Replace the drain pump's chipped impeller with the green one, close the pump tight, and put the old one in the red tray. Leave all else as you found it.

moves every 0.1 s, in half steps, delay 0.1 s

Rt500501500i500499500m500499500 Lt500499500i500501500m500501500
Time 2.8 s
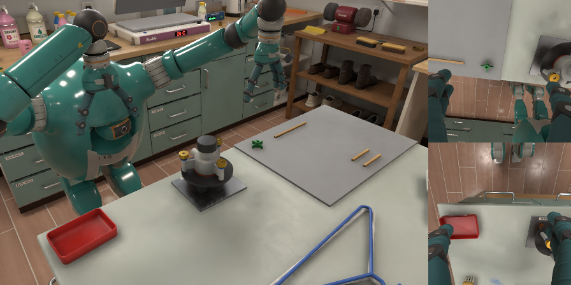C532 R428598440500600500573500569126t500425646i512574647m488574647e381575394 L533595483500600500429500430126t500575645i512426647m488426647e515570546

R500498500t500509500i500491500m500491500 L492500498500480500500t500491500i500509500m500509500e495490503
Rt500512500i500488500m500488500e493490502 L482502492500450500500t500488500i500512500m500512500e490480505
R500496500t500511500i500489500m500489500 L472502489500428500500t500489500i500511500m500511500
Rt500508499i500490499m500490499 L468502488500418500500t500492500i500511500m500511500
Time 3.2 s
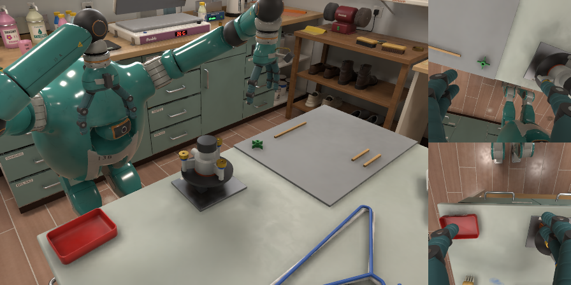C532 R428597440501600500573499569109t500436646i512562647m488562647e380574394 L530595481500600500454500411110t500564646i512437647m488437647e514567547

R500500500t500507500i500489500m500489500 L468502488500412500500t500493500i500511500m500511500
Rt500506500i500489500m500489500 L470502488500412500500t500494500i500511500m500511500
Rt500506500i500488500m500488500 L468502488500412500500t500494500i500511500m500511500
Rt500507500i500490500m500490500 L468502488500412500500t500494500i500510500m500510500e492486498
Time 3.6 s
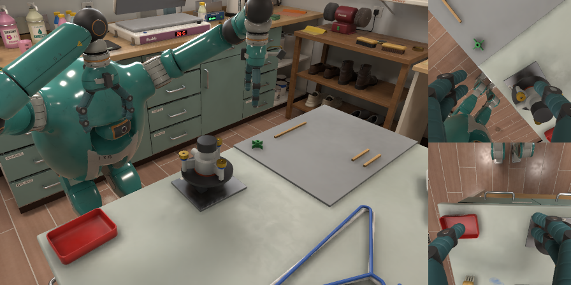C532 R428597440501600500573500569088t500444646i512549647m488549647e380574394 L523596479500600500516500401089t500556646i512450647m488450647e513566546

Rt500508500i500496500m500496500 L468502488500412500500t500493500i500504500m500504500e490484499
Rt500508500i500497500m500497500 L468502488497412501500t500492500i500504500m500504500e492486498
Rt500499500i500499500m500499500 L469502486497412501500i500500499m500500499e495492494
Rt500503500i500493499m500493499 L468502488500412500500t500498500i500506500m500506500
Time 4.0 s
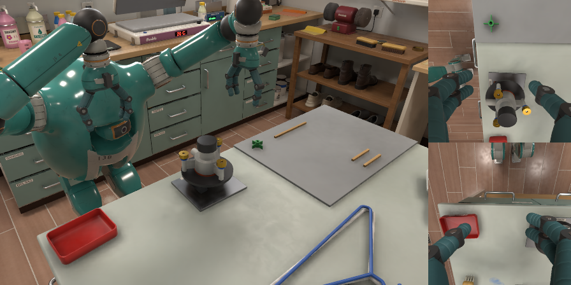C532 R428597440501600500573500569075t500452646i512544647m488544647e380574394 L517596476500600500567499426076t500549646i512455647m488455647e512563546

Rt500502500i500499500m500499500 L470502488500416500500t500499500i500501500m500501500
Rt500505500 L472502489500424500500t500497499
Rt500506500i500498500m500498500 L481502494499446502500t500495500i500504500m500504500
Rt500503500i500501500m500501500 L492500498499474502500t500486499i500511499m500511499
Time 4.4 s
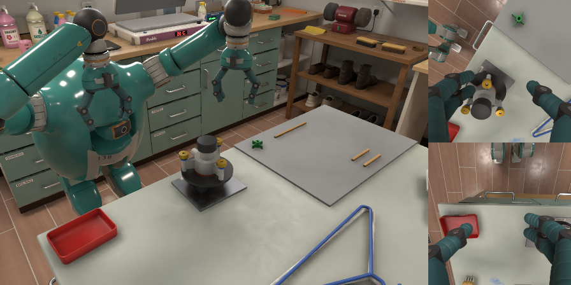C532 R428597440501600500573500569070t500455646i512542647m488542647e380574394 L511597474500600500598500478070t500545646i512458647m488458647e510561544

Lt500499500i500499500m500499500
L500500500
hold
hold
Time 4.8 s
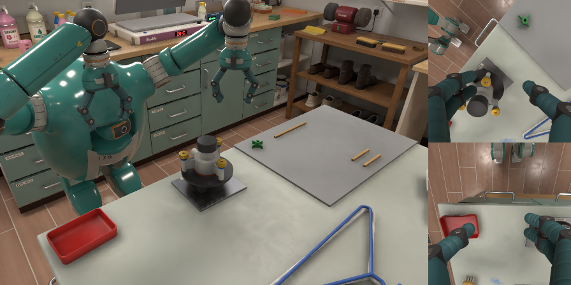C532 R428597440501600500573500569069t500456646i512542647m488542647e380574394 L510597474500600500598500481068t500543646i512458647m488458647e510561544

R504502499501500498500
R509504499499500496500e494496500
R516504497499502491500e494496500
R523504495498502487500e492496500
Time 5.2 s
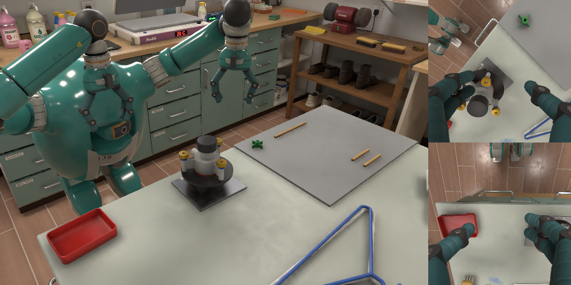C532 R430598440504600500573497568069t500456646i512542647m488542647e379573394 L511597474500600500598500481070t500544646i512457647m488457647e510561544

R530508491498502485500e488496498
R535508488497502482500e482492498
R540508485495500477500e484494499
R546506481493500475500e482494498
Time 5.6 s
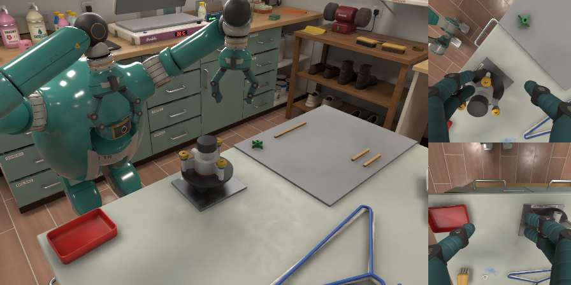C532 R437599437517598497573490568069t500456646i512542647m488542647e376572394 L511597474500600500598500481070t500544646i512457647m488457647e510561545

R551504476492498472500e480494498
R558500470489496467500e475492499
R559498466486494464500e470494497
R561492460482492463500e469492499
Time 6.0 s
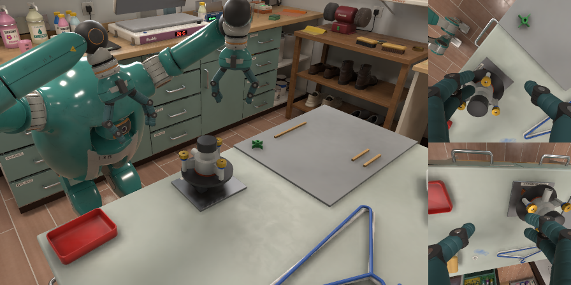C532 R450600431539592490567479571069t500456646i512542647m488542647e371571394 L511597474500600500598500481070t500544646i512457647m488457647e510561545

R560486456478490462500e469494499
R559480453475486461500e465496497
R556474455471482459500e463494499
R552468455465478458500e460494500
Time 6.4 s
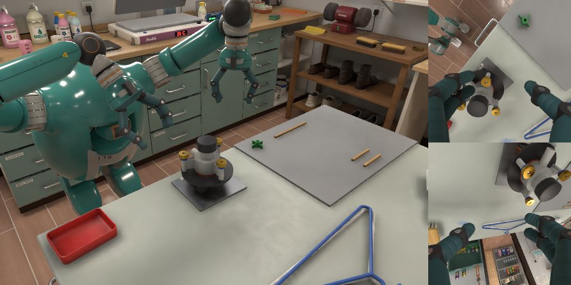C532 R463595421564574480553476581069t500456646i512542647m488542647e365569393 L511597474500600500598500481070t500544646i512457647m488457647e510561545

R547462458461474458500e458498499
R539460464458472461500e458498501
R531458474453468464500e455496503
R521460486448464465500e453500502
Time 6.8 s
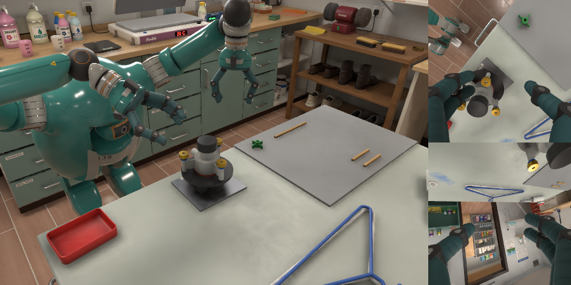C532 R472586413586546477530493595069t500456646i512542647m488542647e356568394 L511597474500600500598500481070t500544646i512457647m488457647e510561545

R509466497445460468500e451504501
R501476511444458472500e453506502
R493488529445454476500e457506503
R486504550447450481500e462510501
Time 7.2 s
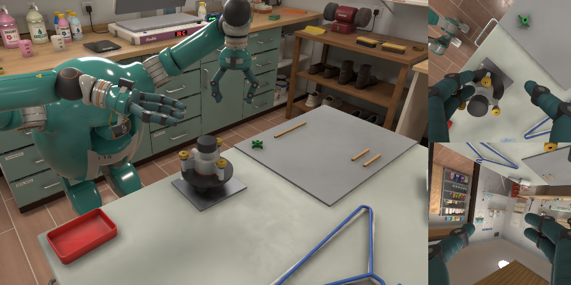C532 R473580415598520492501530595069t500456646i512542647m488542647e346569394 L510597474500600500598500481070t500544646i512457647m488457647e510561545

R477518566450446484500e466510502
R465534577454442487500e468510502
R451546583455438490500
R436558583456436493500
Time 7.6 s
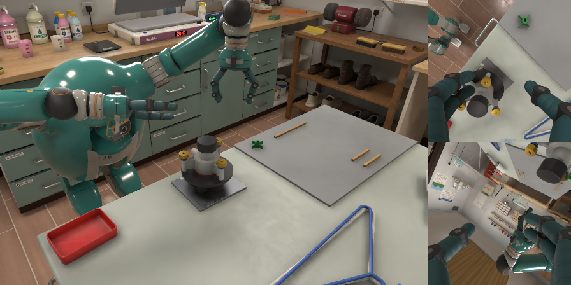C532 R466586432595514528470563572069t500456646i512542647m488543647e339571395 L511597474500600500598500481070t500544646i512457647m488457647e510561545

R427564580462436494500e472510504
R427556571473438500500e483510501
R444534552489448513500e500500500
R467512525501464530500e515488500
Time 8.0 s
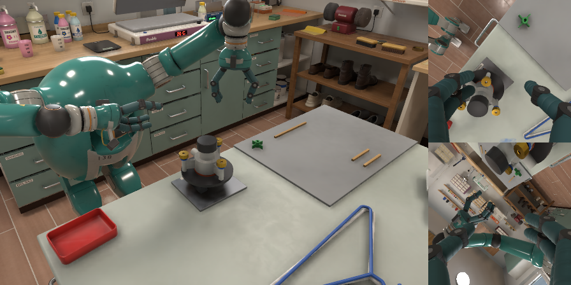C532 R452597447578522559448575542069t500456646i512543647m488543647e335573395 L510597474500600500598500481070t500544646i512457647m488457647e510561545

R482502505506476540500e521482500
R485504493505484544500e525484500
R486508485500492548500e525486500
R484514476495498551500e525484501
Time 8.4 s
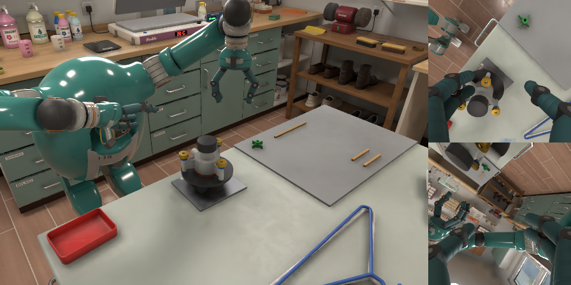C532 R447599447557542571421551533069t500456646i512543647m488543647e340570395 L511597474500600500598500481070t500544646i512457647m488457647e510561545

R484516465492504552500e525486501
R484516457490510551500e522486503
R484514451486516550500e522486503
R483512447482522549500e520488502
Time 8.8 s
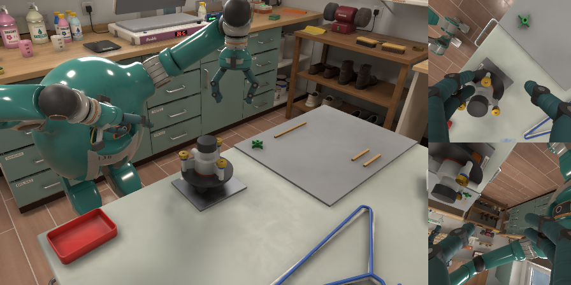C532 R443603438541566564409521536069t500456646i512543647m488543647e345567396 L511597474500600500598500481070t500544646i512457647m488457647e510561544

R484510443481528548500e520488502
R483506440481532546500e520488504
R484502438480536542500e520488504
R484498436479538540500e518488503
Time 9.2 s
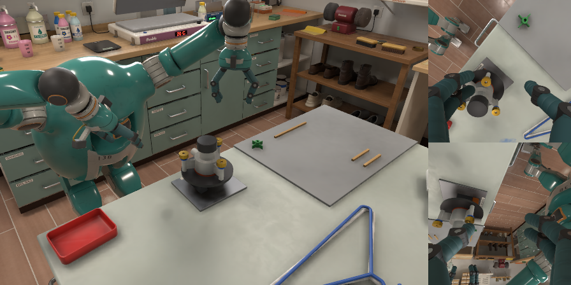C532 R439605426529583548415499553069t500456646i512543647m488543647e348565396 L511597474500600500598500481070t500544646i512457647m488457647e510561544

R484494438480538536500e518488503
R483492440480540531500e515490505
R482490444479540527500e513492504
R483486448480538525500e513492504
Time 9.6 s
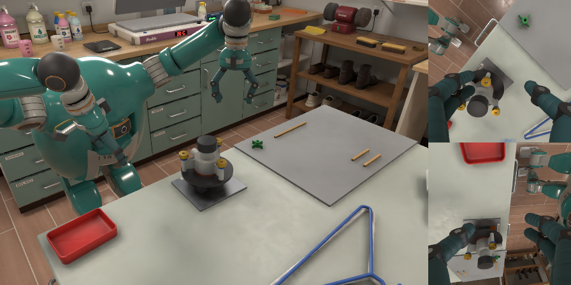C532 R435604411517595526439489578069t500456646i512543647m488543647e352563397 L511597474500600500598500481070t500544646i512457647m488457647e510561544

R483484453483538522500e513490504
R484484457484536518500e511492504
R485484462484532516500e510494503
R486484466485528514500e510494503
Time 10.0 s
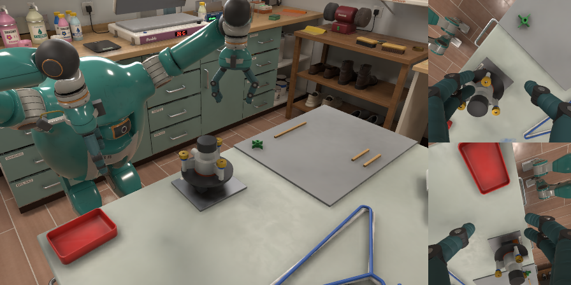C532 R431600401508599511463493593069t500456646i512543647m488543647e354561398 L510597474500600500598500481070t500544646i512457647m488457647e510561545

R488486471488526511500e508496502
R489488476489524509500e506496502
R490490480491520508500e506496502
R492492487494514506500e503496503
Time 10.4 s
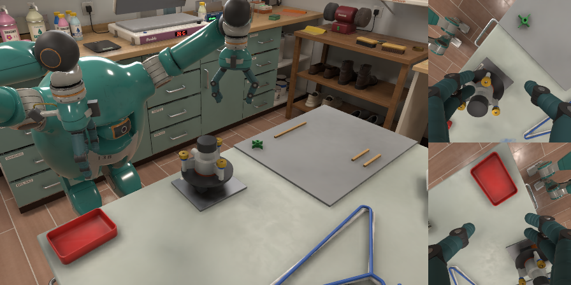C532 R428598396502600503479498598069t500456646i512543647m488543647e355560398 L510597474500600500598500481070t500544646i512457647m488457647e510561545

R496494492495508503500e504498501
R499496496497504501500
hold
hold
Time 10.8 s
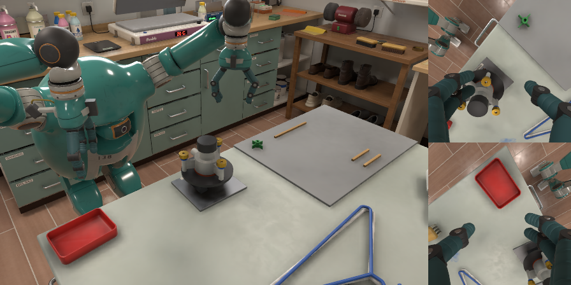C532 R427597394500600500485500599069t500456646i512543647m488543647e356560399 L510597474500600500598500481070t500544646i512457647m488457647e510561545

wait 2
B498505500
B494513501
B490521501
B487527501
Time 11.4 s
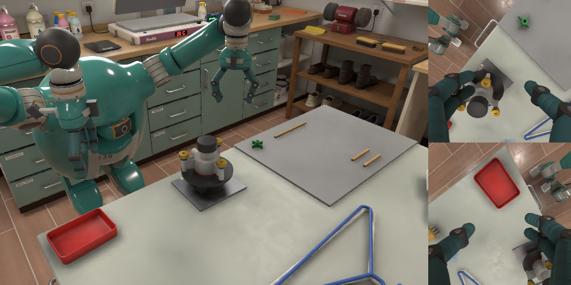C532 R429597397500600501485499599069t500456646i512543647m488543647e358560403 L512597477500600500598500481070t500544646i512457647m488457647e512561550

B486530502
B486531502
B486529501
B488525501
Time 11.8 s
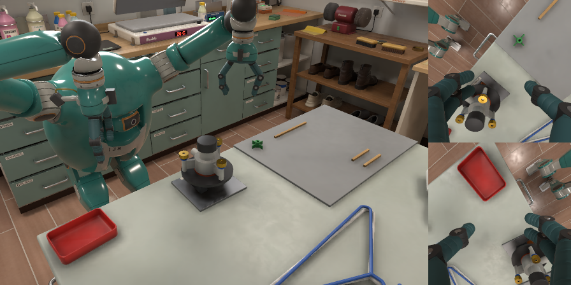C532 R435597411500600500484500599069t500456646i512543647m488543647e364560417 L517597491500600500598500481070t500544646i512457647m488457647e517561564

B492518501
B496509501
hold
hold
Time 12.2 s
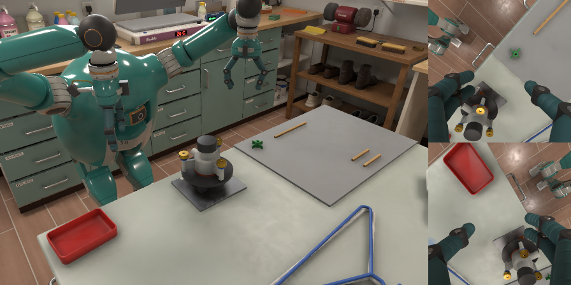C532 R438597419500600500484500599069t500456646i512543647m488543647e366560422 L520597499500600499598500481070t500544646i512457647m488457647e519561569

hold
hold
hold
hold
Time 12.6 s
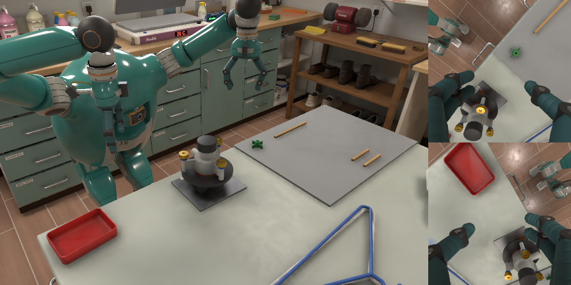C532 R437597418500600500484500599069t500456646i512543647m488543647e366560421 L520597498500600500598500481070t500544646i512457647m488457647e519561569

hold
R526500517t500504500i500496500m500496500 L485500474500508500500t500496500i500504500m500504500
R556500536500502500500t500512500i500488500m500488500 L469500446500518500500t500488500i500512500m500512500
R582502551i500488500m500488500 L456502421500526500500t500488500
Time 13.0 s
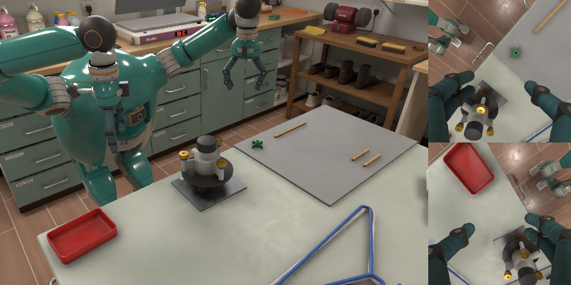C532 R441597420500600500484500599066t500458646i512541647m488541647e371559422 L517597495500600500597500477066t500542646i512459647m488459647e518560564

R598502560500504500500t500512500i500488500m500488500 L444502405500532500500t500488500i500512500m500512500
R605504567t500504499i500497500m500497500e600482536 L440506397500536500500t500497499i500503499m500503499
R603512566501504498500t500511497i500492498m500492498e596488541 L440514397500538500500t500490497i500508498m500508498
R591538558501504498500t500502500i500499500m500499500 L449542410500540500500t500498500i500501500m500501500
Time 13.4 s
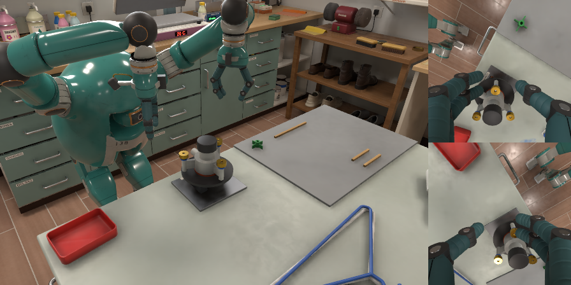C532 R462597433499600500486500599042t500470646i512530647m488530647e392555429 L506598474500600500589500455043t500530645i512470646m488470646e512559542

R574566546500504500500t500509498i500493499m500493499 L459568430498542499500t500491498i500507499m500507499e486524439
R545574529t500498501i500499501m500499501 L475572459498536499500t500501501i500501501m500501501
R520566515499502497500t500506499i500495499m500495499 L489562482497524501500t500495499i500505499m500505499
R505538504t500496501i500501500m500501500 L497536495497512501500t500503502i500499501m500499501
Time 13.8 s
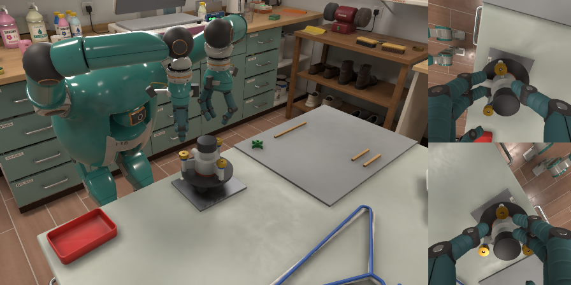C532 R475609441499600500489500599031t500477644i512525646m488525646e402559432 L499609462500600501575500434032t500524644i512475646m488475646e510563534

R500512500i500501500m500501500
L500500500500500500500
Lt500502500
R500502500502504501500 L500502500500502500500t500499500i500501500m500501500
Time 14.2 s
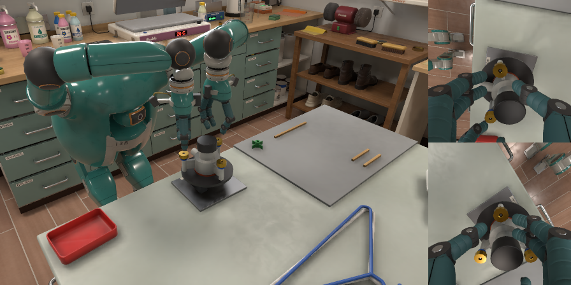C532 R476614442500600500489500599035t500473645i512525646m488525646e402560431 L499614461500600500571500430035t500526646i512474647m488474647e511566533

R498516499502522501500t500508498i500495499m500495499 L502516501500520500500t500494498i500504499m500504499
R496530501500540500500t500502500i500499500m500499500 L504532501500542500500t500499500i500501500m500501500
R496538501500552500500t500512497i500491498m500491498 L506542502500556500500i500501500m500501500
R497536501500556500500t500498501i500501501m500501501 L503542503500560500500t500502501
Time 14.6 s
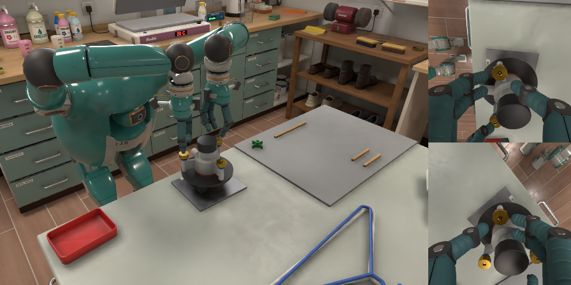C532 R475618442500600500509500600029t500477644i512523646m488523646e401561430 L499618461500600500555500417031t500524645i512476646m488476646e514569534

R499532502500554500500 L502538501500558500500
R500526500500546500500t500500502i500499501m500499501 L500528500500550500500t500496500i500504500m500504500
R500514500500528500500i500496501m500496501 L500516500500530500500t500495500i500505500m500505500
Ri500495500m500495500 Lt500495500
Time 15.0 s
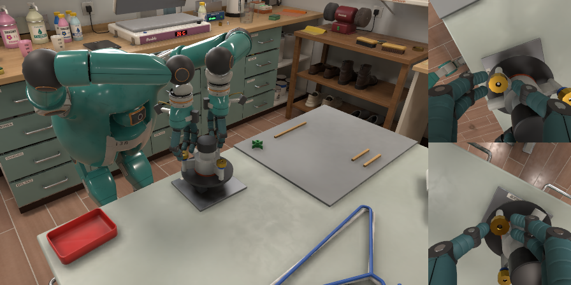C532 R475624442500600500545500590026t500478645i512522646m488522646e402561430 L499625461500600500519500402029t500524646i512478646m488478646e516574533

Rt500505500i500495500m500495500 Lt500495500i500505500m500505500
Rt500504499i500497499m500497499 Lt500495500i500505500m500505500
R500500500t500516493i500489496m500489496 Lt500498500i500501500m500502500
Rt500526487i500481492m500482492 Lt500487495i500510497m500509497
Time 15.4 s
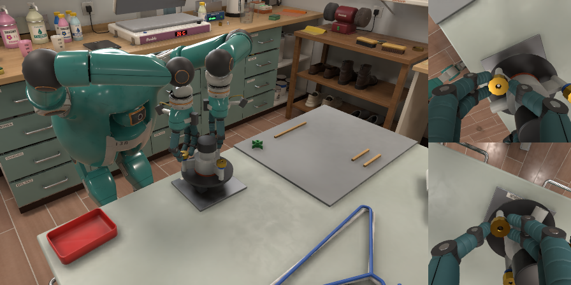C532 R475624442500600500546500589020t500481646i512518647m488517646e401561430 L499626461500600500518500402020t500519646i512482647m488483647e516574533

Rt500528485i500479490m500480491 Lt500474487i500520492m500518492
Rt500528485i500478490m500480491 Lt500468481i500526488m500524488
Lt500474486i500521490m500520491
Lt500474486i500522490m500520491
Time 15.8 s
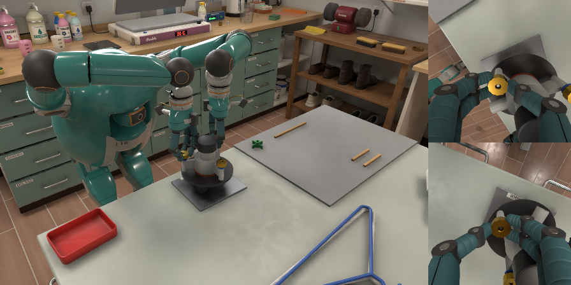C532 R475625442500600500546500589015t500483645i512516646m488515645e401561430 L499626461500600500518500402016t500516645i512483646m488484646e516574533

Rt500531483i500475489m500477490 Lt500469482i500526488m500524489
Rt500534479i500472486m500475487 Lm500525489
Rt500537476i500469485m500472486 Lt500471484i500524489m500523490
Rt500534479i500472487m500475488 Lt500468481i500527487m500525488
Rt500537476i500470484m500472486 Lt500465478i500529485m500528486
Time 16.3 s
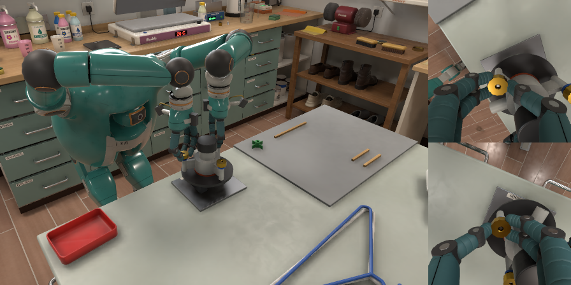C532 R475625442500600500546500589015t500483644i512516646m488514645e401561430 L499626461500600500518500402015t500516645i512483646m488485646e516574533

Lt500464477i500530485m500529486
R501498503500476500500 L499498502498474499500m500528486e497488503
R501498503500430500500 L501496504498430499500t500465478
R501498503500396500500e503516490 L501496504500398500500t500467480i500528486m500526487
R501498503500384500500 L499496504502386501500
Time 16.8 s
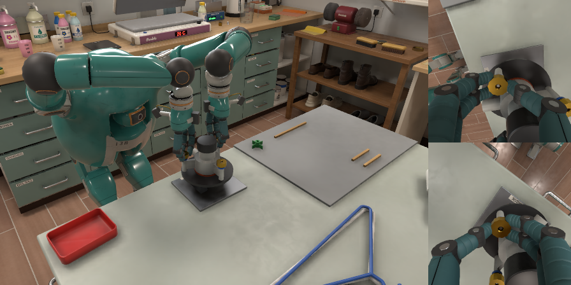C532 R475625442500600501515499599015t500483644i512516646m488514645e402563429 L500626461500600500549500413015t500516645i512484646m488485646e515572534

R499498502500384500500 L499496504500384500500t500465478i500529485m500527486
R500498500501384498500 L499496504500382500500i500529486m500527487
R500498500501384498500t500520491i500484494m500485494e500516492 L497496503500384500500t500481491i500515494m500514494e488474505
R499498502499384497500t500499500i500499500m500499500 L497496503500384500500t500501500i500501500m500501500
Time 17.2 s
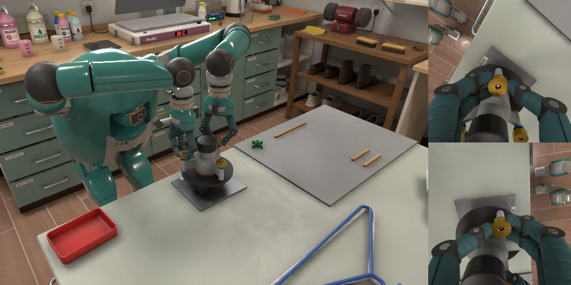C532 R475625442500600501427499568015t500483644i512516646m488515646e402568426 L500626462500600500599500490015t500517645i512484646m488485646e513567535

R500498500498438499500t500498500i500501500m500501500 L497496503500436500500t500502500i500499500m500499500
R499498497500530500500t500498500i500502500m500502500 L497498501500530500500t500502500i500497500m500497500
R499500497500596500500t500498500i500502500m500502500 L497498501500596500500t500501500i500496500m500497500
R500500500500620500500 L500500500500618500500m500497500
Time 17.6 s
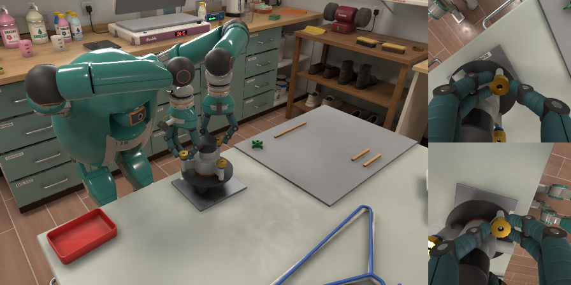C532 R475624442500600500431500572021t500480645i512519646m488518646e402568426 L500625462500600500599500484022t500521645i512481646m488482646e513567535

R500500500499624502500m500500499e497474516 L500500500500622500500t500500499i500498500e509518497
R498500499499622502500 L499500497500622500500
R497500501500622500500t500503500i500497500m500498500 L498500499500622500500t500499500
R500500500500622500500t500503501i500500501m500497501 L498502499500622500500t500489497i500508498m500507498
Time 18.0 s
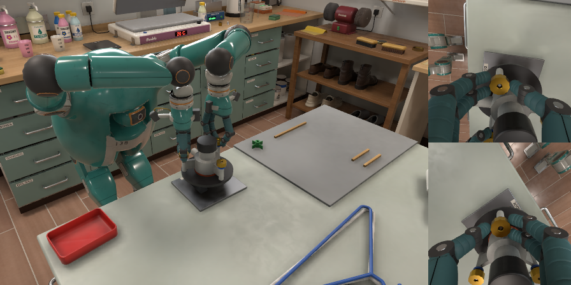C532 R475624442500600500514500599022t500479645i512519646m488518646e402563429 L499625462500600500550500413025t500522645i512480646m488480646e515572534

R500500500499568502500t500501501 L500502500500568500500t500475489i500519493m500518493
R500500500500472500500t500513495i500489496m500491497 L500500500500474500500t500464479i500528487m500528487e497490503
R500500500500404500500t500527486i500477490m500481491 L499498502500404500500t500464477i500528486m500527487
R500500500500382500500t500528484m500481490e502520488 L499498502500380500500t500464477i500528486m500527487
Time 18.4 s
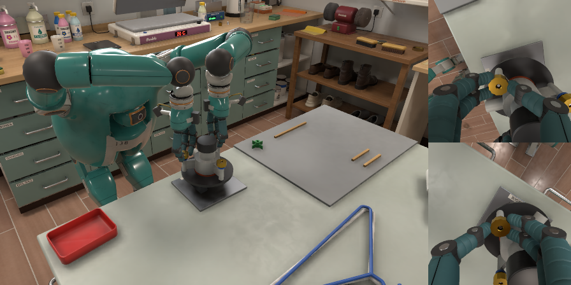C532 R475625442500600500511500599016t500483645i512517646m488515646e402563428 L500625461500600500551500414015t500517644i512484645m488485644e515572534

R499498502500378500500t500523489i500480493m500482493 L499498504500376500500
R499498502501378498500t500524488i500479492m500482492 L497498503500376500500
R499498502501378498500t500512495i500489497m500490497 L497498503500376500500t500480491i500515494m500514494e486472504
R499498502500378500500t500499500i500500499m500499500e502516492 L497498503500376500500t500499500i500500501m500501500
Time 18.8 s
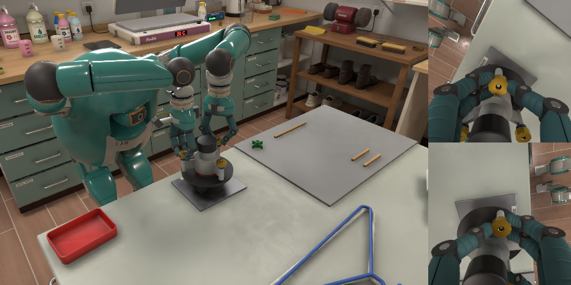C532 R475625442500600500437500578015t500484644i512517646m488515646e402567426 L500625462500600500597500475015t500517644i512485645m488485645e514569535

R498498499500432500500t500498500i500501500m500501500 L497498503500428500500t500501500i500498500m500499500
R499500497500528500500t500498500i500503500m500503500 L497500501500524500500t500501500i500498500m500498500
R499500497500596500500t500499500 L498500499502592501500t500500499
R500500500500620500500 L498500499500618500500
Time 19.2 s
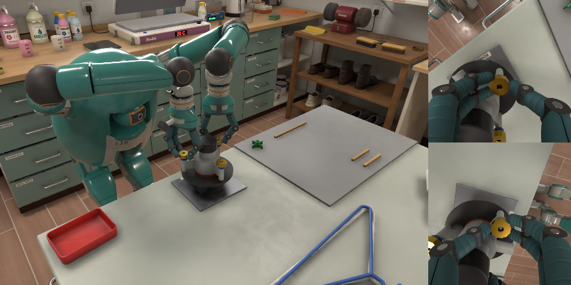C532 R475624442500600500431500573022t500480645i512520647m488519646e402568426 L500625462500600500599500484021t500521645i512483645m488483645e513567535

R500500500500622500500m500500499e498474514 L498500499500622500500
R497500501499622502500i500501500m500501500 L500500500500622500500t500497499
R497498501499622502500t500499501i500499500 L500500500500622500500t500502501i500498501m500497502
R500500500500622500500t500514495i500487496m500489497 L498500499500622500500t500487496i500510497m500508498e507518498
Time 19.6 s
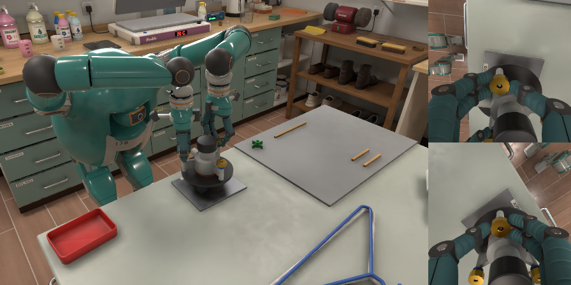C532 R475624442500600500514500599023t500480645i512520647m488519646e402563429 L499625462500600500550500413022t500521644i512482646m488482645e515572534

R500500500500568500500t500529485i500476490m500477491 Lt500472487i500522491m500520492
R500500500500472500500t500537476i500469484m500470485 L500500500500472500500t500463477i500530485m500529485
R499498502500404500500m500473486 L499500502500404500500t500465478i500528486m500526487
R499498502500382500500t500536477i500470485m500473486e502518488 L499500502500380500500t500465478i500529486m500527487e492478506
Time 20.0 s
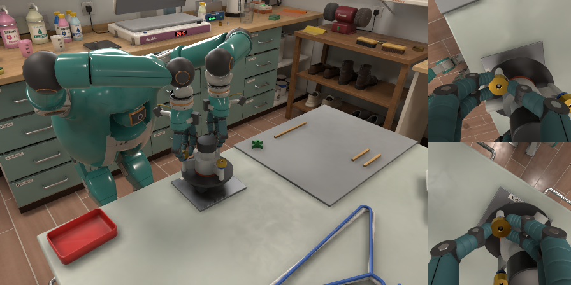C532 R475625442500600500522500598015t500484643i512517645m488515645e402562429 L500625462500600500542500409015t500517643i512485645m488486645e516573534

R499498502500378500500t500535478 L499498502500378500500
R499496502501376498500 L499498504500376500500
R499498502501378498500t500519491i500484494m500486494 L497500503500378500500t500481491i500515494m500514494
R498498499498378499500t500500499i500499500m500499500e502516492 L497500503500378500500t500499500i500501500m500501500e486476504
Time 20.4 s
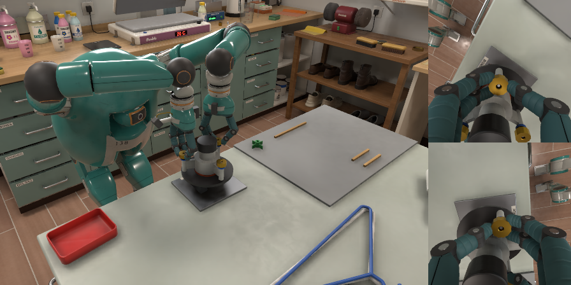C532 R475625442500600501429499570015t500484643i512517645m488515645e403568425 L500625462500600500599500487015t500517643i512485645m488486645e514568535

R498498499498430499500t500499500i500501500m500501500 Lt500501500i500498500m500498500
R499498497500522500500t500498500i500502500m500501500 L497500501500522500500t500501500i500498500
R499498497500590500500m500501500 L500500500500590500500
R500500500500614500500 L500500500500614500500
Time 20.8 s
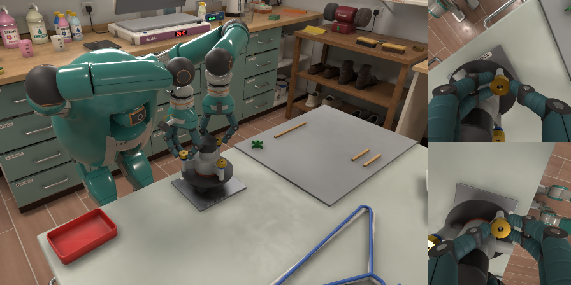C532 R475624442500600500422500562021t500480644i512519646m488518646e403569425 L500625462500600500600500498021t500521644i512483645m488484645e513566535

R500500500500616500500e496474513 L500500500500616500500t500498499
R498500499499616502500t500501499 L498500499500614500500
R500498500499616502500t500497502i500501501m500502501 L498500499500616500500t500496499i500502500m500502500e505512497
R500500500500616500500t500512496i500489497m500490497 L498500499500616500500t500480492i500514495m500514495
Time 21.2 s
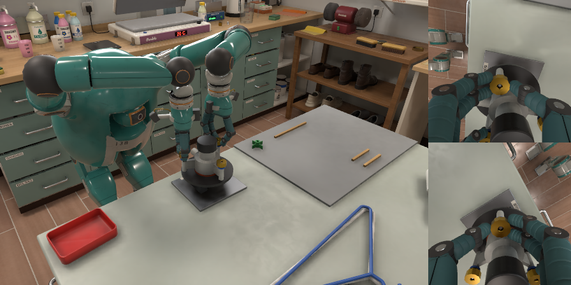C532 R475624442500600500506500600022t500480644i512520646m488518646e402563429 L499625462500600500556500417021t500521644i512483645m488483645e515571534

R497500501500590500500t500527487i500477491m500478491 L500500500498590499500t500467483i500526488m500524489
R497500501500544500500t500537477i500469484m500470485 L500500500500544500500t500465479i500528486m500527487
Rt500534478i500471485m500473486 L499500502500512500500t500465478i500529485m500527486
Rt500535478i500470485m500473486 Lt500465479
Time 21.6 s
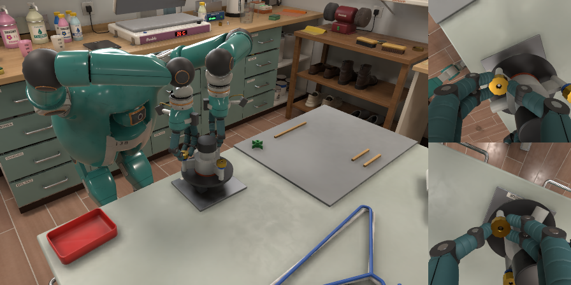C532 R475625442500600500546500589015t500483643i512516645m488514645e401561430 L499625462500600500517500402015t500517643i512485645m488486644e516573534

R499498502t500534479
R499498502500474500500t500530483i500474488m500477489 L499498502500474500500t500470483i500525488m500523489
R499498502500428500500t500526487i500478491m500480492 L499498502500430500500t500474487i500522491m500520492
R499496502500396500500t500524489i500479492m500482493 L499498502500396500500t500476489i500520492m500518493
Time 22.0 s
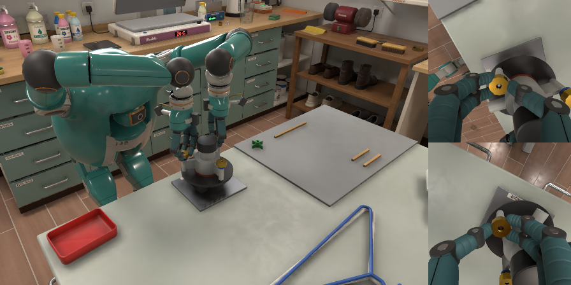C532 R475625442500600500524499597015t500483643i512517645m488514645e402563429 L499625462500600500539500408015t500518643i512485645m488486645e515572534

R499496502498386499500t500522490i500481492m500484493 L499498502500384500500t500478490i500518493m500517494e491478503
R499498502498386499500t500520491i500482493m500484494 L499498502500384500500t500479491i500517493m500516494
R498498499500384500500t500520491i500483493m500485494e501518490 L499500502500384500500t500480491i500516493m500515494
R498498499500384500500t500510496i500491497m500492497 L499500502500386500500t500489496i500508497m500507497
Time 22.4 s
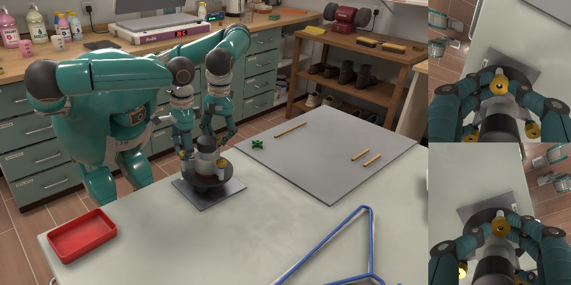C532 R475624442500600500443500582016t500483644i512517646m488515645e402567426 L500625462500600500595500469016t500518644i512485645m488486645e514568535

R498498499501384498500t500501500i500499500m500499500 L499500502502386501500t500499500i500500501m500500499
R499498497500438500500t500499500i500502500m500501500 L499500502502436501500t500501500i500499500m500499500
R499500497500530500500t500498500i500502500m500502500e498488506 L499500502500530500500t500502500i500498500m500498500
R501500498500596500500t500499499 L500500500500596500500
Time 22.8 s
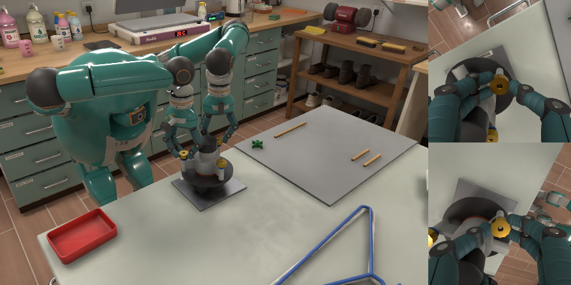C532 R475624442500600500417500556021t500480644i512519646m488518646e403569425 L500625462500600500600500506020t500521645i512483646m488484645e513567535

R500500500500622500500 L500500500500620500500e508516496
R498500499499624502500m500499499 L499502497498622499500t500499499
R498500499499622502500 L498500499498622499500
R500500500500622500500t500497501m500501500 L500500500500622500500t500502501i500499501m500498501
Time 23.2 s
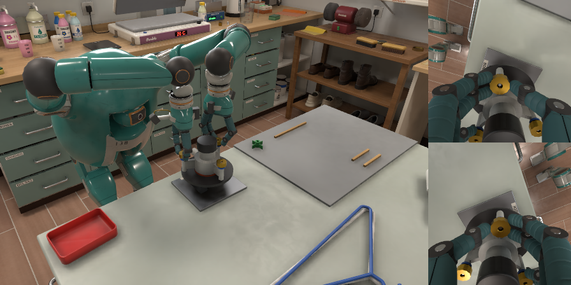C532 R475624442500600500492500600022t500479644i512519646m488518646e402564428 L499625462500600500567500426022t500522644i512482646m488483645e515571534

R500500500500622500500t500504499i500494498m500495499 L500500500500622500500t500494499i500505499m500503500e504514493
R500500500500568500500t500513496i500488496m500489497 L500500500500568500500t500486495i500511496m500510497
R500500500500472500500t500519493i500485494m500485495 L500500500500472500500t500480492i500516494m500515494
R500500500500404500500i500486495e502514492 L500500500500404500500m500513495
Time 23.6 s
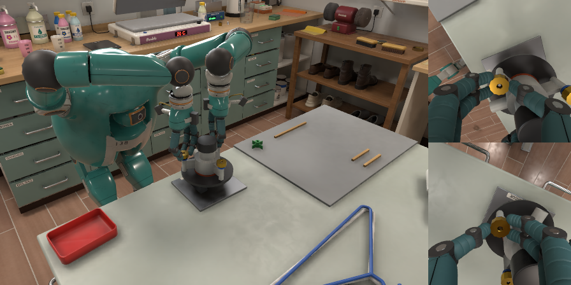C532 R475624442500600500531500595018t500481644i512517645m488515645e402562429 L499625462500600500533500406017t500519644i512485645m488485645e515572534

R500500500500382500500t500517493i500485495 L500500500500382500500t500482493
R500500500500378500500t500517493m500487496 L499498502500378500500i500514495m500512496
R500500500500378500500 L499500502500378500500
R500500500501378498500t500509497i500492498m500493498e502518488 L499500502500378500500t500491497i500507498m500506498e487474502
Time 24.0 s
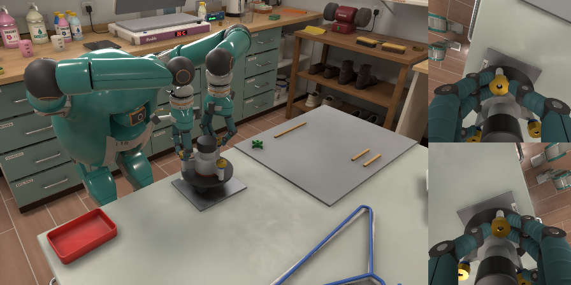C532 R475624442500600500456500590017t500482644i512517646m488515645e402566427 L500625462500600500590500455017t500519644i512485645m488486645e514570535

R500500500501378498500t500499500i500499500m500500499 L499500502502378501500t500500499i500500499m500500499
R501500498500432500500t500498500i500501500m500501500 L499500502502432501500t500501500i500498500m500498500
R501500498500526500500i500501499m500501499 L500500500500526500500t500501500
R501500498500596500500 L500500500500596500500
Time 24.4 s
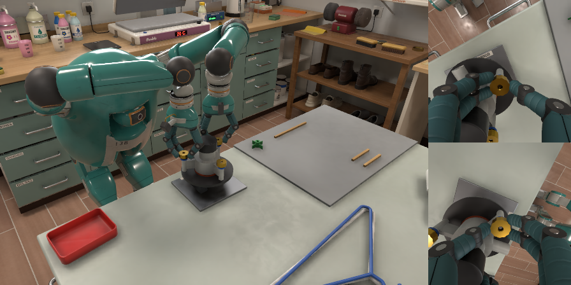C532 R475624442500600500417500556021t500480644i512518646m488518646e403569425 L500625462500600500600500506021t500521644i512483645m488483645e513567535

R498500499500620500500 L501500498500620500500
R500500500499622502500t500501500e497472516 L501500498500622500500
R500500500499622502500 L498500499500622500500
R500500500500622500500t500504500i500497500m500497500 L498500499498622499500t500497501i500501501m500501501e506512500
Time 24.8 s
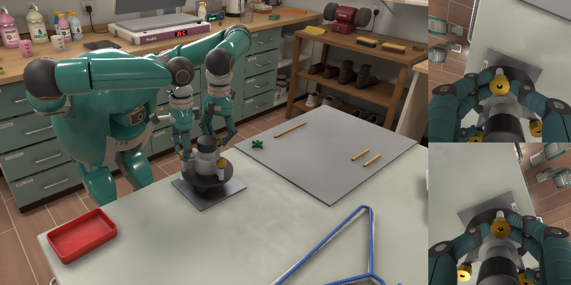C532 R475624442500600500491500600021t500480644i512519645m488518645e402564428 L499625462500600500567500426022t500521644i512482646m488483645e515571534

R498500499500622500500t500511497i500491498m500492498 L500502500498622499500t500495499i500504499m500503500
R498500499500568500500t500518492i500486495m500487495 L500500500500568500500t500487496i500510497m500509498
R502500501500474500500t500516493m500487495 L500500500502474501500t500482492i500515494m500514495
R502498501500404500500t500515494i500487496m500488496 L500500500500404500500t500485494i500512496m500511496
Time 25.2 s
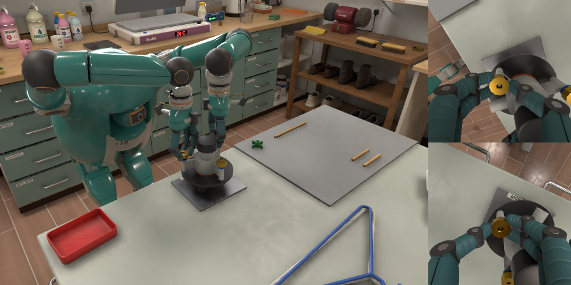C532 R475624442500600500539500592017t500483644i512517645m488516645e401561429 L499625462500600500524500403018t500519645i512484646m488485646e516573534

R502498501500380500500t500512496i500490497m500490498 L500500500500380500500t500487495i500510497m500509497
R502500501500376500500t500514495i500488496m500489497e503518490 L499498502500376500500t500486495i500511496m500510496e490476505
R500500500501380498500t500517493i500486495m500487495 L499500502500378500500t500484494i500512496m500512496
R500500500501378498500t500509497i500493498m500493498 L499500502500378500500t500492497i500506498m500506498
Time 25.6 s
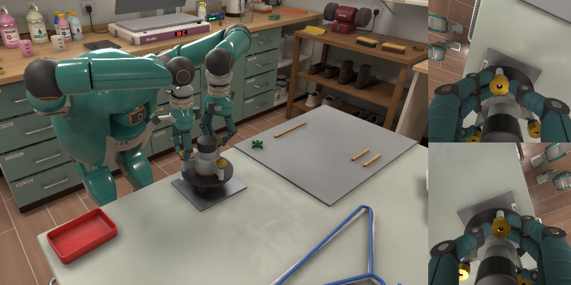C532 R475624442500600500447500585016t500482644i512516646m488516646e402566426 L500625462500600500594500466017t500519645i512485646m488486646e514569535

R500500500500376500500t500499500i500499500m500500499 L499500502502378501500t500499500i500499500m500499500
R500500500500430500500t500498500i500502500m500501500 Lt500501500i500498500m500498500
R500500500500524500500t500498500i500502500m500502500 L500500500500524500500t500502500i500497500m500497500
R500500500498590499500e497480510 L500500500500590500500e506510500
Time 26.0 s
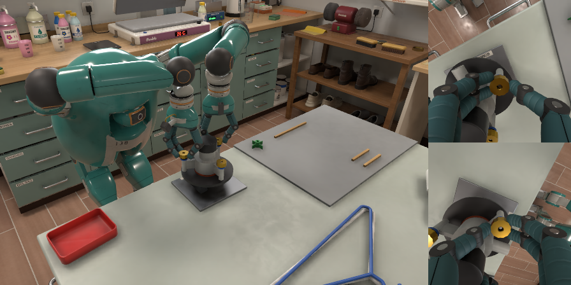C532 R475624442500600500417500555021t500480645i512518646m488518646e403569425 L500625462500600500600500507021t500521645i512483646m488483646e513567535

R500500500499612502500 L500500500500612500500
R498500499500616500500 L500500500498616499500
R498502499500616500500e496476513 L501502498500616500500t500500499
R500500500500614500500t500503501i500497501m500497501 L500500500500614500500t500496501i500502501m500502501
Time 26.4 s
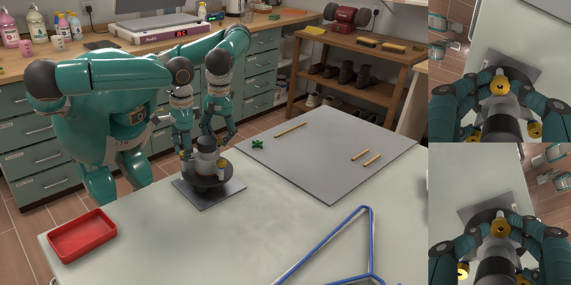C532 R475624442500600500475500597022t500480645i512519646m488519646e402566427 L500625462500600500579500438023t500522645i512482646m488482646e514570535

R500498500499616502500i500501501 L498500499500616500500t500497501e505514497
R500500500500592500500t500502499i500498499m500498499 L500498500500590500500t500497501
R500500500500544500500t500510496i500492497m500493497 L498500499500544500500t500495497i500504498m500504498
R497500501500512500500t500517492i500485494m500488495 L500500500500512500500t500486494i500510496m500510496
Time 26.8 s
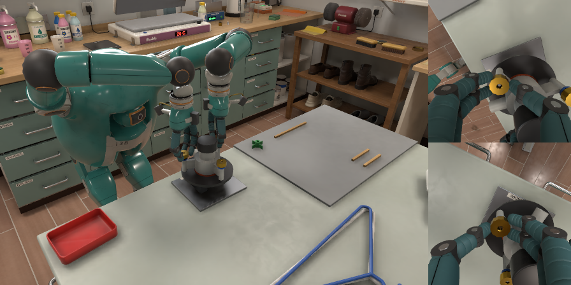C532 R475624442500600500545500589019t500481645i512518646m488517646e402561430 L499625462500600500518500402020t500520646i512483647m488484647e516573534

Rt500518492i500485494m500487495 L500500500t500482491i500514494m500514494
Rt500519492i500484494m500486495 Lt500482492i500514494
R499498502500474500500 L500498500500474500500t500481492i500515494m500515494
R499496502500428500500 L500498500500430500500
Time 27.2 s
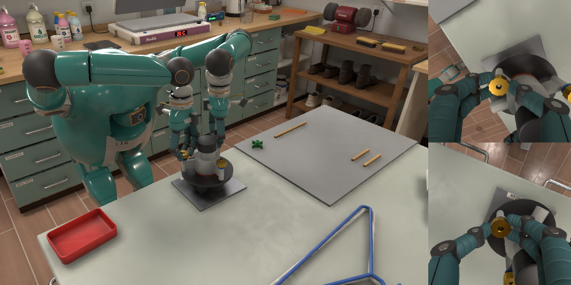C532 R475624442500600500544500590016t500482644i512517646m488515646e401561430 L500625462500600500519500402017t500518644i512484646m488485646e516573534

R500496500500396500500 L500496500500398500500
R500498500500386500500 L499496502500386500500
R500498500500384500500e501516490 L499498502500384500500e490476505
R500498500500384500500 L499498502500384500500
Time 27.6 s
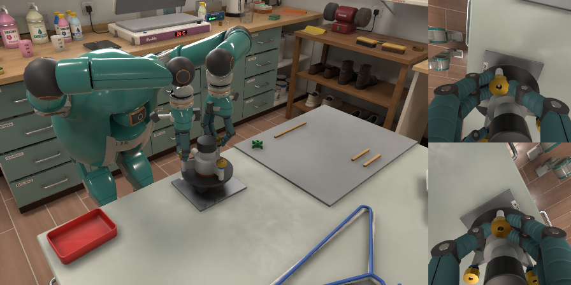C532 R475624442500600500462500593016t500483644i512517646m488515646e402566427 L500625462500600500586500449016t500518644i512485646m488485646e514570534

R500498500500384500500t500510497i500492498m500493498 L499496502501384498500t500490497i500508498m500508498
R498498499500384500500t500499500i500499500m500499500 L497498501500384500500t500499500i500499500m500500501
R498498499501436498500t500498500i500501500m500501500 L497498501500436500500t500501500i500498500m500498500
R499498497500530500500t500497500i500502500m500502500 L500498500500530500500t500502500i500497500m500497500
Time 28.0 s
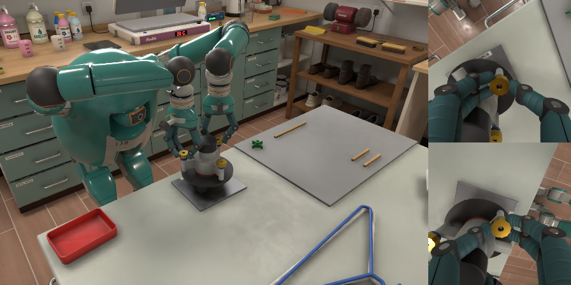C532 R475624442500600500411500545020t500480645i512518646m488516646e403570425 L500625462500600500598500518020t500520645i512483646m488484647e513566535

R501498498500596500500i500502499m500502499e496478511 L500500500500598500500t500501499m500498499
R500500500500620500500 L500500500500620500500e508516496
R500500500500624500500m500500499 L500500500500622500500
R498500499499622502500i500501500 L499500497500622500500
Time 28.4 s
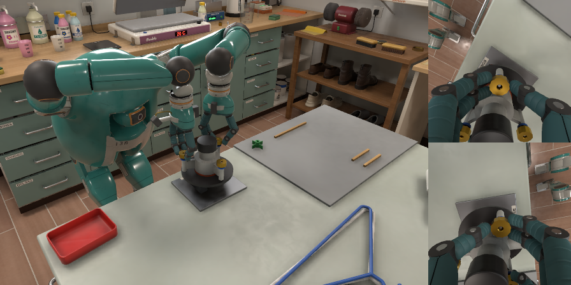C532 R475624442501600500469500595023t500479645i512520646m488518646e402565427 L500625462500600500582500443023t500522645i512481646m488482646e514570535

R498502499499622502500t500504501i500497501m500497501 L500502500500622500500t500499500i500501500m500501500
R499500502500622500500m500497501 L500500500500622500500t500491497i500507498m500507498
R499500502500568500500 L500500500498568499500t500483494i500513496m500513496
R500500500500474500500t500504498i500498499m500498499e500500500 L498502499500474500500t500481493i500515495m500514495e497490503
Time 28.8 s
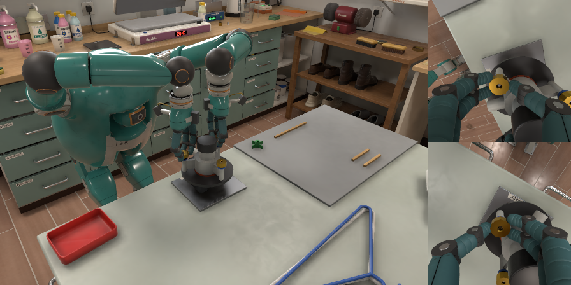C532 R475624442500600500543500590020t500480646i512518647m488517647e402562429 L499625462500600500521500402019t500519644i512483646m488484645e516574534

R500500500500404500500t500512495i500493497m500493497 L500500500500404500500t500482493i500515495m500514495
R500500500500380500500t500517492i500489495m500489495 L500500500500380500500t500482493
R502500501502378501500t500518492i500488495m500488495 L499500502500378500500
R501498503502378501500t500519491i500487495m500487495 L499500502500378500500
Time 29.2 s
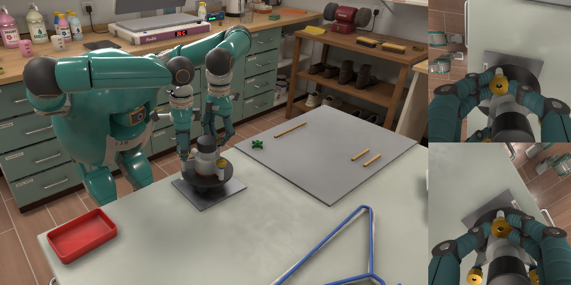C532 R475624442500600500467500594016t500483645i512517645m488516646e402566427 L500625462500600500584500445017t500519644i512484646m488485645e515570535

R499498502501378498500t500509496i500494498m500494498e501518490 L499500502502378501500t500490497i500507498m500507498e487476502
R499498502501378498500t500499500i500500501m500500501 L499500502502378501500t500499500i500499500m500499500
Rt500498500i500502500m500502500 L499500502500432500500t500501500i500498500m500499500
R500500500500526500500t500497500i500503500m500503500 L500502500500526500500t500501500i500498500m500498500
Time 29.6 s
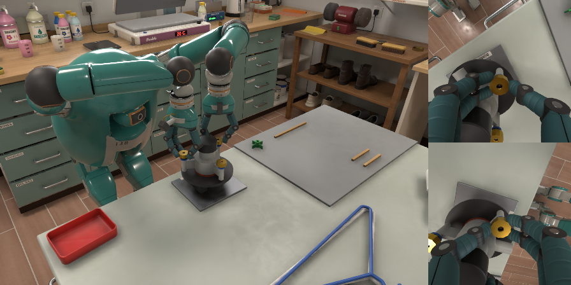C532 R475624442500600500411500545020t500481645i512518646m488517646e403570425 L500625462500600500598500517021t500521645i512483646m488483646e512566535

R500500500500596500500t500498500i500503500m500503500 L500502500500596500500
R498500499500620500500m500502500e496472513 L498500499500618500500
R498500499499622502500i500501500 L501500498498620499500t500500499
R498500499499622502500t500499500m500501500 L498500499500622500500
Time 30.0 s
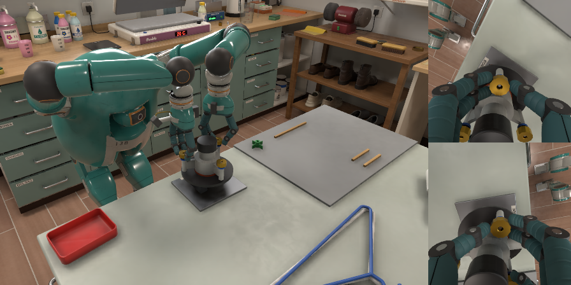C532 R475624442500600500459500591024t500479645i512520646m488519646e402567426 L500625462500600500588500453023t500522645i512482646m488482646e514569534

R500500500500622500500t500504500i500496500m500496500 L500500500500622500500t500498500i500501500e505512497
R500500500500622500500 L500500500500622500500t500490498i500508498m500507498
R500500500500568500500 Lt500482494i500513495m500513496
R500500500500474500500t500503499i500499500 L498500499500474500500t500481492i500515494m500514495
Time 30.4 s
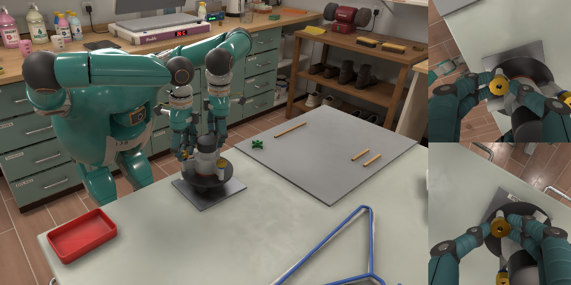C532 R475624442500600500543500590020t500480646i512518646m488517647e401561429 L500625462500600500521500402018t500519644i512484646m488485645e516573534

R500500500500404500500t500511495i500493497m500493497 L500500500500404500500t500481492i500515494m500514495
R500500500500380500500t500519492i500487495m500488495 L500500500500380500500i500514495
R502500501500378500500t500519491i500486494m500486494e503518490 L499498502500378500500
R499498502501378498500t500519492i500486495m500486495 L499498502500378500500
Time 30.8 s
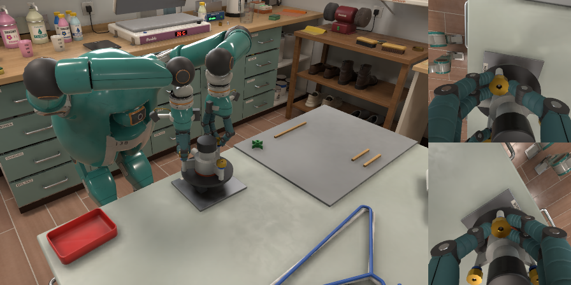C532 R475624442500600500477500597017t500483645i512517646m488516646e402565427 L500625462500600500577500436016t500518644i512485645m488485645e515571534

R499498502501378498500t500510497i500493498m500493498 L499500502500378500500t500490497i500507498m500507498e488476505
R499498502500378500500t500499500i500501500m500500501 L497500501500378500500t500499500i500500499m500501500
Rt500498500i500502500m500502500 Lt500501500i500498500m500499500
R500500500500524500500t500497500i500503500m500503500 L500500500500524500500t500502500i500498500m500498500
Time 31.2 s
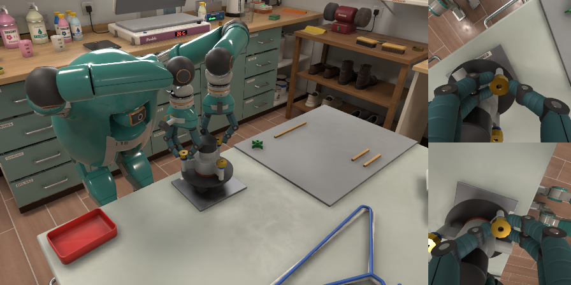C532 R475624442500600500411500546019t500481645i512518646m488516646e403570425 L500625462500600500599500517019t500520645i512484646m488484646e513567535

R501500498500590500500e495478509 L500500500500590500500t500501499i500498500
R498500499500612500500 L500500500500612500500
R500500500500616500500 L501500498500614500500
R498502499499616502500m500501500 L501502498500614500500
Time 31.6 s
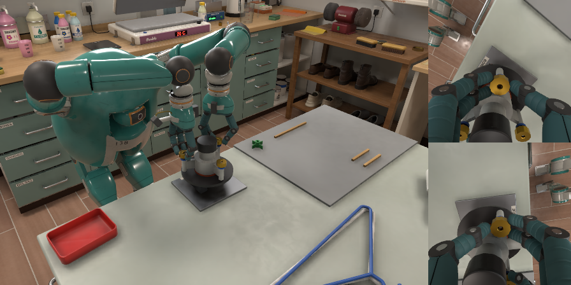C532 R475624442500600500465500594024t500479645i512520646m488519646e402566427 L500625462500600500585500447022t500522644i512482645m488483646e515570534

R500500500499616502500t500504501i500497501m500497501 L501500498500616500500t500501501i500499501m500499501e505514497
R500500500500614500500 L500500500500616500500t500493499i500505499m500505499
R500498500500590500500t500504500i500496500m500497500e496478513 L500498500500590500500t500485495i500512496m500511496
R497498501500544500500t500505498m500497498 L498500499500544500500t500481492i500515494m500516494
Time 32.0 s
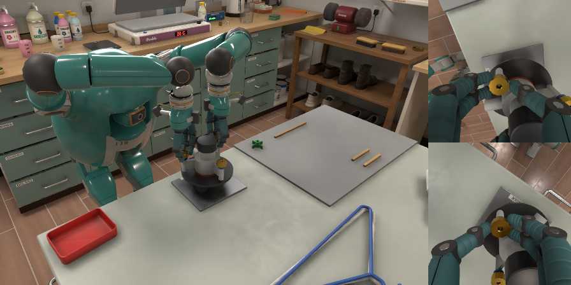C532 R475624442500600500541500591020t500481646i512518647m488517647e402562429 L500625462500600500523500403018t500519644i512484646m488484646e516573534

R500500500500512500500t500512494i500492496m500491496 Li500514495
Rt500515493i500490496m500490496 Lt500483493i500515495
Rt500510495i500493497m500493497 Li500514495m500514495
Rt500512495i500492497m500491497
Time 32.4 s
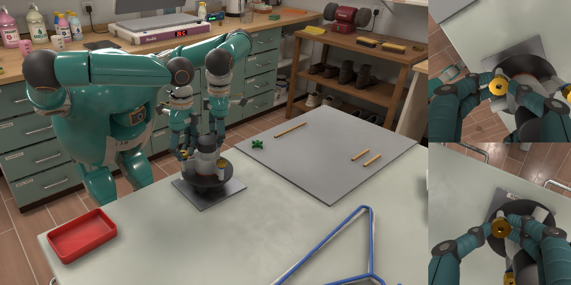C532 R475624442500600500546500589017t500482645i512517646m488516646e401561430 L499625462500600500518500402016t500518644i512485645m488485645e516573533

R499498502500492500500i500491497 L500498500498494499500
R499496502500452500500t500514495i500490497m500490497 L500498500500454500500
R499496502500410500500 L500498500500410500500
R500496500500390500500t500515494 L499498502500388500500
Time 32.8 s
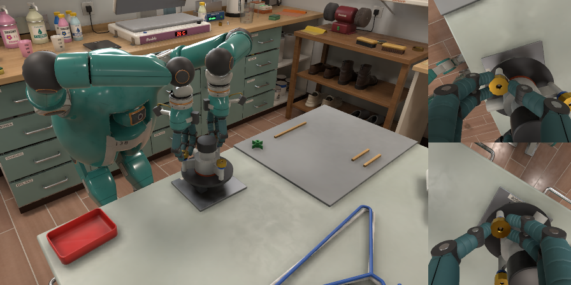C532 R475624442500600500524500597017t500482645i512517646m488516646e402562429 L500625462500600500540500408016t500518644i512485645m488485646e516573534

R500496500501386498500t500517493i500488496m500488496 L499498502500386500500e491478503
R499496502501384498500t500519492i500486495m500486495 L499498502500386500500
R499498502500384500500t500515494i500489496m500489496e504516493 L499498502500384500500t500487495i500510496m500511496
R499498502500384500500t500505498i500496499m500496499 L499498502500384500500t500495499i500504499m500504499
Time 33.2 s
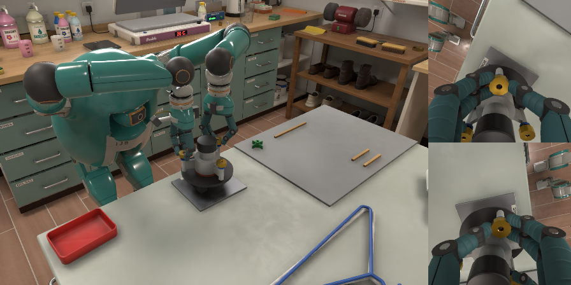C532 R475624442500600500435500576016t500483645i512517646m488516646e402568426 L500625462500600500598500479016t500518644i512485645m488485646e514568535

R500496500500400500500t500499500i500501500m500501500 L497500501500400500500t500501500i500499500m500499500
R498498499500482500500t500498500i500502500m500503500 L498500499500482500500t500502500i500498500m500498500
R500498500498570499500t500497500i500504500m500504500 L500500500500568500500i500498500m500498500
R500500500498612499500e494476511 L500500500500612500500e507514498
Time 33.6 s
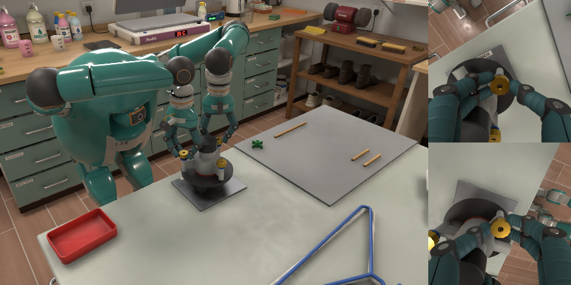C532 R475624442500600500417500556021t500480645i512518646m488518647e403570425 L499625462500600500600500506021t500521645i512483646m488484646e513567535

R498500499500620500500 L500500500500622500500i500499500
R498500499500622500500t500499500m500502500 L500500500500622500500
R498500499500624500500t500504500i500496500m500496500 L500502500500622500500t500502501i500502501m500501501
R500502500500624500500e499474516 L498500499500624500500t500496499i500502499m500503499
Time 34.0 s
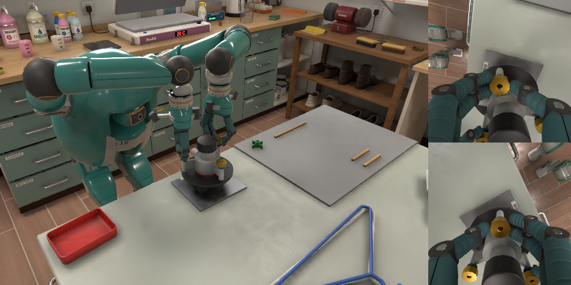C532 R475624442500600500503500600025t500479645i512521646m488520647e402564428 L499625462500600500559500419023t500522645i512482646m488483646e515572534

R500500500500606500500t500504500i500495500 L498500499500606500500t500488496i500509497m500509497
R500500500502522501500t500504498i500498499m500497499 L500500500500522500500t500480492i500514494m500515494
R500500500502430501500t500512495i500492497m500492497 L502500501500432500500t500481492i500515494e494484505
R500500500500388500500t500520491i500487494m500487494 L502498501500388500500
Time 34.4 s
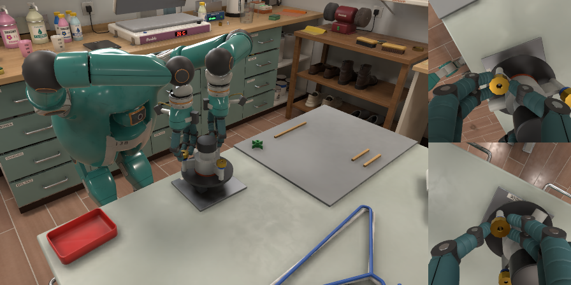C532 R475624442500600500521500598018t500482645i512518646m488516646e402563428 L499625462500600500542500409017t500519644i512484645m488486645e515573534

R501498503500380500500t500519491i500486494m500486494 L500498500500378500500t500482493m500513495
R501498503500378500500t500520491i500485494m500485494e503518490 L499498502500378500500
R499498502501378498500t500515494i500489496m500489496 L499498502500378500500t500486495i500511497m500510497
R499498502501378498500t500505498i500496499m500496499 L499498502500378500500t500495498i500504499m500503499
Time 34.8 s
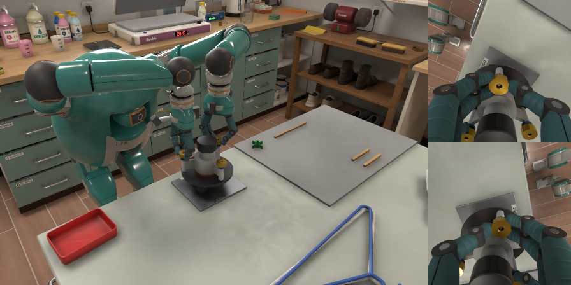C532 R475624442500600500447500585016t500483644i512517645m488516646e402567426 L500625462500600500594500465017t500519644i512484645m488486645e514570535

R499498502500394500500t500499500i500501500m500501500 L499500502502394501500t500501500i500499500m500499500e489478503
R500498500500478500500t500498500i500502500m500502500 L499500502500478500500t500502500i500498500m500498500
R498498499500568500500t500498500i500503500m500503500 L499500502500568500500
R498500499500612500500e494476511 L500500500500612500500
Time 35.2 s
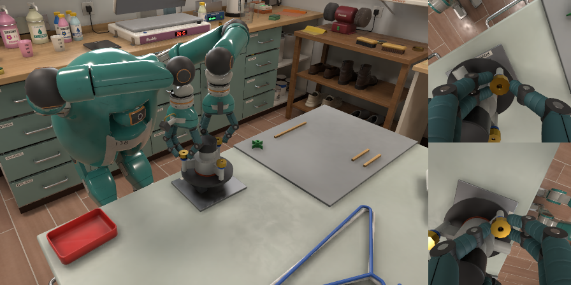C532 R475624442500600500423500564022t500480645i512519646m488518646e403569425 L499625462500600500600500495022t500522645i512483646m488483646e513567535

R500500500499622502500t500499500 L500500500500622500500
R500500500499622502500 L498500499500622500500
R500500500500622500500t500503501i500498501m500497501 L500500500500622500500t500502501i500502501m500501501
R498500499500620500500i500497501 L500500500500622500500t500494499i500504499m500504499e505514497
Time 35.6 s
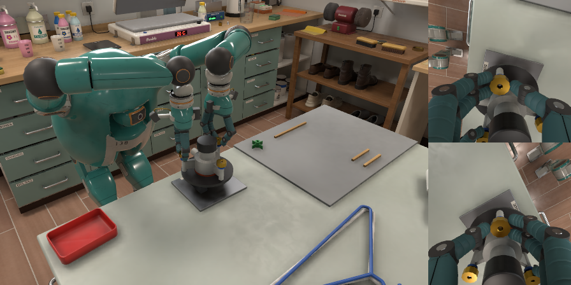C532 R475624442500600500492500600024t500479645i512520646m488519646e402565427 L499625462500600500567500426022t500522645i512482646m488483646e515571534

R498500499499604502500t500499500m500497500 L498500499498604499500t500486496i500510497m500510497
R499500502500524500500t500502499i500499500e500490506 L500500500498522499500t500479492i500514494m500515494
R500500500500434500500t500510496i500495498m500493497 L500500500500432500500i500514494
R500500500500388500500t500519493i500489495m500488495 L500500500500388500500t500483493i500513495m500513495
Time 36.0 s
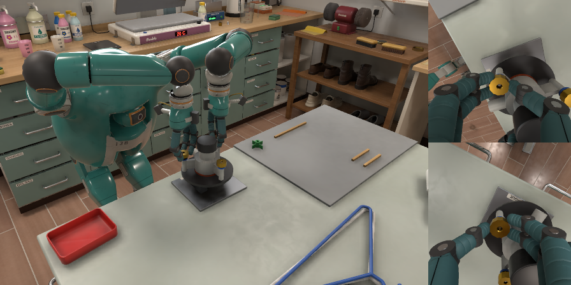C532 R475624442500600500522500598019t500481645i512518647m488516646e402563429 L499625462500600500542500409017t500519645i512485645m488486646e516572534

R500500500500378500500t500521491i500486494m500485494 L500500500500378500500t500482492i500514495m500514495
R502500501501378498500 L500498500500378500500t500481492i500515495m500515494e489476503
R501500503501378498500t500515494i500489497m500488496 L499498502502378501500t500486494i500511496m500511496
R499498502500378500500t500505499i500496499m500496499e502516492 L499500502500378500500t500495499i500504499m500504499
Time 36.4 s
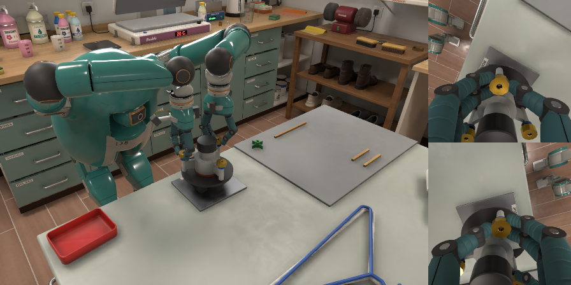C532 R475624442500600500438500578016t500483645i512516646m488516646e402568425 L500625462500600500597500476016t500519645i512485646m488486646e514568535

R499498502500392500500t500499500i500501500m500501500 L499500502500394500500t500501500i500499500m500499500
R500500500500474500500t500498500i500502500m500502500 L499500502500476500500t500502500i500497500m500498500
R500500500500562500500t500497500i500504500m500504500 L500500500500562500500t500502500m500498500
R500500500500606500500i500503500m500503500 L500500500500606500500
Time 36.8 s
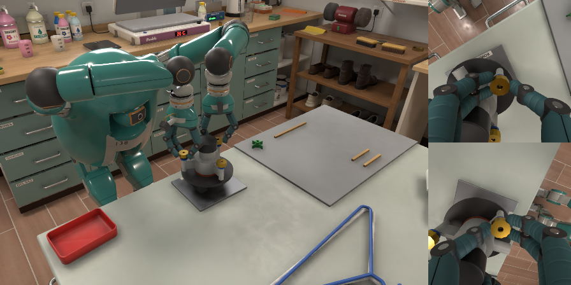C532 R475624442500600500422500563022t500480645i512519646m488519646e403569425 L499625462500600500600500497022t500522645i512483646m488484646e513568535

R498500499500616500500e496476511 L500500500500614500500i500499500m500499500e508516496
R498500499499616502500 L501500498500614500500
R498500499499614502500t500504500i500497500m500496500 L501500498500614500500t500497501i500502501m500501501
R500500500500614500500 L500500500500616500500t500496501
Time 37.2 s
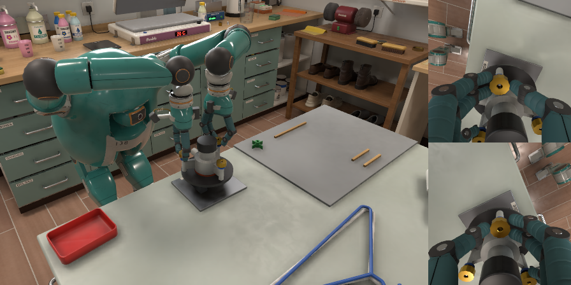C532 R475624442500600500496500600024t500479646i512520646m488519646e402565427 L499625462500600500564500423023t500522645i512482646m488483646e515572534

R500500500500608500500i500496501e496478513 L500500500500608500500t500495500
R500500500500570500500t500504499i500499500 L498500499500570500500t500493497i500505498m500506498
Rt500512495i500493497m500492497 Lt500486493i500511495m500512495
Rt500519491i500488494m500487494 Lt500485493i500511495m500512495
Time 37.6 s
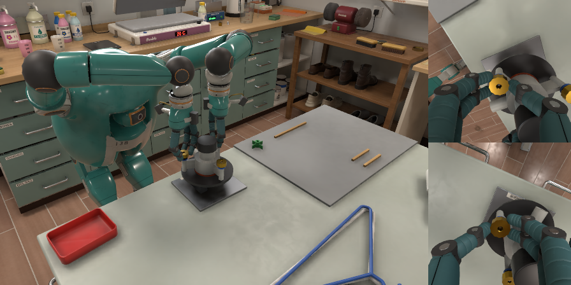C532 R475624442500600500546500589019t500481646i512518646m488517646e401562429 L499625462500600500517500402018t500519645i512484646m488484646e516574533

Rt500520491i500487495m500486494 Li500511496
Rt500520491i500486495m500485495 Lt500482492i500514495m500514494
R499498502t500520491m500486495 Lm500515494
Ri500486495 Lt500480491i500515494m500516494
L497496501
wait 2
R499498502500454500500 L497496501500454500500e495486503
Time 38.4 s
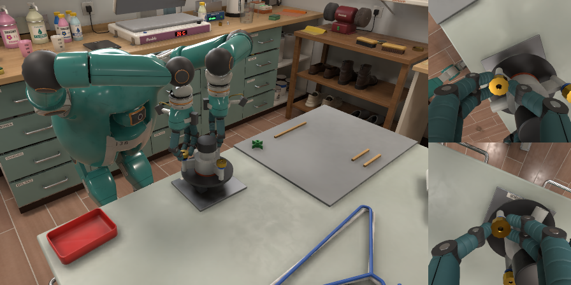C532 R475624442500600500546500589016t500483645i512517645m488515646e401562429 L499625462500600500518500402016t500518645i512484646m488485646e516574533

R502498501500406500500 L499496502500406500500
R502496501500386500500 L499496502500386500500
R499498502501384498500 L497496501500384500500
R499498502501386498500e501516490 L497496501500386500500e488476505
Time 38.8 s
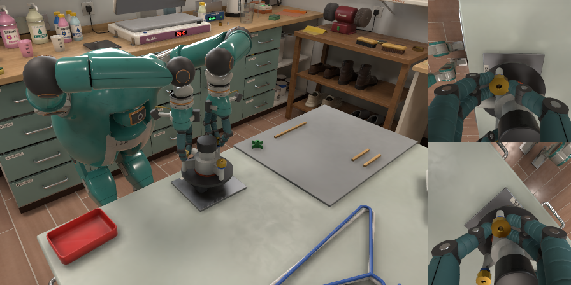C532 R475624442500600500482500598016t500483645i512517646m488515646e402566426 L500625462500600500574500433016t500518645i512485646m488486646e515571534

R500498500500386500500t500515494i500489496m500489496 L497496501500386500500t500485494i500511496m500511496
R500498500498384499500t500505498i500496499m500496499 L497496501500384500500t500495498i500504499m500504499
R500498500501400498500t500499500i500501500m500501500 L497496501500400500500t500501500i500499500m500499500
R498498499500482500500t500498500i500502500m500502500 L497496501500482500500t500502500i500498500m500498500
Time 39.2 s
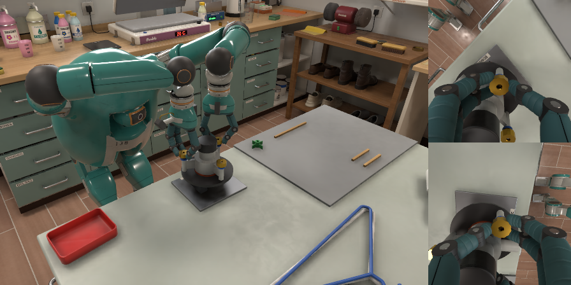C532 R475624442500600500415500552018t500482645i512518646m488516646e403570425 L500625462500600500600500510018t500520645i512485646m488485646e513567535

R498498499500570500500t500497500i500503500m500503500e498484508 L500498500500570500500t500502500i500496500m500497500
R500500500500612500500 L500500500500612500500m500497500
R498500499500622500500 L500500500500620500500t500500499e508516496
R498500499499622502500i500500499m500502500 L500500500500622500500
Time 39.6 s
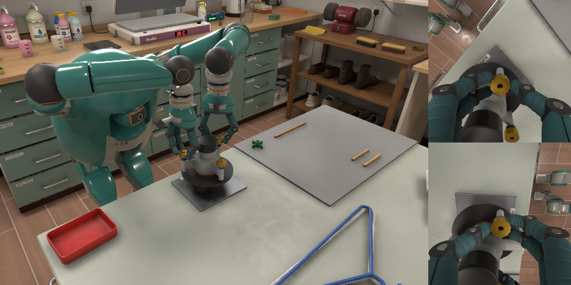C532 R475624442500600500449500586024t500479645i512520646m488519646e402566426 L499624462500600500593500463024t500523645i512481646m488482646e514570534

R498500499499622502500t500503500i500497500m500497500 L501500498498622499500t500501500i500503501m500502500
R500500500500622500500t500504500i500497501 L500502500500622500500t500496499i500503499m500504499
R500500500500606500500e497476516 L500500500500606500500t500488497i500508498m500509497
R500500500500522500500t500500501i500501500m500499500 L498502499500522500500t500498500i500502500m500501500e498498499
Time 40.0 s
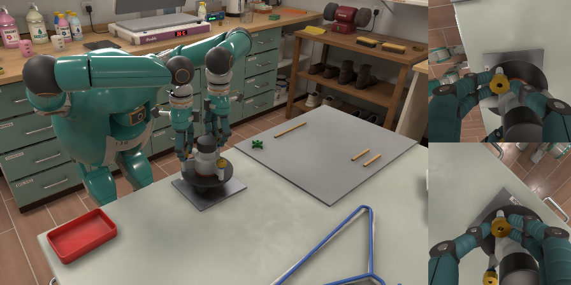C532 R475624442500600500525500597021t500480645i512519646m488518647e402563428 L499624462500600500539500408023t500522645i512482646m488483646e516573534

R499500502500432500500t500508497i500495498m500495498 L500500500501432498500t500498499i500504499m500502499
R500500500500388500500t500516493i500489495m500489496 L500500500501388498500t500490497i500510497m500508498
R500500500500378500500t500522490i500485494m500485494 L500500500500378500500t500481492i500515494m500514494
R502500501500378500500t500520491i500487495 L500500500500378500500
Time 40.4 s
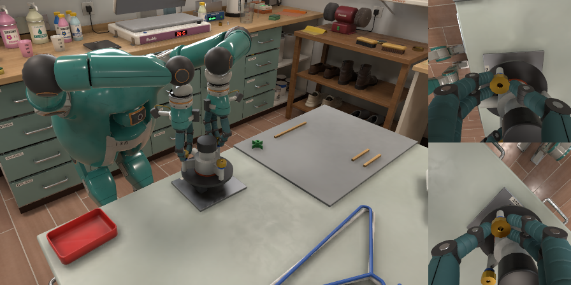C532 R475624442500600500489500599017t500483645i512517645m488516646e402566427 L499625462500600500569500428017t500519644i512484646m488486646e515571534

R501498503500378500500t500515494i500490497m500488496e503518490 L499500502500378500500t500487495i500511496m500510496e490478505
R499498502500378500500t500505498i500497499m500496499 L499498502500378500500t500496499i500503499m500503499
R499498502500394500500t500499500i500501500m500501500 L499500502500394500500t500501500i500499500m500499500
R500500500500476500500t500497500i500502500m500502500 L499500502500476500500t500502500i500497500m500497500
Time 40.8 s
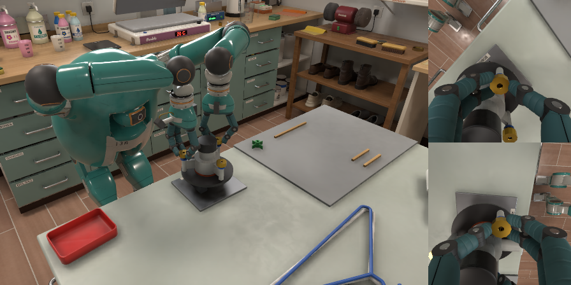C532 R475624442500600500422500562017t500483645i512517645m488516646e403569425 L499624462500600500600500498017t500520644i512485646m488486645e513567535

R500500500500568500500t500497500i500503500m500503500e496484507 L499500502500568500500t500502500i500497500
R498500499500612500500 L500500500500612500500m500498500
R498500499500622500500 L501500498500622500500e508516496
R500500500500622500500i500499500m500501500 L498500499500622500500
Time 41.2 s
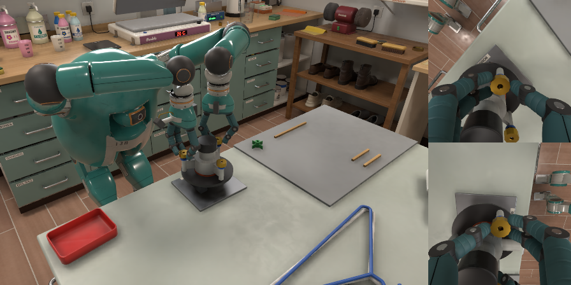C532 R475624442500600500449500586024t500479645i512520646m488519646e402566426 L499624462500600500593500463023t500522645i512482646m488483645e514570534

R500500500500622500500t500503500i500498501m500497500 L498500499500622500500t500497501i500502501m500501501
R500500500499622502500t500504500i500497501 L500502500500622500500
R498500499499604502500i500497501 L501500498500606500500t500496501
R500500500500522500500t500503499i500498499m500498499e498492506 L500500500500522500500t500496498i500503499m500502499
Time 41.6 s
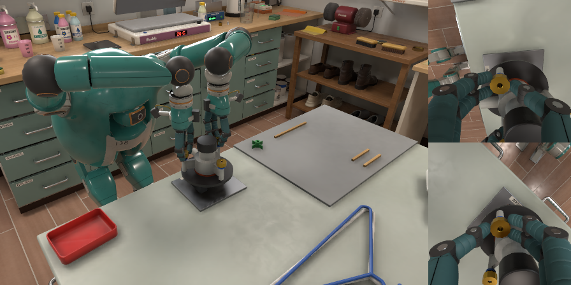C532 R475624442500600500534500594021t500480645i512519647m488518646e402562429 L499625462500600500530500405021t500521646i512482647m488483646e516574533

R500500500501432498500t500511496i500492497m500493497 L500500500500432500500t500488495i500509496m500508497e494484505
R500500500500388500500t500519492i500487494m500487495 L500500500500388500500t500487494i500511495m500510496
R500498500500380500500t500519491i500486494m500487495 L499498502500380500500t500487495i500510496
R501498503500378500500t500519491i500485494m500485494 L499498502500378500500t500485494i500511496m500510497
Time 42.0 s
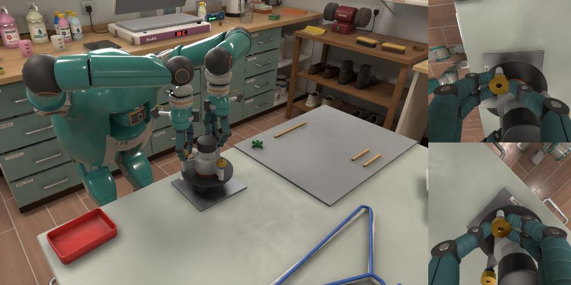C532 R475624442500600500488500599016t500483645i512517646m488516645e402566427 L499625462500600500569500428017t500519645i512484646m488486645e515571534

R499498502501378498500t500514494i500489496m500489496 L499498502500378500500t500488495i500509497m500508497
R499498502501376498500t500505499i500496499m500496499e502518492 L499498502500376500500t500496498i500503499m500502499e488474505
R500498500500394500500t500499500i500501500m500501500 L499498504500394500500t500501500i500499500m500499500
R498498499500474500500t500498500i500502500m500502500 L497498501500474500500t500502500i500497500m500497500
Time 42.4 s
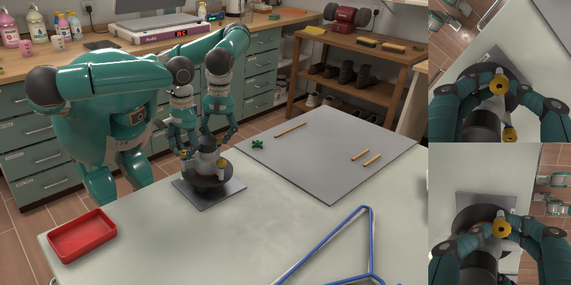C532 R475624442500600500415500553017t500482645i512517646m488516646e403570425 L500625462500600500600500509018t500520645i512484646m488485645e513566535

R498500499500564500500t500498500i500503500m500503500 L498498499500562500500t500502500
R500500500500606500500 L500500500500606500500i500497500
R500500500499614502500e498478512 L500500500500616500500m500499500
R498500499499616502500i500499500 L500500500500616500500
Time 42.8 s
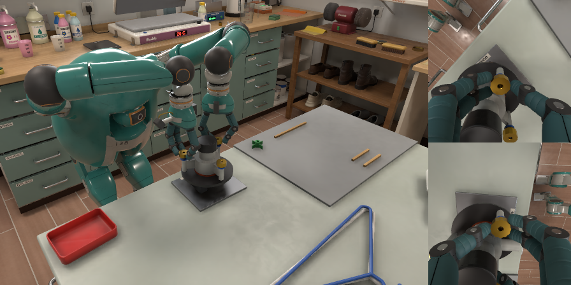C532 R475624442500600500446500584023t500480645i512520646m488519646e402567426 L499624462500600500594500466024t500522645i512481646m488483645e514570534

R498500499500616500500t500503501i500497501m500497501 L501500498500614500500t500497501i500502501m500501501
R498500499500616500500t500500501 L500500500500614500500t500496501i500503501e505514497
R500500500500608500500i500499501m500500501e497474516 L498500499500608500500
R499500502500568500500t500507497i500496498m500496498 L497500501500570500500t500496498i500502499m500502499
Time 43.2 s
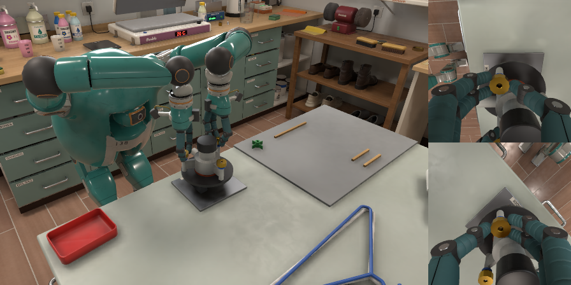C532 R475624442500600500527500596021t500480646i512519647m488518647e401562429 L499624462500600500538500407021t500520646i512482647m488483646e516573534

R500500500500526500500t500516493i500490496m500490496 L500500500500526500500t500488495i500508497m500508497
Rt500518492i500489495m500489495 Lt500482492i500513495m500512495
Rt500514494i500491497m500492497 L500500500t500486494i500511496m500509497
R501498503500490500500t500514495i500489497m500491497 L499500502500492500500t500486495i500512496m500509497
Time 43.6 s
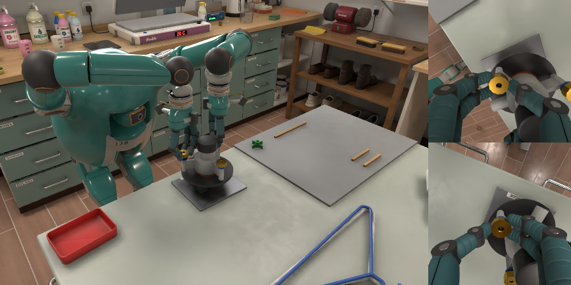C532 R475624442500600500546500589018t500482645i512518646m488516646e401561429 L499625461500600500517500402017t500518645i512483646m488485645e516573533

R501498503500454500500 L502498501500454500500
R501498503500414500500i500489496 L502498501500414500500t500485494i500513495m500509497
R499498502500392500500t500517493i500488495m500490497 L501500503500394500500t500483493i500514495m500510497
R499500502500388500500t500519492i500486495m500488496 L501500503500388500500t500484494i500513496
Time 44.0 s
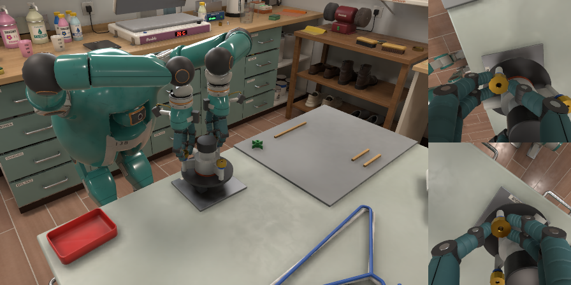C532 R475624442500600500505500600018t500482645i512518646m488516646e402565427 L499625461500600500556500417017t500519645i512483646m488486645e515572534

R499498502500390500500t500521491i500484494m500487495 L499498502500388500500t500483493i500514495e491478503
R500498500500390500500 L499500504500390500500t500481491i500515494m500512495
R500500500501388498500e500516492 L499500504500390500500t500480491i500516494
R498498499501396498500t500515494i500488496m500490497 L499500504502396501500t500484494i500512496m500509497
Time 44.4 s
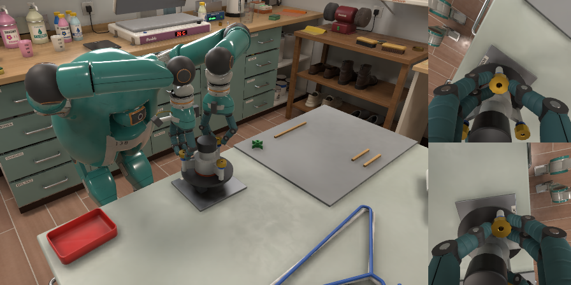C532 R475624442500600500431500572017t500483645i512518646m488516646e403569425 L500625461500600499599500485017t500519645i512483646m488486646e513568535

R498498499500436500500t500505498i500496499m500496499 L497500503502436501500t500495498i500504499m500503499
R498500499500486500500t500499500i500501500m500501500 L497500503500486500500t500501500i500499500m500499500
R498500499498544499500t500498500i500502500m500502500 L497500503500544500500t500502500i500498500m500498500
R499500497498588499500t500497500i500503500m500503500 L497500501502588501500t500503500i500496500m500497500
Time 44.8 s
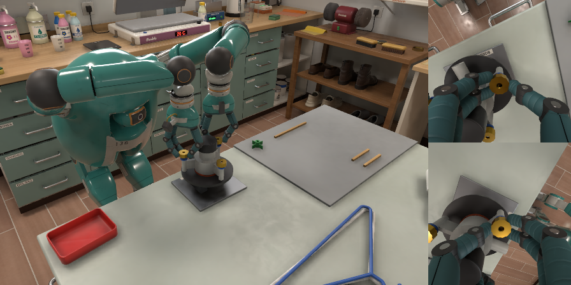C532 R475624442500600501411500546020t500481645i512519646m488517646e403570425 L500624462500600499598500518020t500521645i512482646m488485646e513567535

R500500500500608500500 L497500501502610501500m500497500e506514495
R498500499500612500500 L498500499500614500500
R498500499499612502500t500499500m500501500e498476514 L500502500498612499500
R500500500499610502500t500504500i500496500m500496500 L500502500500610500500t500496500i500504500m500501501
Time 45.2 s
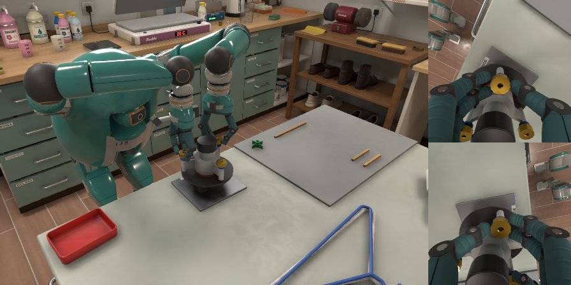C532 R475624442500600500469500595025t500479645i512521647m488520646e402566427 L499624462500600500582500443025t500523645i512479646m488482646e515571534

R500498500500610500500i500495500m500496500 L500500500500610500500t500495500m500502501
R500500500500604500500 L501498498500604500500i500505500e504510499
R497500501500568500500t500505498i500497499m500498499 L498500499500568500500t500496499i500502499m500502499
R499500502500520500500t500512495i500492497m500491497 L498500499500520500500t500489496i500508497m500508497
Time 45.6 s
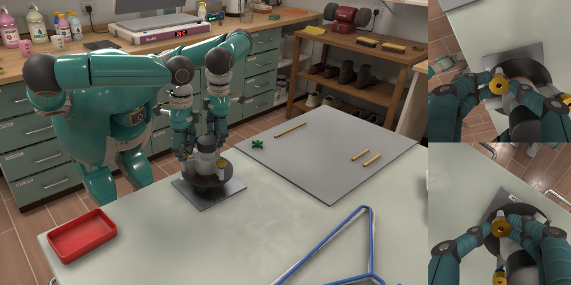C532 R475624442500600500544500590020t500481646i512518647m488517647e402562429 L499624462500600500520500402020t500520646i512482647m488483647e516573533

R500500500500460500500t500520491i500487494m500486494 L500502500500460500500t500484493i500512495m500513495
R502498501500412500500t500519491 L500500500500412500500t500488494i500510496m500509496
R502498501501392498500t500520491i500485494m500485494 L499498502500392500500t500487495i500511496m500511496
R502498501501388498500e501516490 L499498502500388500500t500486494i500512496m500511496
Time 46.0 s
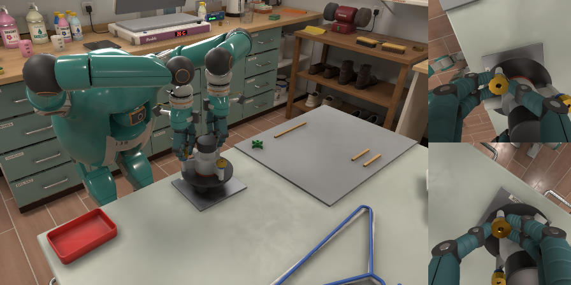C532 R475624442500600500507500600016t500483645i512517646m488516646e402565427 L499625461500600500555500416017t500518644i512483646m488485646e515572534

R499498502500386500500 L499498502500386500500t500483494i500513496m500512496
R499498502500386500500 L499498502500386500500t500481492i500514495m500514495e490478505
R500498500500386500500 L499498502500386500500t500480492i500514495
R500498500500394500500t500515494i500489496m500489496 L499498502500394500500t500484494i500511496m500511496
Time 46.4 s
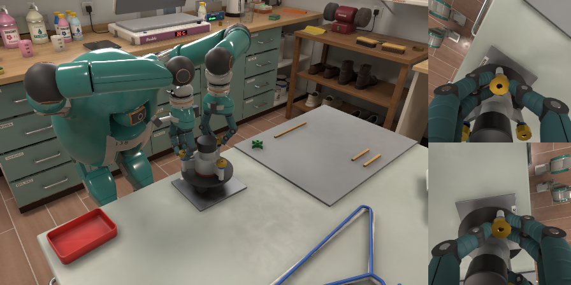C532 R475624442500600500431500572016t500483645i512517646m488516646e403569425 L500625462500600500599500484016t500518645i512484646m488486646e513568535

R500498500500436500500t500505498i500496499m500496499 L497500501500434500500t500495498i500504499m500504499
R498498499500486500500t500499500i500501500m500501500 L497500501500486500500t500501500i500499500m500499500
R498498499500544500500t500498500i500502500m500502500e496486505 L497500501500544500500t500502500i500498500m500498500
R498500499500588500500t500497500i500503500m500503500 L499500502502588501500t500503500i500497500m500496500
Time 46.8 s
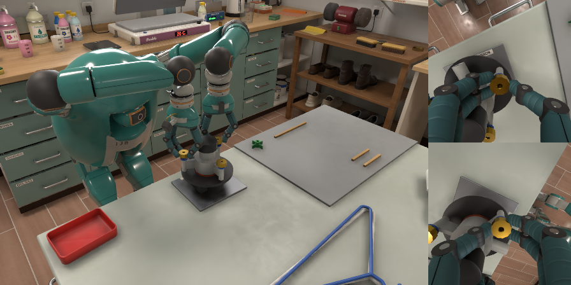C532 R475624442500600500411500546019t500481645i512518646m488517646e403570425 L499624462501600500598500518019t500521645i512483646m488485646e513567535

R500500500500608500500 L500500500500608500500i500497500
R500500500500610500500 L499500497500612500500e507516498
R500500500499610502500 L500500500500612500500
R498500499499612502500t500503500i500497500m500497500e498476514 L500500500500612500500t500496500i500503500m500502500
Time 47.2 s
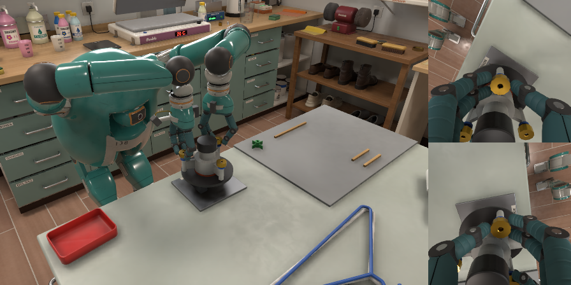C532 R475624442500600500469500595024t500479645i512520646m488520646e402566427 L499624462500600500582500443025t500523645i512481646m488482646e515571534

R498500499500612500500t500504500i500496500 L500502500500610500500
R499500502500604500500 L501500498500604500500t500496500
R500500500500568500500t500504499i500497499m500497499 L500500500500568500500t500497499i500501500
R500500500500520500500t500512495i500492497m500491497 L500500500500520500500t500489496i500507498m500507498
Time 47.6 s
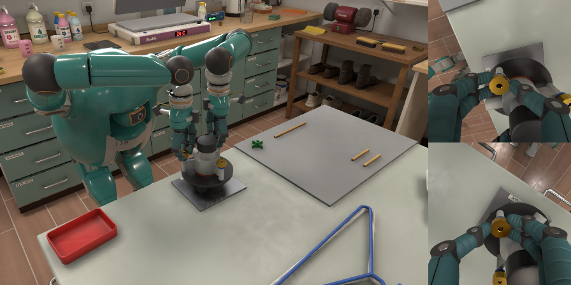C532 R475624442500600500538500593020t500481645i512518646m488518646e402563429 L499624462500600500526500404021t500521646i512482646m488483646e516574533

R500500500500460500500t500520491i500487495m500486494 L500498500500460500500t500486494i500511496m500511496e496488505
R502498501500412500500i500486495m500486495 L500498500500412500500m500510496
R502496501500390500500t500519492i500485495m500485495 L499496502500390500500t500486495i500511496m500510496
R502496501501386498500t500517493i500487496m500487496e500514492 L499494502500388500500t500484494i500513496m500511496
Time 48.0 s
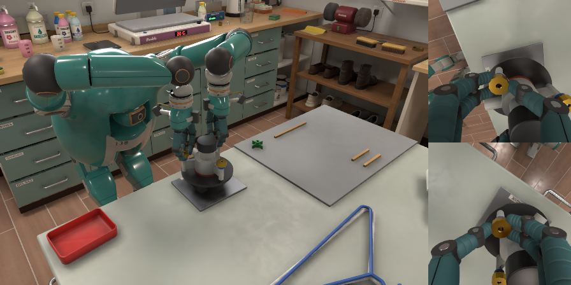C532 R475624442500600500508500600016t500483644i512517646m488516646e402565427 L499625461500600500555500416017t500519645i512484646m488485646e515572534

R499494502501386498500t500519492i500485495m500485495 L499494502500386500500t500482493i500514495m500513495
R499494502500386500500i500485494m500485494 L499494502500386500500t500480491i500515494m500514494e489476503
R499494502500386500500 L497492501500386500500m500514495
R500492500501394498500 L497492501500394500500
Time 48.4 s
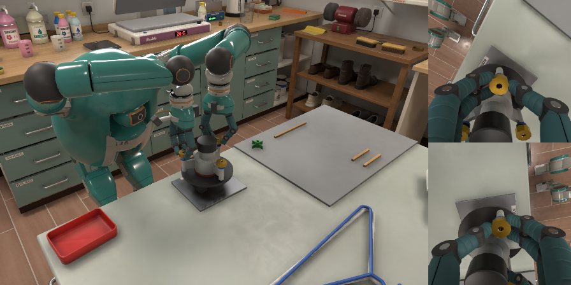C532 R475624442500600500431499573016t500483645i512517646m488516646e403569425 L500624462500600500599500484016t500518645i512484646m488486646e513568535

R500492500501432498500 L497492501500432500500
Rt500517492i500487494m500486494
R498494499498496499500 L497492501500496500500
Rt500516493i500487495m500487495
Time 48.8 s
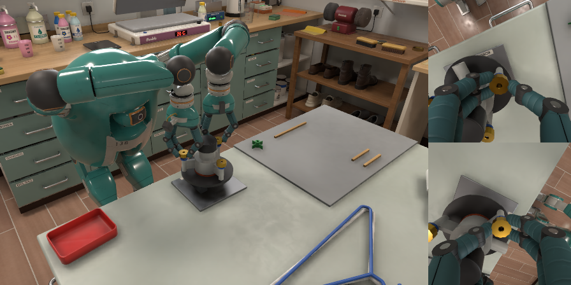C532 R475624442500600501408500539016t500483645i512517646m488516646e403571424 L500624462500600500597500524016t500519645i512484646m488486646e513566535

hold
Rt500513494i500490496m500489496 L497494501t500485494i500511496m500511496
R500498500500504500500t500505499i500496499m500496499 L497498501498502499500t500495499i500504499m500504499
R500502500500512500500t500499500i500501500m500501500 L497502501500512500500t500501500i500499500m500499500
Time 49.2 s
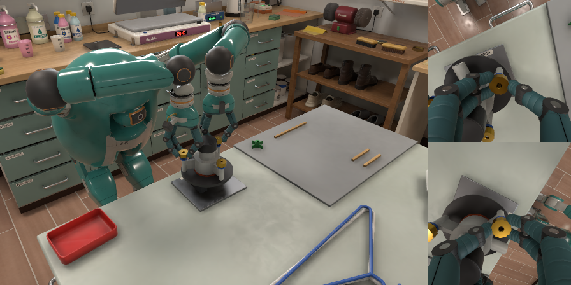C532 R475624442500600500408500539017t500483645i512517646m488516647e403571425 L500624462500600500597500524017t500519645i512484646m488486646e513566535

R498502499500550500500t500498500i500502500m500502500 L497502501500548500500t500502500i500498500m500498500
R498502499500588500500t500497500i500503500m500503500 L500502500500588500500t500502500i500497500m500496500
R500502500500608500500e496478511 L500502500500608500500t500501499i500497500e508516496
R500500500500610500500t500498500 L500502500500610500500t500501499
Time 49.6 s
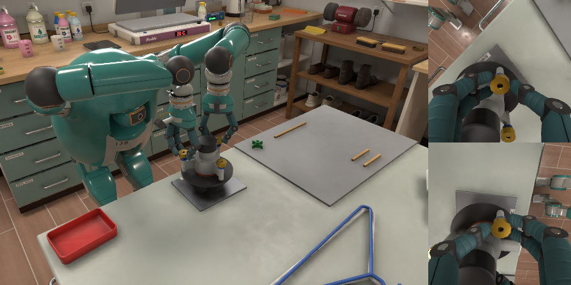C532 R475624442500600500442500581023t500479645i512520646m488520647e402568426 L499624462500600500595500470023t500522645i512481646m488482647e514569535

R498500499499610502500m500502500 L500502500500610500500t500500499i500498500m500496500
R498500499499612502500t500504500i500496500m500496500 L501502498500612500500t500496500i500503500m500502500
R500500500500612500500t500504499i500498499m500497499 L500502500501612498500t500497501i500504500e505512497
R499500502500604500500t500510497i500493498m500492497 L500500500498604499500t500497501
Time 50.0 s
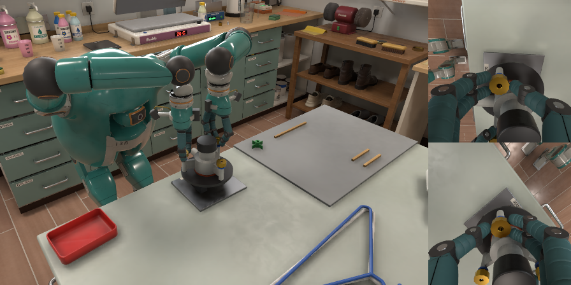C532 R475624442500600500520500598021t500481645i512519646m488518647e402564428 L499625462500600500543500410022t500520645i512482647m488482647e515573534

R499500502500568500500t500503499i500498499m500497499 L500500500500566500500t500501500i500501500m500501500
R499500502500520500500t500510497i500492498m500493498 L502500501500520500500t500492497i500507498m500505498
R500498500500460500500t500516494i500489497m500489497 L500498500500460500500t500484493i500513495m500511496
R500498500500412500500t500518493i500487496m500488496e502514492 L500498500500412500500t500480491i500517493m500516493
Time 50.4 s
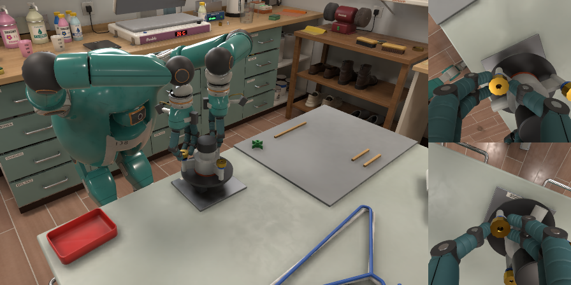C532 R475624442500600500536500593017t500482645i512517646m488516646e402563428 L499625462500600500528500404019t500519645i512483647m488484646e516574534

R502496501500392500500t500516493i500489496m500490496 L500496500500392500500i500515494m500515494
R499496502500386500500t500515494 L500494500500386500500t500481492i500516494m500515494
R499496502500386500500t500516493i500488496m500489496 L499494502500386500500e488472505
R500494500501386498500t500518492i500486495m500487495 L499492502500388500500
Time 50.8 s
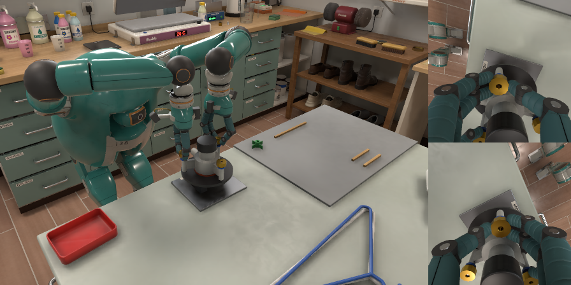C532 R475624442500600500457500590017t500483645i512517646m488516646e402567426 L500625462500600500589500455017t500518644i512484646m488485646e514570534

R500494500501386498500t500519491m500486495e502510494 L499492502500386500500
R500492500500394500500i500485494 L497492501500392500500
R499498502500434500500 L497492501500434500500
R500500500500476500500 L500500500502476501500
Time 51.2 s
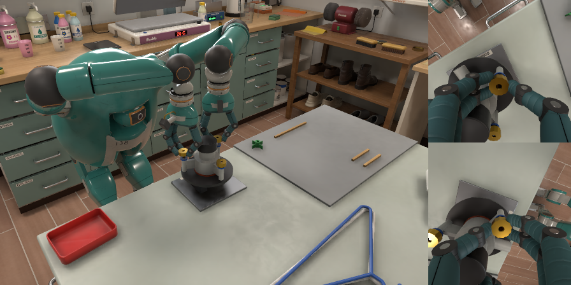C532 R475623442500600500409500541016t500483645i512517646m488516646e403570425 L499623462500600500597500523017t500518645i512484646m488485646e512566535

Rt500516493i500487495m500487495 L500500500
R500500500t500512495i500490496m500490496 L500500500500500500500
R498496499500500500500 L500496500
R495478494500496500500 L505478504500502500500
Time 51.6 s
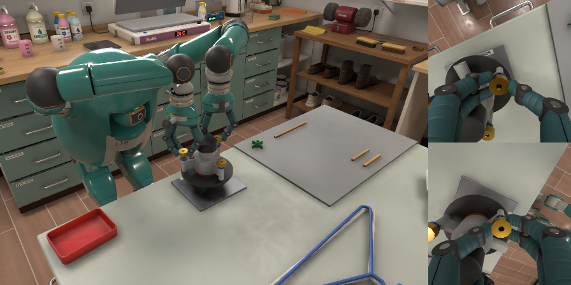C532 R475623442500600500408500540017t500483645i512518646m488516646e403570425 L499623462500600500597500525017t500518645i512484646m488485646e512566535

R489460482500490500500 L518460508500506500500
R472462449500480500500 L552464521500510500500
R454480419500472500500 L588478534500516500500
R445504403500466500500 L609492541500516500500
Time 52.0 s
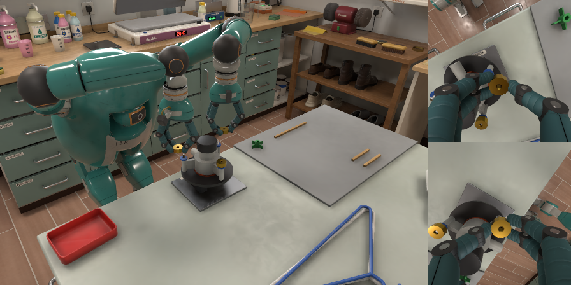C532 R469616432500600500404500527017t500483645i512518646m488516646e396569422 L510616466500600500598500517017t500518645i512484646m488485646e515565540

R446528405500462500500 L611498541500516500500
R460564433500462500500 L611500541501516498500
R478596464500462500500t500514494i500489496e472542475 L613500542501518498500
R492612485500466500500t500513495i500490497e485542481 L611508541500518500500
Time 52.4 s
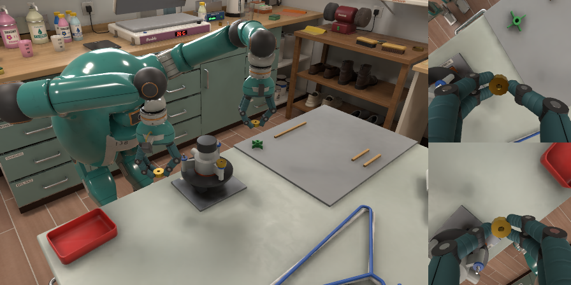C532 R461628418500600500400500499017t500483645i512518646m488516646e387577415 L534616475500600500600500505017t500518645i512484646m488485646e520570547

R497612495500470500500 L605522539500518500500
R500590500500476500500t500515494i500488496m500489496 L579558529501520498500
R499562502500484500500t500512496i500490497m500491497 L547590517499520497500
R499542502t500504499i500497499m500497499 L522608509501518498500e518538516
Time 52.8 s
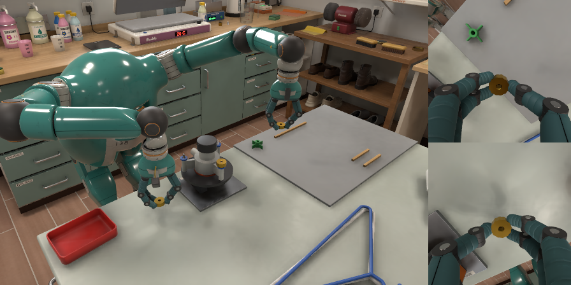C532 R460648417500600500402500481017t500483645i512518646m488516646e386585412 L551628482500600500600500491017t500518645i512484646m488485646e524577551

R499530502t500499500i500501500m500501500 L506606502500516500500e514534509
R500516500t500498500i500502500m500502500 L500586500500512500500
Rt500497500i500503500m500503500 L500562500498508499500t500486494i500512495m500511496
R500504500500500500500t500496500i500504500m500504500 L500544500t500495499i500504499m500504499
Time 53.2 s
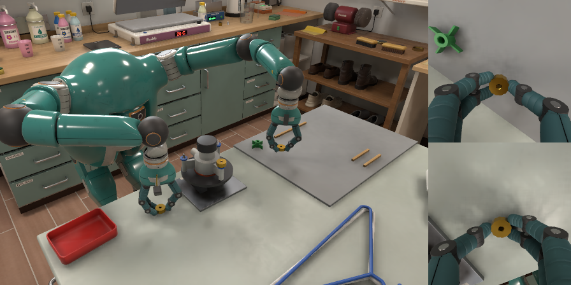C532 R460652417500600500402500480020t500481645i512519646m488518646e386587412 L552647482500600500598500481017t500518645i512484646m488485646e527584552

Rt500493500i500507500m500508500 L499530497t500501500i500499500m500499500
Rt500492501i500508501m500509501 L499514497t500502500i500498500m500498500
Rt500492501i500508501m500509501 Lt500503500i500497500m500497500
Rt500493501i500507501m500507501 L500502500t500503500i500496500m500496500
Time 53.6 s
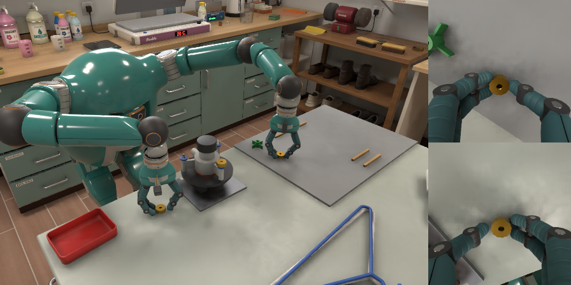C532 R460652417500600500402500480031t500476645i512524646m488523646e386587412 L552650482500600500598500481021t500521645i512482646m488483646e527585552

Lt500506500i500492500m500493500
Rt500497501i500503501m500503501 Lt500507500i500491500
Rt500508498i500495499m500494499 Lt500507500i500491500
R500500500t500517495i500488497m500488497 L500498500t500506501i500493501
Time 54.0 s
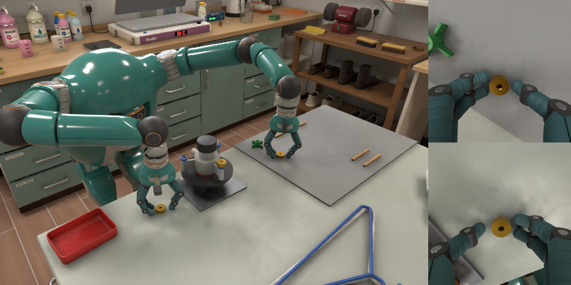C532 R460652417500600500402500480038t500472645i512527646m488526646e386587412 L552651482500600500598500481035t500527645i512475646m488477646e527585552

R500482500t500523492i500483495m500483495 L500476500m500498501
R501456498 L500450500t500497500i500501500m500502500
R501426498500494500500t500506498i500494499m500495499 L500420500t500487497i500510498m500509498
R500410500500490500500t500496502i500501501m500502501 L500400500t500497500i500503500m500499500
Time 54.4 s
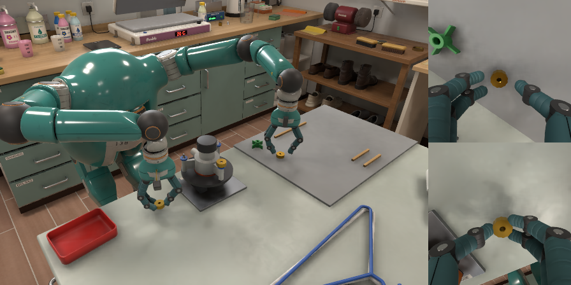C532 R460643417500600500402500479017t500484642i512519644m488518644e386584413 L552641482500600500598500481033t500526645i512474646m488478646e526582552

R502396501500488500500t500489503i500506502m500507502 L500386500t500495499i500504500m500502500
R504392501500486500500t500488503i500507502m500508502e507454519 L500386500t500504501i500498501m500495501
R518392508500484500500e525450527 L500404500
R537402516500484500500t500496501i500503501m500503501 L498430499t500503501
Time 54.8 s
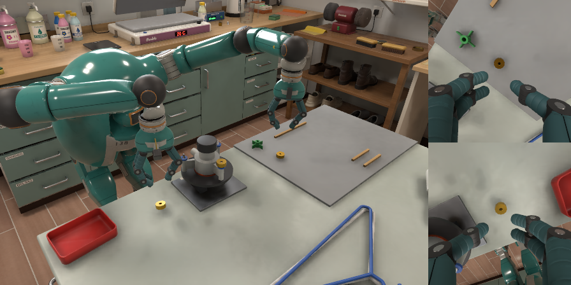C532 R462621418500600500405500469035t500473645i512525646m488525646e388574417 L552618482500600499598500481032t500525645i512476646m488477646e522574549

R565428527500482500500t500499500 L500462500
R590456535499482502500
R603482541497484501500t500501500
R606494542498486499500
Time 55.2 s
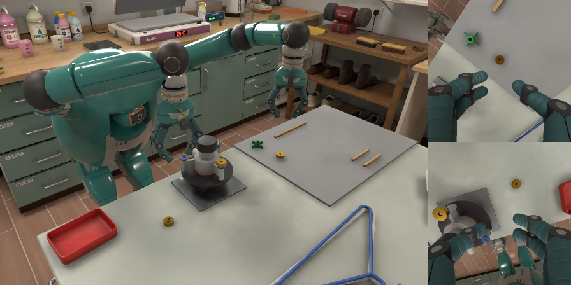C532 R476610423499600501409500458037t500472645i512526647m488526647e402571424 L552613482500600500598500481034t500526646i512475647m488476646e521572548

R601504540501488498500
R594508536501488498500
R573516527498488499500
R552524521498490499500
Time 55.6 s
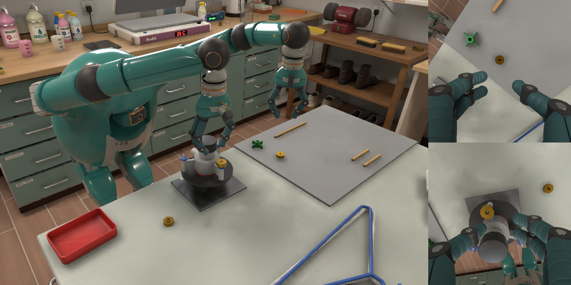C532 R498611432499600501414500449036t500473645i512526647m488526647e429574445 L552613482500600500598500481034t500526646i512475647m488476646e521572548

R529520509
hold
R501500498
hold
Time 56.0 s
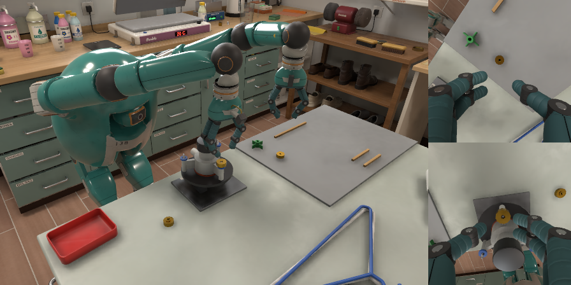C532 R502613433500600500415500447036t500473645i512526647m488526647e432576449 L552613482500600500598500481034t500526646i512475647m488476646e521572548

hold
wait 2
R503500499 L502502501
hold
hold
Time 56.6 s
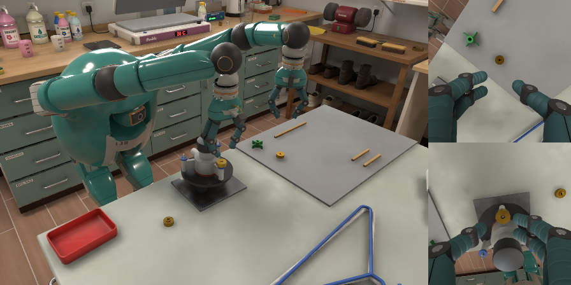C532 R502613433500600500415500447036t500473645i512526647m488526647e433577450 L552613482500600500598500481034t500526646i512475647m488476646e521572548

hold
hold
R494512498500532500500t500502499i500498499m500497499
R490526499500562500500t500510497i500491498m500491498
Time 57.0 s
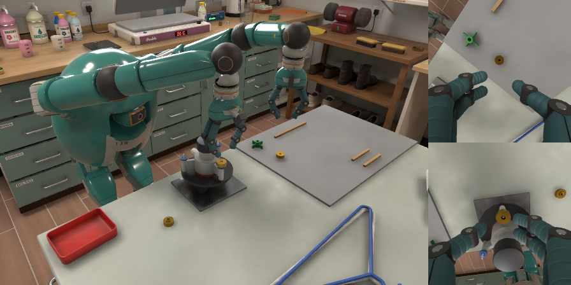C532 R502614433500600500411500454036t500473645i512526647m488526647e432577448 L552613482500600500598500481034t500526646i512475647m488476646e521572548

R490536497500566500500t500505499i500496499m500496499
R496536499500554500500t500513496i500490497m500490497
R498536499500544500500t500495502i500503501m500503501
R500534500500534500500t500499502i500499501m500499501
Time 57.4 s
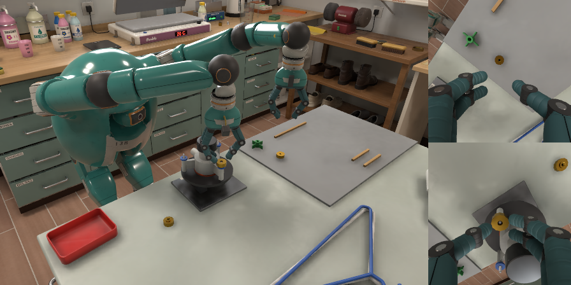C532 R501622433500600500400500495018t500483643i512518645m488518645e428579442 L552613482500600500598500481034t500526646i512475647m488476646e521572548

R500520500500520500500t500499503i500499502m500499502
Rt500498501
Ri500496500m500496500
Rt500502500i500499500m500499500
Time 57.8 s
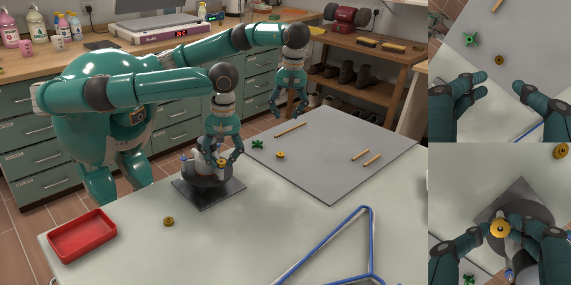C532 R501624433500600500400500504023t500478646i512518647m488517647e428580441 L552613482500600500598500481034t500526646i512475647m488476646e521572548

Rt500518494i500489496m500489496
Rt500533484i500478490m500478490
Rt500540475i500469484m500470484
hold
Ri500469484m500471485
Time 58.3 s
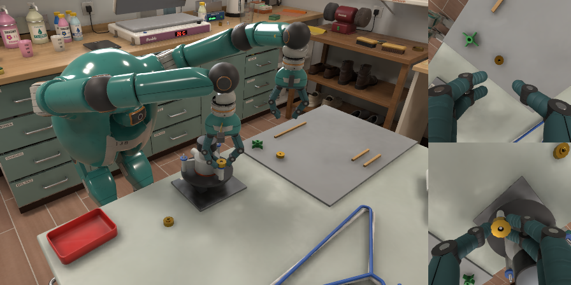C532 R501625433500600500400500503016t500483645i512517646m488515645e428580441 L552613482500600500598500481034t500526646i512475647m488476646e521572548

hold
hold
R498498499500454500500
R498498499500406500500
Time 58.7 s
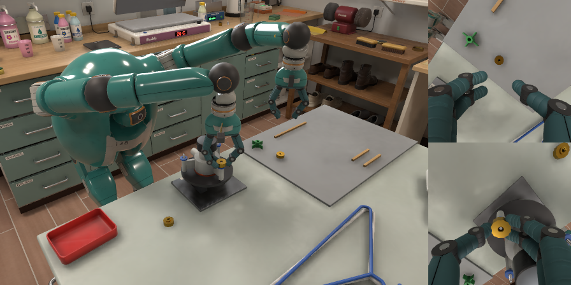C532 R501625433500600500400500491015t500483644i512516646m488514645e428580441 L552613482500600500598500481034t500526646i512475647m488476646e521572548

R498498499500386500500
R498498499501384498500
R498498499501382498500
R500498500500384500500t500529484i500476489m500478490
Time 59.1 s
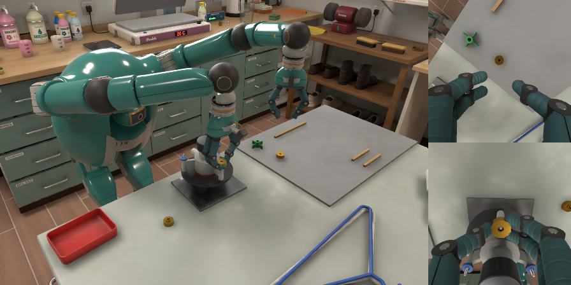C532 R501625433500600500441500419015t500483644i512516646m488514645e428581440 L552613482500600500598500481034t500526646i512475647m488476646e521572548

R501498498500386500500t500511496i500491497m500492497
R501498498501400498500t500499500i500501500m500501500
R501498498501482498500t500498500i500502500m500502500
R503498499500570500500t500498500i500503500m500503500e500488506
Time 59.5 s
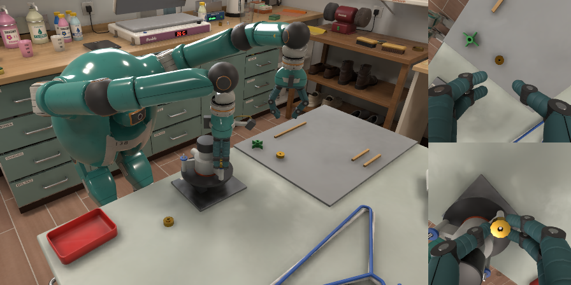C532 R501624433500600500493500400020t500480645i512517646m488516646e428582440 L552613482500600500598500481034t500526646i512475647m488476646e521572548

R502500501500614500500 L500500500
R502500501500622500500
R500500500500620500500
R500500500500622500500t500503500i500497500m500497500
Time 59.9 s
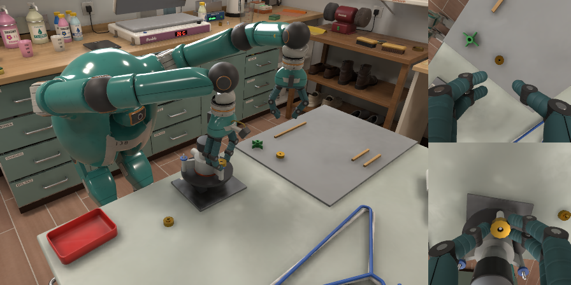C532 R501624433500600500420500440023t500479645i512519646m488519646e428580441 L552613482500600500598500481034t500526646i512475647m488476646e521572548

R500500500502622501500t500507498i500495499m500495499
R501500498502604501500t500522490i500483494m500484494
R500500500500522500500t500534479i500474487m500474487
R499500502500432500500t500535478i500472486m500472486
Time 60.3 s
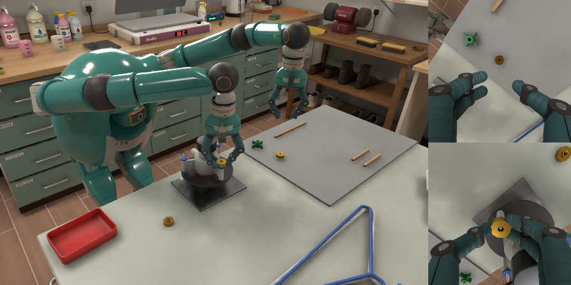C532 R501624433500600500400500497016t500483644i512516645m488516645e428579441 L552613482500600500598500481034t500526646i512475647m488476646e521572548

R497498501500388500500t500535478i500472486
R498498499500378500500i500471486m500472486
R498498499500378500500t500535478
R498498499501378498500t500528485i500478490m500478490
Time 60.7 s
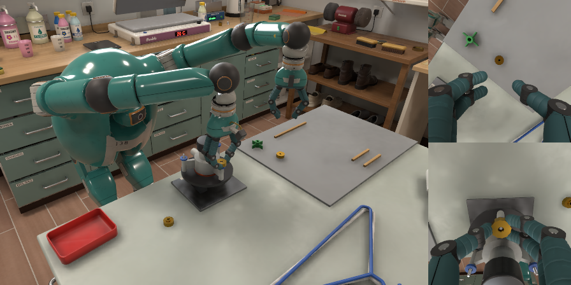C532 R501625433499600500429500429015t500484644i512516645m488515645e428581441 L552613482500600500598500481034t500526646i512475647m488476646e521572548

R498498499501378498500t500510496i500492497m500492497
R501498498501394498500t500499500i500501500m500501500
R501498498500478500500t500498500i500502500m500502500
R500500500500568500500i500502500m500502500
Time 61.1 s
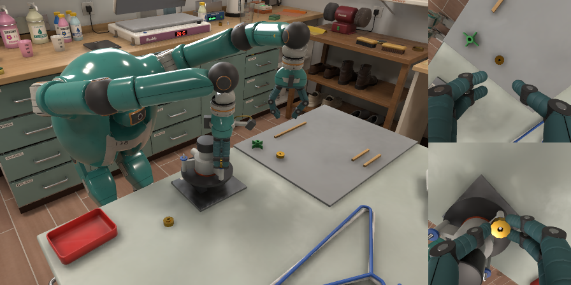C532 R501624433500600500492500400019t500480644i512517645m488517645e428582440 L552613482500600500598500481034t500526646i512475647m488476646e521572548

R502500501500612500500
R502500501500622500500
R500500500499622502500
R500500500500622500500t500497501i500498501m500503501e499490502
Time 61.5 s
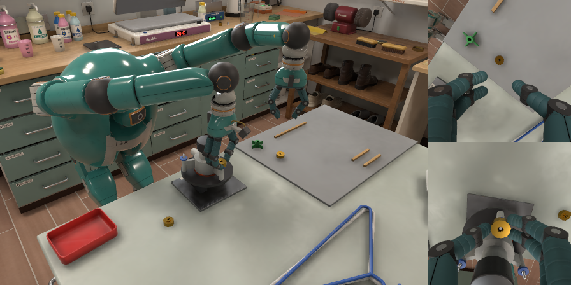C532 R501624433500600500420500440021t500480644i512518646m488518645e428581441 L552613482500600500598500481034t500526646i512475647m488476646e521572548

R500500500500622500500t500505499i500496500m500497500
R501500498500606500500t500521491i500484494m500484494
R500502500500522500500t500534481i500474487m500473488
R499500502500432500500t500535478i500472485m500473486
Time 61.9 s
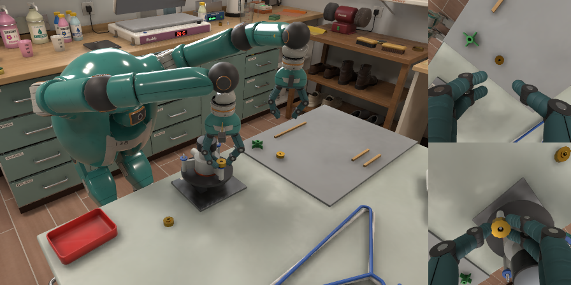C532 R501624433500600500400500496016t500483643i512516645m488516645e428580441 L552613482500600500598500481034t500526646i512475647m488476646e521572548

R499498502500388500500t500531483i500474488m500476490
R498498499500378500500t500526487i500478491m500480492
R498498499500378500500t500530484i500475489m500477490
R498500499501380498500t500525488i500480491m500481492
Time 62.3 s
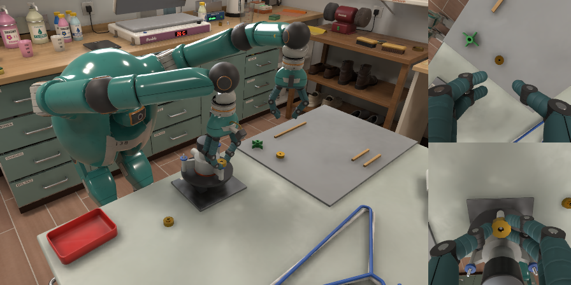C532 R501624433500600500429500430015t500483643i512515645m488515645e428581441 L552613482500600500598500481034t500526646i512475647m488476646e521572548

R500500500501378498500t500509497i500493498m500493498
R500500500500394500500t500499500i500501500m500501500
R500500500500474500500t500498500i500502500m500502500
R501500498500562500500t500499499
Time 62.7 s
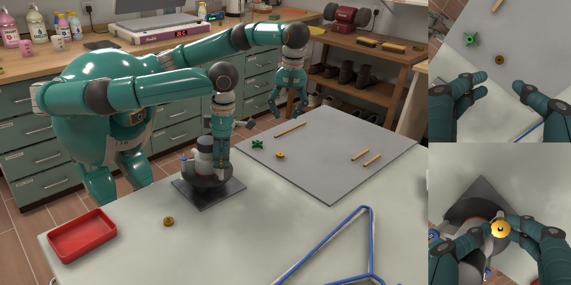C532 R501624433500600500493500400019t500481644i512517646m488517646e428582440 L552613482500600500598500481034t500526646i512475647m488476646e521572548

R501500498500606500500
R502500501500614500500e501492504
R500500500500616500500t500502499
R500500500500616500500t500496502i500498501m500502501
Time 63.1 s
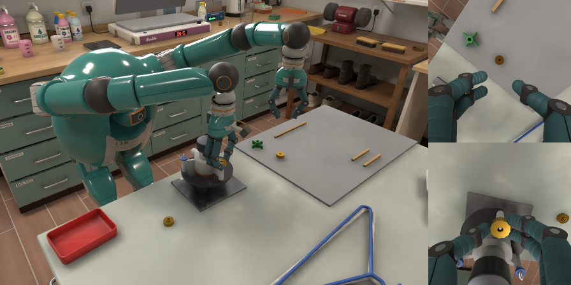C532 R501624433500600500423500436021t500480643i512518646m488518645e428580440 L552613482500600500598500481034t500526646i512475647m488476646e521572548

R501500498500616500500t500510497i500491497m500491497
R500500500500608500500t500526488i500479491m500479492
R501500503502568501500t500537478i500471485m500470486
R499498502502526501500t500534479m500473486
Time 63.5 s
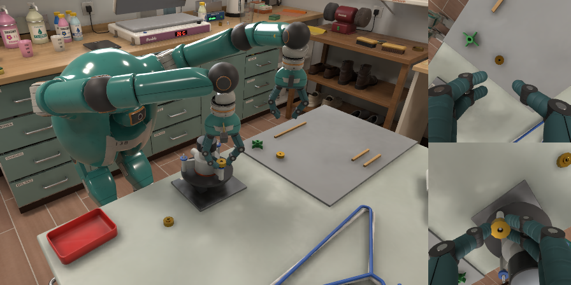C532 R501624433500600500400500502015t500483643i512514645m488515645e428580441 L552613482500600500598500481034t500526646i512475647m488476646e521572548

R499498502t500534479i500471485m500471486
hold
R499498502500490500500t500532481i500473487m500473487
R499498502500452500500t500528486i500478490m500477490
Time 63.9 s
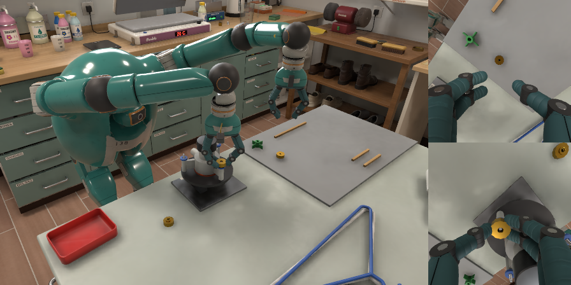C532 R501624433500600501400500502015t500483643i512514645m488515645e428580441 L552613482500600500598500481034t500526646i512475647m488476646e521572548

R499498502498410499500t500525488i500480491m500480491
R499498502501388498500t500522489i500481492m500482492
R499498502501382498500t500521491i500483493m500483493
R499498502500382500500t500520492i500484494m500484494
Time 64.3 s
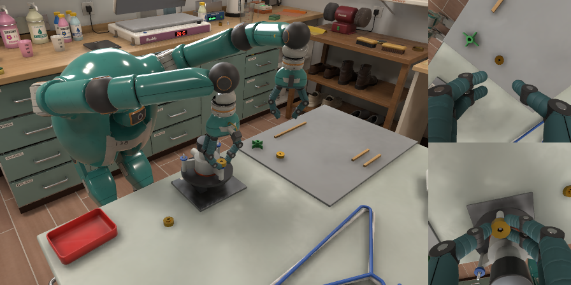C532 R501624433500600500425500434015t500482644i512514645m488515645e428581440 L552613482500600500598500481034t500526646i512475647m488476646e521572548

R499498502500384500500t500515494i500488496m500488496
R499498502501384498500t500505498i500496499m500496499
R498500499501400498500t500499500i500500499m500500499
R498500499500482500500t500498500i500501500m500502500
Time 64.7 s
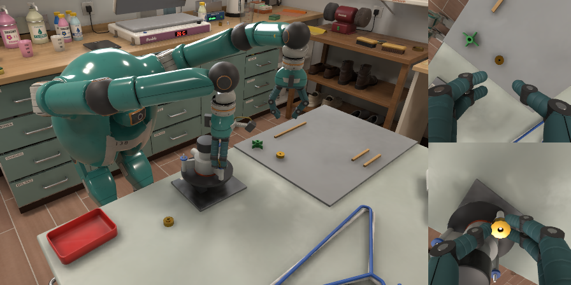C532 R501624433500600500496500400018t500481644i512516646m488517646e428582440 L552613482500600500598500481034t500526646i512475647m488476646e521572548

R500500500499570502500i500501499e500492506
R500500500500612500500
R500500500500622500500t500500499
R500498500500622500500m500499499
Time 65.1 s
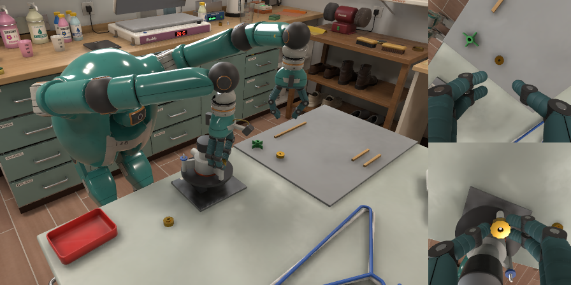C532 R501624433500600500444500417022t500479644i512517645m488519646e428581440 L552613482500600500598500481034t500526646i512475647m488476646e521572548

R502500501500622500500t500497501i500503501m500497501
R500500500500620500500t500504500i500497500m500496500
R500500500500606500500t500512496i500491497m500490497
R501500498500522500500t500520493i500485495m500486494
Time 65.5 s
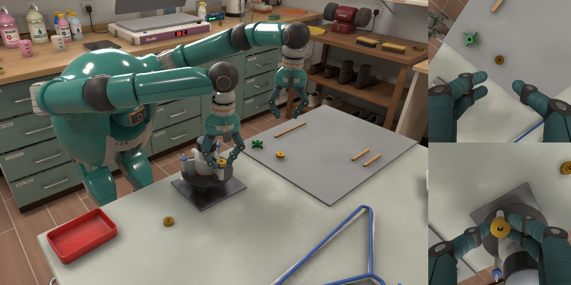C532 R501624433500600500400500499018t500481644i512517646m488516646e428580441 L552613482500600500598500481034t500526646i512475647m488476646e521572548

R500500500500432500500t500515494i500489496m500489495
R500500500500388500500i500488496m500488496
R500500500500380500500t500515494i500486495m500487495
R500500500500378500500t500517493i500485495m500486495
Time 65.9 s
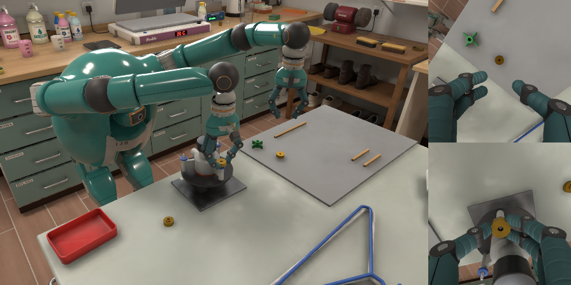C532 R501624433500600500421500438016t500482644i512516645m488515646e428581441 L552613482500600500598500481034t500526646i512475647m488476646e521572548

R500500500500378500500t500513495i500489496m500489496
R500500500501378498500t500504499i500497499m500497499
R500500500501394498500t500499500i500501500m500501500
R500500500500476500500t500498500i500503500m500502500
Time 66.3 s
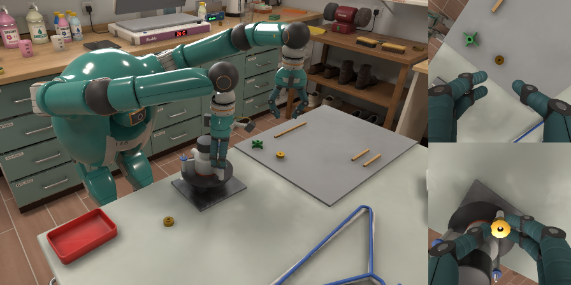C532 R501624433500600500495500400018t500481644i512517646m488516646e428582440 L552613482500600500598500481034t500526646i512475647m488476646e521572548

R502500501499566502500i500502500m500502500e502494507
R502500501500612500500
R500500500500622500500
R501500498500622500500
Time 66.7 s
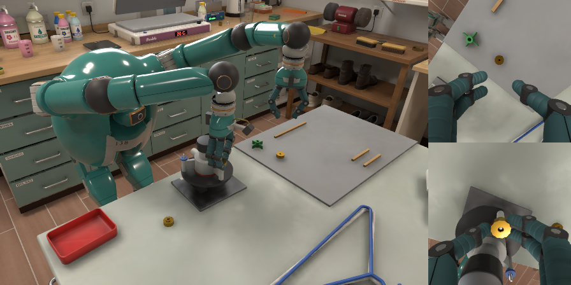C532 R501624433500600500444500417022t500480644i512519646m488519646e428581440 L552613482500600500598500481034t500526646i512475647m488476646e521572548

R503500499500622500500t500501501i500498501m500497500
R500500500500622500500t500502500i500499500m500498500
R500500500500606500500t500510497i500492498m500492497
R500498500500524500500t500517493i500487495m500487495
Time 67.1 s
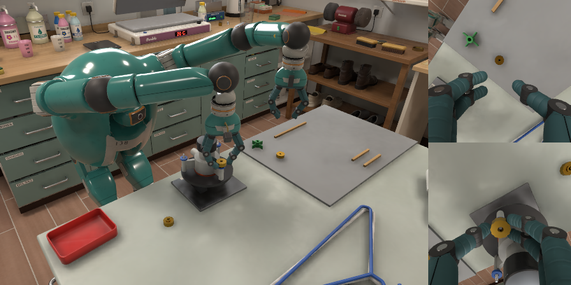C532 R501624433500600500400500499020t500481644i512517646m488517646e428580441 L552613482500600500598500481034t500526646i512475647m488476646e521572548

R500500500500432500500t500518492i500486494m500486494
R499500502500386500500t500518493i500485495m500485495
R500498500500378500500
R500498500500378500500
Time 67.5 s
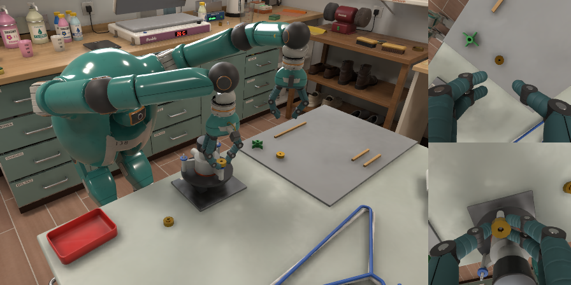C532 R501624433500600500415500447016t500483644i512516646m488516645e428581440 L552613482500600500598500481034t500526646i512475647m488476646e521572548

R498500499500378500500t500513495i500489496m500489496e498498499
R498500499500378500500t500504498i500496498m500496498
R500500500500394500500t500499500i500501500m500501500
R500500500500476500500t500498500i500502500m500502500
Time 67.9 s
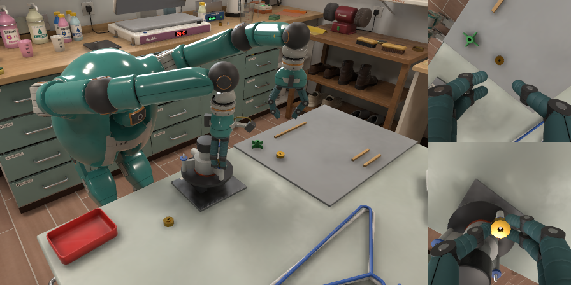C532 R501624433500600500487500401018t500481645i512516646m488516646e428581440 L552613482500600500598500481034t500526646i512475647m488476646e521572548

R500500500500562500500i500502500m500502500
R501500498500606500500
R503500499500616500500
R502500501500616500500t500500499
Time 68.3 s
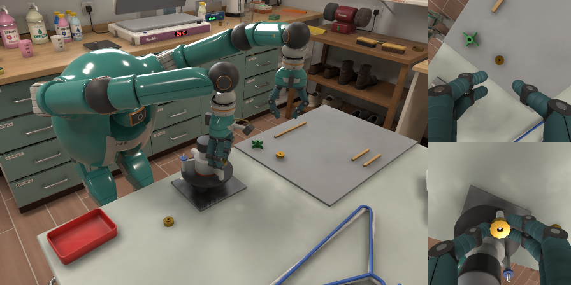C532 R501624433500600500438500421022t500479645i512518646m488518646e428581441 L552613482500600500598500481034t500526646i512475647m488476646e521572548

R500500500500614500500t500498501i500498501m500498501
R500500500500614500500t500505499i500496499m500496499
R500500500500608500500t500514496i500490497m500490497
R500500500500570500500t500521492i500485494m500485494
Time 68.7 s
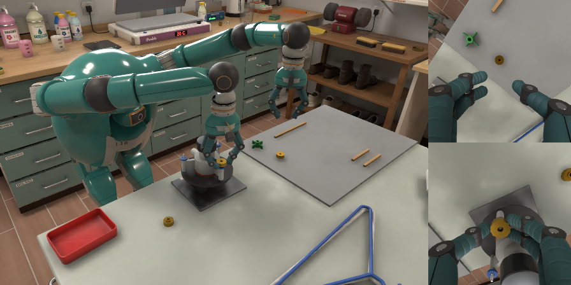C532 R501624433500600500401500483020t500480645i512517646m488517646e428580441 L552613482500600500598500481034t500526646i512475647m488476646e521572548

Rt500518492
Rt500516493m500486495
R500500500500500500500t500512496i500490497m500489497
R500500500500492500500
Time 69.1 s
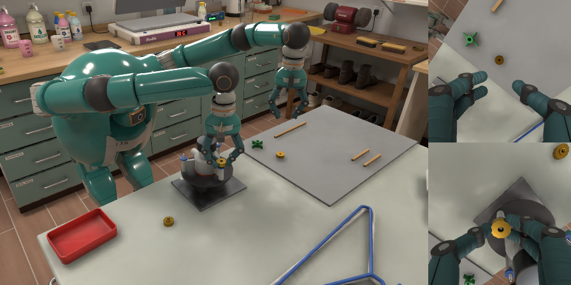C532 R501624433500600500400500504017t500482644i512516646m488516646e428580441 L552613482500600500598500481034t500526646i512475647m488476646e521572548

R499498502500454500500t500512495
R499498502500410500500
R500500500500388500500
R500500500500384500500t500514494i500489496m500489496
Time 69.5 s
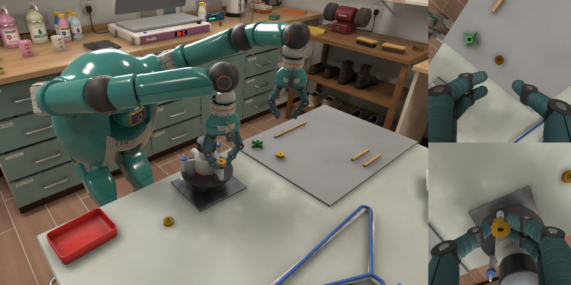C532 R501624433500600500413500451017t500482645i512516646m488516646e428581441 L552613482500600500598500481034t500526646i512475647m488476646e521572548

R500498500500384500500t500516493i500487495m500487495
R500498500500386500500t500513495i500490496m500490496
R498500499501384498500t500504499i500497499m500497499
R498500499501400498500t500499500i500501500m500501500
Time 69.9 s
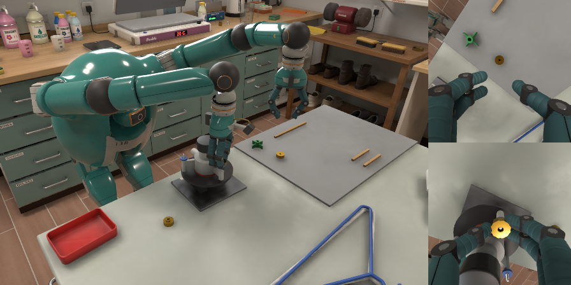C532 R501624433500600500469499405017t500482645i512516646m488516646e429582441 L552613482500600500598500481034t500526646i512475647m488476646e521572548

R500500500500482500500t500498500i500502500m500502500e499494502
R502500501499570502500t500497500i500503500m500504500
R502500501500614500500m500503500
R500500500500620500500i500502500
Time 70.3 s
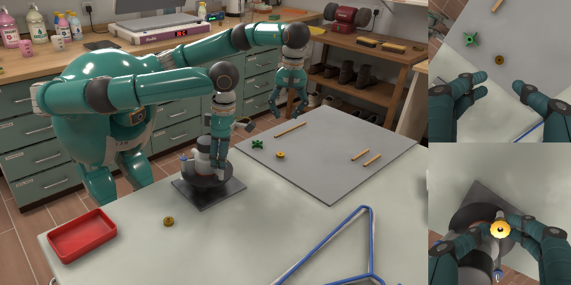C532 R501624433500600500463499407023t500479645i512519646m488519647e428581441 L552613482500600500598500481034t500526646i512475647m488476646e521572548

R499498497500620500500t500500499i500502500m500502500
R501500498500622500500t500504500i500497500m500496500
R500500500500624500500
R500500500500608500500
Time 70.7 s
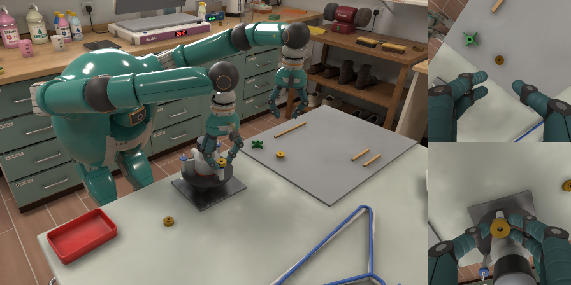C532 R501624433500600500402500481021t500480645i512518646m488518647e428580441 L552613482500600500598500481034t500526646i512475647m488476646e521572548

R500500500500522500500t500502499m500498499
R500500500500432500500t500510496i500492497m500493497
R500502500500388500500t500518492i500486495m500487495
R500500500500378500500t500519491i500485494m500486494
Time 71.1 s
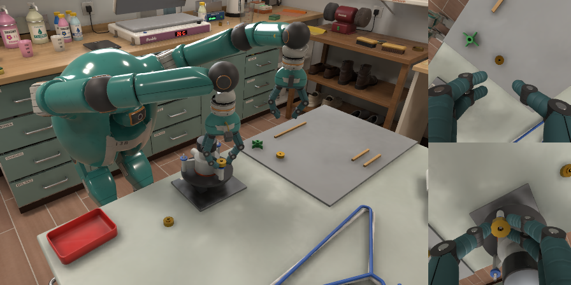C532 R501624433500600500405500468018t500482645i512516646m488516646e428580441 L552613482500600500598500481034t500526646i512475647m488476646e521572548

R500500500500378500500t500519492m500486495
R500500500500378500500t500514494i500489496m500489496
R498500499501378498500t500505499i500496499m500496499
R498500499501394498500t500499500i500501500m500501500
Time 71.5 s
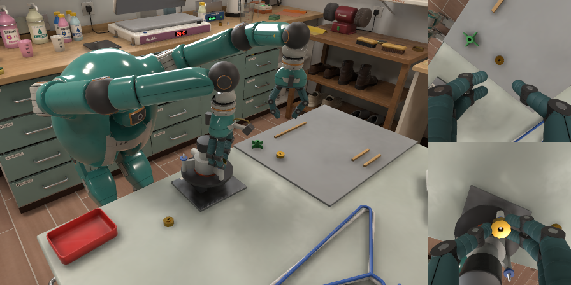C532 R501624433500600500477500403017t500482644i512516646m488516646e428582440 L552613482500600500598500481034t500526646i512475647m488476646e521572548

R500500500500478500500t500498500i500502500m500502500
R502500501499568502500t500498500i500503500m500503500
R502500501499612502500e501490509
R500500500500620500500
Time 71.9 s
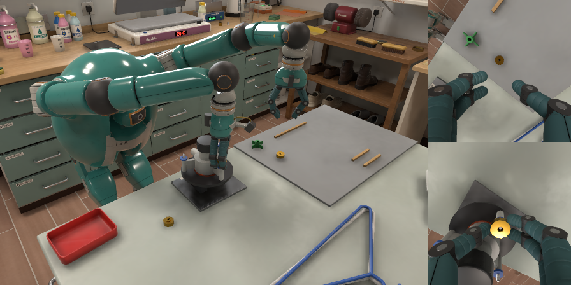C532 R501624433499600500454500411023t500479645i512519646m488519646e428581441 L552613482500600500598500481034t500526646i512475647m488476646e521572548

R501500498500622500500
R501500498500622500500t500503501i500497501m500498501
R500500500500622500500t500502500i500499500m500499500
R500500500500606500500t500509497i500493498m500493498
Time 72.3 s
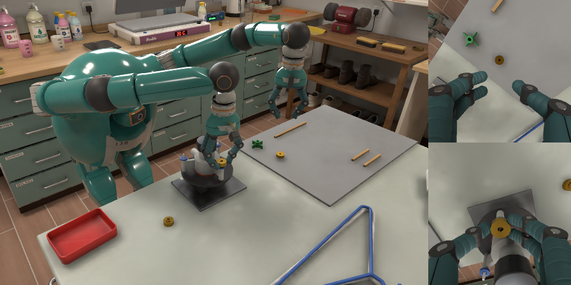C532 R501624433500600500402500481021t500480646i512518647m488518646e428580441 L552613482500600500598500481034t500526646i512475647m488476646e521572548

R500500500500522500500t500517493i500487495m500487495
R500500500500432500500t500520491i500484494m500485495
R500500500500388500500t500513495i500490497m500491497
R498498499500378500500t500514494i500489496m500490497
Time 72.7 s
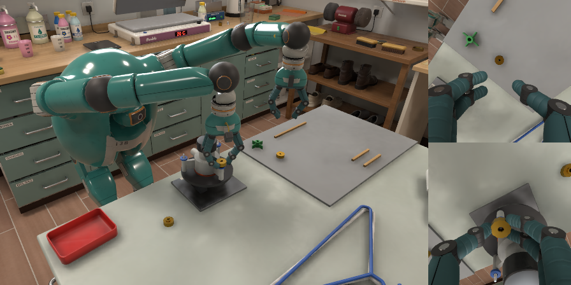C532 R501624433500600500410500457017t500482645i512516646m488516646e428580441 L552613482500600500598500481034t500526646i512475647m488476646e521572548

R498498499501378498500t500516493i500488496m500488496
R500500500501378498500t500513495i500490497m500491497
R500498500500378500500t500504499i500497499m500497499
R500498500500394500500t500499500i500501500m500501500
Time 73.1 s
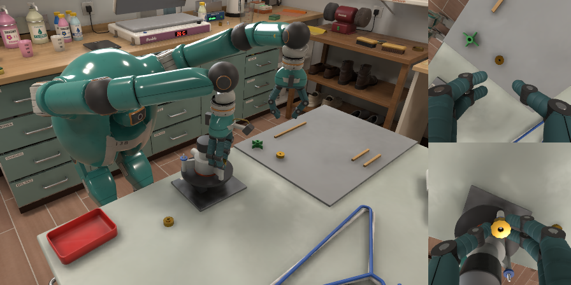C532 R501624433500600500478500402017t500482645i512516646m488516646e428582440 L552613482500600500598500481034t500526646i512475647m488476646e521572548

R500500500500476500500t500498500i500502500m500502500
R501500498500564500500t500498500i500503500m500503500
R501500498500606500500
R502500501500614500500e499490504
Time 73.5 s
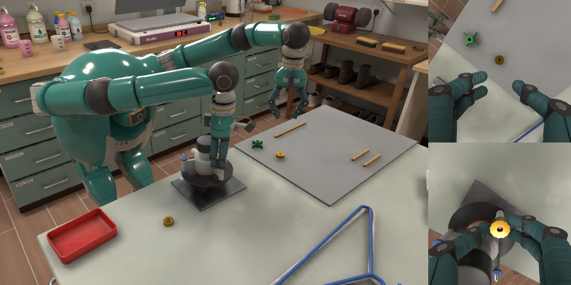C532 R501624433500600500456500410023t500479645i512519646m488519646e428582440 L552613482500600500598500481034t500526646i512475647m488476646e521572548

R500500500500616500500t500500499
R500500500500616500500t500504500i500497500m500497500
R500500500500614500500t500503500i500498500m500499500
R500500500499606502500t500509497i500494498m500494498
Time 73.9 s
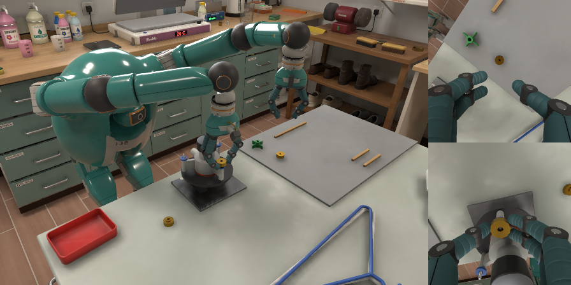C532 R501624433500600500404500473021t500481645i512518646m488518646e428580441 L552613482500600500598500481034t500526646i512475647m488476646e521572548

R501500498499570502500t500515493i500489496m500489496
R500500500t500520491i500486494m500486495
Rt500515494i500488496m500489497
Rt500512496i500491497m500491498
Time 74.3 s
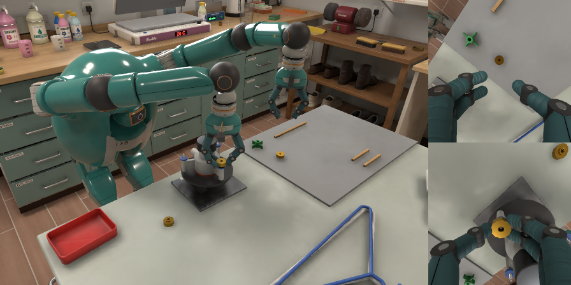C532 R501624433500600500400500504017t500483644i512517645m488516645e428580441 L552613482500600500598500481034t500526646i512475647m488476646e521572548

R498498499500492500500
R498498499501454498500m500492497
R500498500501410498500t500513495
R500500500500388500500
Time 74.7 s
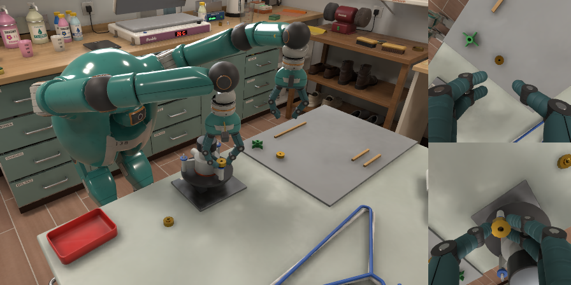C532 R501624433500600500404500470017t500482645i512517645m488516646e428580441 L552613482500600500598500481034t500526646i512475647m488476646e521572548

R500500500500386500500t500514494i500490497m500491497
R498498499500386500500t500516493i500489496m500489496
R498498499500384500500t500513495i500491497m500491497
R500500500500384500500t500504498i500497499m500497499
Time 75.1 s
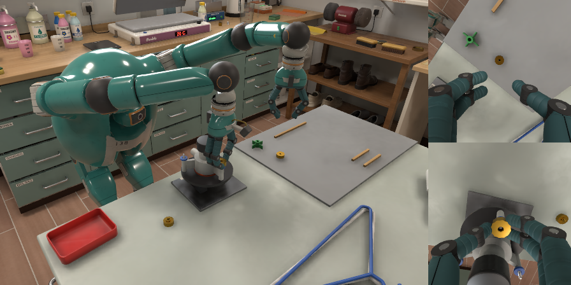C532 R501624433500600500459500409017t500482645i512516645m488516646e428581441 L552613482500600500598500481034t500526646i512475647m488476646e521572548

R500500500501400498500t500499500i500501500m500501500
R501500498501482498500t500498500i500503500m500503500
R501500498500568500500t500498500i500503500m500503500
R502500501499612502500
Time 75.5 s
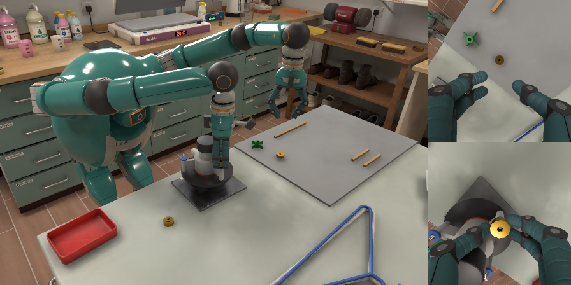C532 R501624433500600500474500403023t500479645i512519646m488519646e428582440 L552613482500600500598500481034t500526646i512475647m488476646e521572548

R502500501500622500500i500501500
R500500500500622500500e497486503
R499500497500622500500t500503501i500498501m500498501
R500498500500622500500i500497501m500497501
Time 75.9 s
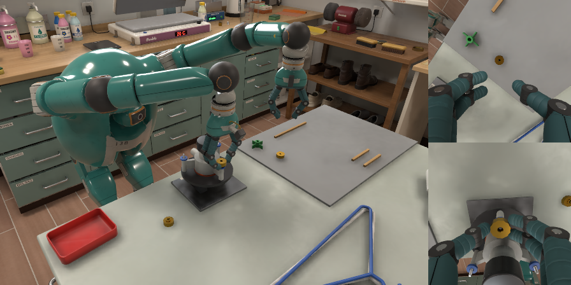C532 R501624433500600500414500450024t500479645i512520646m488520646e428580441 L552613482500600500598500481034t500526646i512475647m488476646e521572548

R500500500500606500500t500504501m500497501
R500500500500522500500t500502499i500499500m500499500
R500500500500432500500t500510495i500494497m500494497
R500500500500388500500t500517492i500488495m500488495
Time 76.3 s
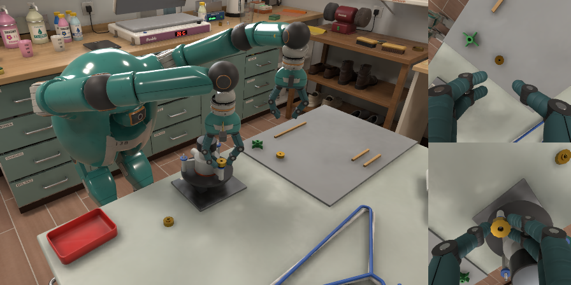C532 R501624433500600500402500478020t500481646i512518646m488518647e428579441 L552613482500600500598500481034t500526646i512475647m488476646e521572548

R499500502500378500500t500519491i500487494m500487494
R498500499500378500500t500519492i500487495m500486495
R498498499500378500500t500514494i500490496m500490496
R498498499500378500500t500505498i500497499m500497499
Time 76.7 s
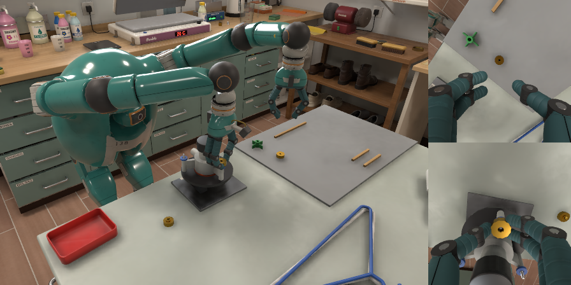C532 R501624433500600500456500410018t500482645i512517645m488517646e428581441 L552613482500600500598500481034t500526646i512475647m488476646e521572548

R498498499500392500500t500499500i500501500m500501500
R501498498500478500500t500498500i500502500m500503500
R501500498500568500500t500498500i500503500m500503500
R500500500500612500500
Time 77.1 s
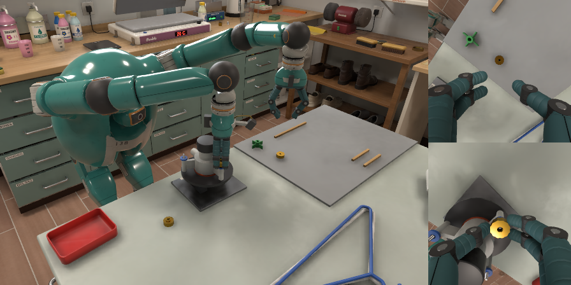C532 R501624433500600500474500403023t500479645i512519646m488519646e428581441 L552613482500600500598500481034t500526646i512475647m488476646e521572548

R500500500500622500500i500501500
R502500501500622500500
R500500500500622500500t500503501i500498501m500497501
R500500500500622500500t500504501i500497501
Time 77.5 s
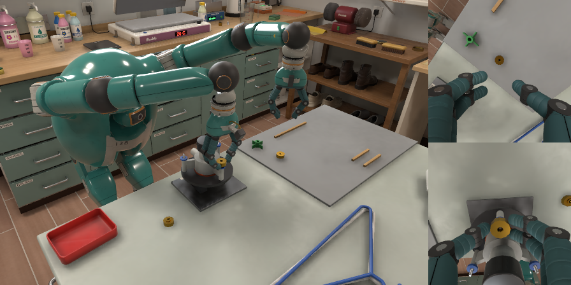C532 R501624433500600500409500460024t500479645i512520646m488520646e428580441 L552613482500600500598500481034t500526646i512475647m488476646e521572548

R501500498500606500500i500497501m500496501
R500500500500522500500t500504498i500498499m500498499
R499500502500432500500t500511495i500493497m500492497
R499500502500388500500t500517492i500489495m500488495
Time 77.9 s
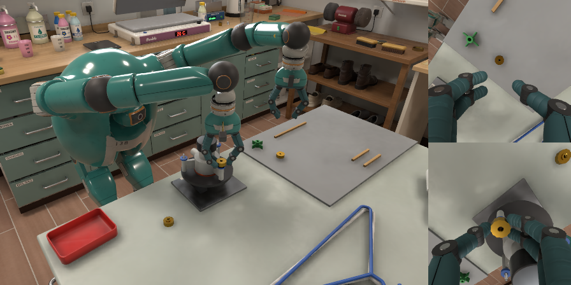C532 R501624433500600500401500489020t500481646i512518646m488518647e428580441 L552613482500600500598500481034t500526646i512475647m488476646e521572548

R500500500500378500500t500518492i500488495m500488495
R498498499500378500500t500518492i500487496m500487495e497496501
R498498499500378500500t500514494i500491497m500490496
R498498499500378500500t500505498i500497499m500497499
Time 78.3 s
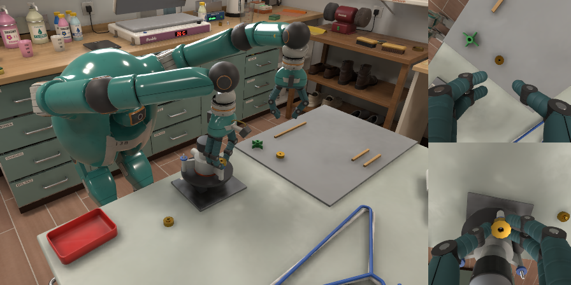C532 R501624433500600500456500410017t500483645i512516646m488516646e428581441 L552613482500600500598500481034t500526646i512475647m488476646e521572548

R498498499501394498500t500499500i500501500m500501500
R501498498501474498500t500498500i500503500m500502500
R501500498500562500500t500497500i500503500m500503500
R502500501499606502500
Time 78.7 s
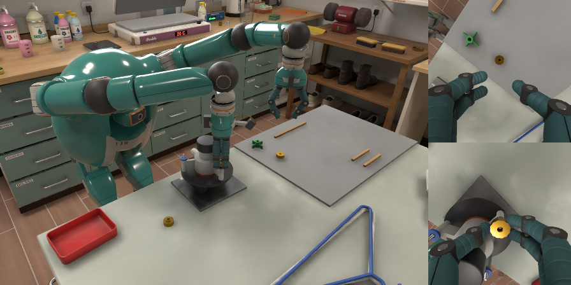C532 R501624433500600500476500403022t500479645i512519646m488518646e428581440 L552613482500600500598500481034t500526646i512475647m488476646e521572548

R502500501499616502500i500501500
R500500500500616500500
R500500500500616500500t500503501i500498501m500497501
R501500498500616500500t500504501i500497501
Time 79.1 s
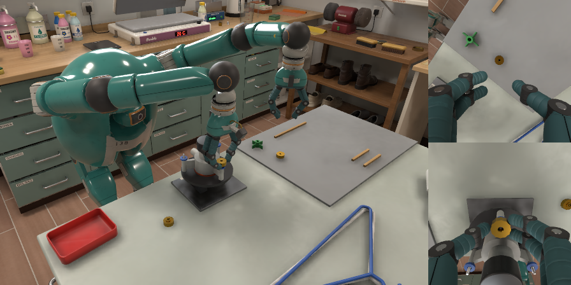C532 R501624433500600500411500454024t500479645i512520646m488520646e428580441 L552613482500600500598500481034t500526646i512475647m488476646e521572548

R500500500500608500500t500504500m500496500
R500500500500568500500t500505498i500497499m500496499
Rt500512494i500491496m500491496
R500500500500504500500t500518492i500487495m500487495
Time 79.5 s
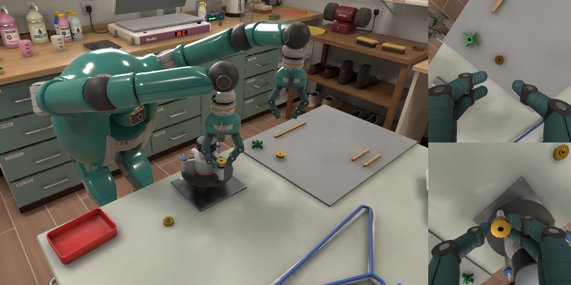C532 R501624433500600500400500503018t500482645i512517646m488517646e428580441 L552613482500600500598500481034t500526646i512475647m488476646e521572548

Rt500518492i500487495m500486495
Rt500518492i500486495m500486495
Rt500520491i500485494m500485494
hold
R498498499
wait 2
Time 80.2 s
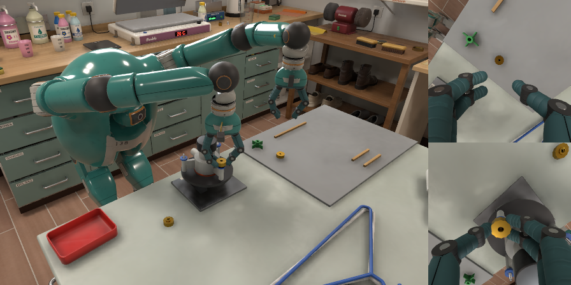C532 R501624433500600500400500504016t500483645i512516646m488516646e428580441 L552613482500600500598500481034t500526646i512475647m488476646e521572548

R497498501500454500500
R497496501500406500500
R497496501500384500500
R497496501500382500500
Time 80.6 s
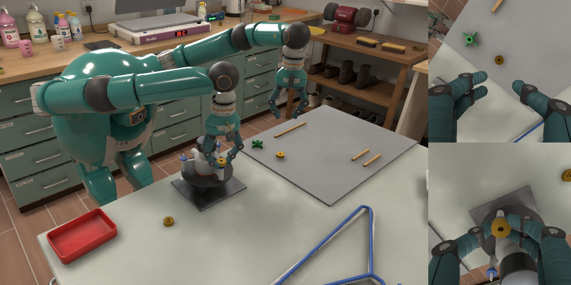C532 R501624433500600500413500452016t500483645i512516646m488516646e428581441 L552613482500600500598500481034t500526646i512475647m488476646e521572548

R498496499500384500500
R498496499501384498500t500515494i500489496m500489496
R498496499501384498500t500505498i500496499m500496499
R498498499500400500500t500499500i500501500m500501500
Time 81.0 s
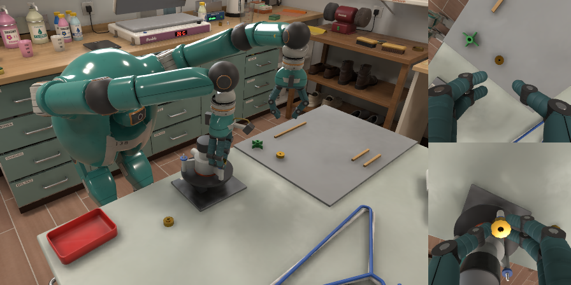C532 R501624433500600500480500402017t500482645i512516646m488516646e428582440 L552613482500600500598500481034t500526646i512475647m488476646e521572548

R500498500500482500500t500498500i500502500m500502500
R500498500500570500500t500497500i500503500m500504500
R500498500500614500500e499486504
R500500500500622500500
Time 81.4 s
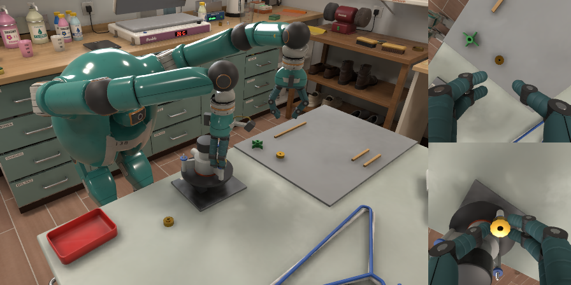C532 R501624433500600500453500411024t500479645i512519646m488519646e428581440 L552613482500600500598500481034t500526646i512475647m488476646e521572548

R500500500500622500500i500501500
R500502500500622500500t500504500i500497500m500496500
R501500498499622502500i500496500
R501500498499606502500t500502500i500499500m500499500
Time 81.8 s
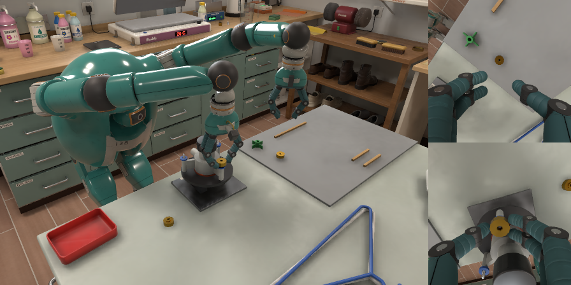C532 R501623433500600500402500481021t500480646i512518646m488518646e428579441 L552613482500600500598500481034t500526646i512475647m488476646e521572548

R500500500500522500500t500504498i500498499m500498499
R500500500501432498500t500512495i500492497m500493497
R498500499500388500500t500519492i500486495m500487495
R497500501500380500500t500519492i500487495m500487495
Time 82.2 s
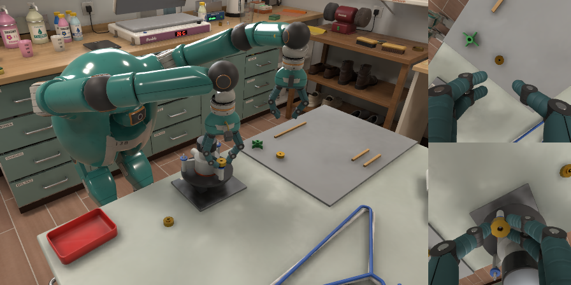C532 R501624433500600500410500457017t500482645i512516645m488516645e428580441 L552613482500600500598500481034t500526646i512475647m488476646e521572548

R497500501500378500500t500520491i500487495m500486495
R497500501500376500500t500515494i500490497m500490497
R498500499500376500500t500505498i500497499m500497499
R498500499500394500500t500499500i500501500m500501500
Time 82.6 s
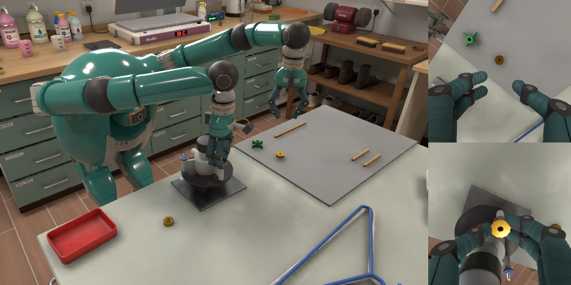C532 R501624433500600500466500406016t500482645i512516646m488515646e428581440 L552613482500600500598500481034t500526646i512475647m488476646e521572548

R498500499500478500500t500497500i500502500m500502500
R500500500500568500500i500502500m500502500
R500500500500612500500
R502500501500622500500m500501500
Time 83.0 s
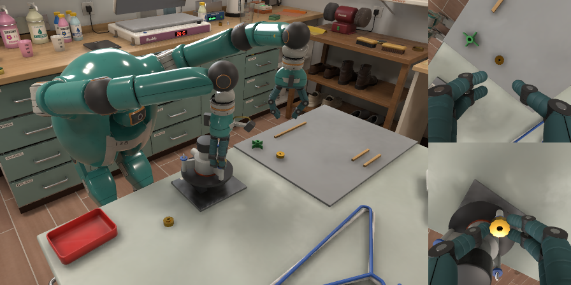C532 R500624433500600500464500407022t500479645i512518646m488518646e428581440 L552613482500600500598500481034t500526646i512475647m488476646e521572548

R500500500500622500500
R500500500500622500500t500502501i500498501m500498501
R501498498500622500500t500499501i500501501m500501501
R501500498500604500500t500507498i500496499m500496499e499490504
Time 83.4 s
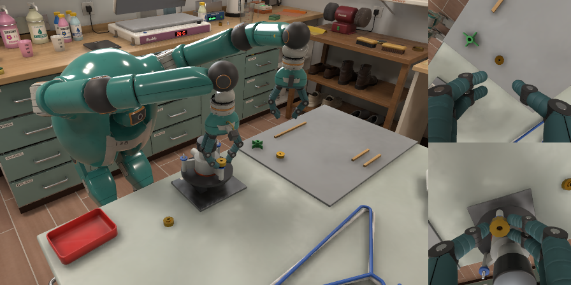C532 R501623433500600500402500482022t500479646i512518647m488518646e428580440 L552613482500600500598500481034t500526646i512475647m488476646e521572548

R500500500500522500500t500515494i500490496m500490496
R500500500500432500500t500520491i500485494m500486494
R500500500500388500500
R497498501500378500500t500519492i500485495m500486495
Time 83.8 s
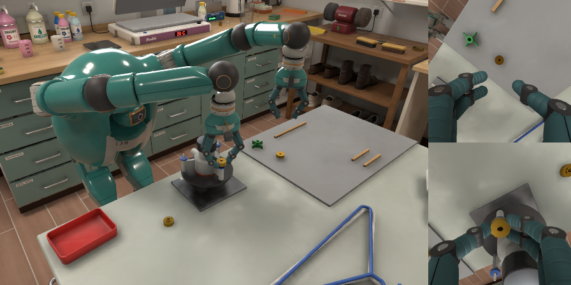C532 R501624433500600500410500457017t500482644i512516645m488515645e428580441 L552613482500600500598500481034t500526646i512475647m488476646e521572548

R497498501500378500500i500486495
R498498499500378500500t500514495i500489497m500490497
R500498500500378500500t500505498i500497499m500497499
R500498500500394500500t500499500i500501500m500501500
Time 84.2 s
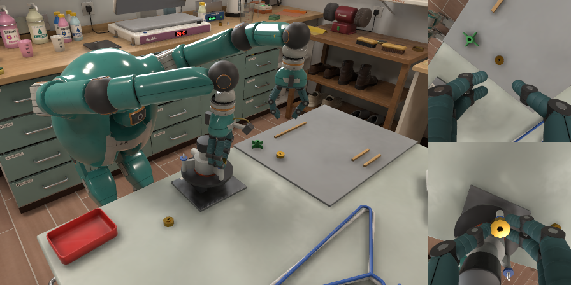C532 R501624433500600500466500406017t500481644i512516646m488515646e428581440 L552613482500600500598500481034t500526646i512475647m488476646e521572548

R500500500500474500500t500498500i500502500m500502500
R500500500500562500500m500502500
R500500500500606500500
R500500500500614500500
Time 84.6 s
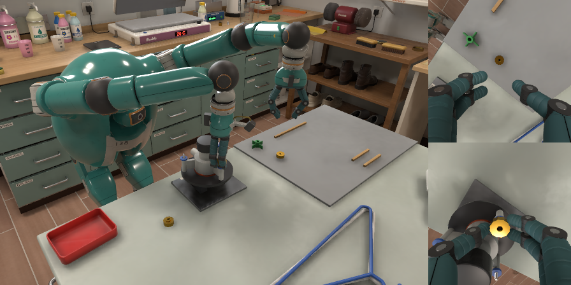C532 R501624433500600500457499410022t500479645i512518646m488518646e428581440 L552613482500600500598500481034t500526646i512475647m488476646e521572548

R500500500500616500500
R500500500500616500500t500502501i500501501m500498501
R500500500500616500500t500503500i500498500m500499500e497486503
R500500500500608500500t500511497i500492498m500493498
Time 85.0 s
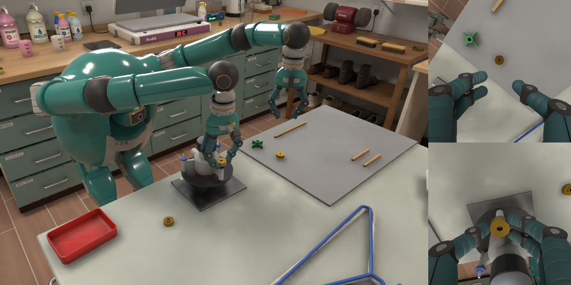C532 R501624433500600500407500463022t500479645i512519646m488517646e428581440 L552613482500600500598500481034t500526646i512475647m488476646e521572548

R501500498500570500500t500518493i500486495m500487495
Rt500519491i500485494m500486494
Rt500520491i500483494m500485495
hold
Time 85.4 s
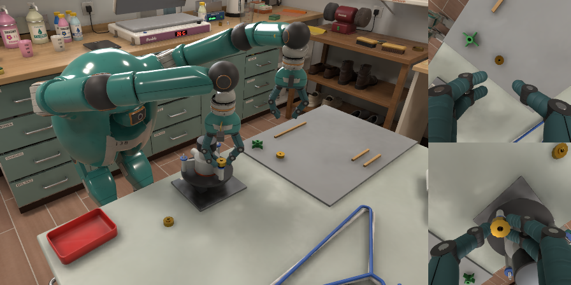C532 R501624433500600500400500504017t500482645i512516646m488515645e428579441 L552613482500600500598500481034t500526646i512475647m488476646e521572548

R498498499500492500500
R498498499500456500500i500484494
R498500499500414500500
R498500499500394500500
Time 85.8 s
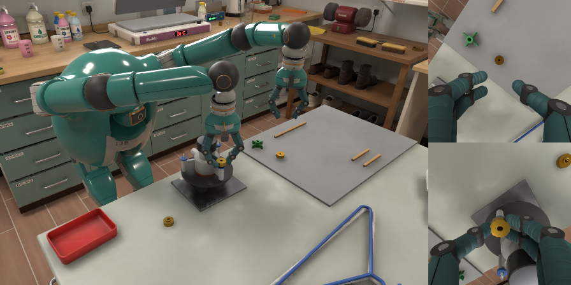C532 R501624433500600500402500482016t500482645i512516646m488515646e428579441 L552613482500600500598500481034t500526646i512475647m488476646e521572548

R500500500501388498500
R500500500501388498500
R500498500501388498500
R500500500500388500500
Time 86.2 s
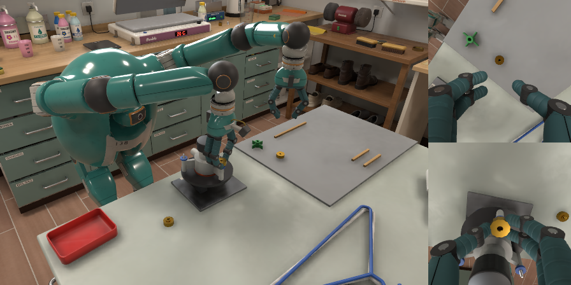C532 R500624433500600500455500411016t500482645i512516646m488515646e428581440 L552613482500600500598500481034t500526646i512475647m488476646e521572548

R500500500500396500500t500515494i500488496m500490496
R500500500500436500500t500505499i500496499m500496499
R500500500500486500500t500499500i500501500m500501500
R500500500500544500500t500498500i500502500m500502500
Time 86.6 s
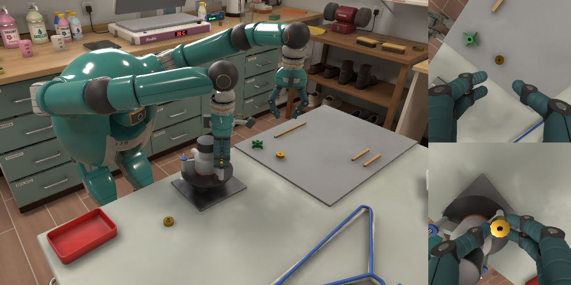C532 R500624433500600499500499400019t500480645i512517647m488515646e428581440 L552613482500600500598500481034t500526646i512475647m488476646e521572548

R502500501500586500500t500497500i500503500m500503500
R502500501500606500500
R500500500500610500500
R500500500500612500500t500501500i500502500m500503500
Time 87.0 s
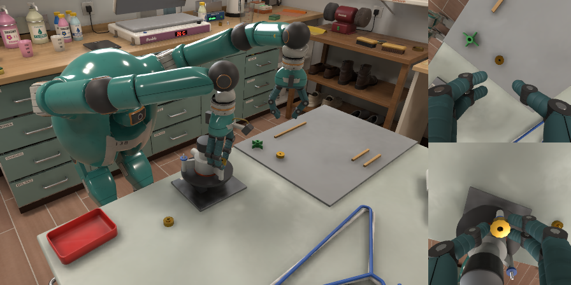C532 R501624433500600500434500425024t500478645i512520647m488518646e428581440 L552613482500600500598500481034t500526646i512475647m488476646e521572548

R500500500500612500500t500504500i500496500m500498500
R500500500500612500500t500505500
R501500498500602500500t500501500i500499500m500499500
R501500498500566500500t500506498i500496498m500497499
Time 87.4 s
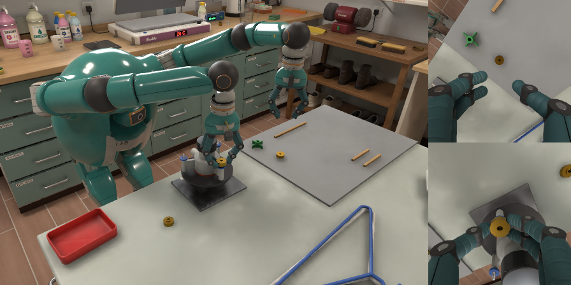C532 R501624433500600500400500495021t500480646i512518647m488517646e428580441 L552613482500600500598500481034t500526646i512475647m488476646e521572548

R500500500500520500500t500514494i500490496m500491497
R500500500500462500500t500521490i500485494m500485494
R498500499500412500500t500520491
R498498499500390500500t500520491i500485494m500486494
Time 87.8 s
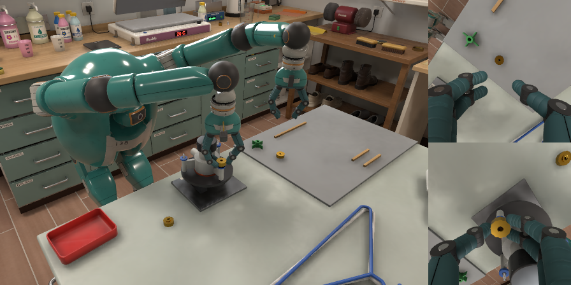C532 R501624433500600500401500485017t500482644i512517646m488516646e428580441 L552613482500600500598500481034t500526646i512475647m488476646e521572548

R498498499500386500500m500486495
R498498499500386500500
R498498499501388498500
R500498500501386498500
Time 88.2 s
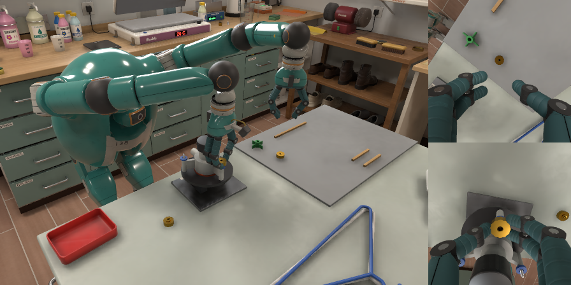C532 R500624433500600500454500411017t500482644i512517646m488515646e428581440 L552613482500600500598500481034t500526646i512475647m488476646e521572548

R500498500500394500500t500515494i500488496m500490496
R500498500500436500500t500505498i500496499m500497499
R500498500500486500500t500499500i500501500m500501500e497494501
R500500500500544500500t500498500i500502500m500502500
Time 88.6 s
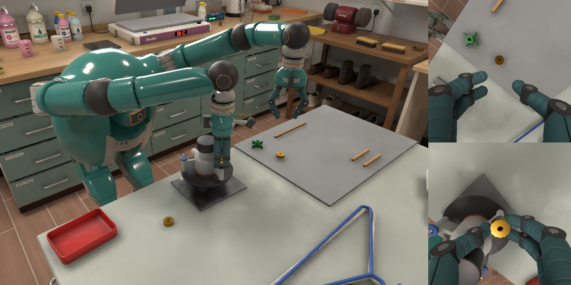C532 R500624433500600500500500400019t500480645i512518646m488516646e428581440 L552613482500600500598500481034t500526646i512475647m488476646e521572548

R500500500500586500500t500498500i500502500m500502500
R502500501500606500500
R501500498500610500500
R500500500500612500500i500502500m500502500
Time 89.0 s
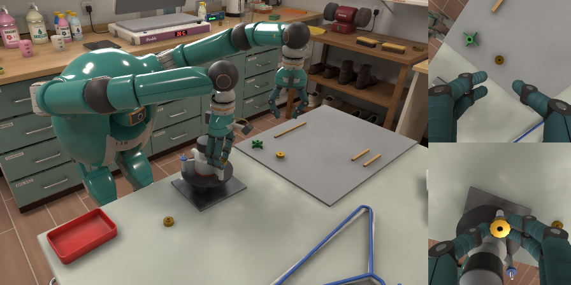C532 R501624433500600500443500418023t500479645i512519646m488518646e428581440 L552613482500600500598500481034t500526646i512475647m488476646e521572548

R500500500500612500500t500503501i500497501m500498501
R500500500500612500500t500503500i500497500m500498500
R501500498500604500500t500511496i500491497m500492497
R501500498500568500500t500518492i500486494m500487495
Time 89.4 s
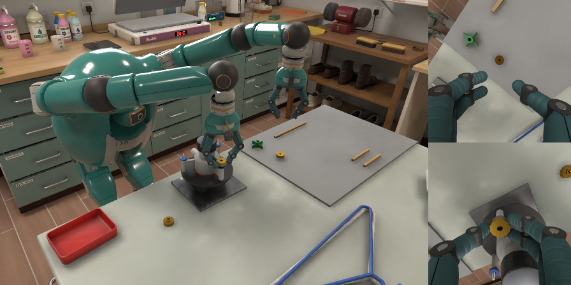C532 R501624433500600500400500495020t500480645i512517646m488516646e428580440 L552613482500600500598500481034t500526646i512475647m488476646e521572548

R500500500500520500500t500519491i500487494m500487494
R500498500500460500500t500519492i500486495m500486495
R497496501500412500500
R497496501500390500500
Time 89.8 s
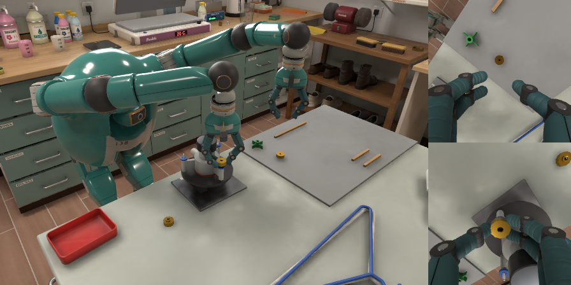C532 R501624433500600500403500474016t500482644i512516645m488515645e428580440 L552613482500600500598500481034t500526646i512475647m488476646e521572548

R498494499500388500500
R499494502500386500500
R497494501500386500500
R498492499501386498500
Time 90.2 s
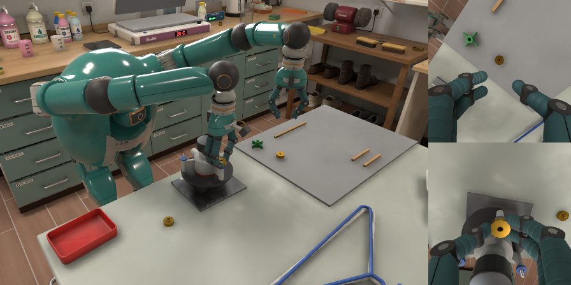C532 R501623433499600500454500411016t500482644i512516646m488515645e428581440 L552613482500600500598500481034t500526646i512475647m488476646e521572548

R498492499501394498500
R498492499500432500500
R500492500500474500500
hold
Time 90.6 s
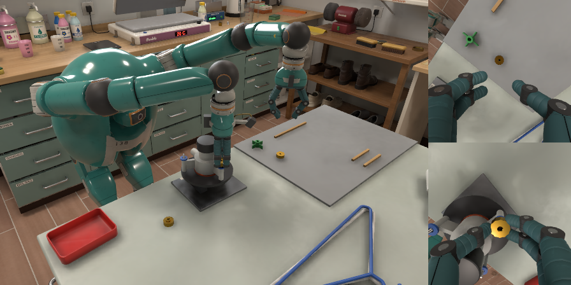C532 R501623433499600500503500400016t500482644i512515646m488515646e428582440 L552613482500600500598500481034t500526646i512475647m488476646e521572548

hold
R498498499500502500500t500514494i500490496m500490496
R499500502500512500500t500505498i500497499m500496499
R500500500500548500500t500499500i500501500m500501500e497490503
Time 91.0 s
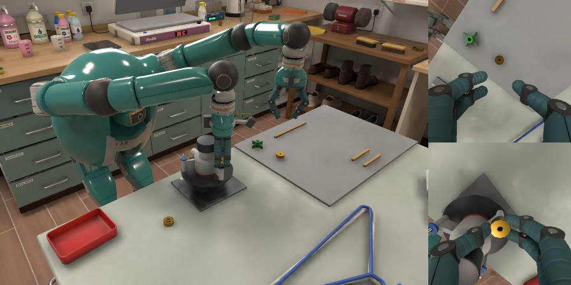C532 R501623433500600500500500400017t500481645i512516646m488515646e428582440 L552613482500600500598500481034t500526646i512475647m488476646e521572548

R500500500500588500500t500498500i500502500m500502500
R500502500500608500500t500498500i500503500m500502500
R500502500500610500500t500499500i500502500m500502500
R500502500500612500500
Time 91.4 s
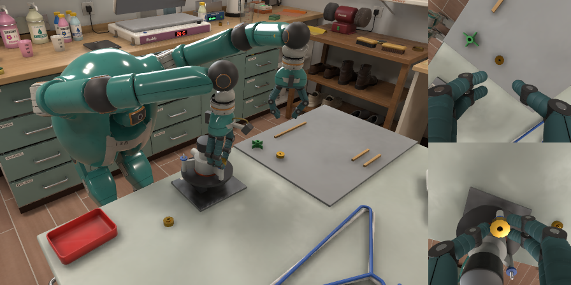C532 R501623433500600500434500425023t500479645i512519646m488518646e428580440 L552613482500600500598500481034t500526646i512475647m488476646e521572548

R500500500500612500500t500503501i500497501m500498501
R500500500502610501500
R500502500501604503500t500499500i500501500m500501500
R501502498499568502500t500507497i500495498m500496498
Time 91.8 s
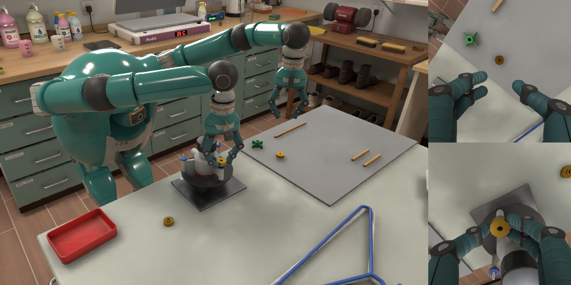C532 R501624433500600500400500495021t500479646i512517647m488517647e428580441 L552613482500600500598500481034t500526646i512475647m488476646e521572548

R500500500500520500500t500515493i500490495m500490495
R500498500500460500500t500517493i500488495m500488495
R497496501500412500500
R497494501501390498500t500516494i500488496m500488496
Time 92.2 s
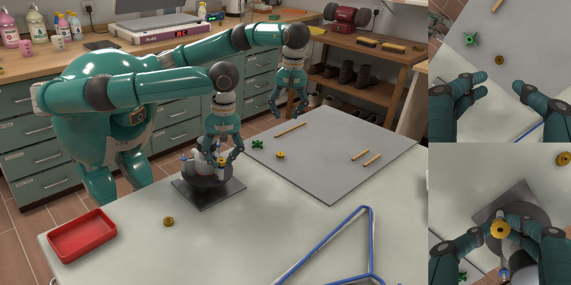C532 R501624433500600500401500485017t500482644i512516645m488516645e428580441 L552613482500600500598500481034t500526646i512475647m488476646e521572548

R497494501501386498500t500517493i500487496m500487496
R497494501500386500500t500519492i500486495m500486495
R499492502500388500500
R499492502501386498500
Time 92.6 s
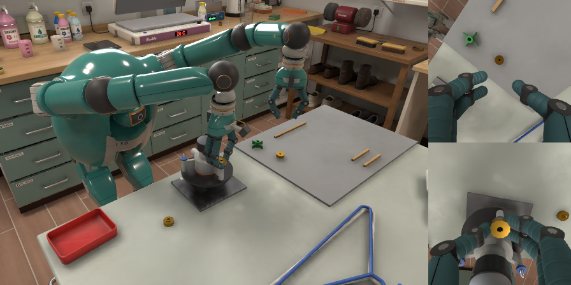C532 R501624433499600500445500417016t500482645i512515646m488515646e428581440 L552613482500600500598500481034t500526646i512475647m488476646e521572548

R498494499501394498500
R498500499500432500500
R500500500500474500500
hold
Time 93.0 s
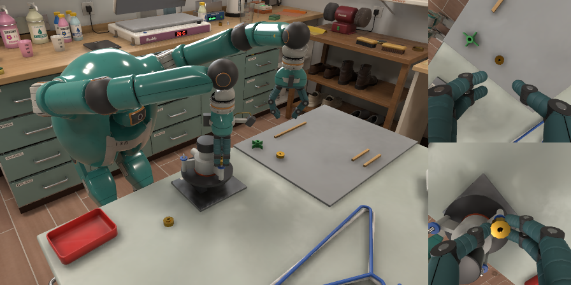C532 R500622433500600500503500400016t500482645i512515646m488515646e428581440 L552613482500600500598500481034t500526646i512475647m488476646e521572548

R500500500
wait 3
R502502501
hold
hold
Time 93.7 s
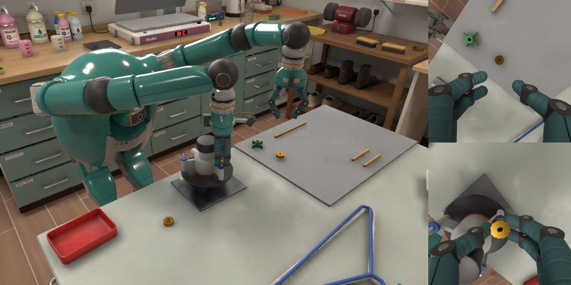C532 R501623433500600500503500400016t500482645i512515646m488515646e428581440 L552613482500600500598500481034t500526646i512475647m488476646e521572548

hold
R495478494500502500500
R488458484500506500500
R470460457500512500500
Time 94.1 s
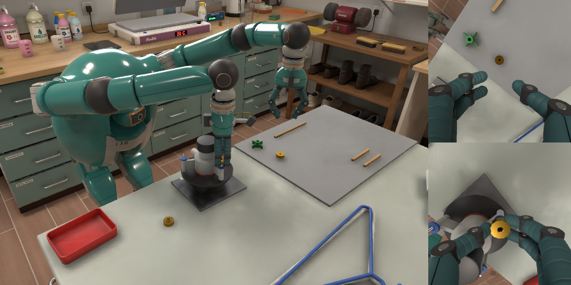C532 R500620432500600500502500400016t500482645i512515646m488515646e428579441 L552613482500600500598500481034t500526646i512475647m488476646e521572548

R449478427500518500500
R435492406500520500500
R434500404500520500500
R436518409499522502500
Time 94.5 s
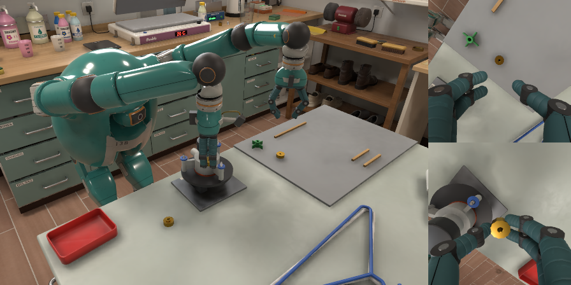C532 R489616416500600500490500401016t500482645i512515646m488515646e417578431 L552613482500600500598500481034t500526646i512475647m488476646e521572548

R444538419499522502500
R463572444500522500500e457530457
R482598471500522500500e465536466
R494610492500520500500
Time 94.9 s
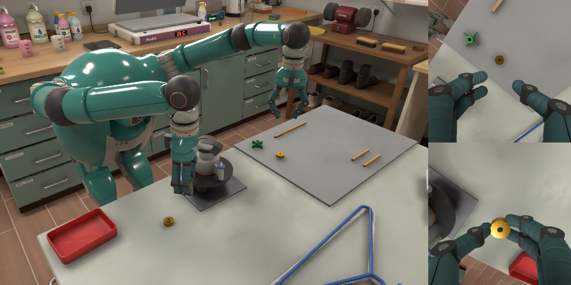C532 R479627402500600500473500404016t500482645i512515646m488515646e408584422 L552613482500600500598500481034t500526646i512475647m488476646e521572548

R498604499500518500500
R499582502500514500500
R499558502500510500500t500514494i500489496m500489496
R502540501t500505499i500496499m500496499
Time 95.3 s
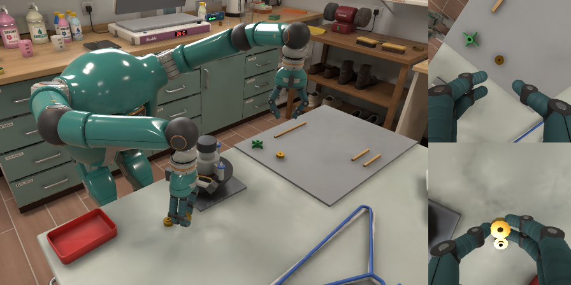C532 R479647401500600500462500408016t500482645i512515646m488515646e406592418 L552613482500600500598500481034t500526646i512475647m488476646e521572548

R500528500t500499500i500501500m500501500
R500514500t500498500i500502500m500502500
Rt500497500i500503500m500503500
Rt500496500i500505500m500504500
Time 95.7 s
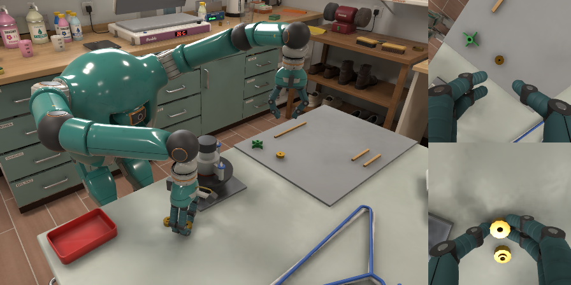C532 R479652401500600500461500408020t500480645i512517646m488517646e406594418 L552613482500600500598500481034t500526646i512475647m488476646e521572548

Rt500493500i500509500m500508500
Rt500492501i500510501m500509501
R500484500t500493501i500509501m500509501
R500460500500502500500t500492501i500509501m500510501
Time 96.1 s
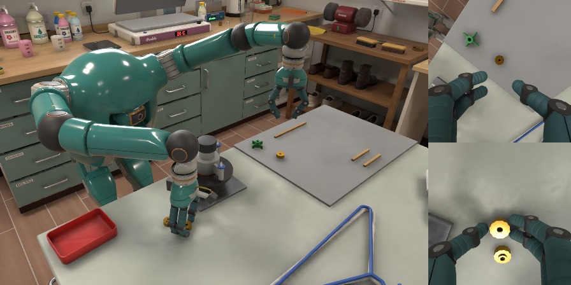C532 R478651401500600500461500408033t500473645i512524646m488523646e406594418 L552613482500600500598500481034t500526646i512475647m488476646e521572548

R500430500500506500500t500489500i500512500m500513500
R500410500500512500500t500485500i500515500m500515500
R502394501500516500500t500489500i500511500
R502388501500518500500t500494500
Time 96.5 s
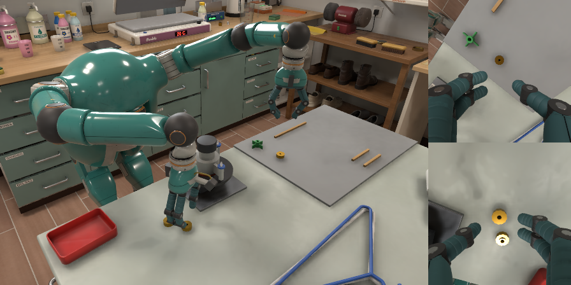C532 R478638401500600500456500410056t500463646i512535647m488536647e407588420 L552613482500600500598500481034t500526646i512475647m488476646e521572548

R503386509500518500500
R507388525500520500500m500501500
R514408555499522502500
R524436583499524502500
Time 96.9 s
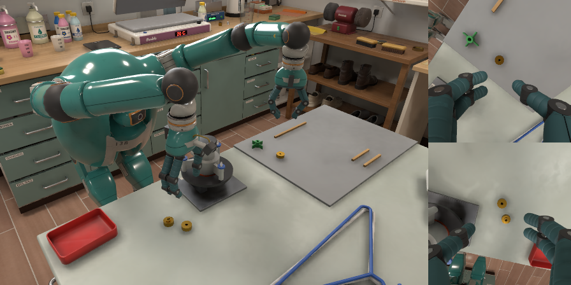C532 R480611405501600500442501418068t500457646i512541647m488542647e413575428 L552613482500600500598500481034t500526646i512475647m488476646e521572548

R529468601499522502500
R530488610500520500500
R532498613500518500500
R530500610502518501500e522484530
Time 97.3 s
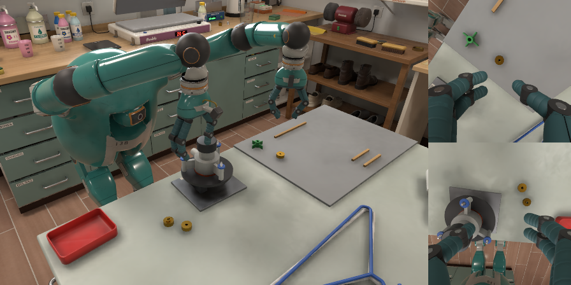C532 R486605427500600500430500428068t500457646i512541647m488542647e416571434 L552613482500600500598500481034t500526646i512475647m488476646e521572548

R526500596502516501500
R520500571500512500500
R511502539
R504500514
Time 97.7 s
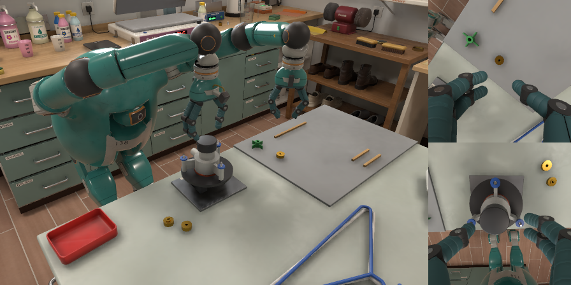C532 R491605445500600499423499436068t500457646i512541647m488542647e420569439 L552613482500600500598500481034t500526646i512475647m488476646e521572548

hold
hold
R498518499500502500500t500502500i500497500m500497500
R498538499500504500500t500503500i500498500m500498500
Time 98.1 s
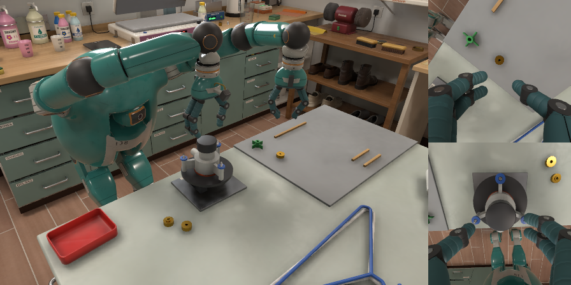C532 R491606446500600500423500436068t500457646i512541647m488542647e420569439 L552613482500600500598500481034t500526646i512475647m488476646e521572548

R496546499502506501500t500510499i500492500m500492500
R498542499t500507500
R497536501500502500500t500508500i500493500m500492500
R499528502t500506499i500495499m500495499
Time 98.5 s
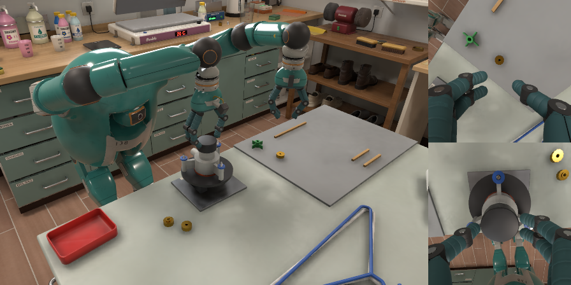C532 R491616446500600500421500438052t500465645i512534647m488534647e419573435 L552613482500600500598500481034t500526646i512475647m488476646e521572548

R500516500t500514497i500490498m500490498
Rt500521494i500484496m500485496
Ri500484497
Rt500522494i500482497m500484497
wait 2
R501498498i500482496
R501488498
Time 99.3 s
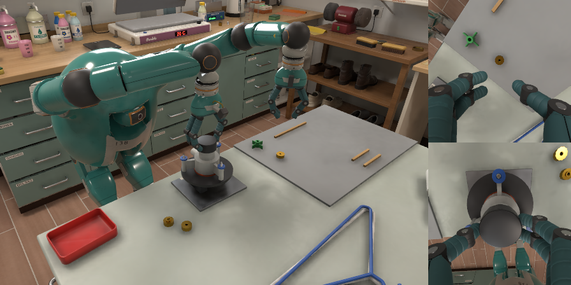C532 R491617446500600500421500438047t500468645i512532646m488531646e419574434 L552613482500600500598500481034t500526646i512475647m488476646e521572548

R501476498
R500464500
R499454502
R500450500
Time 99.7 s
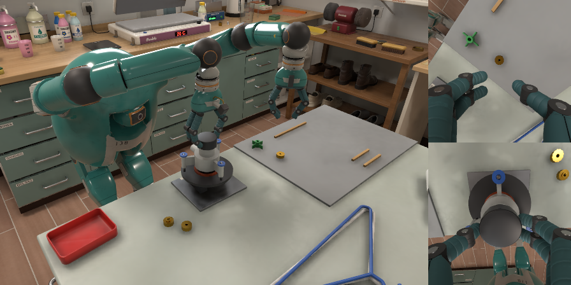C532 R491612446500600500421500439047t500468645i512532646m488531646e419571436 L552613482500600500598500481034t500526646i512475647m488476646e521572548

R500450500
R500454500 L497500497t500503500i500497500m500496500
R500462500 L477500486
R497470497 L452500472
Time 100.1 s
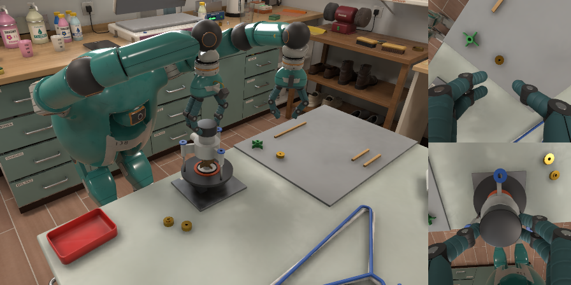C532 R491602446500600500421500439047t500468645i512532646m488531646e421567440 L551613482500600500598500481037t500528646i512474647m488474646e521572547

R485482483 L425500458
R469490465 L409500450e482480471
R454496446 L400500443
R442498431 L398498443
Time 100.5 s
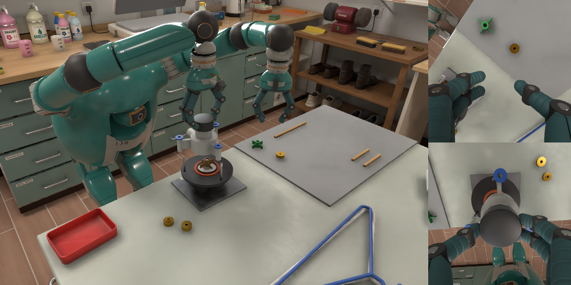C532 R486598441500600500421500439047t500468645i512532646m488531646e415566436 L535613472500600500598500481040t500529646i512472647m488472646e517568542

R436498423e430490455 L398500443
R433498420e428486461 L400500443
R432496422e432494464 L400500445
R434496423e437502468 L400504445
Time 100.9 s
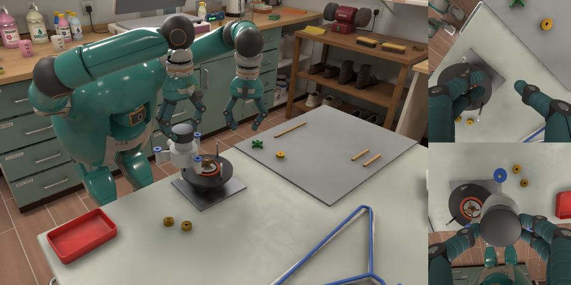C532 R472598425500600500421500439047t500468645i512532646m488531646e401565427 L513613460500600500598500481040t500529646i512472647m488472646e511566532

R437498426 L404514445
R441498429 L413526450
R452498445 L439538466
R468498463 L467542483
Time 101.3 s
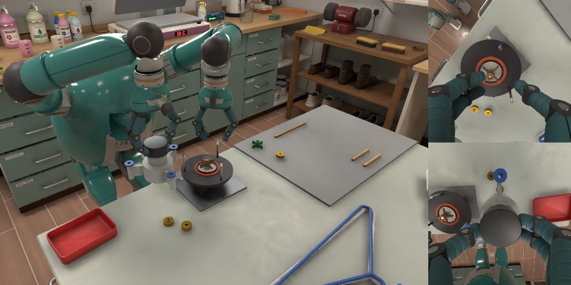C532 R459598409500600500421500439047t500468645i512532646m488531646e390566421 L494617448501600500598499481040t500529646i512472647m488472646e503567521

R485498481 L489528494
hold
L500502500
hold
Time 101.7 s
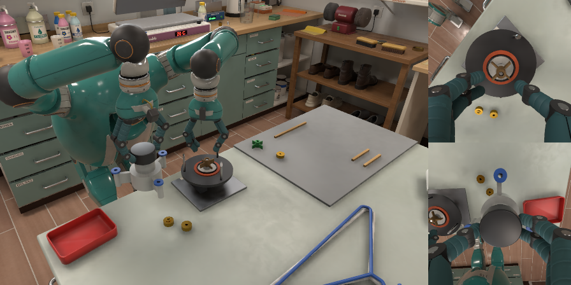C532 R456598406500600500421500439047t500468645i512532646m488531646e389567421 L491622447500600499598500481040t500529646i512472647m488472646e503569520

L500504500502500501500t500496500i500503500m500504500
R500498500 L502520501502496501500t500495498i500504499
L500538500500492500500t500497500i500503500m500503500
L501544498500492500500t500494499i500505499m500504499
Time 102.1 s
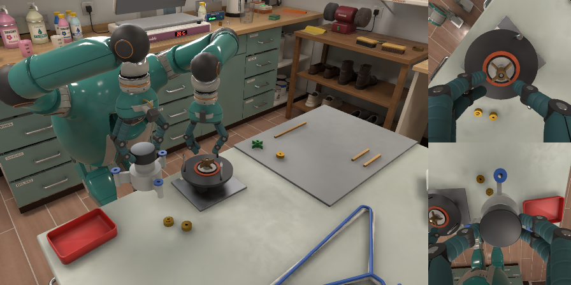C532 R456598405500600500421500439047t500468645i512532646m488531646e389567421 L491626447500600500599500484033t500525645i512475646m488475646e504570520

L501544498500494500500t500487496i500510497m500509497
L501540498500496500500t500501500i500499500m500500501
L502530501i500497501
L500518500t500508503i500494502m500495502
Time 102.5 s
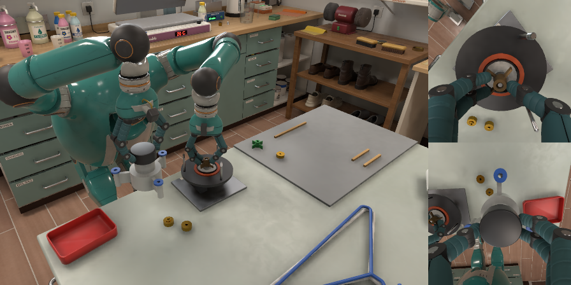C532 R456598406500600500421500439047t500468645i512532646m488531646e389567421 L491633447500600500599500487026t500522644i512481644m488478646e505573520

R500500500 Lt500498501i500499503m500503500
Lt500496501i500499503m500506500
Lt500495500i500499503
Lt500495500i500499503m500505500
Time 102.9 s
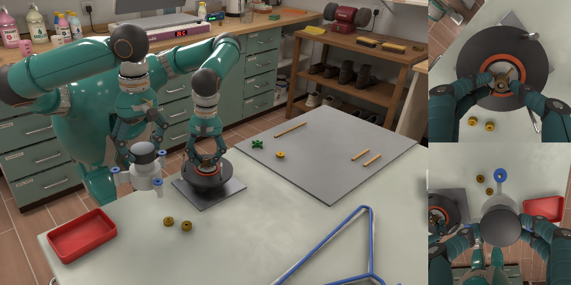C532 R456598406500600500421500439047t500468645i512532646m488531646e389567421 L491633447499600500599501487023t500521646i512482644m488481647e505574519

hold
Li500499503
Li500500503m500501500
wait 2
L504500499t500495498i500498501m500504498
L504484499t500487495i500504499m500510496
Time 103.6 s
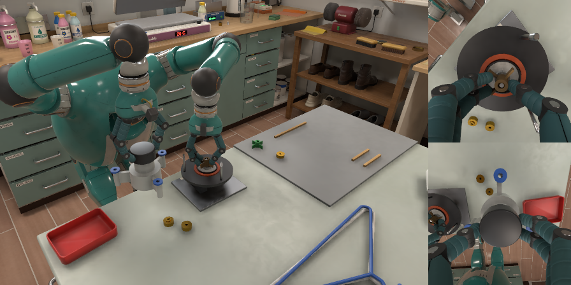C532 R456598406500600500421500439047t500468645i512532646m488531646e389567421 L491633447499600501599501487019t500518646i512483645m488482647e505573519

L502466501t500481491i500511496m500516493
L499450502t500481491i500513495m500515494
L497442501t500486494i500510497m500512496
L498444499t500493498i500505499m500508498
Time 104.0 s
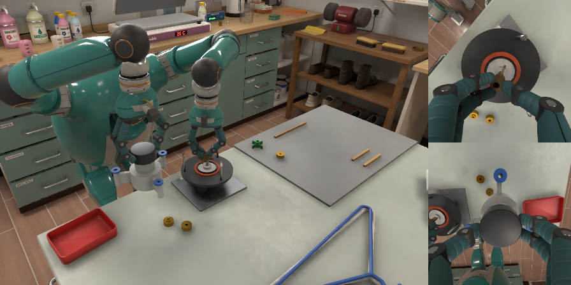C532 R456598406500600500421500439047t500468645i512532646m488531646e389567421 L491625447500600500599500487006t500510642i512486644m488488645e504571520

L501464498t500496499i500503499m500507498
Lt500498500i500501500m500504499
Lt500499500i500499500m500502499
Lt500501500i500498501m500501500
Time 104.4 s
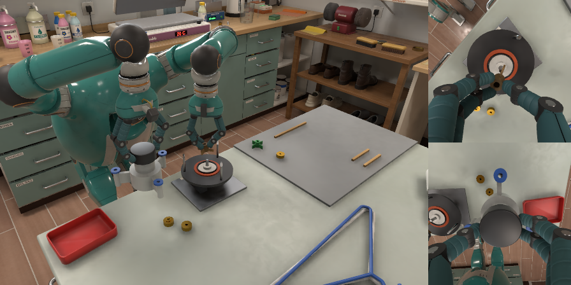C532 R456598406500600500421500439047t500468645i512532646m488531646e389567421 L491619447500600500599500487008t500512644i512485645m488488645e502568520

L499498502t500502500i500497501m500499500
L499490502i500498501
L500484500t500499500i500500501m500501500
L500508500t500499500i500501500m500501500
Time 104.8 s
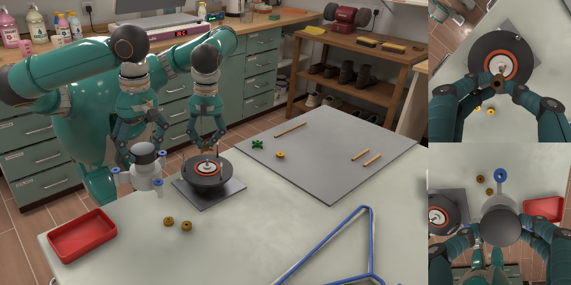C532 R456598406500600500421500439047t500468645i512532646m488531646e389567421 L491617447500600500599500487012t500513644i512483646m488487646e502567520

L500534500t500506501i500496500m500494501
L500532500t500515501i500487500m500485501
Lt500515501i500489501m500485501
L500500500
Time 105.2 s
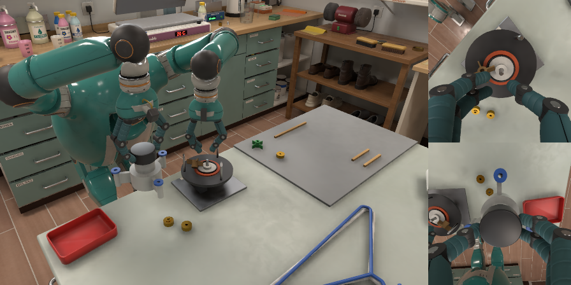C532 R456598406500600500421500439047t500468645i512532646m488531646e389567421 L491622447500600500599500487027t500522645i512477646m488480646e503569520

hold
L500498500t500502500
L500482500
L496466501500504500500
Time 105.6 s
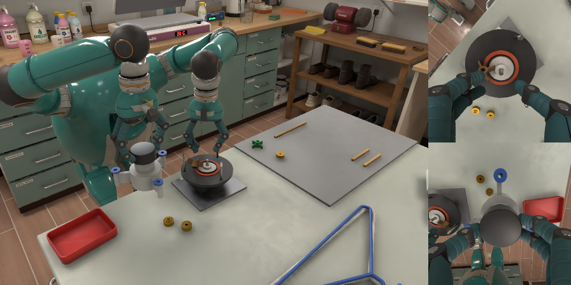C532 R456598406500600500421500439047t500468645i512532646m488531646e389567421 L491622447500600500599500487039t500529645i512472647m488472647e503569520

L475476505500524500500
L455498509500544500500
L460518508500548500500e500500500
L477528505500542500500
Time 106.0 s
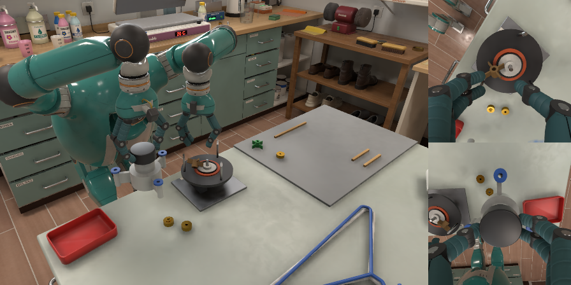C532 R456598406500600500421500439047t500468645i512532646m488531646e389567421 L485619448500600500593500463040t500529645i512472647m488472647e502567520

L491520501500526500500
L498508499
hold
hold
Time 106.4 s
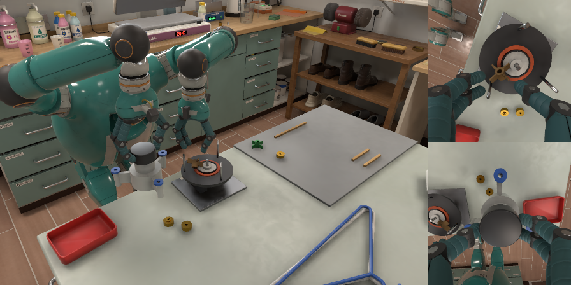C532 R456598406500600500421500439047t500468645i512532646m488531646e389567421 L483622448500600500588500452040t500529645i512472647m488472647e502569520

L499520497500490500500t500497500i500503500m500503500
L497540495500482500500i500503499m500503499
L497546495500484500500t500490498i500508498m500508498
L499538497t500497499i500503499m500503499
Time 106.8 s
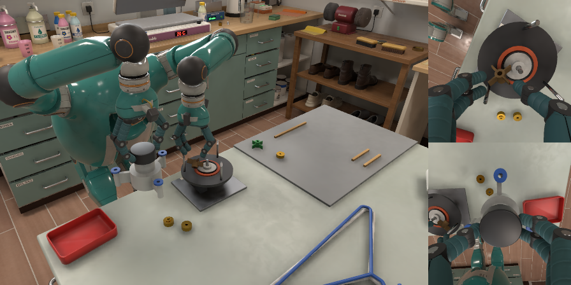C532 R456598406500600500421500439047t500468645i512532646m488531646e389567421 L483628447500600500592500460033t500525645i512476646m488476646e503571519

L500536500t500490497i500508498m500508498
L500534500t500503501i500498501m500498501
L500520500
Lt500506502
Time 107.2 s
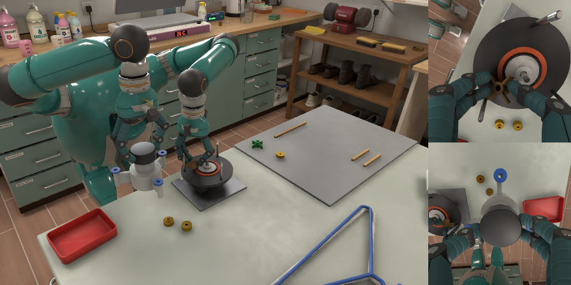C532 R456598406500600500421500439047t500468645i512532646m488531646e389567421 L483635447500600500592500461028t500523645i512478646m488478646e504574518

hold
Lt500497500i500504500m500504500
Lt500496500
Li500505500
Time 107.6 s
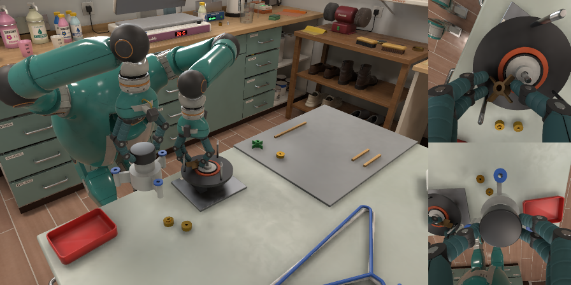C532 R456598406500600500421500439047t500468645i512532646m488531646e389567421 L483635447500600500592500461028t500523645i512478646m488478646e504574518

Lt500496500i500504500m500504500
Lt500496500i500504500m500504500
Lt500496499i500503499m500503499
Lt500499500i500502500m500502500
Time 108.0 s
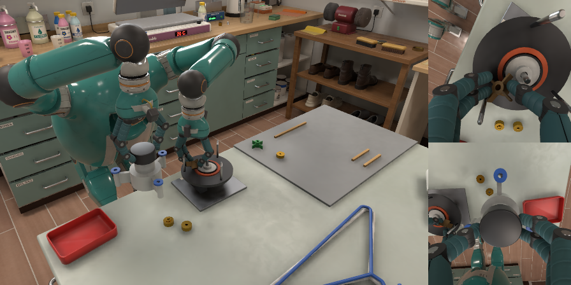C532 R456598406500600500421500439047t500468645i512532646m488531646e389567421 L483635447500600500592500461017t500517645i512483646m488483646e504574518

Lt500494498i500505499m500504499
Lt500500501i500500501m500501501
Lt500494498i500504499m500504499
Lt500488495i500509496m500510496
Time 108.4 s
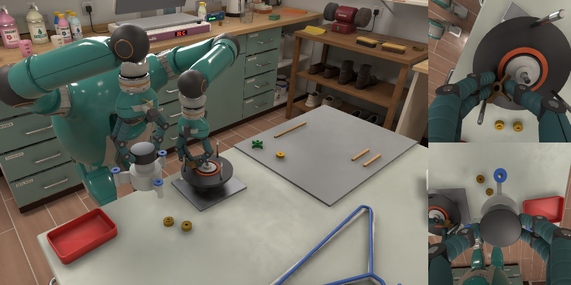C532 R456598406500600500421500439047t500468645i512532646m488531646e389567421 L483635447500600500592500461014t500515645i512485646m488484646e504574518

Lt500487494m500511495
Lt500492497i500505498m500509497
Lt500496499i500499501m500506498
Lt500498500i500496502m500505499
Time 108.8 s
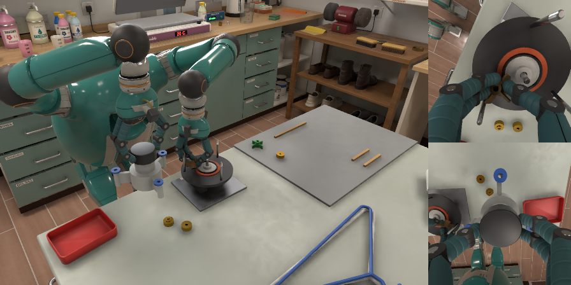C532 R456598406500600500421500439047t500468645i512532646m488531646e389567421 L483635447500600500592500461007t500513644i512493643m488484646e504574518

Lt500499500i500495502m500504499
Lt500500501i500496502m500503500
Li500496501m500502499
Lt500501500i500497501m500502500
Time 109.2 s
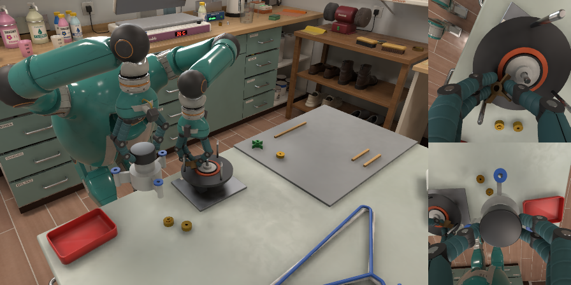C532 R456598406500600500421500439047t500468645i512532646m488531646e389567421 L483635447500600500592500461011t500514645i512488645m488484646e504574518

Li500499501m500501500
Li500501500
Lm500499500
Lt500502500i500499499m500498500
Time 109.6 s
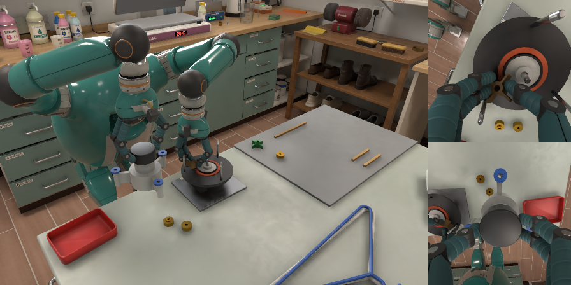C532 R456598406500600500421500439047t500468645i512532646m488531646e389567421 L483635447500600500592500461013t500516645i512487646m488484647e504574518

Lt500503500i500497500m500496500
Lt500505500i500495500m500495500
Lt500512501i500487501m500489500
Li500488501m500491500
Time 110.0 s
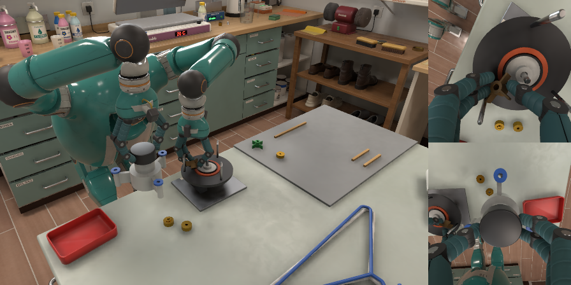C532 R456598406500600500421500439047t500468645i512532646m488531646e389567421 L483635447500600500592500461024t500521645i512482646m488478647e504574518

Li500490501m500494500
Lt500506500
hold
Lt500506500
Lt500506501
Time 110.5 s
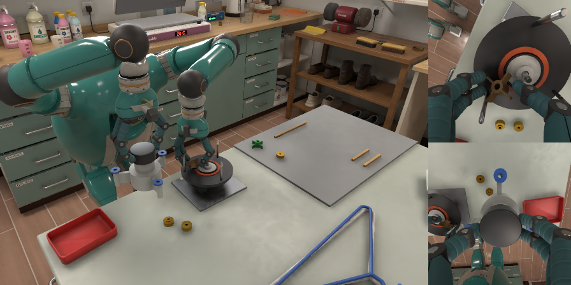C532 R456598406500600500421500439047t500468645i512532646m488531646e389567421 L483635447500600500592500461037t500526645i512473647m488472647e504574518

Lt500506501
Lt500506501
Lt500507502
L504496501
L504476501
L504456501t500503501
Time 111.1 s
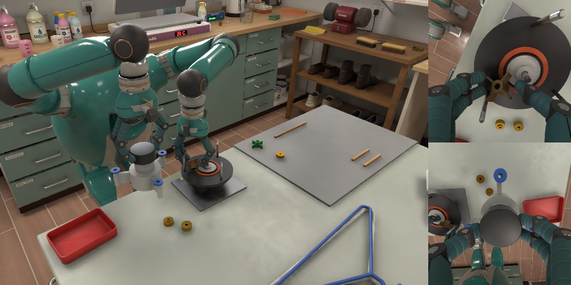C532 R456598406500600500421500439047t500468645i512532646m488531646e389567421 L483633447500600500592500461043t500533646i512473647m488472647e504573518

L500442500t500497499
L498444499t500496499
L498464499
hold
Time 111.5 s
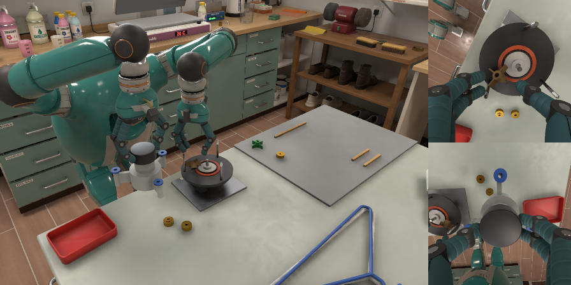C532 R456598406500600500421500439047t500468645i512532646m488531646e389567421 L483623447500600500592500461041t500530646i512473647m488472647e502569519

hold
L500500500
L499498502498504499500t500496500i500503500m500503500
L498496508492532498500t500495499i500504499m500504499
L498492514487564494500t500497500i500503500m500503500
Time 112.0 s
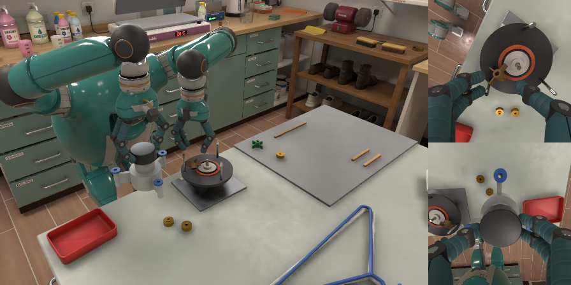C532 R456598405500600500421500439047t500468645i512532646m488531646e389567421 L483622448501600499590499457037t500528646i512474647m488474647e503568520

L497492518482582490500t500494498i500505499m500505499
L497494518481588486500t500487496i500510497m500510497e532496544
L495498517481588481500t500501500i500499500m500499500e529494543
L495500515480588477500
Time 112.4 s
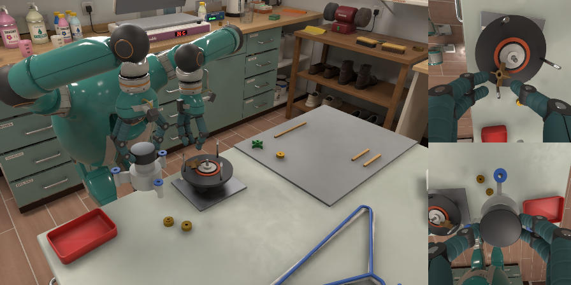C532 R456598406500600500421500439047t500468645i512532646m488531646e389567421 L482621451505599485550485415021t500519643i512481645m488481645e510568529

L496504513481586473500i500494502
L498508512480586469500t500503501
L497510510480584464500
L497510510481580460500
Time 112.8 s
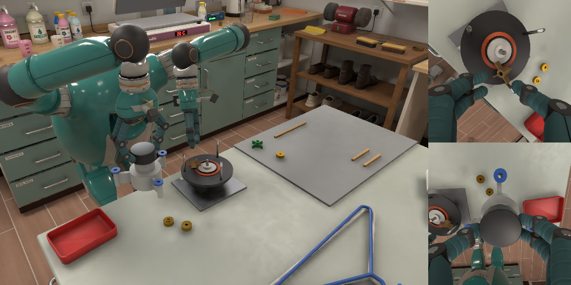C532 R456598406500600500421500439047t500468645i512532646m488531646e389567421 L482622453510593466484468407033t500526645i512476646m488476646e516570537

L497512510482578457500e518504535
L497514510482576450500
L497514510483574447500
L497514510486572443500
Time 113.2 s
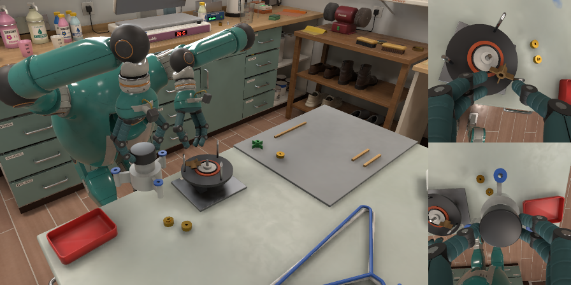C532 R456598406500600500421500439047t500468645i512532646m488531646e389567421 L481624455515583447426473438033t500526645i512476647m488475646e520571544

L498514508486568439500
L498514508486564437500e509504519
L498514508488556439500e505500516
Rt500521495i500481495m500484496 L498510506490548445500
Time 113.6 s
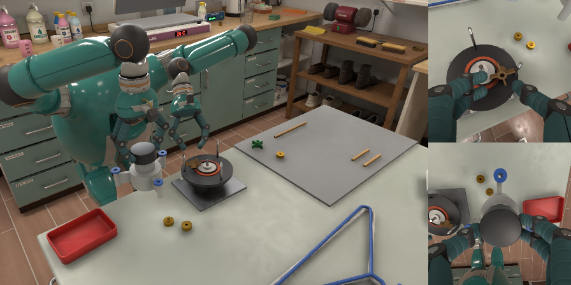C532 R456598406500600500421500439047t500468645i512532646m488531646e389567421 L480627456519569431402510483033t500526645i512476647m488475646e522573548

L499506504496528467500
L499502502499510489500
hold
hold
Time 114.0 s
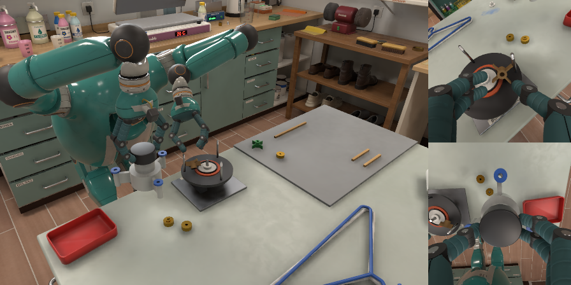C532 R456598406500600500421500439047t500468645i512532646m488531646e389567421 L480628457519563425404530500033t500526645i512476647m488475646e522573549

L502516486498498499500
L505530472
L505530470498500499500
L506522475
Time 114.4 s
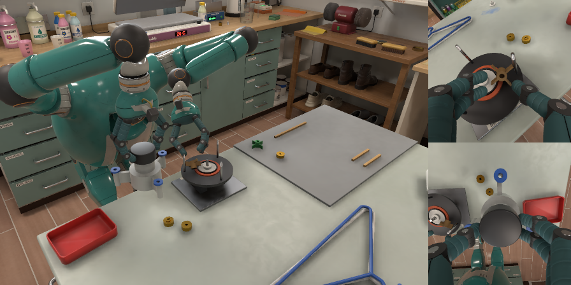C532 R456598406500600500421500439047t500468645i512532646m488531646e389567421 L481632453520563425405530499033t500526645i512476647m488475646e522576545

L505518478
L506516481
L504510489
hold
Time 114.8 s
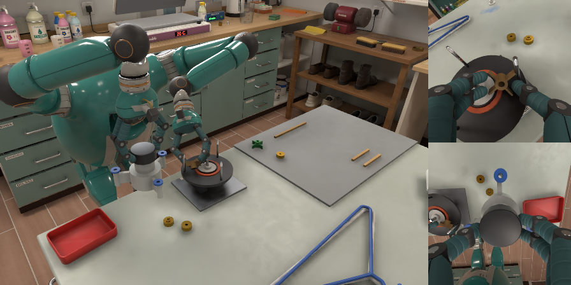C532 R456598406500600500421500439047t500468645i512532646m488531646e389567421 L482635448520562424405530499032t500525645i512476647m488476646e522579542

Lt500497501i500504500m500502501
L501502498t500496501i500505500m500503501
Lt500496500i500505500m500503501
Lt500494500i500505500m500504500
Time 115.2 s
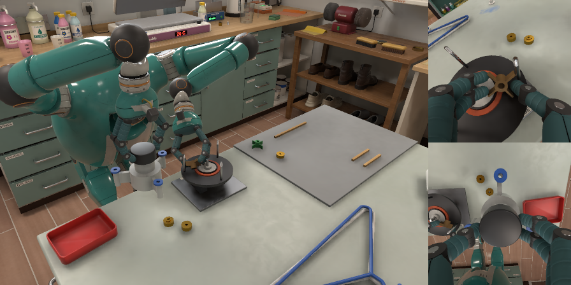C532 R456598406500600500421500439047t500468645i512532646m488531646e389567421 L482635448520562424405530499028t500523646i512478647m488478646e522579542

Lt500498499i500501500m500501500
Lt500493497i500505498m500504498
Lt500489495i500509496m500508497
Lt500486494i500512495m500511496
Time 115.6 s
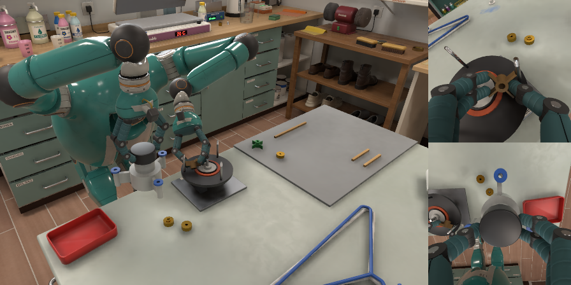C532 R456598406500600500421500439047t500468645i512532646m488531646e389567421 L482636448520562424405530499022t500519645i512480647m488480646e522579541

Lt500491497i500508497m500508498
Lt500491497i500508498
hold
hold
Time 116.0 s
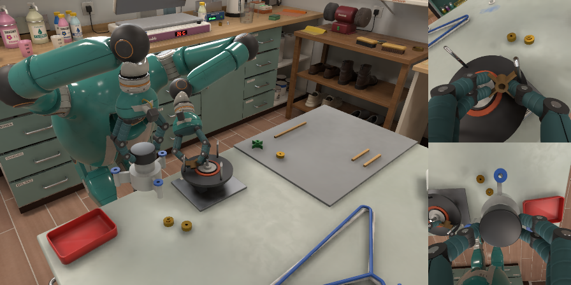C532 R456598406500600500421500439047t500468645i512532646m488531646e389567421 L482636448520562424405530499020t500518644i512481646m488481646e522579541

hold
L498486508
L496474513
L495464515506500500500
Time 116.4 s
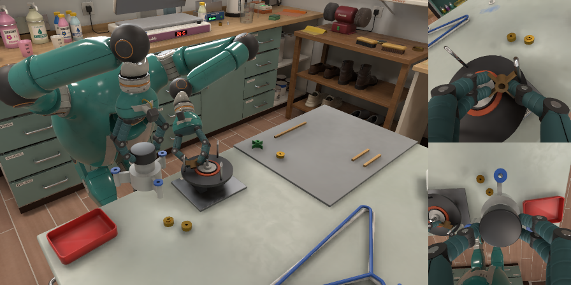C532 R456598405500600500421500439047t500468645i512532646m488531646e389567421 L482634449520562424405530499020t500518644i512481646m488481646e522578543

L496458513516500503500e485454514
L501450511525498508500e481446515
L503448509531494514500e478450510
L506454508533486523500
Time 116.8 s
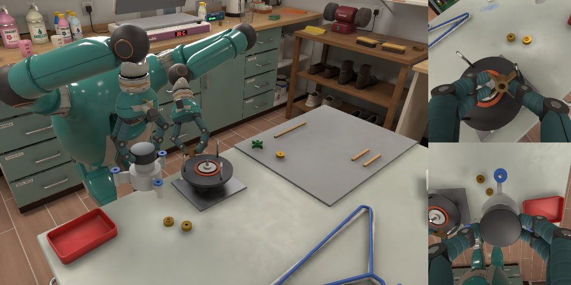C532 R456598406500600500421500439047t500468645i512532646m488531646e389567421 L481625452518572433403526502020t500518644i512481646m488481646e518568546

L510468507533476527500
L515478507535470530500
L517484505535464530500
L519488506533460527500
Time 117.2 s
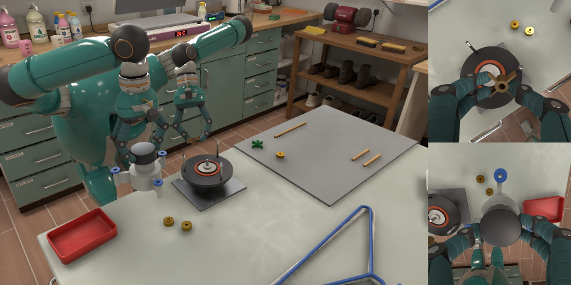C532 R456598406500600500421500439047t500468645i512532646m488531646e389567421 L484618454512589456401507487020t500518644i512481646m488481646e515565542

L521490507534458525500
L521490507535456522500
L521490507534458517500
L520492504533460515500
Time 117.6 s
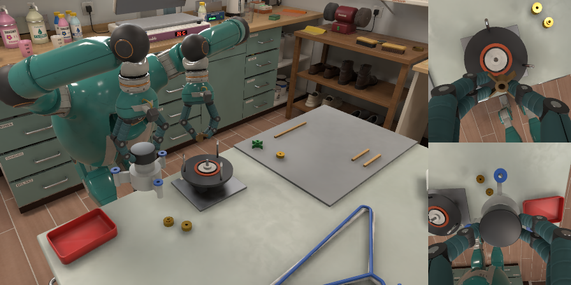C532 R456598406500600500421500439047t500468645i512532646m488531646e389567421 L488616456506598479408497461020t500518644i512481646m488481646e512565536

L518494503528464511500
L510496503517478505500
hold
hold
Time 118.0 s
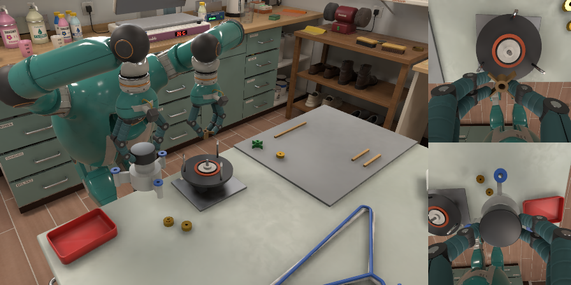C532 R456598405500600500421500439047t500468645i512532646m488531646e389567421 L491615457500600500421500439020t500518644i512481646m488481646e508565529

hold
L526502512500494500500e508494515
L555502526500488500500
L582500540500482500500
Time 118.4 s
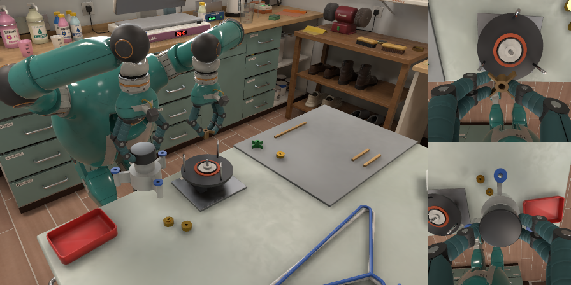C532 R456598405500600500421500439047t500468645i512532646m488531646e389567421 L494615459500600500423500437020t500518644i512481646m488481646e510564533

L598500550500478500500
L605500552500476500500
L605498552500476500500
L605500552501476498500e522506549
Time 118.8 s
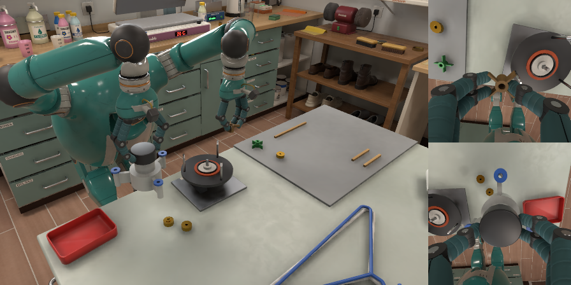C532 R456598406500600500421500439047t500468645i512532646m488531646e389567421 L512615468500600500432499427020t500518644i512481646m488481646e516566542

L605500552501476498500e518506543
L605498552500476500500e517510539
L605500552500476500500e515512532
L605504552501476498500
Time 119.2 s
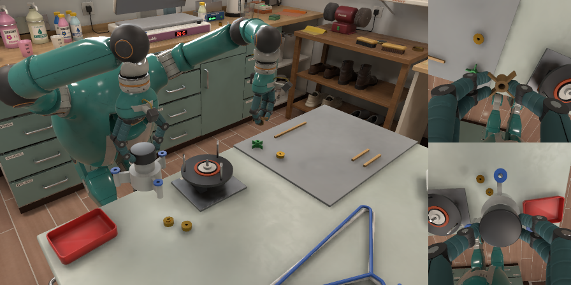C532 R456598406500600500421500439047t500468645i512532646m488531646e388567421 L538615481499600500448499414020t500518644i512481646m488481646e521569553

L605512554501474498500
L598530550500472500500
L587554542500470500500
L564584531500468500500i500509497
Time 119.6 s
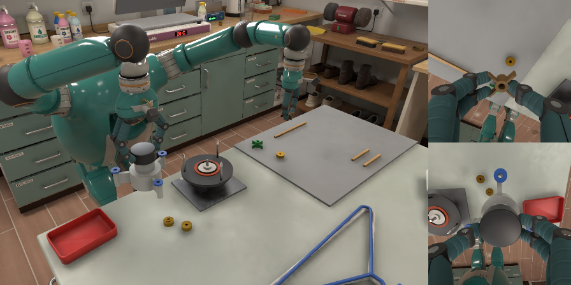C532 R456598406500600500421500439047t500468645i512532646m488531646e389567421 L559620492499600500466500406020t500518644i512481646m488481646e525574556

L542600520501470498500
L520600510501476498500e513530511
L506586502500482500500
L500560500500488500500t500490497m500508497
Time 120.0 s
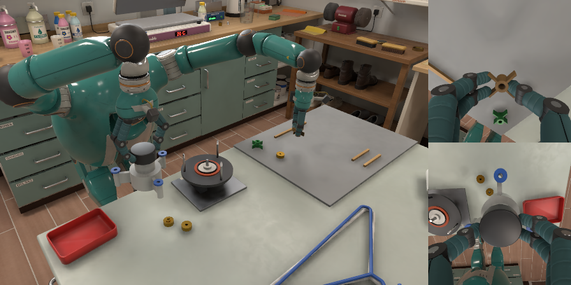C532 R456598406500600500421500439047t500468645i512532646m488531646e389567421 L567640496500600500486500401020t500518644i512481646m488481646e527582558

L500538500t500491497
L500526500
L500520500t500493498i500506498m500505498
L500512500t500498499i500502499m500502499
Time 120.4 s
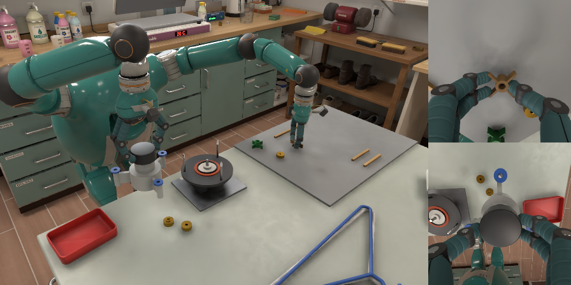C532 R456598406500600500421500439047t500468645i512532646m488531646e389567421 L567648496500600500489500401020t500519645i512481646m488482646e528584558

Lt500501500i500499500m500499500
Lt500502500i500498500m500498500
Lt500503500i500497500m500496500
Lt500503500i500496500m500496500
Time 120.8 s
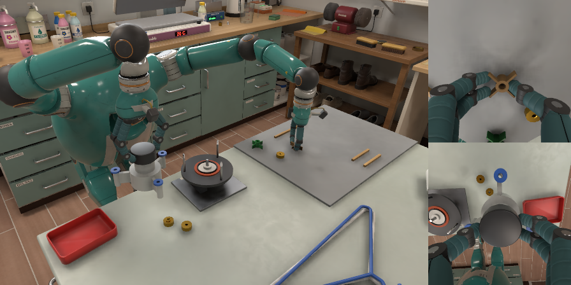C532 R456598406500600500421500439047t500468645i512532646m488531646e389567421 L567649495500600500489500401024t500520645i512480646m488480646e528585559

hold
Lt500503500
Lm500499500
Lm500499501
Lt500501501m500499501
hold
Lt500501500i500499500
L500496500
L500480500
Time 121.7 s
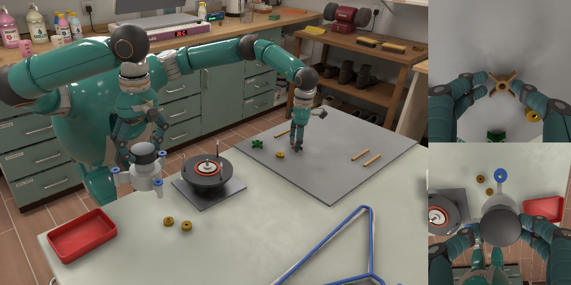C532 R456598406500600500421500439047t500468645i512532646m488531646e389567421 L567649495500600500489500401033t500526646i512475646m488475647e528584559

L496460501t500503500i500497500m500497500
L478450504500498500500
L454452506
L426466508
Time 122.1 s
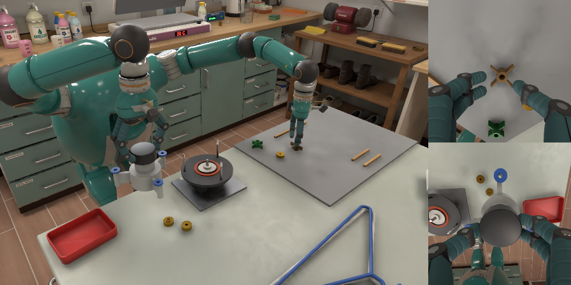C532 R456598405500600500421500439047t500468645i512532646m488531646e389567421 L564641496500600500490500401038t500528645i512473646m488473647e527580562

L407480510
L400492512500500500500
L404498512e494482534
L422500509
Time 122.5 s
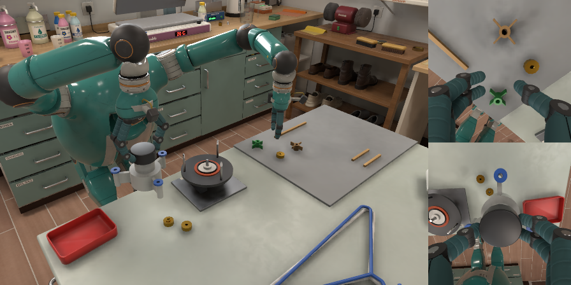C532 R456598406500600500421500439047t500468645i512532646m488531646e389567421 L544637498501600500490500401039t500529645i512472646m488472647e526576571

L443500507
L470500503
hold
hold
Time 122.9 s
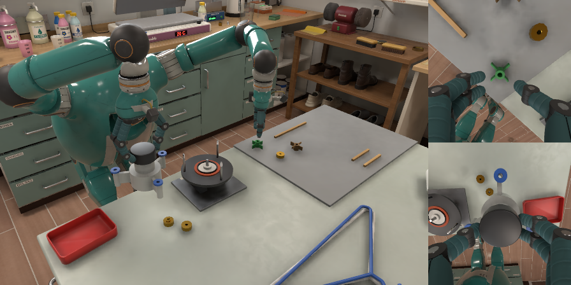C532 R456598406500600500421500439047t500468645i512532646m488531646e389567421 L534637499500600500490500400039t500529645i512472646m488472647e526575573

L500500500500498500500
hold
L500500500500500500500
L500504500t500497500i500503500m500503500
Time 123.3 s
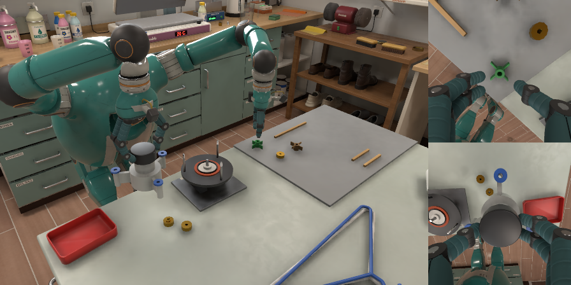C532 R456598406500600500421500439047t500468645i512532646m488531646e389567421 L534637499500600500491500400039t500529645i512472646m488472647e526575573

L499522502t500495499m500504499
L499540502t500497500m500503500
L499548504t500494499i500504499m500505499
L499546502t500487496i500510497m500510497
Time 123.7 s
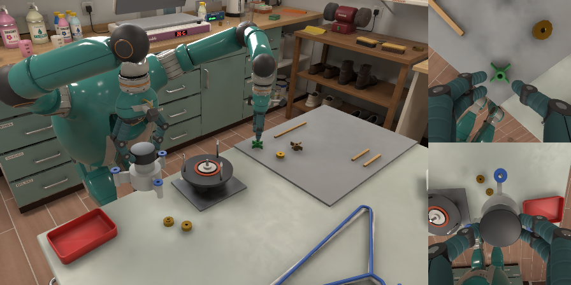C532 R456598406500600500421500439047t500468645i512532646m488531646e389567421 L534643499500600500491500400033t500525645i512475646m488475646e527577573

L499540502t500501500i500500501m500499500
L500532500m500497501
L500524500t500505503i500500502m500499503
Lt500503501i500504500m500498504
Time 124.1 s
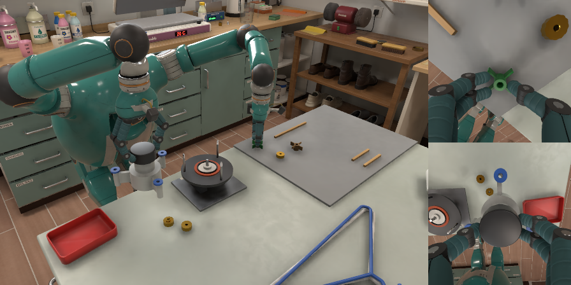C532 R456597406500600500421500439047t500468645i512532646m488531646e389567421 L534648500500600500491500400027t500523645i512477647m488482642e527579572

Li500505500
Li500505500
Li500501500
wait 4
Lt500495499i500505499m500496504
hold
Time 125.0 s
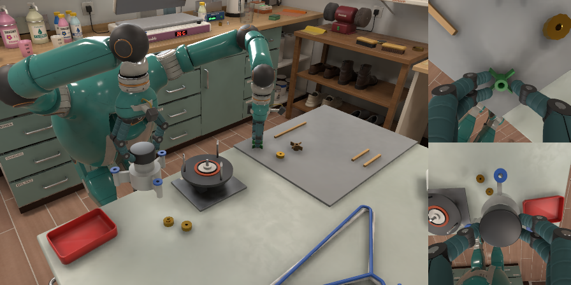C532 R456598406500600500421500439047t500468645i512532646m488531646e389567421 L534648500500600501490501400026t500525645i512481647m488483642e527579572

Lt500495499
Lt500497499i500505498m500497503
hold
Lt500498500i500505499m500498504
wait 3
Lt500497499
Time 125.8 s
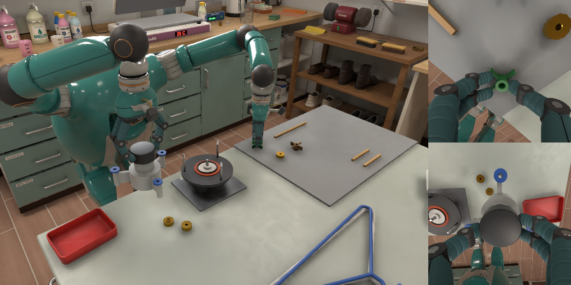C532 R456598406500600500421500439047t500468645i512532646m488531646e389567421 L534648500500600500490500400019t500520645i512483647m488484642e527579572

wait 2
L500494500e497490503
L500464500
L501426498t500497500i500504499m500500502
L496396499t500497500i500503499m500503500
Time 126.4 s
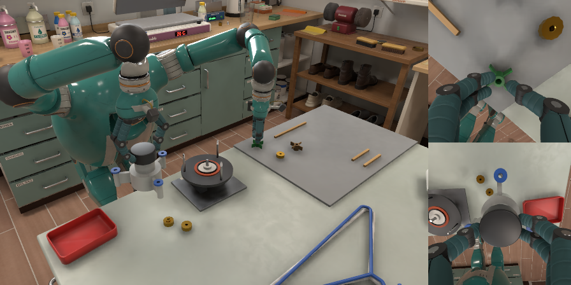C532 R456598405500600500421500439047t500468645i512532646m488531646e389567421 L534641499500600500490500400016t500517644i512487646m488482646e526576573

L488386490t500501502i500497501m500501501
L479396474t500498500i500501500m500502500e482460471
L458430447t500490496i500506497m500508497e481462446
L440462424t500500501i500497500m500501500e482472425
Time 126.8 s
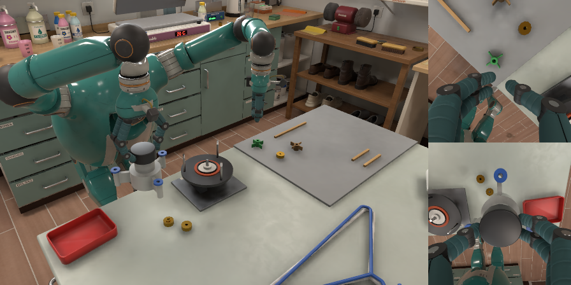C532 R456598406500600500421500439047t500468645i512532646m488531646e389567421 L529620494500600500491500400010t500514644i512489645m488485646e523568567

L429486413i500495501m500499501e479480414
L426498410e476486411
L426500410t500503501e470490409
L426500410i500499501e464492409
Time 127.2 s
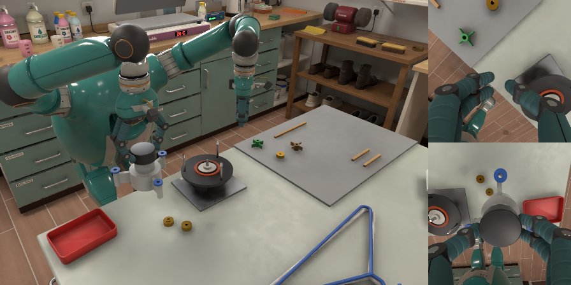C532 R456598406500600500421500439047t500468645i512532646m488531646e389567421 L514618474500600500491500400015t500516646i512484646m488484646e517565548

L426502410e457496409
L428502410e453500410
L428516415499500502500e452510414
L434528423
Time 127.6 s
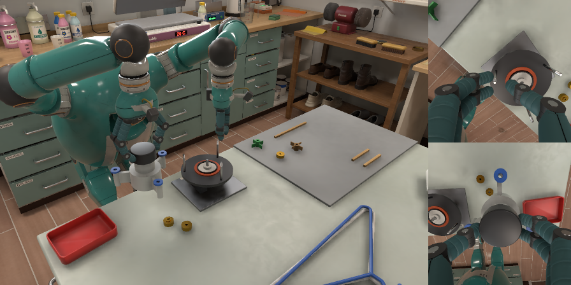C532 R456598406500600500421500439047t500468645i512532646m488531646e389567421 L498619455500600500491500400016t500517646i512484647m488484646e507565529

L456542446
L479546473
L494532492
hold
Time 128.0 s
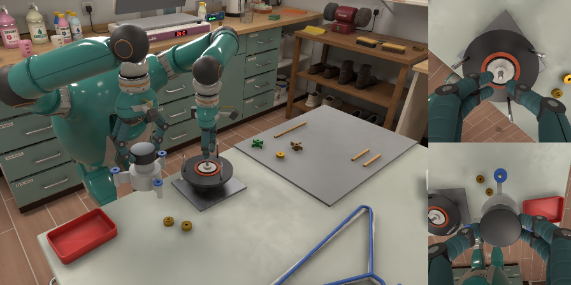C532 R456598406500600500421500439047t500468645i512532646m488531646e389567421 L492627447500600500491500400016t500517646i512484647m488484646e504569521

hold
hold
L502478501
L505456506t500504500i500497500m500496500
L524454531500504500500t500512500i500488500m500488500
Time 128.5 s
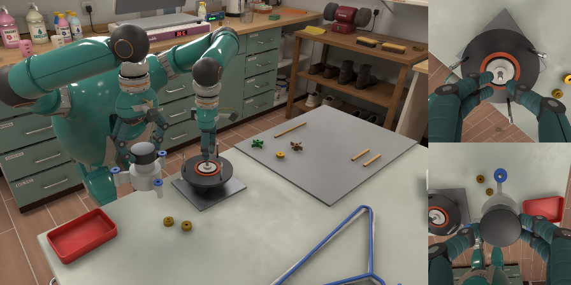C532 R456598405500600500421500439047t500468645i512532646m488531646e389567421 L492624447500600500491500400016t500517646i512484647m488484646e503568521

L548466561500506500500t500513500i500487500m500487500
L567482582500506500500
L574492590500506500500e551490591
L576500593500508500500e546494594
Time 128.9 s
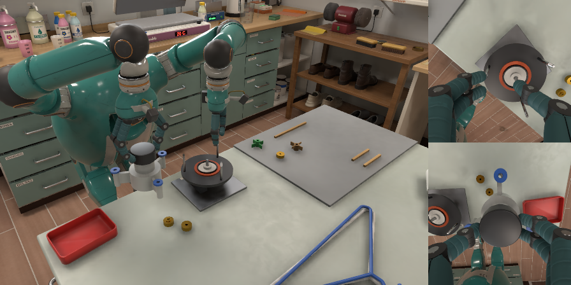C532 R456598406500600500421500439047t500468645i512532646m488531646e389567421 L503618461500600499487499401041t500530646i512472647m488472647e513565537

L573500594500508500500
L574500592503508499500
L576500593503506499500
L574510592502506501500
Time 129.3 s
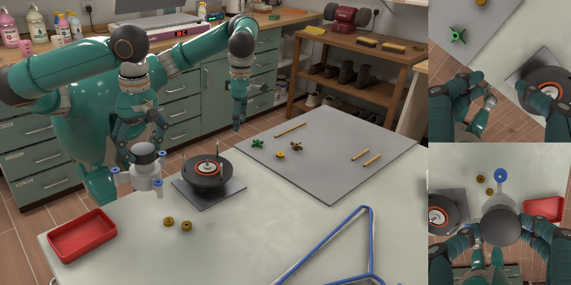C532 R456598406500600500421500439047t500468645i512532646m488531646e389567421 L519618481500600500481500402043t500531646i512471647m488471647e521567558

L571526587500508500500
L557556571500510500500e516526568
L541580551502510501500
L521580526
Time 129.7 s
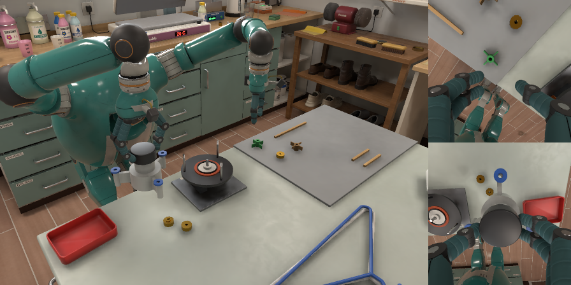C532 R456598406500600500421500439047t500468645i512532646m488531646e389567421 L532626498500600499475499403043t500531646i512470647m488471647e525573573

L510566509501504498500
L501536503
hold
L500500500
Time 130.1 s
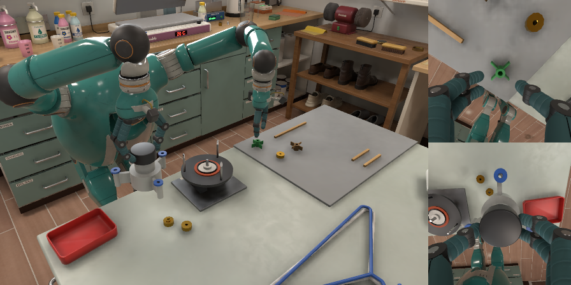C532 R456598405500600500421500439047t500468645i512532646m488531646e389567421 L534638500500600500472500404043t500531646i512470647m488471647e526576574

Rt500522494m500485497
hold
hold
L498520499500498500500t500497499i500502499m500502500
L500540500500496500500t500490497i500508498m500507498
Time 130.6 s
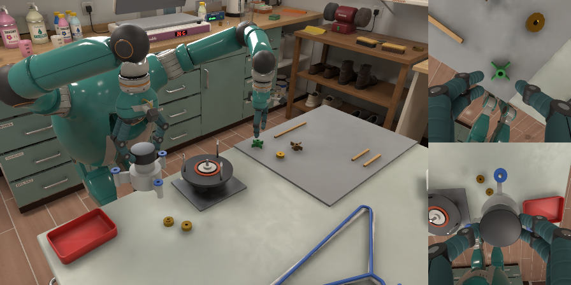C532 R456598406500600500421500439047t500468645i512532646m488531646e389567421 L534638500500600500473500404043t500530646i512471647m488471647e526576574

L499548502500494500500t500496499i500503499m500502499
L500544500499494502500t500490498i500508499m500508499
L500538500t500503501i500499501m500499501
L500530500
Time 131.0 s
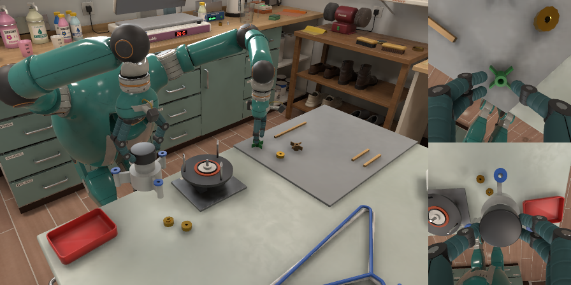C532 R456598406500600500421500439047t500468645i512532646m488531646e389567421 L534648500500600500476500403028t500522644i512477645m488476645e528580574

L499518502
hold
L502504501
Lt500497501i500503501m500503501
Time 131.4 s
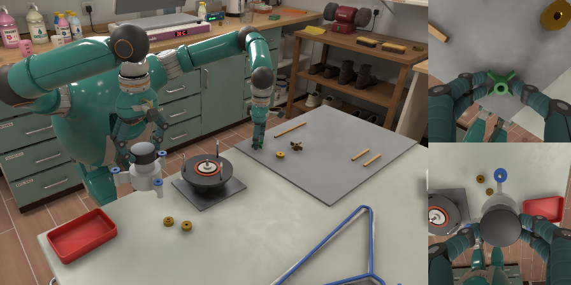C532 R456598406500600500421500439047t500468645i512532646m488531646e389567421 L534651500500600500476500403035t500527645i512475646m488475646e528580574

Lt500490501i500504501m500509501
Lm500506500
Lt500494500i500505500m500506500
Li500506500m500505500
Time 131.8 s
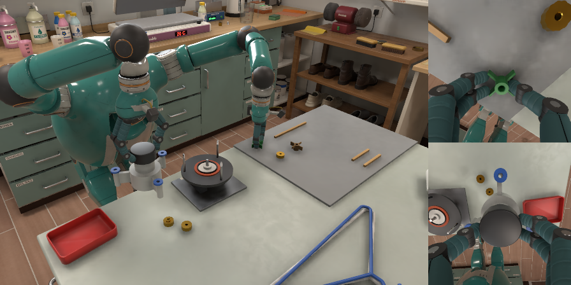C532 R456598406500600500421500439047t500468645i512532646m488531646e389567421 L534650501500600500476500403024t500519646i512477647m488480647e528580573

Lt500495498i500505499m500504499
Lt500486495i500510497m500510497
L500506500500500500500t500479490i500515494m500515494
Lt500478490i500516494m500516494
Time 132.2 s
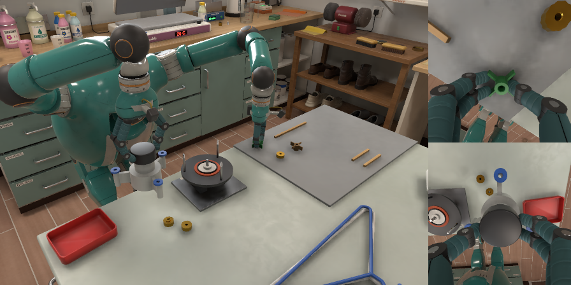C532 R456598406500600500421500439047t500468645i512532646m488531646e389567421 L534650501500600500476500403020t500517645i512480646m488481647e528580574

Li500517494m500517493
hold
L500500500e497494501
L500478500m500517494e495486503
L498448499e492480504
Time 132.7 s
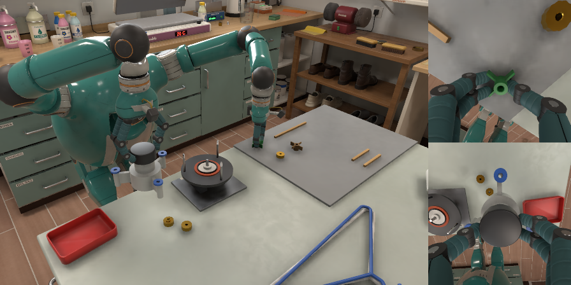C532 R456598406500600500421500439047t500468645i512532646m488531646e389567421 L534650501500600500476500403019t500516645i512480646m488481646e527579574

L500414500e490474505
L498394499e487468502
L491388489
L477398474
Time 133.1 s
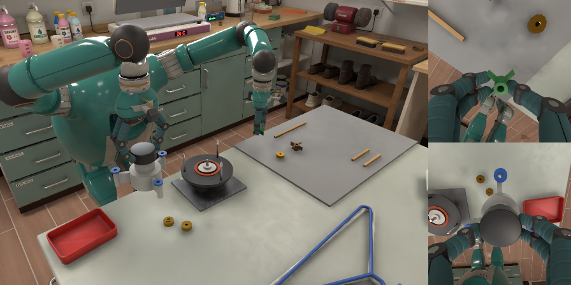C532 R456598406500600500421500439047t500468645i512532646m488531646e389567421 L534631500500600500476500403019t500516645i512480646m488481646e525573574

L456428446
L439462422
L430486411e480476412
L426496408e474480410
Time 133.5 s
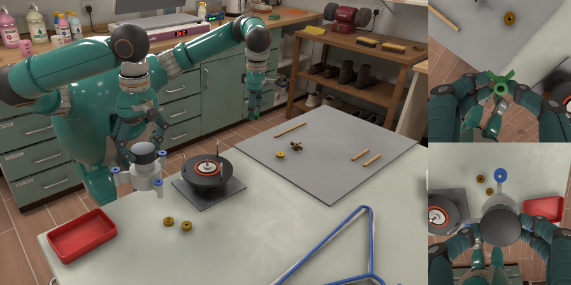C532 R456598406500600500421500439047t500468645i512532646m488531646e389567421 L524618487500600500476500403019t500516645i512480646m488481646e521567559

L426500408e469486411
L426502408e464494407
L426500408e458496407
L426504410e454502408
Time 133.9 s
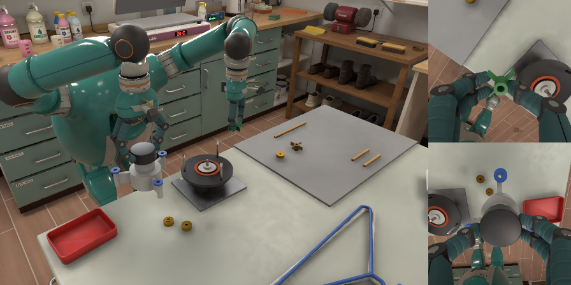C532 R456598406500600500421500439047t500468645i512532646m488531646e389567421 L508618467500600500476500403019t500516645i512480646m488481646e514565538

L427514412e450506413
L435528419
L457542444
L477546472
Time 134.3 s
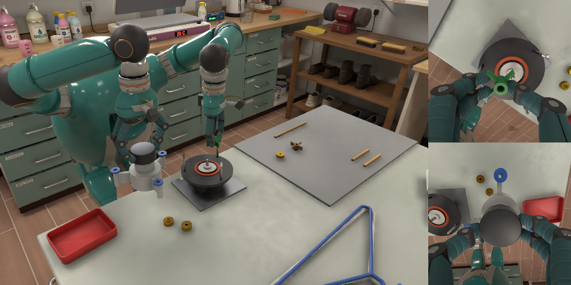C532 R456598405500600500421500439047t500468645i512532646m488531646e389567421 L494622449500600501476501403019t500516645i512480646m488481646e504568522

L494530492
L500512500
hold
hold
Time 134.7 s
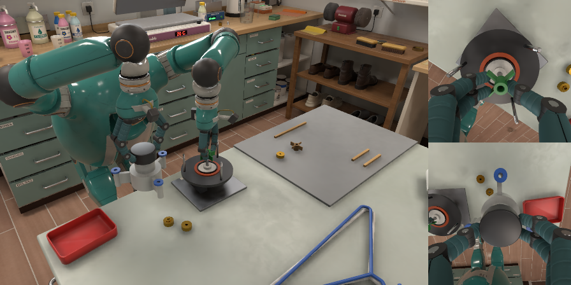C532 R456598406500600500421500439047t500468645i512532646m488531646e389567421 L492627447500600500476500403019t500516645i512480646m488481646e504570521

L499506502
L497514503
L497520501
L500522500
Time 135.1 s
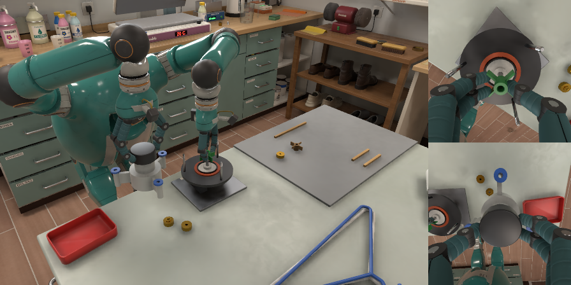C532 R456598406500600500421500439047t500468645i512532646m488531646e389567421 L492629448500600500476500403019t500516645i512480646m488481646e505571521

L500524500
L500526500
L500516500
L500506500
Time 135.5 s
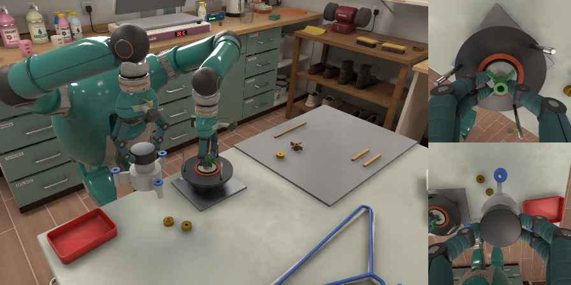C532 R456598406500600500421500439047t500468645i512532646m488531646e389567421 L492634448500600500476500403019t500516645i512480646m488481646e506573520

hold
hold
Lt500490496i500509497m500509497
Lt500499500i500501500m500501500
Lt500501500i500499500m500499500
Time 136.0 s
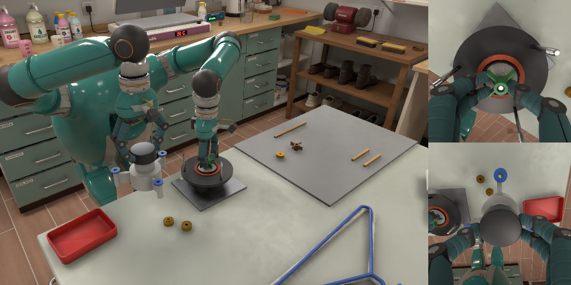C532 R456598406500600500421500439047t500468645i512532646m488531646e389567421 L492634448500600500476500403020t500517645i512480646m488481646e506573521

Lt500502500i500497500m500497500
Lt500503500i500496500m500496500
Lt500507500i500495500m500495500
Lt500507500i500495500m500495500
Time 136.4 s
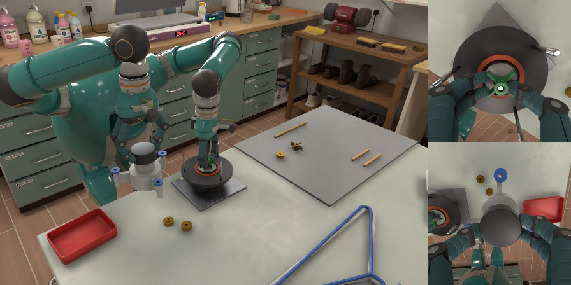C532 R456598406500600500421500439047t500468645i512532646m488531646e389567421 L492635448500600500476500403028t500521645i512476647m488477647e506573521

Lt500505500i500498500m500498500
Li500501500
hold
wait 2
R509500511 L500486500
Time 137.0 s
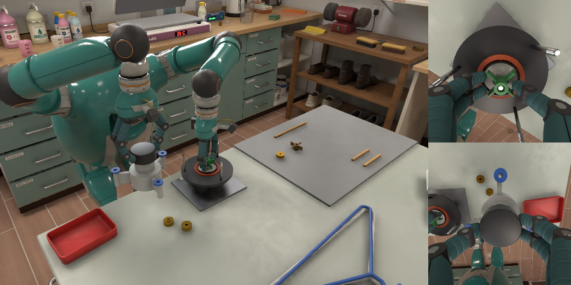C532 R456598406500600500421500439047t500468645i512532646m488531646e389567421 L492635448500600500476500403034t500526645i512475646m488475647e506573521

R525500529 L499462502
R541498549500498500500 L505436506t500501500i500499500m500499500
R553498565 L516416516
R559500573500498500500 L535418534
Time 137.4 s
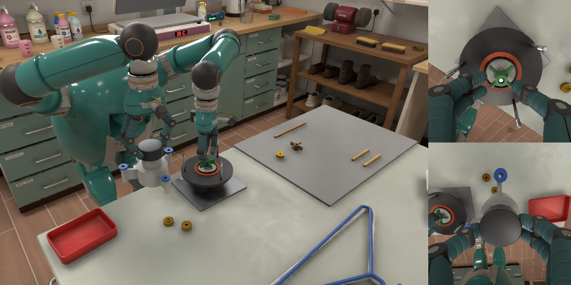C532 R462598413500600500422500438047t500468645i512532646m488531646e395566423 L493625448500600500476500403035t500526645i512475646m488474647e505568522

R563500574 L559436558e526470558
R565500575501498498500 L579462575e541480576
R562500576 L587484584e547494584
R561500574500498500500 L589496585e546504581
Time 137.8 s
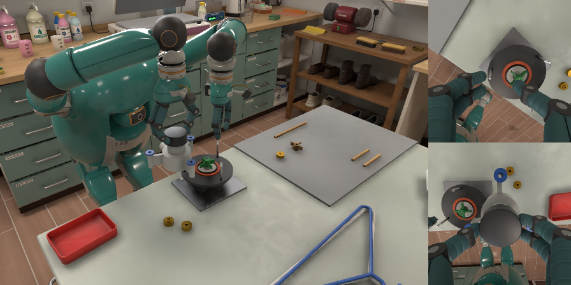C532 R476598429500600500422500437047t500468645i512532646m488531646e407565430 L506613461500600499476500403036t500527645i512474647m488474647e512564538

R561502574500496500500 L589500585e541508584
R557500566 L579500575
R544500554 L560502561
R527500534 L539500537
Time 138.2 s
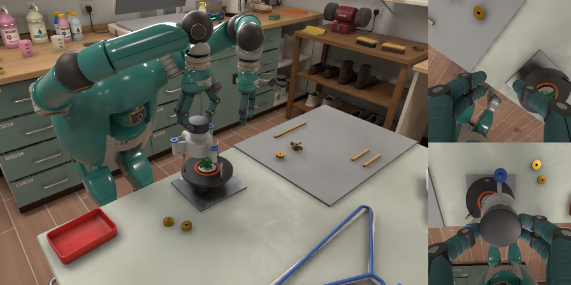C532 R487598442500600500424500436047t500468645i512532646m488531646e417565438 L522613477500600499476499403036t500527645i512474647m488474647e518565550

R512500514 L516500516
hold
hold
R498498499500498500500
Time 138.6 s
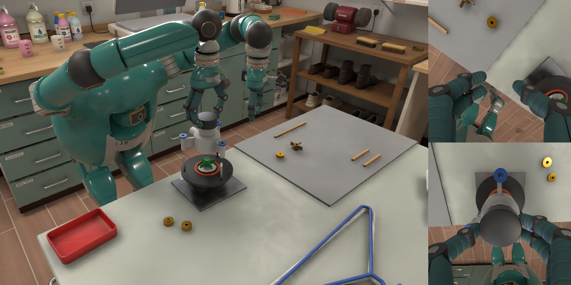C532 R491599446500600500424500436047t500468645i512532646m488531646e420565442 L526613482500600500476500403036t500527645i512474647m488474647e520566555

hold
hold
hold
R500512500
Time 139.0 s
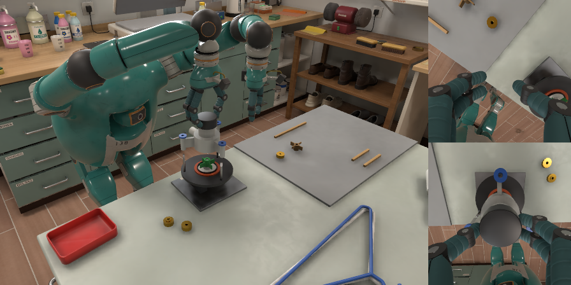C532 R491598446500600500424500435047t500468645i512532646m488531646e420565442 L526613482500600500476500403036t500527645i512474647m488474647e520566555

R500524500
R500528500
R500524500
R500514500
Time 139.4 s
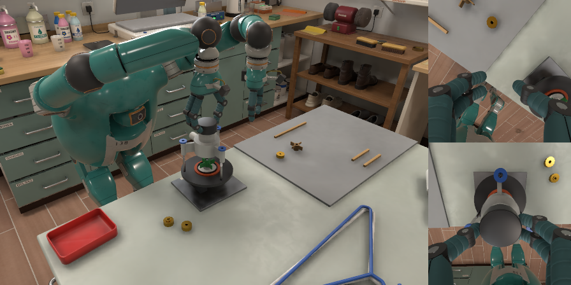C532 R491603447500600500424500435047t500468645i512532646m488531646e420566440 L526613482500600500476500403036t500527645i512474647m488474647e520566555

Re498498499
hold
hold
R500526500
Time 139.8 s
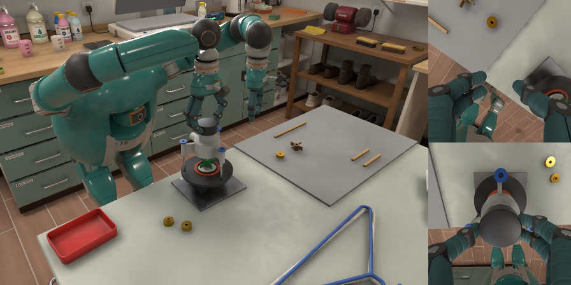C532 R491603446500600500424500435047t500468645i512532646m488531646e419566440 L526613482500600500476500403036t500527645i512474647m488474647e520566555

R500544500
R500546500
R500534500
R500526500
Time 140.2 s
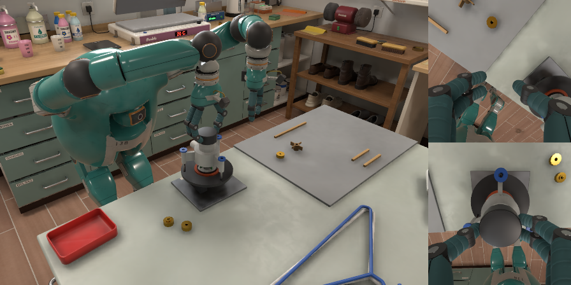C532 R491612446500600500424500435047t500468645i512532646m488531646e419570437 L526613482500600500476500403036t500527645i512474647m488474647e520566555

R500522500
R500522500
R500524500
R500514500
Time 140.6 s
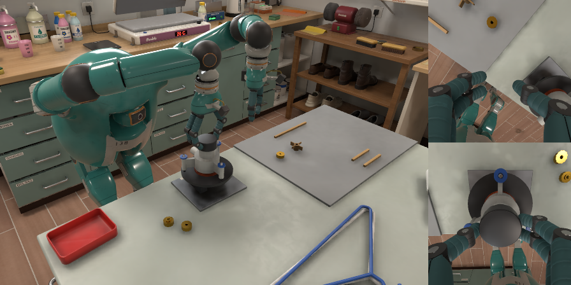C532 R491616447500600500424500435047t500468645i512532646m488531646e418571435 L526613482500600500476500403036t500527645i512474647m488474647e520566555

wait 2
R500506500t500517496i500486497m500489498
Rt500506499i500495500m500496500
R500504500t500499500i500501500m500501500
Rt500498500i500502500m500502500
Rt500497500i500503500m500503500
Rt500496500i500504500m500504500
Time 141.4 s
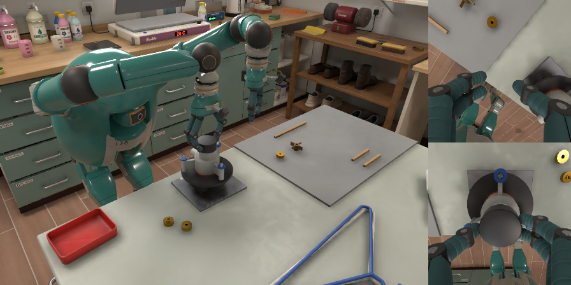C532 R491617446500600500424500435051t500465645i512534646m488533646e418572435 L526613482500600500476500403036t500527645i512474647m488474647e520566555

Rt500495500i500504500m500504500
Rt500497500i500502500
Ri500501500m500502500
hold
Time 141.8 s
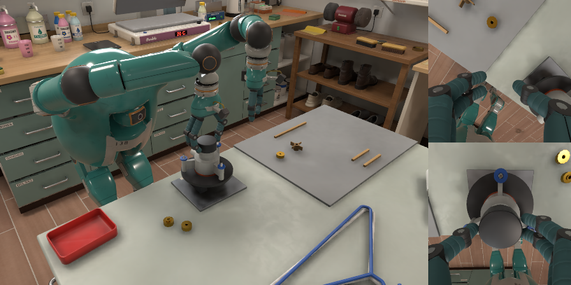C532 R491618446500600500424500435059t500461645i512538646m488537646e418572435 L526613482500600500476500403036t500527645i512474647m488474647e520566555

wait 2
R500498500
R500486500
R501472498
R499462491
R493462477500498500500t500504500i500496500m500496500
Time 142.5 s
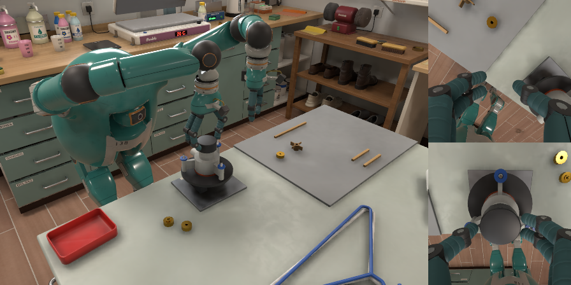C532 R491614446500600500424500435059t500461645i512538646m488537646e418570436 L526613482500600500476500403036t500527645i512474647m488474647e520566555

R484476443500494500500t500512500i500488500m500489500
R476492409500490500500t500506500i500496500m500496500
R472500390500488500500t500502500i500498500m500498500
R469502385500488500500t500502500i500499500m500499500
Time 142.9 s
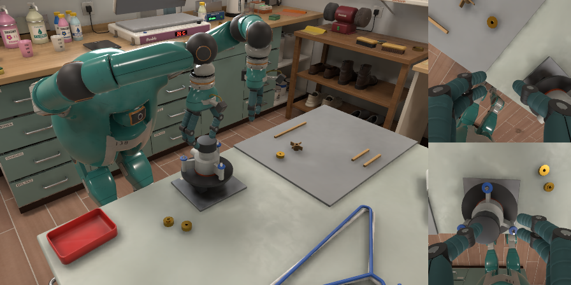C532 R487609432500600500428500431045t500469645i512531646m488531647e414571432 L526613482500600500476500403036t500527645i512474647m488474647e520566555

R470508388500486500500t500510498i500492499m500492499
R471522392498486499500t500503500i500497500m500497500
R476550411498484499500t500502500m500498500
R480580431500484500500t500509498i500493499m500493499e480534471
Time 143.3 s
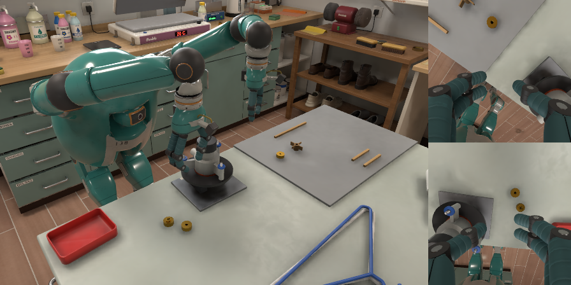C532 R480613409500600500435500424036t500474645i512527646m488527646e410576426 L526613482500600500476500403036t500527645i512474647m488474647e520566555

R489602461500486500500t500500501i500498500m500499500
R497606484498488499500t500506499i500494499m500495499
R501590498498490499500t500495501i500502501m500502501
R500566500500492500500
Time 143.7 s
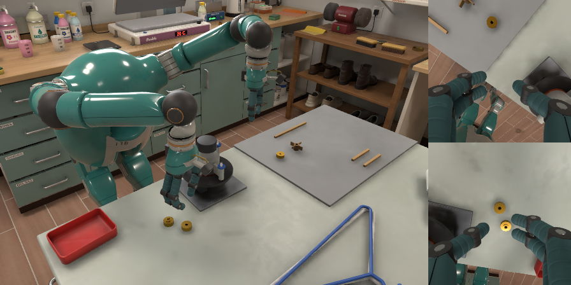C532 R478634401500600500443500418029t500477645i512523646m488524646e407585421 L526613482500600500476500403036t500527645i512474647m488474647e520566555

R499536502
R499512502
hold
hold
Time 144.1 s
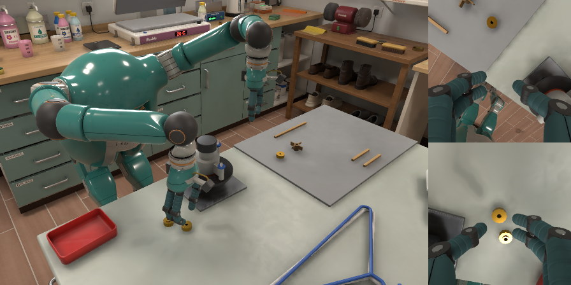C532 R478640401500600500446500416035t500473645i512526647m488526647e406587420 L526613482500600500476500403036t500527645i512474647m488474647e520566555

R502528501t500502500i500498500m500498500
R501554503t500509498i500493498m500492498
R499560502t500503499i500497499m500496499
R500544500t500499501i500501500m500501500
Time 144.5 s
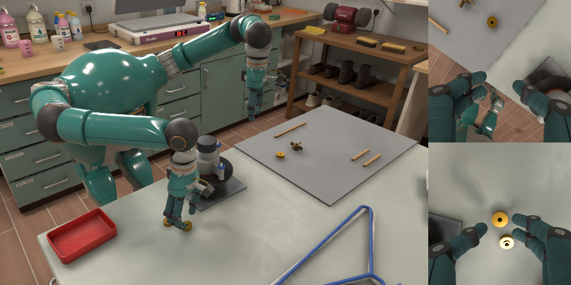C532 R478646402500600500446500416031t500476645i512524646m488524646e406590419 L526613482500600500476500403036t500527645i512474647m488474647e520566555

R500524500i500503501m500503501
Ri500502501
R500506500m500502501
Rt500503500i500497500m500497500
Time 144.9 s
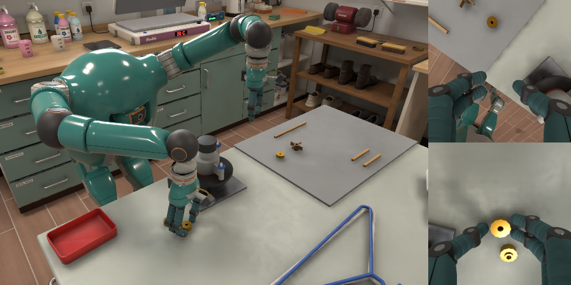C532 R478651402500600500446500416029t500476645i512523646m488522646e406592418 L526613482500600500476500403036t500527645i512474647m488474647e520566555

Rt500505500i500496500m500496500
hold
Rt500505500i500496500m500496500
R498506499t500504500i500496500m500496500
Rt500501500i500501500m500501500
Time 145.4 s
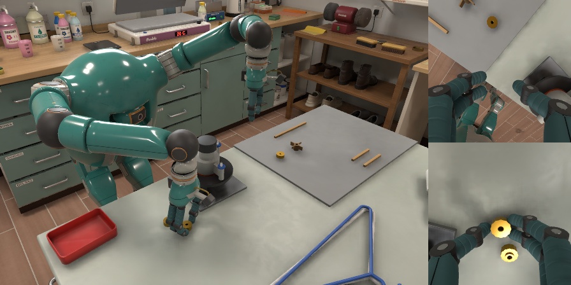C532 R479651402500600500446500416022t500480646i512520646m488519646e406592418 L526613482500600500476500403036t500527645i512474647m488474647e520566555

Rt500508497i500495498m500495498
Rt500516493i500489496m500490496
Rt500521491i500485495m500485495
R498500499t500519492m500486495
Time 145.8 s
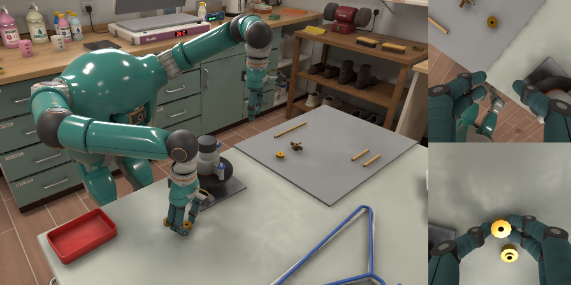C532 R479652402500600500446500416017t500483644i512518645m488517645e406592418 L526613482500600500476500403036t500527645i512474647m488474647e520566555

R498480499500498500500i500485495m500486495
R500452500500496500500
R500418500500492500500
R502396501500490500500
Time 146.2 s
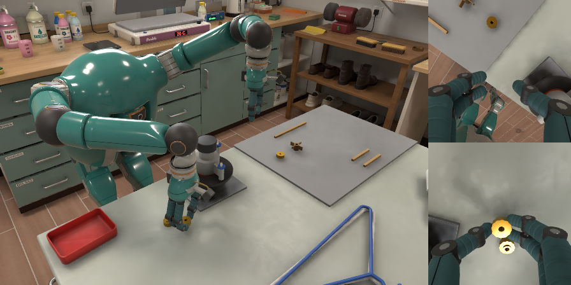C532 R478642402500600500448500414017t500483644i512518646m488517645e406588419 L526613482500600500476500403036t500527645i512474647m488474647e520566555

R502388501500488500500
R506390508499486502500
R520402529499484502500
R538420554500484500500
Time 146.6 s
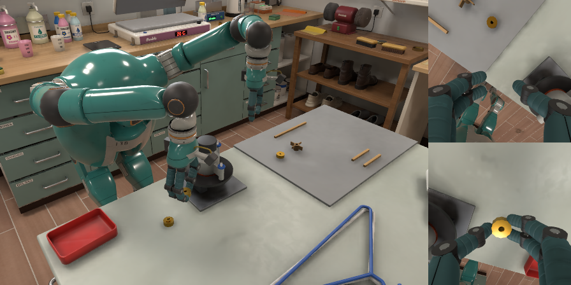C532 R480619404500600500457500410017t500483644i512518646m488517645e411579426 L526613482500600500476500403036t500527645i512474647m488474647e520566555

R552450573500484500500
R561478586500486500500
R564496591500488500500
R562500589500488500500
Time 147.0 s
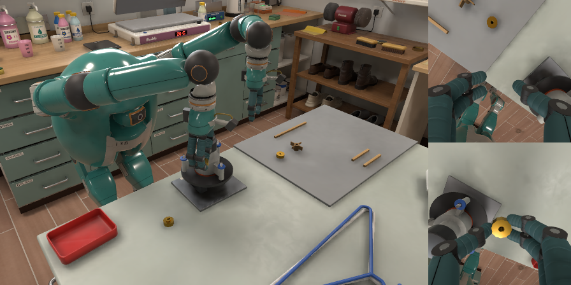C532 R492613422500600500467500406017t500483644i512518646m488517645e423575437 L526613482500600500476500403036t500527645i512474647m488474647e520566555

R551500573500490500500
R536500551498494499500
R519500527
R506500508500498500500
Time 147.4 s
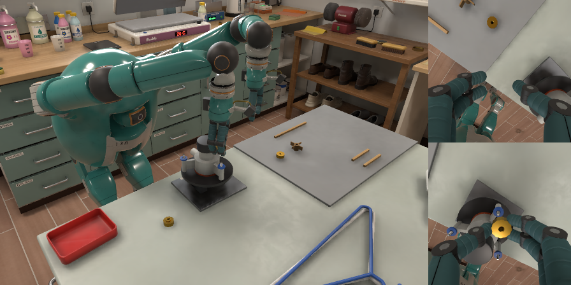C532 R501613434500600500472500404017t500483644i512518646m488517645e430576447 L526613482500600500476500403036t500527645i512474647m488474647e520566555

hold
hold
R500524500
R500546500
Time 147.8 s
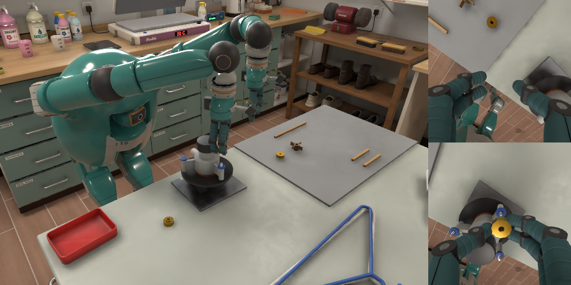C532 R501614434500600500472500404017t500483644i512518646m488517645e430577446 L526613482500600500476500403036t500527645i512474647m488474647e520566555

R498546499
R500532500e488506484
R500526500
R500520500
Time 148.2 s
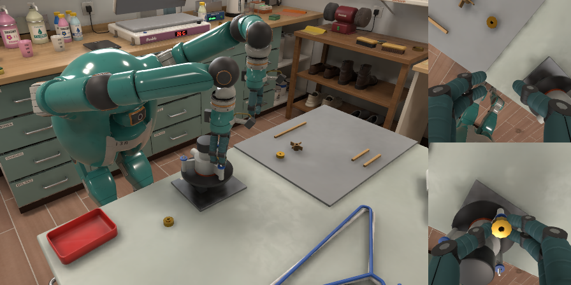C532 R501622434500600500472500404017t500483644i512518646m488517645e428579441 L526613482500600500476500403036t500527645i512474647m488474647e520566555

hold
R500504500
hold
hold
R501504498500540500500
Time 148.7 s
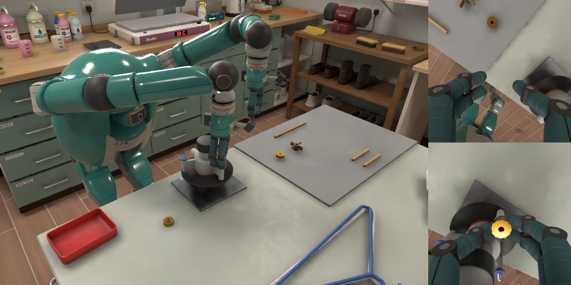C532 R501624433500600500472500404017t500483644i512518646m488516645e428580441 L526613482500600500476500403036t500527645i512474647m488474647e520566555

R501504496500580500500
R499504496502596501500
R499504497502596501500
R499504497500598500500
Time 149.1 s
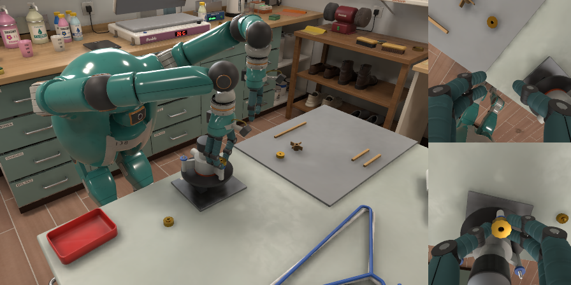C532 R501624433500600500433500425017t500483644i512517646m488516645e428579441 L526613482500600500476500403036t500527645i512474647m488474647e520566555

R499504497499598502500t500514494i500489496m500490496
R499504497499598502500t500505498i500496499m500497499
R499504497499584502500t500499500i500501500m500501500
R499504497500508500500t500499500i500503500m500503500
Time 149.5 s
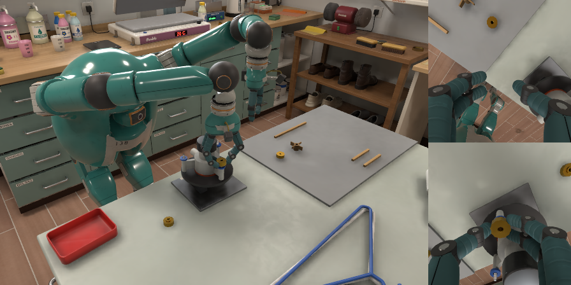C532 R501624433500600500400500495018t500481645i512517645m488516645e428578441 L526613482500600500476500403036t500527645i512474647m488474647e520566555

R498504499500428500500t500499500i500503500
R498504499500388500500
R499500502500378500500
R499498502500378500500
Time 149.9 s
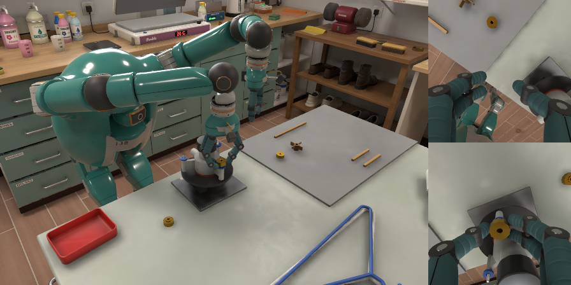C532 R501625433500600500415500448023t500479645i512520646m488519645e428580440 L526613482500600500476500403036t500527645i512474647m488474647e520566555

R500498500500378500500t500499500i500498501m500499501
R500500500500378500500i500497501m500498501
R500500500501394498500
R500500500502478501500t500502500i500499500m500501500
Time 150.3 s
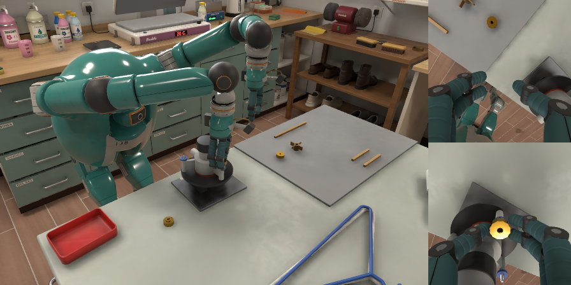C532 R501624433500600499487499401023t500478645i512518646m488518646e428581440 L526613482500600500476500403036t500527645i512474647m488474647e520566555

R500500500500568500500t500509497i500495498m500495498e501488504
R500500500500612500500t500517494i500489496m500489496
R500498500500620500500t500521491i500485494m500485494
R501498498500622500500t500519492m500486495
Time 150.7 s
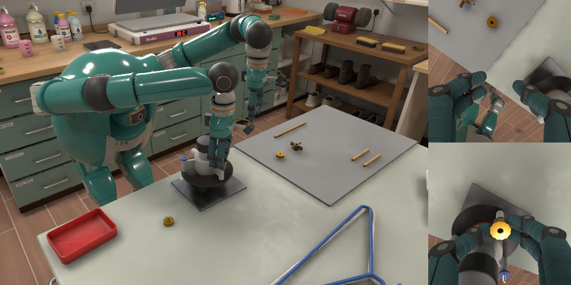C532 R501625433500600500444500417017t500482644i512516646m488516645e428579441 L527613482500600500476500403036t500527645i512474647m488474647e520566555

R501498498500622500500t500514494i500489496m500489496
R498498499500622500500t500504498i500497499m500496499
R498498499499606502500t500499500i500501500m500501500
R498498499499522502500t500498500i500503500m500503500
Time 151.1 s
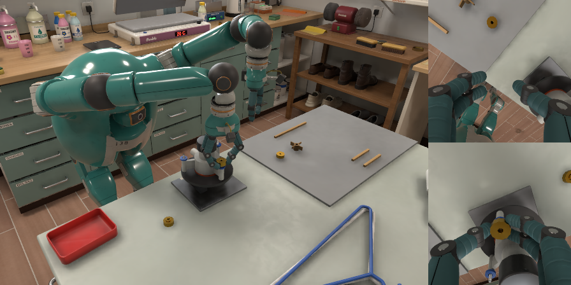C532 R501624433500600500400500491018t500481645i512516646m488516646e428578441 L526613482500600500476500403036t500527645i512474647m488474647e520566555

R500500500500432500500t500498500
R500500500501388498500
R499500502500380500500
R499500502500378500500
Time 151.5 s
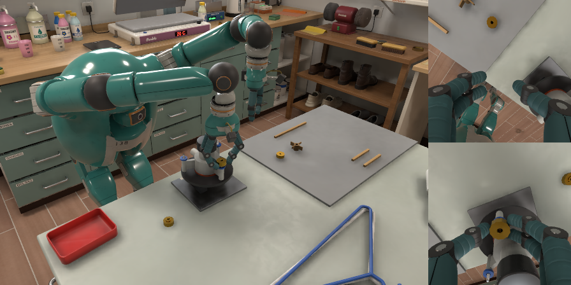C532 R501624433500600500415500447023t500478645i512519646m488519646e428579441 L526613482500600500476500403036t500527645i512474647m488474647e520566555

R499502502500378500500t500502501i500498501m500498501
R498502499500378500500t500503501i500497501
R500500500500394500500t500503501
R500500500500478500500t500503499i500498499
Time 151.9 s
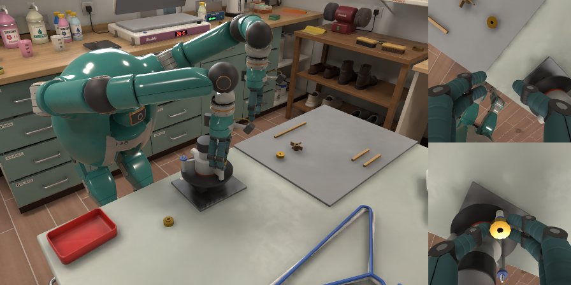C532 R500624433500600500487500401021t500480646i512518647m488517646e428581440 L526613482500600500476500403036t500527645i512474647m488474647e520566555

R500500500500568500500t500510496i500493497m500493498
R500500500500612500500t500516493i500488495m500488495
R501500498500622500500t500514494i500489496m500490496e499490504
R501498498500622500500t500515494i500488496m500490496
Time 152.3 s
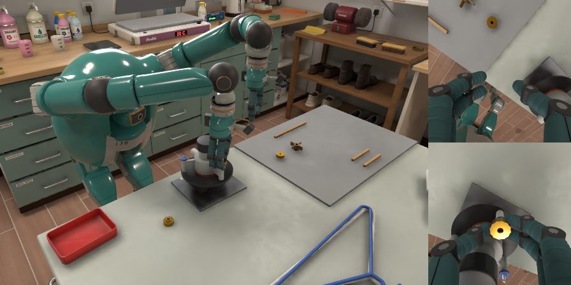C532 R501625433500600500454500411017t500482645i512516646m488516646e428581440 L526613482500600500476500403036t500527645i512474647m488474647e520566555

R501498498500622500500t500512495i500491497m500492497
R501498498500622500500t500504498i500497499m500497499
R498498499500608500500t500499500i500501500m500501500
R498498499500526500500t500498500i500503500m500502500
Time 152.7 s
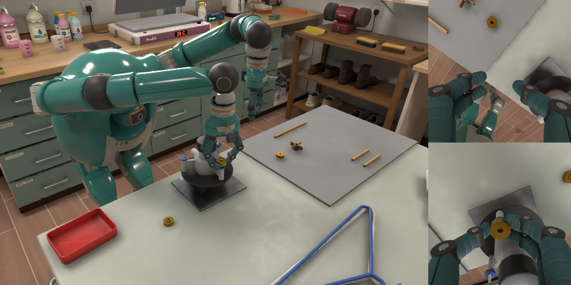C532 R501625433500600500400500491018t500481645i512516646m488516646e427579441 L526613482500600500476500403036t500527645i512474647m488474647e520566555

R500498500500438500500t500498500i500503500m500503500
R500500500500394500500
R499500502500384500500
R499502502500382500500i500501500
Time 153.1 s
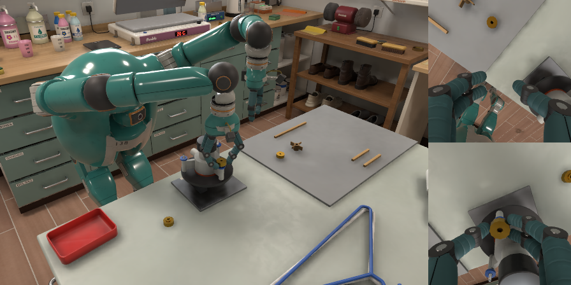C532 R501624433500600500413500451023t500478645i512519646m488518646e428580440 L526613482500600500476500403036t500527645i512474647m488474647e520566555

R499502502500384500500t500503501i500497501m500498501
R500500500500386500500t500504501m500497501
R500498500500392500500
R500500500500430500500t500507497i500495498m500495498
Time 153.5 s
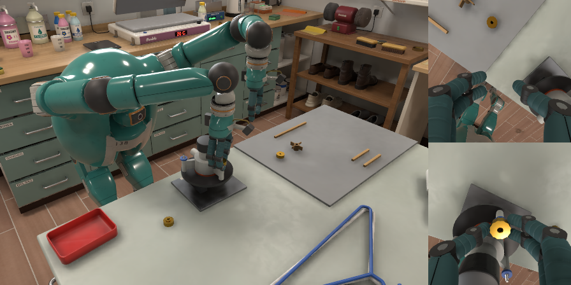C532 R501624433500600500479500402020t500480646i512518647m488517647e428581440 L526613482500600500476500403036t500527645i512474647m488474647e520566555

Rt500514494i500489496m500490496
R498500499500496500500t500515493i500489495m500489495
hold
Rt500516493i500488495m500488495
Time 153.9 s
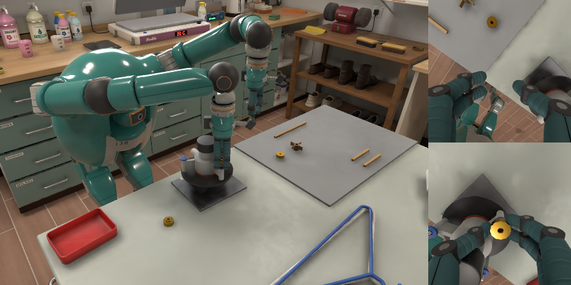C532 R501625433500600500500500400017t500482645i512516646m488516646e428581440 L527613482500600500476500403036t500527645i512474647m488474647e520566555

R500498500500508500500t500519491i500486494m500486494
R500498500500548500500e499490504
R501496498500590500500t500520491i500485494m500485494
R501496498500610500500 L500500500
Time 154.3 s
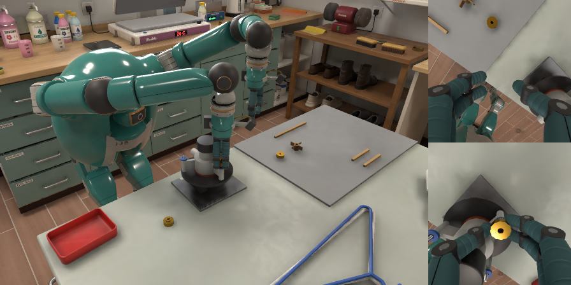C532 R501625433500600500486500401016t500482645i512516646m488515646e428581440 L526613482500600500476500403036t500527645i512474647m488474647e520566555

R499496497500614500500
R499496497500616500500
R498496499500616500500t500515494i500489496m500489496
R498496499500616500500t500505498i500496499m500496499
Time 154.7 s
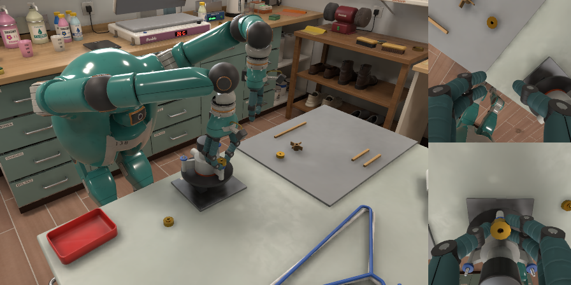C532 R501625433500600500412500452016t500482645i512516646m488515646e428579441 L527613482500600500476500403036t500527645i512474647m488474647e520566555

R498496499500600500500t500499500i500501500m500501500
R498496499500520500500t500498500i500502500m500502500
R500496500500432500500t500498500i500504500m500503500
R499500502500386500500
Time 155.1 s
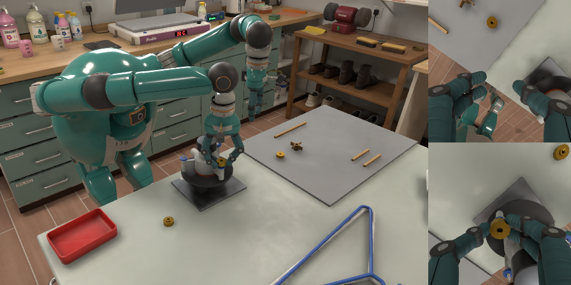C532 R501624433500600500401500489021t500479645i512517646m488517646e428579441 L526613482500600500476500403036t500527645i512474647m488474647e520566555

R499502502500378500500t500500499i500502500m500502500
R500502500500378500500
R500500500500378500500t500504500i500497500m500497500
R499500502500378500500t500502500i500499500m500499500
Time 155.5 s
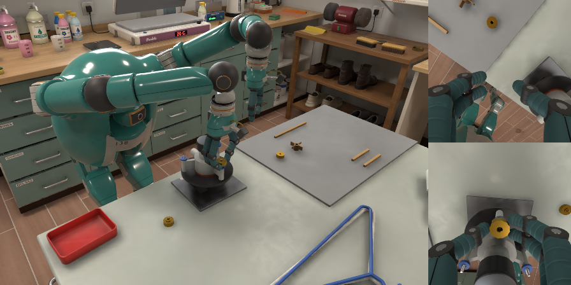C532 R501624433500600500437500422024t500478645i512520646m488519646e428580441 L526613482500600500476500403036t500527645i512474647m488474647e520566555

R500500500501394498500t500508497i500494498m500494498
R500500500500478500500t500515494i500490496m500489496
R500500500500568500500t500519492i500486495m500485495e495488503
R500500500500614500500m500486495
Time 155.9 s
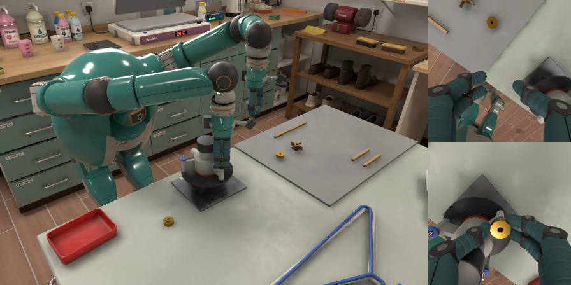C532 R501624433500600500484500401018t500482644i512517645m488517646e428580441 L526613482500600500476500403036t500527645i512474647m488474647e520566555

R501498498500622500500t500518492i500486495m500485494
R501498498500622500500
R499500497499620502500t500514495i500490497m500489497
R499498497499622502500t500505498i500497499m500496499
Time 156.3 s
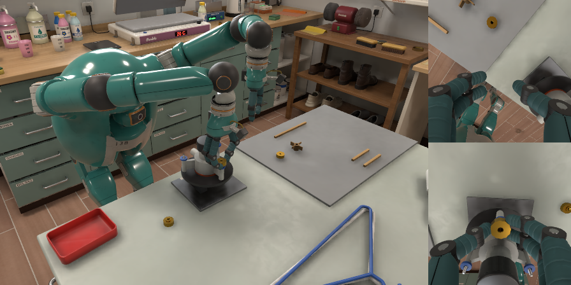C532 R501624433500600500413500450017t500482644i512516645m488516645e428579441 L527613482500600500476500403036t500527645i512474647m488474647e520566555

R498498499500606500500t500499500i500501500m500501500
R498500499500522500500t500498500i500502500m500502500
R500500500500432500500i500502500
R499500502500388500500
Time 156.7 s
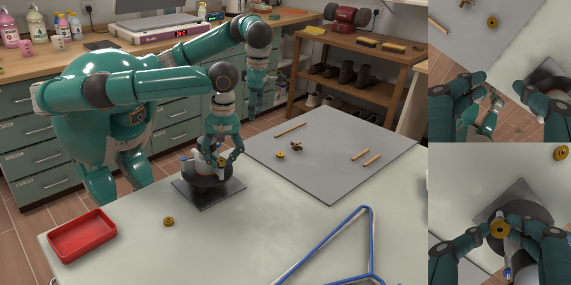C532 R501624433500600500401500488022t500479645i512518646m488517646e428579441 L526613482500600500476500403036t500527645i512474647m488474647e520566555

R499500502500378500500
R500500500500378500500
R500500500500378500500t500499501i500498501m500498501
R500500500501378498500t500503499i500499500m500498499
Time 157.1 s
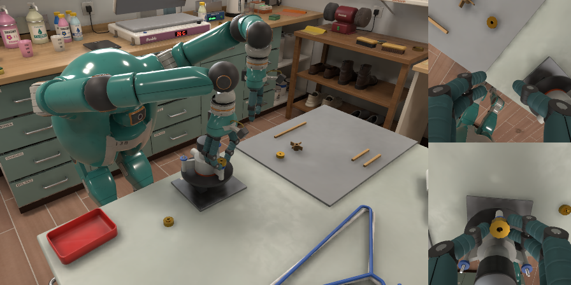C532 R501624433500600500437500422023t500479645i512519646m488518646e428580441 L526613482500600500476500403036t500527645i512474647m488474647e520566555

R499500502501394498500t500511496i500493498m500492497
R500500500500478500500t500520492i500487495m500486494
R500500500500568500500t500519492i500486495m500486495
R500500500500614500500m500486495
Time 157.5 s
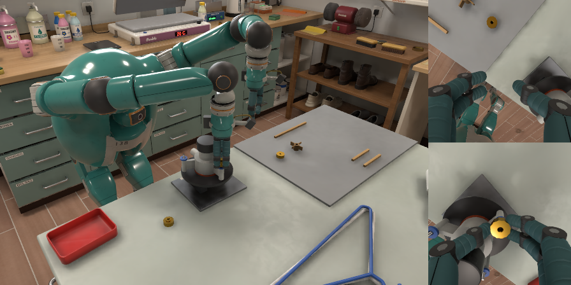C532 R501624433500600500485500401017t500482644i512516645m488515645e428581440 L526613482500600500476500403036t500527645i512474647m488474647e520566555

R501500498500622500500t500516494i500488496m500487496
R501498498499622502500t500518493i500487495m500486495e501490509
R501500498499622502500t500514495i500490497m500489497
R499500497500622500500t500505498i500497499m500496499 L500500500
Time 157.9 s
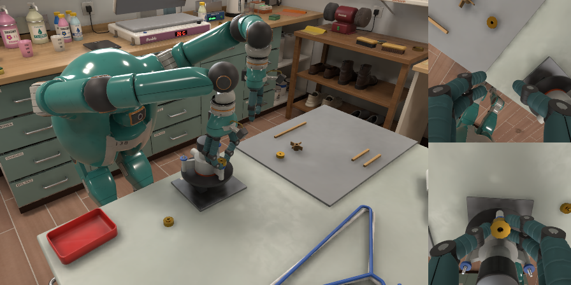C532 R501624433500600500414500449016t500482644i512516645m488515646e428579441 L527613482500600500476500403036t500527645i512474647m488474647e520566555

R498500499500608500500t500499500i500501500m500501500
R498500499500526500500t500498500i500502500m500502500
R500500500500436500500i500502500
R500500500500394500500m500501499
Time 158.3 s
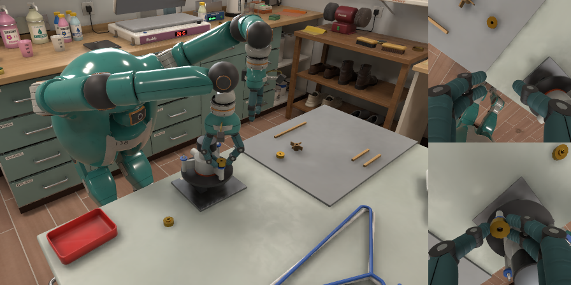C532 R501624433500600500401500490021t500479645i512517646m488517646e428579441 L527613482500600500476500403036t500527645i512474647m488474647e520566555

R499500502500386500500m500501499
R499500502500386500500t500501499
R500500500500384500500t500503501i500498501m500499501
R500500500500384500500t500502500i500499500m500500501
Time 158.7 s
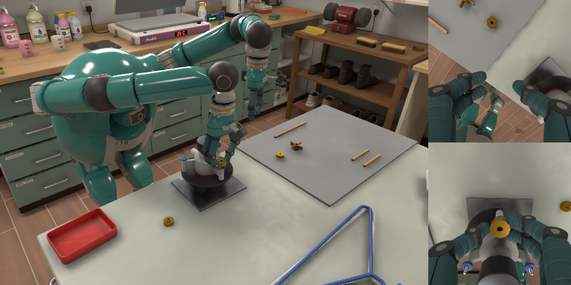C532 R501624433500600500441500419022t500479645i512518646m488518645e428580441 L526613482500600500476500403036t500527645i512474647m488474647e520566555

R498500499501392498500t500510497i500493498m500494499
R498500499501430498500t500517492i500488495m500488495
Rt500519492i500486495m500486495
Rt500519492i500485495m500486495
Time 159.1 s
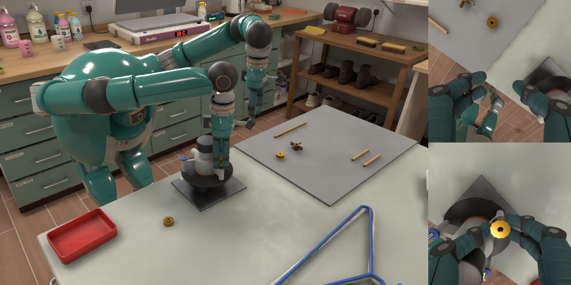C532 R501624433500600500500500400017t500482644i512516646m488516645e428581440 L527613482500600500476500403036t500527645i512474647m488474647e520566555

hold
hold
hold
R500500500501546503500
R500500500501594503500e503490509
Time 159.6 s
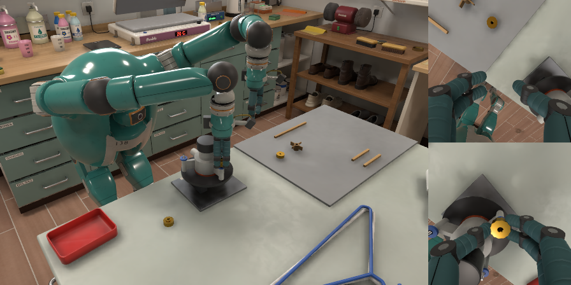C532 R501624433500600500496500400016t500482644i512515646m488515645e428581440 L527613482500600500476500403036t500527645i512474647m488474647e520566555

R500500500500614500500
R501500498500616500500
R501500498500614500500
R500500500499616502500t500514494i500490496m500490496
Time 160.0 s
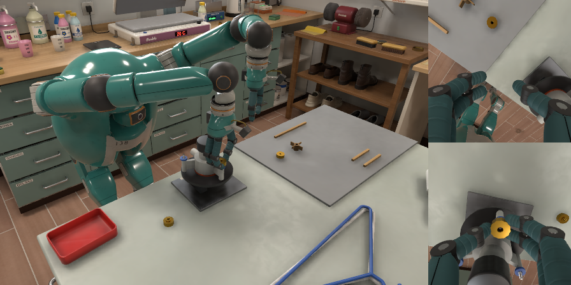C532 R501624433500600500424500435016t500482644i512515646m488515645e428579441 L526613482500600500476500403036t500527645i512474647m488474647e520566555

R498500499499616502500t500505498i500496499m500497499
R498500499500600500500t500499500i500501500m500501500
R500500500500518500500t500498500i500502500m500502500
R500500500500432500500t500498500i500503500m500503500
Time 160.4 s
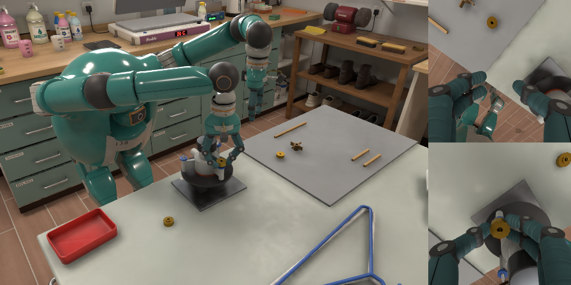C532 R501624433500600500400500502019t500480645i512516646m488516646e428579441 L527613482500600500476500403036t500527645i512474647m488474647e520566555

R500500500500388500500m500502500
R500500500501378498500
R499500502501376498500
R500500500500378500500t500502501i500498501m500498501
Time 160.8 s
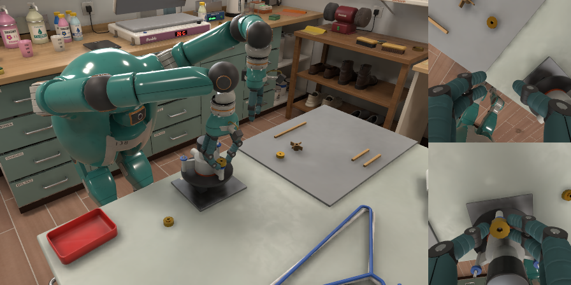C532 R501624433500600500429500430023t500478645i512518646m488518646e428580440 L526613482500600500476500403036t500527645i512474647m488474647e520566555

R500500500500378500500t500503501
R500500500500394500500t500503501
R498500499500478500500t500503499i500498499m500498499
R500500500500568500500t500511495i500491496m500492497
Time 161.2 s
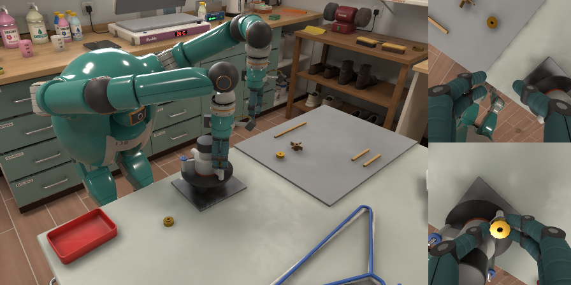C532 R501624433500600500498500400021t500479646i512518647m488517647e428581440 L527613482500600500476500403036t500527645i512474647m488474647e520566555

R500500500500612500500t500518492i500485494m500486495
R500500500500622500500t500520491i500485494m500486494e499486504
R501500498500622500500t500517493i500487496m500488496
R501498498500622500500t500513495i500490497m500491497
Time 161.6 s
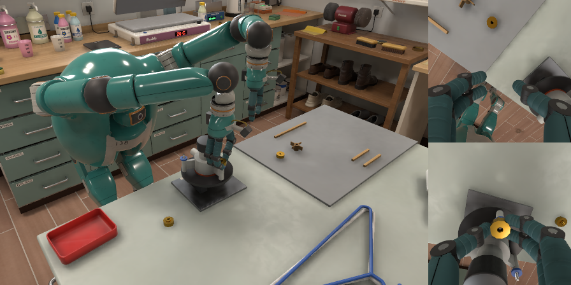C532 R501624433500600500427500432016t500482645i512515646m488515645e428579441 L527613482500600500476500403036t500527645i512474647m488474647e520566555

R501498498500622500500t500505498i500497499m500497499
R501500498500606500500t500499500i500501500m500501500
R500500500500524500500t500498500i500502500m500502500
R500500500500432500500t500497500i500503500m500503500
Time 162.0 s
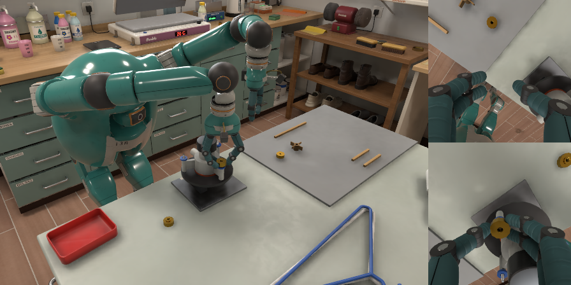C532 R501624433500600500400500502019t500480645i512516646m488517646e427578441 L526613482500600500476500403036t500527645i512474647m488474647e520566555

R500500500500388500500m500502500
R499500502500378500500
R499500502500378500500i500502500m500502500
R497500501500378500500t500503500i500497500m500497500
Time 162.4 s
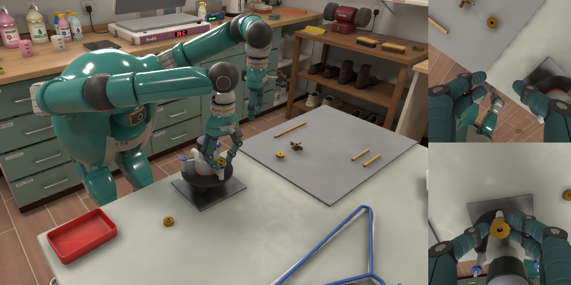C532 R501624433500600500429500430024t500478645i512519646m488519646e428580441 L527613482500600500476500403036t500527645i512474647m488474647e520566555

R498500499500378500500
R500500500500394500500t500503500
R500500500500478500500m500499500
R500500500500568500500t500510496i500492497m500494497
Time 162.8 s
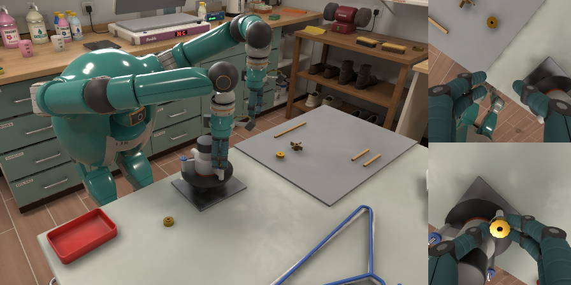C532 R500624433500600500495500400021t500479645i512518647m488517646e428581440 L526613482500600500476500403036t500527645i512474647m488474647e520566555

R502500501500612500500t500518493i500486495m500487495
R503500499500622500500t500520492i500485494m500486495
R501500498500622500500t500516493i500487495m500489496e501486504
R501500498500622500500t500513495i500490496m500491497
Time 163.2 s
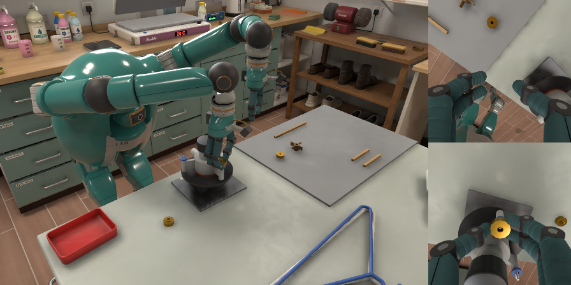C532 R501624433500600500435500424016t500482644i512516646m488515645e428580440 L527613482500600500476500403036t500527645i512474647m488474647e520566555

R499500497500622500500t500504499i500497499m500497499
R499500497500606500500t500499500i500501500m500501500
R498500499500526500500t500498500i500502500m500502500
R500500500500438500500t500498500i500503500m500503500
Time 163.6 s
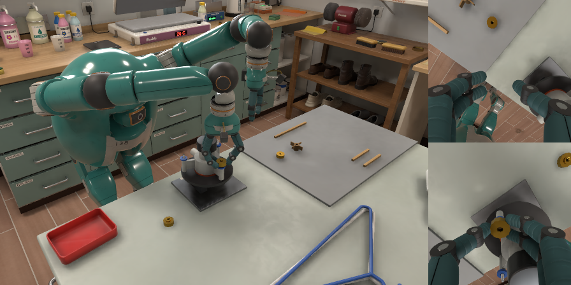C532 R501624433500600500400500502019t500480645i512517646m488516646e427578441 L527613482500600500476500403036t500527645i512474647m488474647e520566555

R500500500500394500500i500502500m500502500
R499500502500384500500
R499500502500384500500t500500499
R500500500500384500500t500503501i500497501m500498501
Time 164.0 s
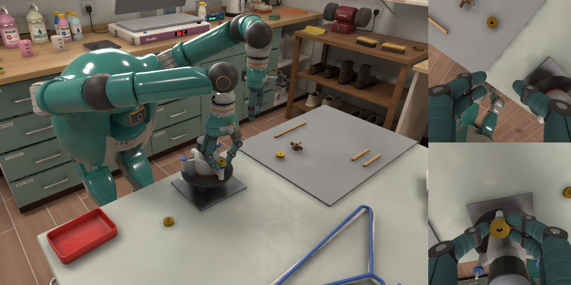C532 R501624433500600500425500433023t500478645i512519646m488518646e428580440 L526613482500600500476500403036t500527645i512474647m488474647e520566555

R500500500500384500500t500504501
R500500500500392500500
R500500500500430500500t500503498i500497498m500498499
Rt500511495i500491496m500492497
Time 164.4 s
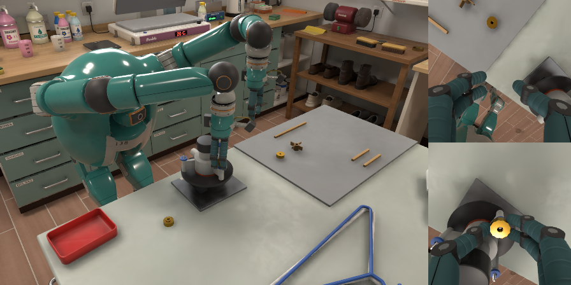C532 R501624433500600500495500400020t500480646i512517647m488517647e428581440 L526613482500600500476500403036t500527645i512474647m488474647e520566555

Rt500516492i500488494m500489495
Rt500517492i500487495m500488495
Rt500518492i500486495m500487495
Rt500519492i500485495m500486495
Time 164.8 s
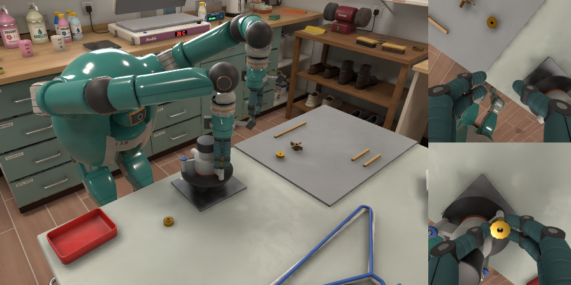C532 R501624433499600500500500400017t500482644i512516646m488515645e428581440 L527613482500600500476500403036t500527645i512474647m488474647e520566555

R498496499
hold
hold
R498496499500546500500
R500498500500594500500
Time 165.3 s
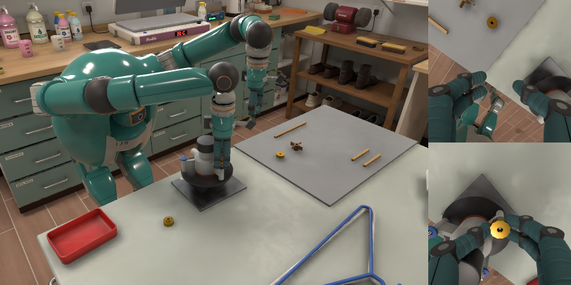C532 R501624433500600500499500400016t500482645i512515646m488515646e428581440 L527613482500600500476500403036t500527645i512474647m488474647e520566555

R500498500500614500500
R500498500500614500500
R499498497500614500500
R499498497500616500500t500515494i500489496m500490496
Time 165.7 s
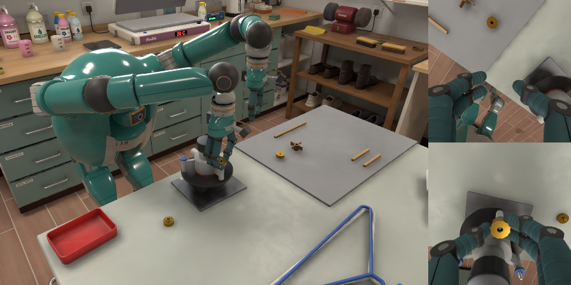C532 R501624433500600500424500435016t500482645i512515646m488515646e428580440 L527613482500600500476500403036t500527645i512474647m488474647e520566555

R498498499500618500500t500505498i500496499m500497499e499484504
R498498499500600500500t500499500i500501500m500501500
R500498500500520500500t500498500i500502500m500502500
R500498500500432500500t500498500i500503500m500503500
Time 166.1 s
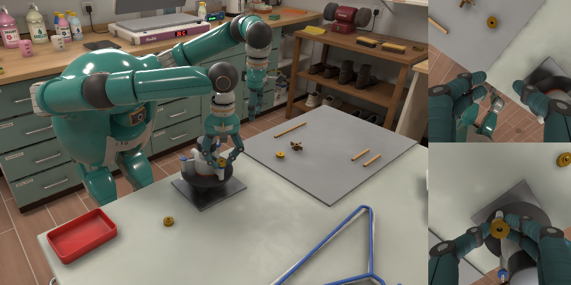C532 R501624433500600500400500502019t500479645i512516646m488516646e427578441 L527613482500600500476500403036t500527645i512474647m488474647e520566555

R500500500500388500500
R500500500500378500500i500502500
R499500502500376500500i500501500
R499500502500376500500t500503500i500498500m500498500
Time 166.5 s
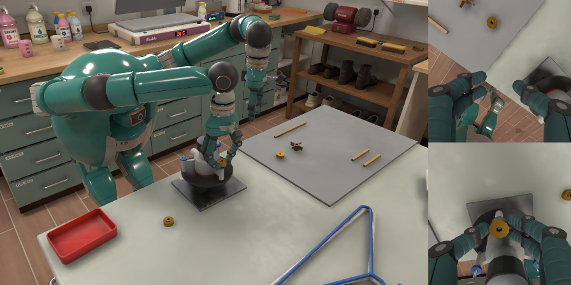C532 R501624433500600500429500430024t500478645i512519647m488518646e428580441 L526613482500600500476500403036t500527645i512474647m488474647e520566555

R500502500500378500500t500501500i500498500m500500501
R500502500500396500500t500508498i500493498m500495499
R500500500500476500500t500515494i500488495m500489496
R500500500500568500500t500520491i500484493m500485494
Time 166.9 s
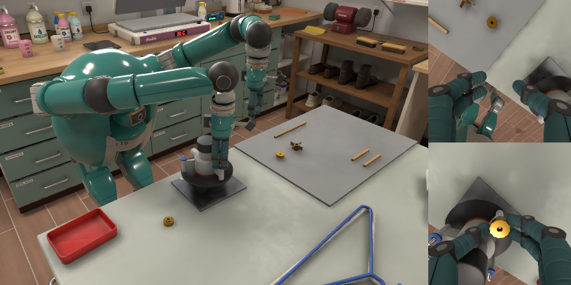C532 R501624433500600500495500400021t500479645i512517647m488518646e428581440 L527613482500600500476500403036t500527645i512474647m488474647e520566555

R500498500500614500500i500485494
R501498498500622500500t500519492i500485494m500486495
R501498498500622500500
R499498497500622500500t500514494i500489496m500490496
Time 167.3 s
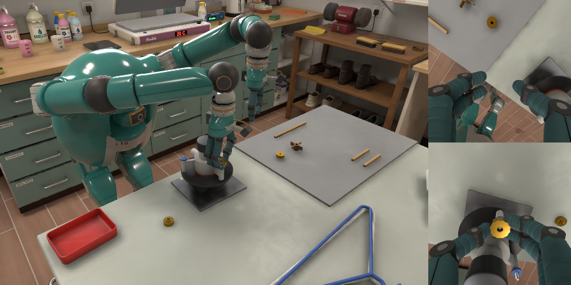C532 R501624433500600500427500432017t500481644i512515645m488515645e428580441 L527613482500600500476500403036t500527645i512474647m488474647e520566555

R499498497500622500500t500505499i500496499m500496499
R499498497499606502500t500499500i500501500m500501500e498488506
R500498500500522500500t500498500i500502500m500502500
R500500500500432500500
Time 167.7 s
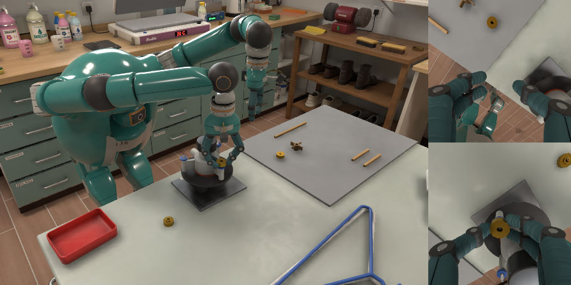C532 R501624433500600500400500499019t500480645i512516646m488516646e428579441 L527613482500600500476500403036t500527645i512474647m488474647e520566555

R500502500500388500500
R499500502500380500500
R499500502500378500500
R498500499500378500500t500498501i500498501m500498501
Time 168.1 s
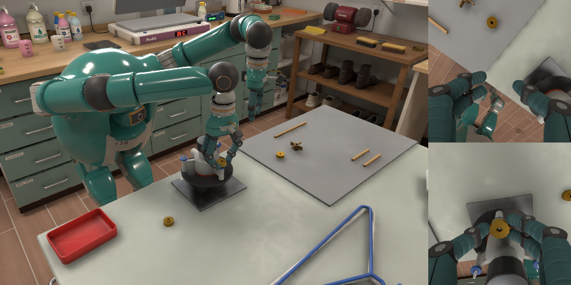C532 R501624433500600500421500438022t500478645i512518646m488518646e428579441 L527613482500600500476500403036t500527645i512474647m488474647e520566555

R500500500501378498500t500505499i500496499m500497499
R500500500501394498500t500514496i500491497m500491497
R500500500500476500500t500520492i500486494m500486494
R500500500499568502500
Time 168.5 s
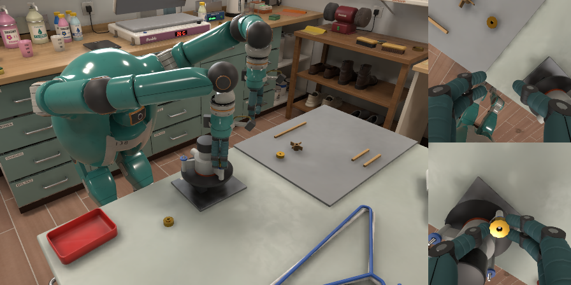C532 R501624433500600500498500400017t500481644i512516645m488515645e428581440 L526613482500600500476500403036t500527645i512474647m488474647e520566555

R500498500500614500500t500519492i500485495m500486495
R500498500500620500500i500486495
R501498498500622500500
R501498498500624500500t500514494i500489496m500490496e499490504
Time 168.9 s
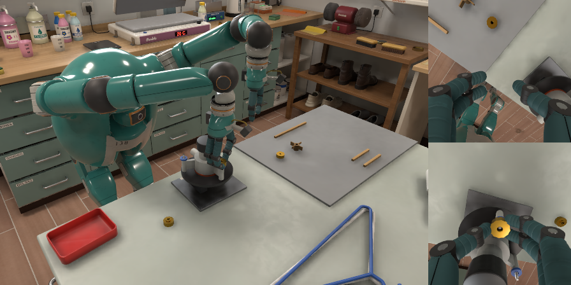C532 R501624433500600500427500431016t500482644i512515645m488515645e428580440 L527613482500600500476500403036t500527645i512474647m488474647e520566555

R499500497500622500500t500505499i500496499m500496499
R499500497499606502500t500499500i500501500m500501500
R500498500500526500500t500498500i500502500m500502500
R500500500500438500500i500503500m500502500
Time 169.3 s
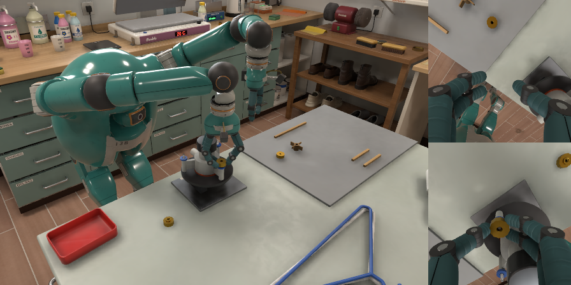C532 R501624433500600500400500499018t500480645i512515646m488515646e428579441 L526613482500600500476500403036t500527645i512474647m488474647e520566555

R500500500500394500500
R500500500500384500500i500501500
R499500502500384500500
R499502502500384500500t500502501i500498501m500499501
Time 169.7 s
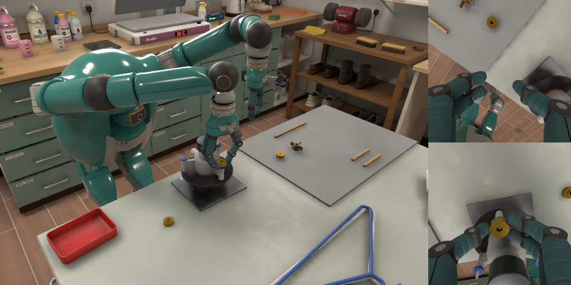C532 R501624433500600500419500442022t500478645i512518646m488517646e428580441 L527613482500600500476500403036t500527645i512474647m488474647e520566555

R499502502500384500500t500501500i500499500m500499500
R498500499501392498500t500509497i500493498m500493498
R498498499500432500500t500517493i500488495m500488495
R500500500500474500500t500519492i500486494m500487495
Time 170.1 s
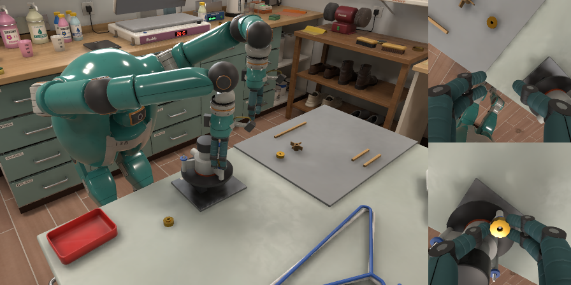C532 R500624433500600500495500400019t500480645i512517646m488515646e428581440 L527613482500600500476500403036t500527645i512474647m488474647e520566555

R500498500t500519492i500485494m500487495
Rm500486495
R501498498500510500500
R500498500500548500500
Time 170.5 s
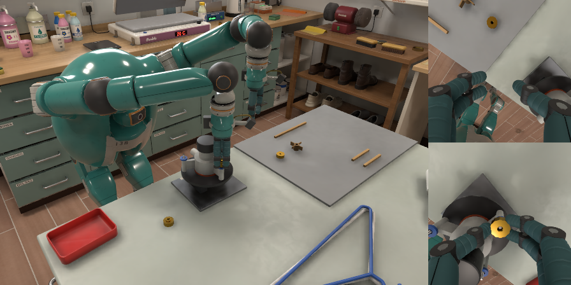C532 R500624433500600500499500400016t500482644i512515645m488514645e428581440 L527613482500600500476500403036t500527645i512474647m488474647e520566555

R500500500500590500500e501490503
R501500498500610500500
R501500498500616500500
R501500498500616500500
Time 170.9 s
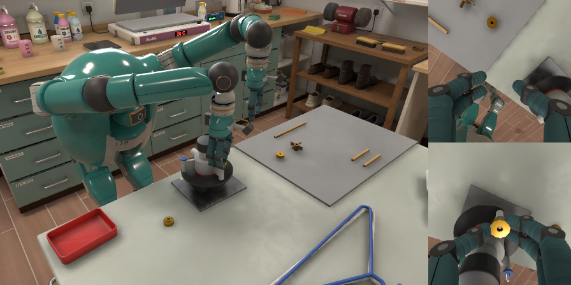C532 R501624433500600500439500420016t500482644i512515645m488514645e428580440 L527613482500600500476500403036t500527645i512474647m488474647e520566555

R501500498500616500500t500514494i500489496m500490496
R499500497500616500500t500505498i500496499m500497499
R499500497500600500500t500499500i500501500m500501500
R499500497500518500500t500498500i500502500m500502500
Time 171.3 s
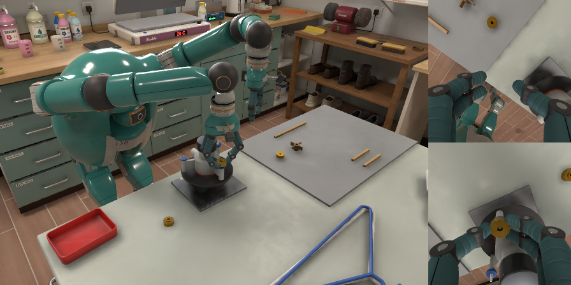C532 R501624433500600500400500493018t500480644i512515646m488515646e427579440 L527613482500600500476500403036t500527645i512474647m488474647e520566555

R500500500500430500500t500498500i500503500m500502500
R500500500500388500500
R499500502500378500500i500501500
R499500502500378500500
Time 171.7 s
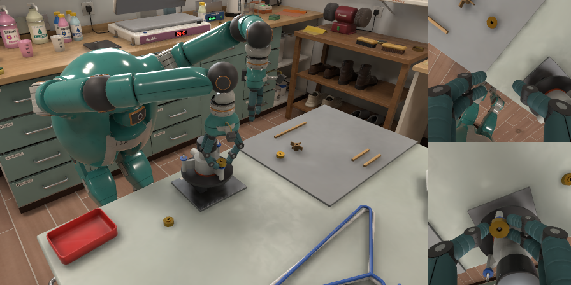C532 R501624433500600500415500447023t500478645i512518646m488517646e428580440 L526613482500600500476500403036t500527645i512474647m488474647e520566555

R499500502500378500500t500502501i500498501m500499501
R500500500500378500500t500502500i500499500m500499500
R500500500500394500500t500510497i500493498m500492498
R500500500500476500500t500518493i500486495m500486495e497496501
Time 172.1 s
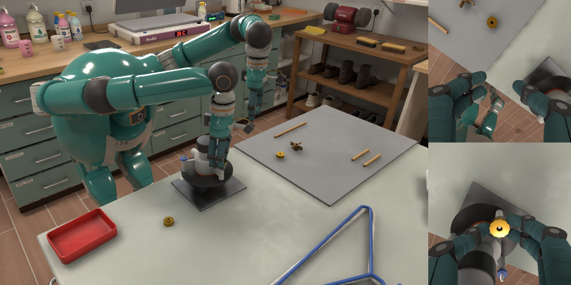C532 R500624433500600500487500401021t500479645i512518646m488517646e428581440 L526613482500600500476500403036t500527645i512474647m488474647e520566555

R500500500500568500500t500520491i500485494m500485494
R500500500500612500500t500519492i500485495
R501500498500622500500t500517493i500487495m500487495
R501498498500622500500t500519493i500486495m500486495
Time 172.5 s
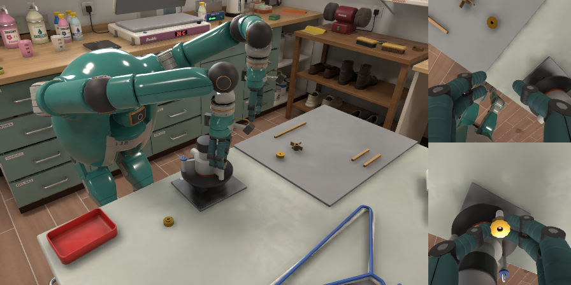C532 R501624433500600500444500417016t500481644i512515645m488514645e428580440 L527613482500600500476500403036t500527645i512474647m488474647e520566555

R501500498500622500500t500514494i500489496m500489496
R501500498499622502500t500505498i500496499m500496499
R499500497499606502500t500499500i500501500m500501500
R499500497500522500500t500498500i500502500m500502500
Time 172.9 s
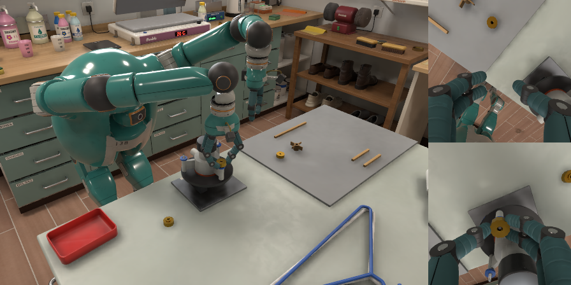C532 R501624433500600500400500491018t500480645i512516646m488515646e428579441 L526613482500600500476500403036t500527645i512474647m488474647e520566555

R500500500501432498500t500498500i500503500m500502500
R500500500500388500500i500502500
R500500500500380500500
R499500502500378500500e500500500
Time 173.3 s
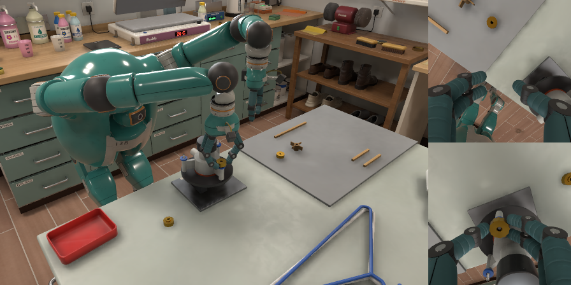C532 R501624433500600500415500447023t500478645i512518646m488517646e428580440 L526613482500600500476500403036t500527645i512474647m488474647e520566555

R499500502500378500500t500503501i500498501m500499501
R500498500501378498500t500502500i500499500m500499500
R500502500500394500500t500510497i500493498m500492498
R500500500500478500500t500517493i500487495m500486495
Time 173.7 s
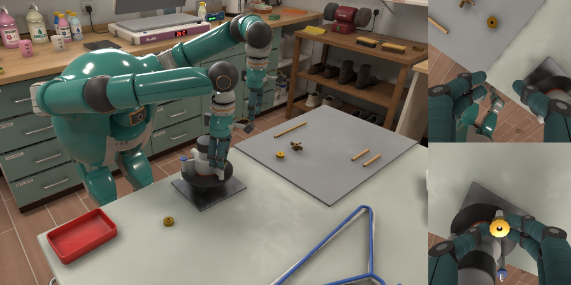C532 R500624433500600500477500403021t500479645i512518646m488517647e428580440 L526613482500600500476500403036t500527645i512474647m488474647e520566555

R500500500500568500500t500520491i500485494m500485494
R500500500500612500500t500519492i500485495m500485494
R500498500500622500500t500519492m500485494
R501498498500622500500
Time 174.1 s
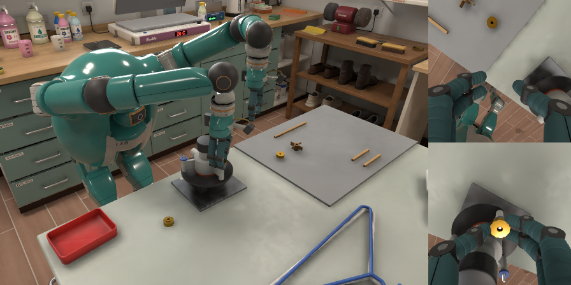C532 R501624433500600500444500417016t500481644i512515646m488514646e428580440 L527613482500600500476500403036t500527645i512474647m488474647e520566555

R501500498500622500500t500514494i500490496m500489496
R501500498500622500500t500505499i500497499m500496499
R499500497500606500500t500499500i500501500m500501500e499488502
R499500497500526500500t500498500i500502500m500502500
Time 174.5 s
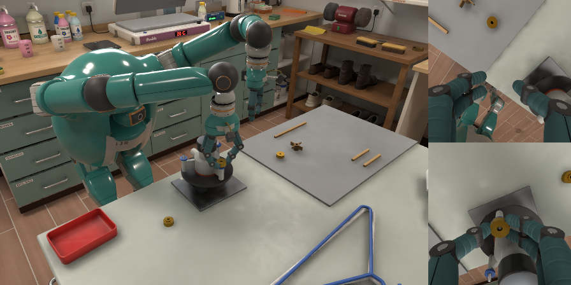C532 R501624433500600500400500491018t500480645i512516646m488515646e427579441 L526613482500600500476500403036t500527645i512474647m488474647e520566555

R500500500500438500500t500498500i500503500m500502500
R500500500500394500500
R499500502500384500500
R499500502500384500500
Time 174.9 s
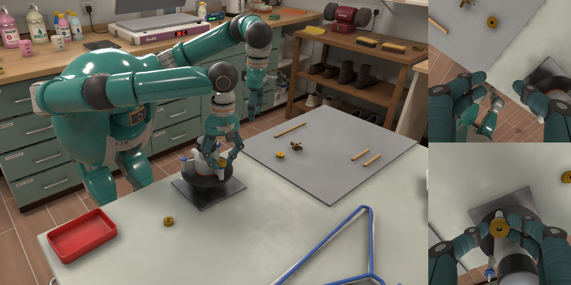C532 R501624433500600500413500450023t500478645i512518646m488517646e428579440 L527613482500600500476500403036t500527645i512474647m488474647e520566555

R500500500500386500500t500503500i500498500m500499500
R500500500500384500500t500504500
R500500500500392500500
R498500499500432500500t500503499m500497499
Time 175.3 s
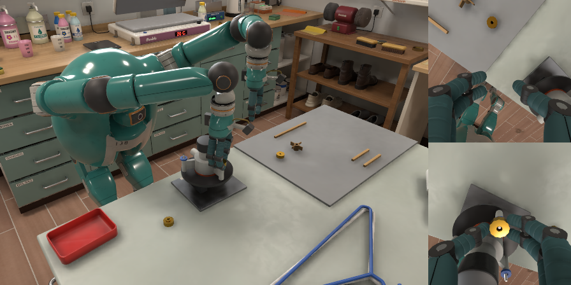C532 R501624433500600500480500402021t500479645i512517646m488517646e428581440 L527613482500600500476500403036t500527645i512474647m488474647e520566555

Rt500511496i500493498m500491497
R500500500500496500500t500518492i500487495m500485494
R500500500t500519491i500486494m500485494
R500500500500508500500t500520491i500485494m500485494
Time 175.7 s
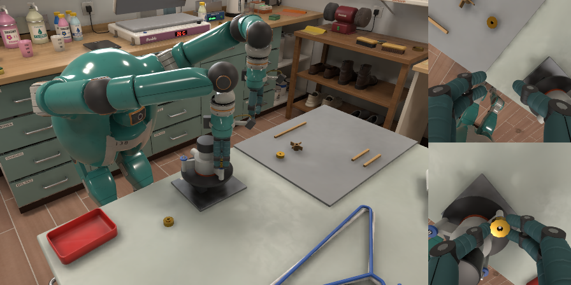C532 R500624433500600500500500400017t500481645i512516646m488515646e428581440 L527613482500600500476500403036t500527645i512474647m488474647e520566555

R500500500500548500500t500519492
R500500500500590500500i500486495
R500500500500610500500
R501500498500614500500
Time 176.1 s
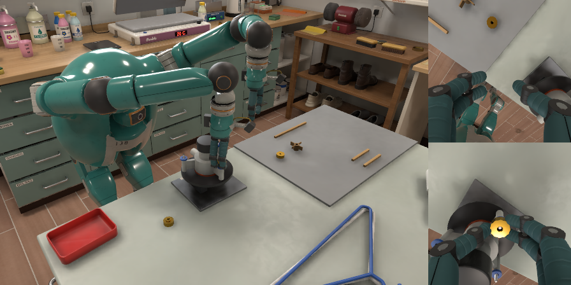C532 R501624433500600500467500406016t500482644i512515645m488514646e428581440 L527613482500600500476500403036t500527645i512474647m488474647e520566555

R501500498500616500500
R499500497500616500500t500515494i500490496m500489496e501488503
R499500497500616500500t500505499i500496499m500496499
R499500497500600500500t500499500i500501500m500501500
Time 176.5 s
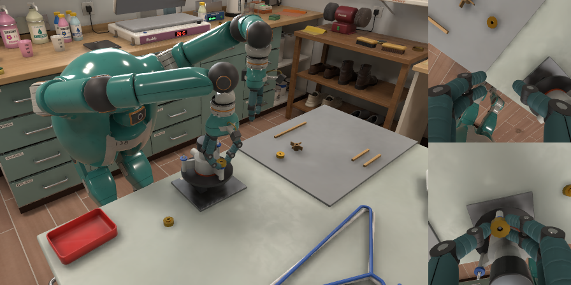C532 R501624433500600500407500463016t500481644i512515645m488514646e428579441 L526613482500600500476500403036t500527645i512474647m488474647e520566555

R498500499500520500500t500498500i500502500m500502500
R500500500500430500500i500503500m500502500
R500500500500386500500
R499500502500378500500t500500499m500501500
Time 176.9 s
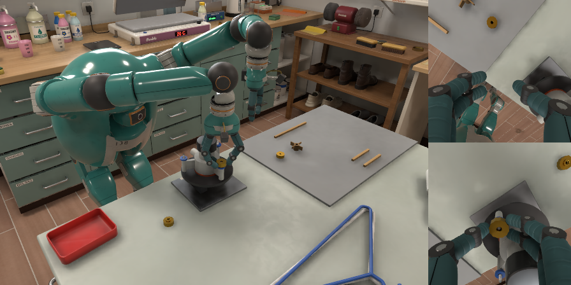C532 R501624433500600500405500467022t500478645i512518646m488517646e428579440 L526613482500600500476500403036t500527645i512474647m488474647e520566555

R499500502500378500500
R500500500500378500500t500503501i500498501m500499501
R500502500500378500500t500506499i500496499m500496499
R500500500500394500500t500514496i500490497m500489497
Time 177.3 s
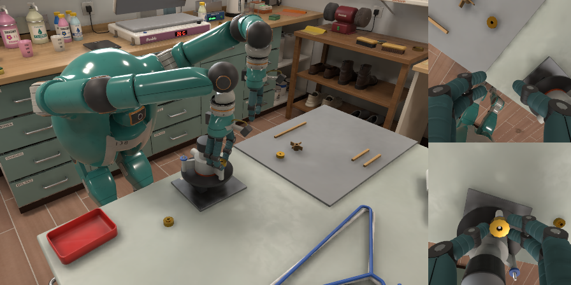C532 R500624433500600500456500410023t500478645i512518646m488517646e428580440 L526613482500600500476500403036t500527645i512474647m488474647e520566555

R500500500500478500500t500519491i500486494m500485493
R500500500500568500500t500518492m500486494
R500498500500612500500t500519492i500486495m500485494
R501498498500620500500
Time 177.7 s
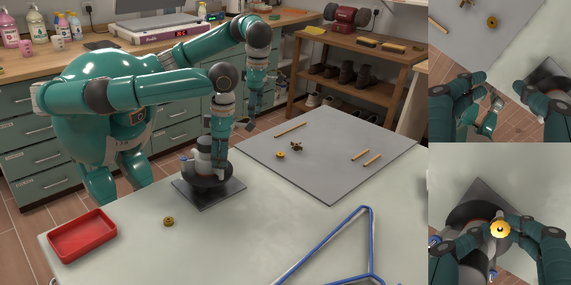C532 R501624433500600500464500407016t500482644i512515645m488515645e428581440 L527613482500600500476500403036t500527645i512474647m488474647e520566555

R501498498500624500500e494488505
R499498497500624500500t500514494i500490496m500489496
R499498497500622500500t500505499i500497499m500496499
R499498497500606500500t500499500i500501500m500501500
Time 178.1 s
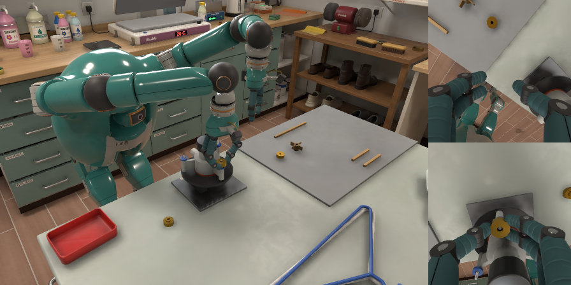C532 R501624433500600500405500470017t500481644i512515645m488515646e428579441 L527613482500600500476500403036t500527645i512474647m488474647e520566555

R498498499500522500500t500498500i500502500m500502500
R500500500500432500500i500502500m500502500
R500500500500388500500i500502500
R499500502500380500500
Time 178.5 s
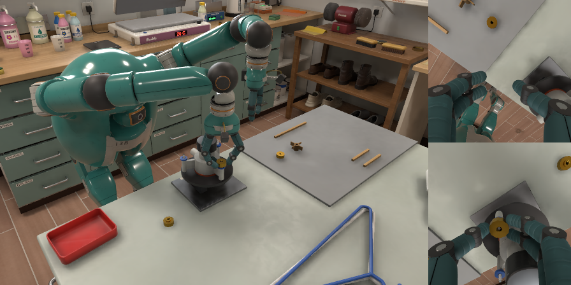C532 R501624433500600500403500478022t500478645i512517646m488517646e427579441 L526613482500600500476500403036t500527645i512474647m488474647e520566555

R499500502500378500500
R500502500500376500500t500498501i500498501m500499501
R500502500500378500500t500506499i500496500m500496499
R500500500500394500500t500514495i500490497m500489496
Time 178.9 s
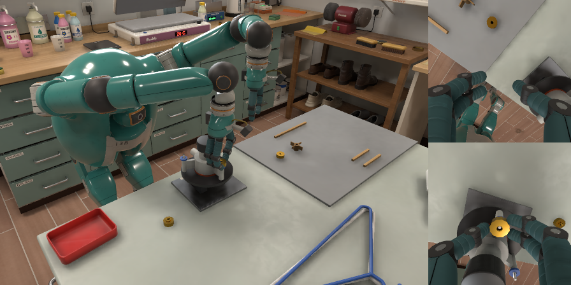C532 R500624433500600500456500410023t500478645i512518646m488517646e428581440 L526613482500600500476500403036t500527645i512474647m488474647e520566555

R499500502500476500500t500522491i500485494m500484493
R500500500500564500500t500519492m500485494
R500498500500606500500t500518492i500485494
R500498500500614500500e497488503
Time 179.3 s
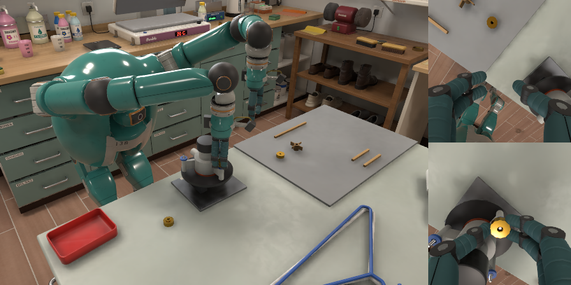C532 R501625433500600500476500403016t500481644i512515646m488515645e428581440 L527613482500600500476500403036t500527645i512474647m488474647e520566555

R501498498500614500500
R499498497500616500500t500514494i500489496m500489496
R499498497500616500500t500505499i500497499m500496499
R499498497500608500500t500499500i500501500m500501500
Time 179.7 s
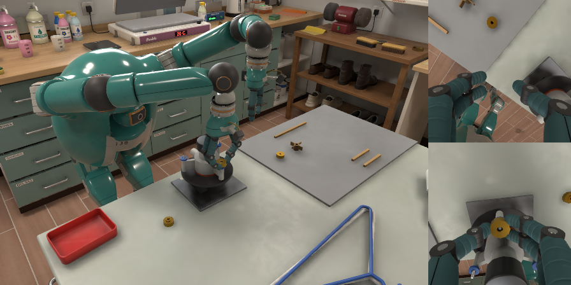C532 R501624433500600500411500454016t500481644i512515646m488515645e428579441 L527613482500600500476500403036t500527645i512474647m488474647e520566555

R500498500500568500500t500498500i500502500m500502500
R500500500500526500500t500497500i500504500m500503500
R500500500t500497500i500505500m500504500
Rt500494500i500508500m500508500
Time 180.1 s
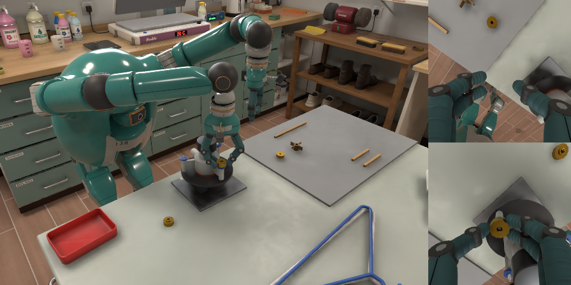C532 R501624433500600500400500504023t500478645i512518646m488518646e427579441 L526613482500600500476500403036t500527645i512474647m488474647e520566555

Rt500496500
Ri500505501
Rm500503501
R499502502
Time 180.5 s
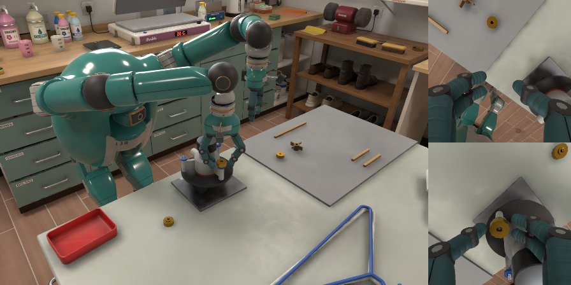C532 R501624433500600500400500504034t500474645i512525646m488525646e427579441 L526613482500600500476500403036t500527645i512474647m488474647e520566555

hold
R500502500t500499501
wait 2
R500478500
R497460497500502500500
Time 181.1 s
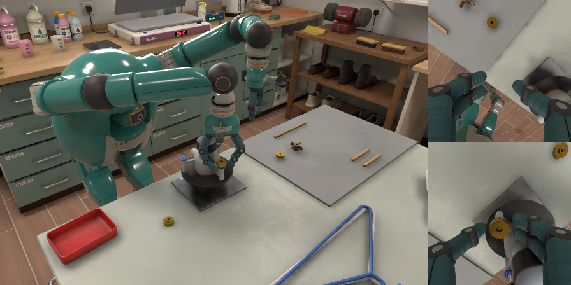C532 R500624433500600500400500504036t500472646i512526647m488526647e427578441 L526613482500600500476500403036t500527645i512474647m488474647e520566555

R474462481500520500500
R447478460499542502500
R426488441500554500500
R416496434500558500500
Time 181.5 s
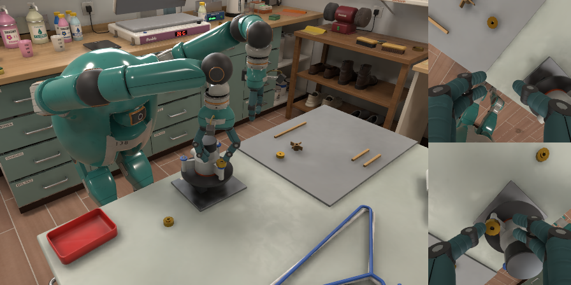C532 R495618429500600500402500519036t500472646i512526647m488526647e423575437 L527613482500600500476500403036t500527645i512474647m488474647e520566555

R413502431500560500500
R416508434502562501500e414488452
R421530437502570501500e419496458
R433554447501576503500e430512463
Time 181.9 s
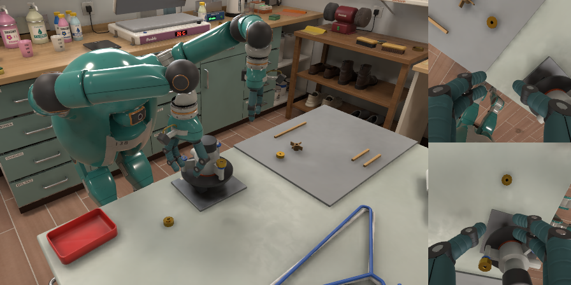C532 R475619413501600500424501565036t500472646i512526647m488526647e399572422 L526613482500600500476500403036t500527645i512474647m488474647e520566555

R454580465499574502500
R476590482499564502500
R492582493500550500500
R499560497500534500500
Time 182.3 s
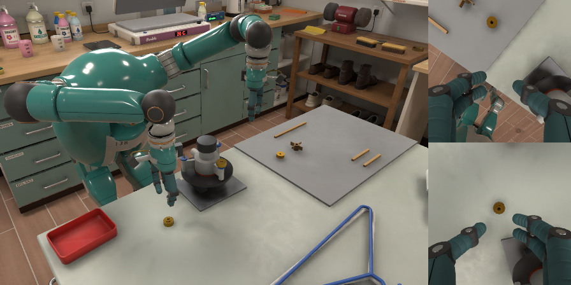C532 R466636406500600500465500594036t500472646i512526647m488526647e392578417 L526613482500600500476500403036t500527645i512474647m488474647e520566555

R500530500500518500500
R499510502
hold
hold
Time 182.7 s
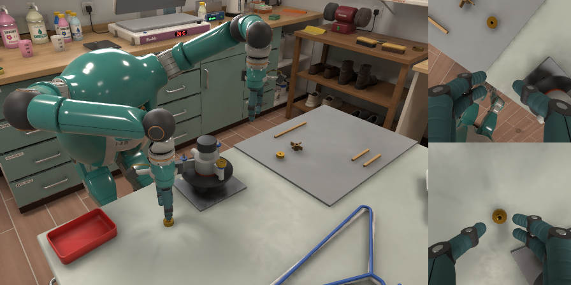C532 R466641406500600500476500597036t500472646i512526647m488526647e392579416 L527613482500600500476500403036t500527645i512474647m488474647e520566555

R503524499t500502500i500499500m500499500
R504550499t500505499i500497499m500496499
R502556501t500501500i500499500m500499500
R500540500t500501500i500499500m500499500
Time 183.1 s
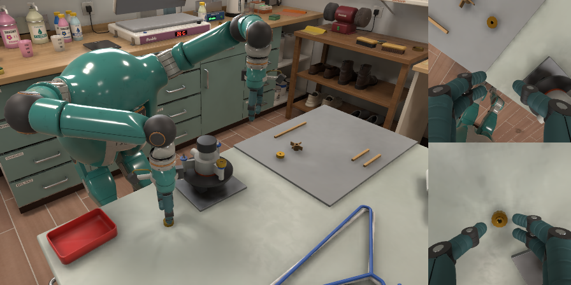C532 R467648406500600500476500597032t500475645i512524646m488524646e393583415 L526613482500600500476500403036t500527645i512474647m488474647e520566555

R501522498
R500508500
Rt500505500i500495500m500495500
hold
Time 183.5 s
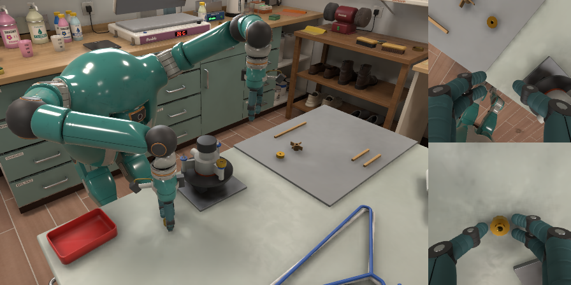C532 R467651406500600499476501597032t500475646i512524646m488524646e393584415 L526613482500600500476500403036t500527645i512474647m488474647e520566555

hold
Rt500505500i500495500m500495500
Rt500501500i500499500m500499500
Rt500505498i500497499m500497499
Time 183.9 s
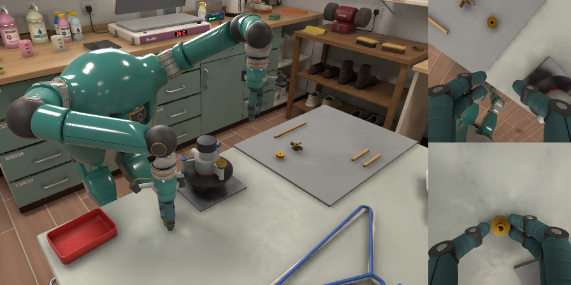C532 R467651406501600499476501597023t500479646i512519646m488519647e393584415 L526613482500600500476500403036t500527645i512474647m488474647e520566555

Rt500509497i500495498m500495498
Rt500510497i500494498m500494498
Ri500494499
R500494500502506501500
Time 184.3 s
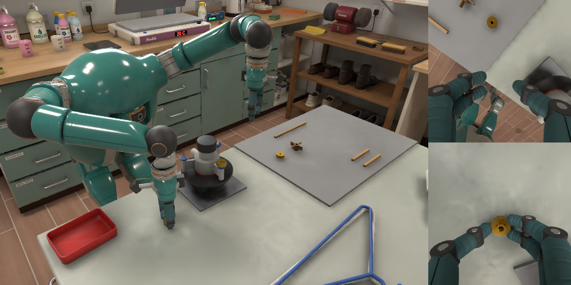C532 R467652406500600499476501597019t500482645i512518646m488517646e393584415 L526613482500600500476500403036t500527645i512474647m488474647e520566555

R500472500502514501500
R500444500500534500500i500493498m500495499
R500426500500556500500
R505420497500574500500e507456519
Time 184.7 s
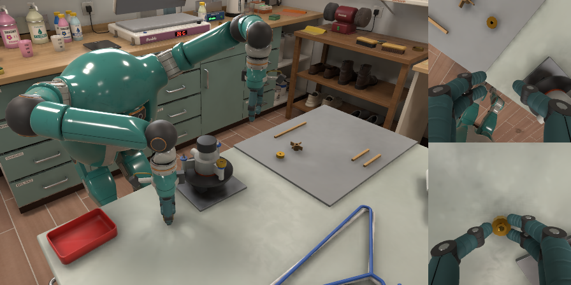C532 R467644406500600500494500600018t500482645i512518646m488517646e393579416 L527613482500600500476500403036t500527645i512474647m488474647e520566555

R512422495500582500500
R522430490499586502500
R531444487501586503500
R539460483500578500500
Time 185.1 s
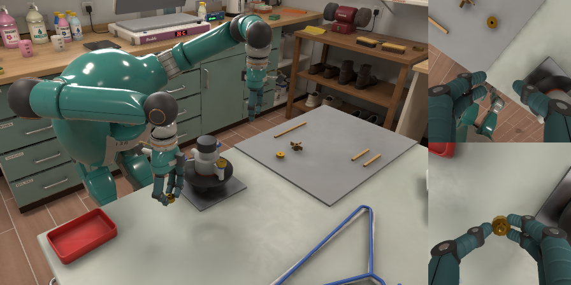C532 R470628404500600500552500585018t500482645i512518646m488517646e399572422 L526613482500600500476500403036t500527645i512474647m488474647e520566555

R540478481500562500500
R531492487500542500500
hold
R503500499
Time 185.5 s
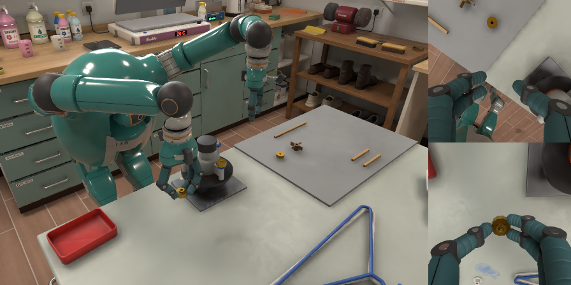C532 R477624402500600500581500558018t500482645i512518646m488517646e407573426 L527613482500600500476500403036t500527645i512474647m488474647e520566555

hold
hold
R500502500500502500500
R501512504506506502500
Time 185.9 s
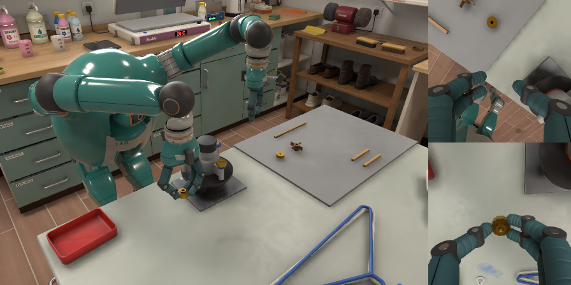C532 R477624401500600500581500558018t500482645i512518646m488517646e407573426 L526613482500600500476500403036t500527645i512474647m488474647e520566555

R502528515515512505500
R503540524525518508500
R504544526531524510500
R504542526539532510500
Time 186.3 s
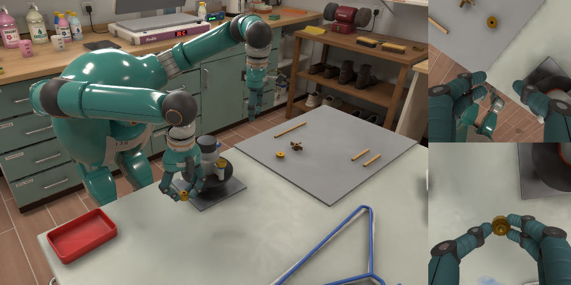C532 R478630405497599513587496549018t500482645i512518646m488517646e411580425 L526613482500600500476500403036t500527645i512474647m488474647e520566555

R504536526546538506500
R503532524558548502500
R502524515568558496500
R501516504573562489500e455556456
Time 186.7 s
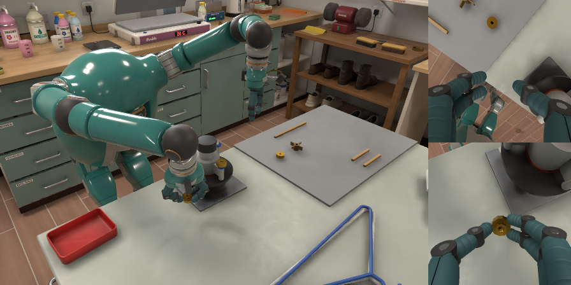C532 R479638412504587549598487516018t500482645i512518646m488517646e413593423 L527613482500600500476500403036t500527645i512474647m488474647e520566555

R499504491568560484500e424550447
R495496482559554479500e405542447
R493490475550550474500
R491486468542546473500
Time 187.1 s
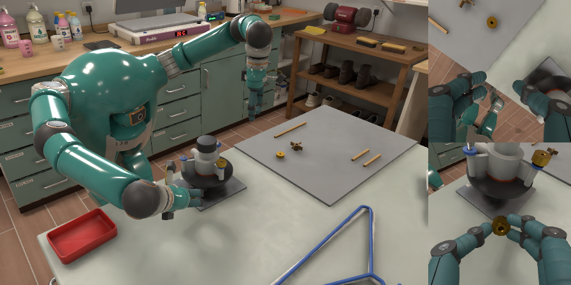C532 R479638410540553574592478466018t500482645i512518646m488517646e395602412 L526613482500600500476500403036t500527645i512474647m488474647e520566555

R487488462535538475500
R487488462526530479500
R491490470517522485500
R495494484509514490500
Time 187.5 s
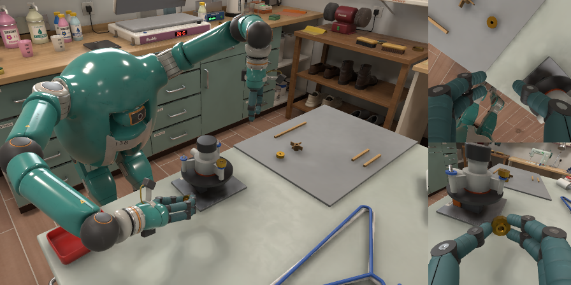C532 R478635403564530571577476441018t500482645i512518646m488517646e383607409 L526613482500600500476500403036t500527645i512474647m488474647e520566555

R497500495
hold
R500500500
hold
R500504500
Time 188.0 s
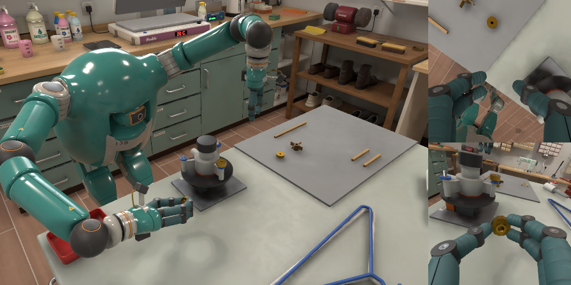C532 R477634401570524568572475435018t500482645i512518646m488517646e379608408 L527613482500600500476500403036t500527645i512474647m488474647e520566555

R500522500
R500542500
R500554500
R501554498
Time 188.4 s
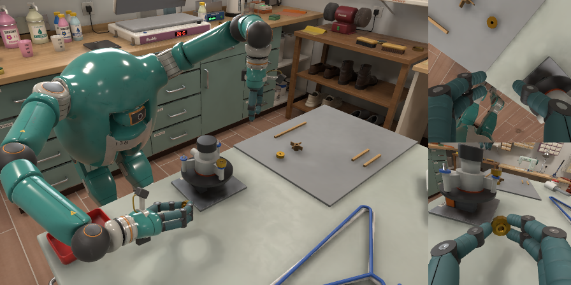C532 R477640401569524568572475435018t500482645i512518646m488517646e381612408 L526613482500600500476500403036t500527645i512474647m488474647e520566555

R500546500
R500536500
R500528500
R500522500t500506498i500492497
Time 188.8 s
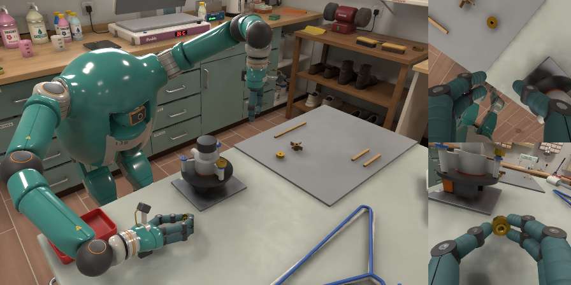C532 R477649401569524568572475435018t500482645i512518646m488517646e383617409 L526613482500600500476500403036t500527645i512474647m488474647e520566555

R498512499
hold
R500500500
hold
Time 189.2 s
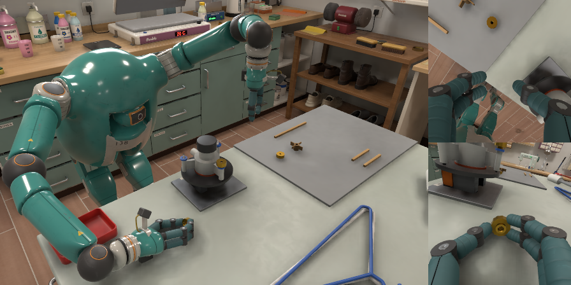C532 R477651401569524568572475435018t500482645i512517646m488516646e383618409 L526613482500600500476500403036t500527645i512474647m488474647e520566555

Rt500504499i500495498m500498499
hold
Rt500503500i500496499
Rt500501500i500499500m500499500
Rt500500499i500501500m500501500
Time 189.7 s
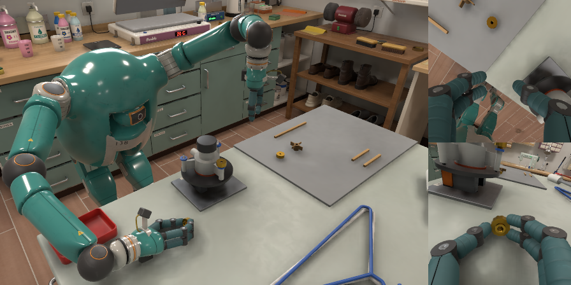C532 R477651401569524568572475435019t500480646i512517646m488516646e383618409 L526613482500600500476500403036t500527645i512474647m488474647e520566555

Rt500499499i500502500m500502500
Rt500497499i500503500m500504500
Rt500496500i500504500m500505500
Rt500494500i500506500m500507500
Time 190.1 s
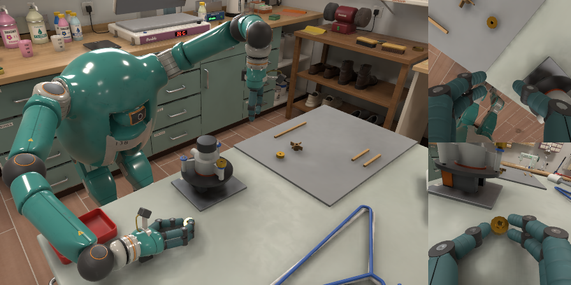C532 R477651401569524568572475435025t500478645i512520646m488520646e383618409 L526613482500600500476500403036t500527645i512474647m488474647e520566555

Ri500505500
hold
Rm500502501
hold
Ri500501500
hold
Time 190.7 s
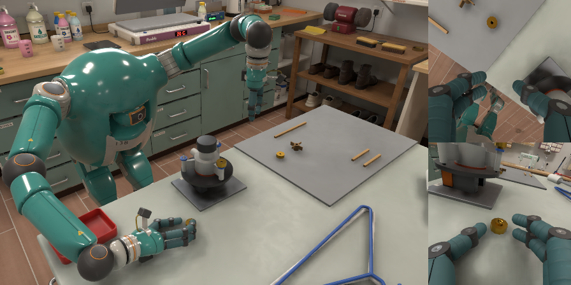C532 R477651401569524568572475435035t500473645i512526646m488526647e383618409 L526613482500600500476500403036t500527645i512474647m488474647e520566555

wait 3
R499500497
R490494491
R483488482
R478482476
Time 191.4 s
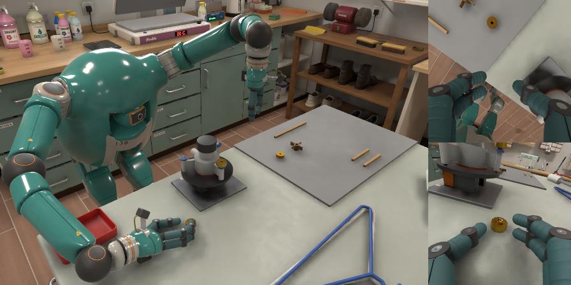C532 R475650399569524568572475435035t500473645i512526646m488526647e382617409 L527613482500600500476500403036t500527645i512474647m488474647e520566555

R479478481
R485464487
R494450494
R499442497
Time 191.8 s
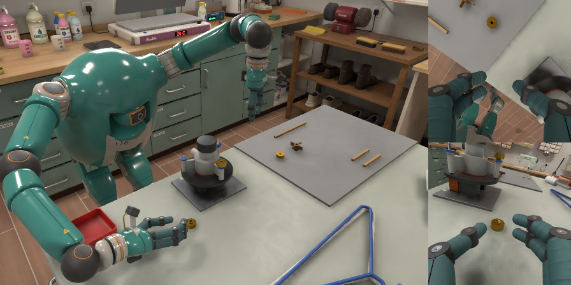C532 R472643396569524568572475435035t500473645i512526646m488526647e380614408 L526613482500600500476500403036t500527645i512474647m488474647e520566555

R500442500
R500446500
R500450500
R500470500
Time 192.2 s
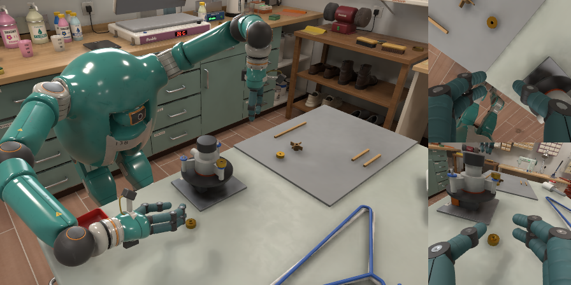C532 R472631396569524568572475435035t500473645i512526646m488526647e378608408 L526613482500600500476500403036t500527645i512474647m488474647e520566555

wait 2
R500500500
hold
R503502505496498501500
R511510518487490502500
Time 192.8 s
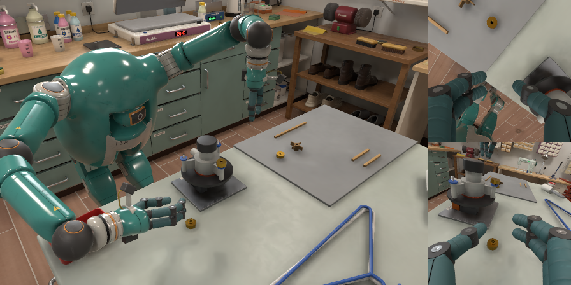C532 R472630396569524568572475435035t500473645i512526646m488526647e378607408 L526613482500600500476500403036t500527645i512474647m488474647e520566555

R520518536474480504500
R529524549458470508500e543464511
R529528555445462510500e555452513
R525526554434454509500e559442519
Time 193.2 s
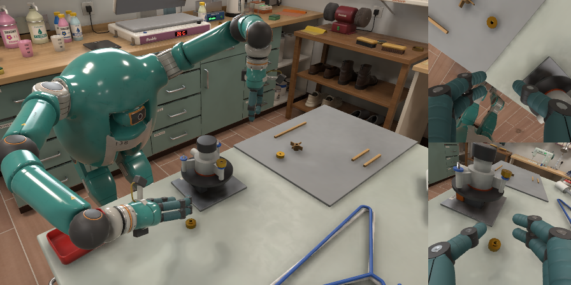C532 R476634404556543570583465456035t500473645i512526646m488526647e387601410 L526613482500600500476500403036t500527645i512474647m488474647e520566555

R520524542427448511500e563434526
R513514525422444513500e566426536
R508502507420442515500e560426542
R504484489422444513500e551426543
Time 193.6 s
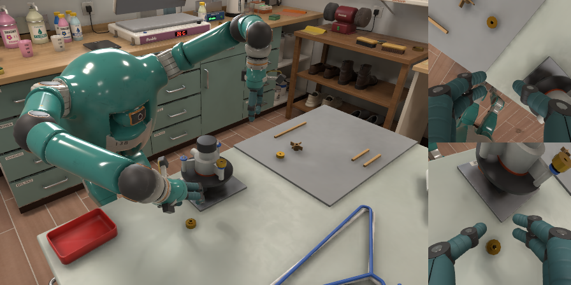C532 R479639411526581552592463512035t500473645i512526646m488526647e400586417 L527613482500600500476500403036t500527645i512474647m488474647e520566555

R501474477430450516500e544432547
R500460473439460514500
R500462475452470514500
R500470479465478510500
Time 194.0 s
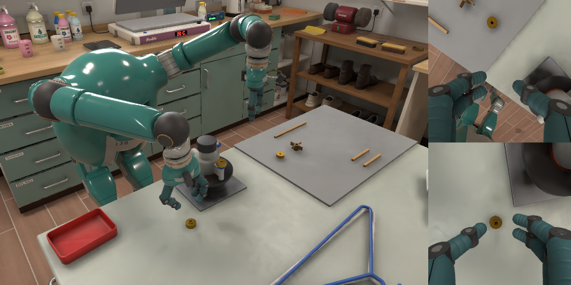C532 R479633405504599512583490555035t500473645i512526646m488526647e407573426 L527613482500600500476500403036t500527645i512474647m488474647e520566555

R500484487482490505500
R499494496493496502500
hold
hold
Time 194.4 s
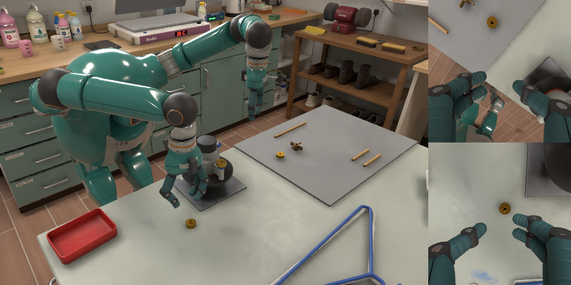C532 R479630402500600500579500562035t500473645i512526646m488526647e408571427 L526613482500600500476500403036t500527645i512474647m488474647e520566555

R501478503
R505466504503502499500
R513508506
R516564509
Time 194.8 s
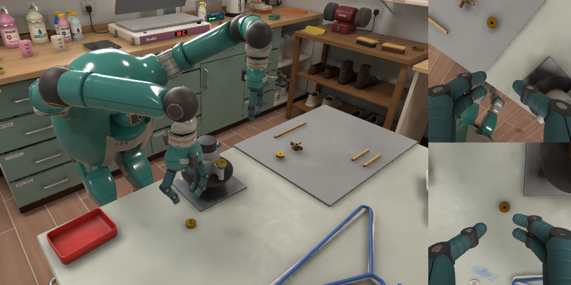C532 R479626403500600500579500561035t500473645i512526646m488526647e409570428 L526613482500600500476500403036t500527645i512474647m488474647e520566555

R512582508
R505566504
R500536500500500500500
hold
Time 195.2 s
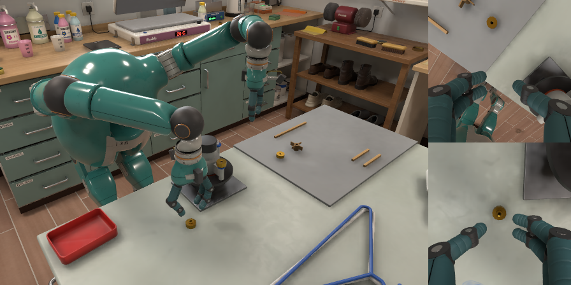C532 R481641404500600501579500561035t500473645i512526646m488526647e411576426 L527613482500600500476500403036t500527645i512474647m488474647e520566555

hold
hold
R499524502t500501500m500498499
R497548501t500504500i500497500m500496499
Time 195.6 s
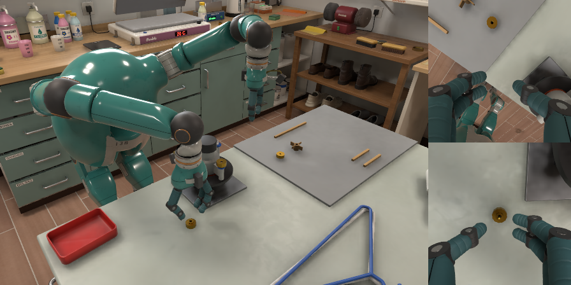C532 R481643404500600501579499561035t500473645i512526646m488525647e411577426 L526613482500600500476500403036t500527645i512474647m488474647e520566555

R498554499t500500501i500499500m500499499e501514496
R500540500t500503500i500497500m500497500
R499522502t500499500i500499500m500501500
Rm500501501
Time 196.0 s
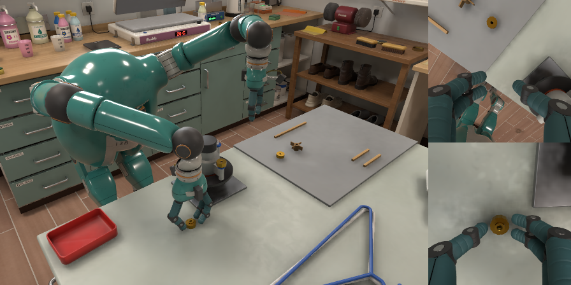C532 R481651404500600501579500561031t500475645i512524646m488523646e411579425 L527613482500600500476500403036t500527645i512474647m488474647e520566555

R500504500
Rt500503501i500497501m500497501
Ri500496501m500496501
Rt500504500i500496500m500496500
Rt500506500i500494500m500494500
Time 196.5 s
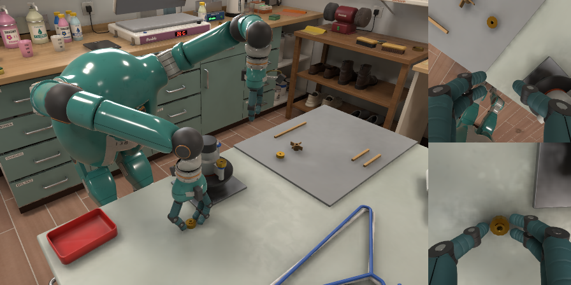C532 R481651404500600500579500561027t500477646i512520647m488521647e411579425 L526613482500600500476500403036t500527645i512474647m488474647e520566555

Rt500506500
Rt500504499i500497499m500497499
Rt500507497i500495498m500495498
Rt500509496i500493497m500494497
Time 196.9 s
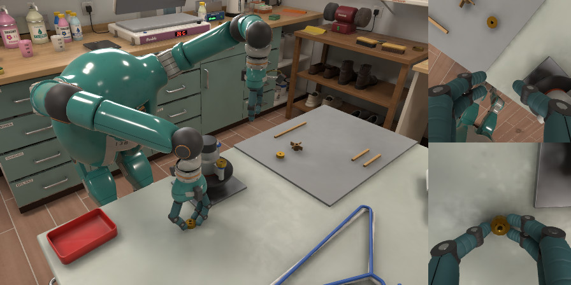C532 R481651404500600500579500561020t500480646i512518647m488517646e411579425 L526613482500600500476500403036t500527645i512474647m488474647e520566555

Rm500495498
R500500500
R500480500t500507498
R500456500
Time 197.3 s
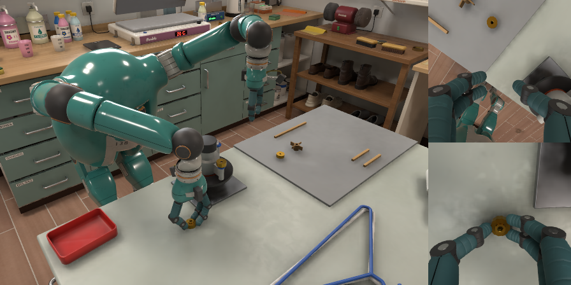C532 R481651404500600501579500561018t500481645i512517646m488516646e411580425 L526613482500600500476500403036t500527645i512474647m488474647e520566555

R500434500
R499424497
R494420494
R488424490
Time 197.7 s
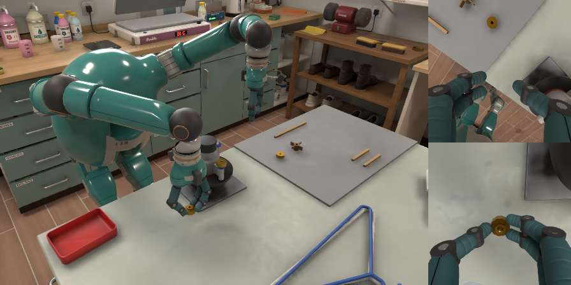C532 R480635404500600501579499561018t500481645i512517646m488516646e410573427 L527613482500600500476500403036t500527645i512474647m488474647e520566555

R481442486
R476462482
R483482486
hold
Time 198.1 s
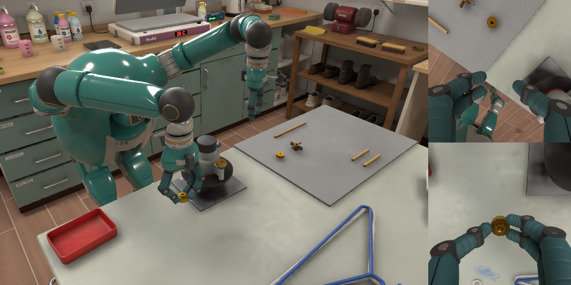C532 R477626401500600501579499561018t500481645i512517646m488516646e407570427 L526613482500600500476500403036t500527645i512474647m488474647e520566555

hold
hold
hold
hold
R501506503502502501500
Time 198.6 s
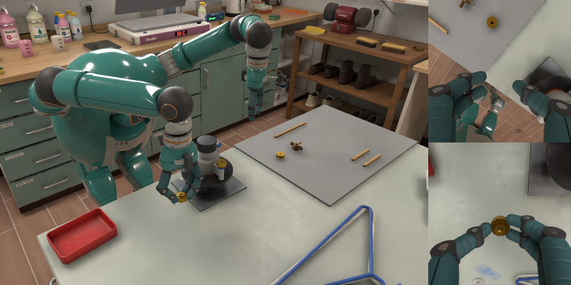C532 R476626400500600501579499561018t500481645i512517646m488516646e407570427 L526613482500600500476500403036t500527645i512474647m488474647e520566555

R501520511509508505500
R502534520518516508500
R505542525527524508500
R506542527533530508500
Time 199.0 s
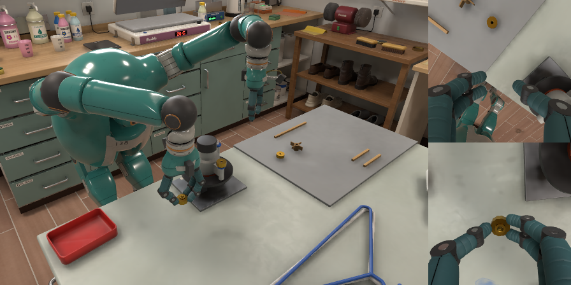C532 R477632404496599513586496552018t500481645i512517646m488516646e411575427 L527613482500600500476500403036t500527645i512474647m488474647e520566555

R504540526541536509500
R504534526548542507500
R504530522560554502500
R502524513573564496500
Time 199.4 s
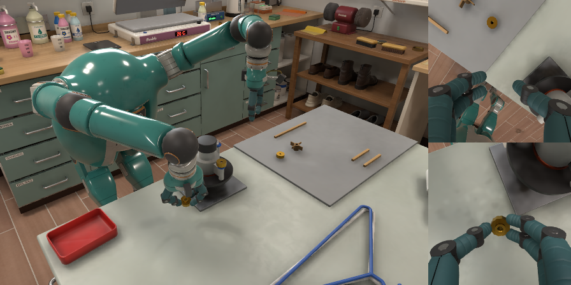C532 R478639411502588548597487519018t500481645i512517646m488516646e415589425 L527613482500600500476500403036t500527645i512474647m488474647e520566555

R499514497576566486500
R496500486567560481500
R495492477555554478500
R493488470546548475500
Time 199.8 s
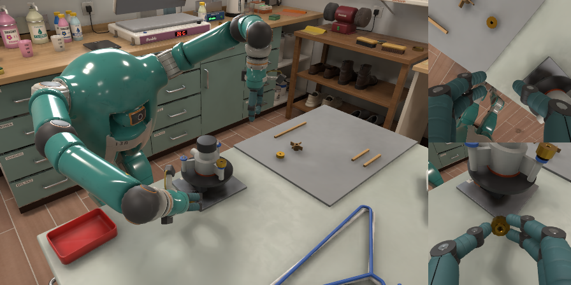C532 R479640410540554575592479467018t500481645i512517646m488516646e399601414 L526613482500600500476500403036t500527645i512474647m488474647e520566555

R488488465538542474500
R485488462530536478500
R486490464521528481500
R489492474512518487500
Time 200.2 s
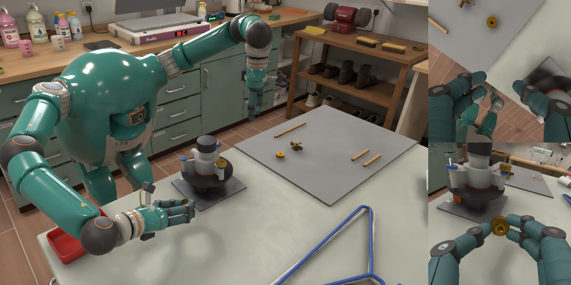C532 R477637402566528570575475439018t500481645i512517646m488516646e383606409 L526613482500600500476500403036t500527645i512474647m488474647e520566555

R494496486506508494500
hold
hold
hold
hold
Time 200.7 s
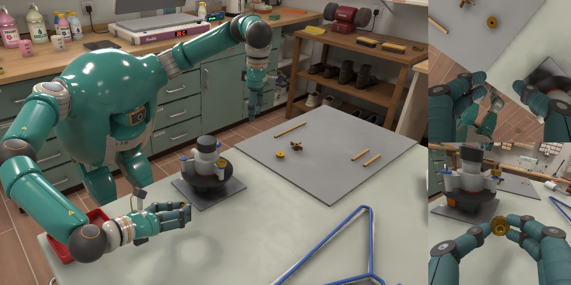C532 R476636400569524568572475436018t500481645i512517646m488516646e381607408 L527613482500600500476500403036t500527645i512474647m488474647e520566555

R499518502
R501536503
R502546501
R500544500
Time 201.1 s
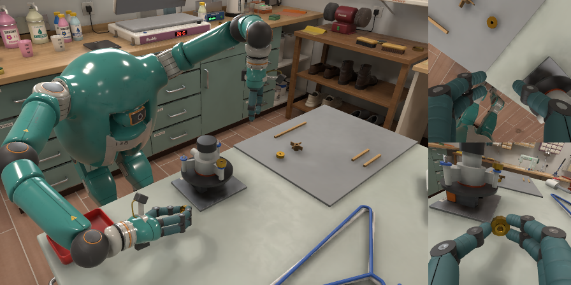C532 R476643400569524568572475436018t500481645i512517646m488516646e382611408 L526613482500600500476500403036t500527645i512474647m488474647e520566555

R500542500
R500534500
R500526500500502500500
R500518500
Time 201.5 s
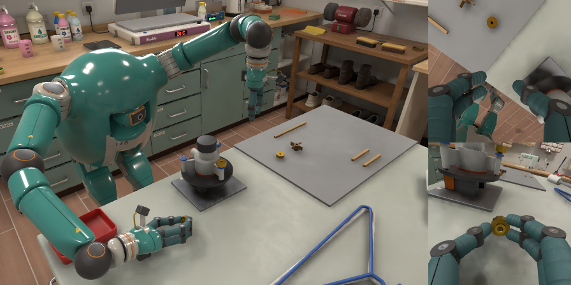C532 R476650400569524568572475435018t500481645i512517646m488516646e383615409 L527613482500600500476500403036t500527645i512474647m488474647e520566555

R500514500
R500512500
R500508500
hold
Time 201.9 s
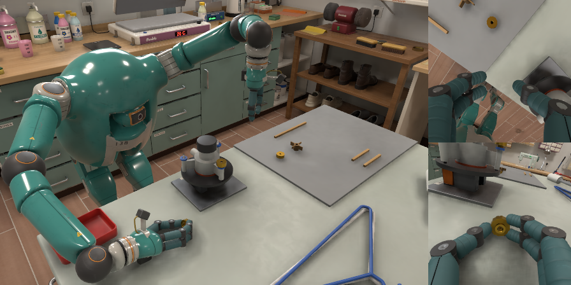C532 R476652400570524568572475435018t500481645i512517646m488516646e383616409 L526613482500600500476500403036t500527645i512474647m488474647e520566555

hold
R495504496
R490504491t500505498i500495498m500497499
R488504486t500502500i500498500m500499500
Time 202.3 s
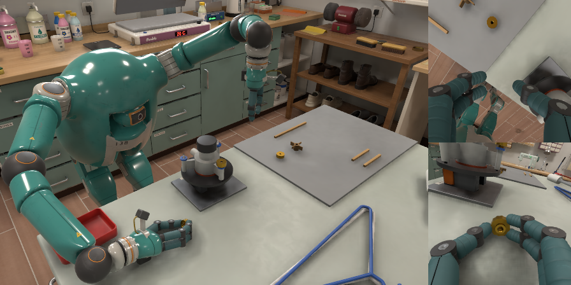C532 R475652400569524568572475435018t500481645i512517646m488516646e383616409 L527613482500600500476500403036t500527645i512474647m488474647e520566555

R484504484t500499500i500501500m500501500
R482504484t500498500i500502500m500502500
R483502482t500497500i500503500m500503500
R485502483t500495500i500504500m500504500
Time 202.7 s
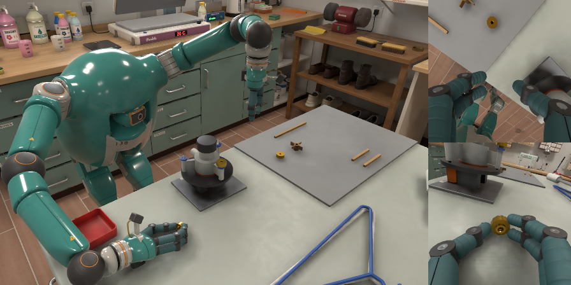C532 R472652396570524568572475435022t500479645i512519646m488519646e383617409 L526613482500600500476500403036t500527645i512474647m488474647e520566555

R484502484t500492500i500506500m500507500
R484502484t500492500i500506500m500508500
R484500484t500492500i500504500m500505500
R485488487m500502500
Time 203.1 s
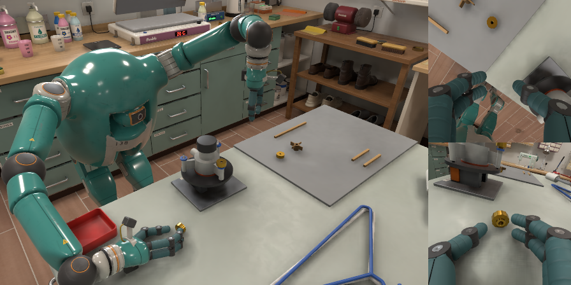C532 R469652393570524568572475435036t500473645i512525646m488526646e383617409 L526613482500600500476500403036t500527645i512474647m488474647e520566555

R487472488t500496501
R492454491t500500501
R497446497t500503500
R498442499t500504500
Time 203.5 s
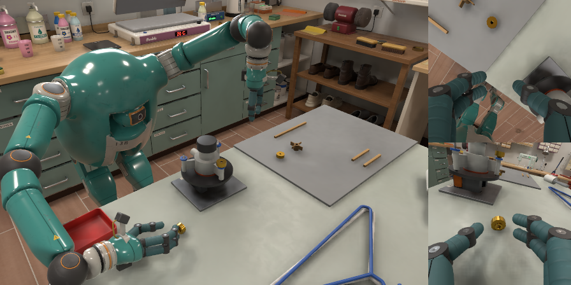C532 R467643391570524568572475435039t500470646i512526646m488526646e381613408 L526613482500600500476500403036t500527645i512474647m488474647e520566555

R500448500
R500468500
hold
hold
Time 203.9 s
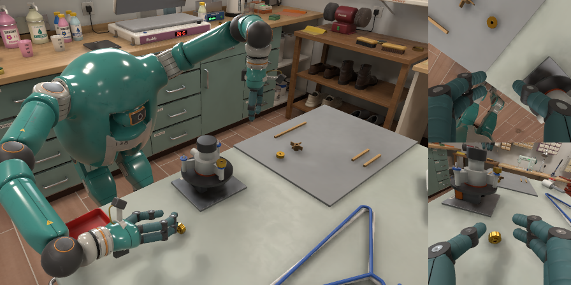C532 R467636391570524568572475435036t500473645i512526646m488526646e379609408 L527613482500600500476500403036t500527645i512474647m488474647e520566555

hold
R501502503498498499500
R505504510494494500500
R514508523483486501500
R521512540470476503500
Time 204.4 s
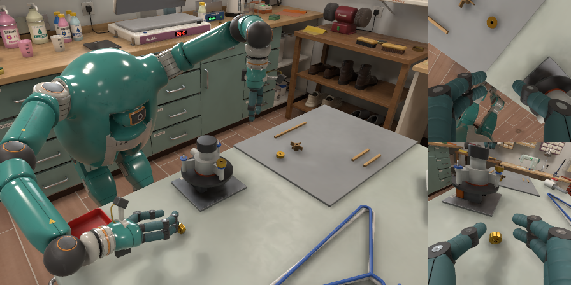C532 R468637394566529569575472440036t500473645i512526646m488526646e381608408 L526613482500600500476500403036t500527645i512474647m488474647e520566555

R527514553457466503500
R528518559444456503500
R524518556436448503500
R521512546430442503500
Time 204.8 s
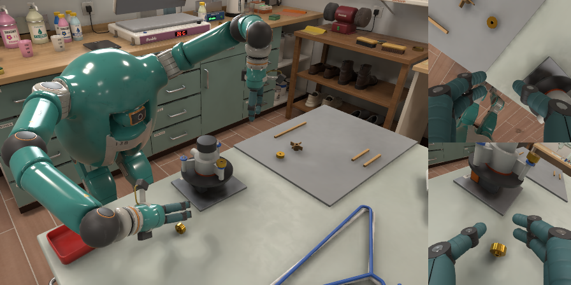C532 R473642405543557570588458480036t500473645i512526646m488526646e390600411 L526613482500600500476500403036t500527645i512474647m488474647e520566555

R517506533425438504500e554432528
R515496517424436503500
R514484502425436504500
R511476491431440506500
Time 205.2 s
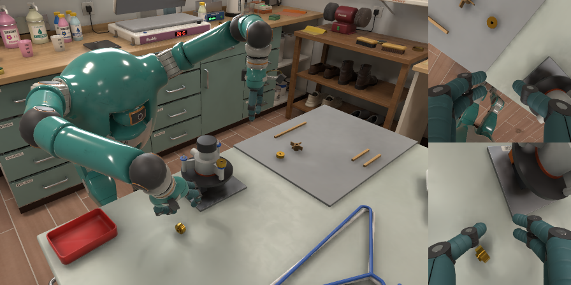C532 R476642409514590541583467544036t500473645i512526646m488526646e401587417 L527613482500600500476500403036t500527645i512474647m488474647e520566555

R512466483437448507500
R512464481448456507500
R511466485460468506500
R507476490474480504500
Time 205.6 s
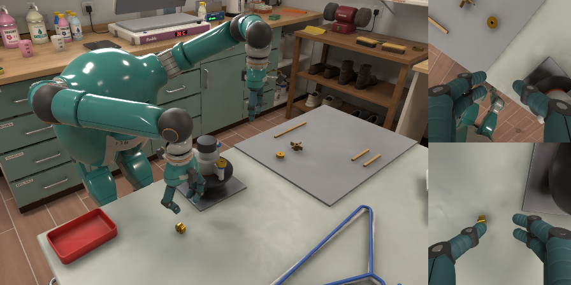C532 R478635404501600506564495577036t500473645i512526646m488526646e406577423 L526613482500600500476500403036t500527645i512474647m488474647e520566555

R504488495487490502500
hold
R500500500
R500500500500500500500
hold
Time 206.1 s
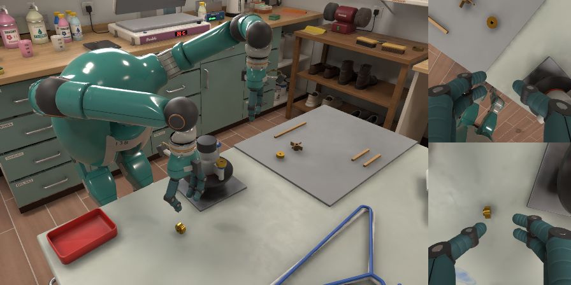C532 R479633404500600500561500580036t500473645i512526646m488526646e407575425 L526613482500600500476500403036t500527645i512474647m488474647e520566555

R503510503t500505500i500492500m500492500
R510526509i500490500m500490500
R512538514t500505500i500495500m500494500
R512540514t500505500i500495500m500495500
R510538509t500505500
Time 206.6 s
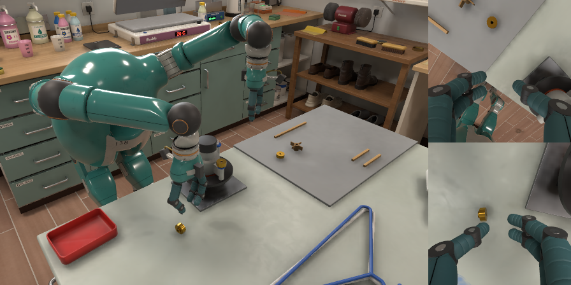C532 R480639406500600500561500580023t500478645i512518647m488519646e409578424 L527613482500600500476500403036t500527645i512474647m488474647e520566555

R505536504t500502499
R502532501t500509497i500493498m500493498
R500530500t500504499i500497499m500498499
R495524496t500510497i500493498m500493498
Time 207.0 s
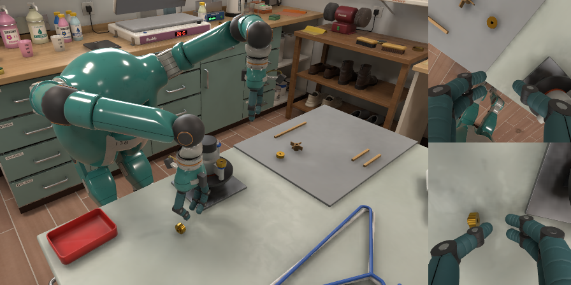C532 R482646406500600500561500580012t500485644i512514646m488514646e410581424 L526613482500600500476500403036t500527645i512474647m488474647e520566555

R493510489t500497502i500503501m500503501
R488502484
R486500483
R486500485m500502501
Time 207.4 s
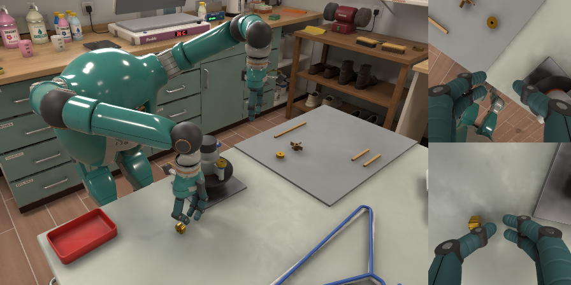C532 R480648405500600500561500580011t500486645i512513646m488514646e408582423 L526613482500600500476500403036t500527645i512474647m488474647e520566555

R488500486
R488492484t500491500i500509500m500508500
R490476484t500490500i500511500m500510500
R492464487t500491500
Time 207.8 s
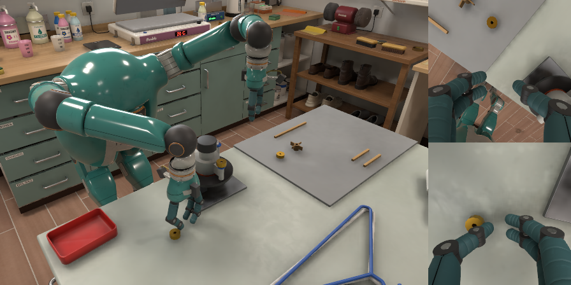C532 R477648401500600500561500580018t500482646i512517646m488517647e406582421 L527613482500600500476500403036t500527645i512474647m488474647e520566555

R491460489
R493470489
R495486494
hold
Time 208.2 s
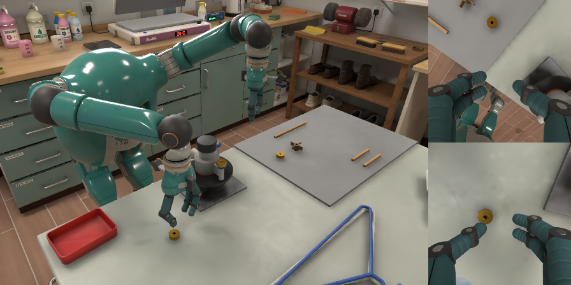C532 R475641399500600500561500580036t500473646i512526646m488526647e405579421 L526613482500600500476500403036t500527645i512474647m488474647e520566555

hold
hold
R494500492500474500500 L523500501500490500500
R487500481500448500500 L551502499500476500500
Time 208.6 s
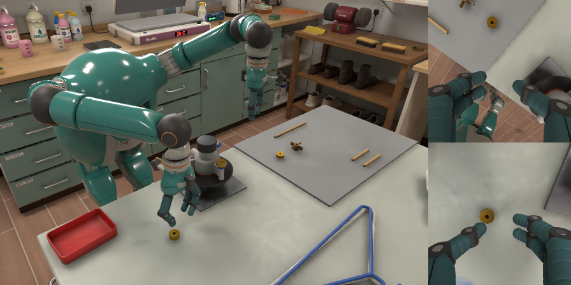C532 R475640398500600500559500581036t500473646i512526646m488526647e404579421 L527613482500600500477500403036t500527645i512474647m488474647e520566555

R483502476500438500500 L576508499500460500500
R486502479501442498500 L589518499500448500500
R492500487500466500500 L586542500500438500500
R495500494500488500500 L571568499500432500500
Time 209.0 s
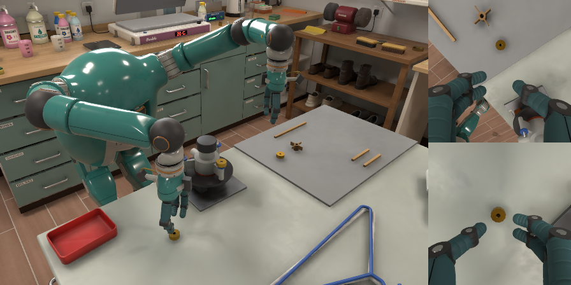C532 R472640394500600500520500598036t500473646i512526646m488526647e402581419 L545617482500600500515500401036t500527645i512474647m488474647e521570551

L546588500500436500500e511530497
Re501494503 L521592500501444498500e511526504
L506576500501458498500e510524507
L500556500500472500500e507516504
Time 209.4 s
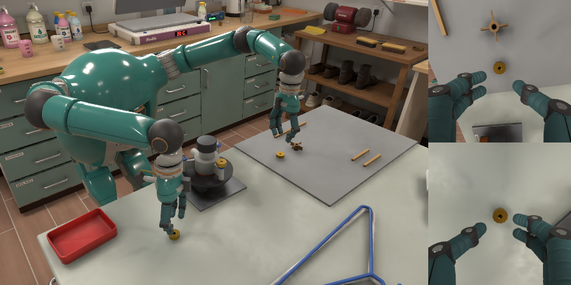C532 R472640394500600500519500598036t500473646i512526646m488526647e402580420 L552635482500600500554500416036t500527645i512474647m488474647e524576551

L500530500500486500500
hold
L498500499
hold
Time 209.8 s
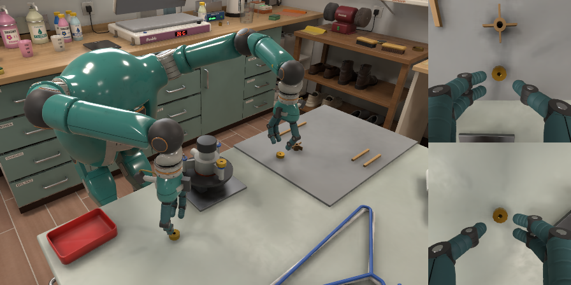C532 R472640394500600500519500598036t500473646i512526646m488526647e402580420 L552639482500600500559500419036t500527645i512474647m488474647e524577551

R500504500t500501500 L500504500
R500528500t500506498i500496499m500495499 L501528498t500494499i500504499m500505499
R500550500t500502500i500498500m500498500 L499552497t500498500i500502500m500502500
R500556500t500508498i500494499m500494499 L498558499t500492498i500506499m500506499
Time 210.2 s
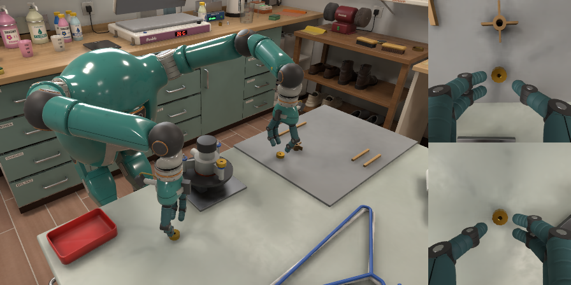C532 R472646394500600500519500598030t500476645i512524646m488524646e402582419 L551645482500600500559500419031t500524645i512476646m488476646e525579550

R500544500t500499501i500500501m500500501 L500546500t500501500i500500501m500500501
R500526500 L500526500m500499500
Rt500496501m500502500 L500508500
Rm500502500 Lt500502501
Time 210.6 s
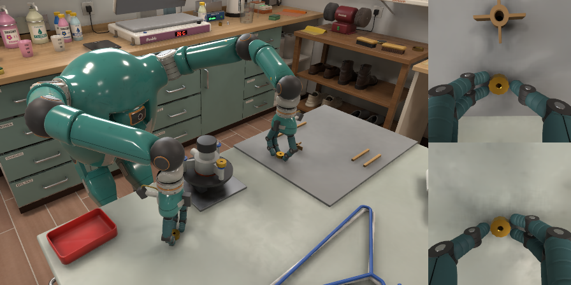C532 R472651394500600500519500598029t500477645i512523646m488523646e402585418 L551651482500600500559500419030t500524645i512478646m488477646e526582550

Rt500503500i500496500m500496500 Lt500497501i500503501m500503501
Lt500496501i500504501
Ri500495500 Lt500495500m500504500
Rt500504500i500495500m500496500 Lt500494500i500505500m500506500
Rt500502499i500498499 Lt500495498i500505498m500504498
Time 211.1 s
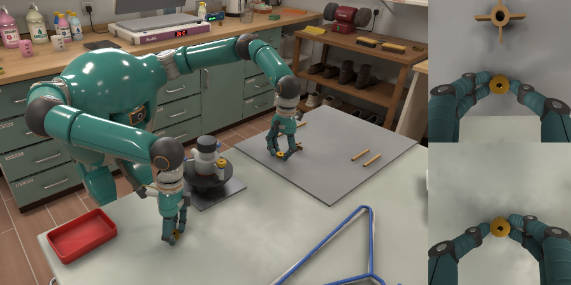C532 R472651394500600500519500598023t500479645i512519646m488519646e402585418 L551650482500600500559500419024t500521646i512479647m488480647e526582550

Rt500511496i500492497m500492497 Lt500487495i500512496m500510497
Rt500518493i500486495m500487495 Lt500480491i500517494m500515494
Rt500519492i500485494m500485494 Lt500480491i500517494m500515495
Ri500485495
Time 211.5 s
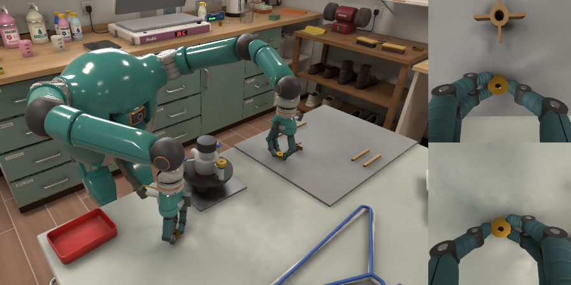C532 R472652394500600500519500598017t500483644i512517646m488516646e402585418 L551651482500600500559500419016t500516644i512482646m488484646e526582550

R500498500500498500500t500518493i500485495 L500500500
R500474500500494500500 L500478500500496500500
R500442500500486500500m500486495 L500450500498490499500
R500404500500474500500 L500416500498482499500
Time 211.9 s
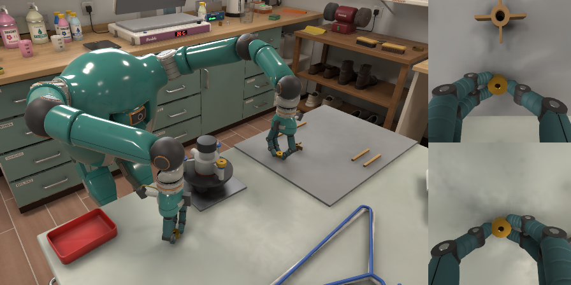C532 R472648394500600500516500599016t500483644i512517646m488516646e401582419 L551648482500600500560500420016t500516644i512482646m488484646e525580551

R499384502500462500500 L499394502500474500500
R501376509500454500500 L494386498500468500500
R502382521500450500500 L483390495500464500500e473448485
R505406558500446500500 L455408484502460501500
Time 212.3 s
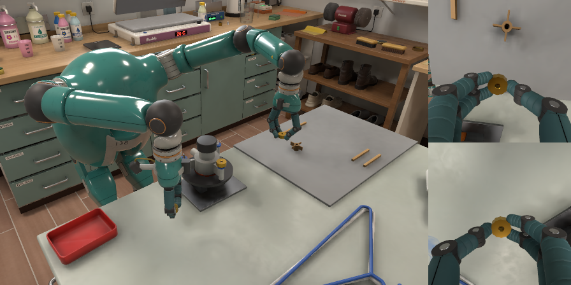C532 R472624395501600500487500599016t500483644i512517646m488516646e403573423 L551626481500600499575499434016t500516644i512482646m488484646e521571550

R506438594499446502500 L425432472502460501500
R508468616499448502500e483462514 L403462463500462500500
R507490624500452500500 L395486461500464500500
R509500624500456500500 L391498459499466502500
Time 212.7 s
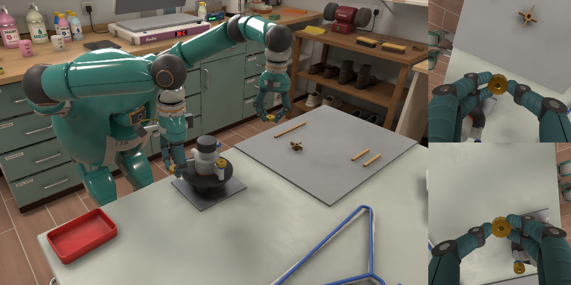C532 R473612415500600500450500587016t500483644i512517646m488516646e400566426 L534613475501600500591499458016t500516644i512482646m488484646e516563546

R508500622502458501500 L392500458499468502500
R506500600502464501500 L394502458500468500500
R504500573503474499500 L397500461502470501500
R503500539503486499500 L413500469501474503500
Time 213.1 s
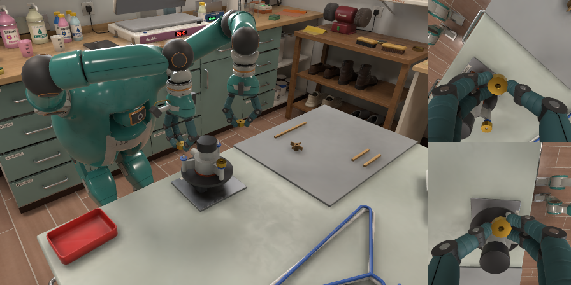C532 R475612439500600499427500569016t500483644i512517646m488516646e402563428 L511613466501600500598499481016t500516644i512482646m488484646e510559539

R502500513 L438500476499480502500e474484477
L468502488
L490500497
hold
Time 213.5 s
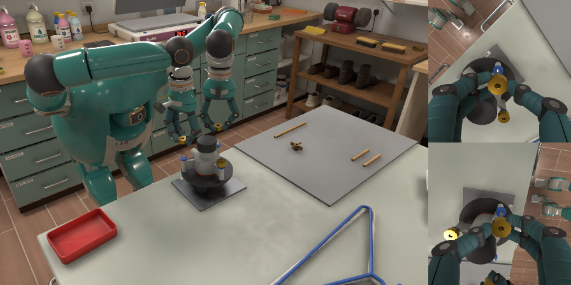C532 R475612442500600500425500566016t500483644i512517646m488516646e402563429 L500613462500600500600500493016t500516644i512482646m488484646e506556536

hold
hold
hold
R500522500 L501522498
R499544502 L501544498
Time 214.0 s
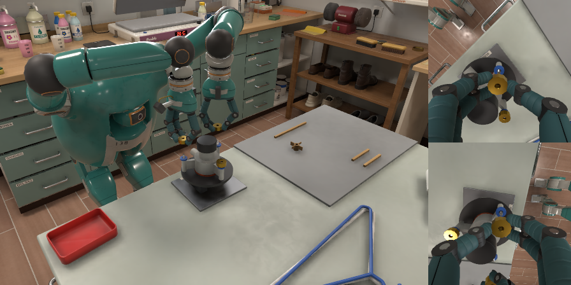C532 R475613442501600500425500566016t500483644i512517646m488516646e402564428 L500614462500600500600500493016t500516644i512482646m488484646e506557536

R498546499 L501546498
R498534499 L503534499
R500524500 L500524500
R500520500 L500520500
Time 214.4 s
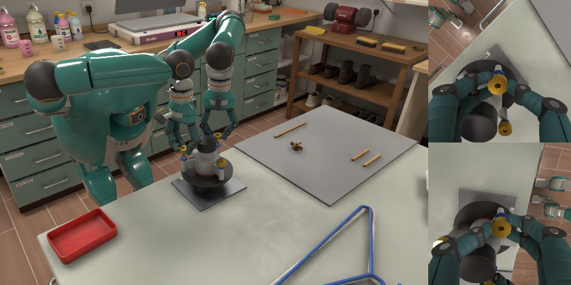C532 R475621442500600500425500566016t500483644i512517646m488516646e402567426 L500623461500600500600500493016t500516644i512482646m488484646e508560535

R500512500 L500512500
hold
hold
hold
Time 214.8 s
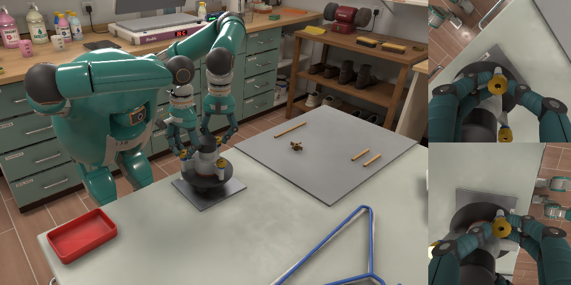C532 R475624442500600500425500566016t500483645i512517646m488516646e402568426 L500625462500600500600500493016t500516644i512482646m488484646e509560535

hold
R498500499500540500500e498488506 L500502500500538500500
R497500501500580500500 L497502501500578500500
R497500501499594502500 L497502501501594498500
R497500501499596502500 L499502502501596498500
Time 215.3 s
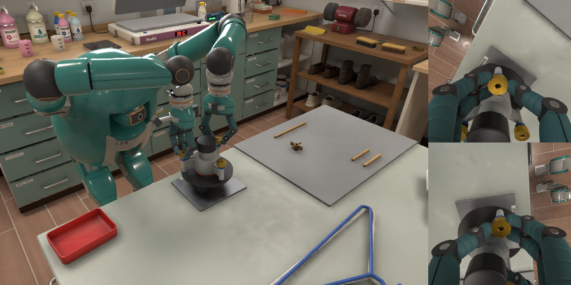C532 R475624442500600500462500592016t500483645i512517646m488516646e402565427 L500625461500600500587500450016t500517644i512483646m488485646e510563535

R497500501500596500500e496478513 L499502502500598500500e510514501
R497500501500596500500t500514494i500489496m500489496 L499502502500598500500t500486494i500512496m500511496
R499500504499596502500t500505498i500496499m500496499 L501502503500596500500t500495499i500504499m500504499
R499500504499582502500t500499500i500501500m500501500 L501502503500582500500t500501500i500499500m500499500
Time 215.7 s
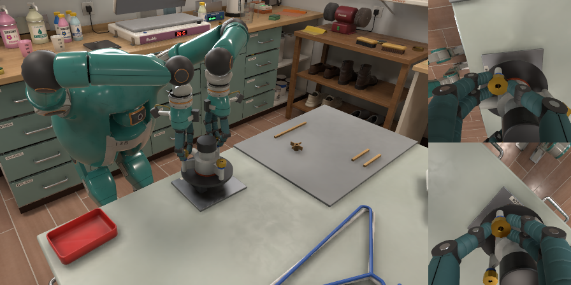C532 R475624442500600500531500595017t500482645i512517646m488516646e401561430 L499625461500600500532500405017t500517645i512482646m488485646e512567534

R499500502500506500500t500498500i500502500m500502500 L502502501500506500500t500502500i500498500m500498500
R499502502500426500500t500498500i500504500m500504500 L504502501500426500500t500502499i500497500m500497500e492484504
R500502500500386500500m500503500 L502502501500386500500
R502500501501380498500i500502500e502518488 L500500500501378498500
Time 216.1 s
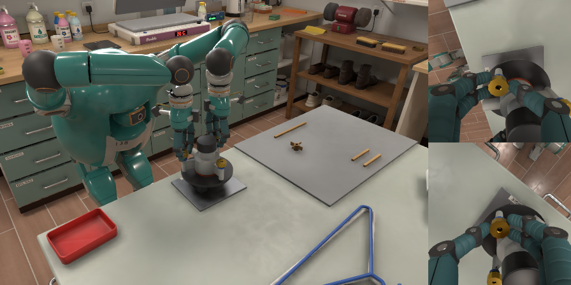C532 R475624442500600500499500600024t500478645i512520646m488519646e402563428 L500625462500600500561500421023t500520645i512480646m488481646e512565535

R502500501501378498500 L500500500500378500500
R500500500500376500500t500504500i500497500m500497500 L500498500500378500500t500498501i500503500m500503500
R500500500500380500500 L501500503500380500500t500503501i500504500e482474503
R502500501500396500500t500499500i500496500 L500500500500394500500
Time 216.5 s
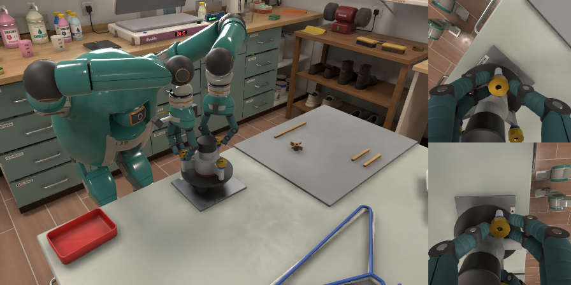C532 R475624442500600500429500570022t500480645i512519646m488518646e402566426 L500625462500600500599500487022t500520645i512480646m488482646e510562535

R500500500500478500500t500502499i500500501m500501500 L500498500500476500500t500497500i500501500
R500500500500568500500t500510496i500495498m500495498e498484508 L500500500500568500500t500488496i500507497m500507497
R500500500500612500500t500518493i500489496m500489496 L502502501500614500500t500480492i500512495m500513495
R499500502499620502500t500520491i500486494m500486494 L500500500500622500500t500481491i500515494m500514494
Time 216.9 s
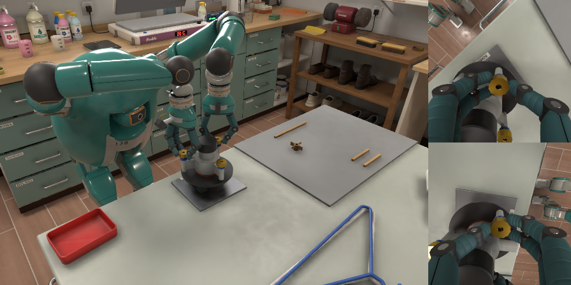C532 R475624442500600500440500580017t500482644i512517646m488516646e402566427 L500625462500600500596500473017t500518644i512483645m488484645e510562535

R497498501500622500500 L500498500500622500500t500482492m500515495e513520500
R497498501500622500500t500515494i500489496m500490496 L500498500500622500500t500486495i500511496m500511496
R497498501500622500500t500505498i500497499m500497499e497472518 L500498500498620499500t500496499i500504499m500504499
R499498502499606502500t500499500i500501500m500501500 L500498500498606499500t500501500i500499500m500499500
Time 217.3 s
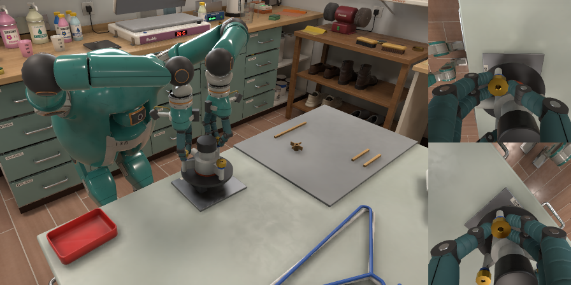C532 R475624442500600500525500597017t500482644i512517646m488516645e401561429 L499625461500600500539500408017t500517644i512483645m488484646e512566535

R499498502500522500500t500498500i500503500m500502500 L502498501500522500500t500502500i500498500m500498500
R499500502500432500500t500498500i500503500m500503500 L502500501500432500500i500498500m500498500e491484501
R500500500500388500500 L500500500500388500500
R502500501500378500500 L500500500500378500500
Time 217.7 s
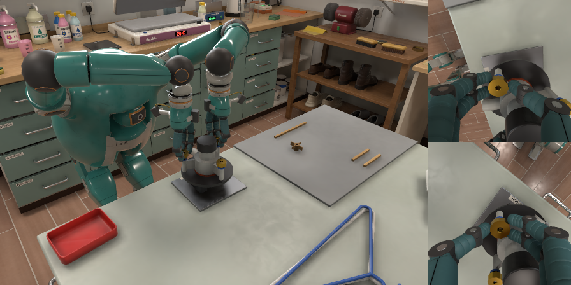C532 R475624442500600500499500600023t500479645i512519646m488519645e401563428 L500625462500600500561500421022t500520645i512481646m488481646e512565535

R502500501500378500500e504520489 L500500500502378501500
R502500501500376500500t500503501i500498501m500499501 L500500500500378500500t500498501i500502501m500503501
R502500501502378501500t500499501i500497501m500498501 L499500502500380500500t500498500i500501500m500502500e482474503
R500502500500396500500 L499500502500394500500t500490497i500508498m500508498
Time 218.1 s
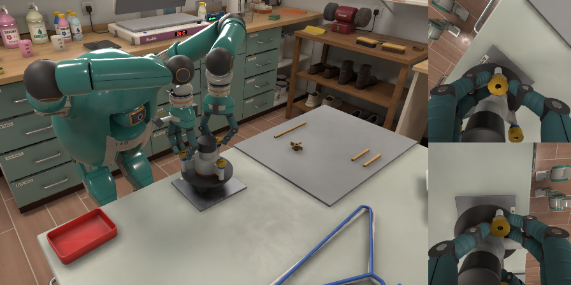C532 R475624442500600500421500562022t500480646i512519647m488519646e402568426 L500625462500600500600500498021t500519645i512481646m488482647e508560535

R500500500500478500500t500502499i500499500m500501500 L500500500500476500500t500482492i500513495m500513494
R498500499500568500500t500512496i500493497m500494498 L500500500500568500500t500480491i500514495m500515494
R500500500500612500500t500520493i500487495m500488496e494476511 L500498500500614500500t500480491i500515495m500514495
R498500499500622500500t500521491i500485494m500485495 L498498499500622500500
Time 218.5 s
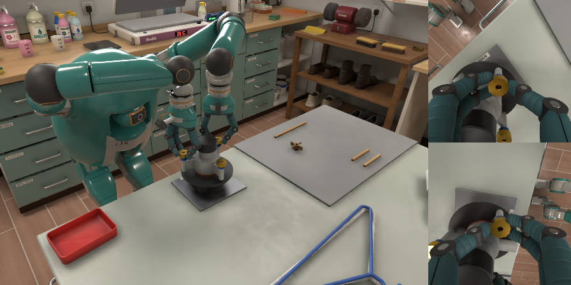C532 R475624442500600500439500580017t500482645i512517646m488516646e402567426 L500625462500600500596500473017t500517644i512483646m488484646e510562535

R497498501500622500500i500485494 L498498499500622500500
R497498501500622500500t500515494i500488496m500490496 L500498500500622500500t500486494i500511496m500511496e511518499
R499498502499622502500t500505498i500496499m500497499 L500498500498622499500t500495498i500504499m500504499
R499498504499606502500t500499500i500501500m500501500e500474519 L499498502498606499500t500501500i500499500m500499500
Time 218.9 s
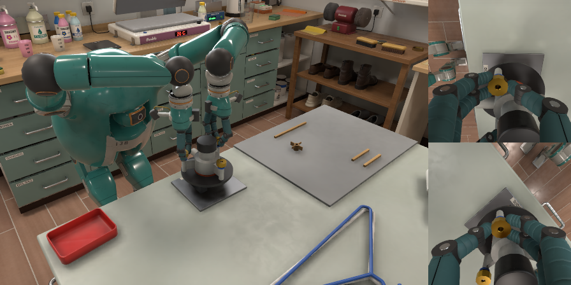C532 R475624442500600500525500597017t500482645i512517646m488516646e401562429 L499625461500600500539500408017t500517644i512483646m488484646e512566535

R499500502500524500500t500498500i500503500m500503500 L502498501500524500500t500502500i500498500m500498500
R499500502501438498500t500498500i500504500m500504500 L502500501500438500500t500502500i500497500m500497500
R500500500500394500500m500503500 L500500500500394500500
R502500501500386500500 L500500500500386500500e485476502
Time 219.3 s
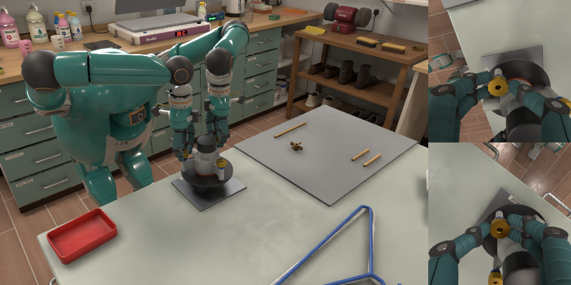C532 R475624442500600500513500599023t500479645i512519646m488519646e401562429 L500625462500600500549500413023t500520645i512480646m488480646e513566535

R502500501500384500500 L500500500502384501500i500500499
R500500500500384500500t500499500i500497500m500498501e503518490 L499500502500384500500t500497500i500503500m500504500
R500500500501384498500i500496500m500497501 L499500502500384500500t500497501
R502500501500392500500 L499500502500392500500t500502501i500503501
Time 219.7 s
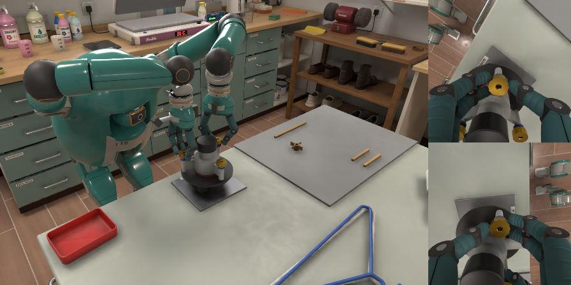C532 R475624442500600500426500568023t500478645i512519646m488519647e402567426 L500625462500600500600500491021t500519645i512481646m488482646e509561535

R500500500500432500500t500504499i500499499m500499499 L500500500500432500500t500498499i500501500
Rt500511497i500495498m500494498 Lt500489495i500506497m500508497
Rt500518494i500489496m500489496 L500500500500496500500t500480492i500512496m500513495
Rt500521491i500485494m500485494 Lt500479491i500514495m500515494
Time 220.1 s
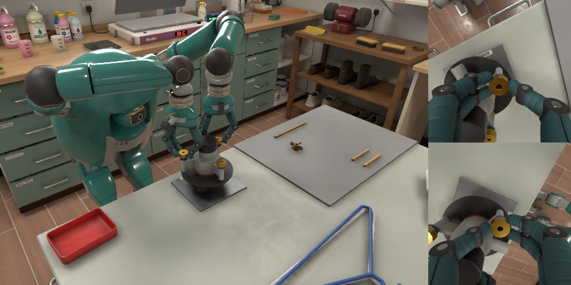C532 R475624442500600500410500543019t500481645i512518646m488517646e402569425 L500625462500600500598500521019t500519645i512482646m488484646e508559535

Li500514495m500515494
Ri500484494 Lt500480491i500515494
hold
R498498499500524500500 L500498500500526500500
R498498499500570500500e498482508 L500496500500570500500e506508500
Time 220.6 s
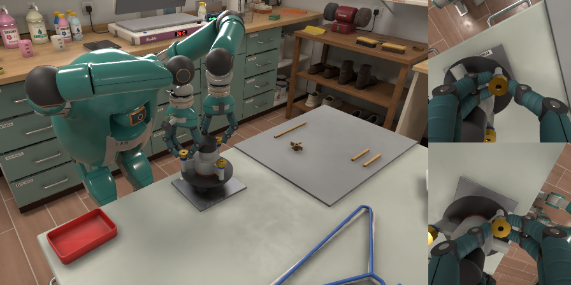C532 R475624442500600500413500548017t500482645i512517646m488515645e402569425 L500625462500600500599500514017t500517645i512483646m488485646e508560535

R498498499500604500500 L500496500500602500500
R498498499499616502500 L498496499500614500500
R497498501499616502500 L500496500500616500500
R497498501500616500500e495474515 L500496500498616499500e511516499
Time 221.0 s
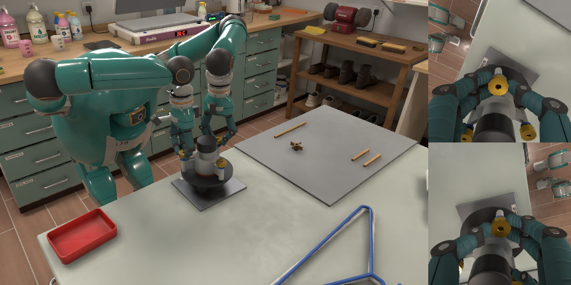C532 R475624442500600500474500596017t500482645i512517646m488515645e402565427 L500625461500600500579500439017t500517645i512483646m488484646e511564535

R497498501500616500500t500510497i500492498m500493498 L500496500498614499500t500490496i500508497m500508497
R497498503500616500500t500499500i500499500m500500501 L499496502500616500500t500501500i500501500m500501500
R497498503500564500500t500499500i500501500m500501500 L502496501500564500500t500502500i500499500m500499500
R499500502500470500500t500498500i500503500m500502500 L502498501500470500500t500502500i500497500m500498500
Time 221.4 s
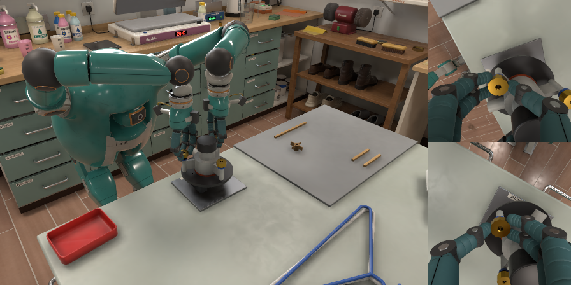C532 R475624442500600500543500590020t500480645i512518646m488517646e401560430 L500625461500600500520500402020t500519645i512482646m488482647e513568534

R499500502500404500500m500502499 L500500500500402500500t500502500e489478503
R502500501500382500500 L500500500500382500500m500500499
R502500501500378500500i500500499 L500500500501378498500i500500499
R502500501500378500500t500500499e504522489 L499502502500378500500i500501500
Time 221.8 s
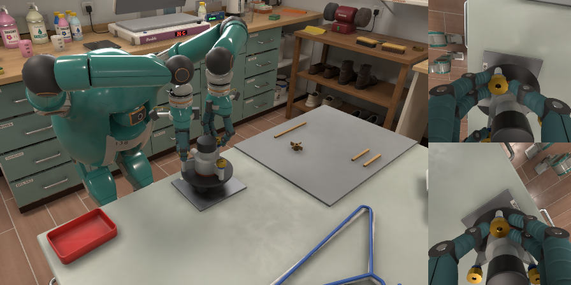C532 R475624442500600500466500594024t500479645i512520646m488518645e402565427 L500625462500600500584500445024t500521645i512479646m488481646e511563535

R500500500501378498500t500499500i500497501m500498501 L500500500500378500500t500496501i500503501m500503501
R500500500501378498500 L500500500500378500500t500496500e481474500
R500500500500432500500 L500500500500432500500i500503500
R500500500500528500500t500504499i500498499 L499500502500526500500t500496498m500502499
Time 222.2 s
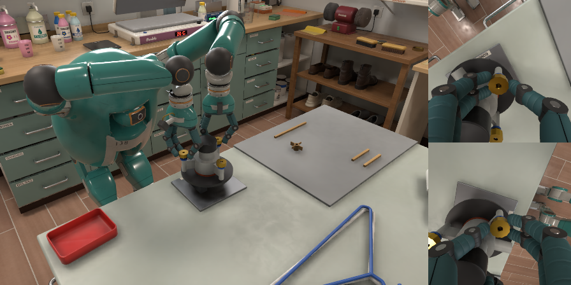C532 R475624442500600500411500546023t500478645i512518647m488517646e402569425 L500625462501600500598499517021t500520646i512481647m488483647e508559535

R500500500499596502500t500512496i500493497m500493497e496480511 L499500502500596500500t500488495i500508497m500507496
R500500500500618500500t500519493i500487495m500487495 L500500500500620500500t500486494i500510496m500509496
R500498500500622500500t500519492i500486495m500485494 L500498500500622500500t500484493i500512496m500511496
R499498502500622500500t500518492i500486494m500485494 L500498500500620500500t500482492i500513495m500512495e511518497
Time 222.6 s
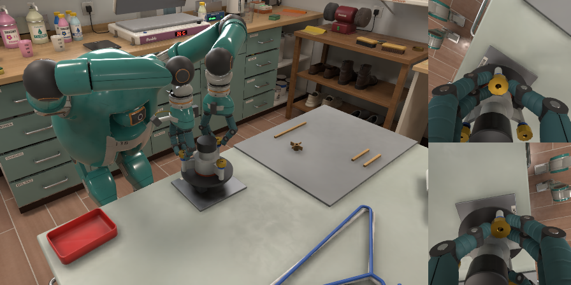C532 R475624442500600500469500595017t500482644i512516646m488516646e402565427 L500625461500600500582500443018t500518645i512482646m488484646e511564535

R499498502499622502500t500509497i500493498m500492498 L499498502500622500500t500491497i500507498m500506498
R499498502499622502500t500499500i500501500m500501500e498472518 L501498503500624500500t500501500i500501500m500499500
R499498502500568500500t500498500i500502500m500502500 L502498501500568500500t500502500i500498500m500498500
R499498502500474500500t500498500i500503500m500503500 L504498501500472500500t500503500i500497500m500497500
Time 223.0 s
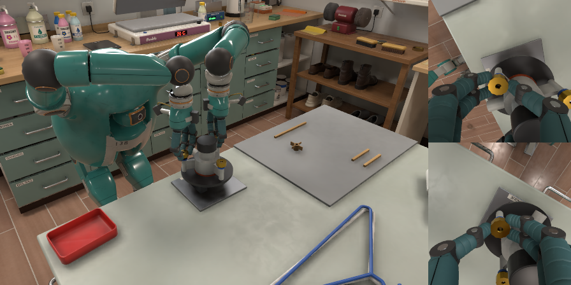C532 R475624442500600500543500590020t500480645i512517646m488517646e401560430 L499625461500600500520500402021t500520645i512481646m488483646e513567534

R500500500500404500500 L502500501500404500500
R503500499501382498500 L502500501500382500500i500499500e486476504
R502500501501378498500 L500500500500378500500
R500500500500378500500e503518490 L500498500500378500500m500499500
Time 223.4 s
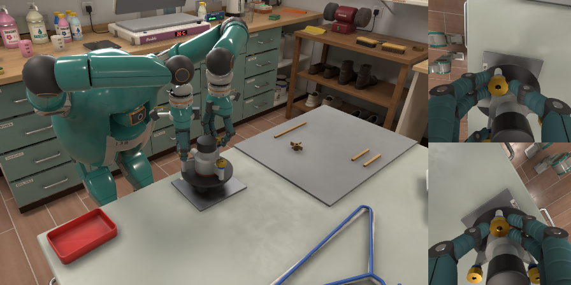C532 R475624442501600500466500594023t500478645i512519646m488519646e402565427 L500625462500600500584500445025t500521645i512479646m488480646e511563535

R500500500500378500500t500499500i500501500 L500500500502378501500t500496500i500504500
R500500500500376500500t500505499i500497499m500496499 L500500500500378500500
R500500500500430500500t500512496i500491497m500491497 Li500504500
R500500500500528500500t500519493i500486496m500486495 L498500499500528500500t500496498i500503499m500504499
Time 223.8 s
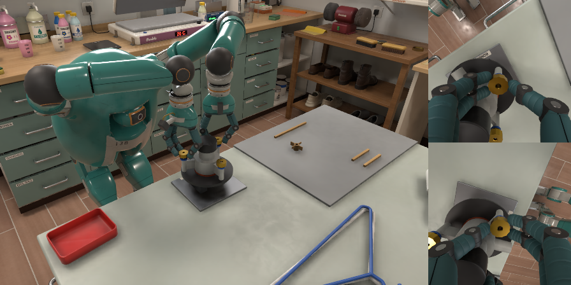C532 R475624442500600500411500545020t500480644i512518645m488517646e402569425 L500625462500600500598500517022t500519645i512482647m488480646e508560535

R500500500500596500500t500518493i500486496m500486495e497480510 L500500500500596500500t500489495i500508497m500510497e511514497
R500500500500620500500t500518492i500486495m500486495 L500500500500620500500t500483492i500512495m500514495
R499500502500622500500t500518492m500486495 L498498499500622500500t500482492i500514494m500512495
R497500501499622502500i500486495 L500498500500622500500m500512496
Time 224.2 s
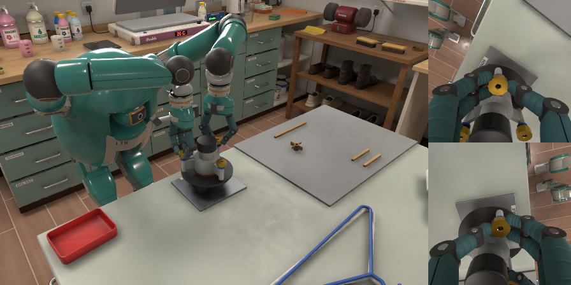C532 R475624442500600500469500595017t500482644i512516645m488515645e402565427 L500625461500600500582500443017t500517644i512483646m488484645e511564535

R497500501499622502500t500509497i500493498m500493498e497474518 L500498500500622500500t500491497i500507498m500506498e511518499
R497500501500624500500t500501500i500500501m500501500 L499498502500622500500t500501500i500500501m500500501
R499500502500570500500t500499500i500502500m500502500 Lt500502500i500498500m500498500
R500500500500478500500t500499500i500502500m500502500 L502498501500478500500t500502500i500498500m500498500
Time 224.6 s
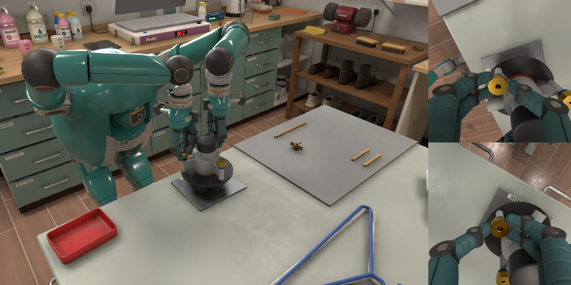C532 R475623442500600500543500590021t500480645i512517646m488517646e401560430 L499625462500600500520500402020t500519645i512482646m488483646e513568534

R500500500500410500500 L502500501500410500500
R500500500500388500500i500501500 L500500500500388500500e487478502
R502500501500384500500t500500499e503518490 L500500500500384500500
R502500501501384498500 L500500500500384500500
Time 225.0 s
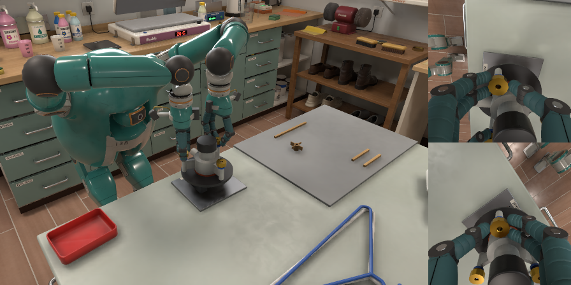C532 R475624442500600500471500596023t500479645i512519646m488518646e402565427 L500625462500600500581500441023t500520645i512480646m488481646e511564535

R502500501501384498500t500502500i500499500m500499500 L500500500500384500500t500497501i500504501m500503501
R500502500500384500500t500510497i500493498m500493498 L500500500500384500500
R500500500500410500500t500518494i500487496m500487496 L500500500500410500500t500501501i500499500m500498501
R500500500500456500500t500519492i500485495m500486495 L499500502500456500500t500494497i500505497m500503498
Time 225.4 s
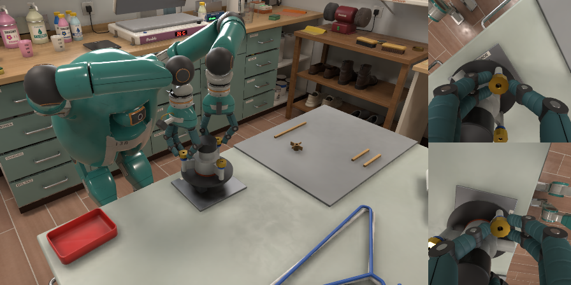C532 R475624442500600500412500547017t500482644i512517645m488516645e402569425 L500625462500600500599500516020t500519646i512482647m488482647e508560535

Rt500518492i500486495m500486495 Lt500486493i500511495m500509496
Rt500518492i500486495 Lt500481491i500515494m500514494
Lt500485493i500512495m500510496
Lt500488496i500510497m500508498
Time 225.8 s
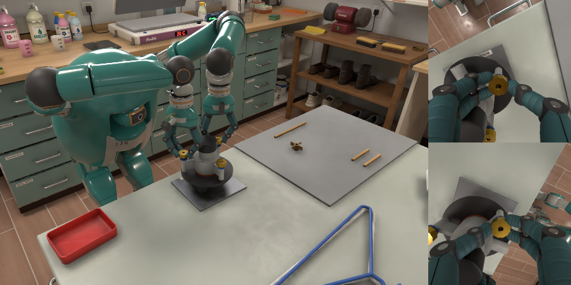C532 R475624442500600500410500543016t500482644i512516645m488515645e403570425 L500625462500600500598500521017t500518644i512483646m488484645e508560535

hold
L498496499
L498496499t500487495
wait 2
R500500500500546500500e498486508 L498498499500548500500t500484493i500512496m500510496e503502499
R500500500500594500500 L498498499500594500500t500487495i500510497m500508497
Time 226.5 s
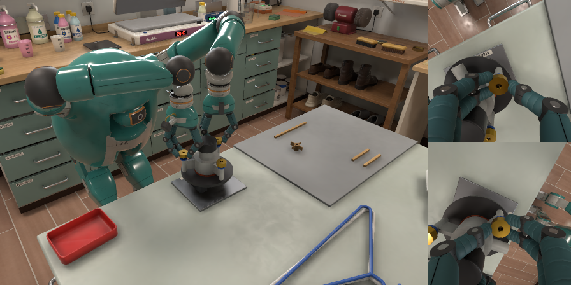C532 R475624442500600500411500546016t500482644i512516645m488515645e403570425 L500625462500600500599500517017t500518645i512483646m488484646e508560535

R498500499500614500500 L498498499500614500500t500486494i500511496m500508497
R497500501500616500500 L498498499500616500500t500484493i500512496m500510497
R497500501499614502500 L498498499500614500500t500482492i500514495m500511496
R499500502499614502500t500514495i500490497m500490497e499474516 L498498499500614500500t500485494i500511496m500509497e509516499
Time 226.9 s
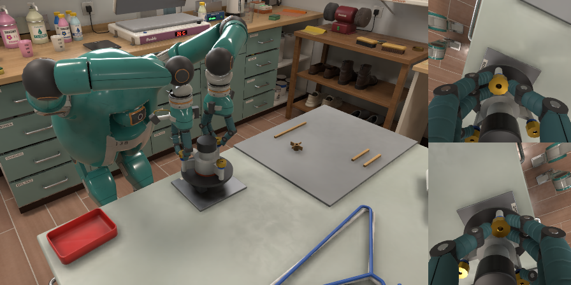C532 R475624442500600500484500599016t500482644i512516645m488515645e401565427 L499625461500600500572500431017t500518645i512483646m488485646e512565535

R499500502499616502500t500505498i500497499m500497499 L500498500500616500500t500495499i500504499m500503499
R499500502500600500500t500499500i500501500m500501500 L500498500498600499500t500501500i500499500m500499500
R499500502500518500500t500498500i500502500m500502500 L500498500498518499500t500503500i500498500m500498500
R500500500500430500500i500502500m500502500 L500498500500430500500t500503500i500498500m500497500
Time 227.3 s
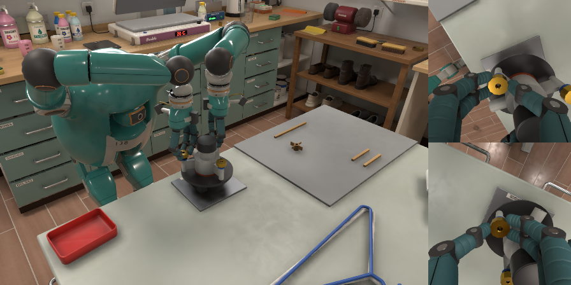C532 R475624442500600500539500592020t500479645i512517646m488517646e401561430 L499625461500600500524500403021t500519645i512481647m488482646e513568535

R500500500500388500500 L500498500502388501500e485476502
R500500500501378498500e502520488 L500500500502378501500t500501500i500499500
R502500501501378498500 L500500500500378500500i500499500
R502500501500378500500t500498501i500498501m500498501 L501500503500378500500t500497500i500504500m500503500
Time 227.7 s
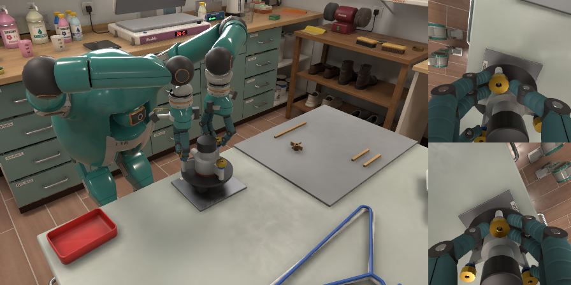C532 R475624442500600500456500590022t500479645i512518646m488518646e402566427 L499624461500600500589500455024t500521645i512480647m488481646e510563535

R502500501500378500500t500503500i500498500m500498500 L501502503500378500500t500497499i500503499m500501500
R500500500500394500500t500511497i500492498m500493498 L500502500500394500500t500491497i500508497m500506498
R499500497500478500500t500519493i500486495m500488495e498498499 L498500499500478500500t500484494i500512496m500511496e494492498
R498500499500568500500t500516493i500487495 L498498499500566500500t500480491i500515494m500514494
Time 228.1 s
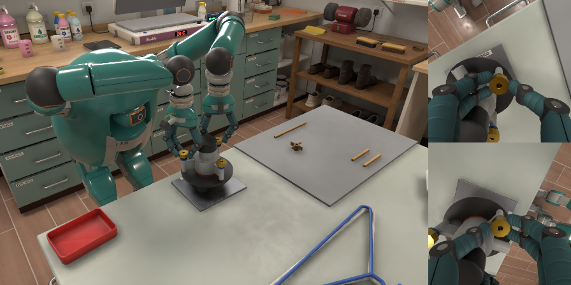C532 R475624442500600500413500549017t500482644i512516646m488515645e403569425 L500625462500600500599500514018t500519645i512483646m488484645e508560535

R500500500500612500500t500512495i500491496m500492497 L500498500500612500500m500512496
R498498499500620500500t500513494i500490495m500490496 L500498500500622500500t500480492i500515495m500512496
R497498501500622500500t500515493i500488495m500489496e495474515 L498498499500624500500t500481492e513520498
R497498501499622502500t500513495i500490497m500491497 L498498499500622500500t500486495i500512496m500510497
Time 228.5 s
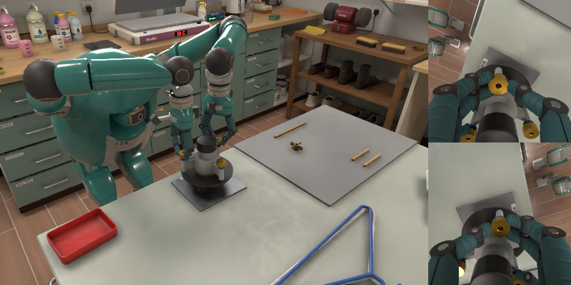C532 R475624442500600500480500598017t500482644i512516645m488515645e401564427 L500625461500600500575500434017t500517644i512483646m488484645e511564535

R497498501499622502500t500504499i500497499m500497499 L498498499500620500500t500496499i500504499m500504499
R497498501500606500500t500499500i500501500m500501500 L500498500498604499500t500501500i500500499m500500499
R499500502500522500500t500498500i500503500m500502500 L500498500498522499500t500502500i500498500m500498500e501498504
R499500502500432500500m500502500 L500500500500434500500t500502499
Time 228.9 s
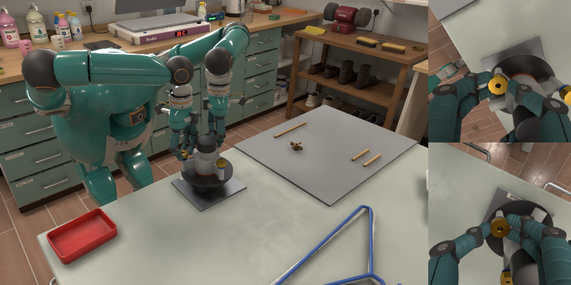C532 R475624442500600500539500592020t500480645i512517646m488517646e401561429 L499625461500600500525500403021t500519645i512481646m488483646e513567535

R500500500500388500500 L500500500500388500500i500499500
R501500498500378500500e501516490 L502500501500378500500m500500499
R502500501500378500500 L501500503502378501500
R501498503501378498500t500502501i500498501m500502501 L500500500502378501500t500499501m500502501e483476501
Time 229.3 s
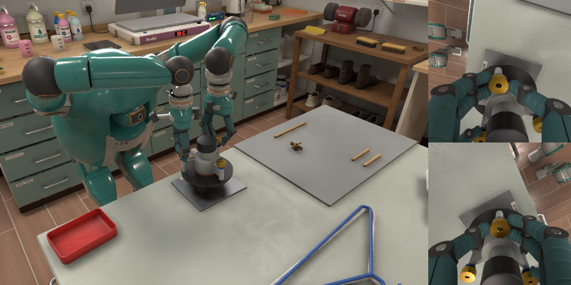C532 R475624442500600500456500590023t500479645i512519646m488518646e402565427 L500624462500600500589500455023t500521644i512480646m488482645e511563535

R502500501501380498500t500501500i500499500m500500501 L500500500500378500500t500499500i500502499m500501500
R500500500500396500500t500509497i500493498m500493498 L500498500500396500500t500491497i500508497m500507498
R500500500500478500500t500517493i500488495m500487495 L499500502500478500500t500483493i500515495m500513495
R500500500500568500500t500519492i500486495m500486495 L497500501500568500500t500481492i500515495m500513495
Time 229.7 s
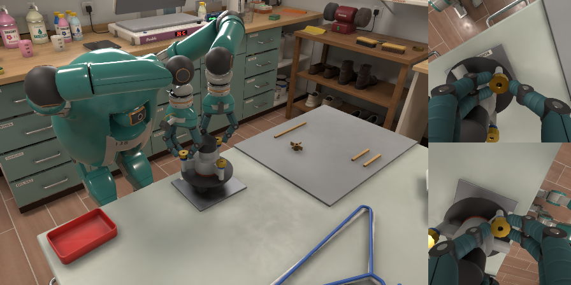C532 R475624442500600500413500549018t500481644i512517645m488516645e402569425 L500625462500600500599500514018t500519644i512483645m488485645e508560535

R498500499500612500500t500519492i500486495m500486495e496476511 L497500501500614500500i500515495m500511496e513518500
R497498501499620502500i500486495 L499500502500622500500t500481492m500510497
R499498502499622502500 L499500502500622500500i500515495
R499500502500624500500t500514495i500490497m500490497 L501500503500624500500t500486495i500512497m500507498
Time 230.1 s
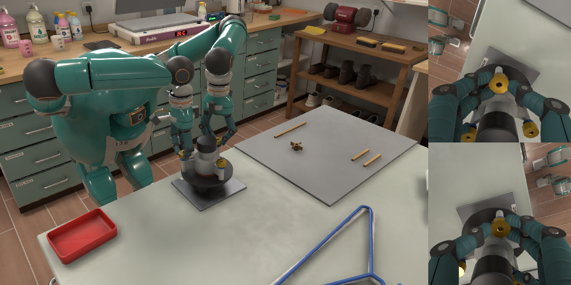C532 R475624442500600500480500598016t500482644i512516645m488515645e402565428 L499625461500600500576500435016t500518644i512483646m488487645e511564535

R499500502500622500500t500505498i500497499m500497499 L501500503500624500500t500496499i500504499m500503499e511518499
R499500502500606500500t500499500i500501500m500501500 L502500501500608500500t500501500i500500499m500500499
R499500502500524500500t500498500i500502500m500502500e500490506 L502500501498524499500t500502500i500499500m500499500
R500500500500438500500i500502500m500502500 L502500501500438500500m500499499
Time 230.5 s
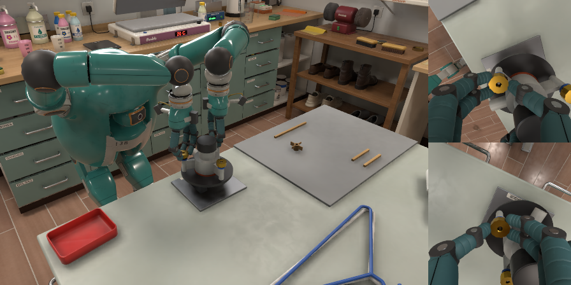C532 R475624442500600500540500592020t500479645i512517646m488517646e401561430 L499625461500600500523500403020t500520645i512481646m488485645e513567534

R500500500500394500500 L502500501500394500500
R502500501500384500500 L503500499500384500500
R502500501500384500500 L503500499500384500500e485476502
R502500501500384500500t500498501i500498501m500498501 L500500500500384500500t500502501i500503501m500497502
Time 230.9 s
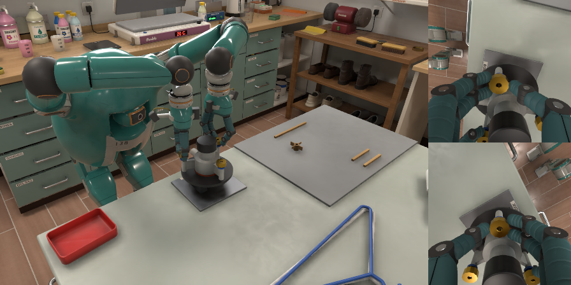C532 R475624442500600500461500592023t500479645i512518646m488518646e402566427 L500625462500600500587500450022t500521644i512481646m488483645e511563535

R500500500501384498500t500503499i500498500m500498500e502514492 L500500500500384500500t500495499i500504499m500502500
R500500500501392498500t500512497i500492498m500492498 L500500500500392500500t500487496i500510497m500508498
R500500500500432500500t500520492i500486494m500486494 L500500500502432501500t500480492i500515494m500514495
R500500500500474500500t500520492i500485494m500486494 L498498499500474500500
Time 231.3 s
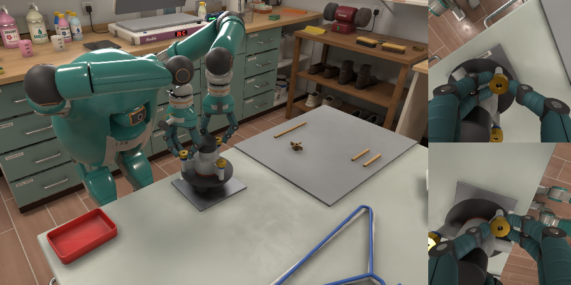C532 R475624443500600500410500544018t500481645i512517646m488515646e402569425 L500625462500600500598500519017t500518644i512484646m488485645e508560535

Rt500519492i500484494m500486495 L498498499500496500500t500481492i500516494m500513496
hold
Lt500484493i500513495m500510496
Lt500486495i500511496m500508497
R498498499 Lt500484493i500513495m500509496
Lt500482493i500514495m500511496
Lt500481491i500515494m500512495
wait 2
R498500499500548500500 L498500499500546500500
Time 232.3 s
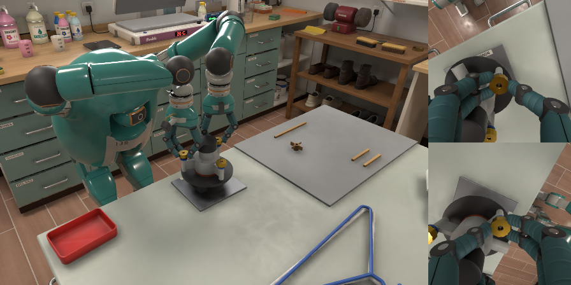C532 R475624443500600500410500543017t500482644i512517646m488515646e402569425 L500625462500600500598500521016t500518644i512484646m488486645e508560535

R496500499499594502500 L498500499500594500500
R498500499499614502500 L498500499500616500500e513518500
R498500499500616500500 L500500500500618500500
R498500499500614500500 L500500500500614500500
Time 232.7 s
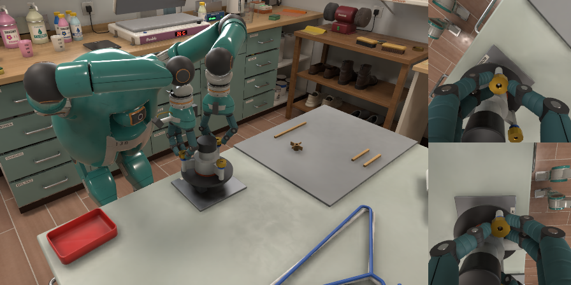C532 R475624442500600500454500589016t500482644i512516646m488515646e402566427 L500625462500600500590500456016t500518644i512484646m488486645e511563535

R498500499499614502500t500514494i500489496m500490496e497474516 L500500500500614500500t500486495i500512496m500509497
R497500501499616502500t500505499i500496499m500496499 L500498500498614499500t500495499i500504499m500503499
R497500501500600500500t500499500i500501500m500501500 L500500500498600499500t500501500i500499500m500499500
R497500501500518500500t500498500i500502500m500502500 L500500500500518500500t500502500i500498500m500498500e500500500
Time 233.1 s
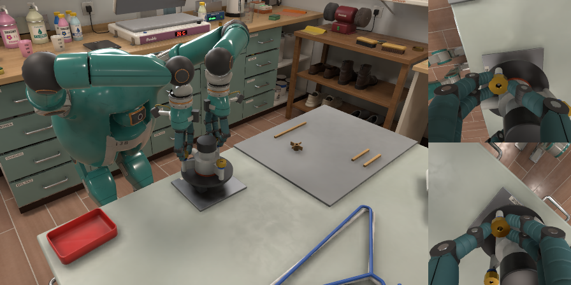C532 R475624442500600500536500593018t500481645i512516646m488516646e401561430 L499625462500600500528500404018t500519645i512483646m488485646e513568535

R500500500500430500500t500498500i500503500m500502500 L503500499500430500500t500502500
R500500500500386500500 L503500499500386500500i500499500
R501500498500378500500 L500500500500380500500e487476502
R502500501500378500500 L498500499500378500500
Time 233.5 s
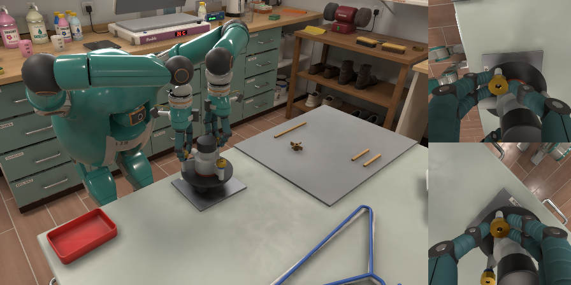C532 R474624442500600500488500599023t500478645i512519646m488518646e402565427 L500625462500600500570500428022t500521645i512481647m488482646e511564535

R502500501501380498500t500503500i500497500m500501500e503518490 L499500502502378501500t500497501i500503500m500498501
R500502500501378498500t500500501i500501500 L499502502502378501500i500501500
R500500500500394500500t500508498i500495499m500494499 L500500500500394500500t500497499i500503499m500501500
R500498500500478500500t500515494i500490496m500488496 L500500500500478500500t500490495i500508497m500509497e495492503
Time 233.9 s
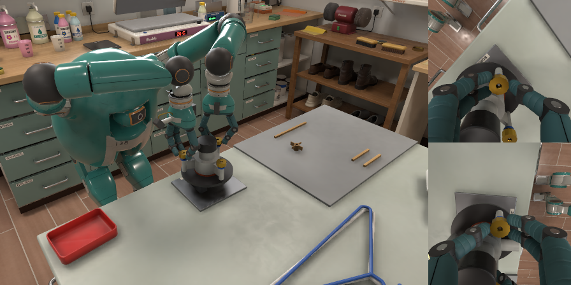C532 R475624442500600500416500554022t500479646i512518646m488519646e402569425 L500625462500600500600500508022t500520646i512482647m488481647e508560535

R499500502500568500500t500520491i500485495m500484494 L500500500500568500500t500482491i500514494m500515494
R499500502500612500500e496476511 L498498499500612500500t500481492i500516494m500514495
R499498502499620502500t500519491i500487495m500484494 L498498499500622500500t500481492i500516494
R499498502500622500500t500519492 L500498500500622500500
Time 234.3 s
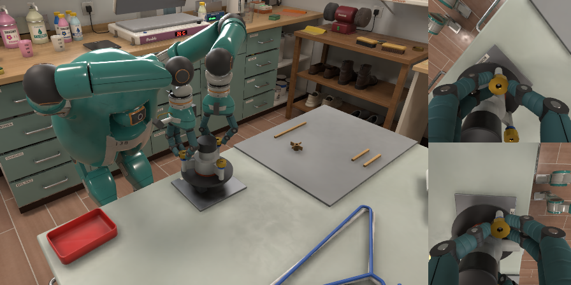C532 R475624442500600500449500586017t500481644i512515645m488516646e402566427 L500625462500600500593500462016t500518644i512484646m488485645e511564535

R500498500500622500500t500515494i500490497m500488496 L500496500499622502500t500486494i500512496m500509497e511518499
R500498500500622500500t500505498i500497499m500496499 L500496500498622499500t500496499i500504499m500503499
R500498500499606502500t500499500i500501500m500501500e499476516 L500498500498606499500t500501500i500499500m500500499
R500498500500522500500t500498500i500502500m500502500 L500498500500520500500t500503500i500498500m500498500
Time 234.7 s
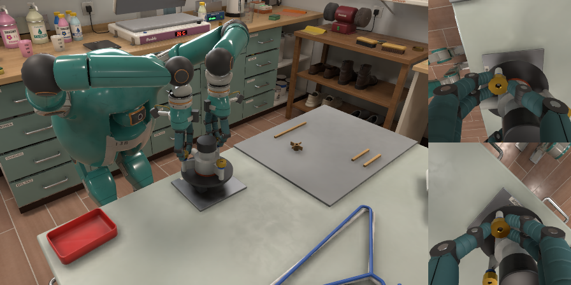C532 R474624442500600500534500594019t500480645i512516646m488517646e401561429 L499625461500600500529500404018t500518645i512483646m488484646e513568534

R500500500500432500500t500498500 L502498501500432500500
R500500500500388500500 L500500500500388500500
R500500500500378500500 L500500500500378500500e485476502
R502500501501378498500i500502500m500502500e502520488 L500500500500378500500m500501499
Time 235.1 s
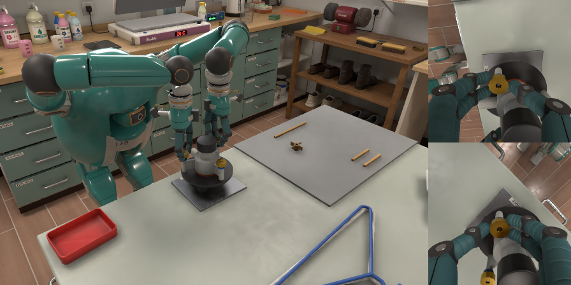C532 R474624442500600500500500600022t500478645i512517646m488518646e401564428 L499625462500600500561500421023t500521645i512481646m488482646e512566535

R500500500501380498500t500503501i500499501m500498501 L500500500500380500500t500498501m500502501
R500500500500378500500t500503500i500499500m500498500 L500500500500378500500t500497501
R500502500500394500500t500511497i500492498m500491498 L500502500502394501500t500498499i500503499m500501500
R502500501500476500500t500518492i500487495m500486494e500502500 L499500502499476502500t500490496i500509497m500506497
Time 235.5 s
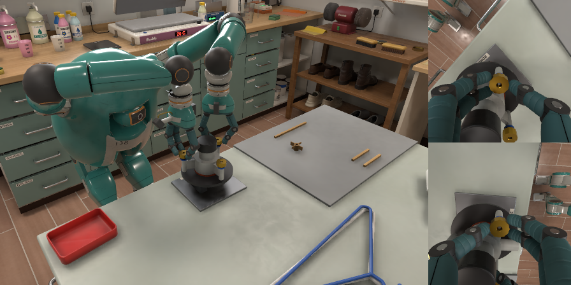C532 R475624442500600500416500554021t500479646i512517646m488518647e402570425 L500625461501600500600499508021t500520646i512481646m488483647e508560535

R500500500500568500500t500519491i500486494m500486494 L499500502500568500500t500483492i500515495m500512495
R499500502498614499500t500519491i500485494m500485494 L499498502500614500500t500481492m500512495e513518500
R497498501500622500500t500519492i500485495 L500498500500622500500t500481492i500516495m500512496
R497498501500620500500e496474513 L499498502500622500500
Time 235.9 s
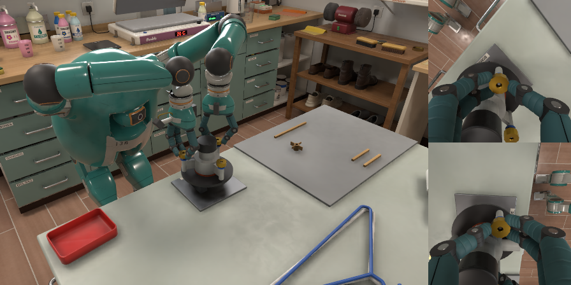C532 R475624442501600500449500586016t500482644i512515645m488515646e402566426 L499625461500600500593500462017t500518644i512482646m488486645e511564535

R497498501499622502500t500514494i500489496m500489496 L499498502500622500500t500486495i500513496m500509497
R497498501499622502500t500505499i500496499m500496499 L501498503498622499500t500496499i500504499m500503499
R500500500500608500500t500499500i500501500m500501500 L502498501498606499500t500501500i500499500m500499500e508514500
R500500500500526500500t500498500i500502500m500502500 L504500501501526498500t500502500i500498500m500498500
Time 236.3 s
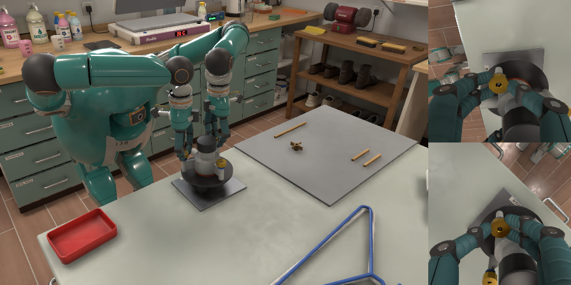C532 R475624442500600500534500594018t500481645i512515646m488516646e401562429 L499625461499600500530500404018t500519645i512482646m488485645e513568534

R500500500500438500500i500502499e502508494 L504500499501438498500t500502499
R500500500500394500500 L503500499500392500500
R500500500500384500500m500501500 L502500501500384500500
R500500500500384500500 L500500500500384500500t500499500m500501499
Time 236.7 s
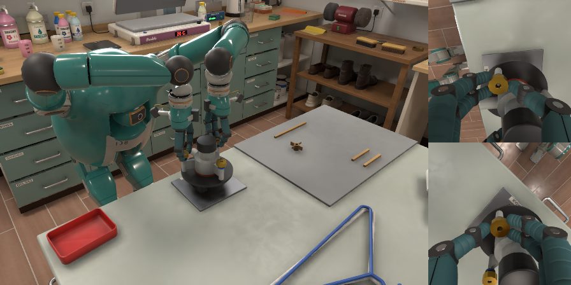C532 R475624442500600500492500600022t500478645i512518645m488518646e402565427 L499625462500600500567500426023t500521644i512480646m488482646e512565535

R502500501500384500500t500498501i500499502m500498501 L500500500500384500500t500499501i500504500m500498500e485476502
R502500501500384500500t500503500i500500501m500498500 L500500500500384500500t500498501m500498501
R500500500500394500500t500511496i500494498m500492497e502512494 L499498502500394500500t500498501
R500500500500432500500t500521492i500486495m500485495 L500500500500432500500t500498499i500502499m500501500
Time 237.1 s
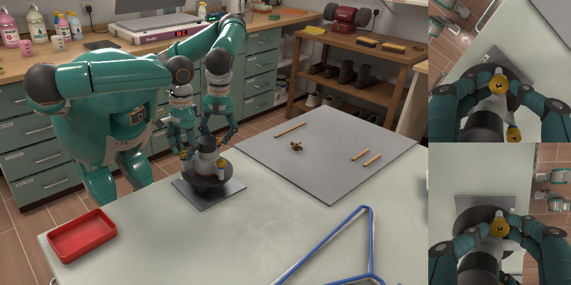C532 R475624442500600500420500560021t500479645i512518646m488517646e402569425 L500625462500600500600500501022t500521645i512482647m488481646e509560535

Rt500520491i500486494m500485494 L500500500t500489496i500507497m500508498
R500500500500496500500t500519492i500487495 L500500500500496500500t500483492i500513495m500513495
Lt500490496i500508497m500507498
Rm500485494 L498498499t500490496i500509497m500506498
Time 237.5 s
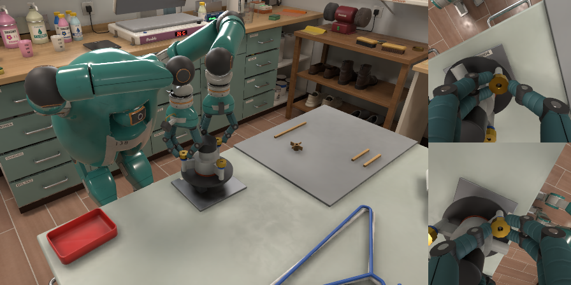C532 R475624442500600500410500543016t500482644i512515645m488515646e402569425 L500625462500600500598500521017t500518644i512483646m488485645e508560535

R497498501500508500500 L498498499500508500500t500489496m500506498
R497500501500546500500 L498498499500548500500t500487495i500511496m500508497
R498500499500590500500 L498500499500590500500t500486495
R498500499500612500500 L498500499500610500500t500484494i500513496m500510497
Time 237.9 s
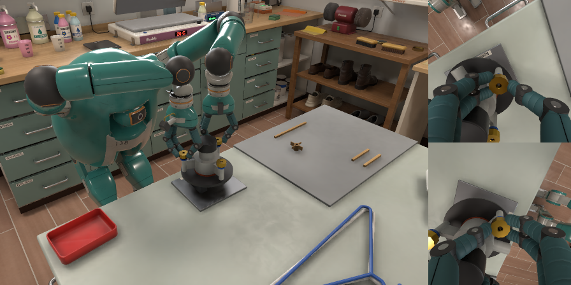C532 R475624442500600500422500562016t500482644i512515645m488515646e402568426 L500625462500600500600500497017t500518644i512483646m488485645e510562535

R498500499500614500500 L498500499500614500500t500482493i500515495m500511496e511518499
R497500501500616500500e496476513 L498500499500616500500t500481492m500512496
R497500501500616500500t500514495i500491497m500489496 L500500500500616500500t500486494i500512496m500509497
R497500501500616500500t500505498i500497499m500496499 L500498500500616500500t500495498i500504499m500503499
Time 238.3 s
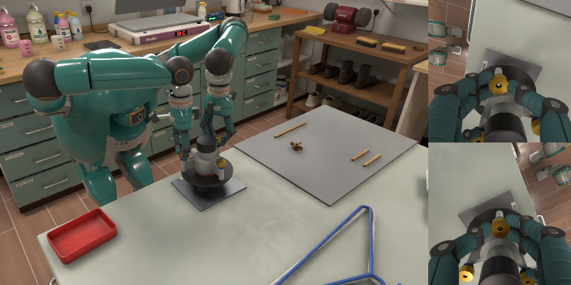C532 R475624442500600500495500600016t500482644i512515645m488515646e401563428 L499625461500600500564500424016t500517644i512484646m488485645e512566535

R499500502499598502500t500499500i500501500m500501500 L500500500500600500500t500501500i500499500m500499500
R500500500499518502500t500498500i500502500m500502500 L500500500500518500500t500503500i500498500m500498500e499498502
R500500500500432500500t500498500i500502500m500502500 L502500501500430500500t500503500i500498500m500498500
R500500500501388498500e500518487 L500500500500386500500
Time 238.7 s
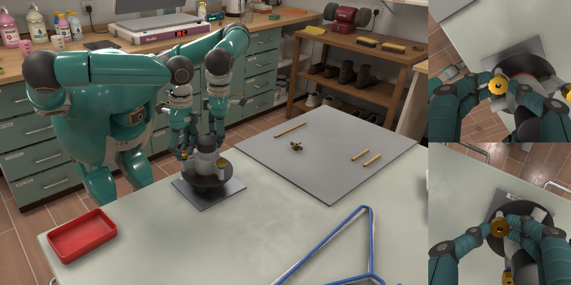C532 R475624442500600500539500592020t500480645i512516645m488517646e401562429 L499625462500600500524500403020t500519645i512482647m488483646e513568534

R500500500500378500500i500501500 L500500500500380500500
R502500501500378500500 L500500500500380500500
R502500501500378500500t500502500i500498501m500498500 L499500502500378500500t500498501i500503500m500502501e485476502
R500500500500378500500i500499501 L500500500500378500500t500497501
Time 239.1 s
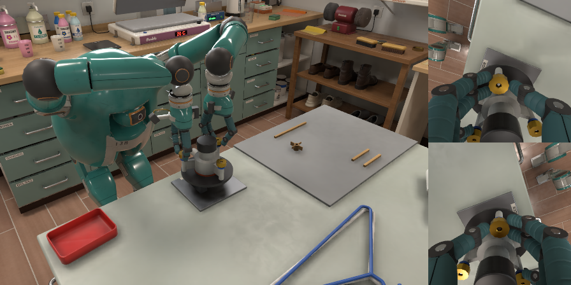C532 R475624442500600500456500590023t500478645i512518645m488518646e402566426 L500625462500600500589500454023t500521645i512481647m488482646e511564535

R500500500500394500500t500510497i500493498m500492498e502516492 L500500500500394500500i500503500
R500500500500478500500t500518493i500488495m500487495 L500500500500478500500t500497499i500503499m500502499
R500500500500568500500t500520491i500486494m500486494 L500500500500568500500t500489496i500509497m500508497
R500500500500612500500t500519492i500486495m500485494e495480509 L500500500500612500500t500482491i500515494m500513494
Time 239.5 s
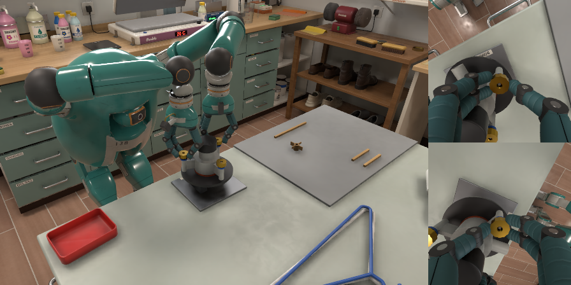C532 R475624442500600500417500556017t500481644i512515645m488515646e402569425 L499625462500600500600500505020t500520646i512483647m488484646e510562535

R497500501500622500500 L500498500500622500500t500480491i500516494m500514495
R497498501500622500500 L500498500500622500500t500480491i500517493m500515494e511516499
R497500501500624500500t500514495i500490497m500489497 L500498500500622500500t500485494i500513495m500511496
R497500501500622500500t500505499i500497499m500496499e497472518 L500498500498622499500t500495499i500504499m500504499
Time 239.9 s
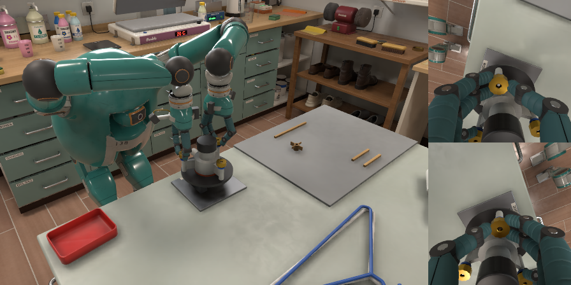C532 R475624442500600500491500600016t500482644i512515645m488515645e401564427 L499625462500600500567500426016t500518645i512484646m488485646e512566535

R500500500499606502500t500499500i500501500m500501500 L500498500498606499500t500501500i500499500m500499500
R500500500499522502500t500498500i500503500m500502500 L500498500500522500500t500503500i500498500m500498500
R500500500500432500500 L503498499500432500500t500503500i500497500m500497500e492484500
R500500500501388498500 L501500498500388500500
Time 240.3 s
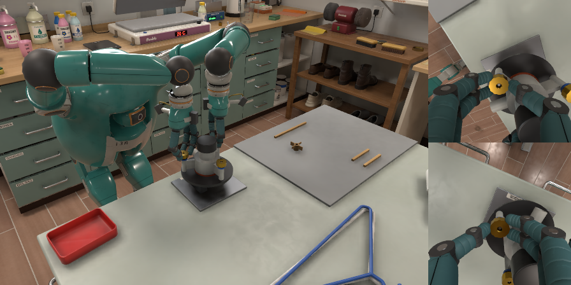C532 R475624442500600500531500595021t500479645i512517646m488517646e401562429 L499625462500600500532500405021t500520645i512482647m488483646e513567535

R500500500501378498500 L498500499500378500500t500501500m500500499
R500500500500378500500 L499502502502378501500t500500499e485476502
R500500500500378500500t500498501i500498501m500499501 L499500502502378501500t500497500i500504500m500503500
R502500501500378500500t500506498i500496499m500496499 L500498500500378500500t500496501m500502501
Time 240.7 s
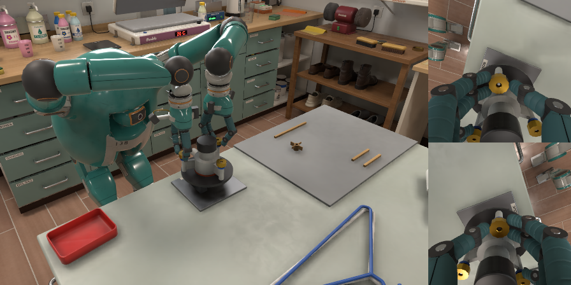C532 R475624442500600500447500584022t500478645i512518646m488518646e402568425 L500625462500600500594500465024t500521645i512480647m488482646e510562535

R500500500500394500500t500514495i500490497m500490496e504512495 L500500500500394500500t500497501m500502501
R500500500500476500500t500522491i500485494m500484493 L500500500500478500500t500498499i500503499m500501500
R500500500500568500500t500520492m500485494 L500500500500568500500t500489495i500509496m500507497
R500498500500612500500m500486495 L500502500500612500500t500482491i500514494m500512494
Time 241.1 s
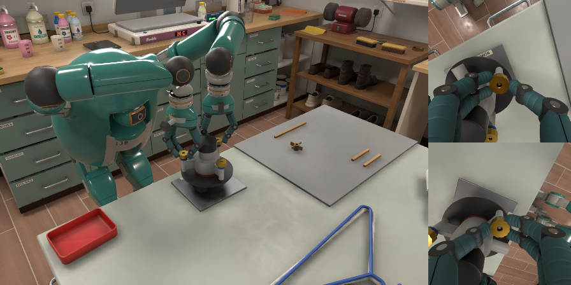C532 R475624442500600500417500556017t500481644i512515645m488515645e402568425 L500625462500600500600500505020t500520646i512483647m488484646e510562535

R498498499500620500500 L500500500500620500500t500481491i500515494m500513494e512518502
R498498499500622500500 L500498500500622500500t500481492i500516494m500513495
R497498501499622502500t500514494i500490496m500489496e497474516 L498498499500622500500t500486495i500512496m500510497
R497500501499622502500t500505499i500496499m500496499 L500498500498622499500t500495498i500504499m500503499
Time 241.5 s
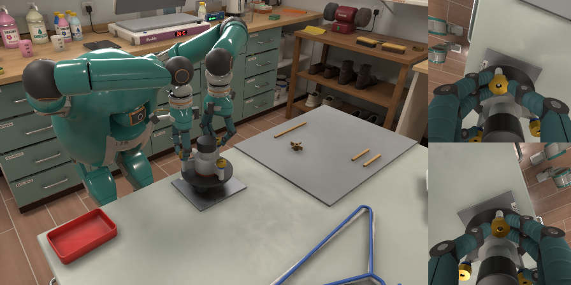C532 R475624442500600500491500600016t500482644i512515645m488515646e401564428 L499625462500600500567500426016t500518644i512484646m488485645e512566534

R497500501500608500500t500499500i500501500m500501500 L500498500498606499500t500501500i500499500m500499500
R498498499500526500500t500498500i500502500m500502500 L500500500500524500500t500503500i500498500m500498500
R500500500500438500500i500503500 L500500500500438500500e491484501
R500500500500394500500t500499500 L500500500500394500500
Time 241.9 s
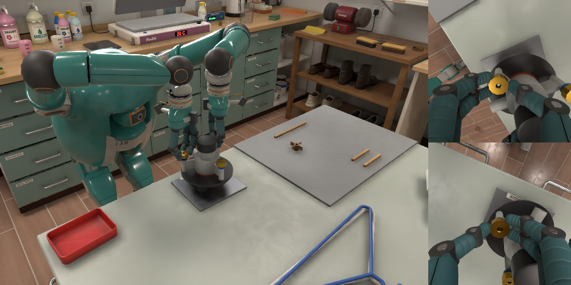C532 R474624442500600500533500594021t500479645i512517646m488517646e401563428 L499625462500600500531500405021t500520645i512482646m488482646e513567535

R500500500500386500500e503516490 L500498500500386500500i500499500
R503500499500384500500 L500500500500386500500
R502500501500384500500t500502501i500498501m500502501 L500500500500384500500t500498501i500503500m500502501
R500502500500386500500t500499501i500501501 L500500500500384500500t500497501
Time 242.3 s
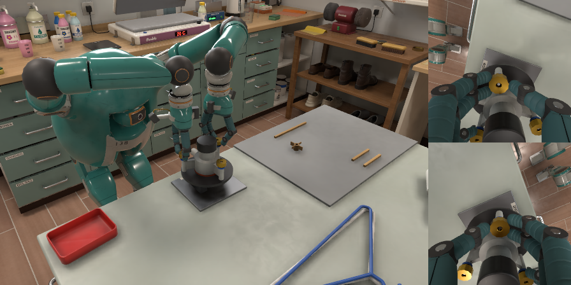C532 R475624442500600500451500587023t500478645i512518646m488518646e402567426 L499625462500600500592500460023t500521645i512481646m488482646e510563535

R500500500501394498500t500507498i500495499m500495499 L500500500500394500500t500495499i500505499m500503499e485478502
R500500500500430500500t500516494i500489496m500487496 L500500500500432500500t500487494i500509496m500509496
Rt500522491i500484494m500483494 Lt500481491i500514494m500514494
R499500502500496500500t500520491 L500500500499496502500t500484493i500512495m500510496
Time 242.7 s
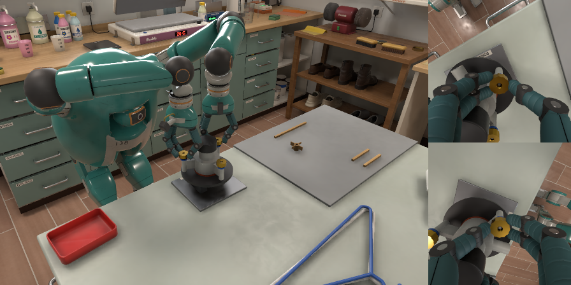C532 R475624442500600500410500544019t500480645i512516646m488516646e402570425 L500625462501600500598499519018t500519645i512483646m488484646e508560535

Rt500520491m500484494 Lt500487496i500511497m500509498
R499498502500508500500 L498498499500508500500
R499500502500548500500 L498498499500548500500t500487495
R498500499500590500500e495480509 L498500499500590500500m500508497
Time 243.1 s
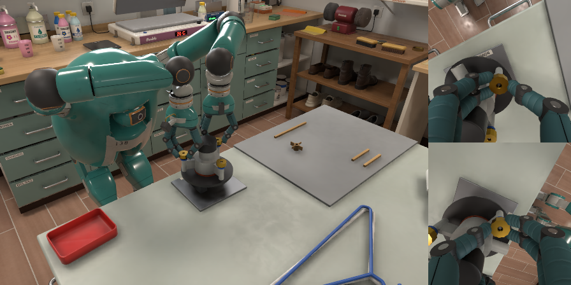C532 R475624442500600500412500548017t500481645i512515646m488515646e402570425 L500625462500600500599500515017t500518645i512484646m488485646e509561535

R498500499500612500500 L500500500500612500500t500485494i500511496m500508497
R497500501500616500500 L500500500500616500500t500484493i500513495m500510496e511518497
R497500501500614500500 L500500500500614500500t500482492i500515494m500512495
R497500501500614500500t500515494i500490496m500488496 L500500500498614499500t500485494i500512496m500510496
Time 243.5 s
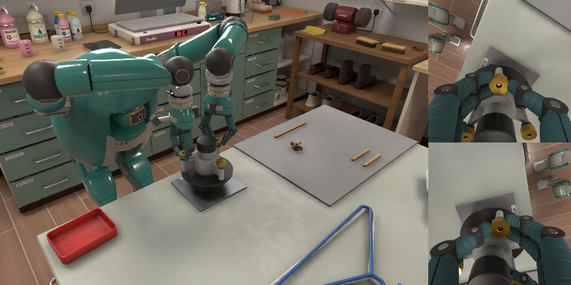C532 R475624442500600500474500597017t500481645i512515646m488516646e401565427 L499625462500600500579501439017t500518645i512484646m488485646e512565535

R497500501499616502500t500505498i500496499m500496499 L500500500498616499500t500495499i500504499m500503499
R499500502499600502500t500499500i500501500m500501500e500480515 L500500500498600499500t500501500i500499500m500499500
R500500500500520500500t500498500i500502500m500502500 L500500500500518500500t500503500i500498500m500498500e498498499
R500500500500432500500t500498500i500503500m500502500 L502500501500430500500t500504500i500497500m500497500
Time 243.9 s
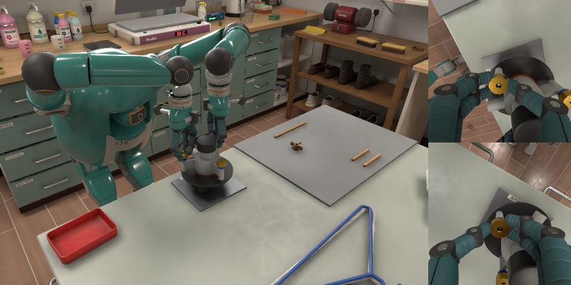C532 R474624442500600500544500590020t500479645i512516646m488517646e401562429 L499625462500600500518500402019t500519645i512482647m488484646e513568534

R501500498500386500500 L501500498500388500500
R503500499500378500500e502520488 L500500500500378500500
R502500501502378501500 L500500500502378501500t500499500i500498500m500498500
R500500500500378500500t500503500i500498501m500498500 L499500502502378501500t500496500i500504500m500503500e483474501
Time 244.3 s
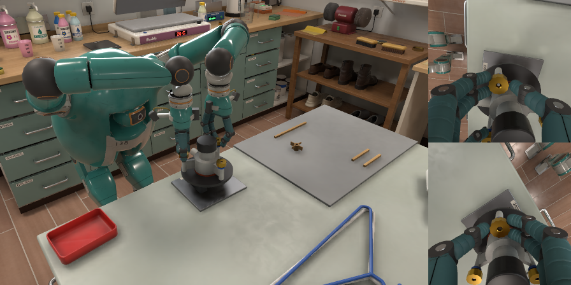C532 R475624442500600500467500594024t500478645i512518646m488518646e402566426 L500625462500600500584500445025t500523645i512480647m488481646e511564535

R500502500501378498500t500504500 L500500500500378500500
R500500500501394498500m500498500 L500500500500394500500t500498500i500501500m500501500
R500500500500478500500t500506498i500496498m500495498e500500500 L500500500500478500500t500495498i500504498m500503499
R500500500500568500500t500513495i500490496m500490496 L500500500500568500500t500486494i500509496m500509496
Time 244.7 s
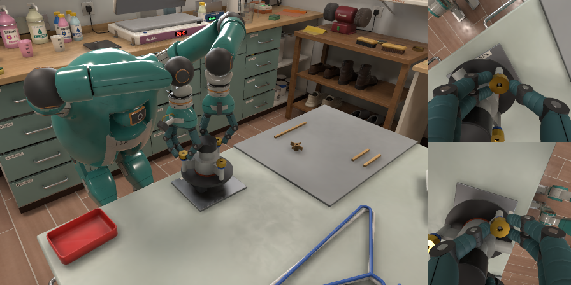C532 R475624442500600500410500544020t500480645i512517647m488517647e402570425 L500625462500600500598500519021t500520646i512481647m488483646e509561535

R499500502499612502500t500519491i500486494m500485494 L500500500500612500500t500485494i500511496m500510496
R499498502499622502500 L500500500500622500500
R499498502500622500500t500519492i500486495m500485495e496474513 L498498499500622500500t500485494i500512496m500510496e511518499
R497498501500622500500t500514494i500490496m500489496 L498498499500622500500t500488495i500510497m500509497
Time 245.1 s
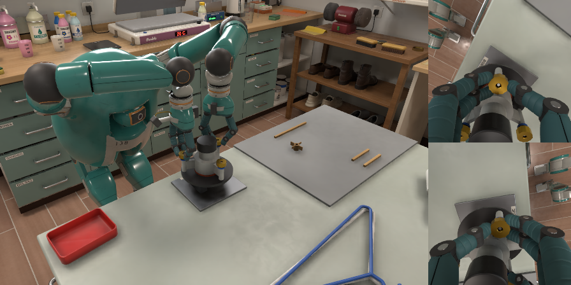C532 R475624442500600500458500591016t500482644i512515646m488515646e402567426 L500625461500600500588500453017t500518644i512483646m488485645e511565535

R497498501500622500500t500505499i500497499m500496499 L500498500498622499500t500496499i500503499m500503499
R499498502500606500500t500499500i500501500m500501500 L500498500498606499500t500501500i500499500m500499500
R500498500500522500500t500498500i500502500m500502500 L500498500500522500500t500503500i500498500m500498500e499500497
R500498500500432500500t500498500i500503500m500502500e501508496 L502500501500432500500i500498500m500498500
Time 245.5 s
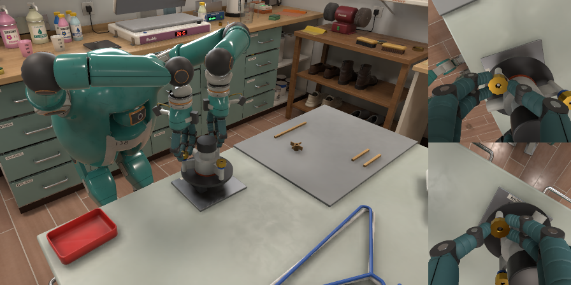C532 R475624442500600500544500590019t500480645i512516646m488516646e401562429 L499625461500600500519500402020t500519645i512481646m488483646e513568534

R500500500500388500500 L500500500500388500500
R500500500500380500500m500501500 L500500500500380500500
R501502498500378500500t500500499 L500500500500378500500e485476502
R500500500500378500500t500503501i500498501m500498501 L499500502500378500500t500498501i500503501m500502501
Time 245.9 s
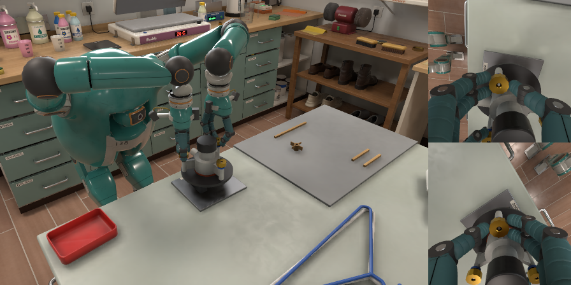C532 R475624442500600500467500594023t500478645i512518646m488518646e402567426 L500625461500600500584500445023t500521644i512480646m488481646e511564535

R500500500501378498500t500504501e503518490 L499500502500378500500i500504501m500503501
R502500501501396498500t500499500i500501500m500501500 L500500500502396501500t500502501i500501501m500499501
R500500500500476500500t500506497i500496498m500495498 L500500500500476500500t500494498i500504498m500504498
R500500500499568502500t500514493i500489495m500489495 L500500500500568500500t500485494i500510495m500510496
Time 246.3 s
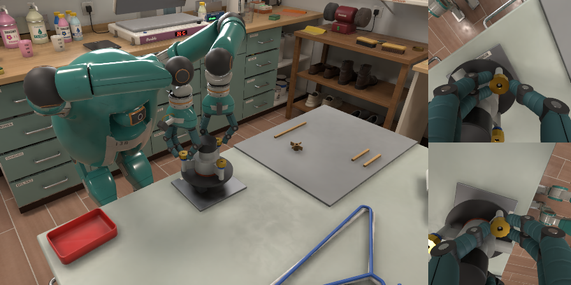C532 R475624442500600500412500547021t500479646i512518647m488517647e402570425 L500625462500600500599500516022t500521646i512482647m488483647e509561535

R500500500500612500500t500519492i500486495m500485494 L500500500500612500500t500479491i500515494m500514494
R499500502500620500500t500515494i500489496m500488495e494474511 L500498500500620500500i500514494e513520500
R497498501500622500500t500516493i500488495m500487495 L500498500500622500500t500481492i500516494m500514495
R497498501499624502500t500512495i500491496m500490496 L500498500500624500500t500486494i500512496m500511496
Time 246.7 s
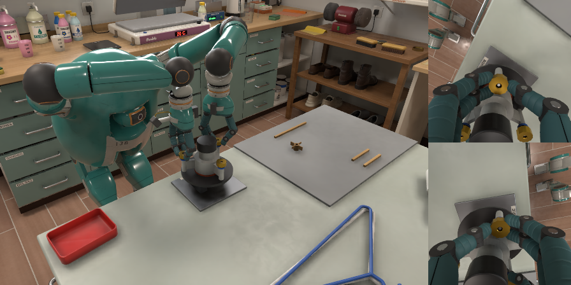C532 R475624442500600500469500595016t500481644i512515645m488515645e401565427 L499625462500600500582500443017t500518644i512483646m488485645e512566535

R498498499499622502500t500504499i500497499m500497499 L500498500500622500500t500495499i500504499m500504499e509516499
R500498500500606500500t500499500i500501500m500501500 L500498500500604500500t500501500i500499500m500499500
R500498500500524500500t500498500i500502500m500502500 L500498500500524500500t500502500i500498500m500498500
R500500500500438500500 L501500498500438500500t500502500i500498500m500498500
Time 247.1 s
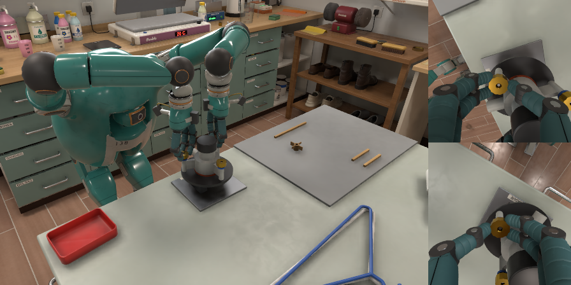C532 R475624442500600500542500591018t500480644i512516645m488516646e401562429 L499625462500600500522500402019t500519645i512483646m488484646e513568534

R500500500500394500500i500501500e501516490 L500500500500394500500
R500500500500386500500 L500500500500386500500m500500499
R500500500501384498500 L499500502500386500500e486476504
R500500500500384500500t500502501i500499501m500498501 L500500500500384500500t500497500i500503500m500502500
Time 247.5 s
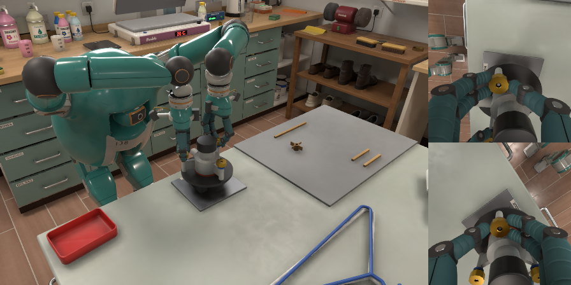C532 R475624442500600500472500596022t500479644i512517645m488518646e402567426 L500625462500600500581500441023t500521645i512481646m488482646e511564535

R500500500500384500500t500502500m500499500 L500500500500384500500t500496499i500503499
R502500501500392500500t500510497i500493498m500493498e504516493 L500500500500392500500t500488496i500509497m500507498
R499500502500432500500t500517493i500488495m500487495 L499500502500432500500t500482492i500514495m500513496
Rt500518492i500487494m500486494 L500498500500474500500t500481491i500515494m500513495
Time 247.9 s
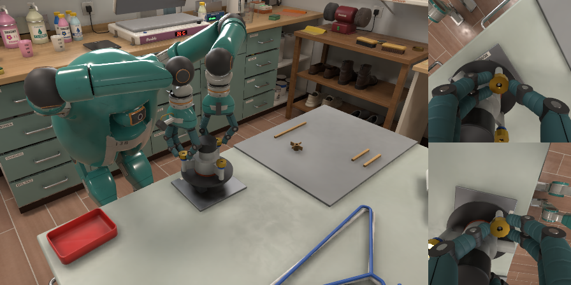C532 R475624442500600500412500547018t500481644i512516646m488516646e403570425 L500625462500600500599500516018t500519645i512483646m488484645e509561535

R499500502500496500500t500516494i500488496m500487496 Lt500480492i500515495m500513496
Rt500514495i500490497m500490497 Lt500483493i500513495m500510496
R500498500t500517494i500488496m500488496 L498498499500502500500t500484494i500513496
R500500500500508500500t500527486i500480491m500479491 L498500499500508500500t500475488i500520492m500517493
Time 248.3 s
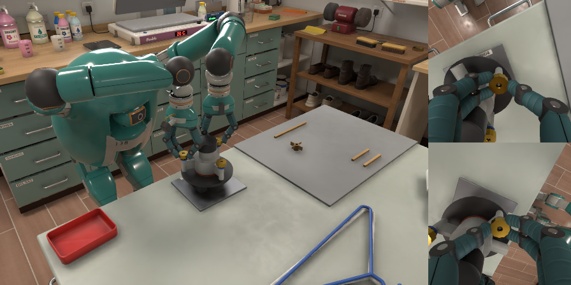C532 R475624442500600500410500543017t500481644i512515646m488515646e403570425 L500625462500600500598500521017t500518645i512483646m488485645e509561535

R500500500500520500500t500532482i500475488m500475488 L498500499500520500500t500473486i500521491m500519492
R499500502500552500500t500526486i500480491m500479490 L498500499500552500500t500469483i500524489m500521490
R497500501500582500500t500526487m500480491 L498498499500582500500t500466479i500527487m500524488
R497500501500596500500e495480509 L498498499500596500500t500463476i500530485m500527486e509514499
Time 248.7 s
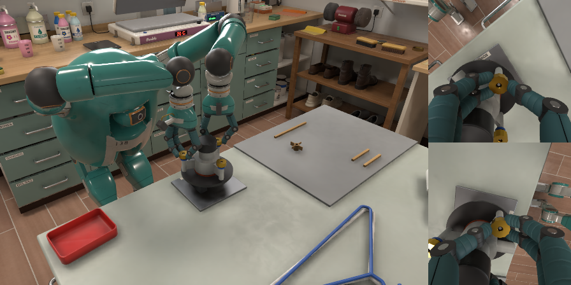C532 R475624442500600500430500572015t500482644i512515645m488515646e402569425 L500625461500600500599500486015t500517644i512484646m488486645e510563535

R497500501500598500500t500529484i500477489m500477489 L498498499500600500500
R497500501500600500500t500532481i500475488m500474487 L497498501500600500500t500466479i500528486m500525487
R497500501500600500500t500529484i500478490m500477489 L499498502498600499500t500471484i500524489m500521490
R497500501499600502500t500532481i500475488m500474487 L500498500498600499500t500474487i500521491m500518492
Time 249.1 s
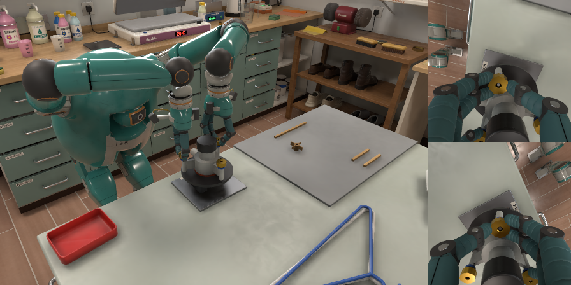C532 R475624442500600500487500599015t500482644i512514645m488515645e402566427 L499625461500600500570500429015t500517644i512484646m488486645e512566534

R497500501499592502500e500478515 L500498500500592500500e505510497
R499500502500558500500 L500498500500558500500m500519492
R499500502500522500500t500535478i500472486m500471485 L502498501500522500500t500471484i500525489m500522490
Lt500467481i500528487m500525488
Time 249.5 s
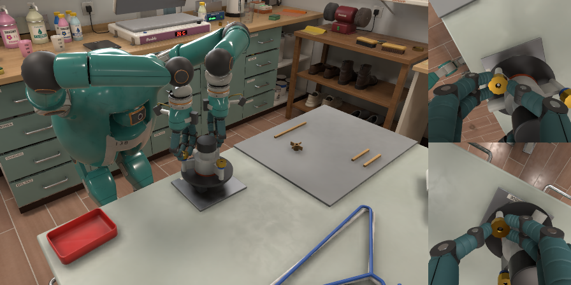C532 R475624442500600500540500592015t500483644i512514645m488515645e401562429 L499625461500600500524500403015t500517644i512484646m488485645e513568534

Lt500464477i500530484m500528485
Rt500528485i500479490m500477489 Lt500472484i500523489m500521490
R500498500t500510496i500492497m500492497 L500498500498498499500t500490496i500508497m500508497
R500498500500494500500t500499500i500501500m500501500 L499498502498494499500t500501500i500499500m500499500
R500500500498488499500t500498500i500502500m500502500 L499498502500488500500t500502500i500498500m500498500
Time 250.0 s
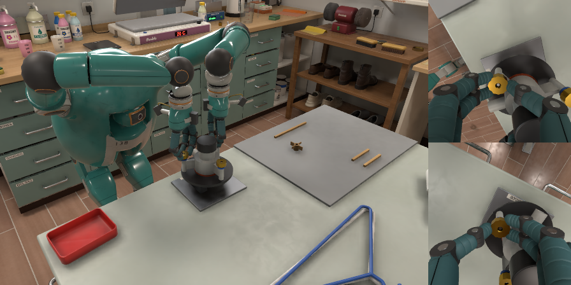C532 R475624442500600500538499592017t500481644i512515646m488516646e401562429 L499625461500600500526500403017t500518644i512483646m488485645e513568534

R500500500498478499500t500498500i500502500m500502500 L500500500500478500500t500502500i500498500m500497500
R500500500500448500500 L500500500500448500500
R500500500500416500500m500501500 L500500500500416500500i500499500
R501500498500400500500 L500500500500400500500
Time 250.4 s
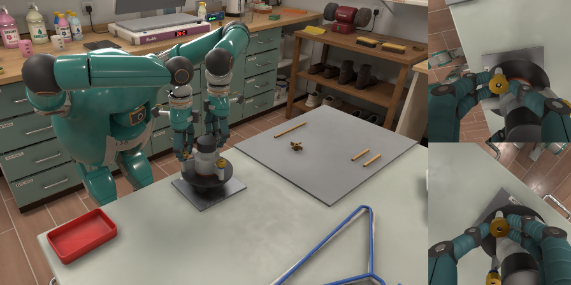C532 R475624442500600500502500600022t500478644i512517646m488518646e401564427 L499625461500600500559500419022t500520645i512480646m488482645e513567535

R500500500500398500500 L500500500502398501500t500500499e487478502
R500500500500398500500 L499500502502398501500
R500500500500396500500t500501501i500498501m500497501 L499500502500398500500t500502501i500503501m500502501
R502500501500398500500t500498501i500497501e502514494 L499500502500398500500t500503501i500504500
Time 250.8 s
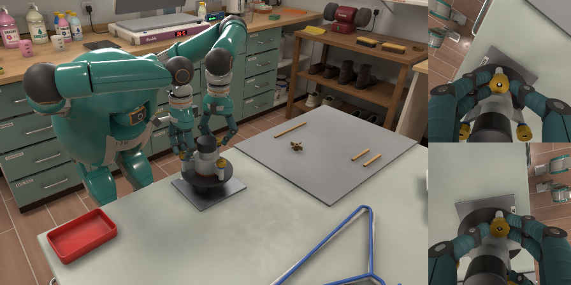C532 R475624442500600500433500574022t500479644i512517646m488518646e402569425 L499625462500600500598500482024t500522644i512481646m488482646e510563535

R501500503500406500500i500497501m500496501 L502500501500404500500i500504500m500503501
R500500500500448500500t500513495i500490496m500490496 L500500500500448500500t500500501i500501500m500499500
R501500498500498500500t500529486i500479489m500479489 L500500500500498500500t500484495i500511496m500511496
R501500498500548500500t500539477i500470483m500471483 L501500498500550500500t500469485i500523489m500522489
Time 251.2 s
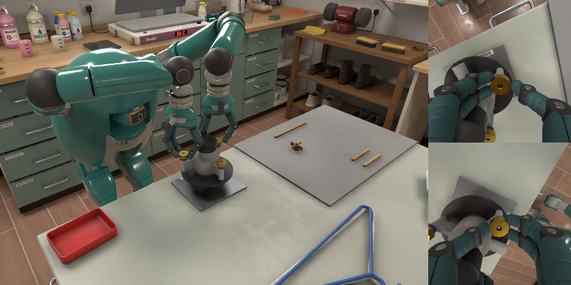C532 R475624443500600500410500543017t500480644i512515646m488514646e403570425 L499625462500600500598500521021t500522645i512484646m488484646e509561535

R501498498500586500500t500536478 L501500498500586500500t500461476i500531484m500530485
R499498497500602500500t500536478i500470484m500473486e495478509 L500498500500602500500i500530484m500528485e509514499
R498498499500604500500m500472485 L500498500500604500500t500464478i500531484m500528486
R498498499500604500500 L498498499500604500500t500465479
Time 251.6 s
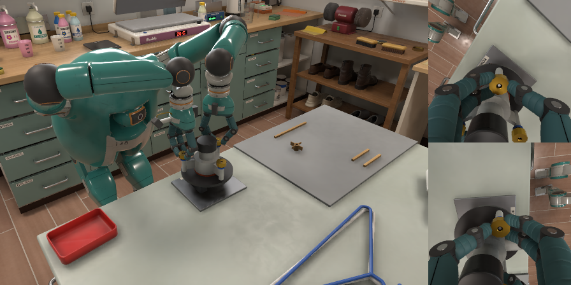C532 R475625442500600500457500590015t500482644i512514645m488513645e402567426 L499625462500600500589500454015t500518644i512485645m488487645e511564535

R498498499500604500500 L498498499498604499500
R498498499497606501500 L498498499498604499500
R498498499499598502500 L500498500498596499500e505510497
R498498499500564500500 L500498500500562500500
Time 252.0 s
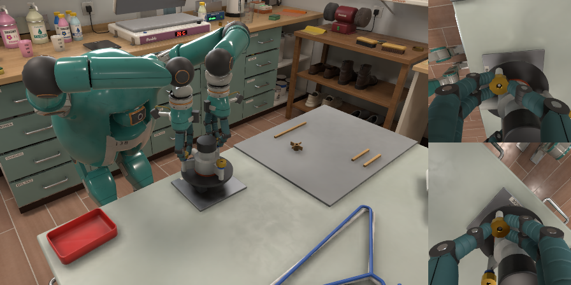C532 R475624442500600500521500598015t500482644i512514645m488514645e402564427 L499625462500600500542500409015t500518644i512485646m488487645e513568535

hold
L501498498498506499500
L501498498498502499500
Rt500528486i500478490m500477490 Lt500473486i500524489m500522490
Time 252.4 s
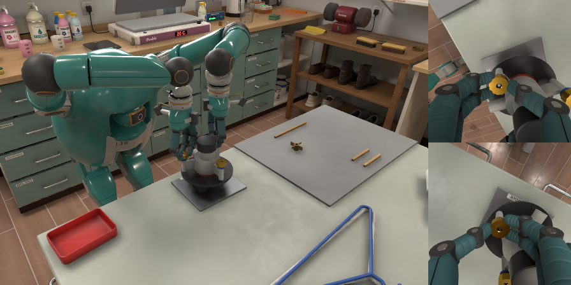C532 R475624442500600500539500592014t500482643i512514645m488514645e401563428 L499625462500600500524500403015t500517644i512485646m488487645e513568534

R498498499500500500500t500510496i500492497m500492497 L500498500500498500500t500490496i500509497m500508497
R498498499500496500500t500499500i500501500m500501500e501492504 L498498499500496500500t500501500i500499500m500499500
R500498500500490500500t500498500i500502500m500501500 L500498500500490500500t500502500i500498500m500498500
R500500500500480500500t500498500i500502500m500501500 L500498500500480500500t500502500i500498500m500498500
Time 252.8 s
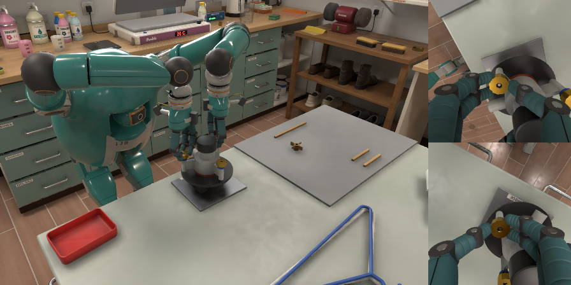C532 R475624442500600500536500593019t500480644i512516646m488517646e401562429 L499625462500600500528500404019t500520644i512483646m488484646e513568534

R500500500500448500500m500500499 L500500500500448500500
R501500498500416500500 L500500500501416498500
R500500500500400500500i500499499 L500500500500400500500i500500499
R500500500500398500500 L498500499500398500500m500501499
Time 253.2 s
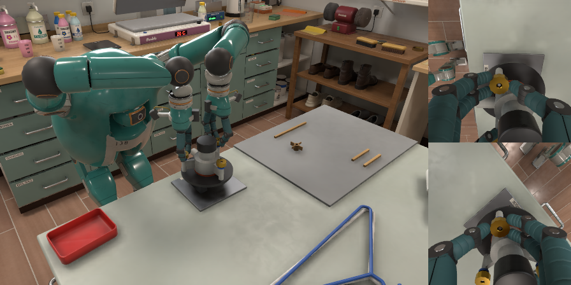C532 R475624442500600500483500599021t500479644i512517646m488517646e402566427 L499625462500600500573500432022t500521644i512482646m488483646e512566535

R500500500500396500500t500501500 L500500500500398500500
R500500500500396500500t500501502i500502501m500502501e502514494 L500500500500398500500t500499501i500498501m500502501e487478502
R500500500501398498500t500504499i500496499m500496499 L500500500500396500500t500495499i500504499m500503499
R500500500501406498500t500520492i500484494m500484494 L499500502500406500500t500479491i500516494m500515494
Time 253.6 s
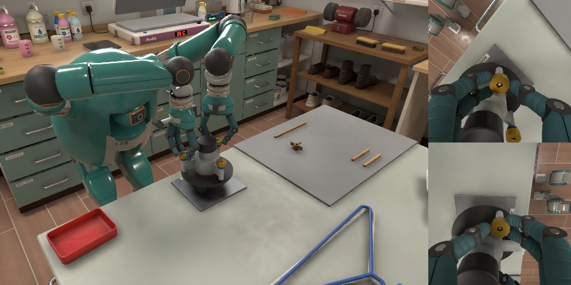C532 R475624442500600500420500560021t500480645i512517646m488518646e402569425 L499625462500600500600500501021t500521645i512481646m488484646e510562535

R500500500500448500500t500534480i500472487m500472487 L499500502500448500500t500466481i500527487m500525487
R500500500500498500500t500536478i500471486m500471486 L499500502502498501500t500464478i500528486m500527486
R499500502500548500500m500469485 L497498503502548501500t500464478i500529486
R499498502498584499500i500475487 L497498503500586500500m500524488e508512500
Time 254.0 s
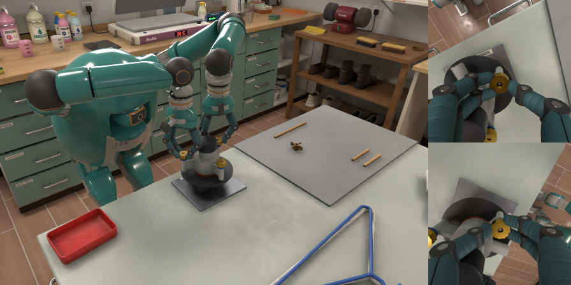C532 R475624442500600501412500547015t500482643i512512644m488516645e402571424 L500625461500600500599500516015t500518643i512484645m488489644e509561535

R501498503498600499500t500533481i500477489m500470486e496476511 L499498504500604500500
R501498504500606500500m500469484 L498498506500608500500i500531485m500522489
R503498503500606500500t500534479i500477488m500467483 L501498504500608500500
R503498503498606499500 L500498506500608500500
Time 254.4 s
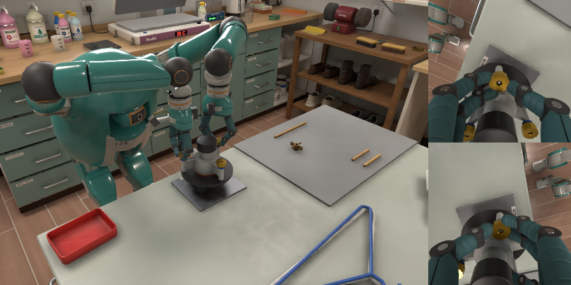C532 R474624442500600501465499594014t500483643i512510644m488518646e401567426 L499625461500600499585500447010t500516643i512482646m488496642e511564535

R507498504498608499500t500532480i500481490m500465482 L502500507500608500500i500536481m500502500
R507498504500600500500t500531481i500489494m500461479e502478515 L500500506501600498500i500538479m500493505
R508498502498564499500i500494498m500459478 L500500506501566498500t500470482i500537480m500505497
R507498504498524499500i500496499m500458477 L500500506500528500500
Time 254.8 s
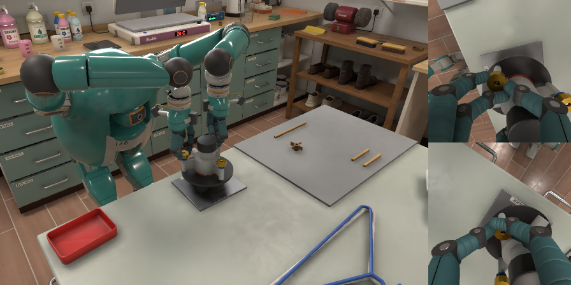C532 R474625442500600500537500593004t500487642i512494637m488521647e401562428 L499625461500600500528500404004t500514642i512480647m488507637e513569534

Lt500469481i500540479m500507496
R506498502
R505498504t500524487i500498499m500466484 Lt500475487i500531486m500505497
R501498504t500508497i500499500m500488497 L494500505t500491497i500511497m500501499
R496498507t500499500i500501500m500501500 L489500503t500501500i500499500m500499500
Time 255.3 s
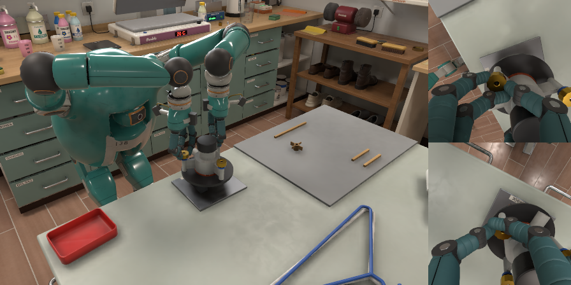C532 R474624442500600500539500592004t500486642i512493638m488521647e401562428 L499625461500600500525500403004t500515643i512480647m488508637e514569534

R491498510t500498500i500503500m500502500 L483500501t500502500i500498500m500497500
R486498510t500498499i500504500m500503499 L479500500t500502499i500497499m500496500
Rt500497500i500505501m500504500 Lt500503500i500496500m500495501
R496496501t500489502i500522506m500506500 L490496499t500510501i500494500m500478507
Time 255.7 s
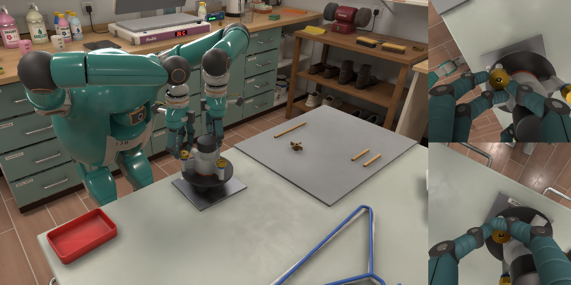C532 R472624444500600500539500592010t500483642i512496638m488524647e399562428 L497625461500600500526500403011t500518643i512476647m488504637e513569534

R498478499i500525507m500502499 L490476497t500513502i500497500m500475508
R498460499500492500500t500494502i500523506m500501499 L498458499t500512502i500501500m500478507e487478500
R501454498500460500500t500498501i500514504m500499500 L527458513499510497500t500514502i500499500m500483504
R508460496500428500500i500508502 L564472531501512498500t500512501
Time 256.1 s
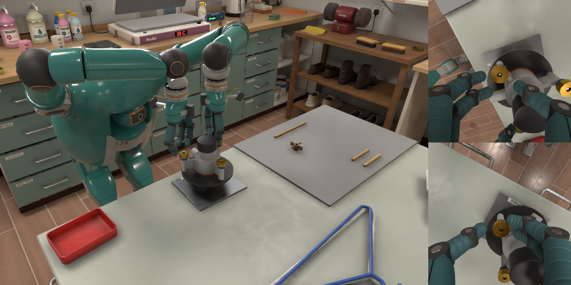C532 R472617443500600500528500596033t500474645i512521645m488527646e399560429 L499619462500600500524500403038t500531645i512474647m488479645e513566535

R516468495500412500500 L593490544500512500500t500502500m500493501
R521474494500408500500 L605498548500512500500t500494500
R524480491500408500500e523512505 L606500550501512498500
R528484490500408500500e526510510 L602498549501510498500
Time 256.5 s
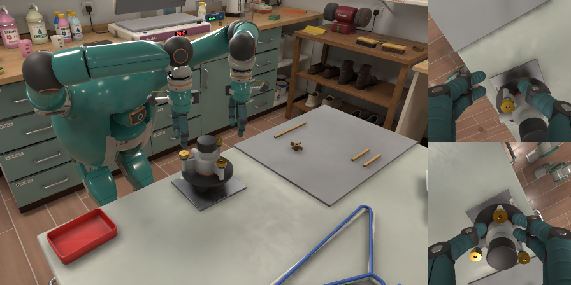C532 R475612442500600500471500596035t500473645i512525646m488526647e401562429 L517618471500600500516500401043t500533646i512473647m488473646e518568543

R533488489500408500500 L605500552500510500500
R535492488500408500500 L606500550500510500500t500499500
R538494485501408498500 L604500549500510500500e512510529
R540496485501410498500 L602502549501510498500e510510522
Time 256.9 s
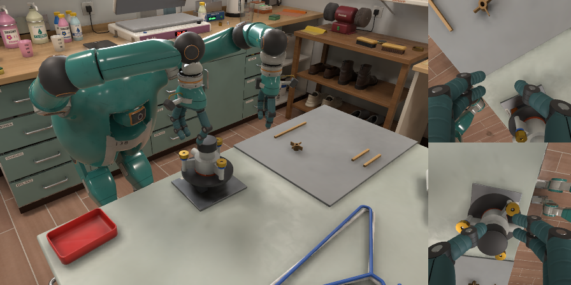C532 R482609440500600500417500556035t500473645i512525646m488526647e409565431 L539618482499600500509500400040t500530646i512473647m488473646e522572552

R543498484500408500500 L602510549501512498500e510514516
R543502484498408499500 L598524548500512500500
R542504486499408497500 L582552538500512500500
R540506485501408498500 L561576527501512498500
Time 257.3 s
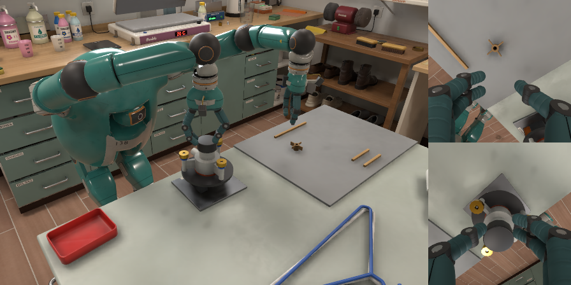C532 R491609436500600500400500492035t500473645i512525646m488526647e418570436 L561621492499600500500500400040t500529646i512473647m488473646e525575556

R538508487500408500500 L533576515499510497500
R533510487498410499500 L513560504499508497500
R526514491499416497500 L502534501
R519518493501428498500
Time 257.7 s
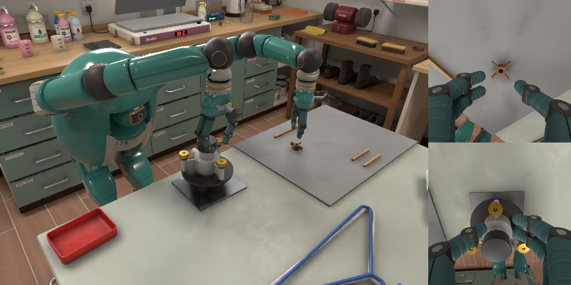C532 R498611434500600500426500432035t500473645i512525646m488526647e427574443 L567636495500600500493500400040t500529646i512472647m488473646e528582558

R510512495500456500500
hold
hold
hold
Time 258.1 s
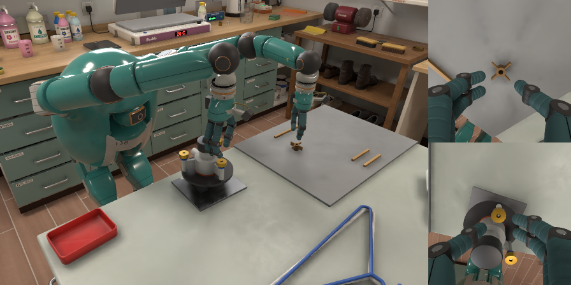C532 R500613433499600500447500415035t500473645i512525646m488526647e430576446 L567636495500600500493500400040t500529646i512472647m488473646e528582558

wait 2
L500502500
R502500501
L502502501
hold
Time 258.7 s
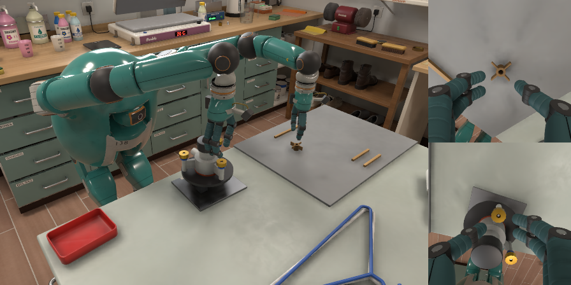C532 R500613433500600500446500416035t500473645i512525646m488526647e431576446 L567636495500600500493500400040t500529646i512472647m488473646e528583558

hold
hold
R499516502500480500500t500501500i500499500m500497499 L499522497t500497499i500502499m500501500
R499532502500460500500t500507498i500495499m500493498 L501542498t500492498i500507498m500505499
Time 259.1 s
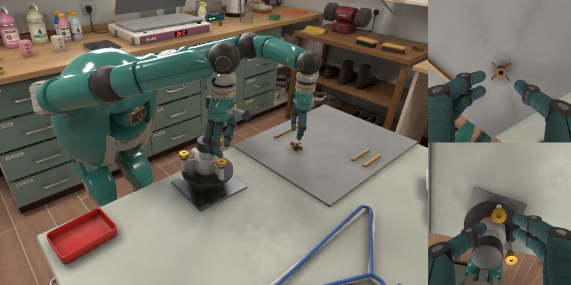C532 R500614433500600500451500413035t500474645i512525646m488526647e430577446 L567638495500600500493500400039t500529646i512473647m488473646e528583558

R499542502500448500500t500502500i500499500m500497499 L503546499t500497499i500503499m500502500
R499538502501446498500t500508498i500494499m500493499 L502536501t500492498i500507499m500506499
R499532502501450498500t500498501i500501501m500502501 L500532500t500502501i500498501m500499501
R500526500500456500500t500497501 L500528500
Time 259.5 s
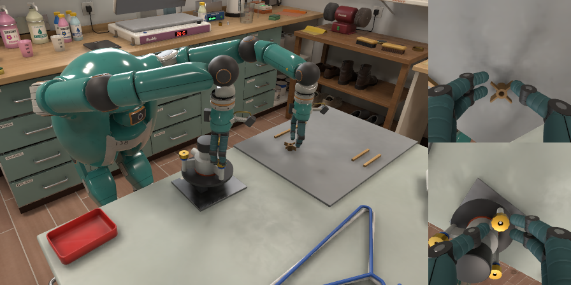C532 R500622433500600500487500401024t500479644i512521646m488520646e428580440 L567647495500600500493500400028t500522644i512478646m488477646e529587559

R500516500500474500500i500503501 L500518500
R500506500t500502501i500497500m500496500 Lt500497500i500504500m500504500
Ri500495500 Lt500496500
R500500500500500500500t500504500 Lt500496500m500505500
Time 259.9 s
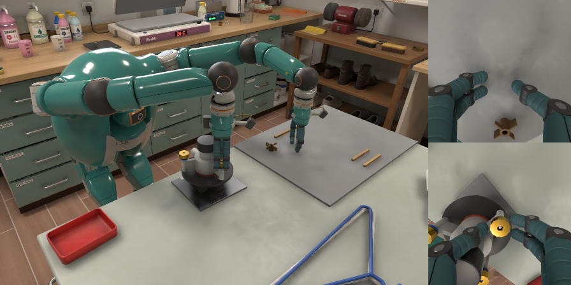C532 R500624433500600500499500400026t500478645i512521646m488520646e428581440 L567649495500600500493500400028t500523645i512478646m488478646e529588559

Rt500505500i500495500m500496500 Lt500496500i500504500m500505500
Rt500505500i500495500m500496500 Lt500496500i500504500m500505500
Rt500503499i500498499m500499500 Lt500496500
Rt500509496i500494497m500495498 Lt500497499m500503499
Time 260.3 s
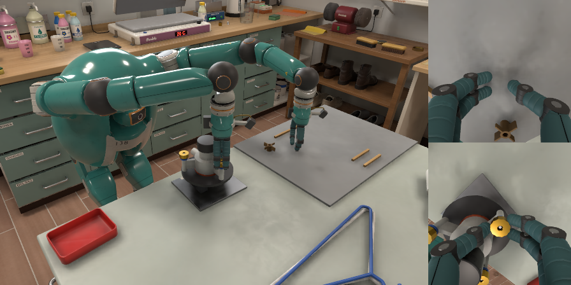C532 R500624433500600500499500400020t500480646i512518647m488517647e428581440 L567649495500600500493500400019t500519645i512483646m488483646e529588559

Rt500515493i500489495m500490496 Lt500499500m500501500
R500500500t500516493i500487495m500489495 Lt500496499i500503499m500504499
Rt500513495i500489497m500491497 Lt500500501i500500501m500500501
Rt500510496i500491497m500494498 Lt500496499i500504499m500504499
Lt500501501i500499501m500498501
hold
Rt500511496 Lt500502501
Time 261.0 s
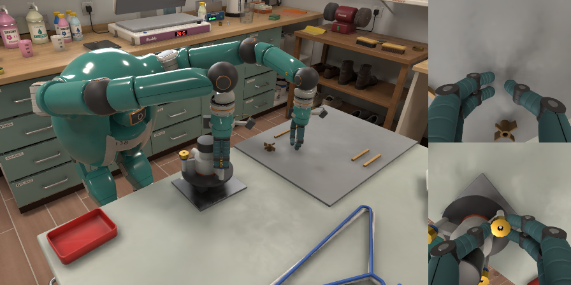C532 R500624433500600500499500400018t500481645i512517646m488515645e428582440 L567649495500600500493500400014t500516645i512485646m488485646e529588559

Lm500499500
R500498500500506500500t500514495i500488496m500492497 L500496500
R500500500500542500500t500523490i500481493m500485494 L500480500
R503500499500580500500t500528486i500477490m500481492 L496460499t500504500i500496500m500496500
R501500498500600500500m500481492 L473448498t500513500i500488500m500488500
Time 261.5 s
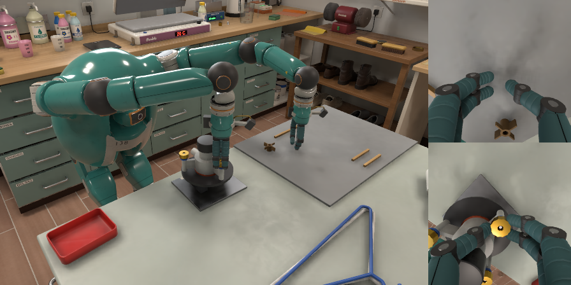C532 R500624433500600500478500402017t500482645i512517646m488515645e428581440 L567646495500600500493500400016t500517645i512484647m488484647e529586559

R501500498500604500500t500531482i500474488m500478490 L448448498t500512500e492462518
R501500496500606500500t500534479i500471486m500476488 L422464496500502500500e493466529
R501500496500604500500t500537476i500469484m500474487 L408482494m500496500
R501498496500604500500i500468484e501490504 L418494495502502501500
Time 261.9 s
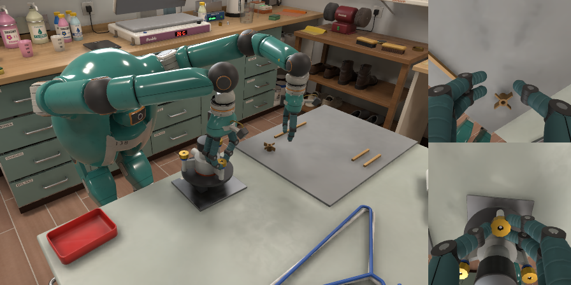C532 R501624434500600500417500444015t500483644i512517646m488513645e428581440 L554637494501600499492499400039t500529646i512473647m488473647e528580565

R500498494500600500500 L439498495
R498498493500564500500 L465500497
R497498495 L488500498499500502500
hold
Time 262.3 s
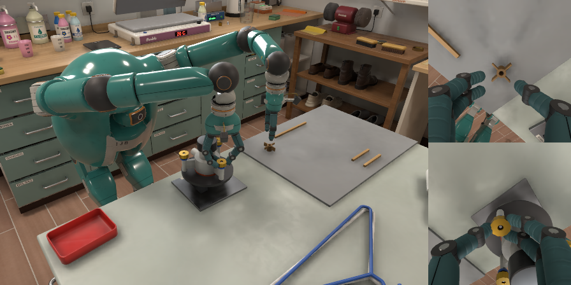C532 R501624434500600500400500495014t500483644i512517646m488512645e428580441 L543636494501600500492500400040t500529646i512472647m488472647e527579566

hold
Rt500529484i500475488m500482491
R497498495500496500500t500511496i500491497m500493498
R497498495500490500500t500499500i500501500m500501500
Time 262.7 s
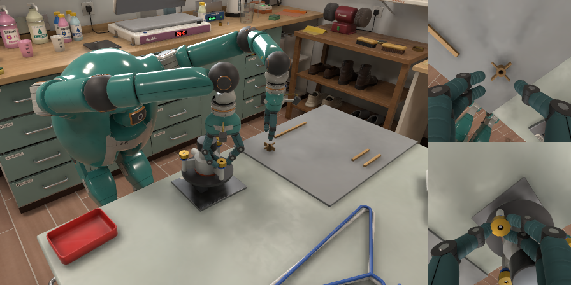C532 R501624434500600500400500496015t500482644i512517646m488513645e428580441 L543636494500600500492500400040t500529646i512472647m488472647e527579566

R497498495500478500500t500498500i500502500m500502500
R499500496500446500500t500498500i500503500m500503500
R499500496500416500500
R499502497500400500500t500500499
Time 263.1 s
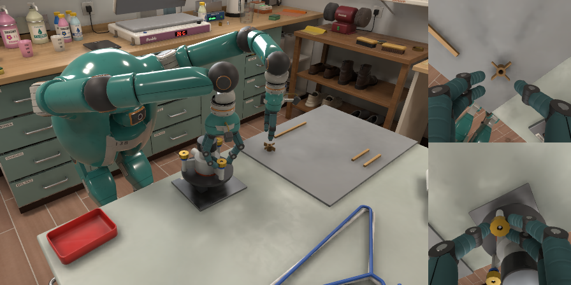C532 R501624433500600500405500469022t500479645i512520646m488516646e428580441 L543636493500600500492500400040t500529646i512472647m488472647e527579566

R499502502500396500500m500499499
R499500502500396500500
R500500500501396498500t500498501i500497501m500502501
R500500500501398498500i500496500m500503501
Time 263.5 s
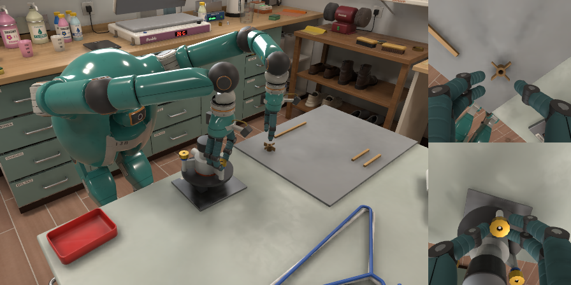C532 R501624433500600500461500408023t500479644i512520646m488516645e428581440 L543636493500600500492500400040t500529646i512472647m488472647e527579566

R500500500500404500500i500496500
R500500500t500500501i500499499m500501500
R499500502500496500500t500516495i500489496m500489497
R500500500500542500500t500531485i500477490m500477490
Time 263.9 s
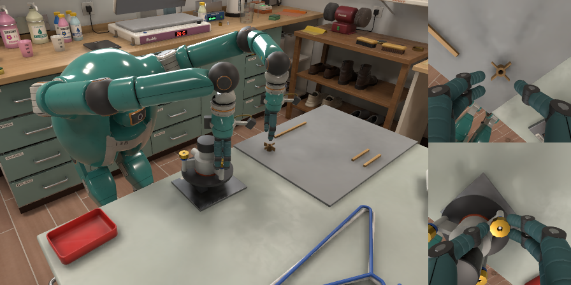C532 R501624433499600500501500400024t500477646i512518646m488519646e428582440 L543637493500600500492500400040t500529646i512472647m488472647e527579566

R500500500500574500500t500537476i500470484m500470485
R500498500500588500500t500531481i500474487m500475488
R500498500500588500500t500534479i500472485m500472486
R501498498500588500500t500533479e499488504
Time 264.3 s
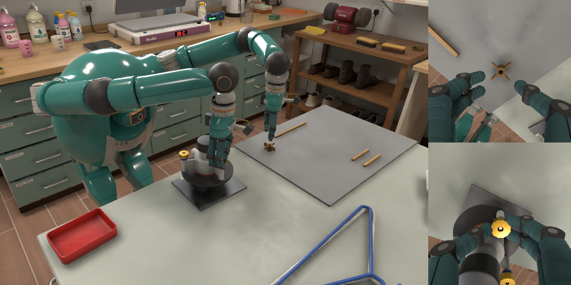C532 R501625433500600500445500417015t500483644i512515645m488515645e428581440 L543637493500600500492500400040t500529646i512472647m488472647e527579566

R499498497500582500500
R499498497500554500500
hold
hold
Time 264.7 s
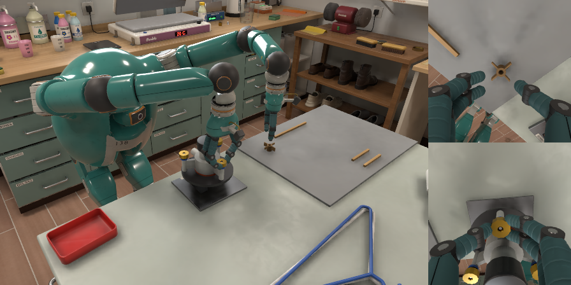C532 R501625433500600500417500444015t500483644i512515645m488515645e428580441 L543637494500600500492500400040t500529646i512472647m488472647e527579566

R498498499500502500500
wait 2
R498498499500498500500t500526486i500478490m500478490
R498498499500496500500t500509496i500492497m500492497
R498498499500492500500t500499500i500501500m500501500
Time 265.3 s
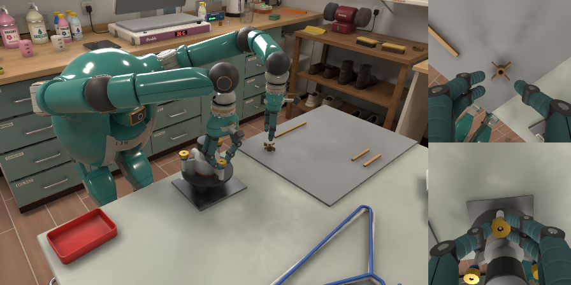C532 R501625433500600500418500443016t500482644i512515645m488515645e428580441 L543637493500600500492500400040t500529646i512472647m488472647e527579566

R498498499500482500500t500498500i500502500m500502500
R500498500500462500500i500502500m500502500
R500500500500446500500
R499500502501438498500
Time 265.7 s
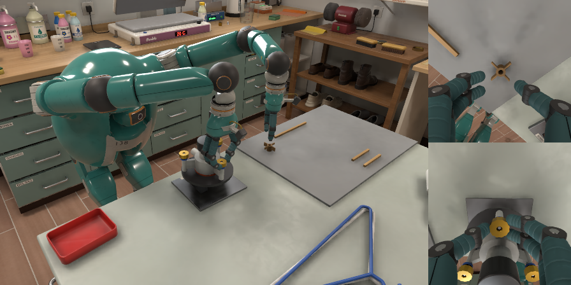C532 R501624433500600500427500432021t500479644i512517646m488517645e428580441 L543636493500600500492500400040t500529646i512472647m488472647e527579566

R499500502501436498500
R500500500500436500500
R500500500500436500500t500497501i500502501m500499501
R500500500500434500500m500498501
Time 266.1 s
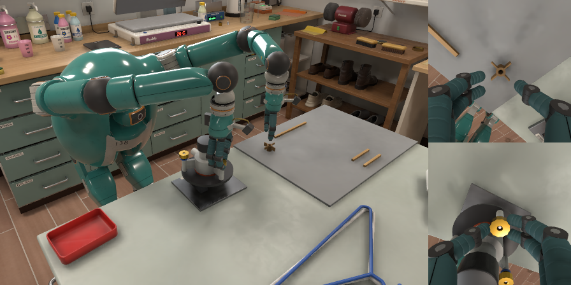C532 R501624433500600500471500404022t500479644i512518646m488517645e428581440 L543636493500600500492500400040t500529646i512472647m488472647e527579566

R500500500500440500500
R500500500500470500500i500499500m500501500
R500500500500506500500t500515495i500488496m500490496
R500500500500550500500t500530486i500476490m500478490
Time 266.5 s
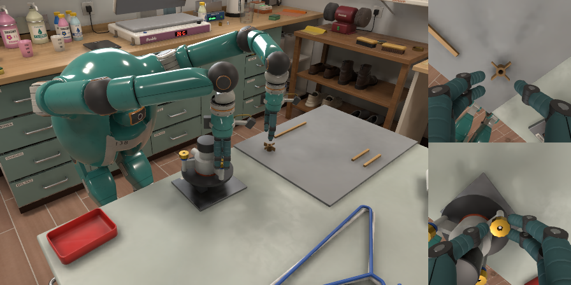C532 R500624433500600500502500400024t500477645i512519646m488517646e428581440 L543636493500600500492500400040t500529646i512472647m488472647e527579566

R500500500500586500500t500537478i500470485m500471485
R500500500500602500500t500530483i500476488m500476488
R500500500500604500500t500528485i500478490m500476489
R500498500500606500500t500531482i500475488m500473487
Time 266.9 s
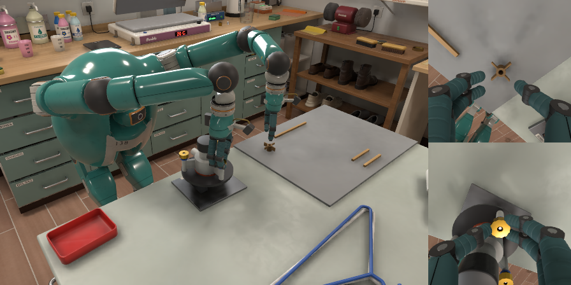C532 R501624433500600500444500417015t500482643i512514645m488515645e428581440 L543637493500600500492500400040t500529646i512472647m488472647e527579566

R500498500502606501500t500535479i500473486m500470484
R498500499502608501500
R498500499499600502500
R497498503499564502500i500476488m500468483
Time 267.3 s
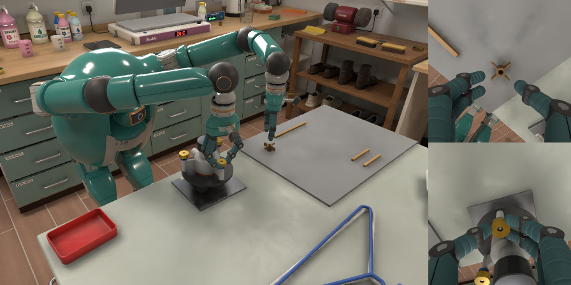C532 R501624433500600500405500469015t500482643i512512644m488516646e428580440 L543637493500600500492500400040t500529646i512472647m488472647e527579566

R498498508500526500500i500481490m500467482
hold
hold
R500498508502498501500t500528486i500487494m500473488
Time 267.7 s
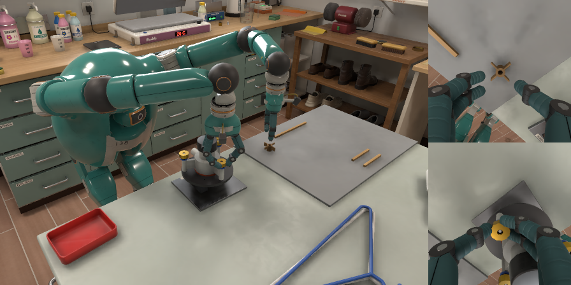C532 R501625432500600500400500497013t500482643i512508644m488517646e428580440 L543637493500600500492500400040t500529646i512472647m488472647e527579566

R500498508502496501500t500510496i500495498m500490497
R500498508500494500500t500499500i500501500m500501500
R500498508500492500500t500498500i500502500m500502500
R500498508500484500500t500499500
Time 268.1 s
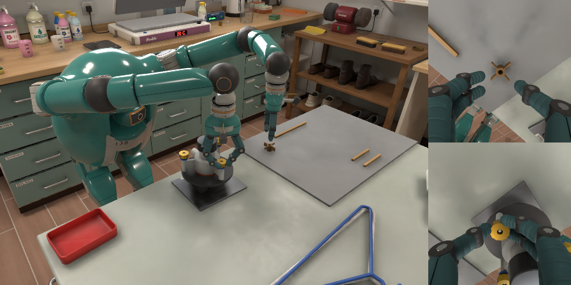C532 R501624432500600500400500494017t500480644i512509644m488518646e428580441 L543637493500600500492500400040t500529646i512472647m488472647e527579566

R499500510500472500500
R499498510500444500500
R500498508502416501500
R500498508502402501500t500501499i500500499
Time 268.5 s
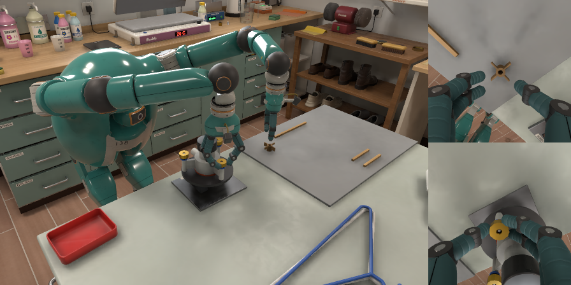C532 R501624432500600500406500465020t500478644i512512645m488519646e428581440 L543637493500600500492500400040t500529646i512472647m488472647e527579566

R498500506501398498500
R499500504501398498500
R499500502500398500500t500497502i500502501m500497501
R501500503500400500500t500496501i500502501m500496500
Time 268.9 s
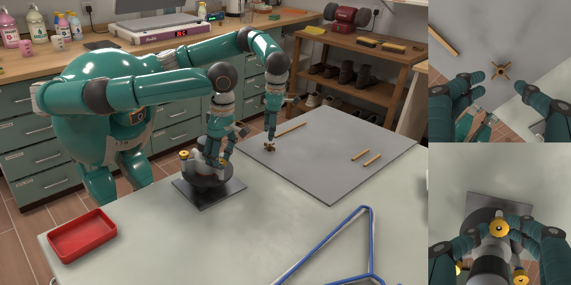C532 R500624433500600500454500411022t500478644i512516645m488519646e428581440 L543636493500600500492500400040t500529646i512472647m488472647e527579566

R501500503500408500500t500497501i500502501m500496500
R500500500500450500500t500506499i500495499m500495498
R500500500500496500500t500523491i500482493m500484493e501494503
R502500501500542500500t500536481i500472486m500474486e499492504
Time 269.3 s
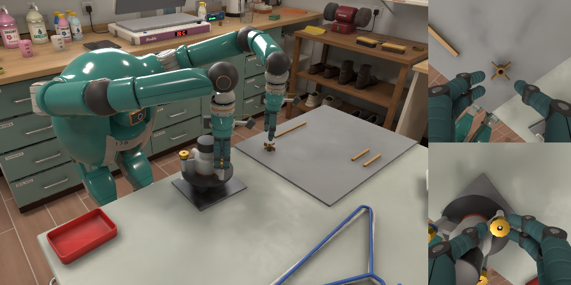C532 R500624433500600500502500400021t500478644i512517646m488515646e428582440 L543636493500600500492500400040t500529646i512472647m488472647e527579566

R501498503500574500500t500535479i500470484m500472485
R500498500500586500500t500531483i500473487m500475488
R500498500500588500500t500525488i500478491m500478490
R497498501500590500500t500529484i500477489m500474487
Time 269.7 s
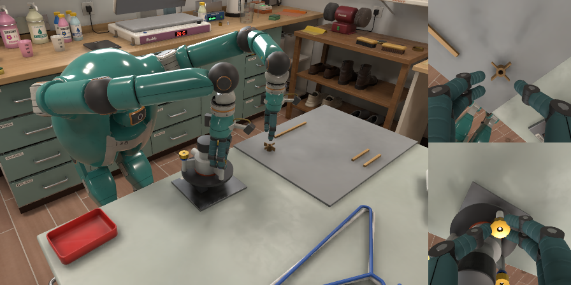C532 R501625433500600500452500412015t500482643i512513645m488515646e428581440 L543637493500600500492500400040t500529646i512472647m488472647e527579566

R495498503502584501500t500532481i500477488m500468483
R494498506502554501500t500534480m500466482
Ri500481490m500464481
Rt500535479i500483491m500464480
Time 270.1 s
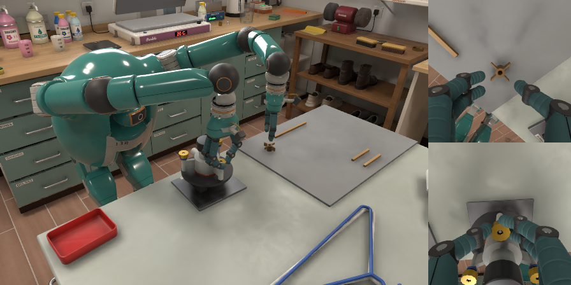C532 R501625432500600500417500444012t500482643i512506643m488517646e428580440 L543637493500600500492500400040t500529646i512472647m488472647e527579566

Ri500484491
Rt500527486i500488494m500471487 L497502501i500501500
Rt500510497i500496498m500489497 L499520502t500495499i500504499m500504499
Rt500499500i500501500m500501500 L500538500t500497500i500502500m500502500
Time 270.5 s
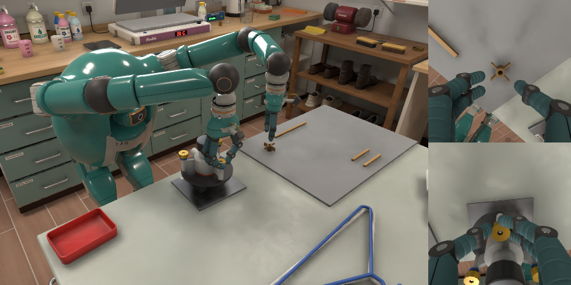C532 R501625432500600500417500445012t500482643i512506644m488517646e428580440 L543637493500600500492500400040t500529645i512472647m488472647e528580566

Rt500498500i500502500m500502500 L500542500t500494499i500505499m500505499
R495496509t500497499i500503499m500503499 L499536502t500500501i500500501m500499500
Rt500497500i500504500m500503500 L499532502t500501500i500499500m500500501
R495492509t500492501i500517501m500506500 L499528502
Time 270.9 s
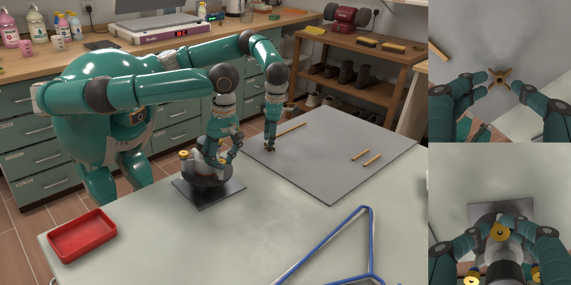C532 R501625432500600500417500445018t500479643i512508644m488520646e428580440 L544646493500600500492500400033t500525645i512476647m488475646e529583566

R496474507t500493502i500521502 L497516501t500501500i500499500
R493454502500500500500i500522502 Lt500496500i500505500m500504500
R482448478500504500500t500489501i500518501m500510500 Li500505500m500506499
R466452456499512502500t500492501i500510501m500510500 Lt500495500i500505500m500506499
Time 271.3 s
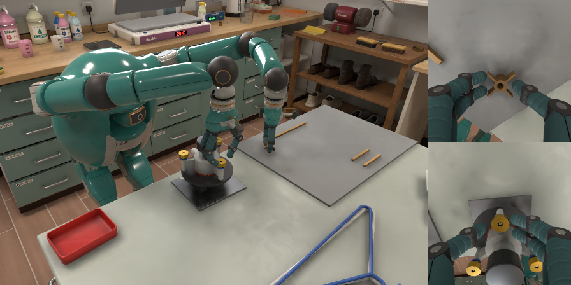C532 R500618433500600500417500445039t500472645i512529646m488526647e427577442 L543649493500600500492500400031t500525645i512476647m488476647e529584566

R440460443499528502500i500504500 Lt500495500i500505500m500506500
R419470445500544500500t500498500 L500500500t500495500i500505500m500505500
R404476451500554500500t500499500 Lt500498499i500502499m500501499
R399478460500560500500e398474438 Lt500492497i500506498m500506498
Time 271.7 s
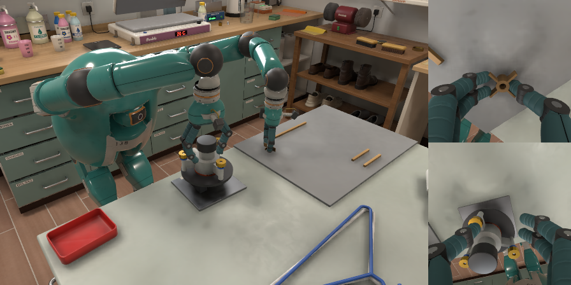C532 R486610421500600500406500467054t500464646i512535646m488535646e412572430 L543649493500600500492500400023t500521646i512481647m488481647e529584566

R399476475500560500500 Lt500486494i500510496m500510496
R397472488502560501500 Lt500484494i500512496m500512496
R398470499501560503500 Lt500484494i500513496m500513496
R396468503501560503500
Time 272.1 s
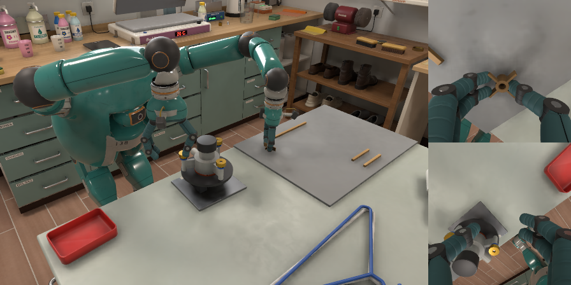C532 R464605417501600500401501511054t500464646i512535646m488535646e390567421 L543649493500600500492500400020t500518644i512481646m488482646e529584566

R396468505501558503500
R402470505502554501500
R419476504500544500500
R442482503499534502500
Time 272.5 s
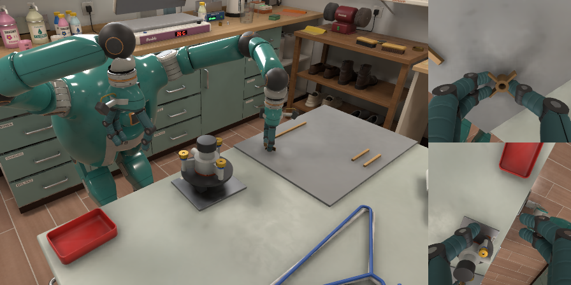C532 R443599418501600500413501550054t500464646i512535646m488535646e370565418 L543649493500600500492500400019t500518645i512482646m488482646e529584566

R470490501501518503500
hold
hold
R502500501500500500500
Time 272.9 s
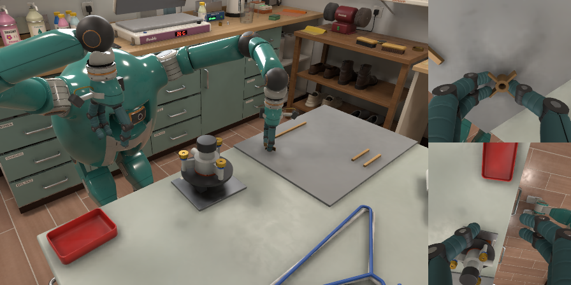C532 R437597418500600500419500559054t500464646i512535646m488535646e367565418 L544649493500600500492500400019t500518645i512482646m488482646e529584566

hold
hold
L500476500500492500500
L500450500500482500500
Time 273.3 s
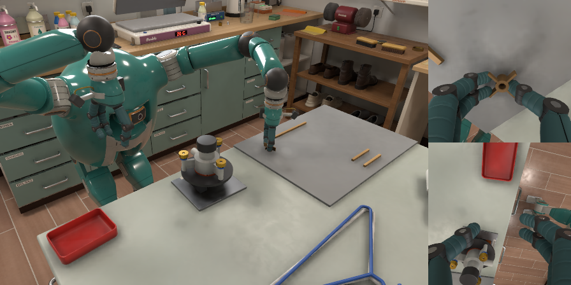C532 R437597418500600500420500559054t500464646i512535646m488535646e367565418 L543647493500600500494500400019t500518645i512482646m488482646e529583566

L500422500500466500500e489468501
L500404500500450500500e484456497
L500390500500440500500
L497390501502436501500
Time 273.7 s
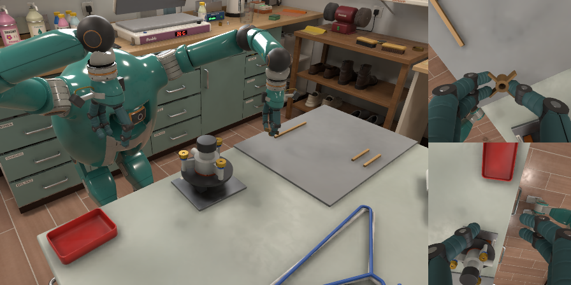C532 R437597418500600500420500559054t500464646i512535646m488535646e367565418 L544631493500600500521500402019t500518645i512482646m488482646e527577566

L496390501502434501500
L489392501500432500500
L468400507500426500500
L444416512500420500500e475452507
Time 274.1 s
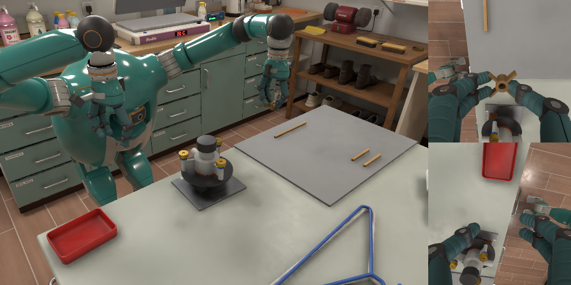C532 R437597418500600500420500559054t500464646i512535646m488535646e367565418 L541605494500600500571500430019t500518645i512482646m488482646e522566563

L421442517502422501500
L410470520502430501500
L421490517500446500500
L443498514500462500500
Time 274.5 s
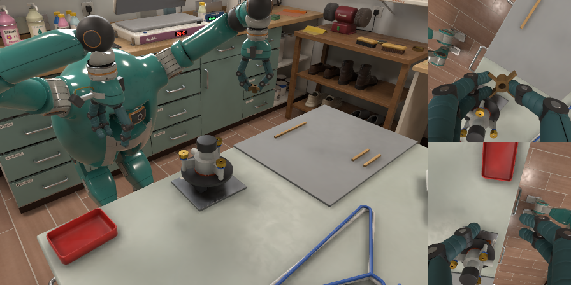C532 R437597418500600500420500559054t500464646i512535646m488535646e367565418 L523597497501600500596499473019t500518645i512482646m488482646e518560568

L470502507501480503500
L489502501
hold
hold
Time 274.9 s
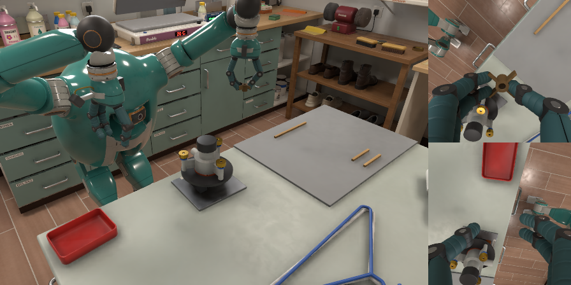C532 R437597418500600500420500559054t500464646i512535646m488535646e367565418 L519597498500600500598500481019t500518645i512482646m488482646e518559569

B500499499
B500495491
L500500500 B500489475
B500481457
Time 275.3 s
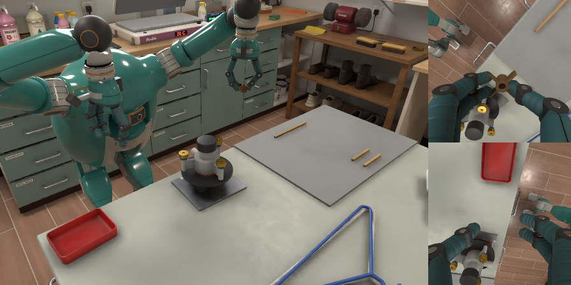C532 R432597416500600500421500562054t500464646i512535646m488535646e362565418 L517597493499600500598501478019t500518645i512482646m488482646e517559564

B500474443
B499470436
Lt500486495m500513495 B499469433
B499470436
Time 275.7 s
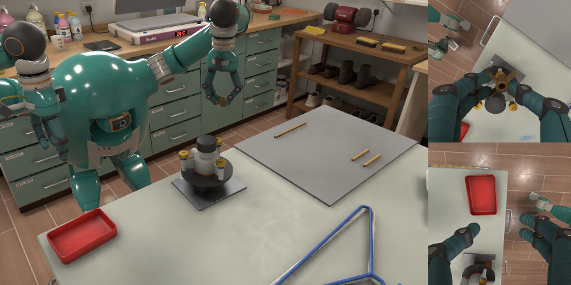C532 R398597402500600500434500575054t500464646i512535646m488535646e330565418 L495597463500600501592500461019t500518645i512482646m488482646e509559533

L501500503498500499500 B500475445
L502500501 B500481458
B500489475
hold
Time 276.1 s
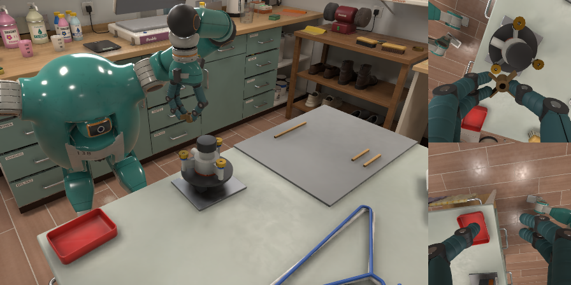C532 R372597397501600500444500583054t500464646i512535646m488535646e307565421 L477597444500600500586500449019t500519645i512482646m488483646e500559512

hold
hold
hold
hold
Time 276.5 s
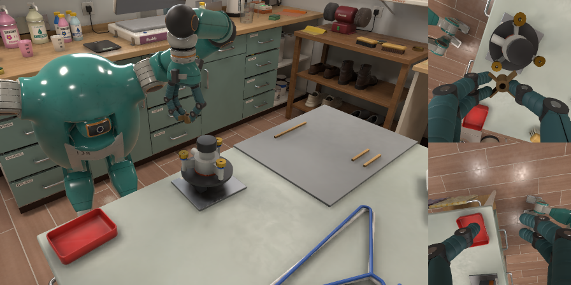C532 R374597398500600500444500583054t500464646i512535646m488535646e308565421 L478597445500600500586500449019t500519645i512482646m488483646e500559513

R498500499
hold
hold
hold
L478500483500512500500
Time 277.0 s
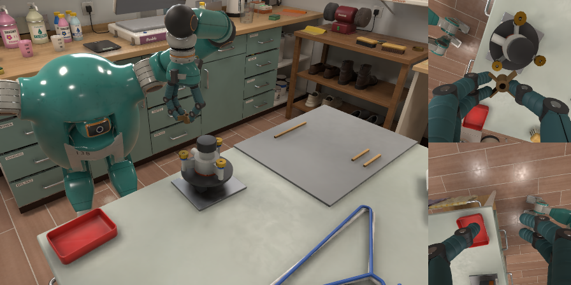C532 R373597397500600500444500583054t500464646i512535646m488535646e308565421 L478597445500600500586500449019t500519645i512482646m488483646e500559513

L455500463500528500500
L434500444500542500500
L419500431500550500500
L412502426500554500500
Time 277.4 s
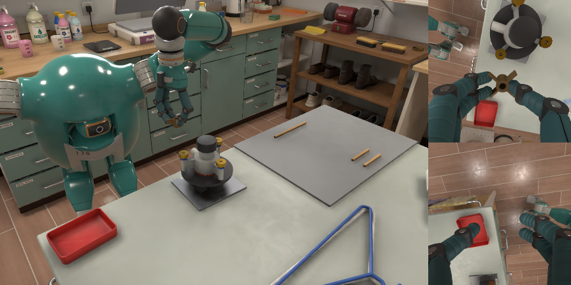C532 R373597397500600500444500583054t500464646i512535646m488535646e307565421 L467597436500600500572500431019t500519645i512482646m488483646e493558500

L409502423500556500500e429496419
L411500424500558500500
L411500424498558499500
L410502426497556501500
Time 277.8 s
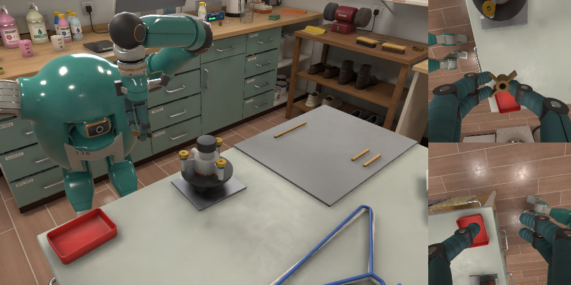C532 R373597397500600500444500583054t500464646i512535646m488535646e308565421 L448597419500600501537501407019t500519645i512482646m488483646e476558482

L410506426499556502500
L412516426500562500500
L416530427498568499500
L424554434497574501500
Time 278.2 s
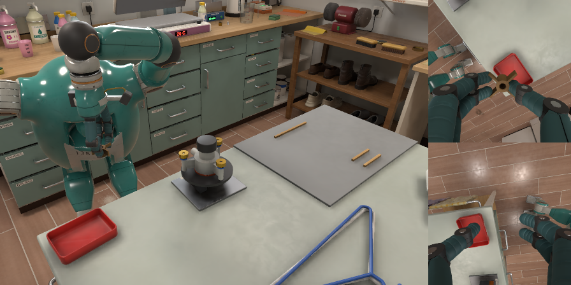C532 R373597397500600500444500583054t500464646i512535646m488535646e308565421 L429599403500600501494501400019t500519645i512482646m488483646e452565467

L439576447497576501500
L458594461498572499500
L476598476498564499500
L489586488497550501500
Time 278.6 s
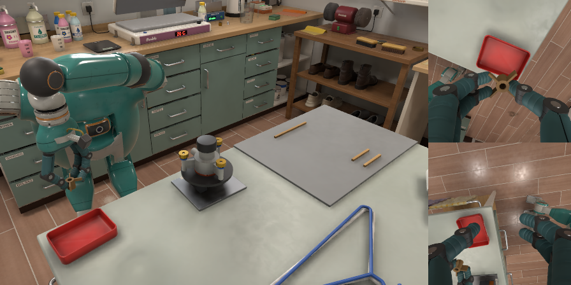C532 R373597397500600500444500583054t500464646i512535646m488535646e307565421 L417616393501600501443501418019t500519645i512482646m488483646e443576460

L497564497497534501500
L500534500499518502500
L500510500500506500500
hold
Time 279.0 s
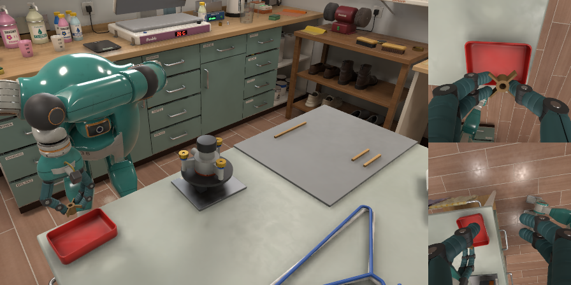C532 R373597397500600500444500583054t500464646i512535646m488535646e307565421 L417627392500600500427500432019t500519645i512482646m488483646e447580459

hold
L503526503500498500500
L507554504
L510572503500498500500
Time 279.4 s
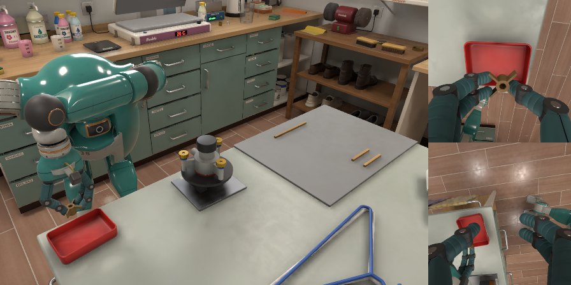C532 R373597397500600500444500583054t500464646i512535646m488535646e307565421 L417631393500600500427500431019t500519645i512482646m488483646e450582459

L506572502e524526497
L503564503500498500500e516520497
L501550503
L500538500
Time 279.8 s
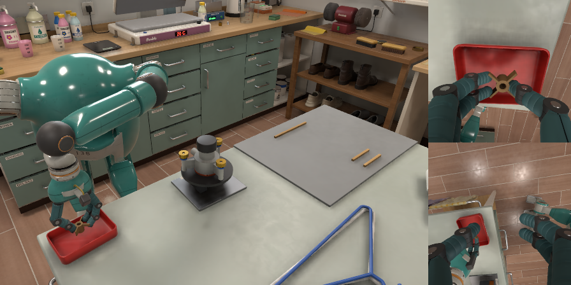C532 R373597397500600500444500583054t500464646i512535646m488535646e307565421 L418644393501600500428500431019t500519645i512482646m488483646e453586459

L500528500t500488496i500509497m500509497
L500514500t500496499i500503499m500503499
L500504500t500501500i500499500m500499500
Lt500502500i500498500m500498500
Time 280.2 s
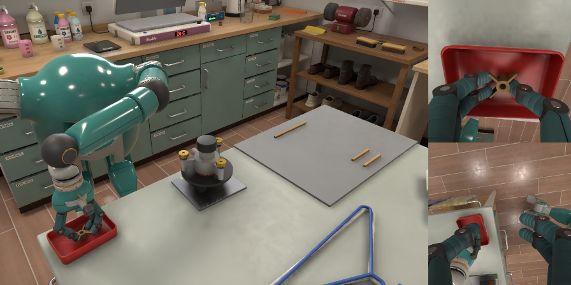C532 R373597397500600500444500583054t500464646i512535646m488535646e307565421 L418650393500600500428500431021t500520645i512482646m488482646e454589458

Lt500503500i500497500m500497500
Lt500504500i500496500m500496500
Lt500506500i500494500m500493500
Lt500504500m500495500
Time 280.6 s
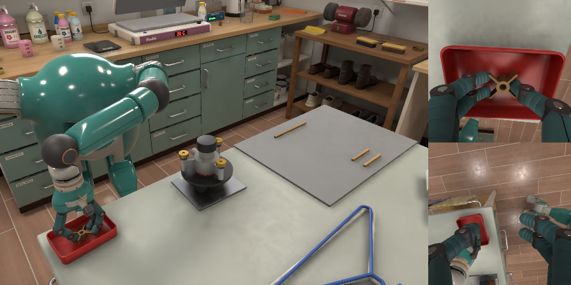C532 R373597397500600500444500583054t500464646i512535646m488535646e307565421 L418650393500600500428500431027t500523645i512479646m488479646e454589458

hold
Lt500501500
hold
hold
L500476500
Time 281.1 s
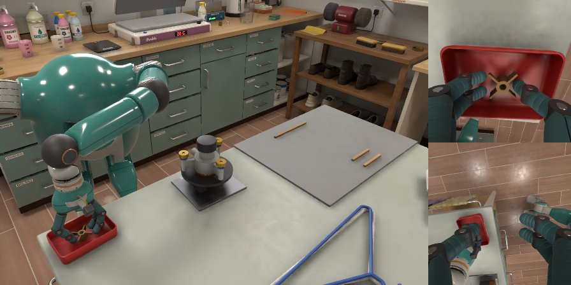C532 R373597397500600500444500583054t500464646i512535646m488535646e307565421 L418650393500600500428500431036t500527645i512474646m488475646e454589458

L500452500t500504500i500496500m500495500
L500430500t500510500i500490500m500490500
L500420500t500509500i500491500
L500402500
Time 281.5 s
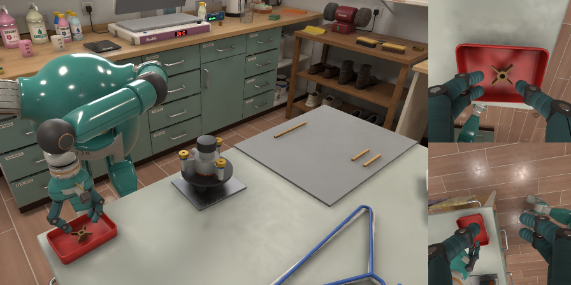C532 R373597397500600500444500583054t500464646i512535646m488535646e307565421 L418637393500600500428500431050t500534645i512467647m488467646e452583459

L500394500
L499402502
L499428502
L500462500
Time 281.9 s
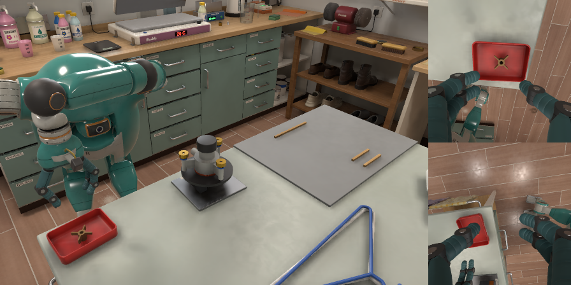C532 R373597397500600500444500583054t500464646i512535646m488535646e307565421 L418617393500600500428500431055t500536645i512465646m488465646e445575461

hold
hold
L500500500
hold
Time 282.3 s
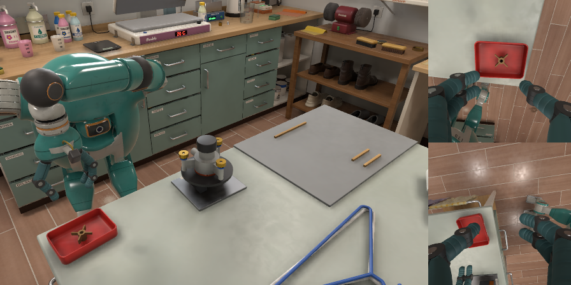C532 R373597397500600500444500583054t500464646i512535646m488535646e307565421 L418615393500600500428500431055t500536645i512465646m488465646e443574461

hold
hold
hold
hold
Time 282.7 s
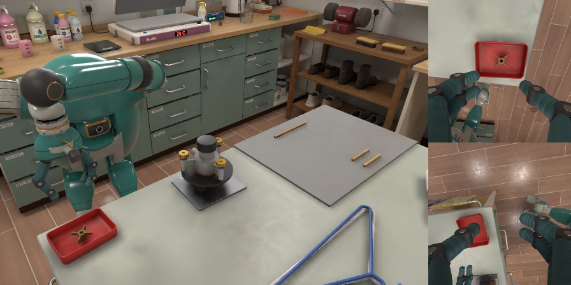C532 R373597397500600500444500583054t500464646i512535646m488535646e307565421 L418615393500600500428500431055t500536645i512465646m488465646e443574461

hold
hold
hold
hold
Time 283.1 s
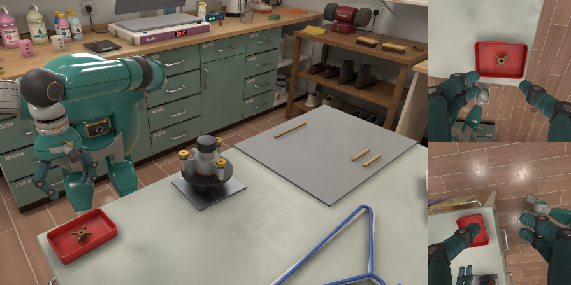C532 R373597397500600500444500583054t500464646i512535646m488535646e307565421 L418615393500600500428500431055t500536645i512465646m488465646e443574461

done
